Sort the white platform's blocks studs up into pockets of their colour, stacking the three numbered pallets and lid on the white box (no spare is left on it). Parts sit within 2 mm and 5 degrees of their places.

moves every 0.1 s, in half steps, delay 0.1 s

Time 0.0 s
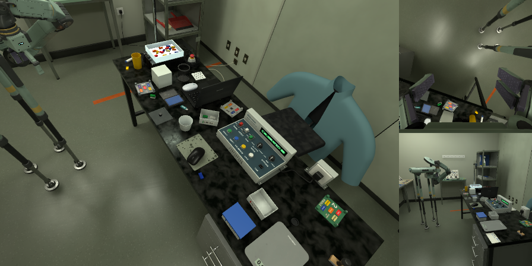C552 R342639433500600500417500555120e344621513

hold
B501499499
B503495497
B505490494
B508486490
B511481487
B513477485
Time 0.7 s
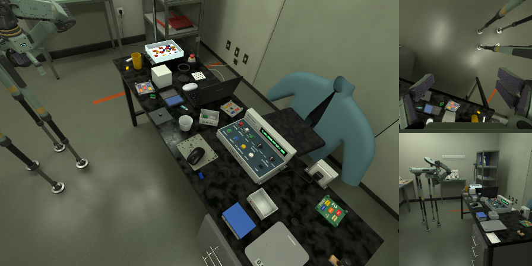C552 R345639431500600500418500557120e350621511

B515473482
B517470479
B520466477
B521463476
B522460474
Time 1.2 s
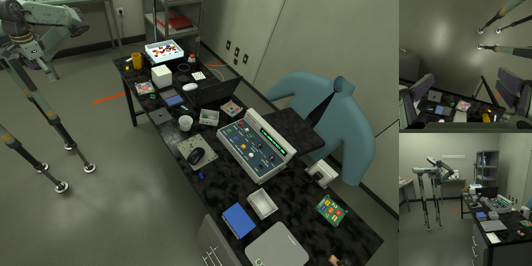C552 R358639423500600500421500562120e370621501

B523459472
B523458471
B524456470
B525455469
B525455470
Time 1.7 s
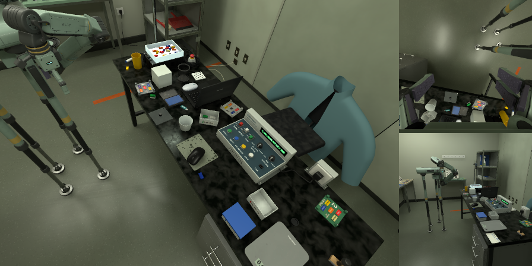C552 R381639407500600500429500570120e399621485

B524456471
B524457472
B523460472
B522461473
B520464476
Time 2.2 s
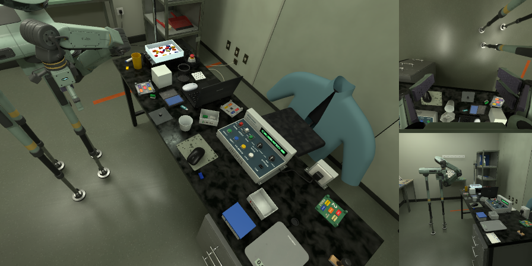C552 R401639389500600500437500578120e427621464

B518468479
B516471480
B514474482
B512479486
B510483489
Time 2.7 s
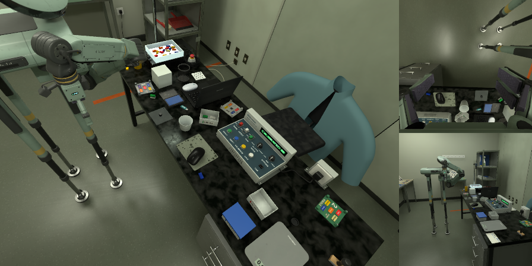C552 R414639374500600500444500583120e447621447

B507488492
B505492494
hold
hold
hold
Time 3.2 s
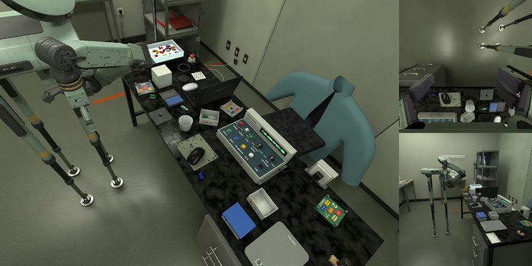C552 R419639369500600500446500584120e453621441

hold
hold
hold
hold
R509502506
R520506515
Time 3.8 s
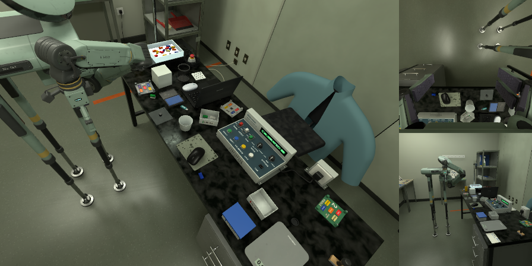C552 R419639369500600500446500584120e453621441

R534508525
R543510531e520510542
R558514542
R567514551e522512567
R574516561e519512580
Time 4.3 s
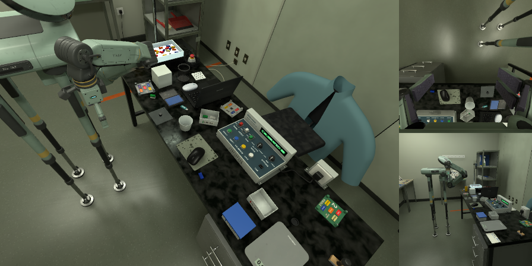C552 R429642377500600500446500584120e458624451

R574516568500502500500e516514583
R573516574e512516587
R568518577e505514589
R561518582e500516588
R556520585502502499500e497518590
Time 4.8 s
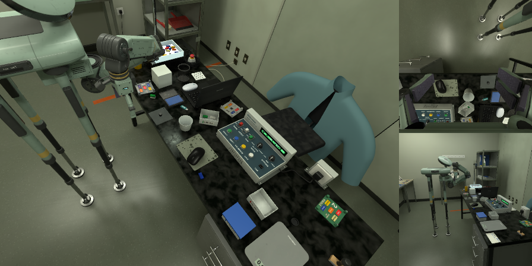C552 R448646395500600499447501585120e462628474

R552520588e489518590
R547520592e481516591
R543518594e473518591
R539518595503502501500e468516588
R531518598e462516589
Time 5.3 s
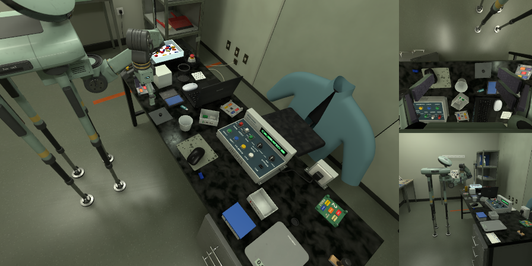C552 R462652420500600499448501585120e458634500

R523520601e455518590
R516520603500500500500e445518589
R510520605500502500500e438520587
R501518604e431516579
R496518603e423512575
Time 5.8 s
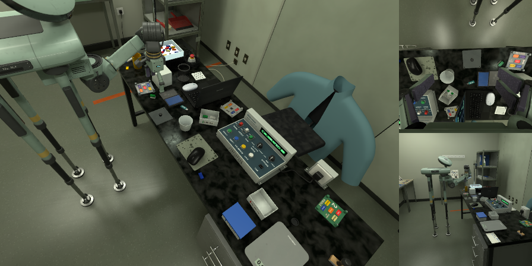C552 R467657448500600499449501586120e445639524

R487520604503502501500e402498573
R479520600e383484566
R472520597e371478556
R467518596e371484546
R461522598500502500500e371494538
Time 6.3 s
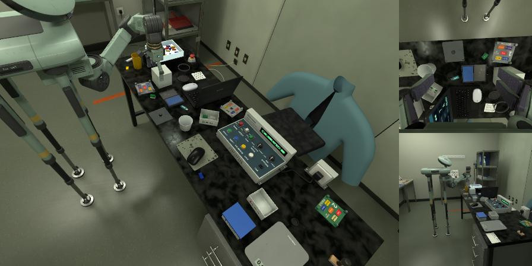C552 R463663475500600500450500587120e417639543

R454524592e382510530
R452522582e390512520
R451520573501502502500e395508510
R450516564e397498499
R452516553e409504495
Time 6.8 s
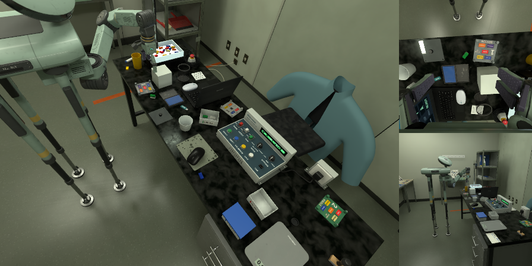C552 R451669498500600499452501588120e385640550

R455516544e421504491
R460516537e427502490
R466512531e442502489
R471510528500502500500e448500488
R478506520e458496485
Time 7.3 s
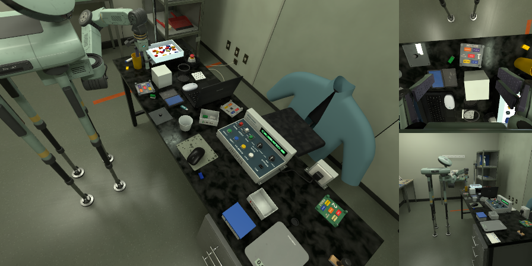C552 R440673510500600499452501588120e363642548

R485504513e471492486
R493502507
R498500504
hold
hold
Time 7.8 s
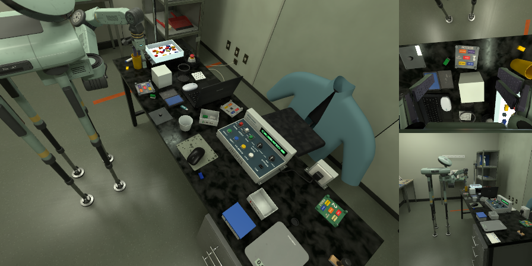C552 R436674513500600499453501588120e356641546

R500512500500500500497
R500526500
R501540502500502500500
R501550502501504502500e497520507
R501562502502504499500
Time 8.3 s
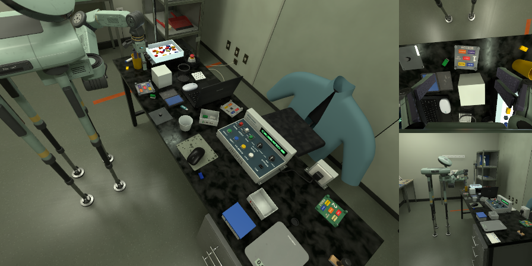C552 R436677513500600499453501588117e356644547

R499570503502504499500
R498572501
R499568498500504500500e495530506
R501562497
R501554497500502500500
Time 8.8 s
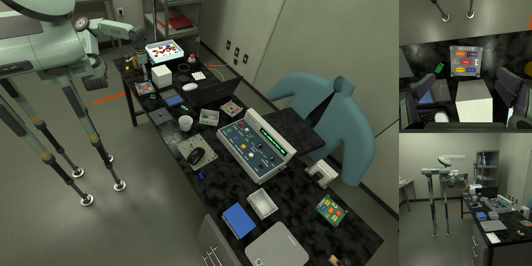C552 R436697514500600500457500590117e355653549

R502544499500502500500
R501536502502502499500
R500526500
R498522501
R498512501
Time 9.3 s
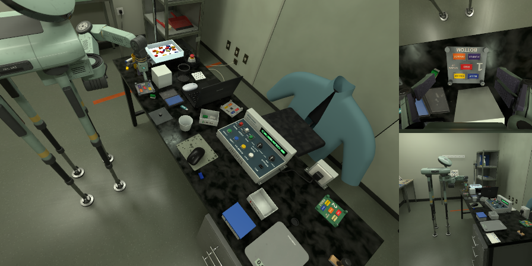C552 R436709514500600500458500591117e355658550

hold
hold
R500512500500502500500
R501526502
R501536502
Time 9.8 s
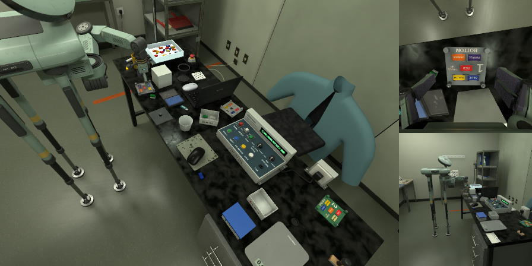C552 R436710514500600501458500591117e354659550

R501540502500502500500
R499540503
R498534501
R500528500
R500522500
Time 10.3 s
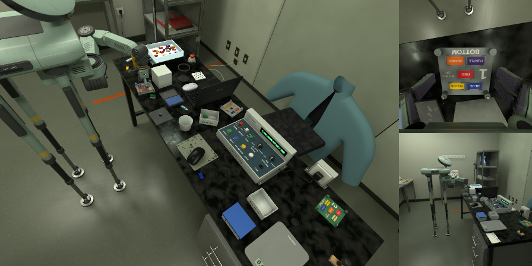C552 R436721514500600500460500592117e354665551

R500512500
hold
hold
R500500500500500500484
hold
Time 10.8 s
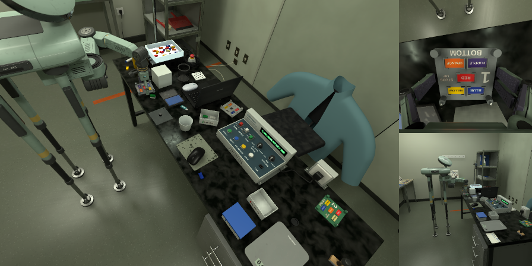C552 R436724514500600500460500592117e354666551

hold
hold
hold
hold
R500500500500500500493
R500500500500500500504
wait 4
R498488501500498500500
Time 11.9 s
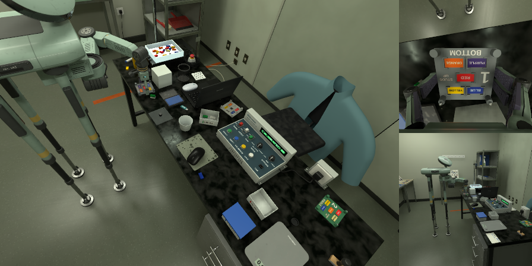C552 R436724514500600500460500592107e354666551

R497474502
R497458502500496500500
R498446501
R500436500498496501500
R503426501498494501500
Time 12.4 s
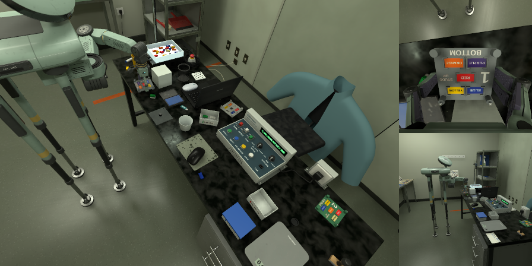C552 R436718515500600500458500591107e353662550

R505426504500492500500
R506432508500490500500e504458492
R511442512498488501500
R514452517498488501500
R518468519500490500500
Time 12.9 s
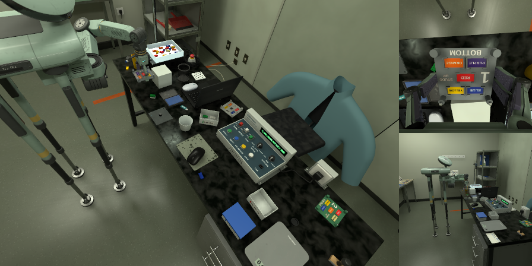C552 R437697516500600500450500587107e354652549

R519482521500492500500
R518490519500494500500
R515494514
R507496507502498499500
hold
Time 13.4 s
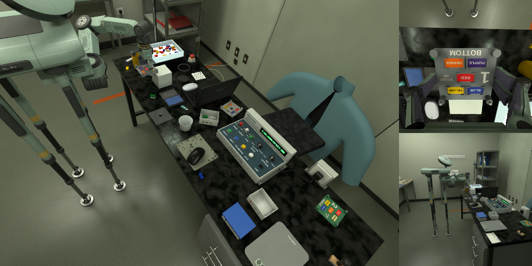C552 R442692521500600499445501583107e358649549

hold
hold
R510502508
R522502514
R532504522
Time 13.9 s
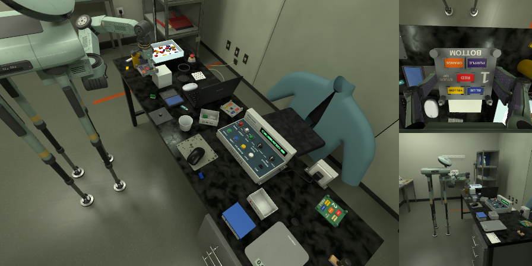C552 R443692522500600500444500583107e359649549

R538506527
R546506531e536496507
R551506535
R549504532
R544506528502502499500
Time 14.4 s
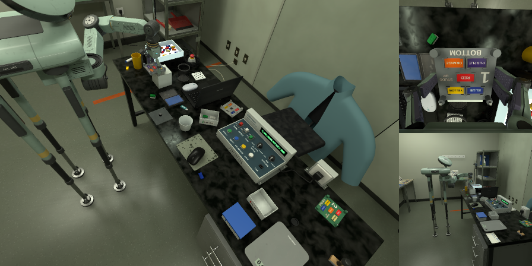C552 R454693529500600499444500583107e368649551

R533512523
R524516517
R513518508
R507516503
hold
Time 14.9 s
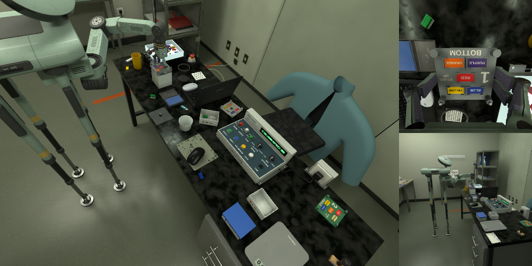C552 R462697535500600500445500584107e375650553

R500502500
hold
hold
R500500500
R499504498
R501506497
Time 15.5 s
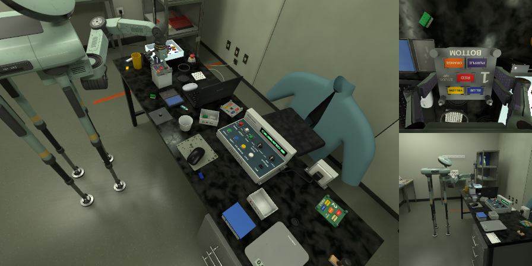C552 R462698535500600500445500584107e375651553

R502506499
R500506500
hold
R500504500
R500504500
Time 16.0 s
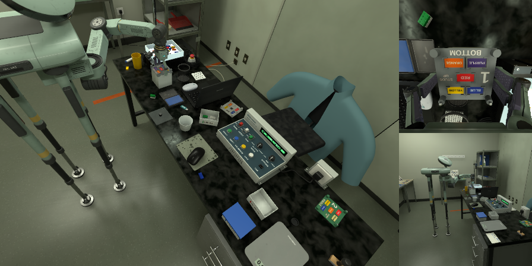C552 R462700535500600500445500584107e375652553

R500504500
R500504500
R500504500
R500504500
R500504500
hold
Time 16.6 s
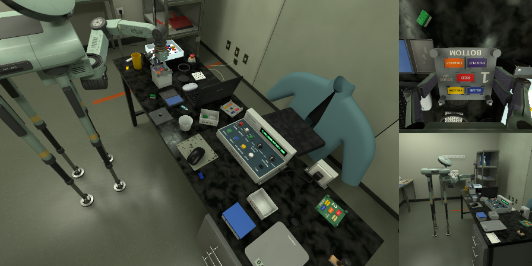C552 R462701535500600500445500584107e375652553

R500500500
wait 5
R498500501500498500514
hold
R500500500
hold
hold
hold
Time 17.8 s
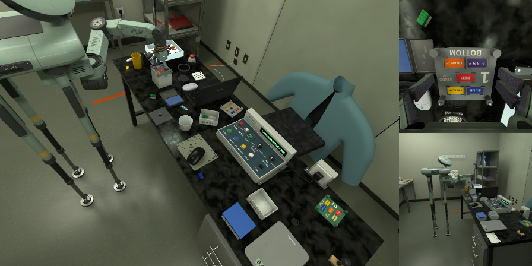C552 R462701535500600500444500583120e375652553

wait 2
R500488500
R500474500499502498500
R498460501
R496454508
R493450529
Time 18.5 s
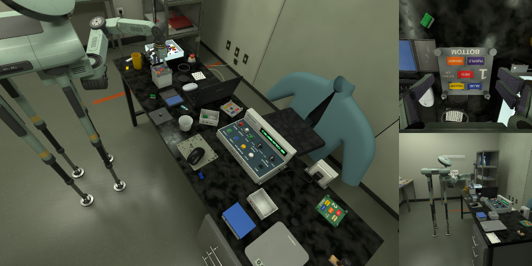C552 R462696535501600500445501584120e374650553

R489456551
R485472569
R477490579
R472498583
R471500578
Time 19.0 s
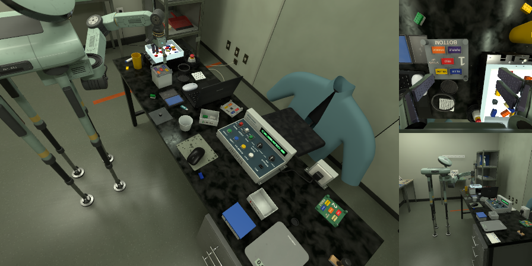C552 R458686549501600499445501584120e371649552

R477502572
R481502567501500502500
R484498557e493496497
R484498547e490480492
R484498540e488472489
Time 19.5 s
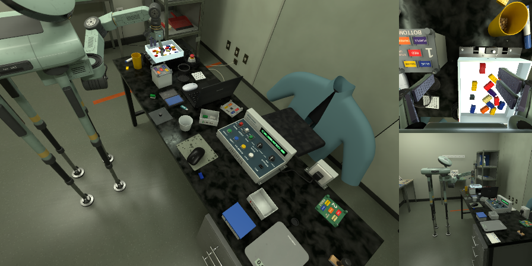C552 R452686568500600499445501584120e367651552

R487500534
R492500527
R495500518
R497500509
hold
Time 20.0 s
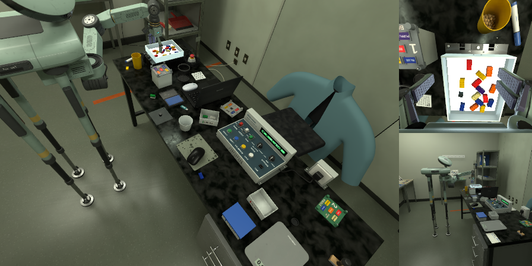C552 R449686576500600499445501584120e366648551

hold
hold
R501500502500494500460
R501500502500488500460
R501500504500484500460
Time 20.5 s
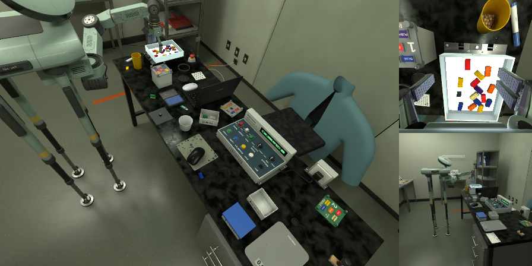C552 R449686577500600500443501582118e366648551

R499502506500478500460
R499502506500470500460
R500502507500466500460
R500502507500464500460
R501502509500462500460
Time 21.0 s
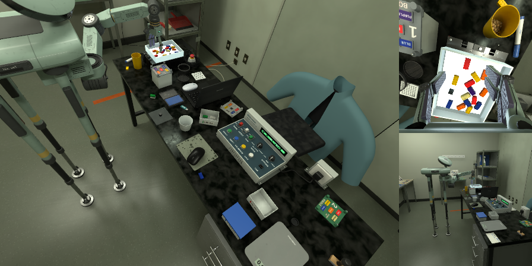C552 R449687578500600500424501565077e366647550

R501500509500462500464e501486494
R501500509500462500500
R500502507500462500500
R500502507500462500500
R500502507500462500500
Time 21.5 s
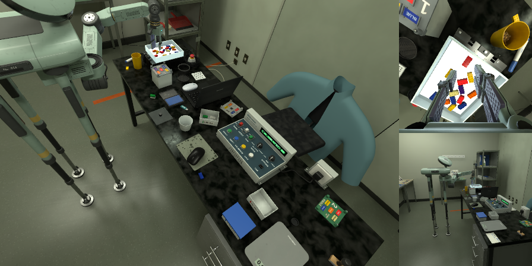C552 R449687581500600499406501534037e366644549

R501502509500462500500
R501502509500464500500
R500502507500464500500
R500502507500462500500
R501502509500462500500
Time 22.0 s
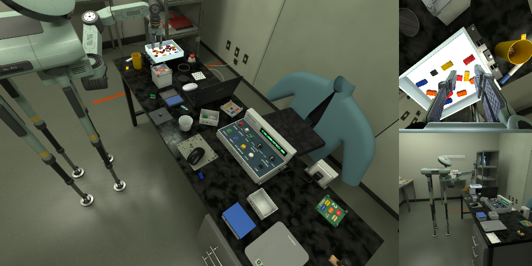C552 R449688583500600500400500499036e367642549

R501502509500464500500
R502504506500462500500
R501506504500462500500
R499506506500464500500
R499506506500464500500
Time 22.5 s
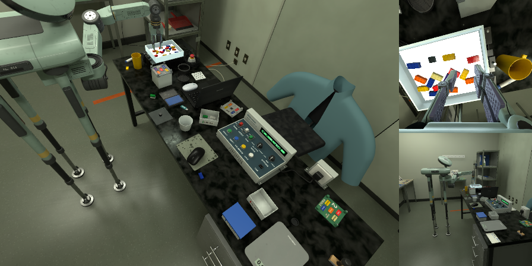C552 R450689584500600499406500465036e368641549

R499508506500462500500
R500508507500462500500
R500508507500462500500
R499506506501462502500
R499508506501462502500e500514507
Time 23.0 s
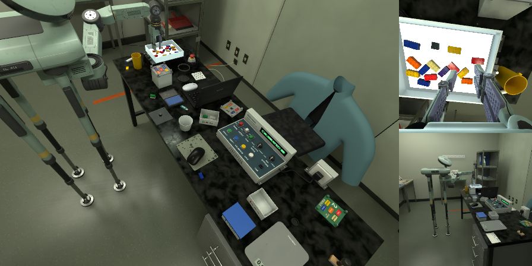C552 R449691586500600499425500434037e368640548

R500508507500464500500
R500510507500464500500
R501508504500462500500
R501506504500462500500
R499506506500466500500
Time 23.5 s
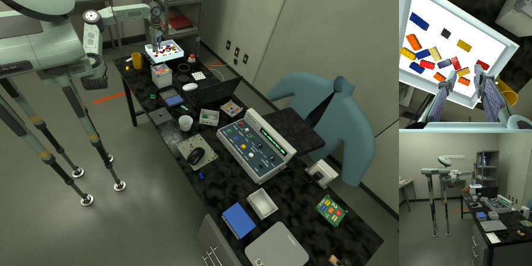C552 R450693588500600500452500412037e369641549

R499506506502468499500
R501506504502472499500
R501506504500478500500
R499506503500480500500
R498504504500484500500
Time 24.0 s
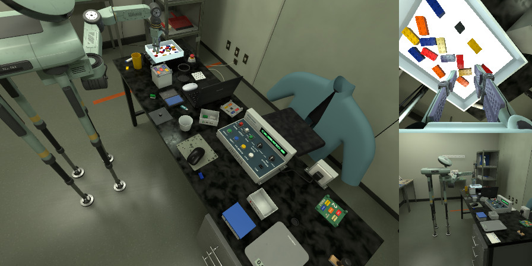C552 R450695589500600500477500403036e369641549

R499502503500488500500
R501500502500490500500
R500500500
hold
hold
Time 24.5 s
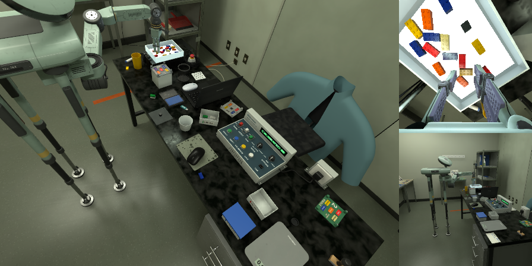C552 R449695590500600500486500401037e369640549

hold
R500502500
R499504498
R498506497
R496508498
R497508499
R498508501
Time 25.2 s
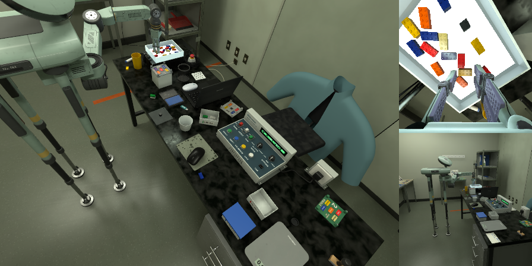C552 R449696589500600500486500401037e368641549

R500510500
R500510500
R500508500
hold
hold
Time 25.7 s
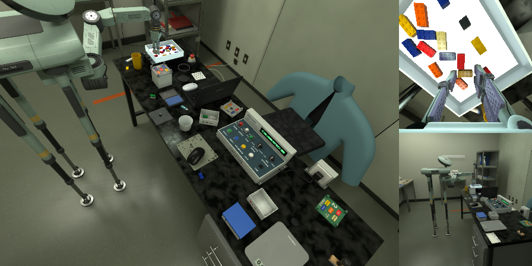C552 R449699589500600500486500401037e368642549

hold
R500500500500500500490
hold
hold
hold
hold
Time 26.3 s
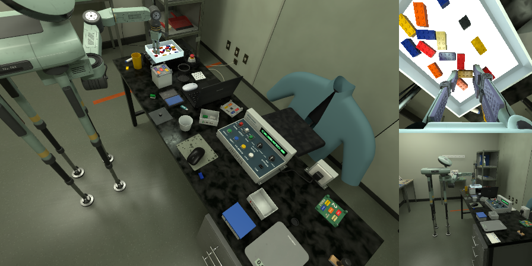C552 R449699589500600500486500401031e368642549

R500500500500500500495
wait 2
R500488500
R500476500
R501464497500502500500
R501460494500506500500
R505468489500514500500
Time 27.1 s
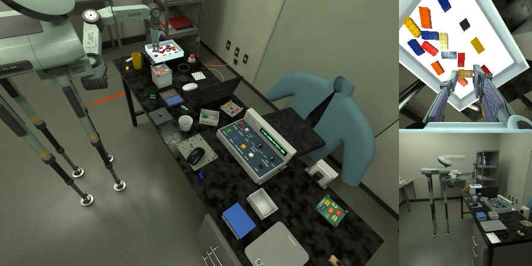C552 R449694589500600500485500401031e368640548

R509482484500524500500
R512492479498530501500
R513492474498534501500
R515494473500536500500
R515494473500536500500
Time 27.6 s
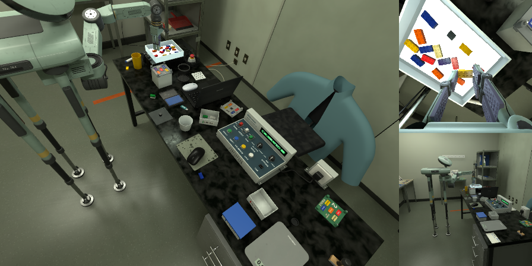C552 R451689584500600500464500407031e369638548

R514492471500536500500
R512492472500536500500
R512492472500538500500
R513494474500536500500
R512496475500536500500
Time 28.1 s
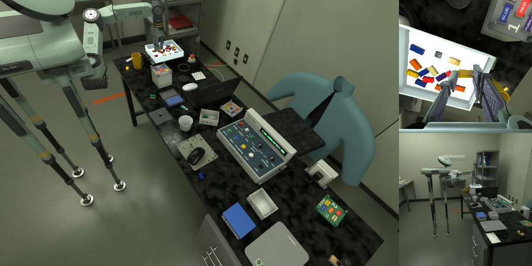C552 R455687577500600500434500425031e370639548

R510498476497536499500
R507498475497536499500
R508500473500536500500
R508500473500538500500
R509500474500538500500
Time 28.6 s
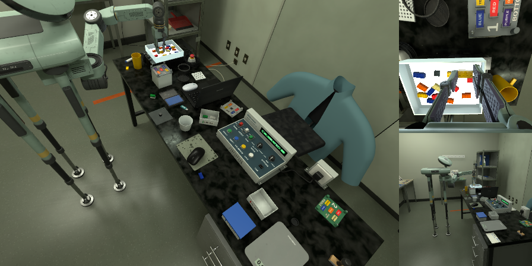C552 R457686570500600500413500451031e371640549

R510502476500536500500
R509500474500536500500
R509500474500536500500
R511500473500538500500
R512500475500538500500
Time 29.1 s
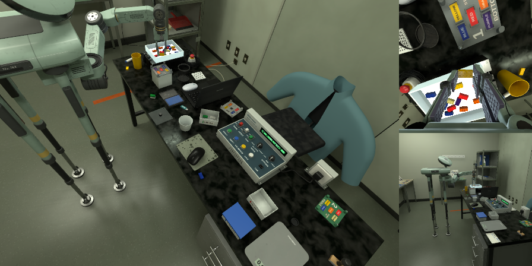C552 R460686563500600500401500484031e372642550

R512500475500536500500
R509500474498536501500
R509502474498536501500
R507500475500536500500
R507500475500536500500
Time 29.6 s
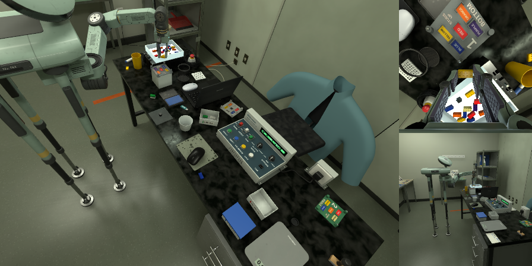C552 R462686556500600500402500519031e375645551

R508500473500536500500
R509500474500536500500
R509500474500536500500
R509500474499536498500
R507500475500534500500
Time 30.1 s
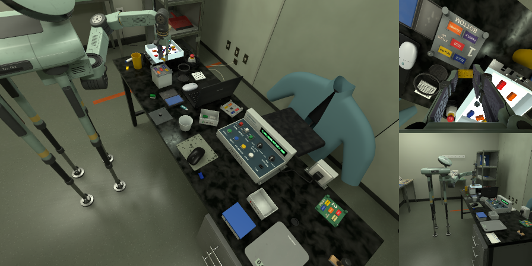C552 R465686549500600500414500551031e377647552

R509500474498532501500
R513500469498528501500
R516502467500526500500
R516502467502522499500
R516502470500520500500
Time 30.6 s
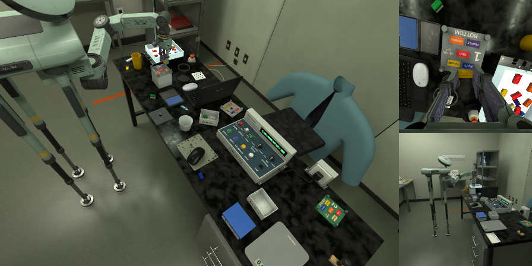C552 R468687541500600500432500573031e381648553

R511508473499518498500e512500499
R508514477499516498500
R504518488
R503522493500504500500
R502520499
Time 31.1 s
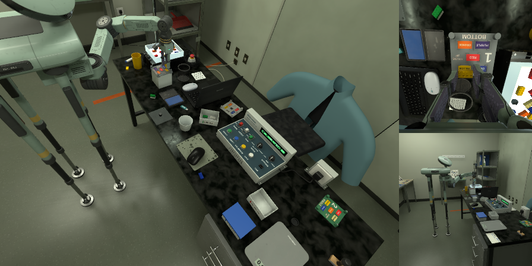C552 R470689535501600500444501583031e384649553

R500514500
hold
R500502500
hold
hold
R497504499
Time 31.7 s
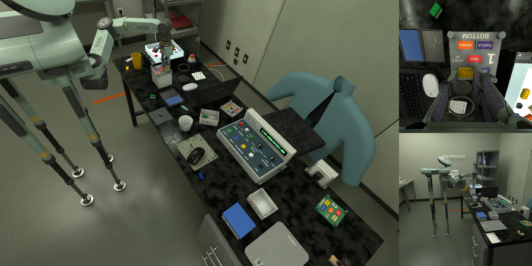C552 R471692535501600500444500583031e384651554

R497506499
R499506498
R499504498
hold
hold
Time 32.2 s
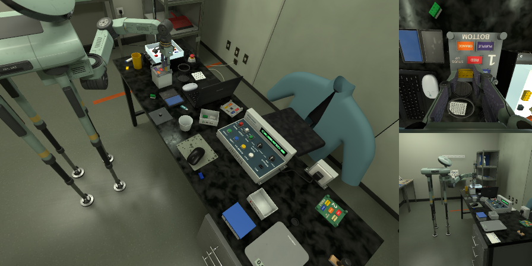C552 R470694534501600500444500583031e384651554

hold
R503502501
R504502499
hold
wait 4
R500502500
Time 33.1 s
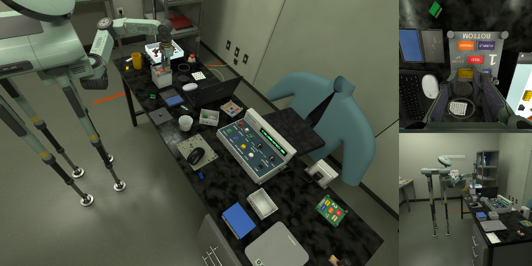C552 R471694534501600500444500583031e384652554

hold
R499502498
R500504500
hold
R502502499
R502502499
hold
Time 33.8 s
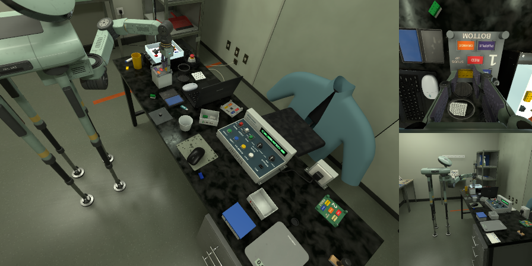C552 R471695534501600500444500583031e384652554

hold
R500502500500500500514
R500502500500500500505
hold
hold
hold
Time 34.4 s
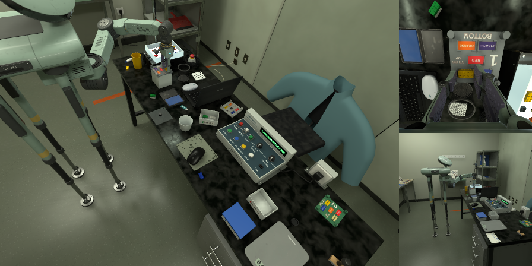C552 R471695534500600500444500583036e385652554

hold
R501488502
R501476502500500500485
R498466504500494500500
R496464508500488500500
R494474516500480500500
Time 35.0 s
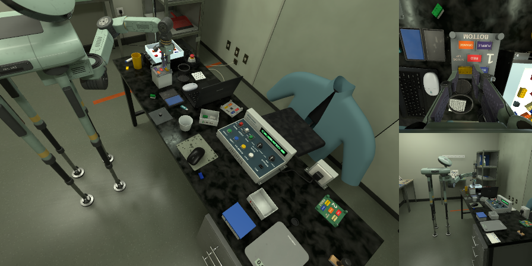C552 R471689535500600500442500581025e385650553

R493488525500472500500
R492498527500468500500
R493500529500464500500
R493500529500462500500
R492500530500464500500
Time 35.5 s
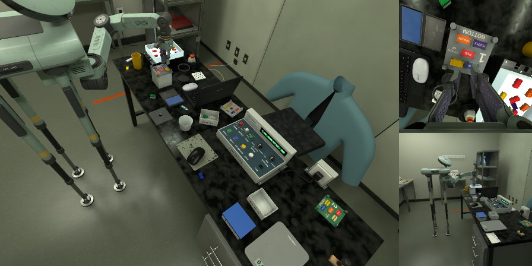C552 R469687542500600500421500562021e382647552

R490500531500464500500
R490500531500462500500
R492498530500464500500
R490498531500464500500
R489498530500464500500
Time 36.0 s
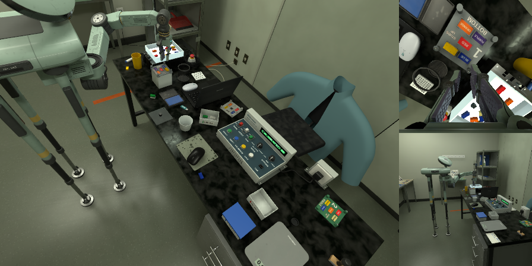C552 R466687550500600500405500532021e378645552

R490498531500462500500
R492500530500462500500
R490500531500464500500
R489500530501464502500
R490500531501464502500
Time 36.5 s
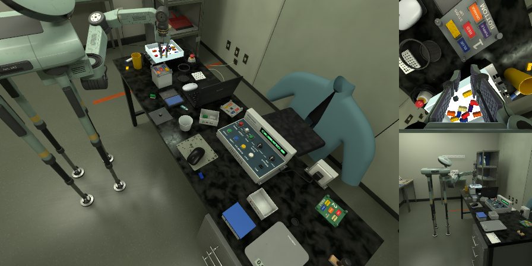C552 R464686558500600499400500497021e376643551

R492500530502464499500
R490500531502464499500
R490500531500462500500e494486495
R490502531500462500500
R492502530500464500500
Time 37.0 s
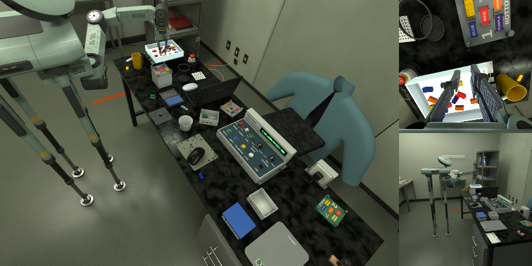C552 R461686566500600500407500463021e374641550

R492502530500464500500
R493500532500464500500
R492500530500464500500
R492500530500464500500
R492502530503462501500
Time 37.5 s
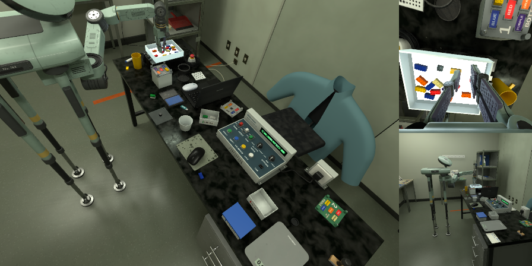C552 R459687575500600499425500434021e373640549

R490502531503462501500
R490502531500464500500
R490502531500464500500
R492502530500464500500
R494502526500466500500
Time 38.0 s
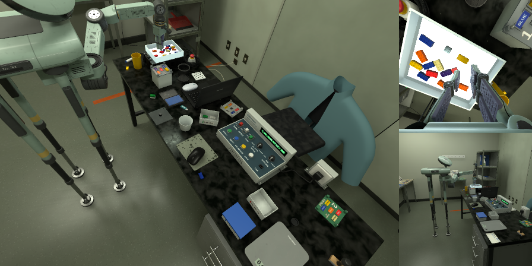C552 R456687583500600500452500412021e374639549

R493502525500468500500
R494502523502472499500
R493502522502476499500
R494510519501480502500
R496518515501482502500
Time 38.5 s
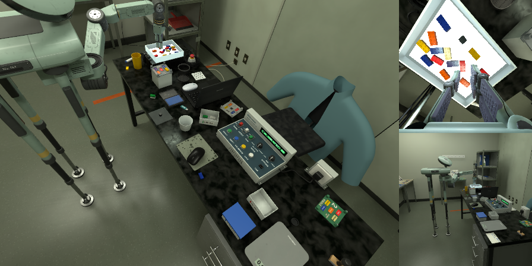C552 R455688590500600500477500403021e374638549

R498526508500490500500
R498530504
R498526501500500500500
R499520498
hold
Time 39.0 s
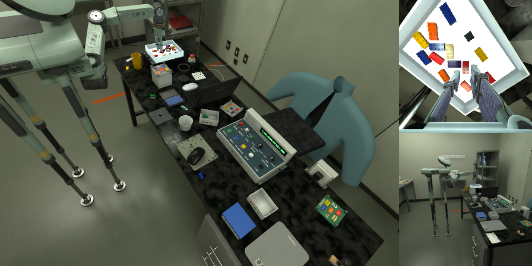C552 R454695591500600500483500401021e374641550

hold
hold
R500502500
R500506500
R500510500
R499510498
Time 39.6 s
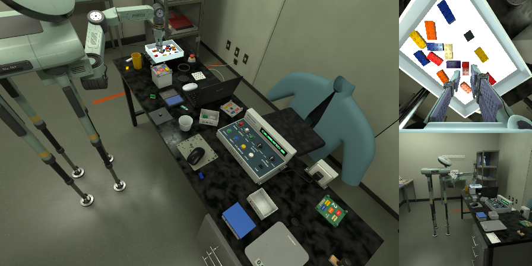C552 R454696591500600500483500401021e374642550

R497510499
R498510501
R500508500
hold
R500500500
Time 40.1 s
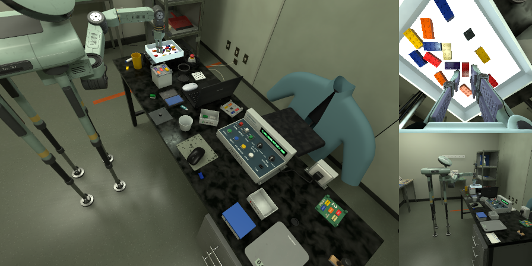C552 R454699591500600500483500401021e373643550

hold
hold
R500500500500500500489
hold
hold
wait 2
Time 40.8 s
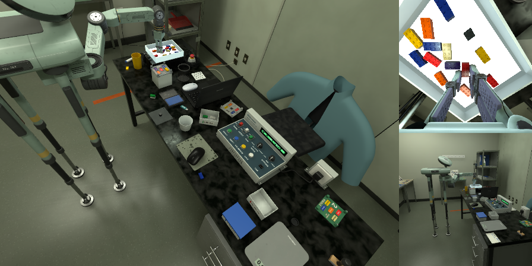C552 R454699591500600500483500401015e373643550

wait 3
R500488500
R501476502
R502464499
R503460493500502500500
R503464476500510500500
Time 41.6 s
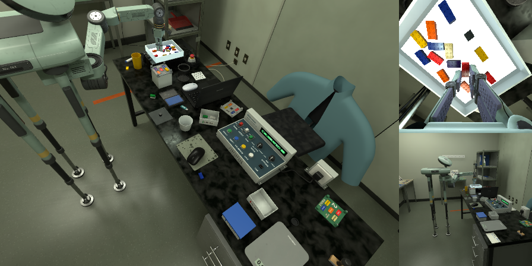C552 R454694591500600500483500401015e374641550

R507472454500520500500e489494495
R508480434500528500500e483508500
R507488422500534500500
R507494419498536501500
R510496420498534501500
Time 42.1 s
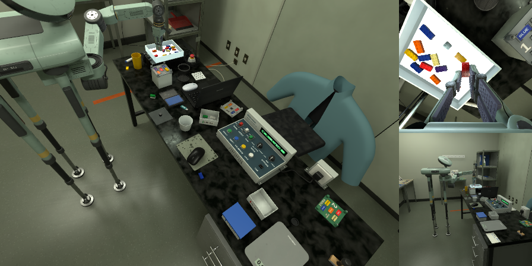C552 R455687578500600501464501407015e370640549

R511498422498534501500
R512498419497534499500
R511500424497532499500
R510500427500532500500
R509500433500530500500
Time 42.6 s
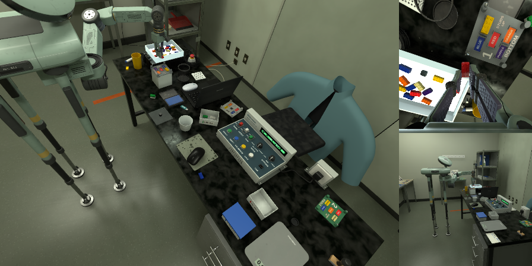C552 R458687556500600501437501422015e369639548

R508500438498526501500
R505500448498522501500
R505502455497520499500
R505510462499516498500
R503518473500512500500
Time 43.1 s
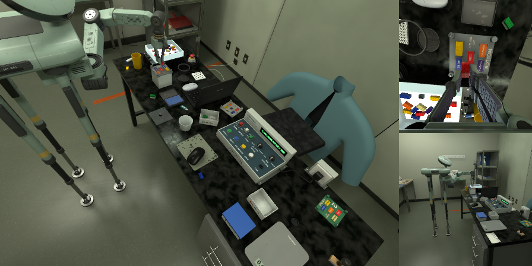C552 R460687541500600500420500440015e371639548

R501522484
R500524493498502501500
R501522497
R502516499
R501506502
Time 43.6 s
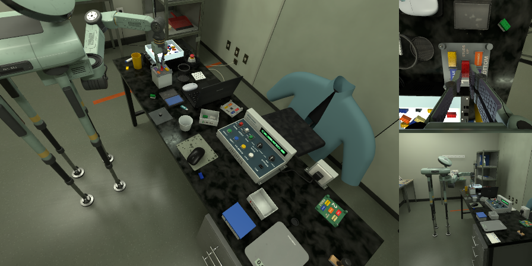C552 R461692536500600500417500444015e372641549

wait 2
R500500500
hold
R499502498
hold
R500504500
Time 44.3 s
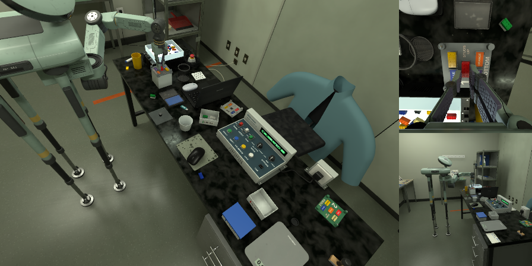C552 R461693536500600500417500444015e372642550

R500504500
R500504500
hold
R500502500
R500504500
R500506500
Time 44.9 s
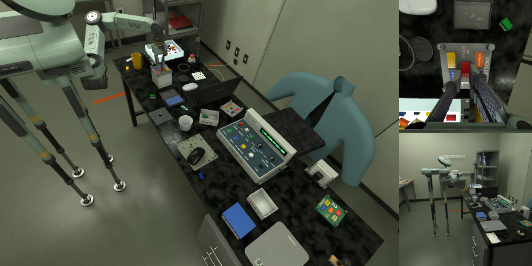C552 R461694536500600500417500444015e372642550

R500500500
hold
hold
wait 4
R498498501
hold
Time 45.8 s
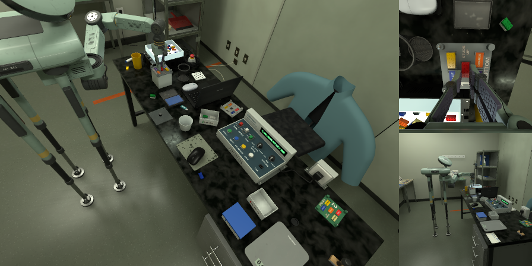C552 R461694536500600500417500444015e372642550

R498500501
R500504500
hold
R500500500
hold
hold
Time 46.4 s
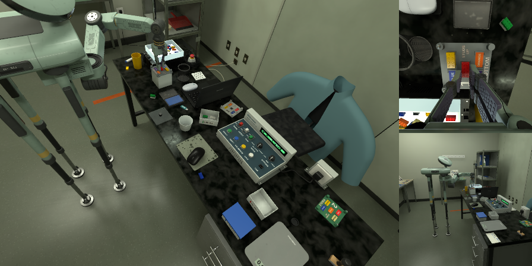C552 R460694536500600500417500444015e372642550

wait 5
R500502500
hold
R500504500
R500504500
hold
R500502500
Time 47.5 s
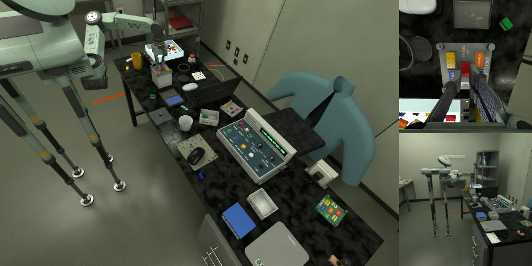C552 R460695536500600500417500444015e372642550

R500504500
hold
hold
R500500500
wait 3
R500500500500500500514
R500500500500500500506
hold
hold
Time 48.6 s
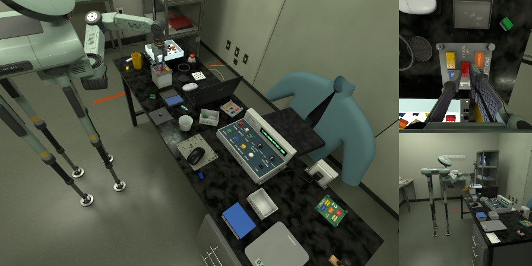C552 R460695536500600500417500444021e372642550

hold
hold
R500490500
R499480503500502500500
R498470511502504499500
R499468523502508499500
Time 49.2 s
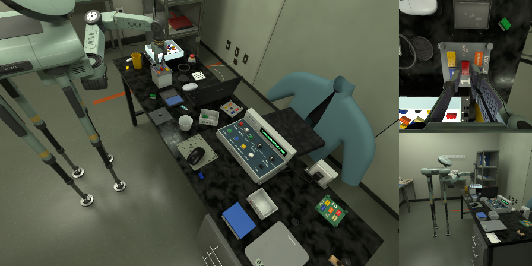C552 R460692537500600500416500445021e372642550

R499476547500518500500
R499490569500526500500
R498498582500530500500
R498498589500532500500
R499498590500532500500
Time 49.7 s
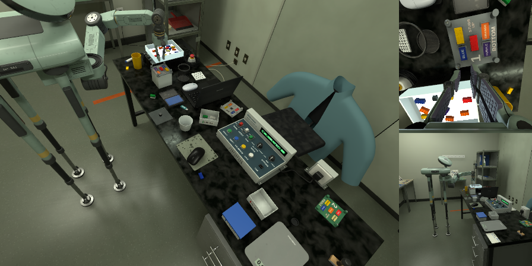C552 R460687553501600500407500463021e371644550

R499498593503534501500
R498500592503534501500
R497502587502534499500
R498506582502530499500
R501504575503528501500
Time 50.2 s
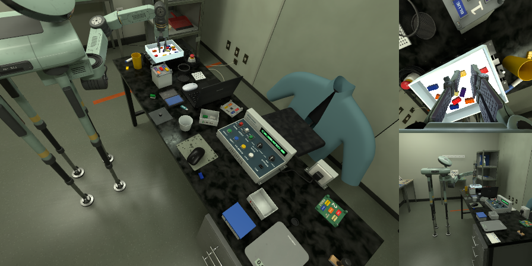C552 R459687577501600499400501494021e375649553

R502504569503526501500
R501506560503522501500
R503514549503518501500
R502522535502514499500
R502530520502508499500
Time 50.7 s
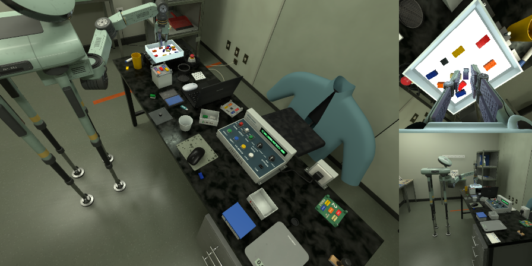C552 R459690593500600500401500514021e381652554

R500530507
R500524500
R498518501
hold
R500502500
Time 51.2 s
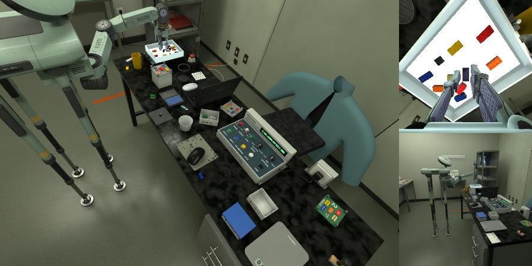C552 R459696595501600500401501517021e381655555

hold
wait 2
R501502497
R499504496
R499506496
R499504498
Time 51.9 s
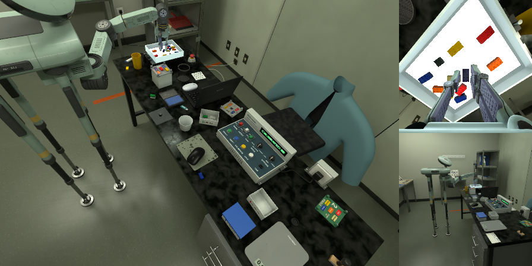C552 R459697595501600500401501517021e380655555

R500504500
R500506500
hold
hold
hold
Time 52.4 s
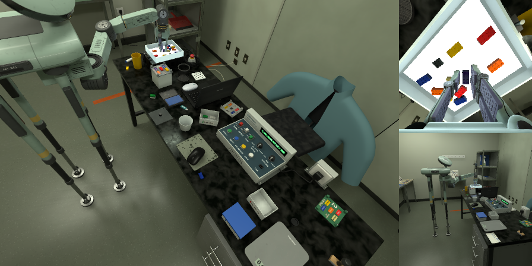C552 R459698594501600500401501517021e380656555

hold
R500502500
hold
R500502500500500500489
hold
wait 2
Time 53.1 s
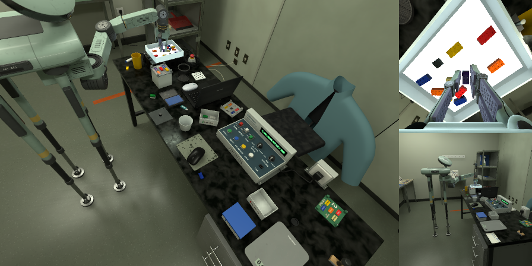C552 R459698594501600500401501517016e380656555

hold
R500500500500500500495
R500500500500500500504
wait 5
R500490500
R499478498
R499464498
R500458493500498500500
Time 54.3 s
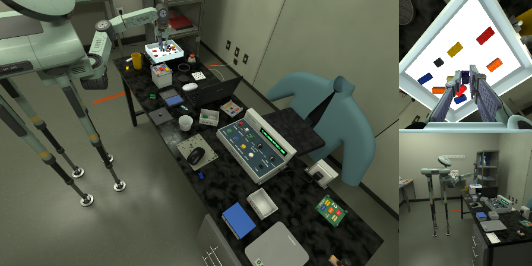C552 R459696594501600500401501517015e380655555

R498464470500490500500
R496476445500480500500
R492482425498474501500
R491486414498470501500
R492490408498468501500
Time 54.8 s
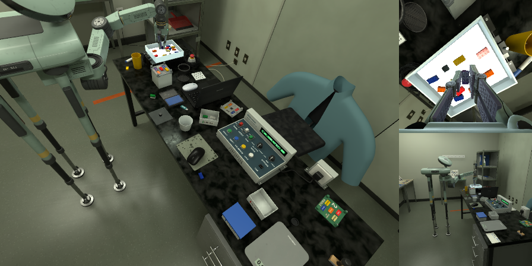C552 R458688586501600501400501507015e376650553

R494494407497468499500
R495496409497468499500
R495496409498468501500
R495498411498470501500
R495498419497472499500
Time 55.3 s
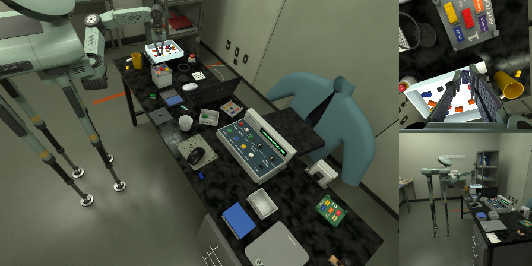C552 R456686559500600501403501475015e369646551

R493498427497474499500
R493500434497476499500
R495500440497478499500
R496502445498480501500e498478490
R498508455498484501500
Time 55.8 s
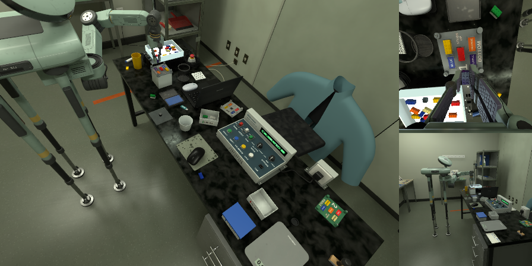C552 R455686540501600501412501453015e366641548

R499516467498488501500
R498522480
R499524491
R501520497
R500514500
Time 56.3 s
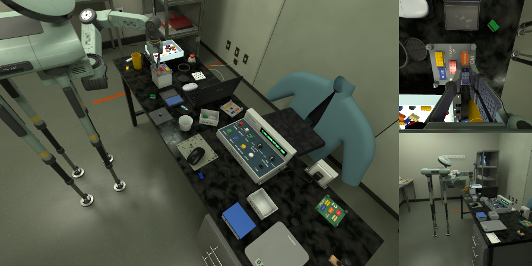C552 R454690532500600500416500445015e366640548

R500508500
hold
R500500500500498500500
hold
hold
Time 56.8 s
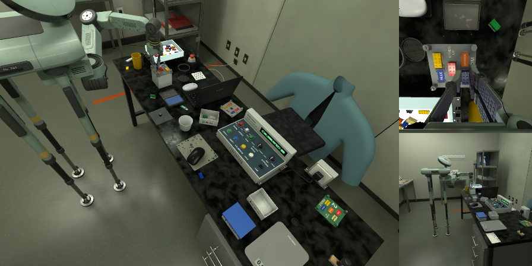C552 R455692532500600500417500445015e366641548

R499502503
R499504506
R499506506
hold
R500502500
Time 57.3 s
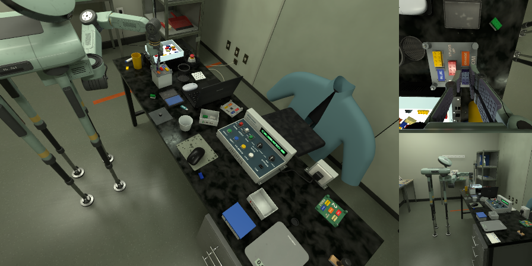C552 R454693533500600500417500444015e366641548

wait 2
R500502500
hold
R500502500
R500502500
R500504500
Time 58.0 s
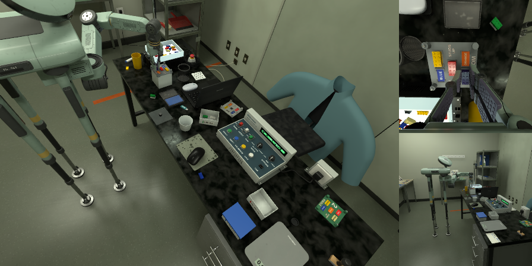C552 R454693533500600500417500444015e366641548

R500504500
hold
hold
hold
R500500500500500500514
R500500500500500500504
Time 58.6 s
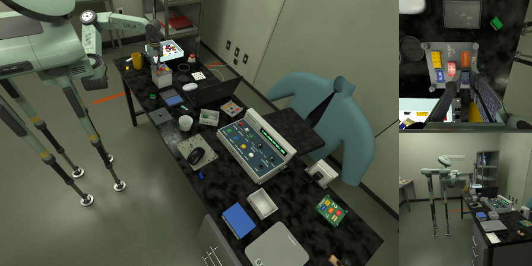C552 R454694533500600500417500444015e366642548

hold
hold
hold
hold
R500490500
R498478501500500500503
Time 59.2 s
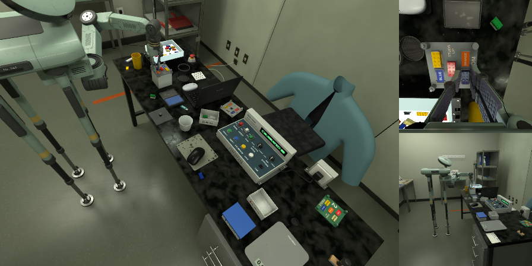C552 R454694533500600500417500444019e366642548

R497468507500494500500
R497468517500488500500
R494478531500480500500
R493492539500472500500
R490498546500466500500
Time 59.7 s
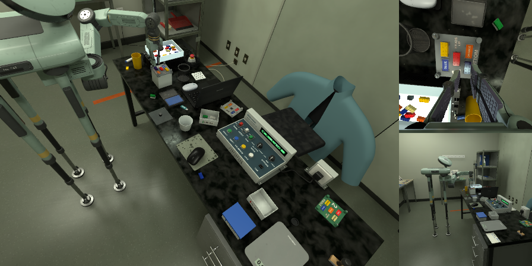C552 R453687537500600500424500435022e365639547

R490498548500464500500
R491498550500462500500e491504501
R493498549502462499500e496518508
R491498547503464501500
R490498548501464502500
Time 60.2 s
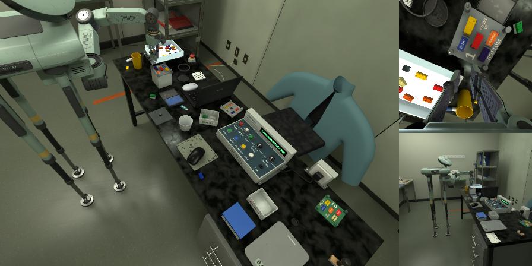C552 R451687550500600500450500413022e362640547

R488500550500462500500
R490502548500464500500
R491502550502464499500
R493502549502464499500
R493504549500464500500
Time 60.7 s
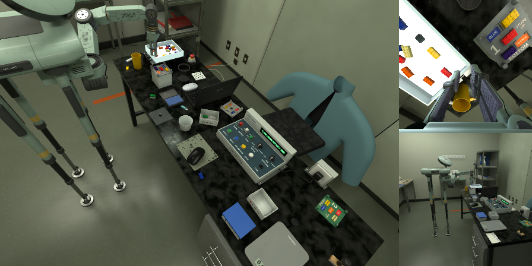C552 R448687564500600500482500402022e361639546

R493504549501464502500
R494504548503464501500
R493504549502462499500
R491502547500464500500
R489500547500464500500
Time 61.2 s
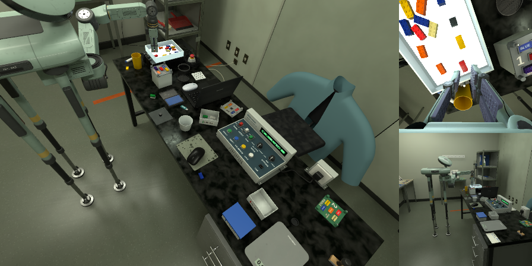C552 R446688577500600500517500401022e362638546

R489500544502466499500
R490502541502468499500
R492502537500472500500
R495502535501474502500
R496508529501478502500
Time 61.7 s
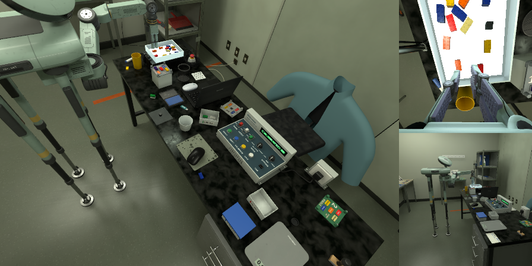C552 R444688589500600499546499411022e364638547

R495514525500484500500
R496524515502490499500
R499530506
R500526500
R500518500
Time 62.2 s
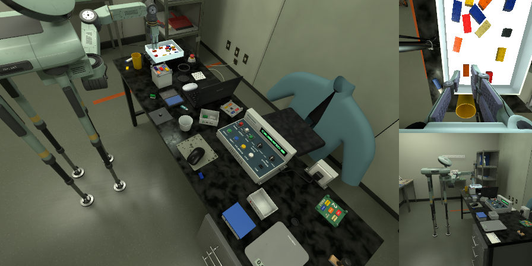C552 R443694593500600500555500416022e365640548

R500510500
hold
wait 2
R499500498
R497502495
R497506495
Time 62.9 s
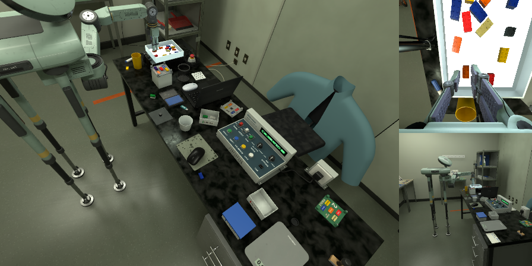C552 R443695593500600500555500416022e364641548

R499506498
R500508500
R500508500
R500506500
R500506500
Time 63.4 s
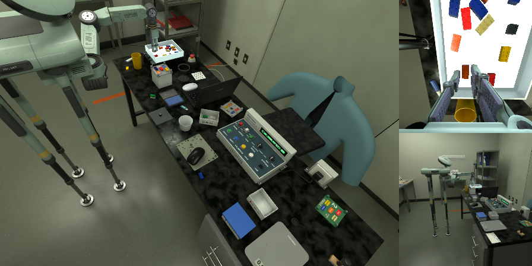C552 R443697592500600501555500416022e363642548

R500506500
hold
hold
hold
R502500499500500500488
hold
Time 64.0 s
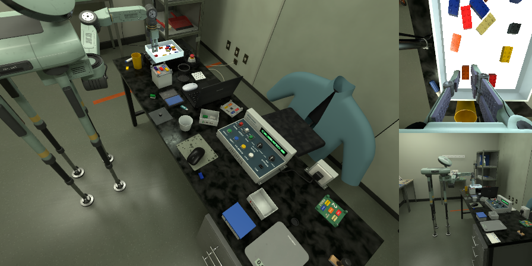C552 R442698592500600500555500416022e363642548

R500500500
hold
hold
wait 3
R500488500
R501474497
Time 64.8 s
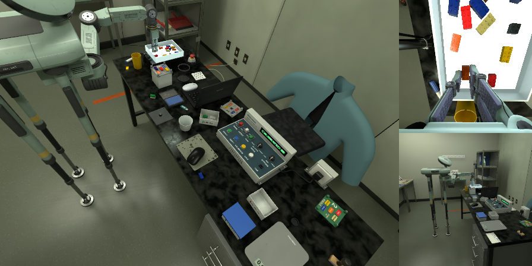C552 R443698592500600500555500416015e363642548

R501462497
R501458494498496501500
R506466481498486501500e502496499
R510480466500476500500e494508502
R511494456500468500500
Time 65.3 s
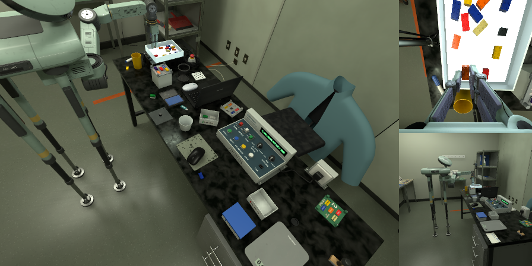C552 R443689590500600500558500419015e364639547

R512496450500464500500
R512496448498466501500e493500497
R510496447498466501500e492514503
R510498447498464501500
R511494446500464500500
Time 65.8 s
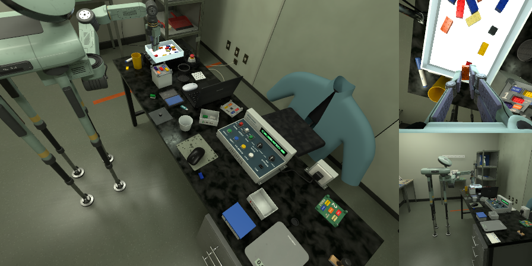C552 R446688577500600500581500441015e362640547

R512494448499464498500e497496499
R512496448499462498500e499512506
R512498448497464499500
R514498446498464501500e505490497
R514498446498464501500e508498502
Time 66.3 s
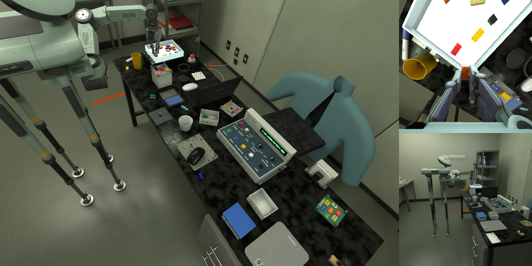C552 R449687563500600500596500472015e361639546

R514500446500464500500e509508506
R512500448500464500500
R512498448500464500500e511502505
R514500449497464499500e514512510
R515504448497464499500
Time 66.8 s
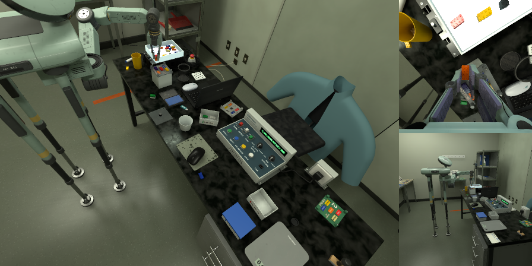C552 R453686548500600501600500505015e363638546

R515502451500466500500e515488497
R513498452500468500500e517498503
R511498456498470501500e518510509
R510498462498472501500
R509498464500476500500e513492498
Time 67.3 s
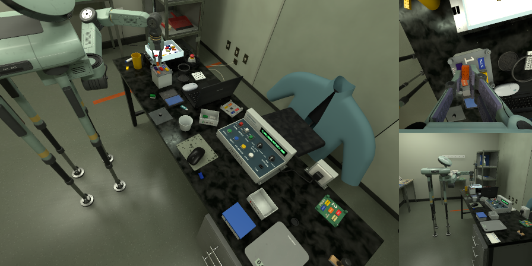C552 R456686535500600500593500536015e368638547

R509500467500478500500e515502504
R507506471499482498500e514514510
R506512477500484500500e511516509
R503518486500490500500
R503524493
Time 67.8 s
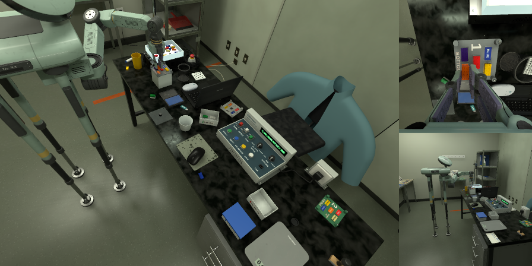C552 R459687527500600500585500553015e372639549

R501522497
R500514500
R500506500
hold
hold
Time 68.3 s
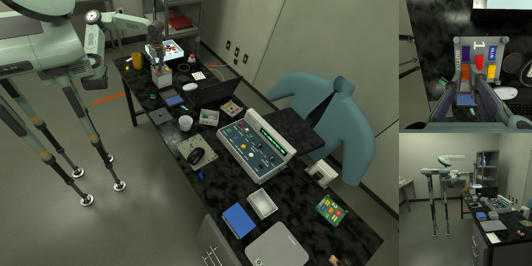C552 R459692526500600500584500555015e372641549

hold
R501502502
R501504502
R501504502
R500504500
hold
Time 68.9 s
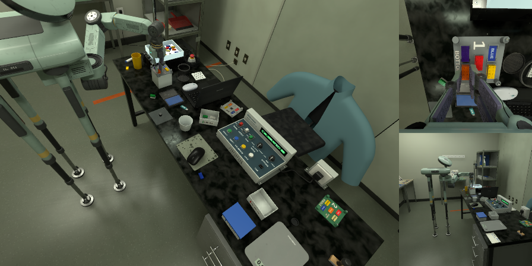C552 R459693526500600500584500555015e372641549

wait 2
R500502500
R500504500
R500504500
R500504500
R500504500
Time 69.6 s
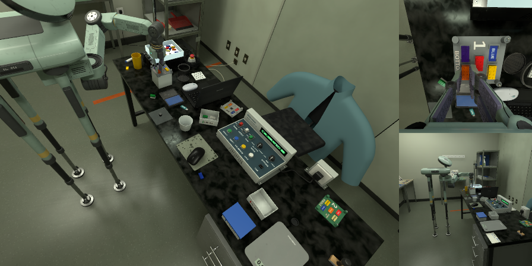C552 R459694526500600500584500555015e372641550

R500504500
hold
R500502500
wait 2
R499502498500498500514
R499500498500498500504
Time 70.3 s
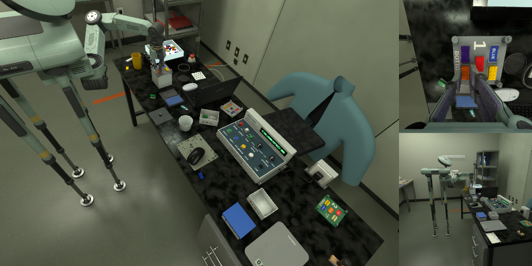C552 R459694526500600500584500555015e372642550

hold
hold
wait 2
R500488500
R499474503500502500503
R501468509500508500500
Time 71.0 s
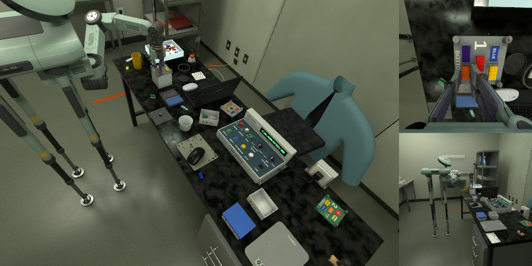C552 R459693526500600500583500555019e372641549

R505468518500514500500
R512480531500522500500
R516492540500530500500
R517498546500534500500
R518498551500538500500
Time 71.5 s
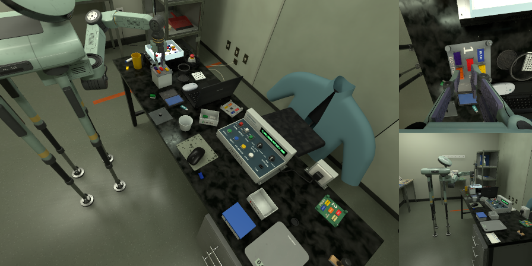C552 R461687532500600500591500541022e374641550

R519500552500538500500e521526512
R521500551500538500500
R518502551502538499500
R515504550502538499500
R515502550503538501500e513492498
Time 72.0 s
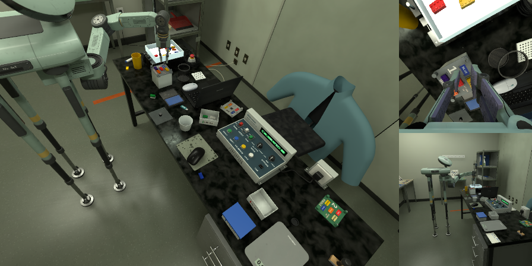C552 R466687546500600499600500507022e378648553

R516500552503536501500e513482494
R518498551502538499500
R519500552500538500500
R518500551500538500500
R518500551502538499500
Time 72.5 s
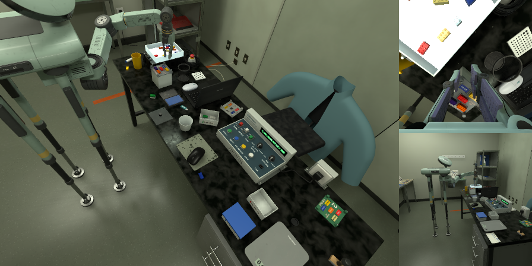C552 R471687560499600499596500472022e383648553

R519500552502538499500
R521500551502538499500
R520502550502538499500e526500499
R519502548502538499500e525484495
R518502551502538499500
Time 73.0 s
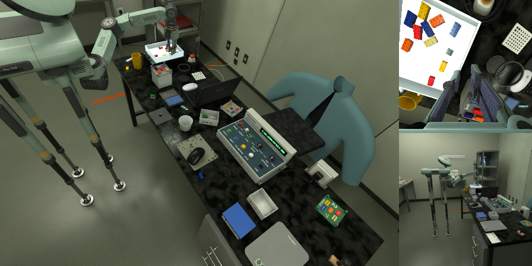C552 R476687574500600499580500440022e391650553

R518502551502536499500
R517504549500536500500
R515504543502534499500
R513502540502530499500
R512502535502526499500
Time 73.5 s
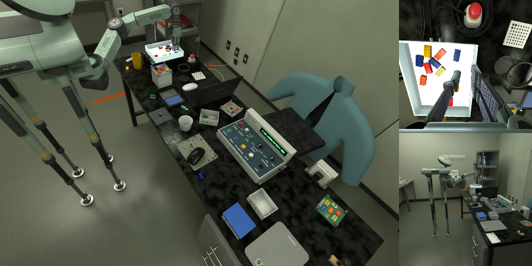C552 R480688587500600499555499417022e400649552

R513508530503524501500
R512518524503518501500
R507526517500510500500
R503530508500504500500
R501526502
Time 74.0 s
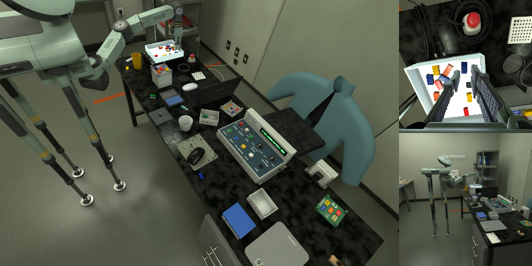C552 R483691594499600499539500408022e407652551

R500518500
R498510501
hold
hold
hold
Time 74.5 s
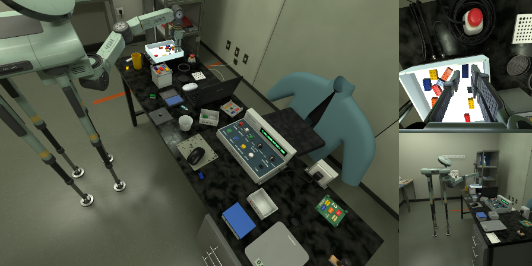C552 R483696594500600500538500408022e406654552

hold
R500504500
R498506501
R498508501
R500510500
R502510499
R501508497
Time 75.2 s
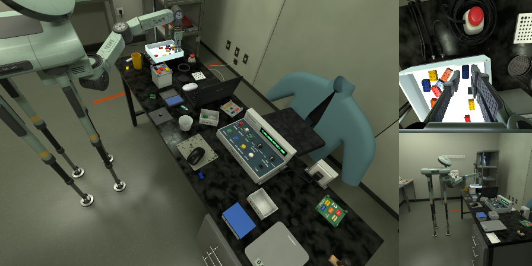C552 R483697595500600500539500408022e405654552

hold
R500500500
hold
hold
R500500500500500500488
hold
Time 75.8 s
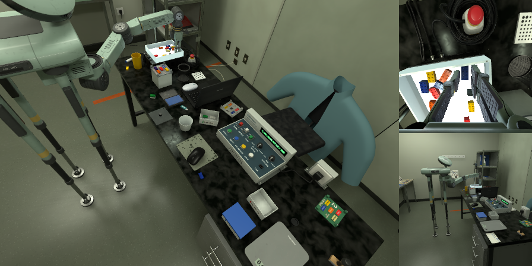C552 R483698594500600500539500408022e405655552

hold
hold
hold
hold
R500500500500500500495
R500500500500500500504
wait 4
R500486500
R497472499
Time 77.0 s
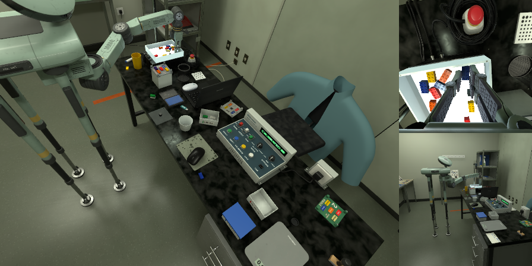C552 R483698594500600500539500408015e405655552

R498458497500502500500
R498454494500506500500
R494460480500516500500
R489472466500526500500
R483484458500532500500
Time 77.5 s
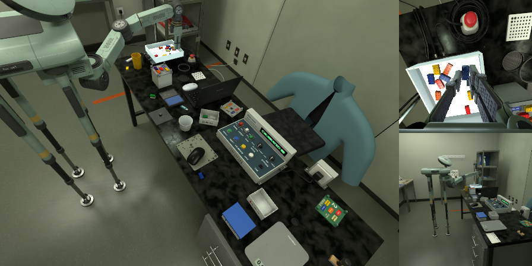C552 R482688592500600500533500406015e405650551

R483492454500536500500
R481498452498538501500
R483500454498536501500
R481502452498538501500
R481502452497538499500
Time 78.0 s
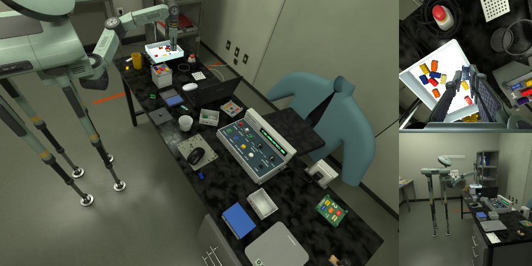C552 R478686580500600501501501400015e395649553

R483500454497538499500e469486497
R483502454498536501500
R483500451498536501500e472488498
R483500451498538501500
R484498453500538500500
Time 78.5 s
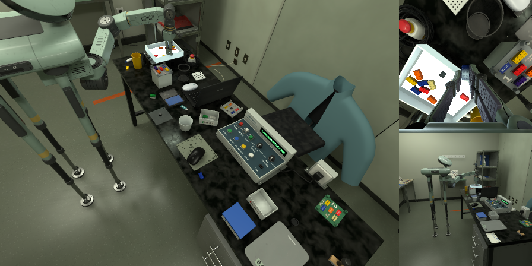C552 R473687567500600500466500406015e386647552

R485498450500538500500
R484498453498536501500
R485500457498534501500
R486500459498532501500
R487500460498528501500
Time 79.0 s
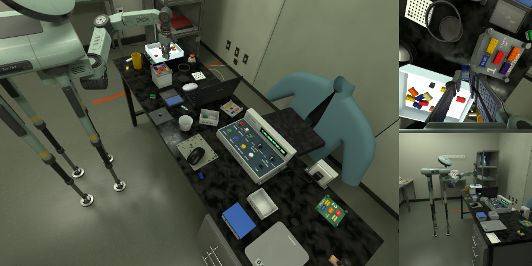C552 R469686554500600501436501423015e381648553

R491500465500526500500
R491502470500524500500e488492496
R491506472498520501500e485484493
R491508480498516501500e487486495
R495518486499512498500
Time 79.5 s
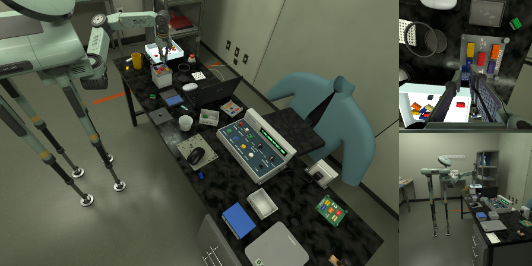C552 R466687545500600501420500440015e378646552

R497524492
R499522498
R500516500
hold
R498502501
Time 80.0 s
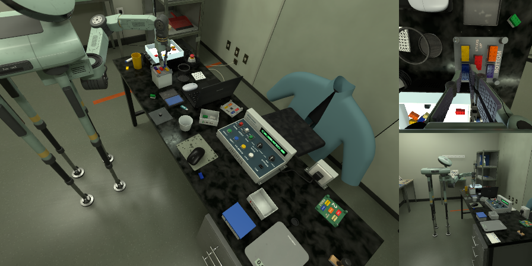C552 R465692543501600500417501445015e376648552

R498500501
hold
hold
R500502500
R500504500
R500506500
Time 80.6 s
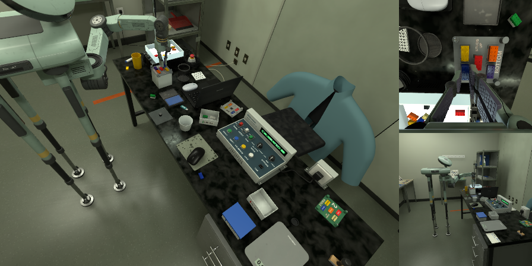C552 R465692543501600500417501444015e376648553

R501506502
hold
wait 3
R499502498
R499504498
R502504499
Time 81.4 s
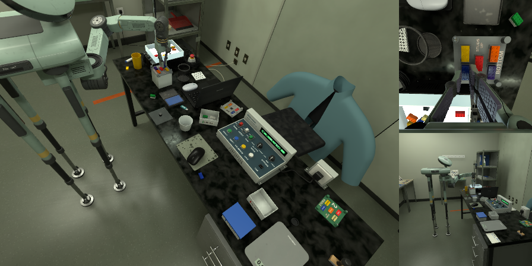C552 R465693543501600500417501444015e376649553

hold
R500504500
R500502500
hold
hold
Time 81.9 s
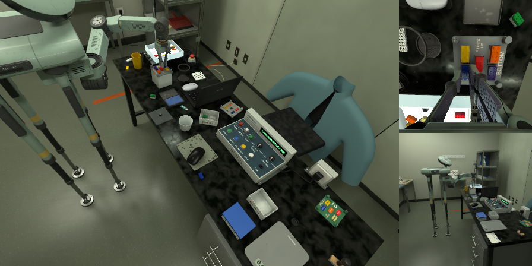C552 R465694543501600500417501444015e376649553

R500500500500500500514
R500500500500500500504
hold
hold
hold
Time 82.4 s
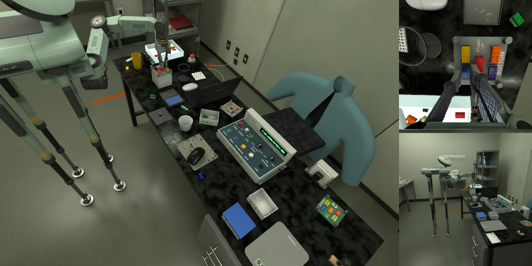C552 R465694543501600500417501444019e376649553

hold
R500488500
R500474500500502500540
R501458497501504502540
R500452493501508502540
R496458488500518500540
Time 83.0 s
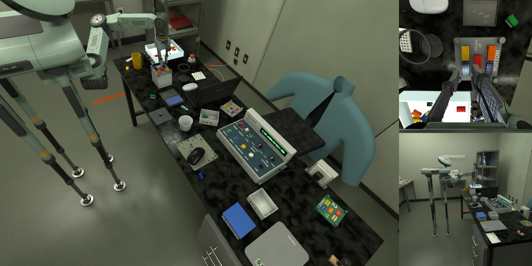C552 R465688542500600501416500446029e377647552

R492468488500528500540
R492476488498534501540
R491478487498536501540
R492480488500536500540
R492480488500536500540
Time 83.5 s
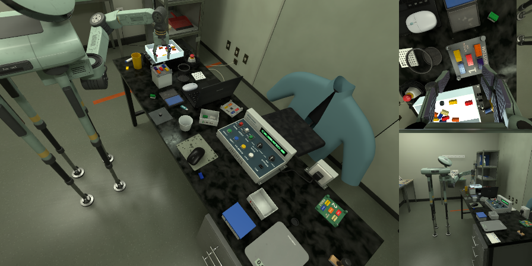C552 R463680539500600500404500472073e377645552

R494478487500536500540e497482492
R494478487500534500500e491468487
R491476487500536500500
R489478488500536500500
R490482490500536500500
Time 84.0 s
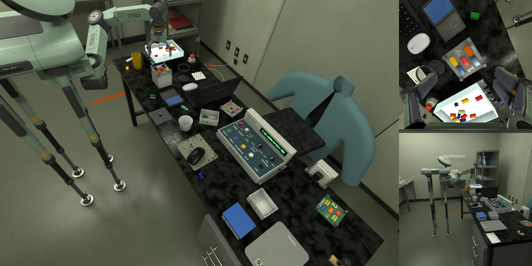C552 R461674536501600500400501505116e376641550

R491484487500536500500e502498499
R490486485499534503500e495486493
R490486485499534503500e490476490
R490486485500536500500
R490486485500536500500
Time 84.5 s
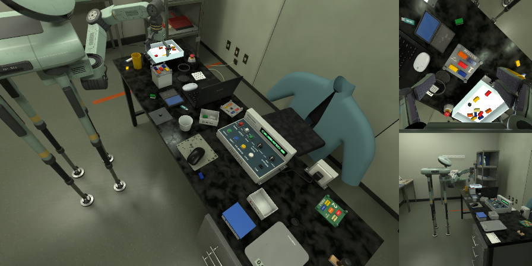C552 R458669532500600500407500538117e375639549

R491488487500534500500e501504502
R491488487500534500500e494490495
R489488488498530501500e488480489
R492488488498528501500
R493490490500526500500
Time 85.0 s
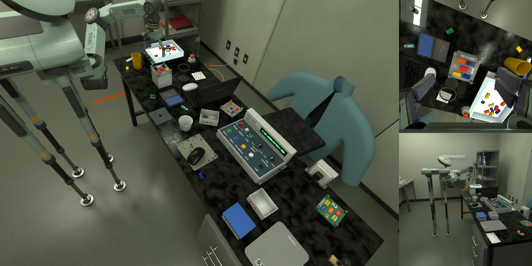C552 R455666529500600500423500564117e374638548

R494492492500522500500
R494492495500518500500
R495492496500514500500
R497494495500512500500
R498498497500508500500e499496498
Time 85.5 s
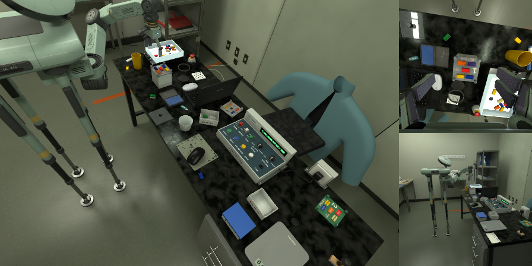C552 R454664527500600500436500577117e374639549

R499500498
hold
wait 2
B500499500
B500498500
B500496500
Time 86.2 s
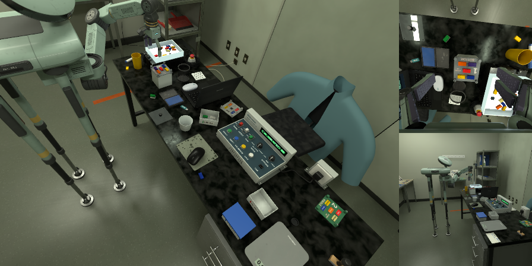C552 R454663526500600500438500579117e374639549

B501494500
B501492500
B501491500
B500489500
B500487500
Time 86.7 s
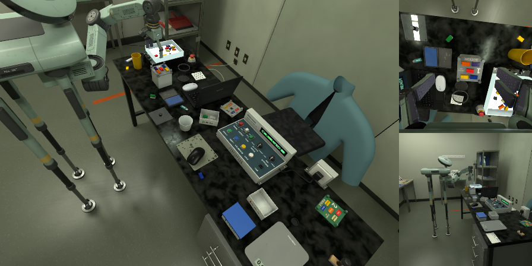C552 R456663523500600500438500579117e376639546

B501486500
B502485500
B501483500
B501481499
B501479499
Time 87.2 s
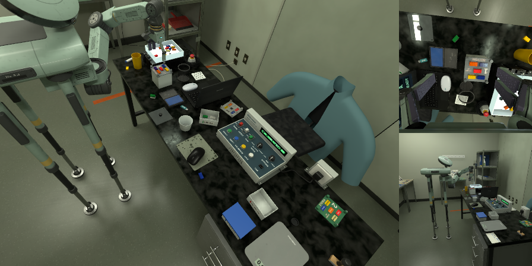C552 R461664517500600500438500579117e381639540

B502478500
B502476500
B502475500
B502473500
B502473500
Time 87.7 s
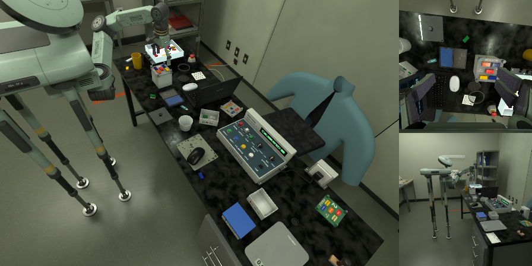C552 R469663506500600500438500579117e388639530

B502471499
B502470499
B502468500
B502467500
B502466499
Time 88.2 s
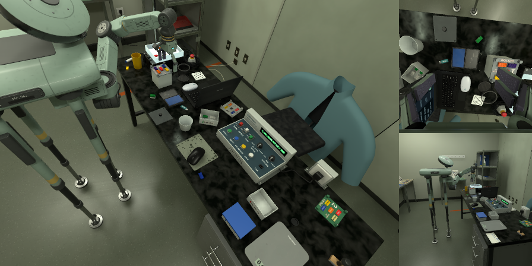C552 R479663493500600500438500579117e398639517

B502465499
B502464500
B503462500
B503462499
B503460499
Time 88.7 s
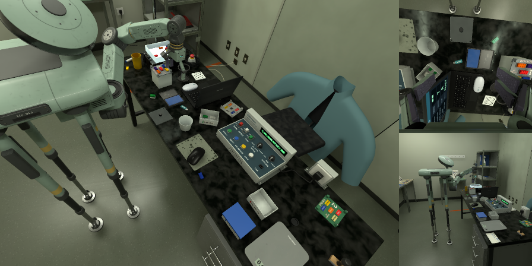C552 R490663477500600500439500579117e410639501

B503459500
B503458500
B503458500
B503457499
B503456499
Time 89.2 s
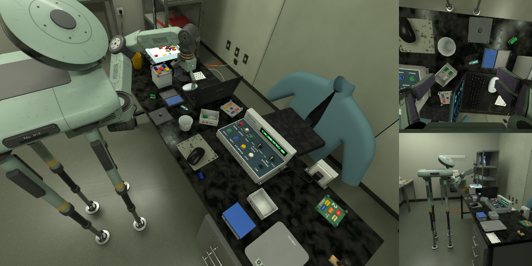C552 R504663459500600500439500579117e423639483

B503456499
B503455500
B503455500
B503453500
B503454499
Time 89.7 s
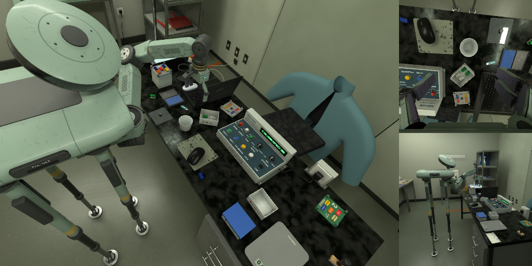C552 R518663439500600500439500579117e438639464

B503454499
B503453499
B503453500
B503453500
B503453499
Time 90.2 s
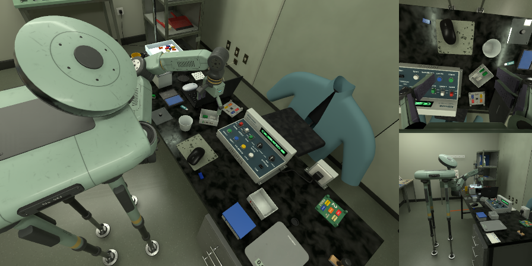C552 R533663418500600500439500579117e453639443

B503453499
B503453500
B503453500
B504452499
B504453499
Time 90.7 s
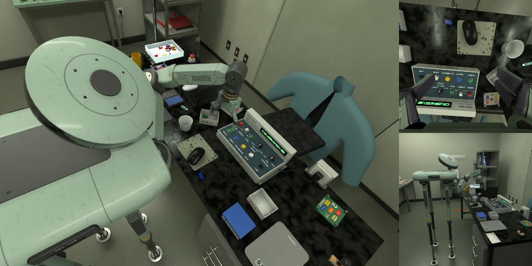C552 R549663397500600500439500579117e468639422

B503453499
B503454500
B503455500
B503455500
B503454499
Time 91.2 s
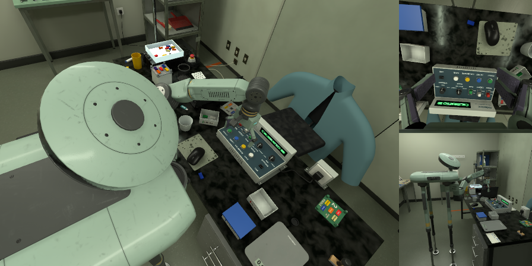C552 R564663377500600500439500580117e483639402

B503456499
B503456499
B503458500
B503458500
B503458500
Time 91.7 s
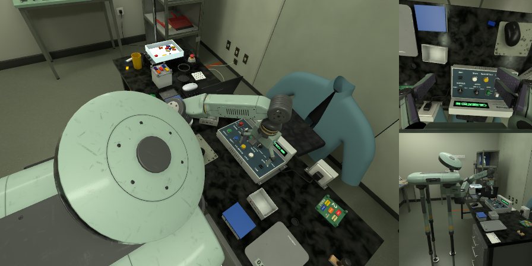C552 R578663357500600500440500580117e497639383

B502459499
B502459499
B503461499
B503462500
B503464500
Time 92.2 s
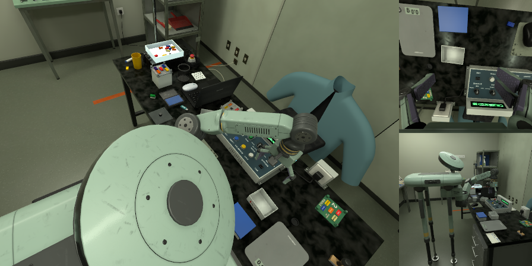C552 R591663339500600500440500580117e510639364

B502465500
B502466499
B502467499
B502468500
B502469500
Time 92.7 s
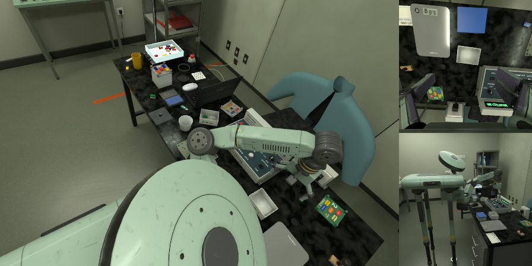C552 R602663324500600500440500580117e522639349

B502471500
B502473499
B502474500
B502474500
B502475500
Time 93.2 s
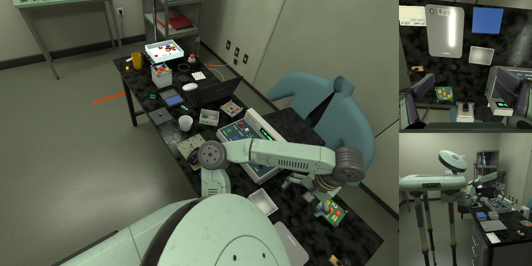C552 R611663311500600500440500580117e531639336

B502478499
B501480500
B501481500
B501483500
B501484499
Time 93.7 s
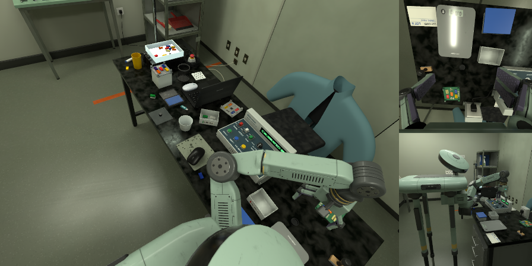C552 R617663302500600500440500580117e538639326

B501486500
B501487500
B501489500
B501491500
B500492500
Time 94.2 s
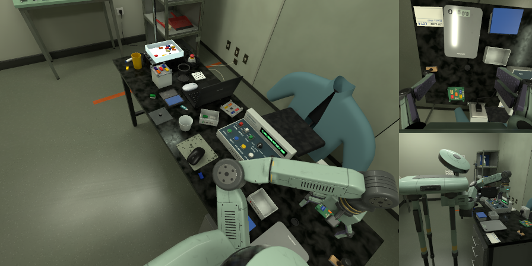C552 R622663296500600500440500580117e542639320

B500494500
B500496500
B501497500
hold
hold
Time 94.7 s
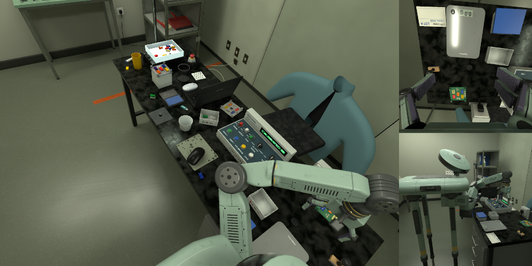C552 R623663294500600500440500580117e544639318

hold
hold
hold
R509506506
R521512512
R533518516
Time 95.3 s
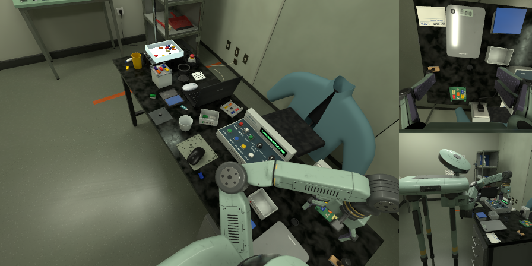C552 R624664294500600500440500580117e545639318

R543524519
R555532527
R566540532500498500500
R572542533
R579544533
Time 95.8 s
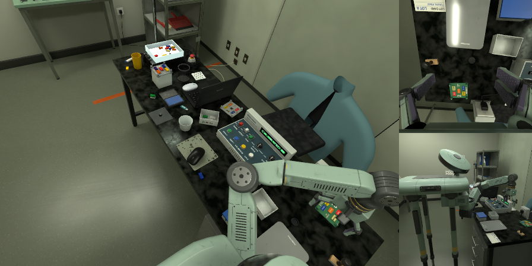C552 R637671301500600500440500580117e555642320

R581544536
R583544540
R581544539
R577544537502498499500
R574550536
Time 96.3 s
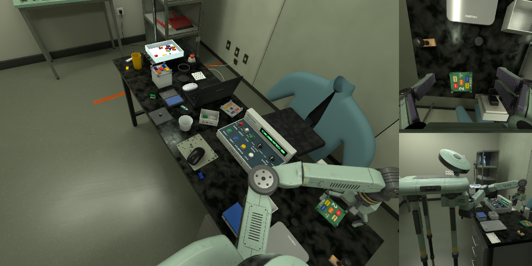C552 R658683311499600499439500580117e573648319

R568554535502498496500
R562558533
R557560529
R549560525502500499500
R541556520
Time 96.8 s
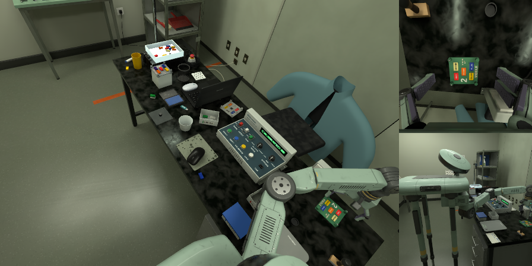C552 R676698320500600499438500579117e588655317

R530548516
R521548510
R509542506
R504538502
R501528502
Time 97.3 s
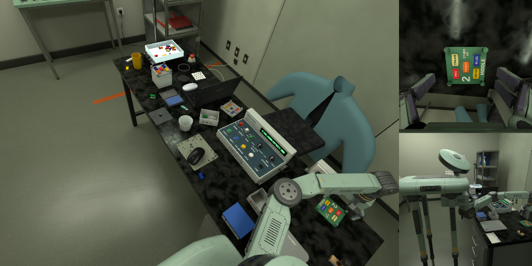C552 R683711323500600500438500579117e594662315

R500520500
hold
hold
R500500500
hold
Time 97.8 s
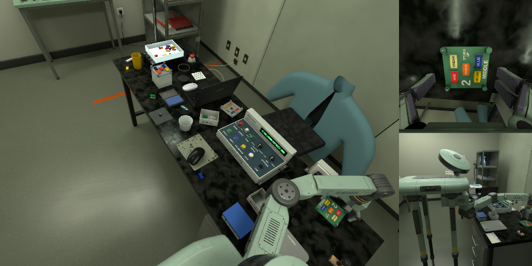C552 R683716323500600500438500579117e594664315

hold
R499506498
R497514499
R497520499
R497524499
R499524498
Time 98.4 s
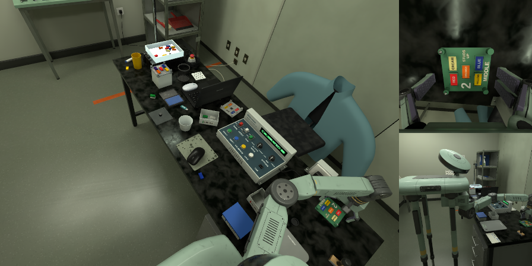C552 R682719323500600500438500579117e593665316

R500522500
R500516500
R500514500
R500510500
R500506500
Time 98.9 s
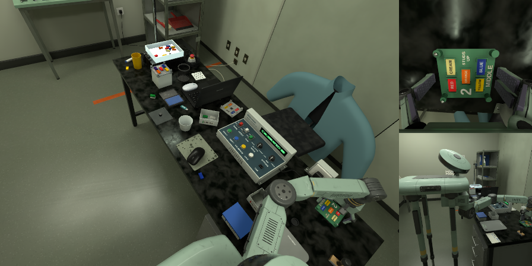C552 R682724323500600500438500579117e593668316

R500502500
hold
hold
R500500500500500500483
hold
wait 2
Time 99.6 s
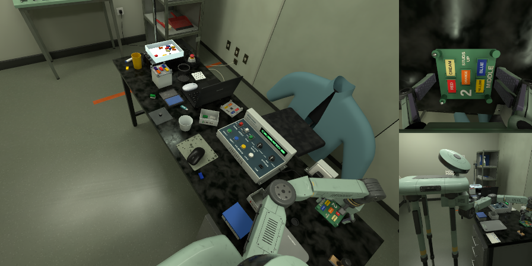C552 R682725323500600500438500579113e593668316

hold
hold
R500500500500500500491
hold
hold
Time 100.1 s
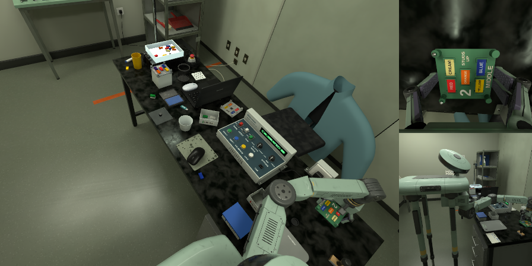C552 R682725323500600500438500579107e593668316

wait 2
R499490498
R499478498
R500464500
R502454499500498500500
R500442493500496500500
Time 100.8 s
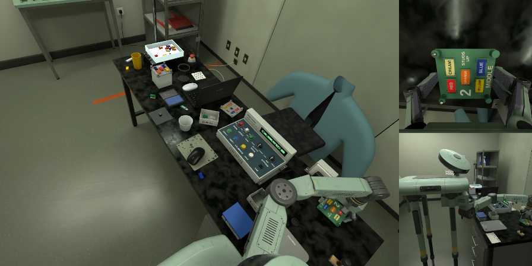C552 R682719323500600500438500579107e592666316

R496434483500490500500
R491432465500482500500
R488432448498472501500
R487436439498468501500
R486438437498466501500
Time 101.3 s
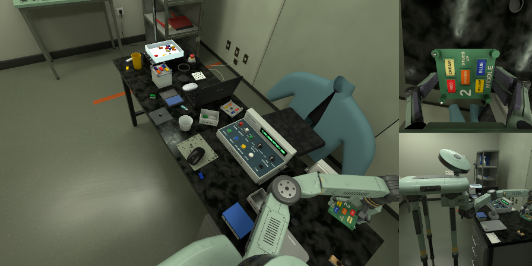C552 R680702314501600500426500567107e592657315

R484438435500464500500
R485440433500462500500
R483450434498462501500
R482460435498462501500
R480466436498464501500
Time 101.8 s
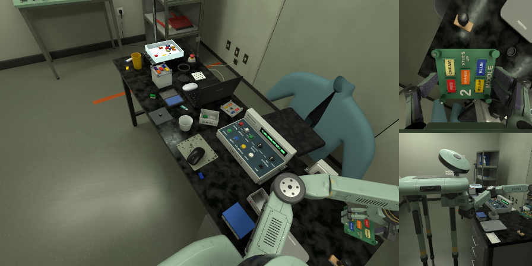C552 R676687297500600501408500538107e590647313

R478466437498464501500
R478468440498464501500
R479470442498462501500
R481470440500462500500
R482470439500464500500
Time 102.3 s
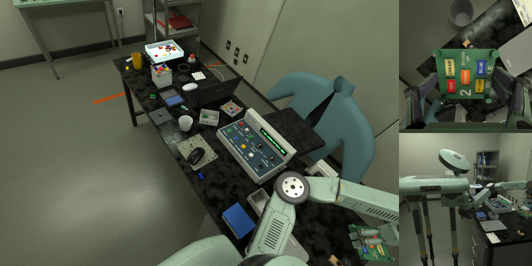C552 R670678280500600501400500504107e588639311

R483470437500464500500
R483472441498466501500e504478485
R483472444497470499500e510492490
R484474448500472500500
R484478453500474500500
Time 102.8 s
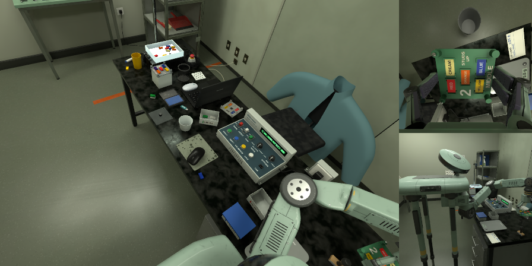C552 R666670264500600500404500472107e589633307

R485478454498476501500e510492490
R488480462498478501500e518510495
R491484470500482500500
R493488473500484500500
R493488476500486500500
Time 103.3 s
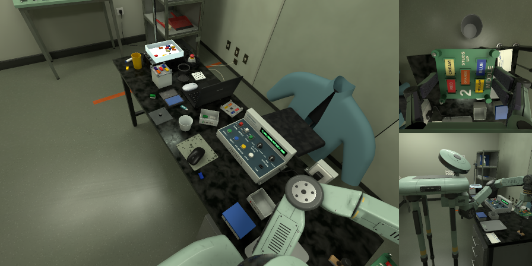C552 R663665253500600500412500453107e592631304

R494492480500490500500
R495494486500494500500
hold
R499498498498498501500
hold
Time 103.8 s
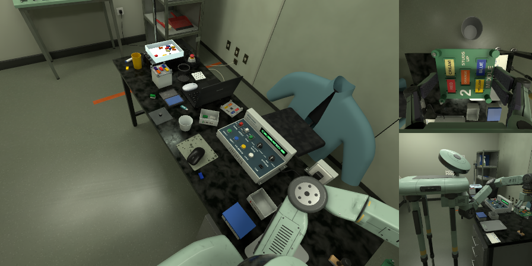C552 R661664249500600501415500447107e592628302

R500500500500500500500
hold
B500501500
B500502500
B500504500
B500506500
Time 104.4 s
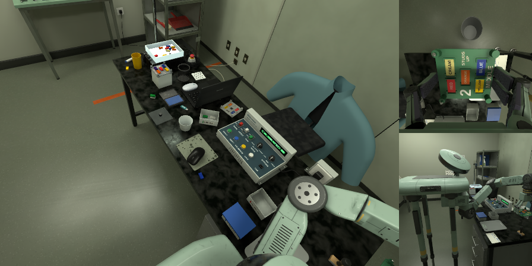C552 R661664250500600500415500447107e592628302

B499508500
B499510500
R500498500 B499511500
B499512500
B499514500
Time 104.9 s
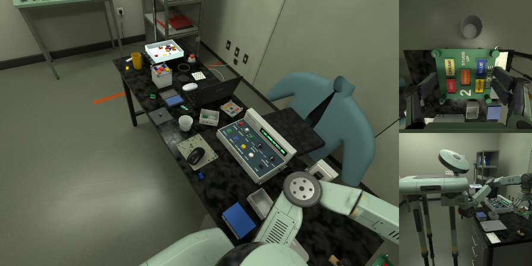C552 R659663253500600500415500447107e589628306

B499516500
B499518500
B499519500
B499521500
B499522500
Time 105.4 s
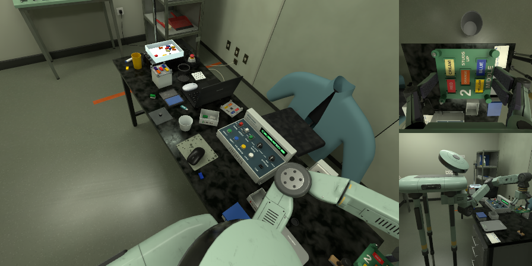C552 R654663260500600500415500447107e584628313

B499524500
B499525500
B498526500
B498528500
B498530500
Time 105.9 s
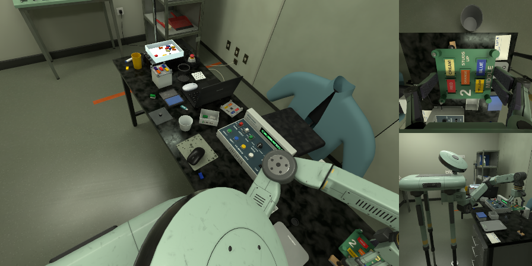C552 R646663271500600500415500447107e577628324

B498532500
B498532500
B498533500
B498534500
B498536500
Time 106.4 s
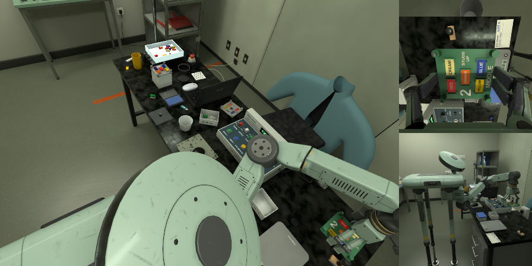C552 R636663285500600500415500447107e567628338

B498536500
B498538499
B498539499
B498540500
B498540501
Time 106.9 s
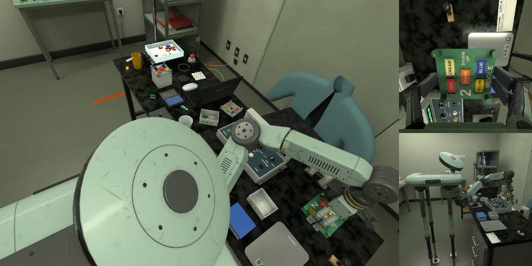C552 R625663301500600500415500447107e556628354

B497542500
B497544500
B497543500
B498544500
B498544499
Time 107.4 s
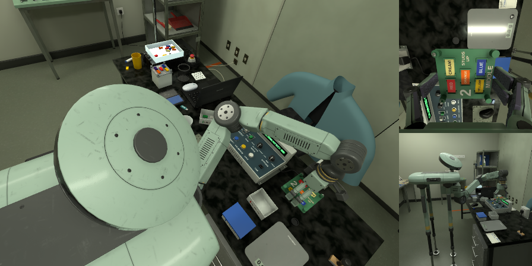C552 R612663320500600500415500447107e543628373

B497545500
B497545500
B497545500
B498546500
B498547500
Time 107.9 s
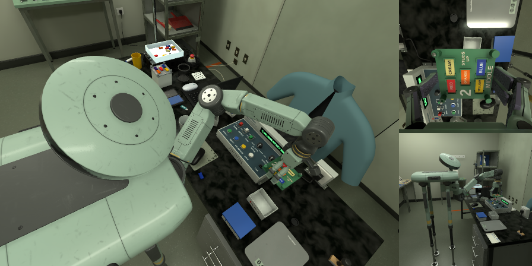C552 R598663340500600500415500447107e529628393

B497547500
B497547500
B497547500
B497547500
B497547500
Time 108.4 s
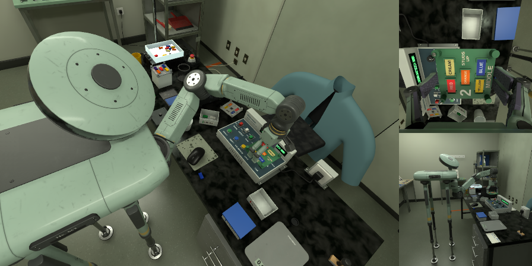C552 R583663361500600500415500447107e514628414

B497547500
B497547499
B498548500
B498547500
B497547500
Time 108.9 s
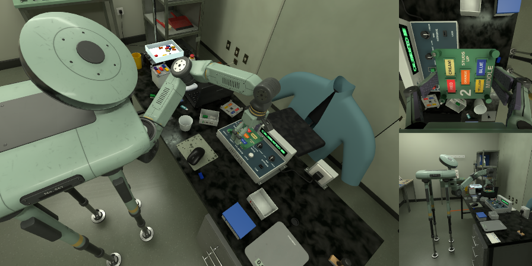C552 R569663382500600500415500447107e500628434

B497546500
B497545500
B497545500
B497544500
B498544500
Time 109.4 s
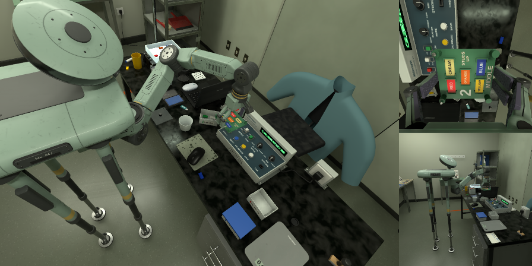C552 R555663402500600500415500447107e486628455

B498544500
B498543500
B497542500
B497541499
B498539500
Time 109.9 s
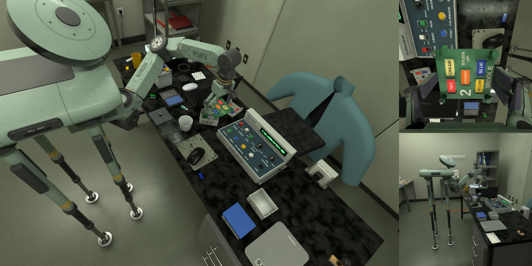C552 R541663422500600500415500447107e472628474

B498539500
B498538500
B498537500
B498536500
B498535500
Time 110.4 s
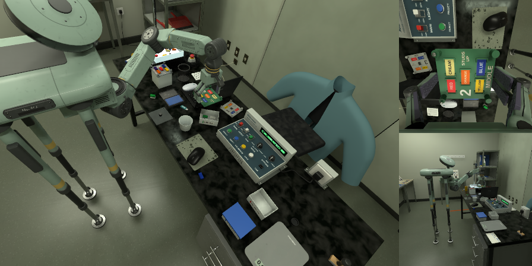C552 R529663439500600500415500447107e461628491

B498534500
B498533500
B498532500
B498531500
B498529500
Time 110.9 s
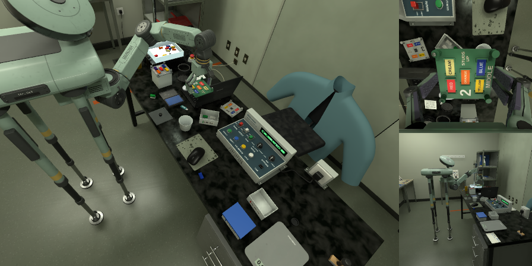C552 R519663454500600500415500447107e450628506

B498526500
B499525499
B499525500
B499523500
B498522500
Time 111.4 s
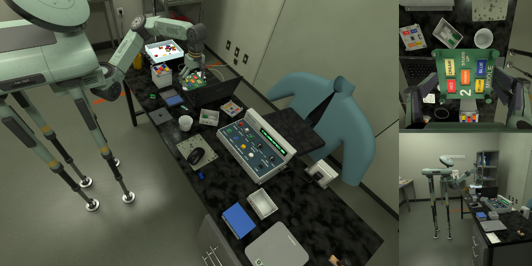C552 R511663466500600500415500447107e442628518

B499519500
B499518500
B499516500
B499515500
B499513500
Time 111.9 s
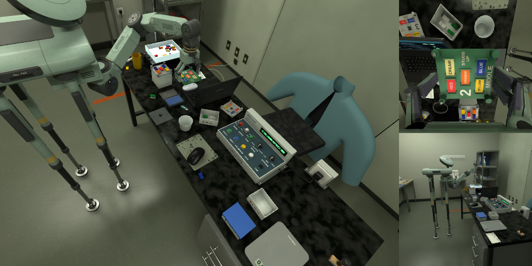C552 R505663474500600500415500447107e436628527

B499511500
B499510500
B500508500
B500506500
B500505500
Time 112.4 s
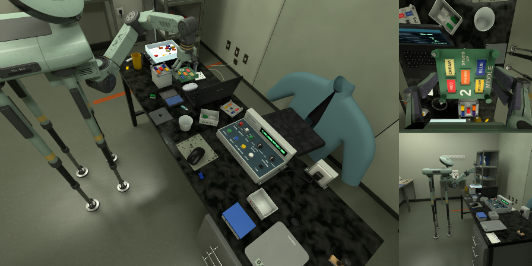C552 R501663479500600500415500447107e433628532

hold
hold
hold
hold
hold
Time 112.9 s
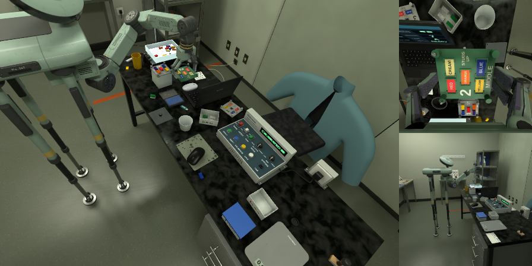C552 R501663480500600500415500447107e432628533

R494504509
R486508519
R479514529
R475518537
R469522546
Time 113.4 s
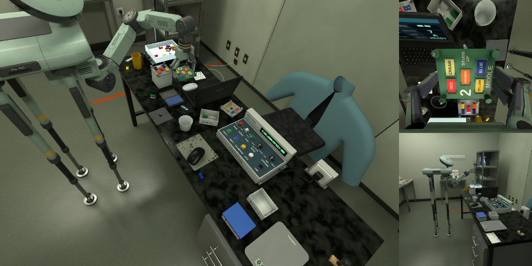C552 R498665484500600500415500447107e429629536

R463524555500498500500
R457524561
R454526561
R453528562499498503500
R454530564
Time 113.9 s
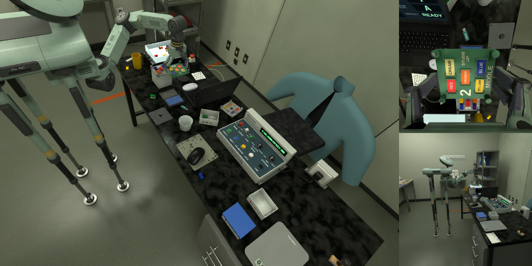C552 R488672498501600500416501446107e414636545

R456528562
R454526564
R454524561
R455526558501498502500
R459524553e431500499
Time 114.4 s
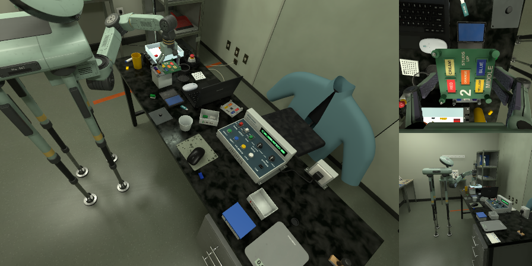C552 R475679515500600500416500446107e397644552

R463524552500498500500e431490495
R465520551
R469518546
R473520538
R478520532
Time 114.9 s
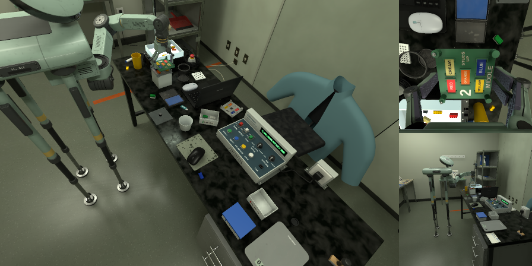C552 R465686529500600499417500445107e381647552

R486522522e476504497
R492524513e481492494
R496520505e488488494
R499514503e491486494
hold
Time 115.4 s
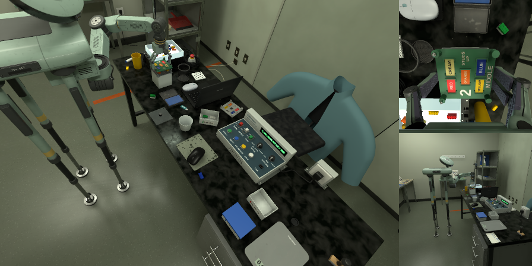C552 R462692534499600500417499444107e375648551

R500502500
hold
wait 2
R500502500
R500504500
R499504498
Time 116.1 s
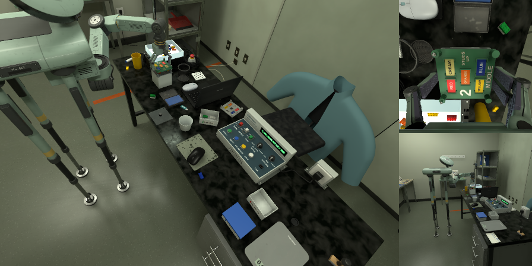C552 R462693534500600500417500444107e374647551

R499504498
R500504500
R500504500
R500504500
R500504500
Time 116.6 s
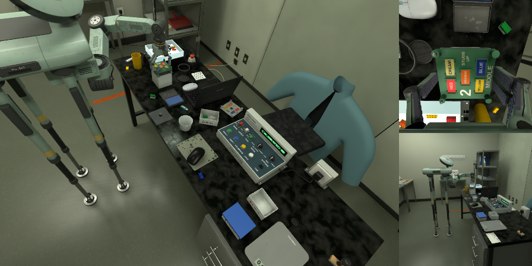C552 R462694534500600500417499444107e374648551

R500504500
hold
R502502499
R502504499
R500504500
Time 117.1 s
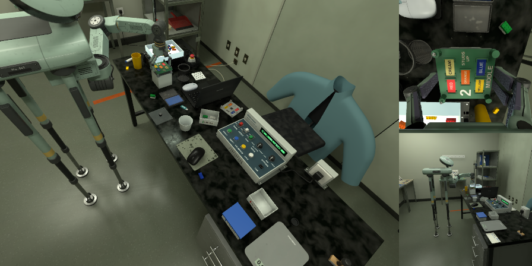C552 R462695534500600500417500444107e374648551

R498502501
R498502501500500500500
hold
hold
R500502500500500500514
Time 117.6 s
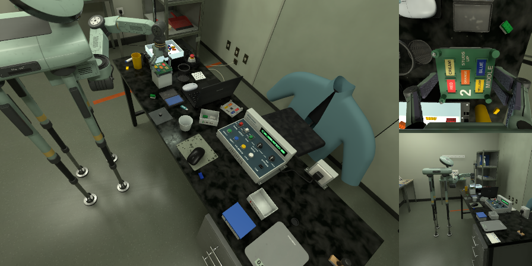C552 R462695534500600500417500445107e374648551

hold
hold
hold
hold
hold
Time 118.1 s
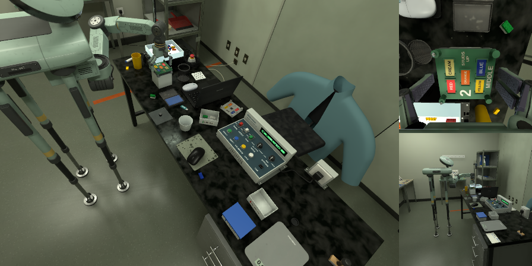C552 R462696534500600500417500445120e374648551

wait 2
R500488500
R500474500
R500458500
R501452504500496500460
R501460512500486500460
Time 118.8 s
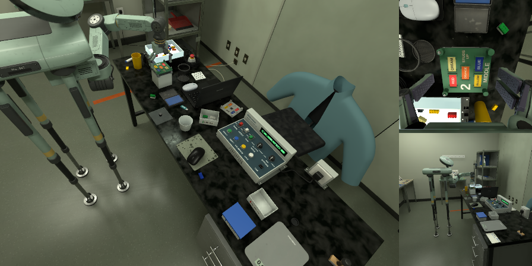C552 R462689534500600500417500444120e374646550

R502476520500476500460
R503490529500468500460
R503496532500464500460
R502500535500462500460
R503500537500462500460
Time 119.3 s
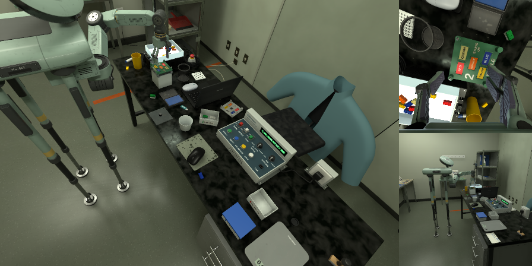C552 R463684541500600500434500424083e374641548

R503500537500462500460
R503498537500462500500
R502498535502464499500
R502498535503464501500
R502498535501462502500
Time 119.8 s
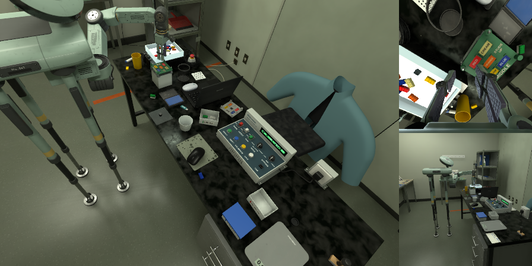C552 R463684551500600500465500407039e374639547

R502498535500462500500
R501498533502464499500
R502498535502462499500e505504504
R504500534500462500500e510520510
R503502532500464500500
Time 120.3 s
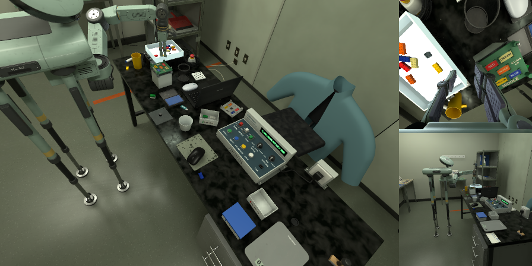C552 R464683560500600500500500400039e376637547

R503504532500464500500
R504506534500462500500
R505510535500462500500
R505510535503464501500
R504508534503464501500
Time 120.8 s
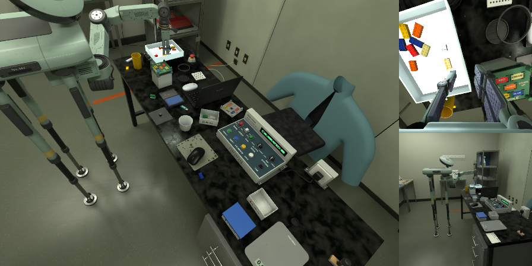C552 R465685570500600499534499406039e378639548

R503508532500464500500
R501508533500462500500
R501506536502462499500
R502504535502464499500
R502502535500462500500
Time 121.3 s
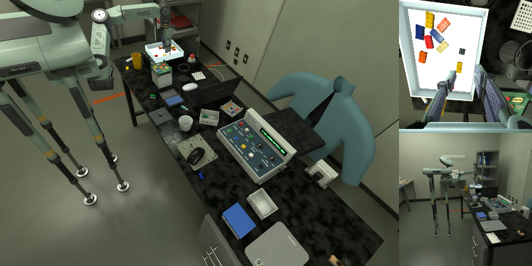C552 R466687579500600500564500423039e381638548

R504502534500462500500
R503502537503462501500
R505502535503464501500
R504500534500464500500
R501502533500466500500
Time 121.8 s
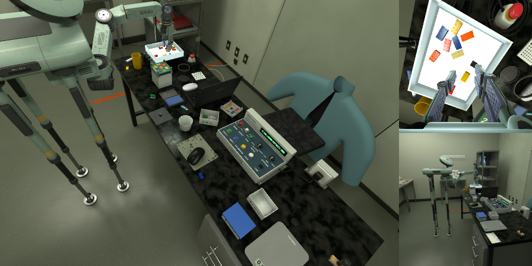C552 R467688589499600500587500450039e386638549

R501502529500468500500
R501502526502470499500
R504502524502474499500
R502508520501478502500
R501516516501482502500
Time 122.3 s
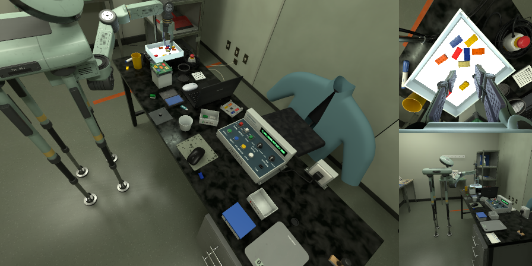C552 R467688596500600499597500477039e390638549

R501524509500490500500
R501528504
R499526503502498499500
R498520501
R500512500500500500500
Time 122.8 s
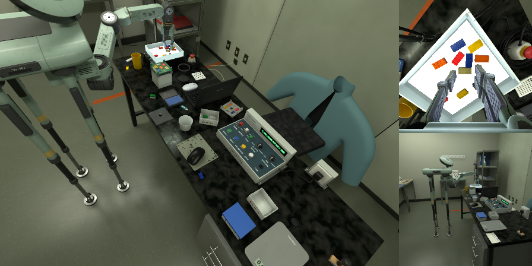C552 R467695598500600500599500484039e391641550

hold
hold
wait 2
R501502497500502500500
R499504496
R498506497
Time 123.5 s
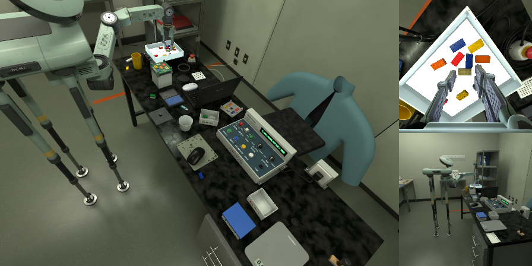C552 R467696598500600500599500483039e391642550

R497508499
R500510500
R500510500
hold
hold
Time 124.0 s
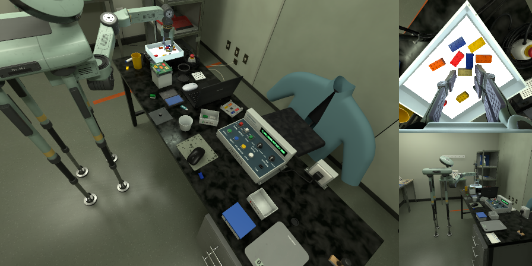C552 R467698598500600500598500483039e390642551

hold
R500500500500500500488
hold
hold
hold
hold
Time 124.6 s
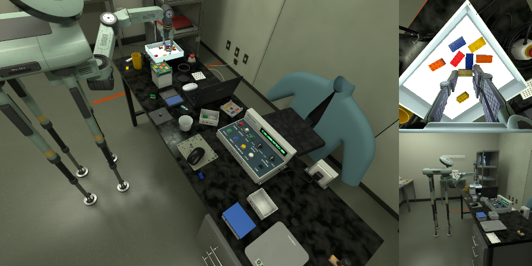C552 R467698598500600500598500483031e390643551

hold
R500500500500500500495
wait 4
R500488500
R500476500
R501462497500504500500
R502456496500508500500
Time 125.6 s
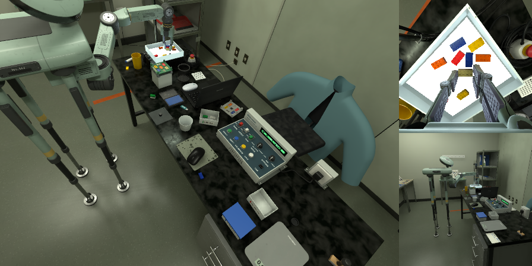C552 R467695598500600500598500482031e390642550

R502468492500516500500
R500486486500526500500
R499496481500532500500
R501496480500536500500
R502496479500538500500
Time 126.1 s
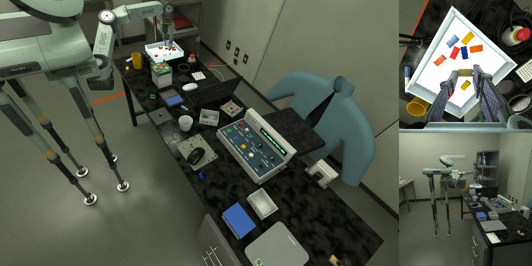C552 R467689594500600500592500462031e389639549

R502496479498538501500
R502498479498538501500
R502498479500536500500
R502498479499538498500
R501496480499538498500
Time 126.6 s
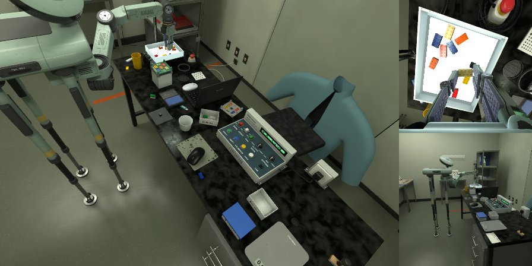C552 R468688588500600500573500432031e387639549

R501498480500536500500
R501496480500536500500
R501496480498538501500
R501498480498538501500
R502498479500538500500
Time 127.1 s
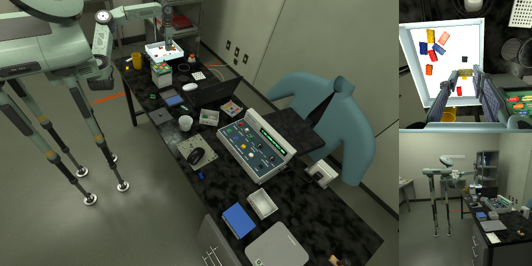C552 R468687583500600500545500411031e385640549

R500496478500536500500
R500494478500536500500
R502494479500538500500
R502494479500538500500
R502494479498536501500
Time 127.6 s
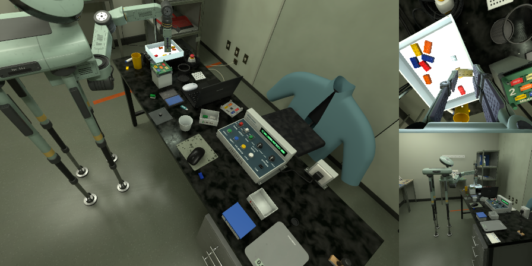C552 R468686577500600500511500401031e384641550

R501494480498536501500
R501496477500538500500
R500494478499538498500
R501492480499538498500
R501492480500536500500
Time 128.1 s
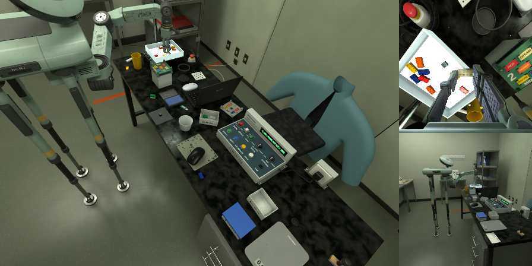C552 R469684571500600500476500403031e383642550

R502494479500536500500
R501494480498536501500
R500494478498538501500
R501496477500538500500
R501498480500538500500
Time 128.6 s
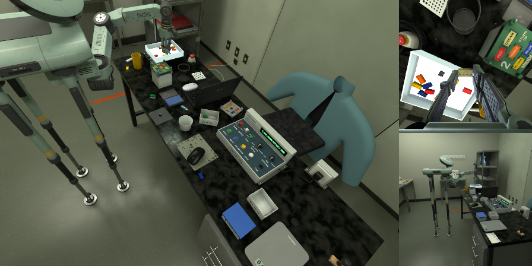C552 R469682565500600500444500417031e382643550

R502498482500538500500
R502498479500536500500
R502498479500536500500
R502500479500538500500
R502500479498538501500
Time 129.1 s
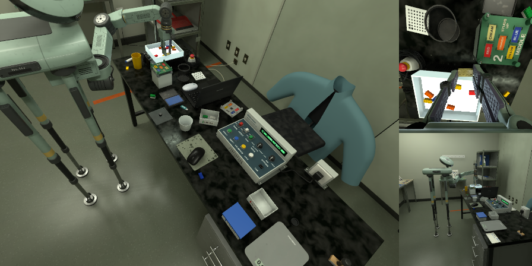C552 R469682560500600500419500441031e382645551

R502500479498538501500
R500500478500538500500
R501500480500536500500e496492498
R501500480500536500500e494478492
R501500480500538500500
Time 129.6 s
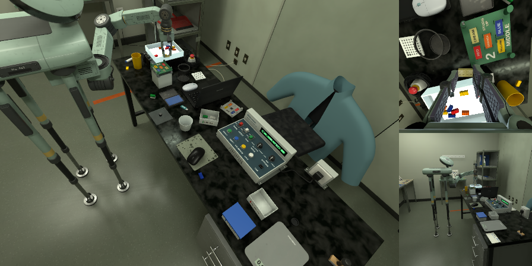C552 R469682554500600500404500473031e383646552

R501500480499538498500
R501500480497536499500
R502500479498536501500
R502500479500538500500
R502500479500538500500
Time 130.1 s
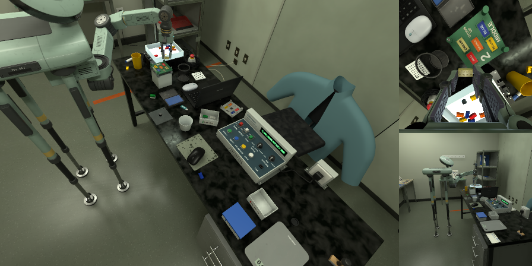C552 R470682548500600499400500508031e383646552

R501500480500538500500e499488496
R501500480500538500500e494472492
R501500480500536500500
R502500479500536500500
R502502479500538500500
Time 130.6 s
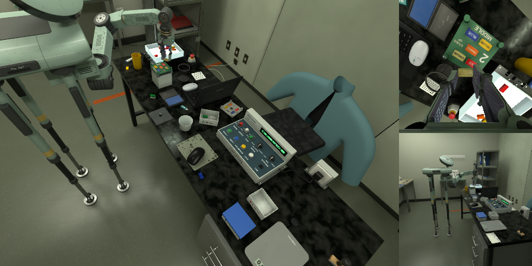C552 R470682543500600500409500542031e383644551

R502500479500536500500
R501500480500534500500
R499500481498532501500
R500500483498530501500e499490496
R501500484500528500500e492474488
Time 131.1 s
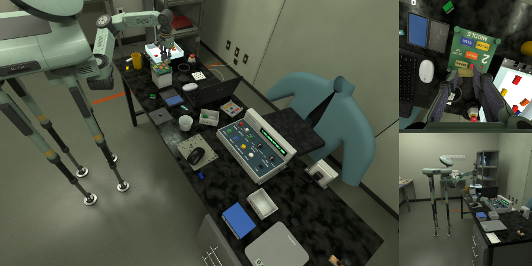C552 R470682538500600500427500569031e385647552

R500500486500524500500
R501502487499520498500
R502506492500516500500
R501514494500512500500
R501522497500508500500
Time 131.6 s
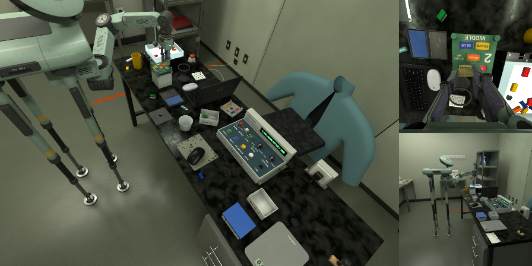C552 R470683535500600500442500582031e385645551

R500522500
R498516501
R498508501
hold
hold
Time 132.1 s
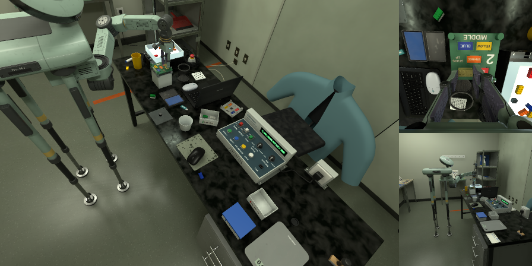C552 R470687535500600500444500583031e385648552

R502502499
R503506501
R503508501
R503508501
hold
R500502500
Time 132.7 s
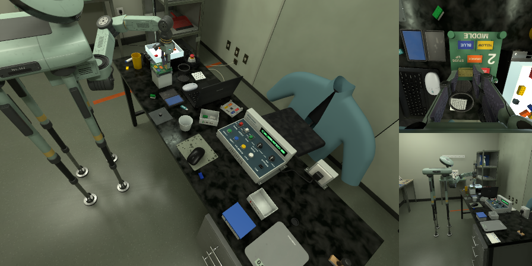C552 R471689535500600500444500583031e385648553

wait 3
R500502500
hold
R500502500
R500502500
R500504500
R500504500
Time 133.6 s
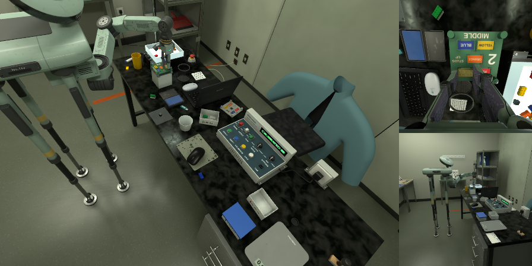C552 R471689535500600500444500583031e385649553

hold
hold
hold
R500500500500500500514
R500500500500500500505
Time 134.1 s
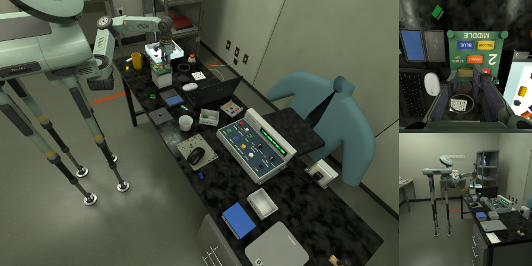C552 R471690535500600500444500583031e385649553

hold
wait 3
R500490500
R499478503500498500484
R500472507500492500500
R503474515500486500500
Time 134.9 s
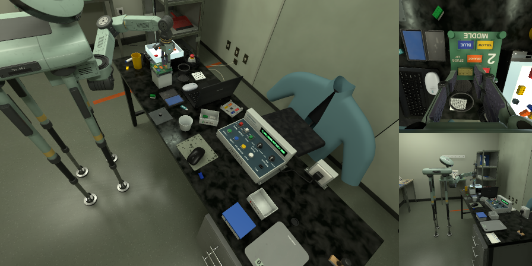C552 R471688535500600500444500583036e385648552

R503484525500478500500e497480495
R502496530500472500500
R502500535500466500500
R503502537500464500500
R503500537500464500500
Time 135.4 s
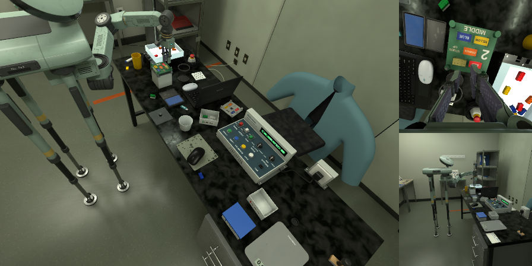C552 R471684541500600499427500568020e384644551

R502498535502464499500
R503498537502464499500
R505498538500464500500
R503500537500464500500
R503500537501464502500
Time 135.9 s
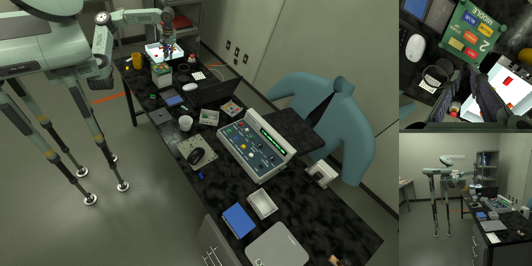C552 R472684551500600499408501540020e384642551

R503500537501464502500
R505500535500464500500
R505500535502464499500
R505500535502464499500
R505498535502464499500
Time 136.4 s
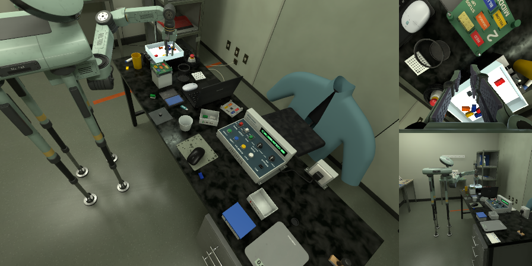C552 R474684561500600500400500507020e386640550

R505498535500462500500
R503500537500464500500
R503504537500464500500
R503506537502464499500
R503508537503464501500
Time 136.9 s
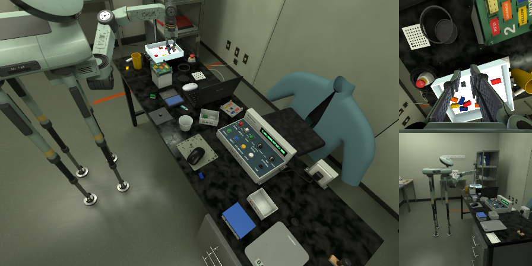C552 R475684571500600499404500473020e389640550

R502508535501466502500
R503508537500464500500
R503508537502464499500
R505508535502464499500
R505506535500464500500
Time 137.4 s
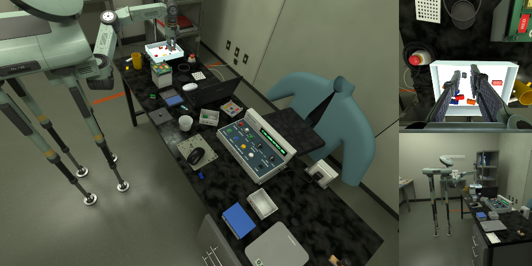C552 R476686581500600500418500442020e392640550

R505504535500464500500
R505504535502464499500
R503502537502464499500
R505502535500466500500
R506502537501466502500
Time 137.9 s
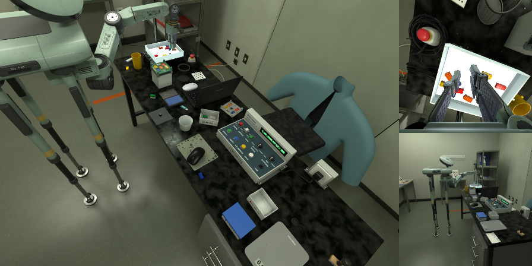C552 R477687590500600500442500418020e397641550

R504504534501466502500
R502504530502468499500
R502504528502472499500
R501504526500476500500
R502510520500480500500
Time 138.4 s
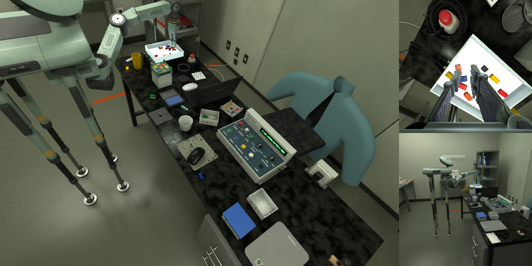C552 R478688599500600500470500405020e404642550

R503518518503484501500
R501526512503490501500
R499528506
R498526501
R500518500
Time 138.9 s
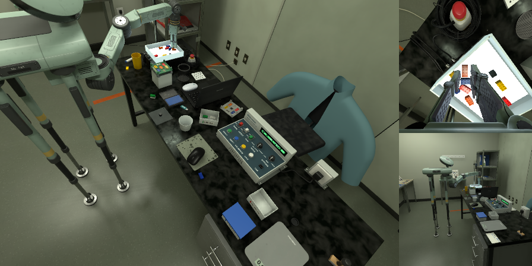C552 R478693603500600500482500402020e406645551

R502510499
hold
hold
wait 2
R499502503
R499506503
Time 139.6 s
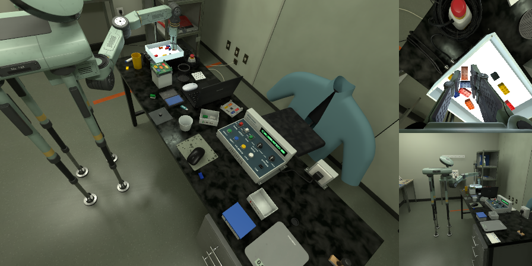C552 R478696603500600500482500402020e405646551

R498508501
R498508501
R500508500
R499508498
R499504498
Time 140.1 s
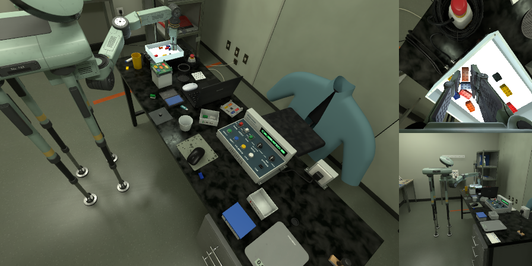C552 R478698604500600500482500402020e405647552

hold
hold
R500500500500500500490
hold
hold
hold
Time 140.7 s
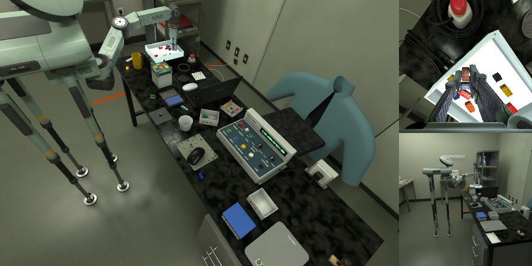C552 R478698603500600500482500402016e404647552

hold
R500500500500500500495
R500500500500500500504
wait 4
R500488500
R502476499
R501464497
R500460493500504500500
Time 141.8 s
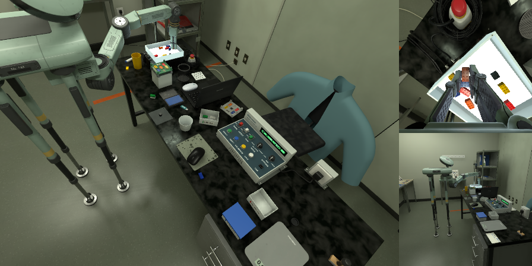C552 R478695603500600500482500402015e405646551

R492466471500510500500e482474491
R487476446498518501500
R480482429498524501500
R479484420497526499500
R480488412497528499500e440490498
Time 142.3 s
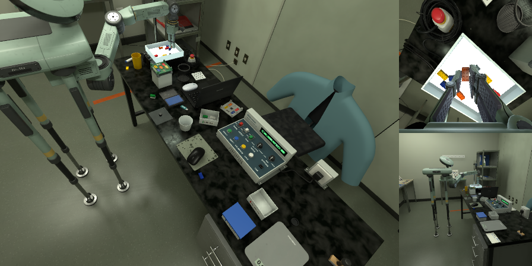C552 R475687591500600501467501405015e398640549

R482486410497528499500e448502502
R481482413498528501500
R478478413498528501500
R479482410498530501500
R481488413497528499500
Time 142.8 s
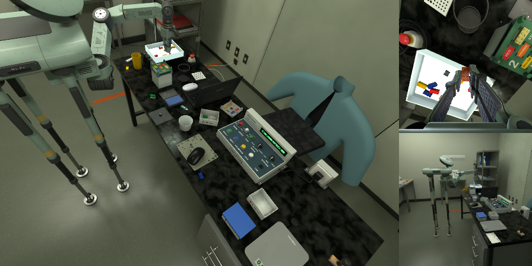C552 R470683568500600501444501417015e384636548

R484496417497528499500
R483498422498526501500
R484500428498524501500
R484500435498522501500
R486500441498520501500
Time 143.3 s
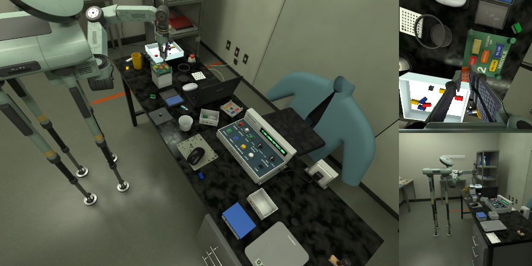C552 R465682547500600501426501433015e376635546

R486502449498518501500
R489508456497514499500
R492512464497512499500
R494520477
R498524490500504500500
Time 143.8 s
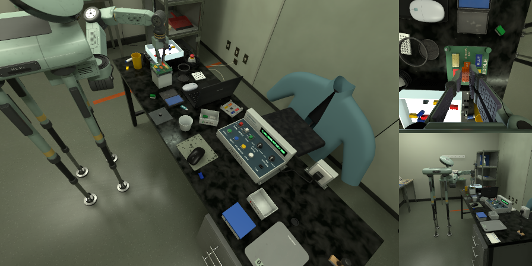C552 R462684535500600500417500444015e374636546

R501522497
R500514500
hold
R500502500
hold
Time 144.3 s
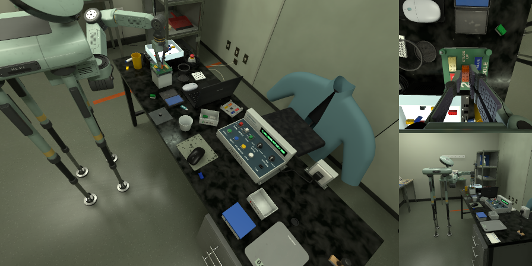C552 R462688534500600500417500445015e373638547

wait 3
R500502500
hold
R500504500
hold
R500504500
hold
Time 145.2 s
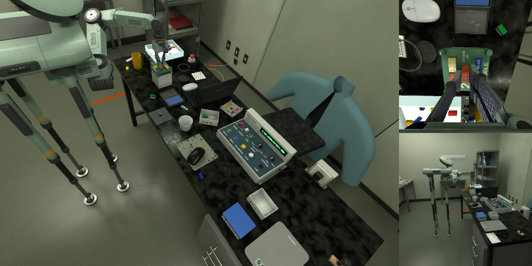C552 R462688534500600500417500445015e373638547

R498504501
hold
R500502500
R500504500
hold
R500504500
hold
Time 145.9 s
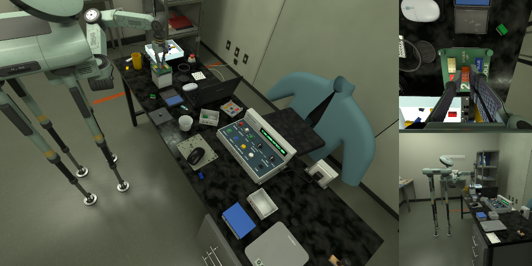C552 R462689534500600500417500445015e373638547

hold
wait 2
R500502500
hold
hold
R500500500500500500514
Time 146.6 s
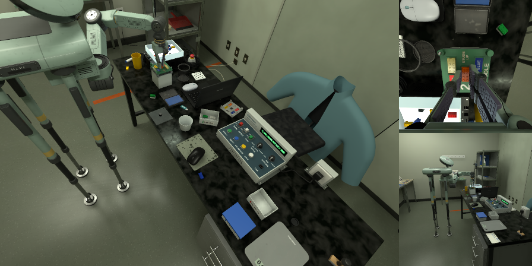C552 R462690534500600500417500445015e373639547

R500500500500500500504
hold
hold
hold
hold
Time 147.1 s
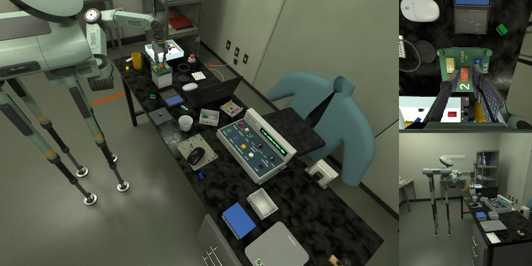C552 R462689534500600500417500445029e373638547

hold
hold
hold
hold
hold
R500490500
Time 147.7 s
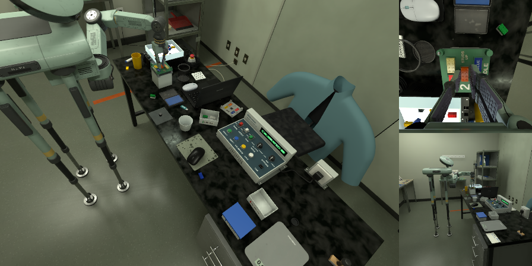C552 R462690534500600500417500445019e373639547

R498478501500498500504
R500472507500492500500
R502474513500484500500e506502501
R503484522500478500497e508518509
R505496528500472500500
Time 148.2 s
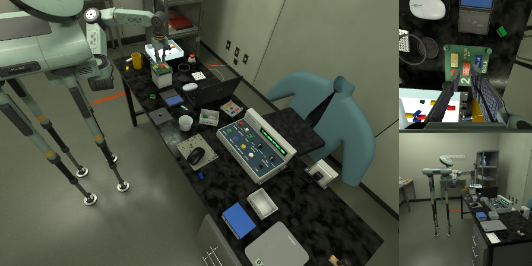C552 R462684536500600500422500438023e373637547

R504500534500466500500
R504500534500464500500
R505500535500464500500
R505500535500464500500
R505500535500464500500
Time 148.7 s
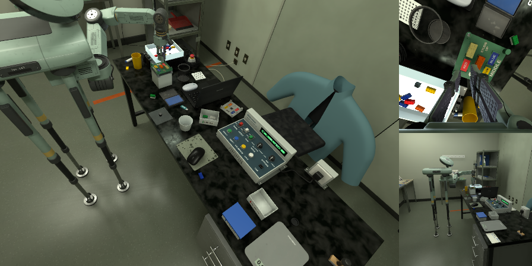C552 R464684545500600500445500417020e374637547

R505498535500462500500
R505498535501464502500e507508507
R504498534503464501500e509522513
R504500534502464499500
R504500534500464500500
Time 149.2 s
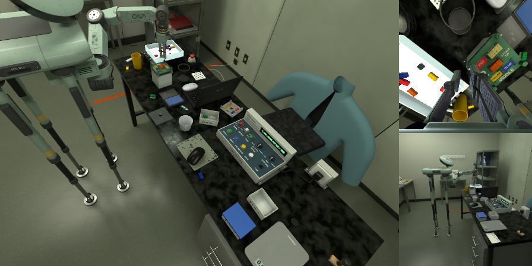C552 R465684554500600500476500403020e376638548

R503498537500464500500
R503500537500464500500
R502500535502464499500
R502502535503464501500
R504506534501464502500
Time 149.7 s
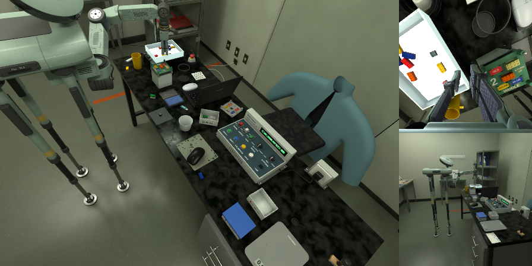C552 R466684564500600500510500401020e378637547

R505508535500464500500
R505508535502464499500
R504506534502464499500e510514508
R505506535500464500500e512528514
R505510538500464500500
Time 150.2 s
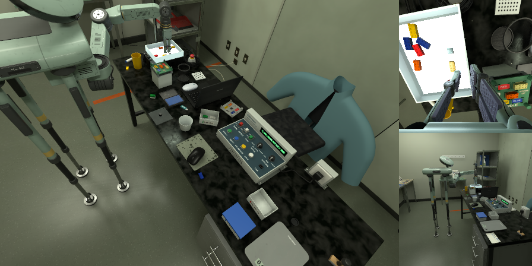C552 R467685574500600500543500410020e381638548

R505508535500464500500
R505504535500464500500
R504504534502464499500
R504504534503464501500
R502502535501464502500
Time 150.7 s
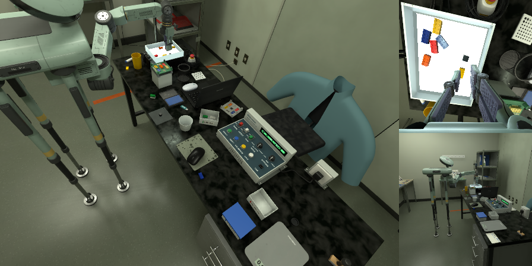C552 R468687583500600499571499430020e385640550

R502502535500464500500
R504502534500464500500
R504502534502464499500
R504502531502468499500
R502502530500470500500
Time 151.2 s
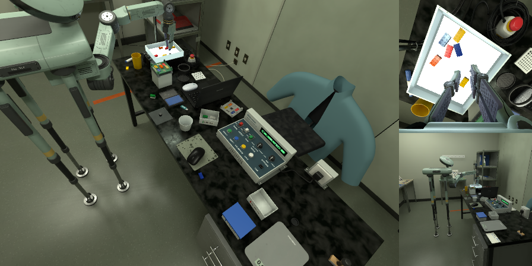C552 R469688593500600499590500457020e390640550

R502502528501472502500
R503504525501474502500
R504508519502480499500
R503516515502484499500
R501524509
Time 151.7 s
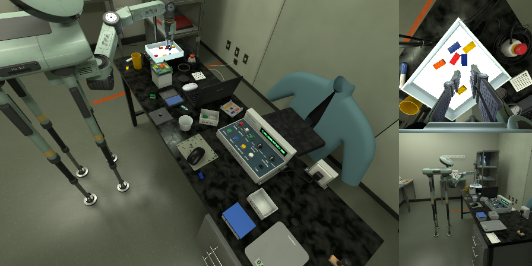C552 R470689599500600499598500479020e394641550

R502528503500496500500
R500526500
R500518500
R500510500
hold
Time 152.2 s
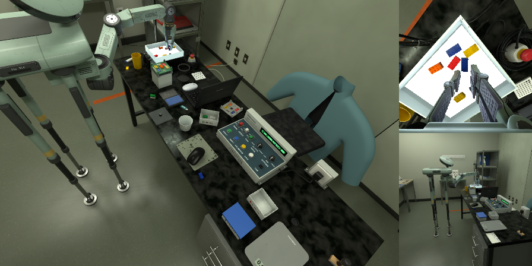C552 R470695600500600500598500482020e394644551

hold
hold
R497500499500502500500
R497504499500504500500
R497506499
R500510500
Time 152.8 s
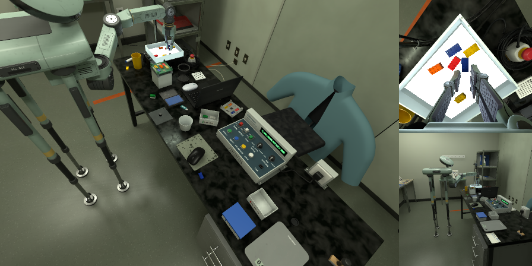C552 R469696600500600500598500480020e394644552

R500510500
R500512500
R499508503
R499504506
R500500507
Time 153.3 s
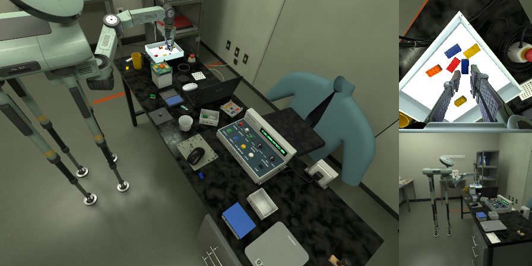C552 R469698600500600500598500480020e393645552

R500500507
R502500506
hold
hold
hold
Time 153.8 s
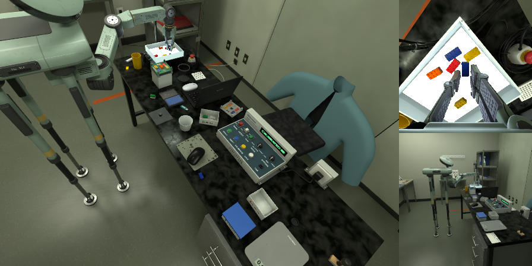C552 R470698602500600499598500480020e394646552

R500500500500500500490
hold
hold
hold
hold
hold
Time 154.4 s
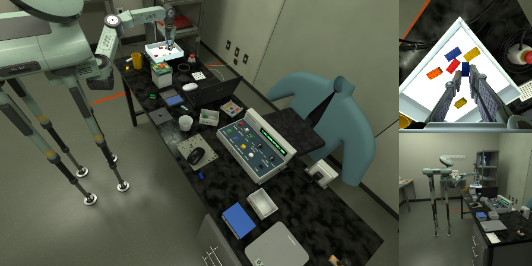C552 R470698602500600499598500480015e394646552

R500500500500500500495
R500500500500500500504
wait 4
R499488498
R499476498
R499462496
R499456488500498500500
R497464463500490500500
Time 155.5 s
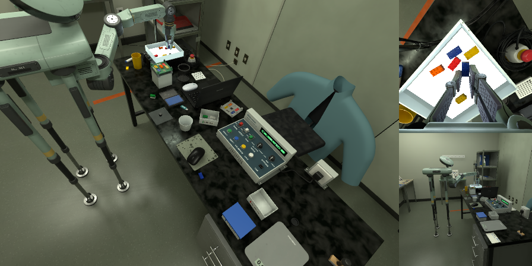C552 R469694601500600500598500480015e395644551

R493478437500482500500
R489486418500476500500e451486493
R488488409498474501500e451498495
R487488407498472501500
R488484406497472499500e463502496
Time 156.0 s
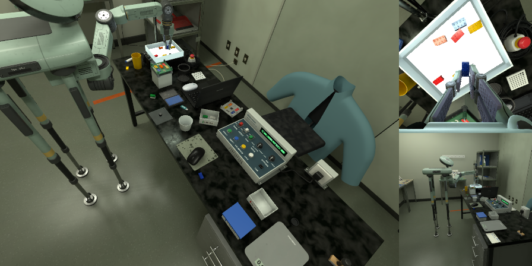C552 R467687585500600501600500497015e385639549

R487478407497472499500
R487478411496474501500e473492492
R489484408497472502500e480506499
R490494405498472501500
R490500405498474501500
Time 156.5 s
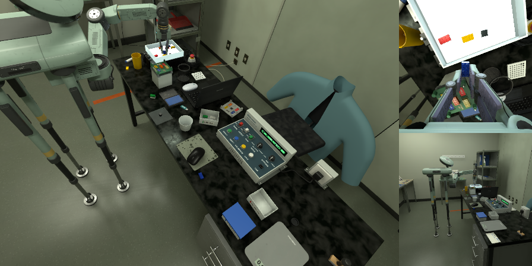C552 R464682560500600500598500522015e376637547

R489500408497474499500e489498498
R491500416497476499500e496516508
R493500427498478501500
R494500436498480501500
R492500442498482501500e498490494
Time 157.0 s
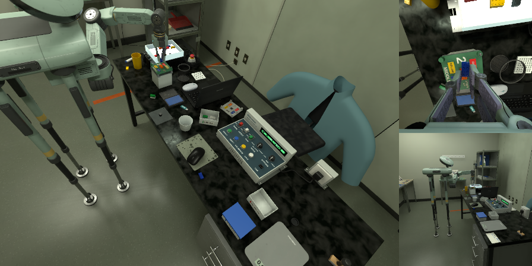C552 R462682537500600500590500544015e373636546

R491504452497486499500e501510504
R493510459497488499500e505524514
R495518475
R496524488500498500500
R501522497500498500500
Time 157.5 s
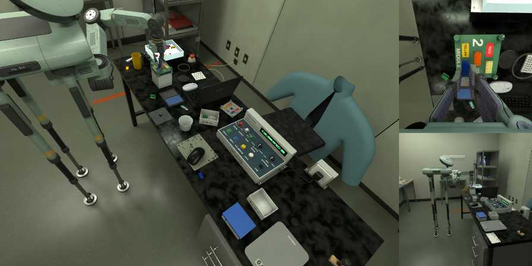C552 R460684525500600500584500554015e373638547

R500516500e502512506
R500510500
hold
hold
hold
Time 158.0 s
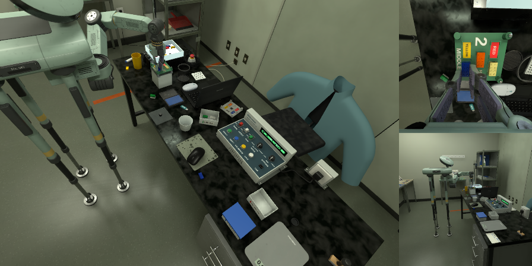C552 R460688524500600500583500555015e373640548

R501500502
R504502502
hold
R503502501
hold
hold
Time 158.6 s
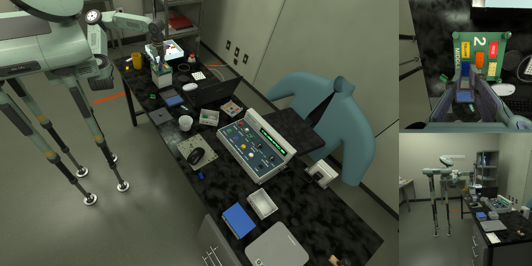C552 R460689525500600500583500555015e374640548

hold
R500502500
hold
R500504500
hold
R500504500
hold
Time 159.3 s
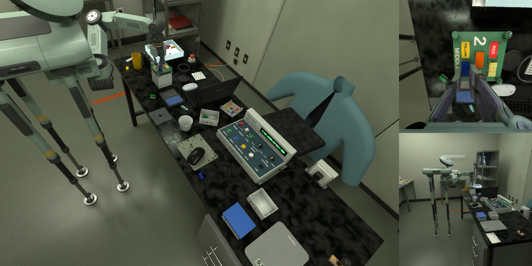C552 R460689525500600500583500555015e374640548

R500504500
hold
R500502500
hold
hold
R500500500500500500515
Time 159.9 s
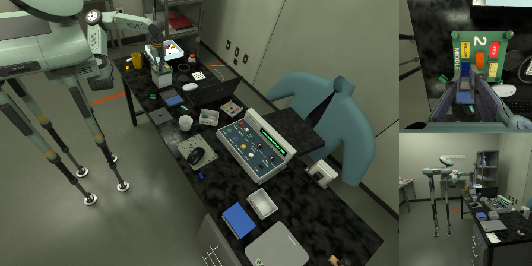C552 R460690525500600500583500555015e374640548

R499502498500500500504
hold
R500500500
hold
hold
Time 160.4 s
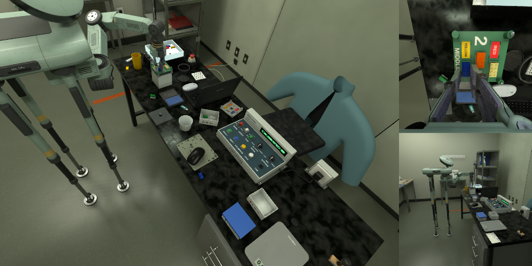C552 R460690525500600500583500555019e374640548

hold
R500488500
R501474502500502500506
R501470509500508500500
R501472516500516500500
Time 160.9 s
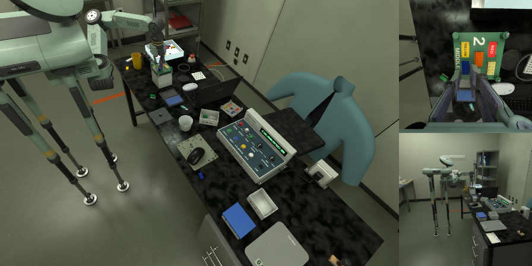C552 R460687525500600500584500554021e374639548

R501484526500524500500
R501494536500530500500
R501498543500536500500
R502500545501536502500
R503500547501538502500
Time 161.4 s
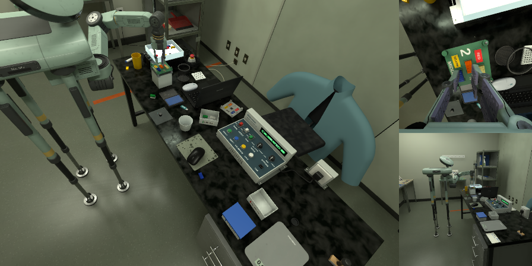C552 R461683534500600499595500530025e374643549

R503502547502538499500e499512503
R501502548502538499500e492498496
R500500546500536500500
R499498544500538500500
R500500546500538500500e498500501
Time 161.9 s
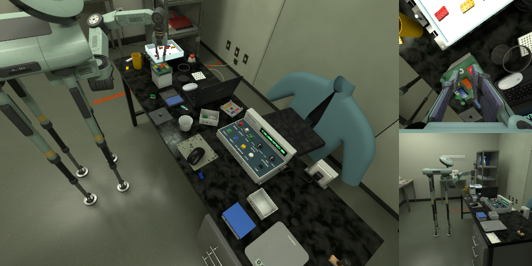C552 R461684546500600499600500495025e374646550

R502500545502538499500e498484494
R504500544502538499500
R505500545502538499500
R506502547500538500500
R505504545501536502500e506490498
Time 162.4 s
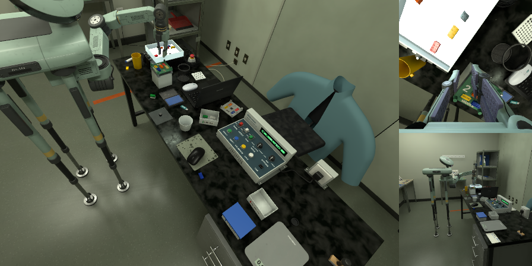C552 R462684559500600499592500460025e375647550

R502506545503538501500e504482495
R501506543502538499500
R501510543502536499500
R500512542500534500500
R502508538500534500500
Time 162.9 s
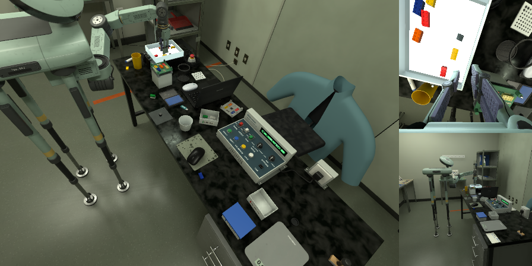C552 R462686571500600500573500431025e377647551

R502508535502532499500
R502510530502528499500e504496499
R499514527501522502500e502484496
R502520523501518502500
R501528516502510499500
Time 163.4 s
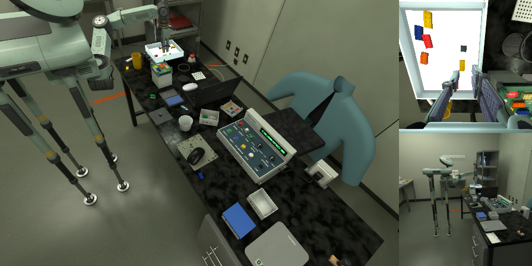C552 R463689579499600500552500415025e379648552

R502534506502504499500
R500526500
R500518500500500500500
R498510501
hold
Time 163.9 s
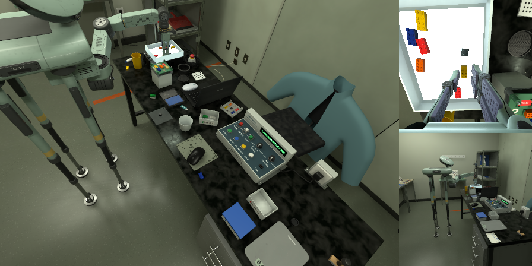C552 R463695581499600500549501413025e379651553

R500500500
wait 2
R499502503
R499504506
R499506503
R500506500
R500506500
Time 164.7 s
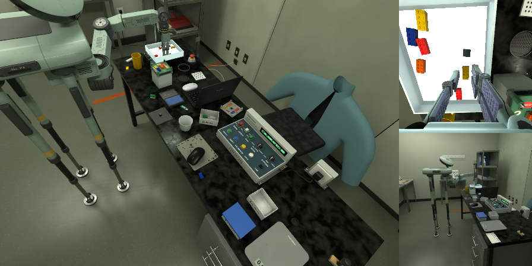C552 R463696581500600500550500413025e378652553

R500506500
R500506500
R500506500
hold
hold
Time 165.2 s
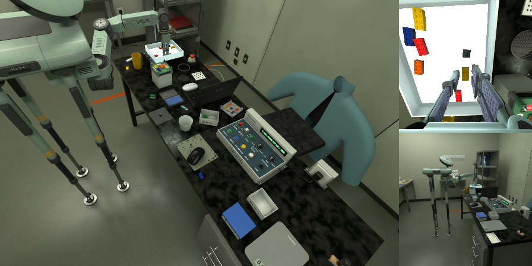C552 R463698581500600500550500413025e378652553

hold
R499500498500500500485
hold
hold
hold
hold
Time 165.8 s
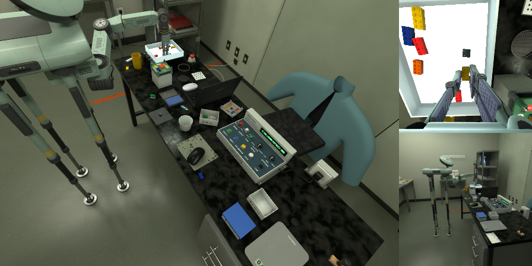C552 R463698581500600500550500413015e378652553

hold
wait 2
R500488500
R500476500
R499462498500498500500
R498456494500494500500
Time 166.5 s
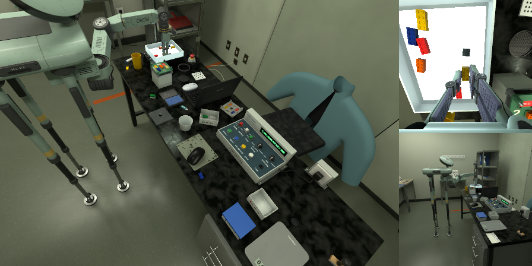C552 R463695581500600500550500413015e378651553

R497462485500486500500
R496476476500476500500
R494484470500468500500
R494486467500464500500
R492488464498462501500
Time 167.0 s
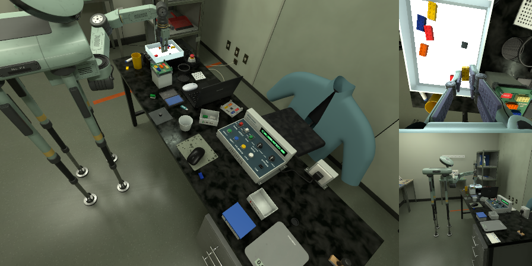C552 R462687576500600501566501425015e377646551

R491490462497462499500
R491490462500464500500
R493490461500462500500
R494490463500462500500
R492490464497464499500
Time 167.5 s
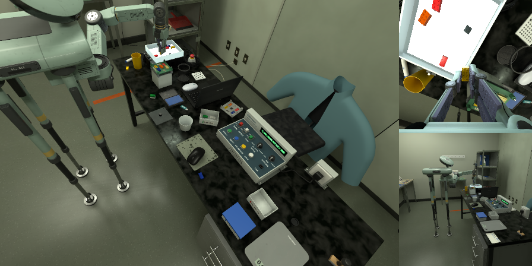C552 R459684566500600501588501453015e373640548

R492492464497464499500
R492492464500464500500e490492492
R494494463500464500500e493506500
R494496463500462500500
R493498466498462501500e492498496
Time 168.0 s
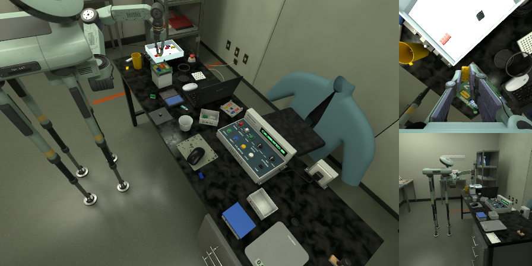C552 R457682556500600500599500485015e369638546

R493498466498462501500e495512503
R494500463498462501500
R494500463500464500500e491494497
R492500464500466500500e493504500
R494502467499466498500e496514505
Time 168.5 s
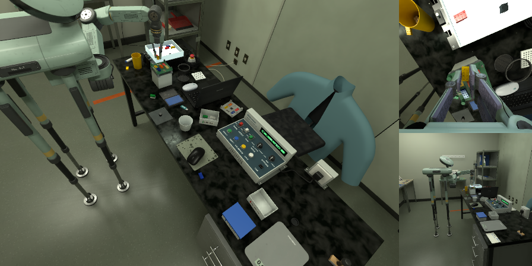C552 R456682546500600501598500520015e367637545

R494500470498468501500
R493500473498470501500
R493500476500474500500e493492493
R496500476500476500500e497508502
R496504481500480500500e500516507
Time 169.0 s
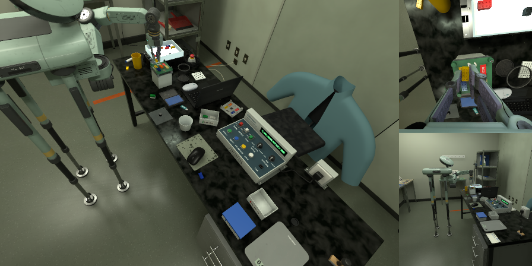C552 R454682538500600500588500547015e365637544

R496510483500484500500e500516507
R498518490498490501500
R501524494497496499500
R501522497
R498516501
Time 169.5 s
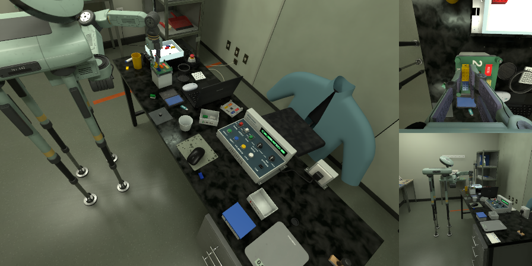C552 R453686535500600499583501556015e365641546

hold
R500502500
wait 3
R500502500
R500504500
R500506500
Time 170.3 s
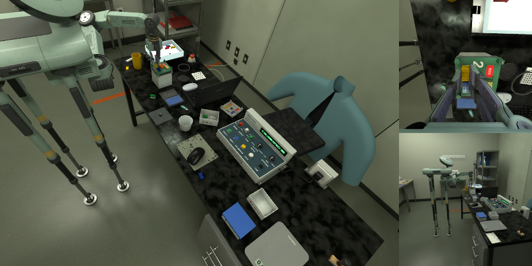C552 R453688535500600499583500556015e365642546

hold
R500504500
R500504500
R500504500
R500504500
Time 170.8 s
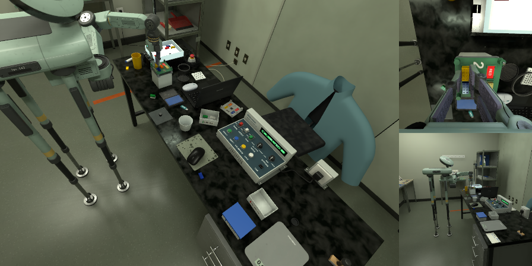C552 R453689535500600499583500556015e364642546

R500504500
R500504500
R500506500
hold
hold
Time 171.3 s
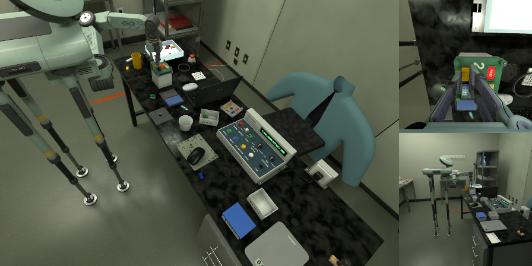C552 R453690535500600499583500556015e364642546

R498502501500500500514
R498502501500500500504
hold
R500500500
hold
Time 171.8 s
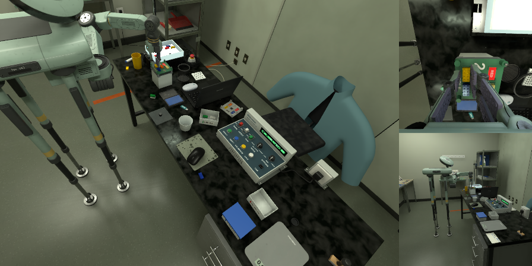C552 R453690535500600499583500556020e364643546

hold
R500488500
R499476503500500500505
R498472508500506500500
R497476514500514500500
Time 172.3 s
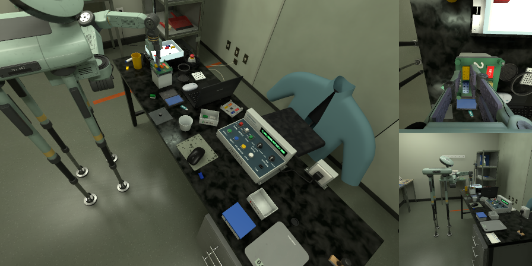C552 R453687536500600499583500555022e364641546

R498484521500524500500
R497494527501530502500
R496500529501534502500
R497500531500536500500
R498500533502536499500
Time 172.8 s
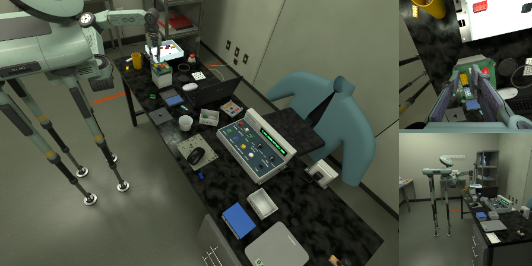C552 R452684542499600499595501532024e364644547

R497498534502536499500e497508502
R496498532500536500500e495494496
R495498535500536500500
R497500534500536500500
R498502536500538500500e499498498
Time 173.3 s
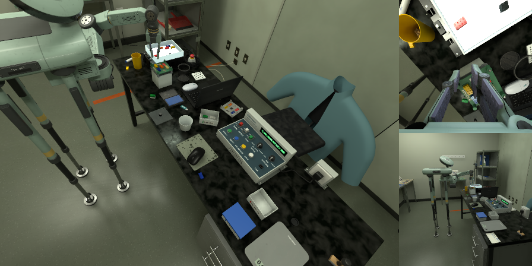C552 R451684551500600499600500499024e364646547

R495506535503538501500e495486493
R494508533503538501500
R495510535500536500500
R495510535500536500500e497502499
R493510536502536499500e493486493
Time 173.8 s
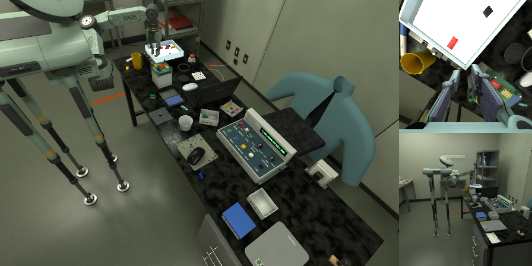C552 R450686561500600499593500464024e364648548

R495508535502536499500
R495506535500536500500
R495506535500536500500
R496504532500536500500
R498502528500532500500e504494499
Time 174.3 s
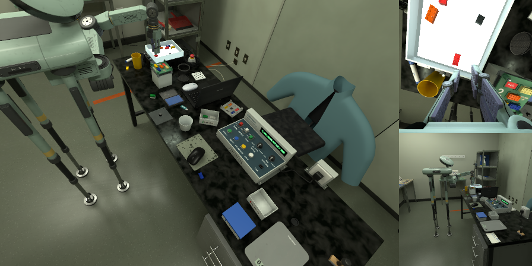C552 R448688570500600500576500435024e363649548

R498502526503528501500e502478492
R497502524503526501500
R496510519500522500500
R498518518500518500500
R500526510500510500500
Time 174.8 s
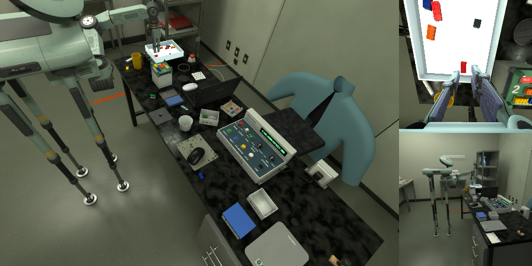C552 R448689577500600500558500418024e364648548

R499528503500504500500
R499524498
R499518498
R500510500
hold
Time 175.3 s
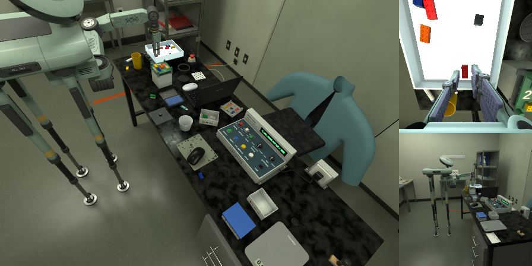C552 R448695577499600500555500416024e364651549

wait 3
R499502503
R498506504
R498508501
R500508500
R500508500
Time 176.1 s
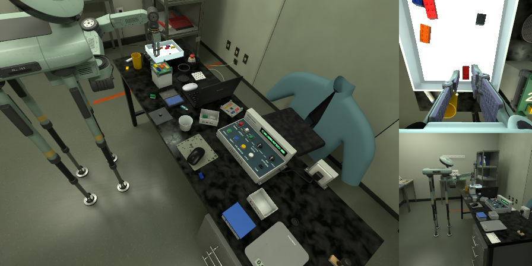C552 R447696578499600500555500416024e363652549

R500508500
R500506500
R500504500
hold
hold
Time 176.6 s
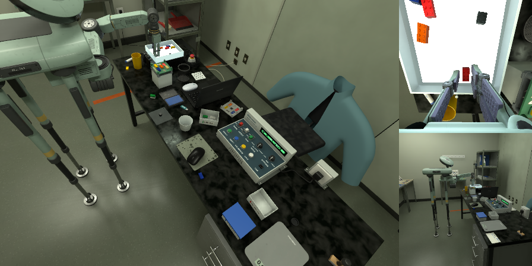C552 R447698578499600500555500416024e363653549

hold
R500500500502500499486
hold
R500500500500500500500
hold
hold
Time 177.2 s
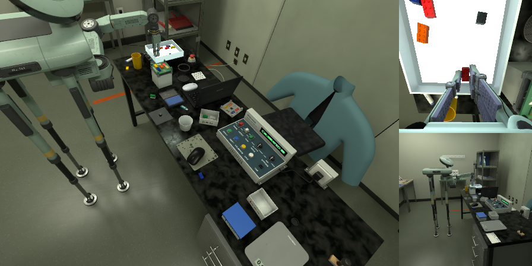C552 R447698578500600501555501416016e363653549

hold
R500500500500500500495
R500500500500500500504
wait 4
R499490498
R499478498
R499464498500502500500
R502458496500504500500
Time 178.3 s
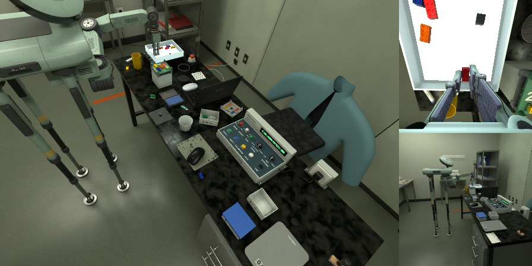C552 R447695578500600501555501416015e363652549

R508466490500512500500
R511478480500522500500
R513486476500532500500
R515490475500534500500
R515492473498536501500
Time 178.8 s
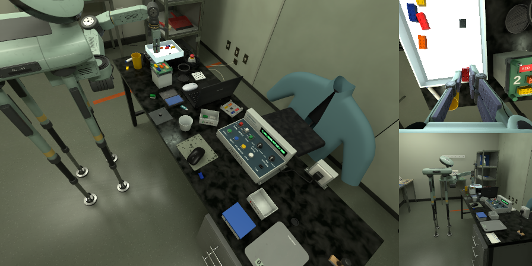C552 R450688573500600501538501408015e365649548

R514490471498536501500
R513488474500536500500
R513488474500536500500e505482497
R515488473500536500500e504468492
R516488470500536500500
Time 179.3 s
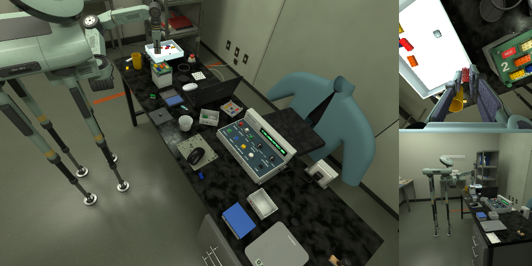C552 R453685566500600501505501400015e367648549

R516490470500536500500
R514492471498534501500
R515490473497534499500
R515492473499536498500
R515494473500536500500
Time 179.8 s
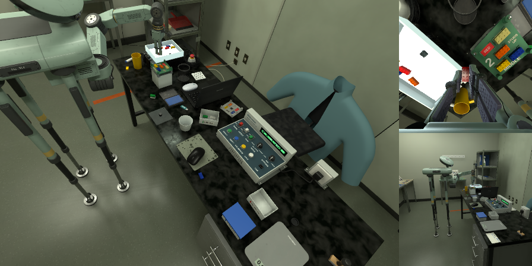C552 R458682558500600500472500404015e370645549

R515496473500536500500
R514500471500534500500
R514502471500536500500
R512500472500534500500e510486498
R513500474500532500500e506472491
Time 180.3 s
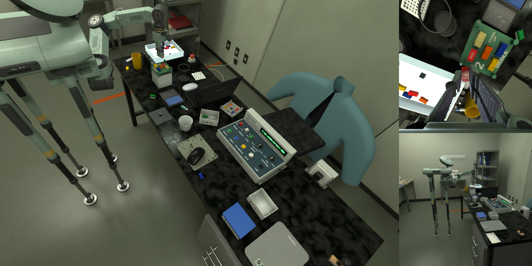C552 R461682550500600501442501419015e374647551

R513500476500528500500
R512502479500526500500
R509500482498524501500
R509502484499522498500
R508506487499518498500
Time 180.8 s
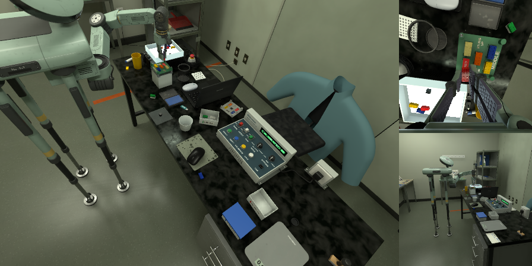C552 R464682545500600501424500435015e377644550

R506512488500516500500
R504518492500510500500
R501524494500504500500
R499522498
R500516500
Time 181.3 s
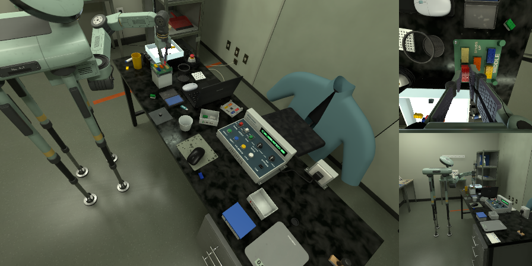C552 R465686542500600500417500444015e378647551

R500508500
hold
hold
R501500502
R502502503
R501504502
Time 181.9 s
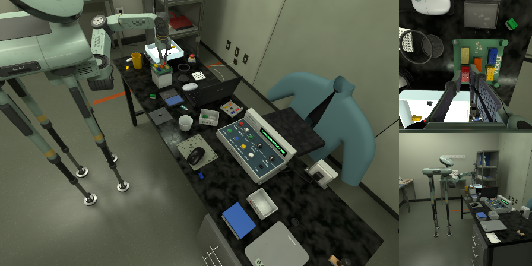C552 R466688542500600500417500444015e378648552

R501504502
hold
R500502500
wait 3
R500502500
hold
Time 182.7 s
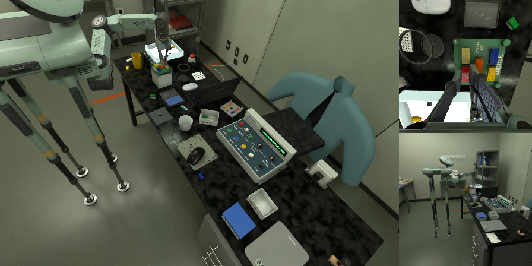C552 R466689542500600500417500444015e378649552

R500504500
R500504500
R500504500
R498504501
hold
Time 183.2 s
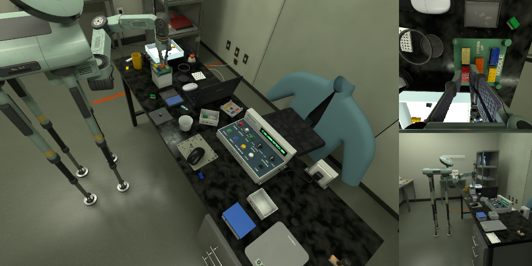C552 R466690542500600500417500444015e378649552

R500500500
hold
hold
R500500500500500500514
R501500502500500500504
hold
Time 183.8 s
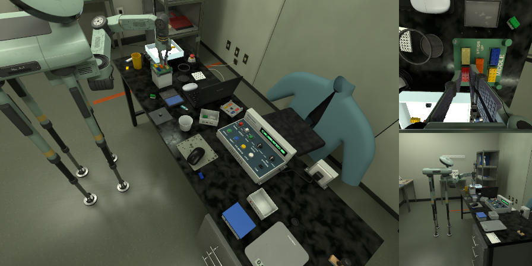C552 R466690542500600500417500444018e378649552

R500502500
hold
hold
hold
R500488500
R500474500500500500540
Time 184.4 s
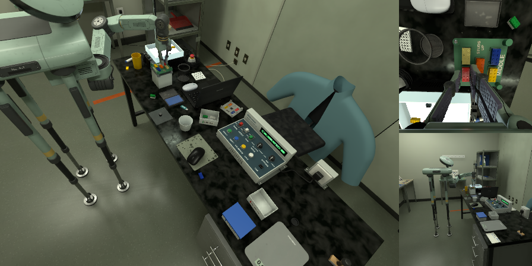C552 R466690543500600500417500444019e378649552

R498460501500500500540
R494452502500498500540
R487446502500494500540
R482444503500490500540
R481444501500490500540
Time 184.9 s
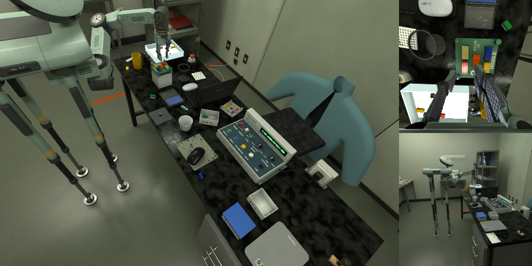C552 R464679543501600500418501442043e378644550

R481448501500492500540
R484458501501492502540
R487464502499492503540
R490470502498494501538
R491476501500496500500
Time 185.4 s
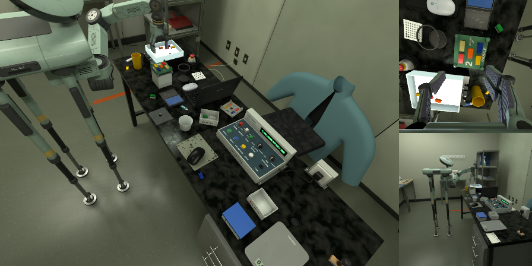C552 R460667543500600501423500436088e376638547

R496488501
R498496501
hold
hold
hold
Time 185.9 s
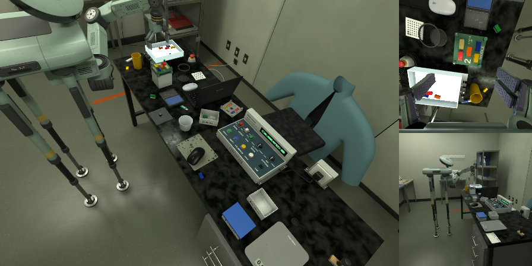C552 R458663543500600500425500434117e375636546

B500498500
B500496500
B501492500
B501489501
B501486501
B501483501
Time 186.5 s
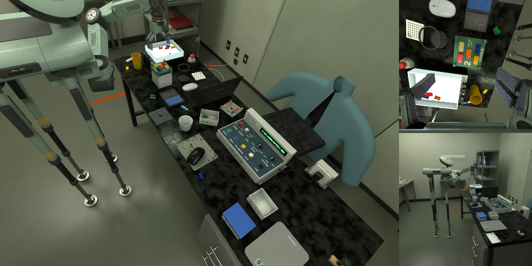C552 R460663541500600500425500434117e377636544

B501480501
B501477501
B501474501
B502472501
B502470501
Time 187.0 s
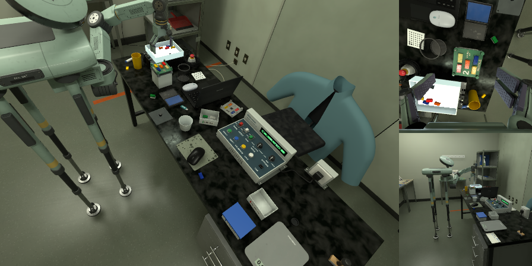C552 R466663532500600500425500434117e383636535

B502468501
B502464502
B503463502
B503460502
B502459502
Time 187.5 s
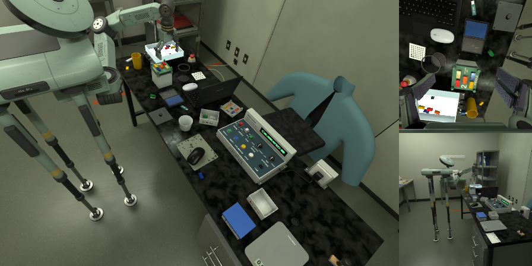C552 R476663518500600500425500434117e392636520

B502458502
B503457502
B503457502
B503455502
B503455502
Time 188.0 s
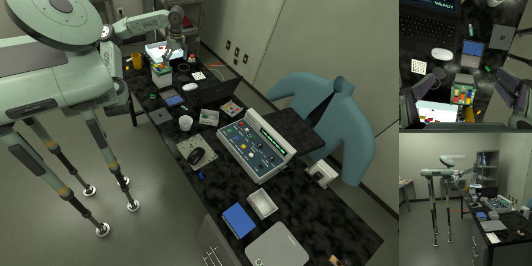C552 R489663500500600500426500433117e405636502

B503454502
B503455502
B503454502
B503454502
B502456502
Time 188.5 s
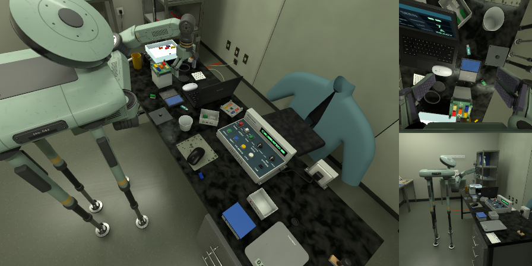C552 R502663481500600500426500432117e419636482

B502457502
B503457502
B503458502
B503460502
B502462502
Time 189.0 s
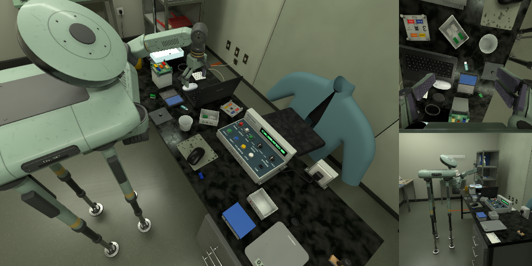C552 R516663463500600500427500432117e432636463

B502464501
B502465501
B502468501
B502470502
B502472502
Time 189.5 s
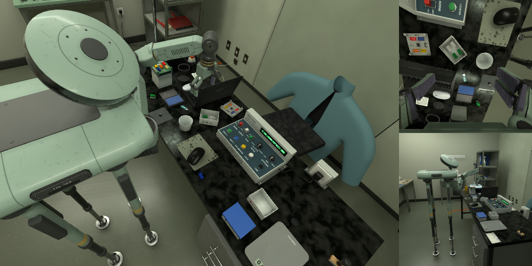C552 R527663448500600501427500432117e443636448

B502475501
R500500500 B501478501
B501480501
B501484501
B501486500
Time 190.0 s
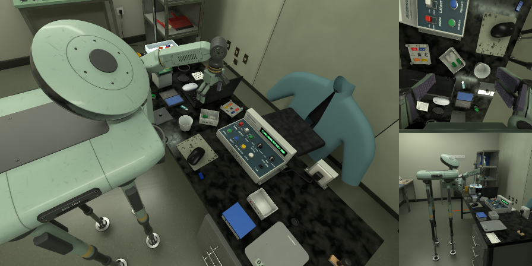C552 R534663438500600501427500431117e450636438

B501490500
B500493500
B500496501
hold
hold
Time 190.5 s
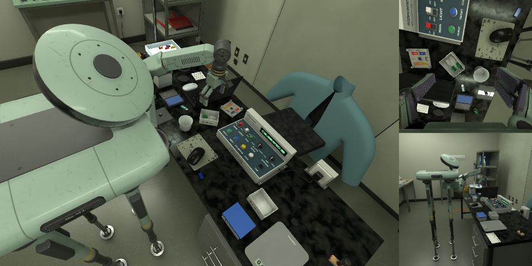C552 R537663434500600501428500431117e453636434

hold
hold
hold
R509506506
R517510515
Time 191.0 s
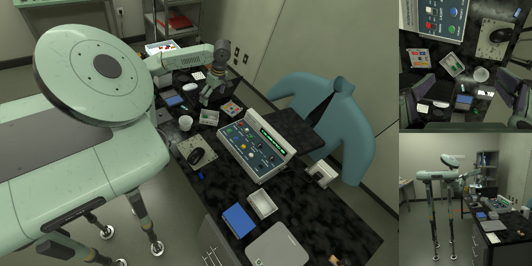C552 R537663434500600501428500431117e453636434

R527518525
R534524532
R546532541
R552536547
R558542552
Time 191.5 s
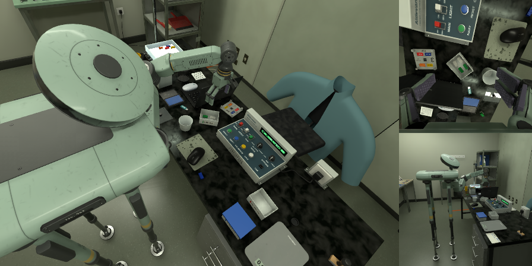C552 R546670443499600500428500431117e460639436

R560544556
R563542559502502499500
R563540559
R563540559
R567540561
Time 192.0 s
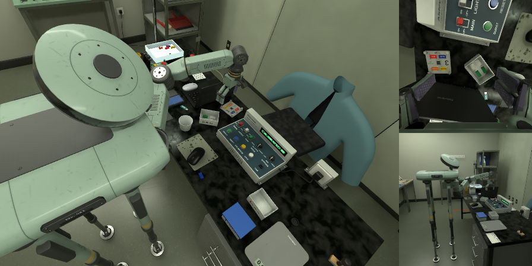C552 R562681458499600500427499432117e476644440

R568542560
R564544558
R559550554
R549554546
R534556532
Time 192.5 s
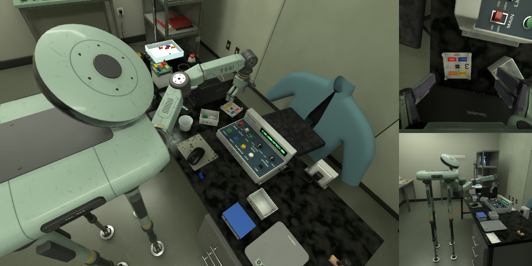C552 R579693473499600499427499432117e497651439

R517556517
R507556510
R502554506
R501548504
R501538504
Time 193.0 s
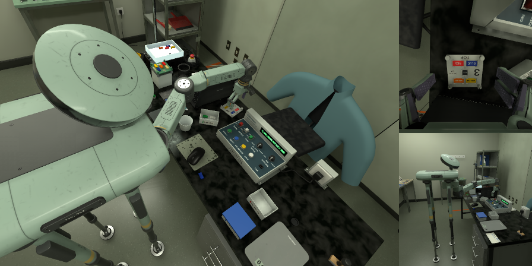C552 R582708477500600500427500432117e502659439

R501526502
R503520501
R503512501
R500504500
hold
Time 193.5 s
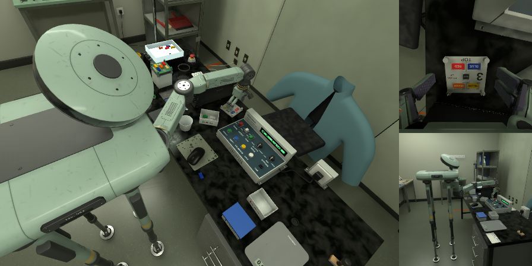C552 R583714478500600500427500432117e502662440

hold
hold
Re501484497
R500500500500502500500e501466494
Re502456492
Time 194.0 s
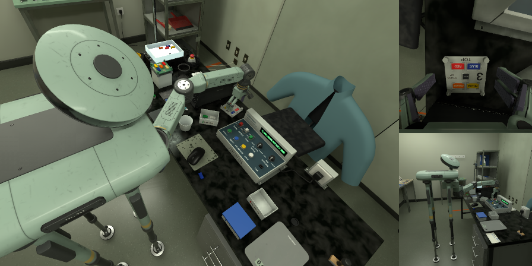C552 R583714478500600501427500432117e501661440

Re505456489
Re505458487
Re506464488
hold
hold
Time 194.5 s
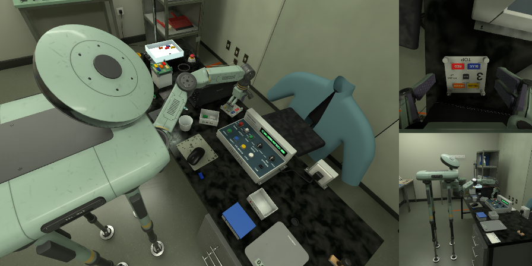C552 R583714478500600501426500432117e502650437

hold
hold
hold
R500504500
R500508500500498500500
R499512498
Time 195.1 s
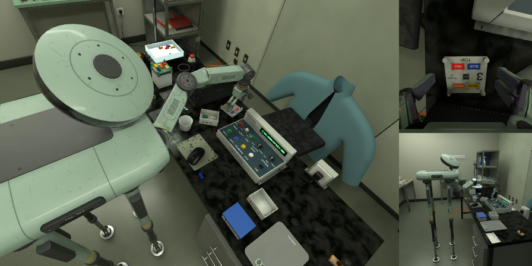C552 R583714478500600500427500432117e502649437

R499512498
R499510498
R498510501
R498510501
R500512500
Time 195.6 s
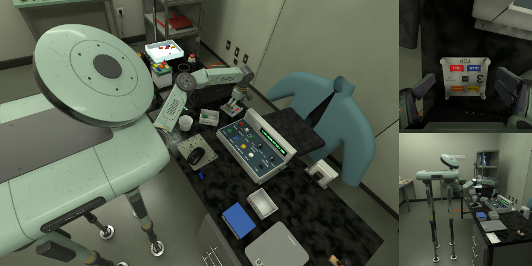C552 R582717477500600500427500432117e502651437

R500510500
R501510502
R501510502
R502510499
R501510497
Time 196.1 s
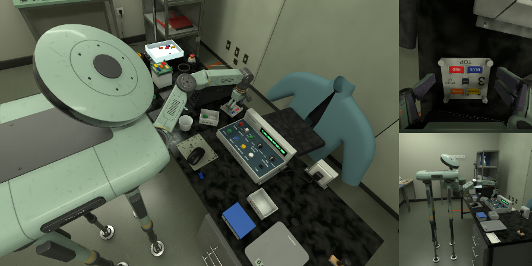C552 R583720478500600500427500432117e502652438

R500510500
R500510500
R500510500
R500512500
R498512501
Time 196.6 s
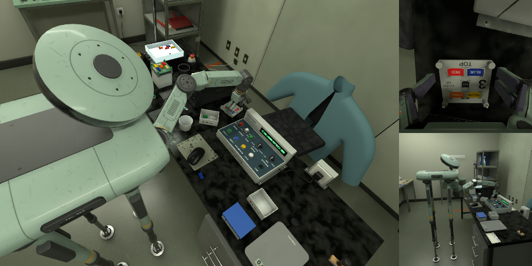C552 R583723477500600501427500432117e502653438

hold
hold
hold
R500502500
R500502500500500500483
hold
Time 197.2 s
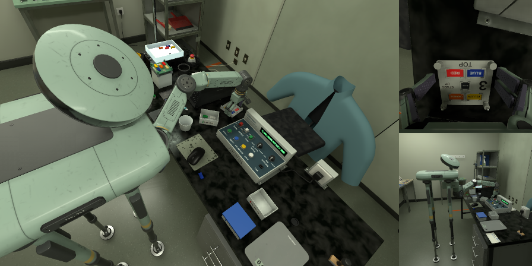C552 R583724478500600501427500432117e502654438

hold
hold
hold
hold
hold
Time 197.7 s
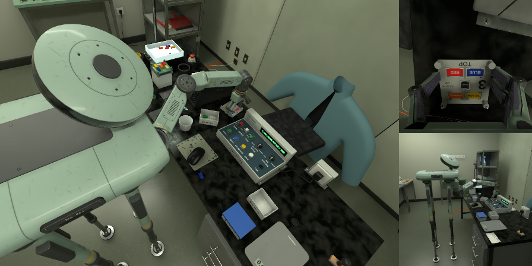C552 R582723477500600500427500432101e502654438

hold
hold
hold
R500502500
hold
hold
hold
R500500500
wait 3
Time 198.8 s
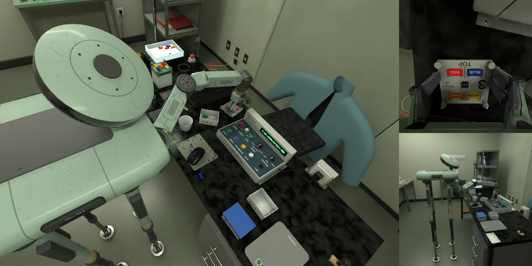C552 R582723477500600500427500432100e502653438

R500500500500500500516
hold
hold
hold
hold
hold
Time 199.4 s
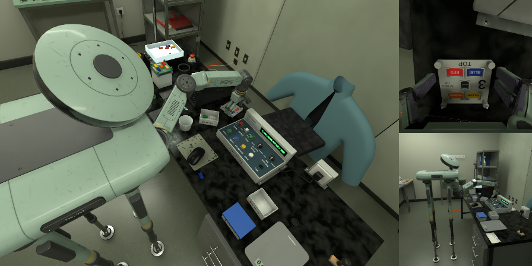C552 R582723477500600500427500432116e501653438

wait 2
R500502500
R501510502
R504514502
R504512502
R501508502
R498506501
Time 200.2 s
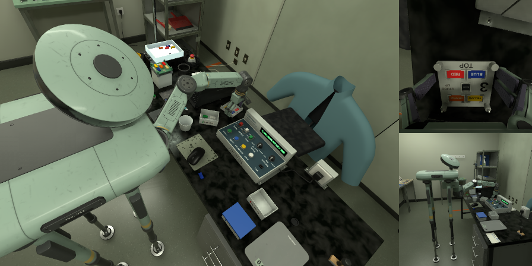C552 R583725478500600500427500432116e502655438

R500504500
R500504500
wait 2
R500504500500500500490
R500504500500500500490
R500504500500500500490
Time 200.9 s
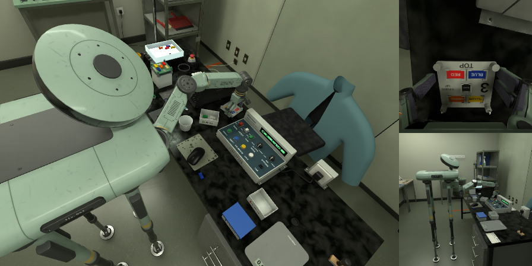C552 R583726478500600500427500432115e502655438

R500506500500500500490
R500510500500500500490
hold
hold
hold
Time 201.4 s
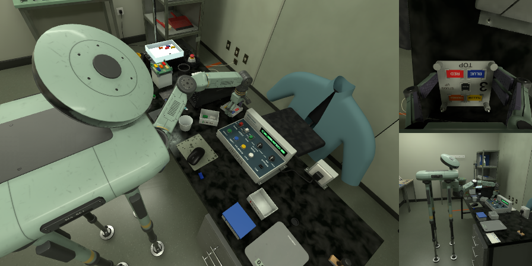C552 R583725478500600500427500432107e502655438

R500502500
R499488498
R499470498
R499454496
R501446487500502500500
R500442478500506500500
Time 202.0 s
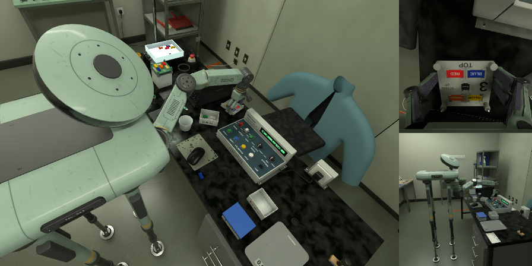C552 R583718477500600500427500432107e502652438

R497436471500508500500
R494434463498510501500
R486434459498518501500e476472497
R482434456500526500500e467482501
R476444458498532501500e464494508
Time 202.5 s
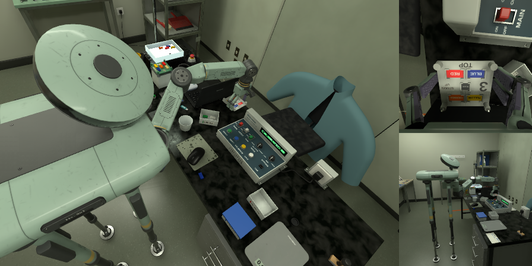C552 R581701468500600501419501441107e497643436

R472454463498536501500
R470462467498536501500
R469462466498536501500
R471458464498536501500
R472458466500536500500
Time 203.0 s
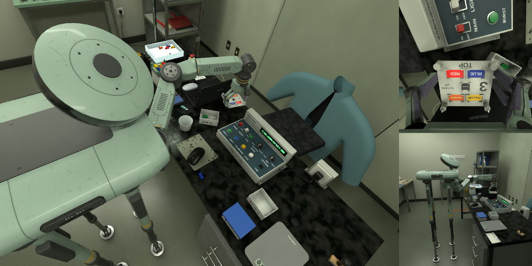C552 R573688458500600500404500471107e487639437

R471458464500538500500
R471458464498536501500
R471458464498536501500
R469458463498536501500
R469462463498536501500
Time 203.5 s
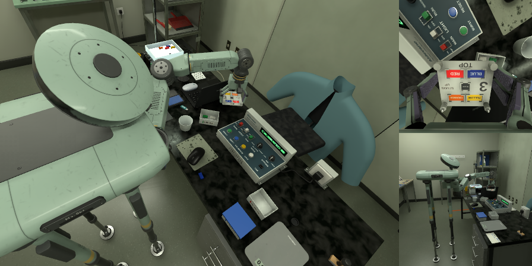C552 R565677448501600500400501505107e478634435

R469468463498536501500
R470476460500538500500
R470480457500536500500
R469484456498536501500
R468486457498536501500
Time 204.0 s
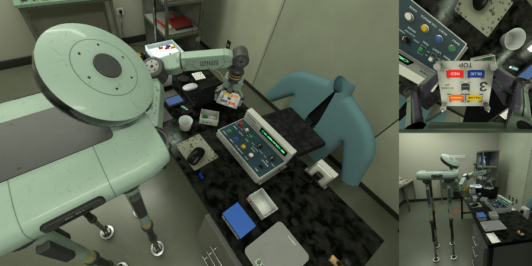C552 R557670437501600500408501539107e470632434

R470486460498534501500
R472486463498532501500
R474488467498530501500
R477488470500528500500
R480488470500524500500
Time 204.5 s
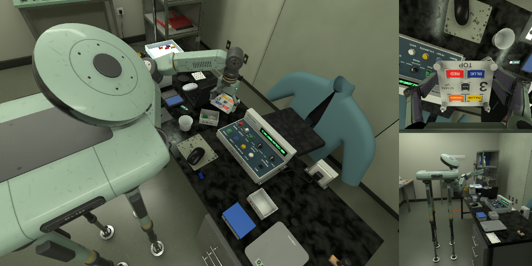C552 R549666427501600500424501565107e464633434

R481490472498522501500
R483494475498520501500e489496495
R485494479500518500500
R486494480500516500500e490492492
R489494484500514500500
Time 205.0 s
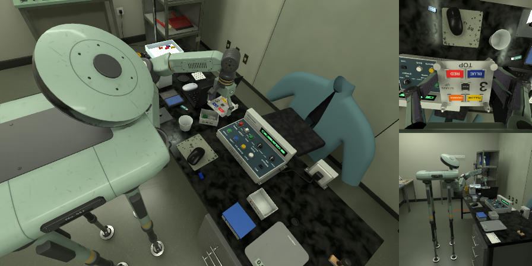C552 R544664420501600500438501578107e460634434

R491494487500512500500
R492496488500510500500
R495498493
hold
hold
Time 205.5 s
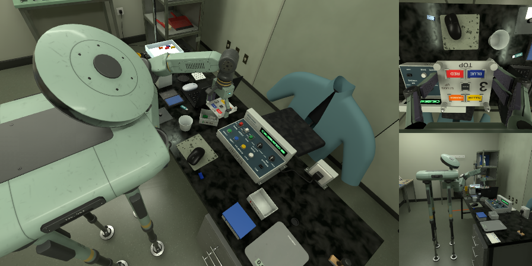C552 R542663417501600500445501583107e459633433

hold
B500502500
B500504500
B500508500
B500511500
B499514500
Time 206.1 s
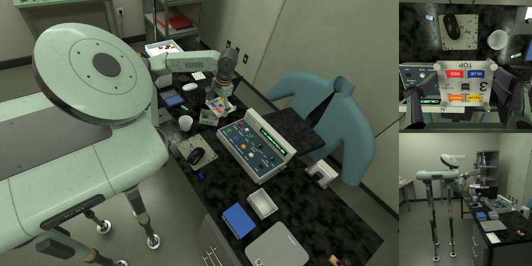C552 R541663419500600500445500583107e458633435

B499517499
B499520499
B499523500
B499525500
B499527499
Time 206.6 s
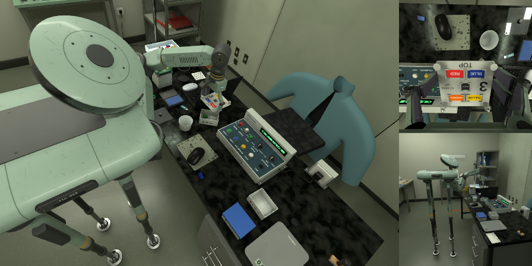C552 R535663428501600500445500583107e452633443

B499530499
B499533499
B499535500
B499537500
B498538499
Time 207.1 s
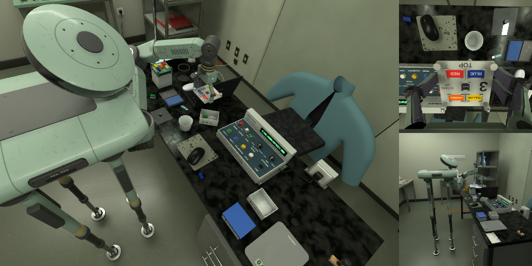C552 R525663441501600500445500584107e443633456

B498540499
B498541499
B499544499
B499544499
B498545499
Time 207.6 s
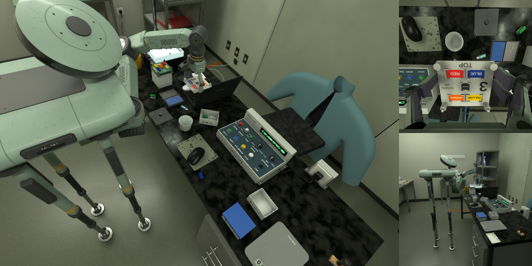C552 R512663459501600500445500584107e431633474

B498545499
B498546499
B499545499
B499545499
B498545499
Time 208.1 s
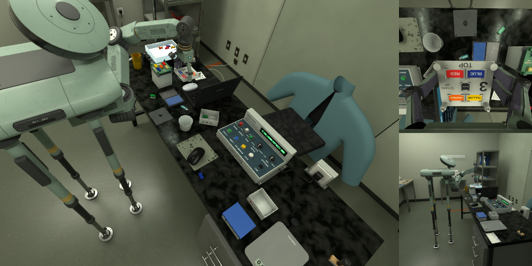C552 R498663479501600500446501584107e416633494

B498545500
B498544500
B498543499
B498542499
B499541499
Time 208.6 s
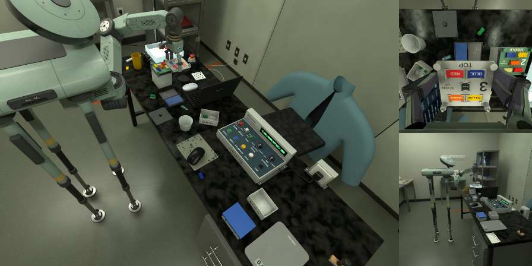C552 R484663497501600500446500584107e403633513

B499539499
B499538499
B499535499
B499534500
B498530500
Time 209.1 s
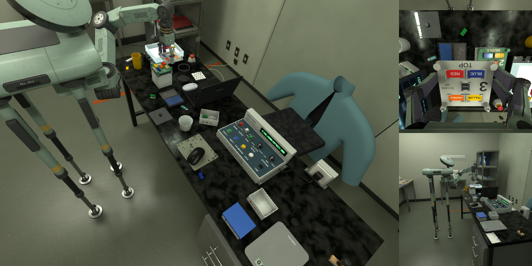C552 R473663514501600500446501584107e391633530

B498528499
B499525499
B500523500
B500520500
B499518499
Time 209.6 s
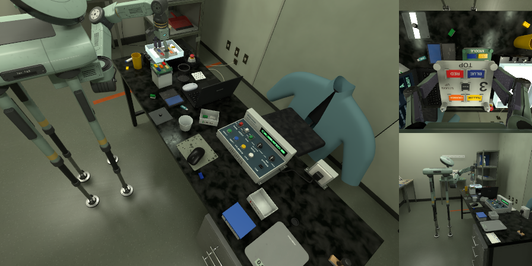C552 R465663525501600500446501584107e383633542

B499514500
B499511500
B500508500
B500505500
hold
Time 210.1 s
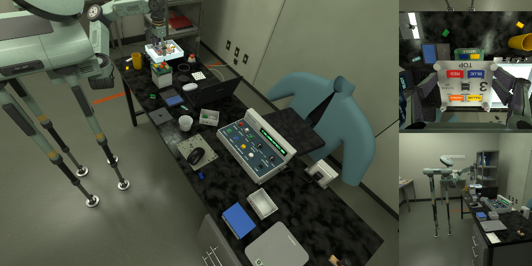C552 R461663531501600500446501584107e379633548

hold
hold
R498510501
R496520501
R494530502500498500500
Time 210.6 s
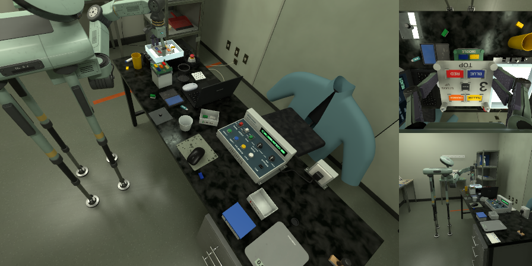C552 R461664531500600500446500584107e378634549

R492538503
R491546504500498500500
R491550504
R492548503
R491544501500498500500e485516503
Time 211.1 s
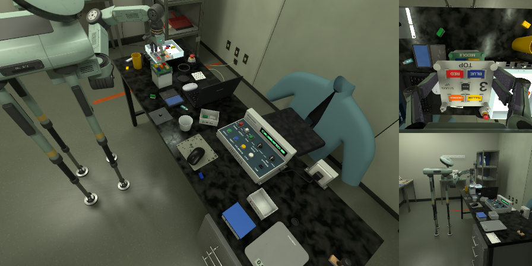C552 R459676532500600500445500584107e375640551

R494540502
R497534502
R500528500
R500522500
R499518498
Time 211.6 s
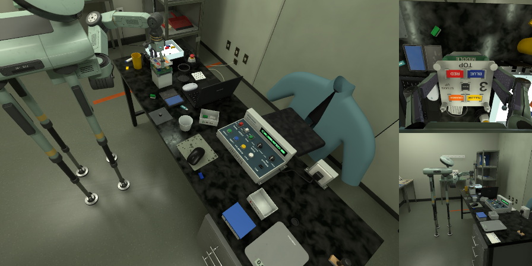C552 R458685532500600500444500583107e372644552

R500512500
R500506500
hold
R500500500
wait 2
R500502500
hold
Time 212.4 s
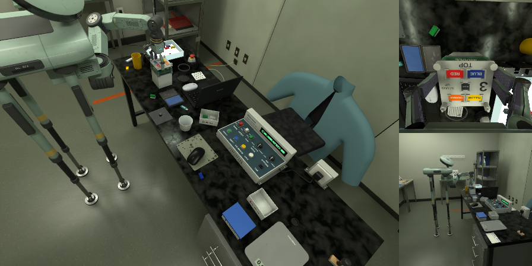C552 R458688532500600500444500583107e372646552

R500504500
R500504500
R500504500
R500504500
R500504500
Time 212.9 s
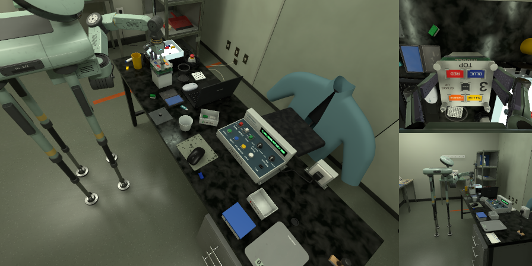C552 R458689532500600500444500583107e372646553

R500504500
R500504500
R499504498
R499504498
R500504500
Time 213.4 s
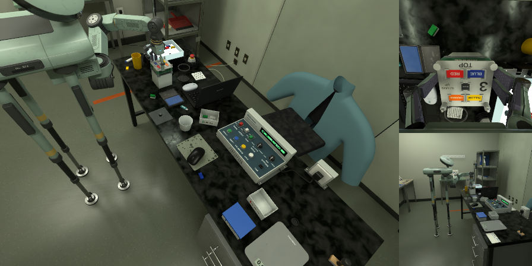C552 R458690532500600500444500583107e372647553

R500504500
R500504500
R500504500
R500504500
hold
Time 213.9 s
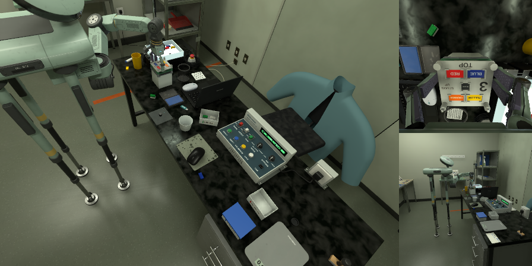C552 R458691532500600500444500583107e372647553

hold
R500502500500500500514
R500502500500500500510
hold
hold
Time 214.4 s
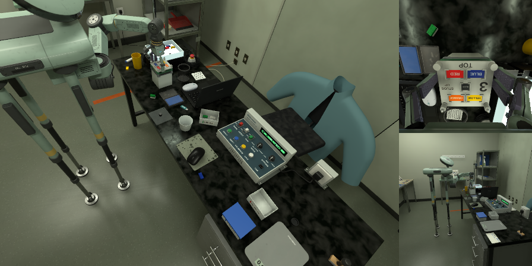C552 R458692532500600500444500583111e372647553

hold
hold
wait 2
R500486500
R502472499
R502458499
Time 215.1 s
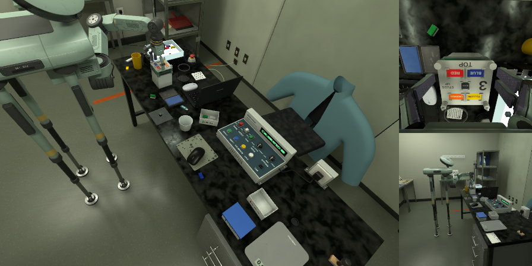C552 R458690532500600500444500583117e372647553

R502452503500498500460
R505456518500488500460e503472491
R508472533498476501460
R512486545500466500460
R514496551500462500460
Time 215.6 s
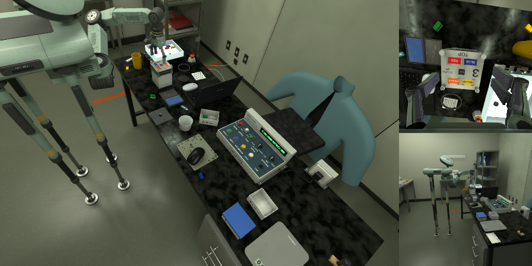C552 R459679537500600500435500576101e373641551

R513500554500462500460
R515500553500464500460
R515498553502462499460
R515498550503462501460
R514498549503462501465
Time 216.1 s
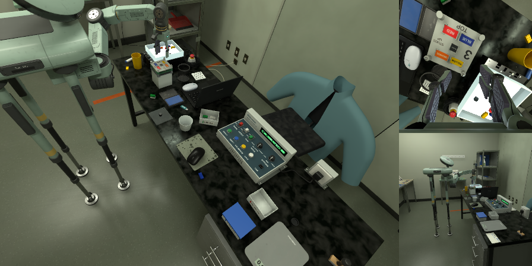C552 R463679551500600499412500548055e375639550

R515500550502462499500
R514500551500462500500e514488495
R514500549500462500500
R515506550502462499500
R515514553502464499500
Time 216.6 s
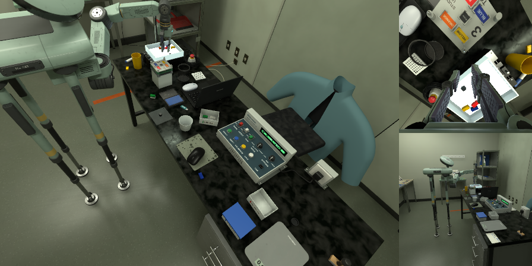C552 R467679564500600499401500514025e380636550

R512520552502464499500
R513524550502462499500
R512524545500464500500
R512522542500468500500
R512518538503470501500
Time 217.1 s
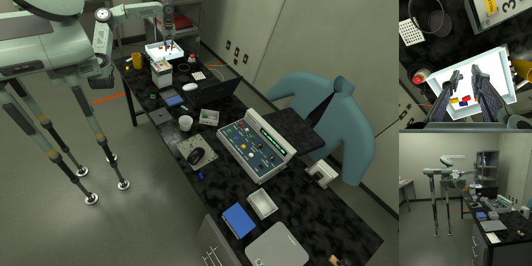C552 R471685578500600499402500480025e385638551

R511514534503472501500
R509516530502478499500
R507520527500482500500
R504528517500488500500
R502530506
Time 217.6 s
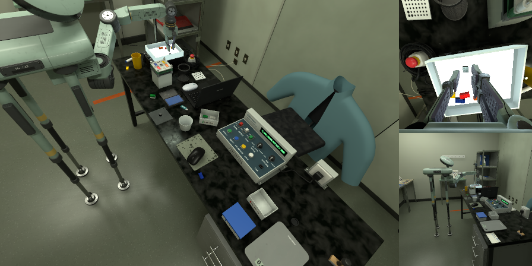C552 R473689585500600500408499460025e390640553

R500526500
R500520500
hold
R500502500
hold
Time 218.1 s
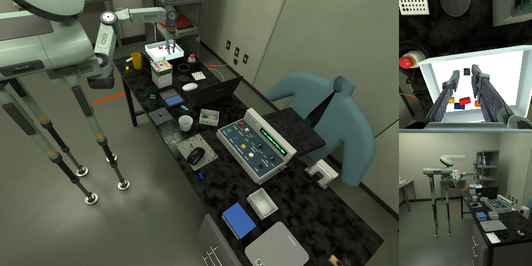C552 R473695586500600500409500458025e390643554

hold
R497500499500498500500
R496502501500496500500
R496504501
R497506499
R500508500
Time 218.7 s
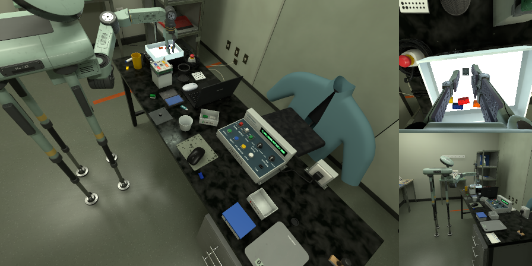C552 R472696586500600500410500457025e389643554

R500508500
R500508500
R500510500
R500508500
hold
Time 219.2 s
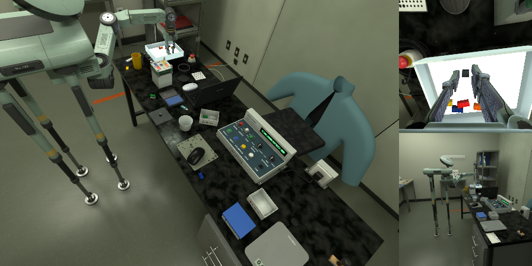C552 R472698586500600500410500457025e389644554

hold
R500500500500500500486
hold
hold
hold
hold
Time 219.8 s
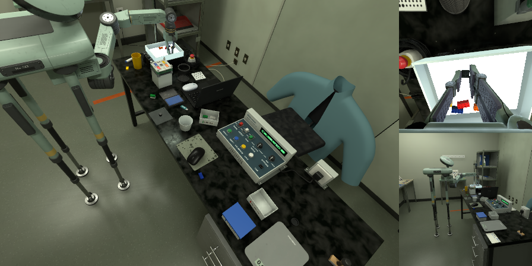C552 R472698586500600500410500457015e389644554

hold
R500500500500500500495
R500500500500500500504
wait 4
R500488500
R500476500
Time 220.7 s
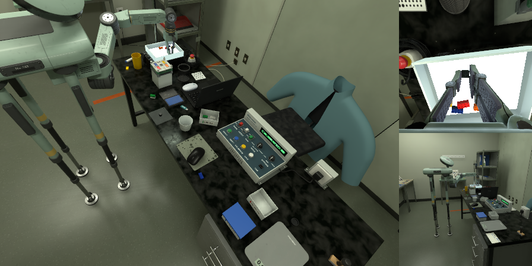C552 R472698586500600500410500457015e389644554

R499462498
R497456492
R496454473500498500500
R493456451500496500500e482480491
R489456432500494500500e474488494
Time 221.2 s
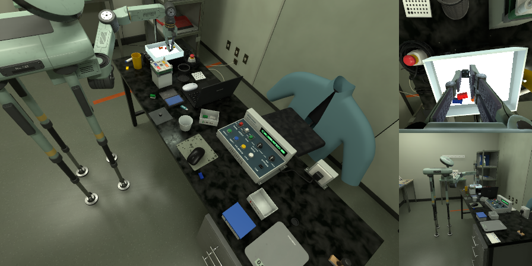C552 R472689584500600500410500456015e388639552

R484460424500492500500
R482466418498494501500
R484470414498494501500e476502497
R485482415498494501500
R485496418498494501500
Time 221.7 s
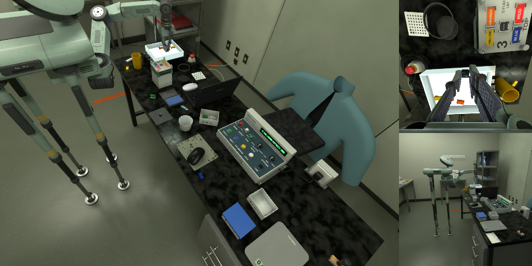C552 R468678563500600501413501451015e381636550

R485500423497494499500
R487500429497494499500
R487500436498494501500
R489502442498494501500e496510505
R490506451e500528514
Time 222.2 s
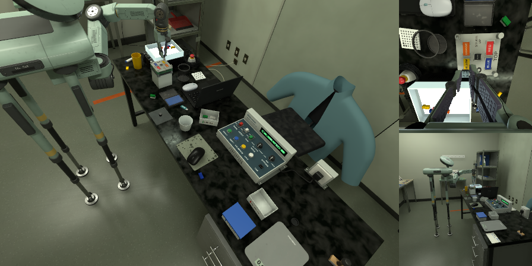C552 R464678543500600501415501447015e376633548

R493512461497498499500
R496518476498498501500
R496524488
R501524497
R500516500
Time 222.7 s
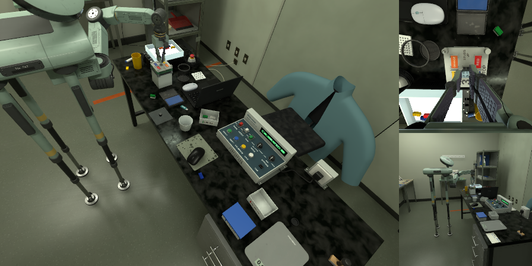C552 R463681534500600500417500445015e375637550

R500508500
hold
hold
hold
R500502500
R498504501
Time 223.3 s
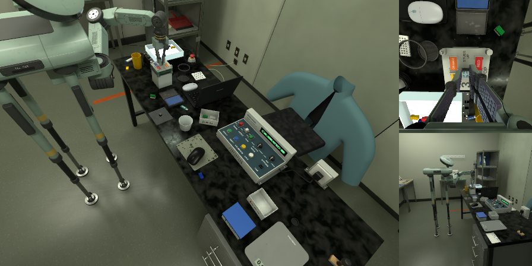C552 R463684534500600500417500445015e375638550

R498504501
R498504501
hold
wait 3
R499502498
hold
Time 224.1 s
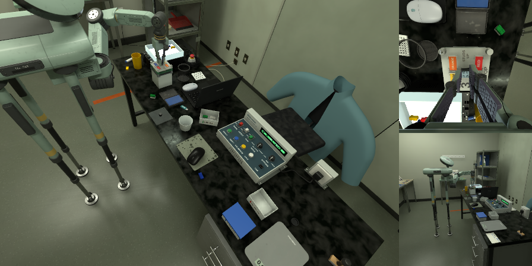C552 R462684535500600500417500445015e375639550

R500502500
R500504500
R500504500
R500504500
R500504500
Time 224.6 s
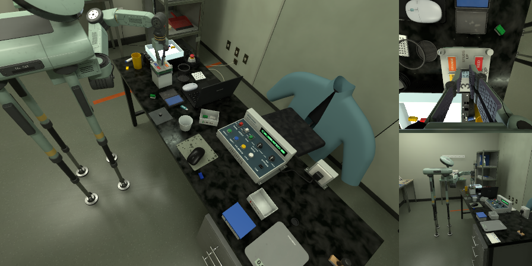C552 R462685534500600500417500445015e375639550

hold
hold
R500502500500500500514
R500502500500500500506
hold
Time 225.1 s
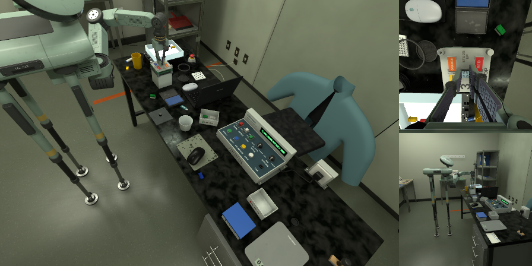C552 R462686534500600500417500445017e375639550

hold
hold
hold
R500486500
R499474503
R501470512500494500500
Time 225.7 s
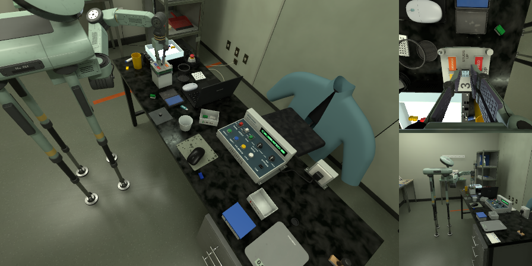C552 R462684534500600500417500445021e375639550

R500474522500484500500
R498484533500478500500
R498494543500472500500
R498500550500468500500
R499500552500464500500
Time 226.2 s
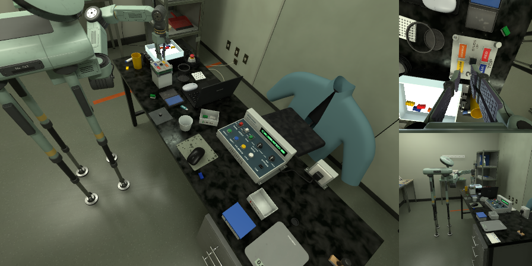C552 R462680543500600500428500430021e374636549

R500498553502462499500
R500500553502464499500
R501500550500466500500
R502502552500464500500
R502508552502464499500e506512508
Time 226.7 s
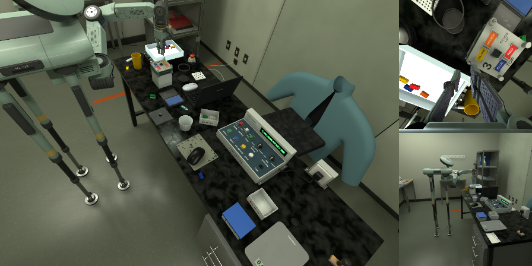C552 R462679557500600499456499410021e374635548

R500516553502464499500e507530517
R499524552500464500500
R499528552501464502500
R499526552503464501500
R499522552502464499500
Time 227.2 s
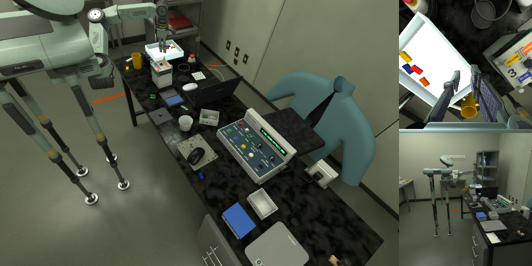C552 R462685571500600500489500401021e375639551

R499514554502464499500
R500506556500464500500
R500502556500464500500
R499500554502464499500
R499500554502464499500
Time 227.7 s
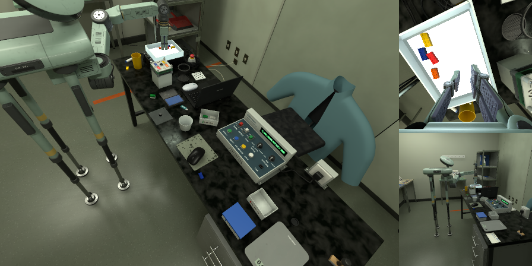C552 R462688586500600499523499403021e379640552

R498500553500466500500
R500502549501468502500
R502504545503470501500
R503502539502472499500
R501504536502476499500
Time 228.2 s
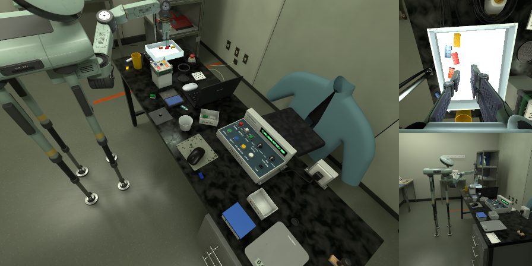C552 R462688599500600500551500414021e385641553

R500512532500480500500
R500520524500484500500
R501526516500490500500
R502526506503496501500
R501522502
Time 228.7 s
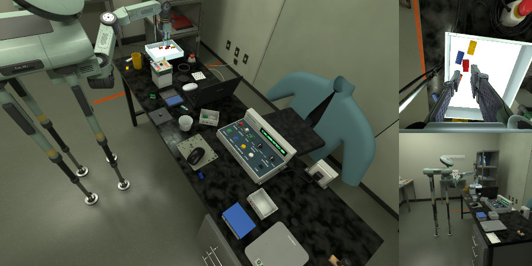C552 R462692606500600499563499422021e389644554

R500516500
R500510500
hold
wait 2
R501500497
R501502497
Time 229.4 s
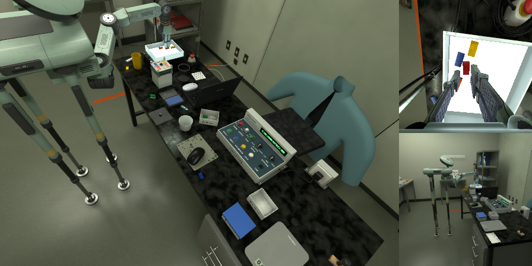C552 R462695606500600500563500422021e388645555

R501506497
R499508498
R500508500
R500508500
R500508500
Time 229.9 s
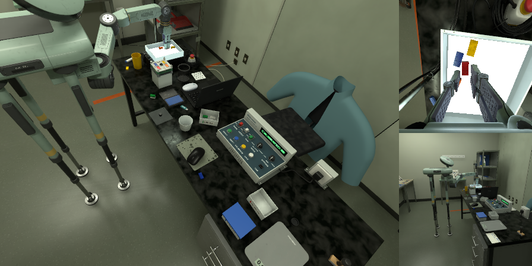C552 R462697605500600500563500422021e388645555

R500506500
R500506500
hold
hold
hold
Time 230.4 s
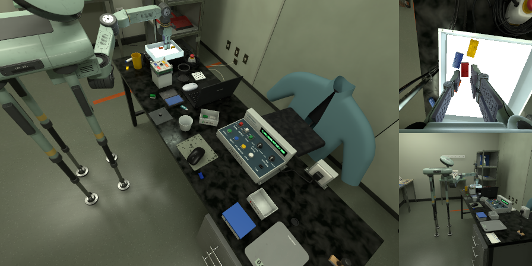C552 R462699605500600500563500422021e387646555

R500498500500500500489
hold
R500500500
hold
hold
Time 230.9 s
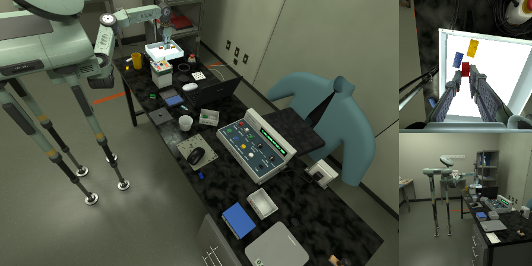C552 R462698605500600500563500422015e387646555

R500500500500500500495
R500500500500500500504
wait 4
R500488500
R499476498
R498462497500498500500
R499456491500496500500
R499464474500486500500
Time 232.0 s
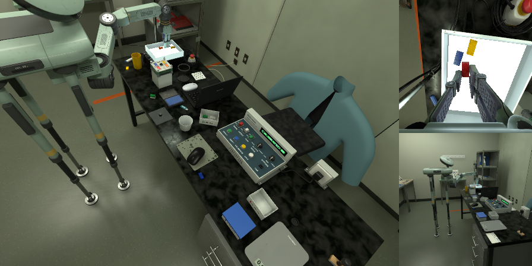C552 R462694605500600500564500423015e388644554

R498478455500476500500
R497490443498468501500
R499494435497464499500e469494494
R500496430497464499500e469506497
R500496430497464499500
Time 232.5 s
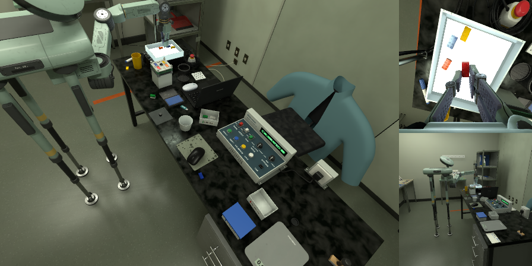C552 R462688593500600501579500439015e382639552

R500494430498462501500e477492494
R500488430498464501500e480502499
R498478431498464501500
R498468431497462499500e486482487
R499460428498462501500e490490492
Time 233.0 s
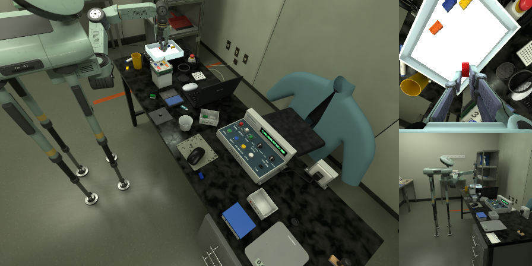C552 R462685574500600500595500469015e375638550

R497464429498464501500e491492494
R500476430498464501500e494492495
R500488430498464501500e496504501
R500496430498462501500
R499500432499464498500e495490493
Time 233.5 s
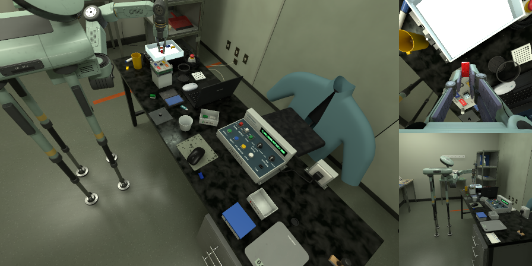C552 R461678555500600500600500504015e373635548

R499500432499464498500e501504502
R500500434497466499500e505506504
R501500441498470501500
R500498447498472501500e507496500
R499498452500474500500e508510509
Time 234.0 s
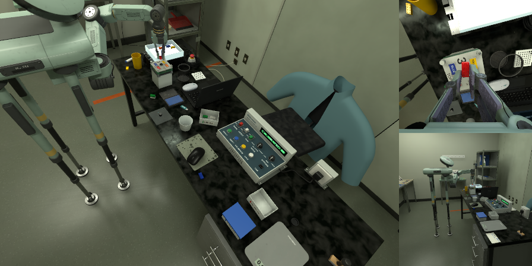C552 R461678537500600500594500535015e373633547

R498502458500478500500
R498506462498480501500
R500510468497484499500
R501518480499490498500
R499524491500494500500
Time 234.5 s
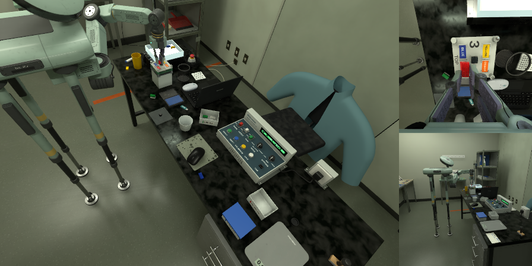C552 R461678527500600500585500552015e374632547

R499522498
R500516500
R500508500
hold
hold
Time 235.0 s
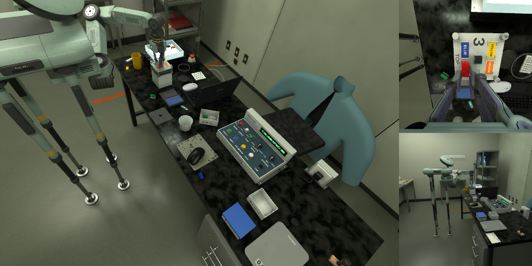C552 R460683525500600500583500556015e374633547

hold
R500502500
R500504500
R501506497
R501506497
hold
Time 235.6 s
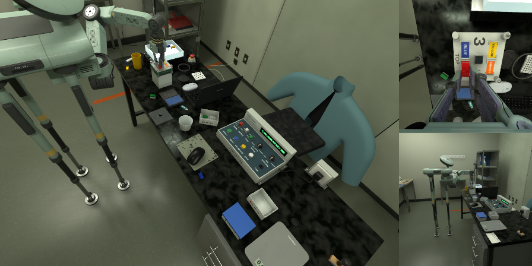C552 R461684525500600500583500556015e374633548

R500502500
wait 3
R500502500
R499504498
hold
R500502500
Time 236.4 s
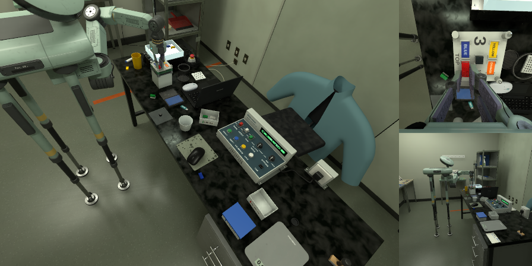C552 R460685524500600500583500556015e374634548

R501502502
R500504500e501510504
hold
R500502500
hold
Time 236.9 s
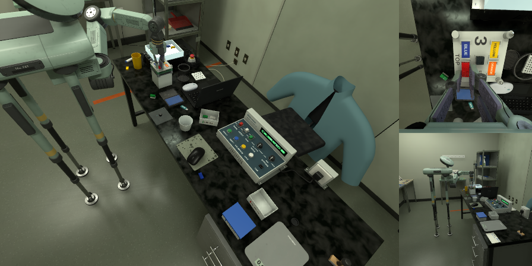C552 R460686524500600500583500556015e374635548

hold
R500500500500500500514
R500500500500500500505
hold
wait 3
R500488500
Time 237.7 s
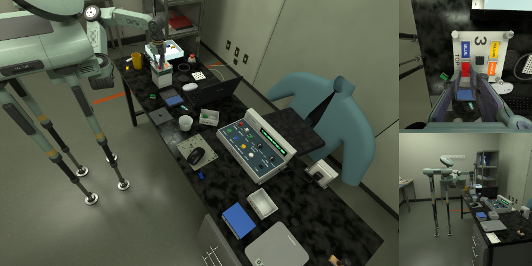C552 R460686524500600500583500556020e374635548

R499476503500502500500
R500472514500508500500
R504476527500514500500
R507484539500522500500
R508492550500530500500
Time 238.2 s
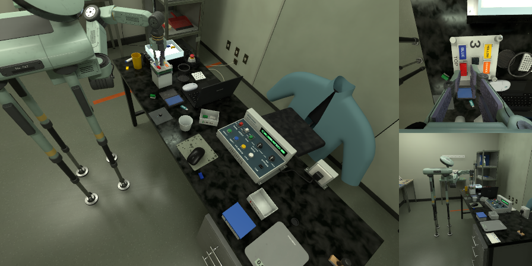C552 R461681528500600500586500551020e374634548

R508496560500534500500
R508498565500536500500
R510500564500536500500
R510500566502538499500
R510500566503538501500
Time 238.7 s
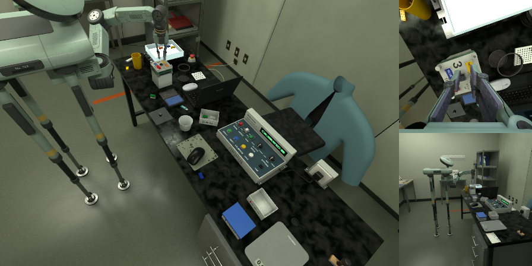C552 R463679543500600499598500522020e376641552

R507500566503538501500
R507500563500536500500e508500502
R510500566502538499500e509492499
R511504565502538499500
R512514562502536499500
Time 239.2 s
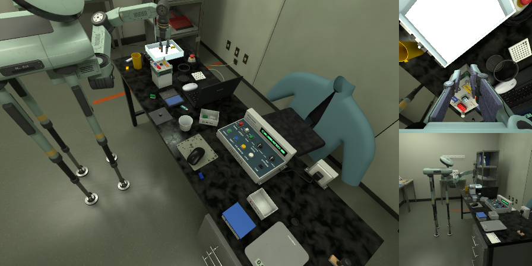C552 R465679561500600499599500487020e379644553

R511526561502536499500e515514507
R509530559503538501500e510498500
R509528562502538499500
R510522564502538499500
R511514565502538499500
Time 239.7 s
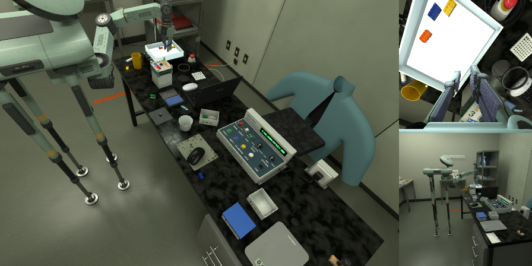C552 R468685578500600499588500453020e384647555

R513508564502538499500
R511504565502536499500
R510502564503536501500
R509502559503536501500
R509504552502532499500
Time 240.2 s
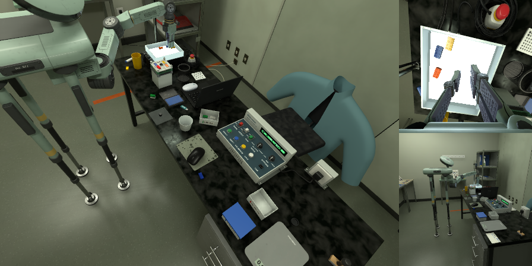C552 R471688594500600499570499428020e393650556

R508504550502528499500
R509502548502526499500
R506508540502522499500
R504516531503518501500
R504524519503512501500
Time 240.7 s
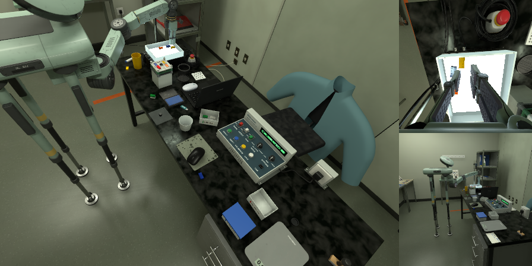C552 R473689608500600499546499411020e403651556

R503528508
R500526500
R500518500
R500510500
hold
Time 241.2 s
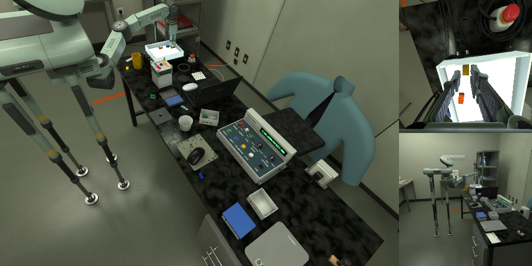C552 R473695611500600500541500409020e404655557

hold
hold
R502500499
R504502499
R504506499
R502508499
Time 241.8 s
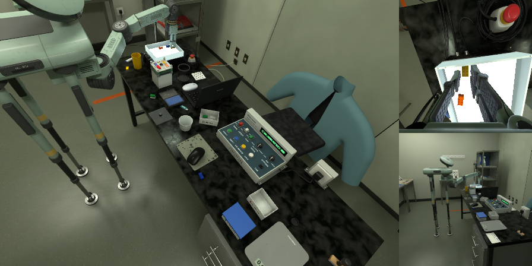C552 R474696611500600500541500409020e404655557

R500508500
R500510500
R500508500
hold
hold
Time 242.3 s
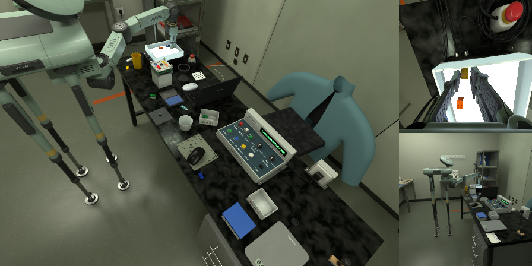C552 R474698611500600500541500409020e403656557

R500500500500500500490
hold
hold
hold
hold
R500500500500500500495
R500500500500500500504
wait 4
R498488501
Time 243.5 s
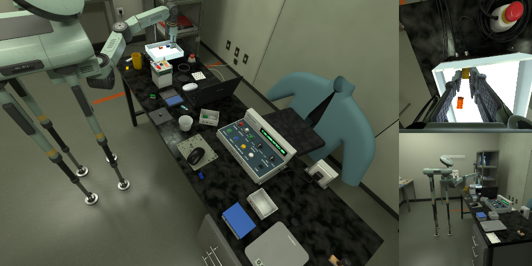C552 R474698611500600500541500409015e403656557

R496474498
R497460492500502500500
R495458486500506500500
R495470472500516500500
R492484457500526500500
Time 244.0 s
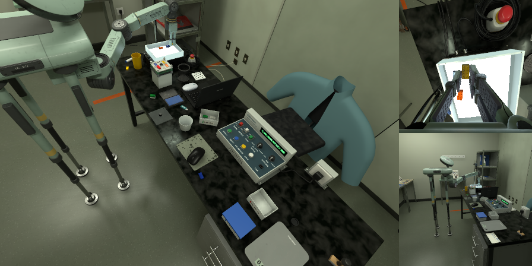C552 R473691609500600500539500408015e403652556

R494490446498534501500
R495492440497536499500
R495494440497538499500e463482496
R493496441498538501500
R493494441498538501500
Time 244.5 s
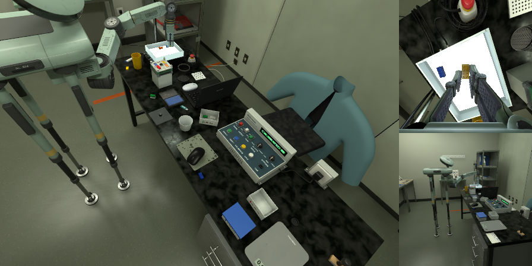C552 R471688595500600501510501400015e393650556

R492494440497538499500
R491486438497538499500
R491476438498538501500
R491472438498536501500
R492470435498536501500
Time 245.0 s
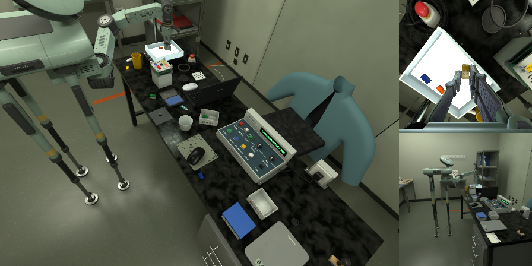C552 R469684578500600501474501403015e385647555

R492470435498538501500
R491474438498538501500
R492486440497538499500
R493496444499534498500e488496496
R492500447500532500500e484484491
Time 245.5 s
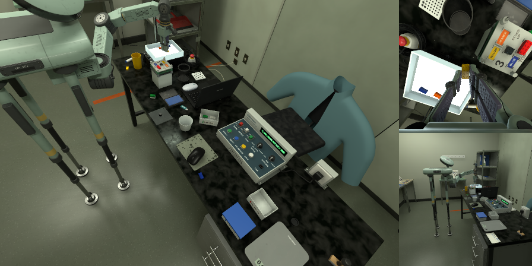C552 R467678561500600500443500418015e381646554

R492500450498530501500e485476489
R494502453498528501500
R497502461498524501500
R496504466498520501500
R497508471499518498500
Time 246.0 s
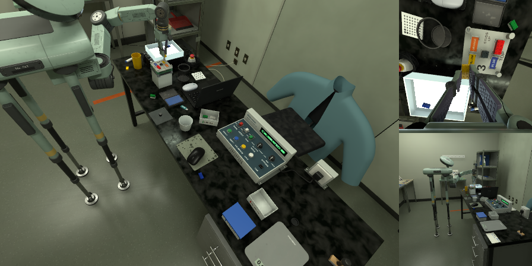C552 R465678548500600500423500436015e379642552

R497518482499512498500
R499524491
R501522497
R501516497500502500500
hold
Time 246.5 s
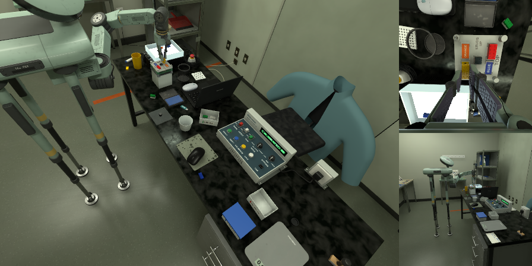C552 R464682544500600500418500443015e378645553

R500502500500500500500
hold
hold
R500502500
R502504499
R502504499
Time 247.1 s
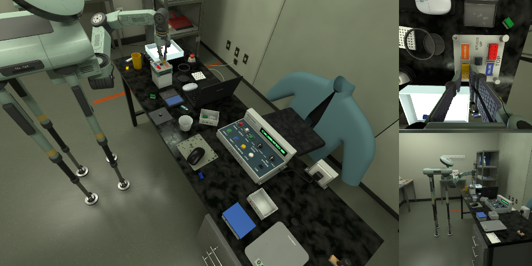C552 R464684544500600500417500444015e378646554

R500504500
R500504500
hold
hold
hold
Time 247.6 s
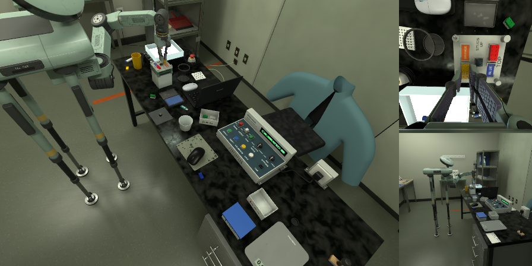C552 R465685543500600500417500444015e378646554

hold
R501502502
R501504502
R500504500
R500504500
R498504501
hold
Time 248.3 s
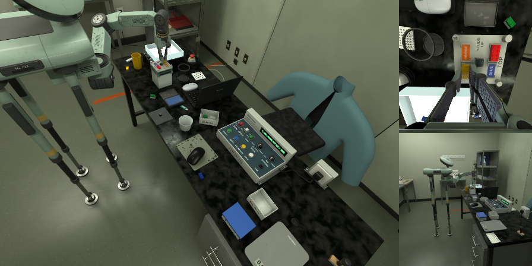C552 R465685544500600500417500444015e378647554

hold
hold
R500500500500500500514
R500500500500500500504
R502500499
R502502499
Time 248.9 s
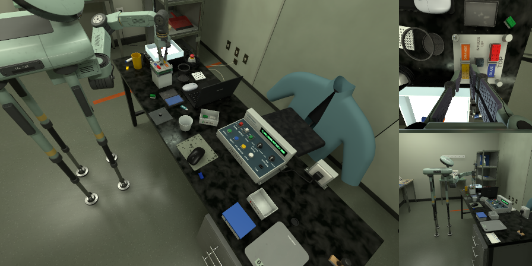C552 R465686544500600500417500444019e378647554

hold
hold
R500488500
R499476503500498500500
R500470514500492500500
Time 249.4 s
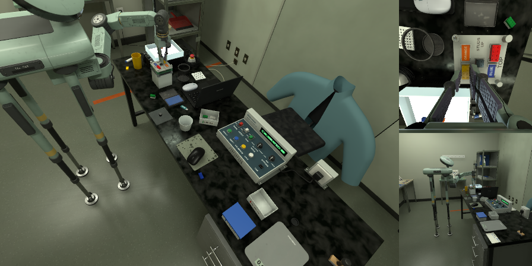C552 R465685544500600500417500444019e378647554

R502474528500484500500
R502484542500476500500
R504494555500470500500
R503498564500464500500
R503500568503462501500
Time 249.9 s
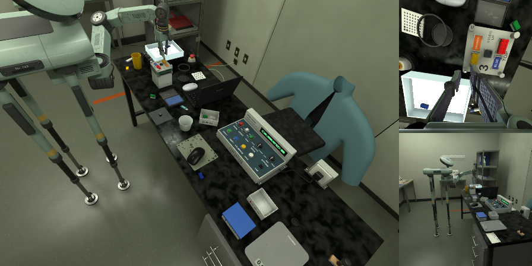C552 R465680552500600499428500431019e378643553

R502506569503464501500
R502516569500464500500
R503528571500462500500
R505532567502462499500
R507524566502462499500
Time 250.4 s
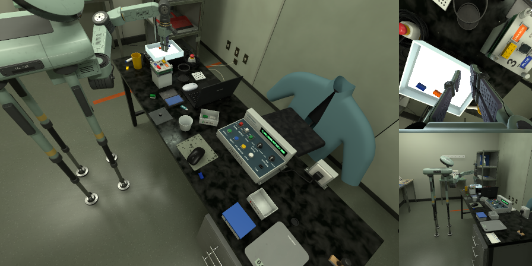C552 R466683571500600499456499410019e381644553

R505514567503462501500
R506506564503462501500
R507502563502462499500
R504502565502464499500
R503504568502464499500
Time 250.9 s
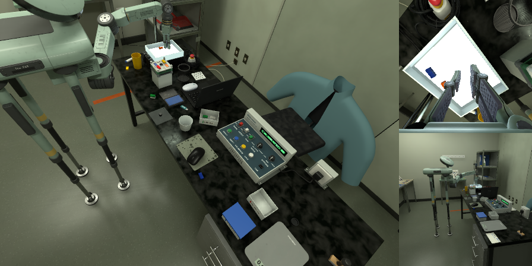C552 R468686589500600499491499400019e387645554

R504504565502464499500
R503504561503466501500
R502504555503470501500
R501506548502474499500
R501510540502478499500
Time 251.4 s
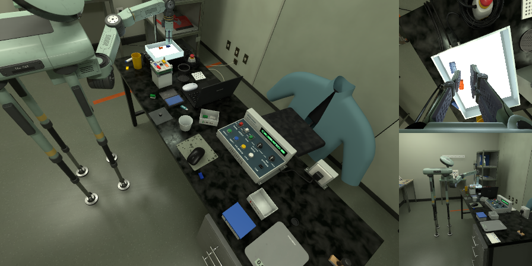C552 R468687606500600500523500403019e396646555

R501514533501482502500
R503522518501490502500
R500530507
R500528500502498499500
R500518500
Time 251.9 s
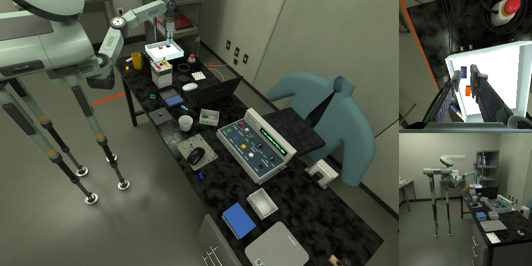C552 R468692613499600500536500407019e401649555

R500510500
hold
hold
hold
R498500501
R498502504
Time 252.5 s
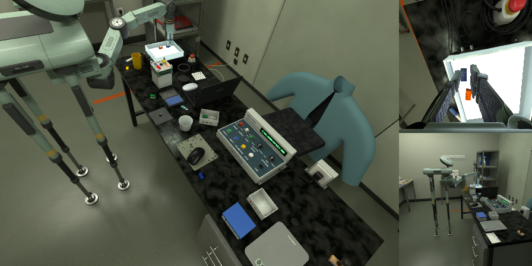C552 R468695613500600500536500407019e400650556

R496504505
R498506504
R497506502
hold
hold
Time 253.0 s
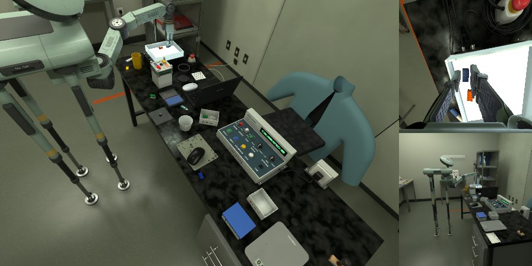C552 R467696614500600500536500407019e400651556

hold
R502500499
R502502499
R502506499
R502508499
R500506500
R500506500
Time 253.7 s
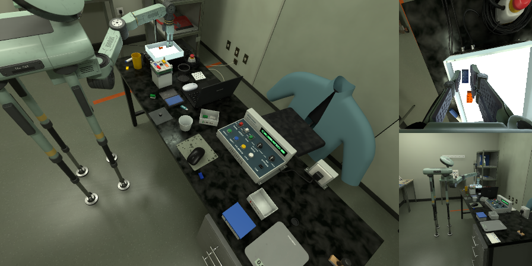C552 R468698614500600500536500407019e399651556

R500506500
hold
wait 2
R500500500500500500491
hold
hold
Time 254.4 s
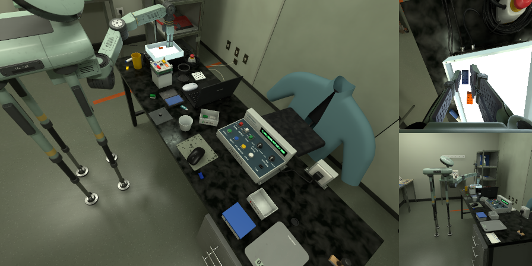C552 R468698614500600500536500407019e399652556

hold
hold
R500500500500500500495
R500500500500500500504
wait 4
R502488499
R503476498
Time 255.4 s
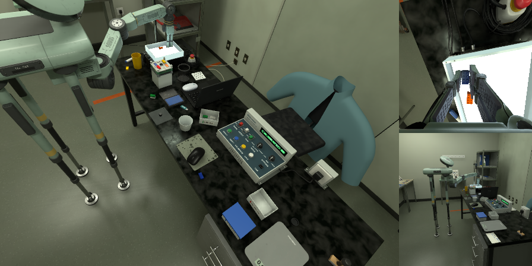C552 R468698614500600500536500407015e399652556

R503462493
R499456488500496500500
R496466473500484500500
R493484461500474500500
R490492454500468500500
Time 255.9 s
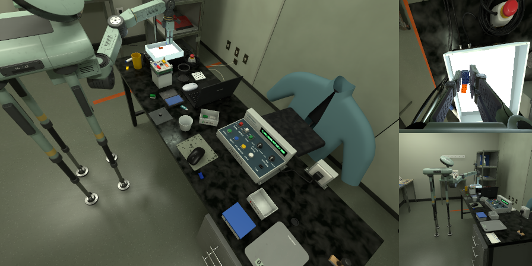C552 R468689609500600501544501410015e399647555

R487494450497466499500
R487494446497464499500
R485496447498462501500
R487498446498462501500
R488498445497462499500
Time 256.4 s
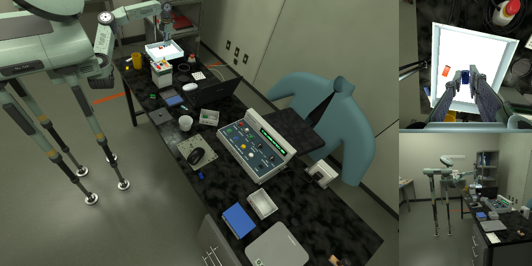C552 R464688596500600501571501429015e386643554

R488496445499462498500
R488498448500464500500
R488498445498464501500
R488496445497462499500e475500495
R488490445497462499500
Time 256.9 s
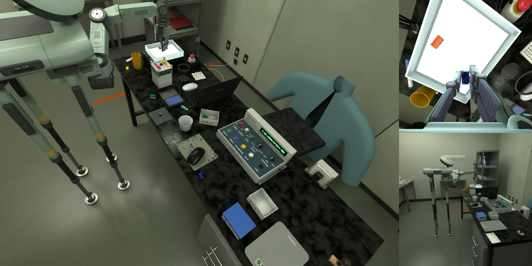C552 R461687581500600501591501458015e377638551

R488486448498462501500e477492492
R490478446498462501500e481500496
R490474444500462500500e482500495
R487472446498464501500
R488470445498464501500e486488490
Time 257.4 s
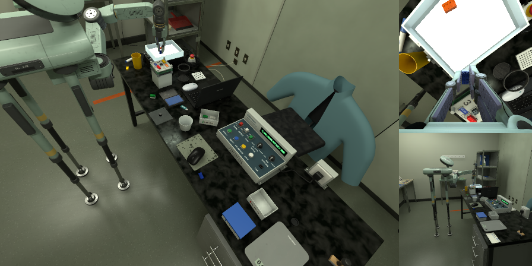C552 R458682566500600501600500492015e371638549

R487478446498464501500e486502497
R487486446500462500500
R490494446500464500500e485500496
R490498446498466501500e491512504
R490502454497468499500
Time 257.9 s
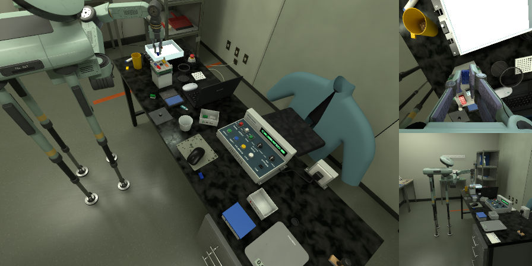C552 R455678551500600501597500526015e367635547

R490502458497470499500e491508501
R492498460498474501500e497516507
R493500466498476501500
R495504472500480500500
R496510473500482500500
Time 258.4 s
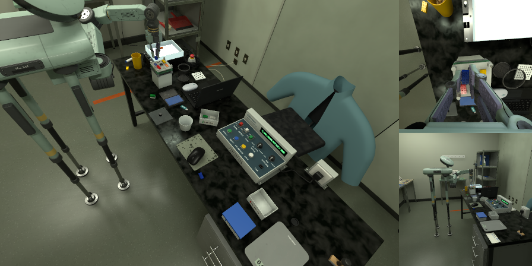C552 R453678541500600500587500549015e365638547

R496518481500488500500
R499524491e496512505
R501520497
R502516499
R500508500500498500500
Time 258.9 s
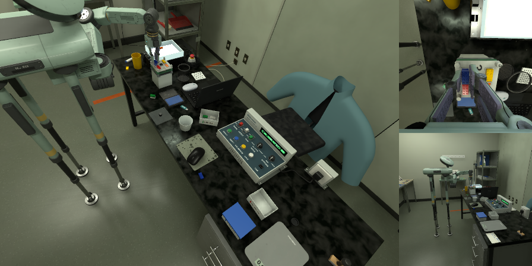C552 R452683537500600500583500555015e364638547

hold
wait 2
R502502499
R501504497
R501506497
R502506499
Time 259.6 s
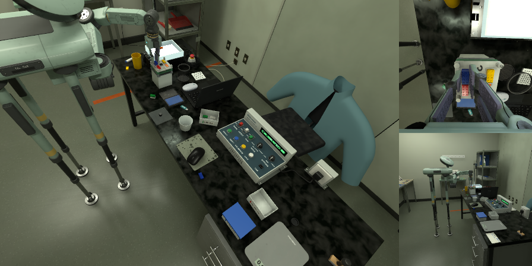C552 R452684537500600500583500556015e364638547

R500504500
hold
hold
hold
R500502500
hold
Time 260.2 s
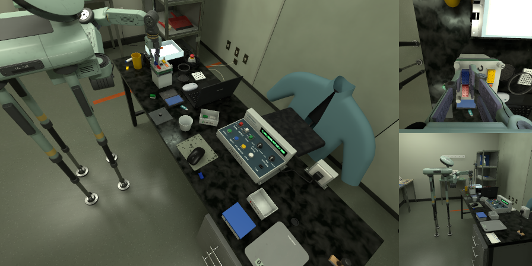C552 R452685537500600500583500556015e364638547

R500504500
hold
R500504500
hold
R502502499
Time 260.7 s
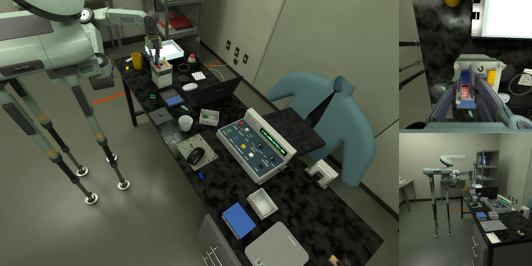C552 R452685537500600500583500556015e364639547

R500502500
hold
hold
hold
R500500500500500500514
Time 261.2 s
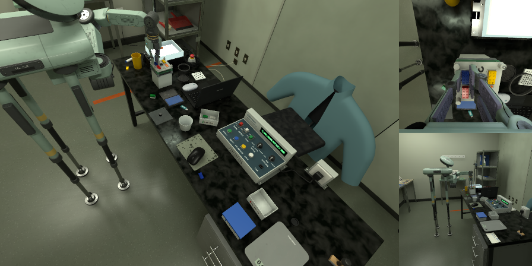C552 R452686537500600500583500556015e364639547

R500500500500500500504
hold
hold
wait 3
R503490501
R503478501500502500500
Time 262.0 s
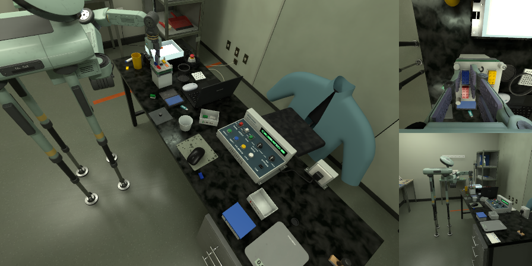C552 R452686537500600500583500556019e364639547

R501472509500508500500
R499474520500516500500
R502484530500522500500
R502496538500528500500
R502500545500534500500
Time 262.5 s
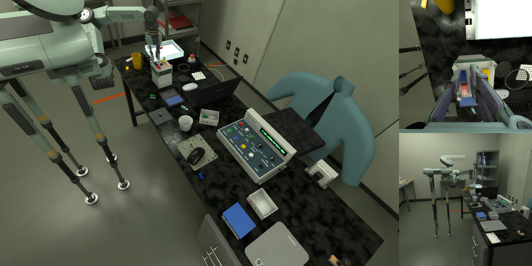C552 R453680540500600500588500547019e365639547

R501498548500536500500
R503498547500538500500
R503500547500538500500
R503504547503536501500e506510505
R503510547503536501500e502496499
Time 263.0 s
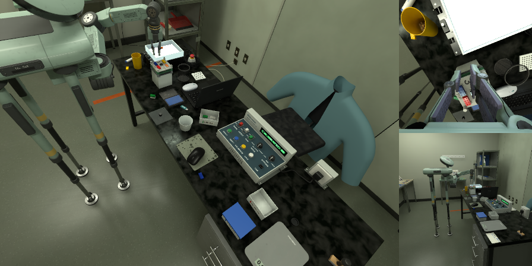C552 R453680553500600499599500515019e367645551

R502516545500536500500
R501522548500538500500
R501526548502538499500e501510504
R501524548502536499500e499494498
R501516548500536500500
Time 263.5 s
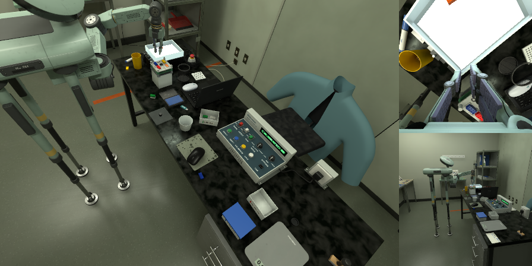C552 R454685566500600499598500480019e368647552

R504510548500538500500
R503504547502538499500
R504502544502536499500e510494500
R502502545502536499500e509482496
R501502548503536501500
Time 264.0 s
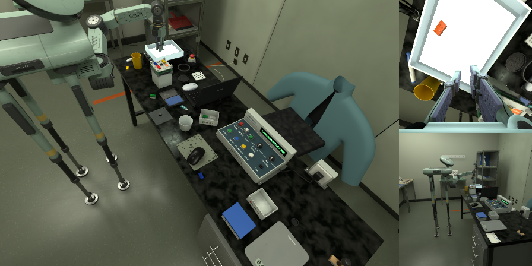C552 R455687578500600499586500448019e371648553

R498502550501538502500
R501502550500538500500
R501502548502536499500
R503502547502536499500
R502502542500534500500
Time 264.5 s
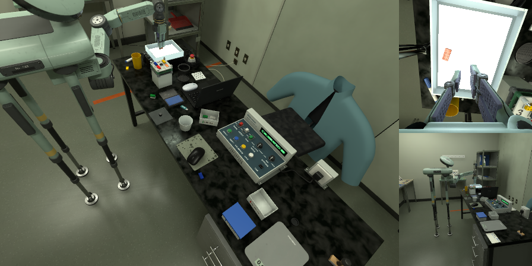C552 R455688591500600500563500422019e375649554

R500502539500532500500
R501504533502528499500
R501506533502524499500
R502512528503522501500
R500518522501518502500
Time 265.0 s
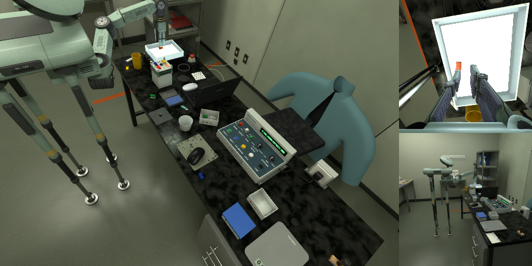C552 R455688602500600499539499408019e381651556

R499524513500510500500
R499528506
R498526501
R500520500
hold
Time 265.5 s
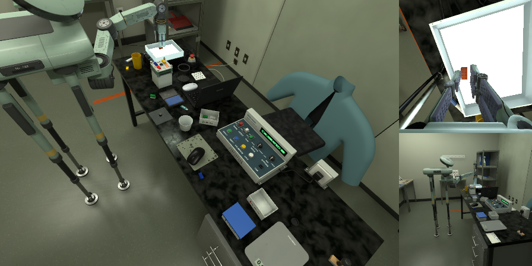C552 R455695605500600500531500405019e381654557

hold
R500500500
hold
hold
R499500503
R498502504
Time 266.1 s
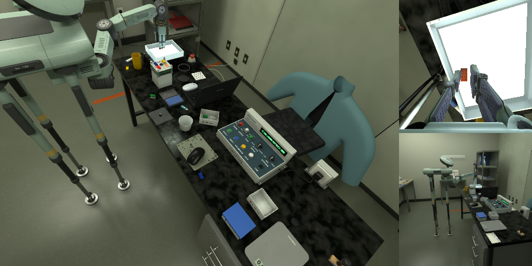C552 R455696605500600500531500405019e381655557

R498502504
R499502503
R501502502
hold
hold
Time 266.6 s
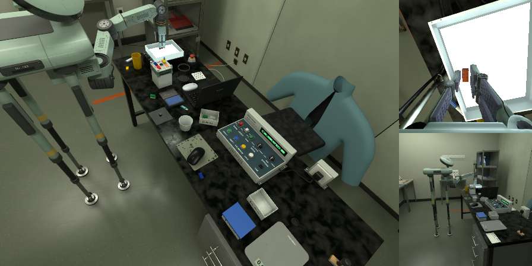C552 R455697606500600500531500405019e381655557

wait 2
R498502501
R498504501
R500506500
R500506500
R500506500
R500504500
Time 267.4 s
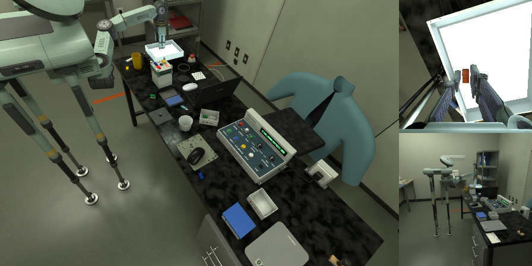C552 R455698606500600500531500405019e381656557

hold
hold
R500500500500500500491
hold
hold
hold
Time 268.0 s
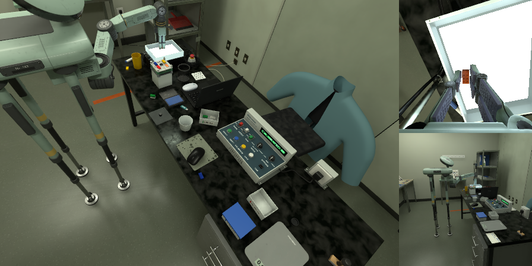C552 R455698606500600500531500405016e381656557

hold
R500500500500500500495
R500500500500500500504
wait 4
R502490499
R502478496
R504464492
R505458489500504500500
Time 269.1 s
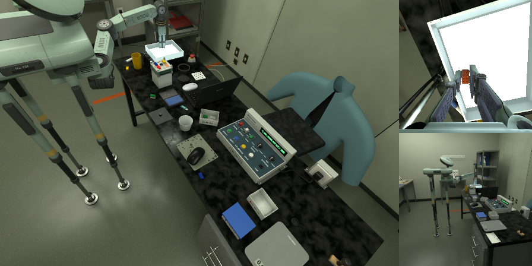C552 R455696605500600500531500405015e381655557

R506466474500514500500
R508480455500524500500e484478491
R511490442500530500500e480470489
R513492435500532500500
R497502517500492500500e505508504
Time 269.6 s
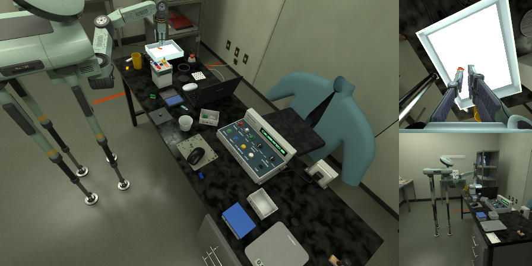C552 R457689596500600500515500401009e379648555

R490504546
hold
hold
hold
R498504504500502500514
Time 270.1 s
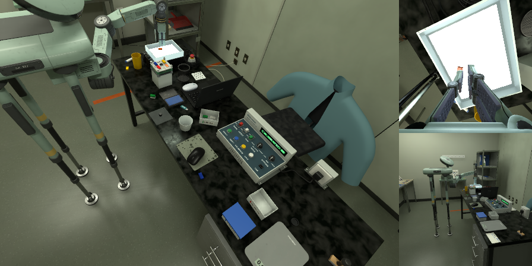C552 R457689598500600500519500402009e380649555

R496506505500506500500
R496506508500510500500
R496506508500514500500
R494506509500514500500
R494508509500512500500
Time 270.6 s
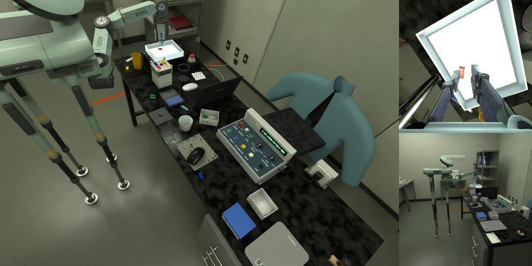C552 R456690599500600500511500401023e380650555

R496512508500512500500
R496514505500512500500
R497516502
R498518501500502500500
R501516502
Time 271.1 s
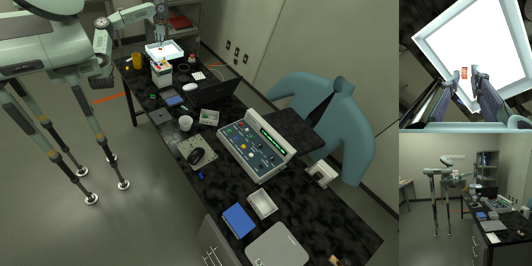C552 R455693601500600500502500400023e379652556

R501510502
R500504500
R500502500
hold
hold
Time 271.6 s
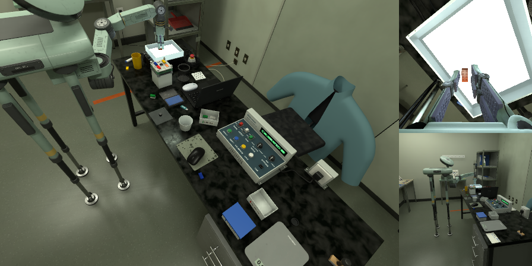C552 R455696601500600500501500400023e379653556

hold
R499502503
R498504504
R499508503
R501508502
R500508500
R498508501
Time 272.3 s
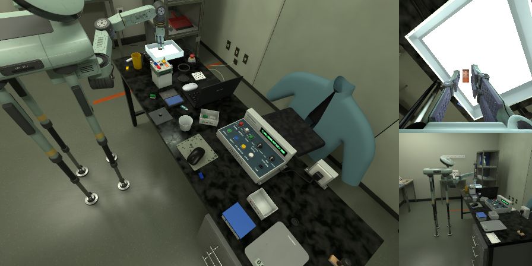C552 R455697602500600500501500400023e379654556

R498508501
R500508500
hold
hold
hold
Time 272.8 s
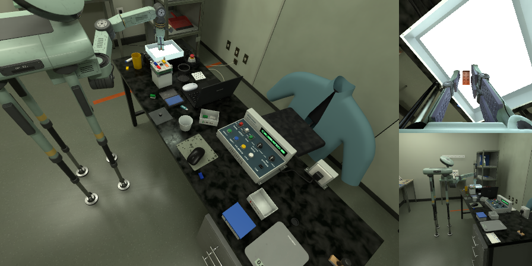C552 R455699602500600500501500400023e378655556

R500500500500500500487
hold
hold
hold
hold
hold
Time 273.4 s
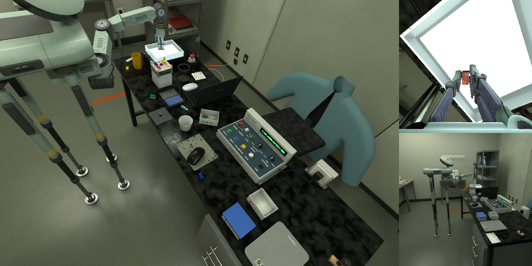C552 R455699602500600500502500400015e378655556

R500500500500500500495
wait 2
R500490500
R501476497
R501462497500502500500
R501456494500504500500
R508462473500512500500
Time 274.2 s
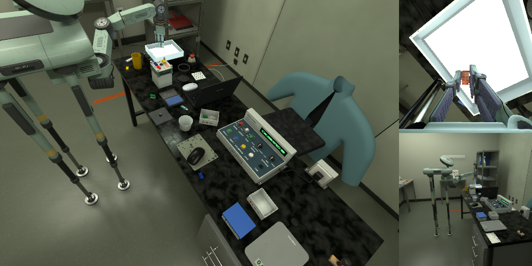C552 R455693602500600500501500400016e379653556

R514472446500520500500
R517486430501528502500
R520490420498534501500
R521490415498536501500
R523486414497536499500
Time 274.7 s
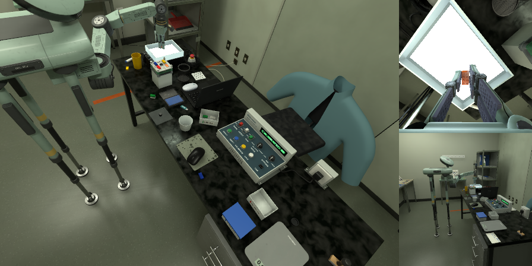C552 R459687585500600501477501403015e377649555

R521474415497534499500
R520464420498532501500
R520464420498532501500
R520472420498532501500
R520486420500532500500
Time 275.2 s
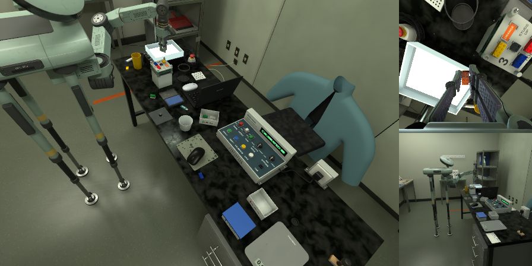C552 R464680563500600501448501414015e378646554

R520496420499532498500
R519500429497530499500
R518500434498528501500
R515500441498524501500
R515500444500522500500
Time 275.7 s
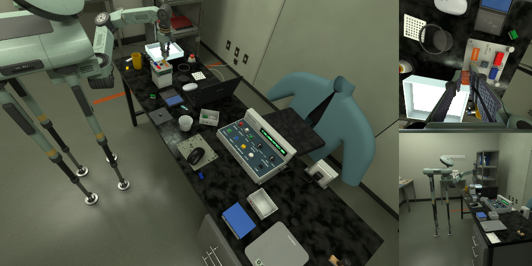C552 R469679543500600501427501432015e383645554

R511502453500518500500
R509506460497514499500
R507514475497510499500
R505522487
R504520495500502500500
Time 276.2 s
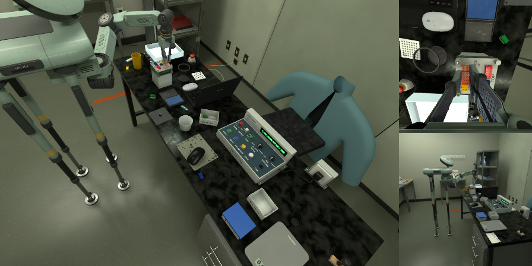C552 R472681533500600500418500443015e388645555

R501514497
R499508498
hold
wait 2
R501502502
R503506501500502500500
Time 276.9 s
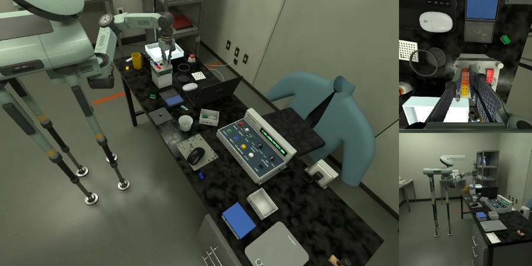C552 R472683532500600500418500443015e388647555

R503508501
R501506502
hold
hold
hold
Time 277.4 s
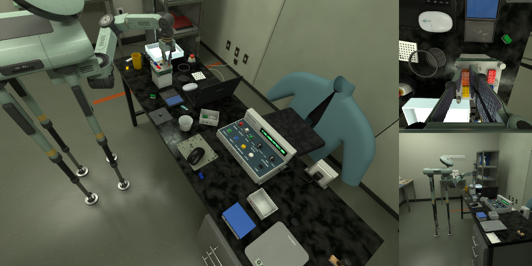C552 R472685533500600500417500444015e388648555

R502502499
R502504499
hold
R501502502
R501504502
R500504500
R499506498
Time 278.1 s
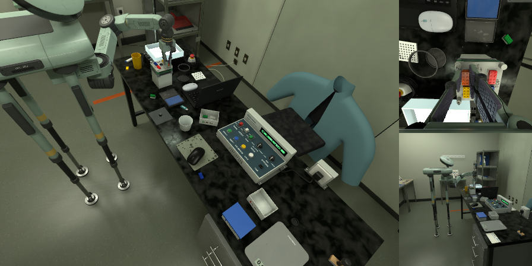C552 R473685533500600500417500444015e388648555

R499508498
hold
R500500500
hold
R500500500500500500500
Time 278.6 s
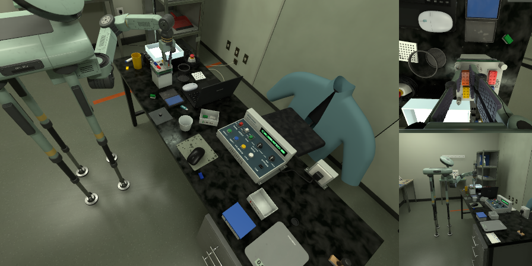C552 R473686533500600500417500444015e388648555

hold
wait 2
R499500498
R496500498
hold
hold
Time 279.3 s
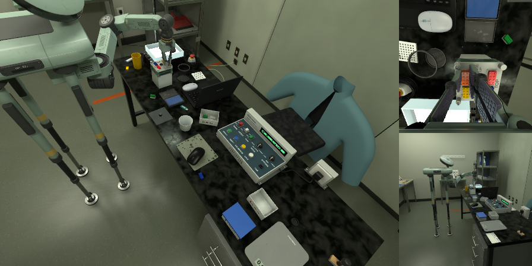C552 R472686532500600501417500444015e388648555

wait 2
R502502499
hold
R500504500
hold
R500502500
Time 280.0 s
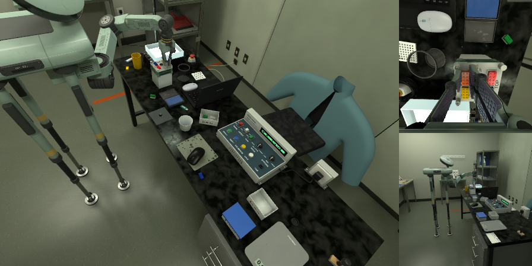C552 R472686532500600501417500444015e388648556

R500502500
hold
hold
R500500500500500500514
R500500500500500500504
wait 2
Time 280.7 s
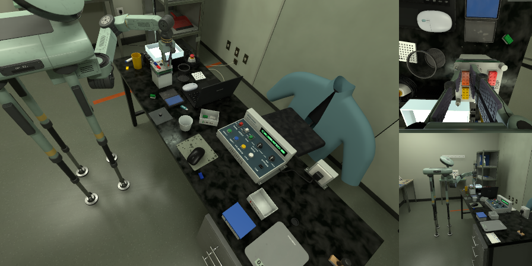C552 R472686532500600501417501444019e388648556

hold
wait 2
R500490500
R500480500500500500540
R499468498
R498462494500496500500
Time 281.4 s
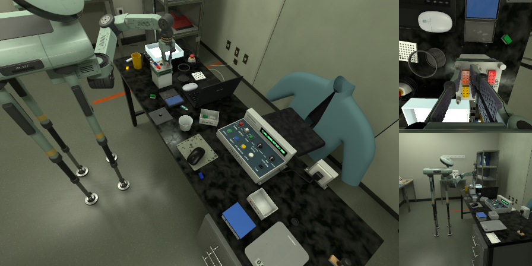C552 R472684532500600501417500444020e388647555

R493462486498490501500
R488466476500482500500
R489470474500480500500
R490474475500482500500
R491480480498484501500
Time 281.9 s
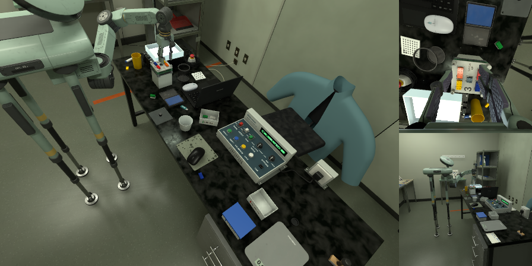C552 R470675528500600501424501435059e388641553

R492484481498486501500
R494486485500488500500
R494488487500490500500
R497492495
hold
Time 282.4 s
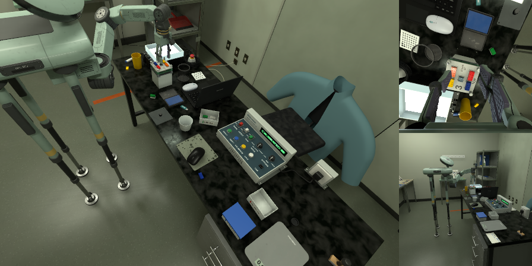C552 R468670523500600500433500426059e387636551

hold
hold
R499502488500494500485
R500506476500488500500
R500508466500484500500
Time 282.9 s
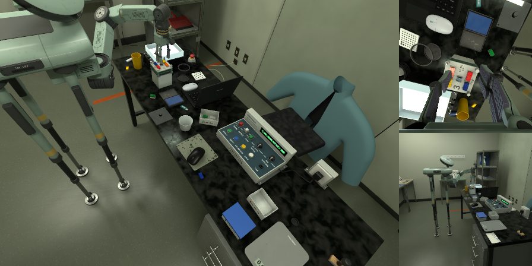C552 R468670521500600500435500424056e387635550

R504512456500478500500
R506514445500472500500e516482491
R505516433500466500500e531500503
R504518429500464500500e546516510
R504518429499464498500e542510505
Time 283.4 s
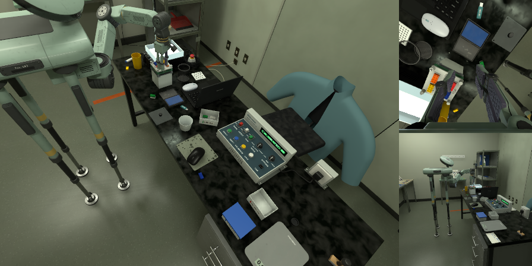C552 R469674507500600501457501410044e391632549

R504518424497462499500e546506500
R504516424498462501500e547498494
R503518430500464500500e551504496
R499522432500464500500e558516499
R496528435497462499500e555516498
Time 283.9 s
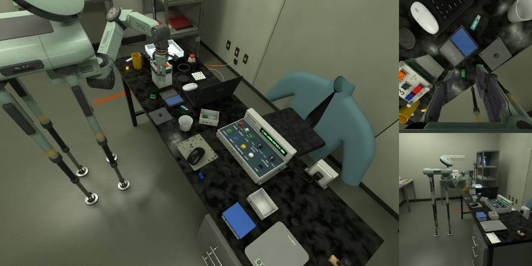C552 R470679488500600501490501401044e404633549

R496534437499462498500e551514496
R494538439500462500500e559520493
R495540440498464501500e562526491
R497538439498464501500e561520487
R498536441499464498500e561518482
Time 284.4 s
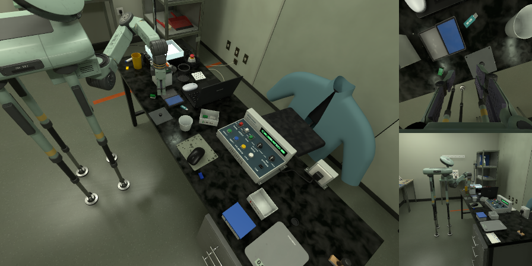C552 R469689471499600500524500403044e420638547

R497540443499466498500e558518482
R497544451500470500500e557528485
R498546465500474500500
R498550477498480501500e526516492
R500546486499486498500
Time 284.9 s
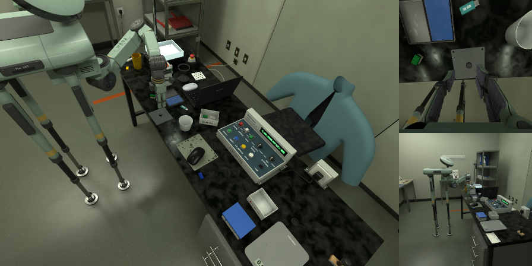C552 R469700458500600501550501413044e435643542

R500538490499490498500
R500530493499492498500
R499522496
R499512498500498500500
hold
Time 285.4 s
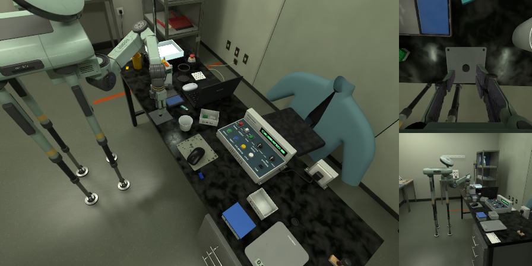C552 R468709456500600500556500417044e438644541

hold
R500508500500500500490
R500518500
R501528497
R503532498
R503532498
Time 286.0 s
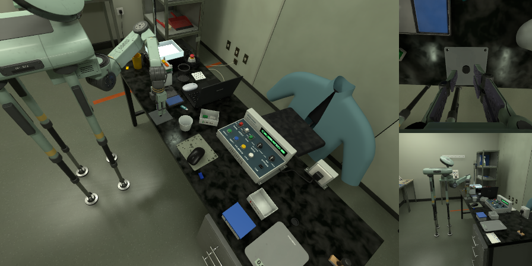C552 R468713456500600500557500418034e439646541

R502528499
R500520500
R501514502
R500508500
hold
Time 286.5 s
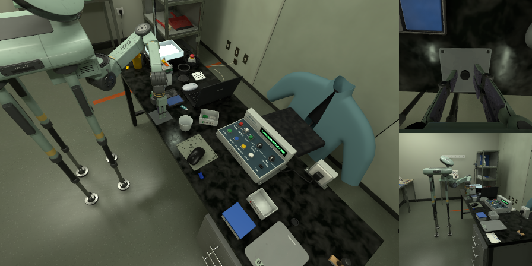C552 R469719456500600500557500418034e440648541

R500500500
hold
R501500502500500500476
hold
R498500501
hold
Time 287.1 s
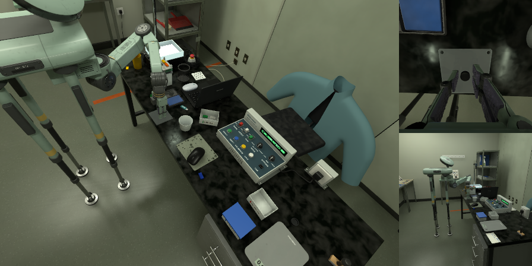C552 R469720456500600500557500418026e440648541

hold
hold
hold
hold
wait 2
R498490501
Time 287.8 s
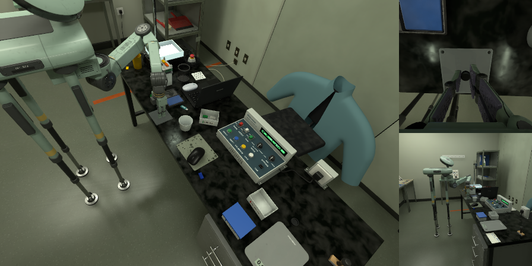C552 R469720456500600500557500418018e440648541

R498476501
R500460500e492492503
R500450500
R499438503
R500428510
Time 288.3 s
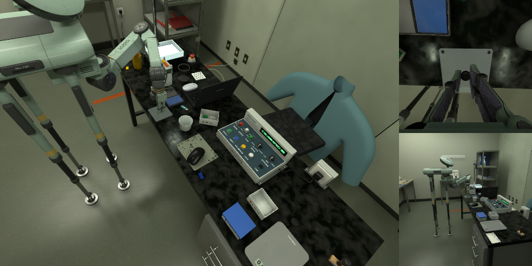C552 R469710456500600500557500418018e439646541

R499422523
R499418537
R496418551e453494523
R495422557
R495424559
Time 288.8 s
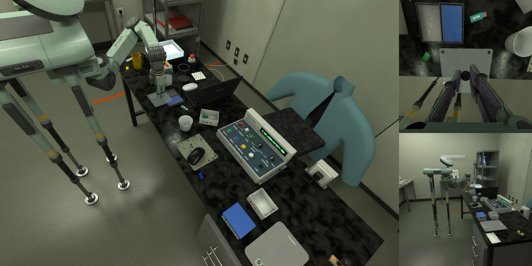C552 R468689465500600500557500418018e429641545

R496428561
R496440568
R494452579
R493472588e426502522
R492488593e418502518
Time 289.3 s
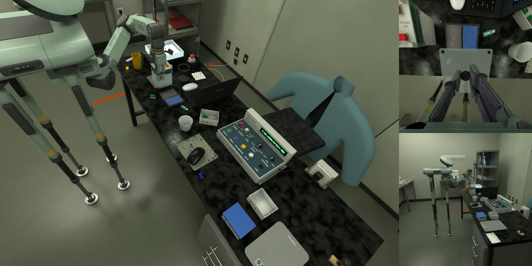C552 R466672484500600499557499418018e415641550

R491496599e411498513
R492498598500502500500e419502510
R494496594e422490500
R494496589e434492497
R492494583e441486492
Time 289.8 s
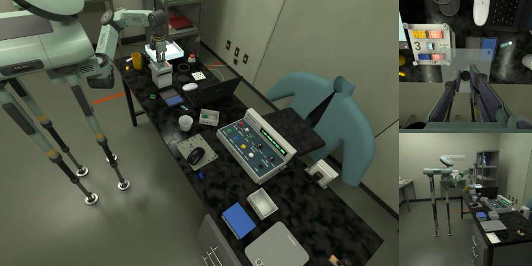C552 R464671509500600499556499417018e393641553

R494496579e454490493
R495498574
R497502566
R496508554e478500496
R498516543e474486491
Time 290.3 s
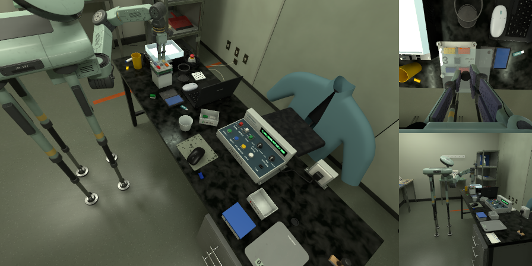C552 R463671529500600499556499417018e382641553

R499524527
R503528515
R502526506
R499518503
R498510501
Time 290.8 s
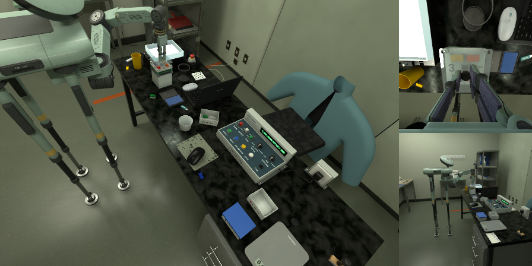C552 R463677535500600500556500417018e378642552

hold
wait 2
R500500500
R499504498
R499508498
R499508498
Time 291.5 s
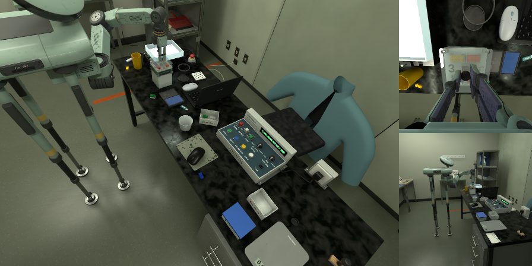C552 R462679535500600500556500417018e377643553

R500508500
R500508500
R500508500
R500508500
R500506500
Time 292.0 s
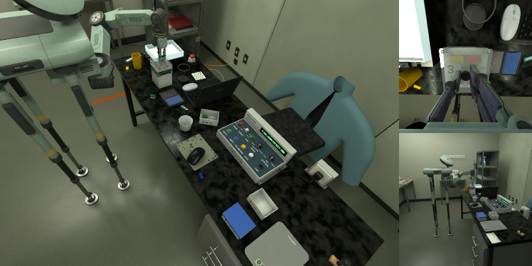C552 R462681535500600500556500417018e377644553

R500506500
R500504500
R500504500
hold
R500504500
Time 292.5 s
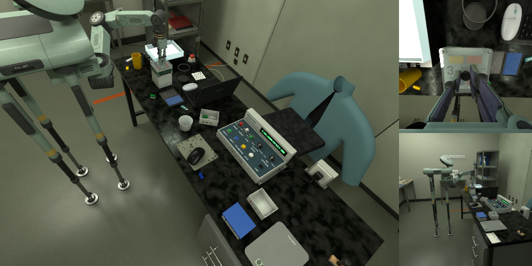C552 R462682534500600500556500417018e377644553

hold
hold
R500500500
hold
hold
hold
R500500500500500500522
R498502501
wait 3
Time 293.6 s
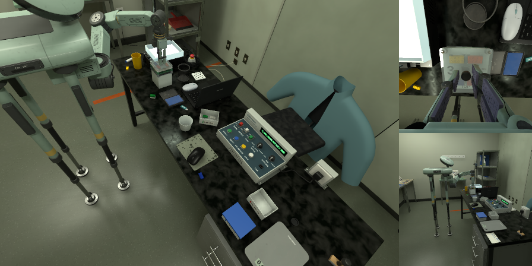C552 R462682535500600500556500417031e377644553

hold
hold
hold
R500498500
hold
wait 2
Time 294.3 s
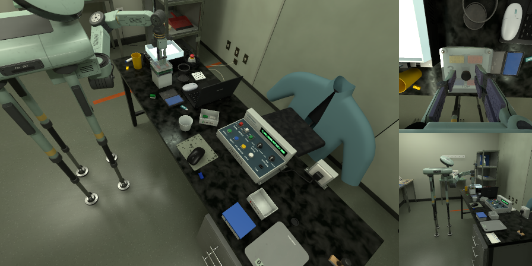C552 R462682535500600500556500417040e377644553

R500488500
R502472499500502500530
R502458499
R501446497
R495442489
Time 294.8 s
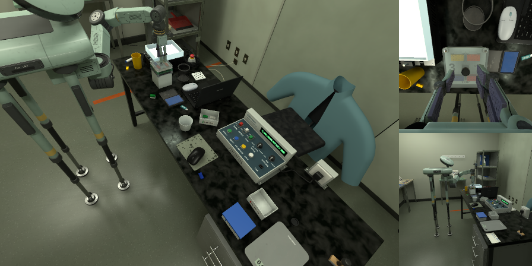C552 R462675535500600500555500417051e377642552

R490444475
R484454467
R484462463
R485472464
R487478470
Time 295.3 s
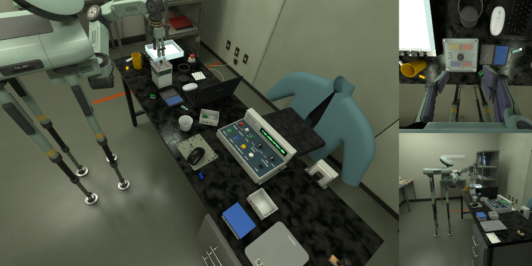C552 R459662527500600500555500417070e377634549

R491484480
R493486486
R494494492
hold
R500500500
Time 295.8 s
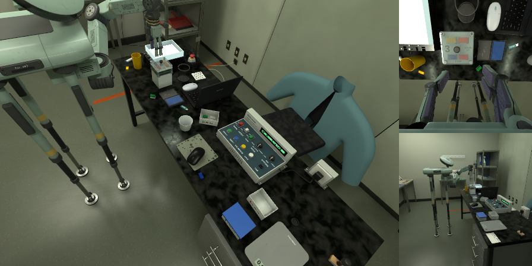C552 R457659522500600500555500417070e377631547

hold
hold
hold
hold
hold
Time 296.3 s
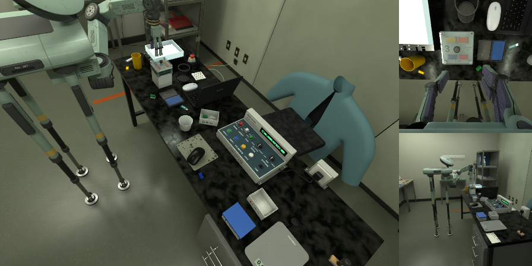C552 R457659522500600500555500417070e377631547

hold
hold
hold
hold
hold
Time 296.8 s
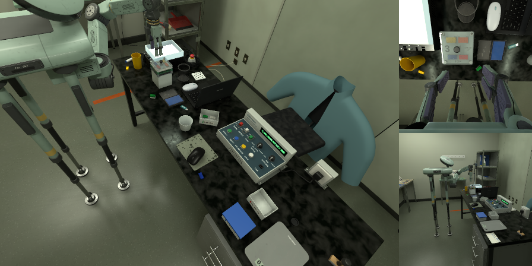C552 R457659522500600500555500417070e377631547

done
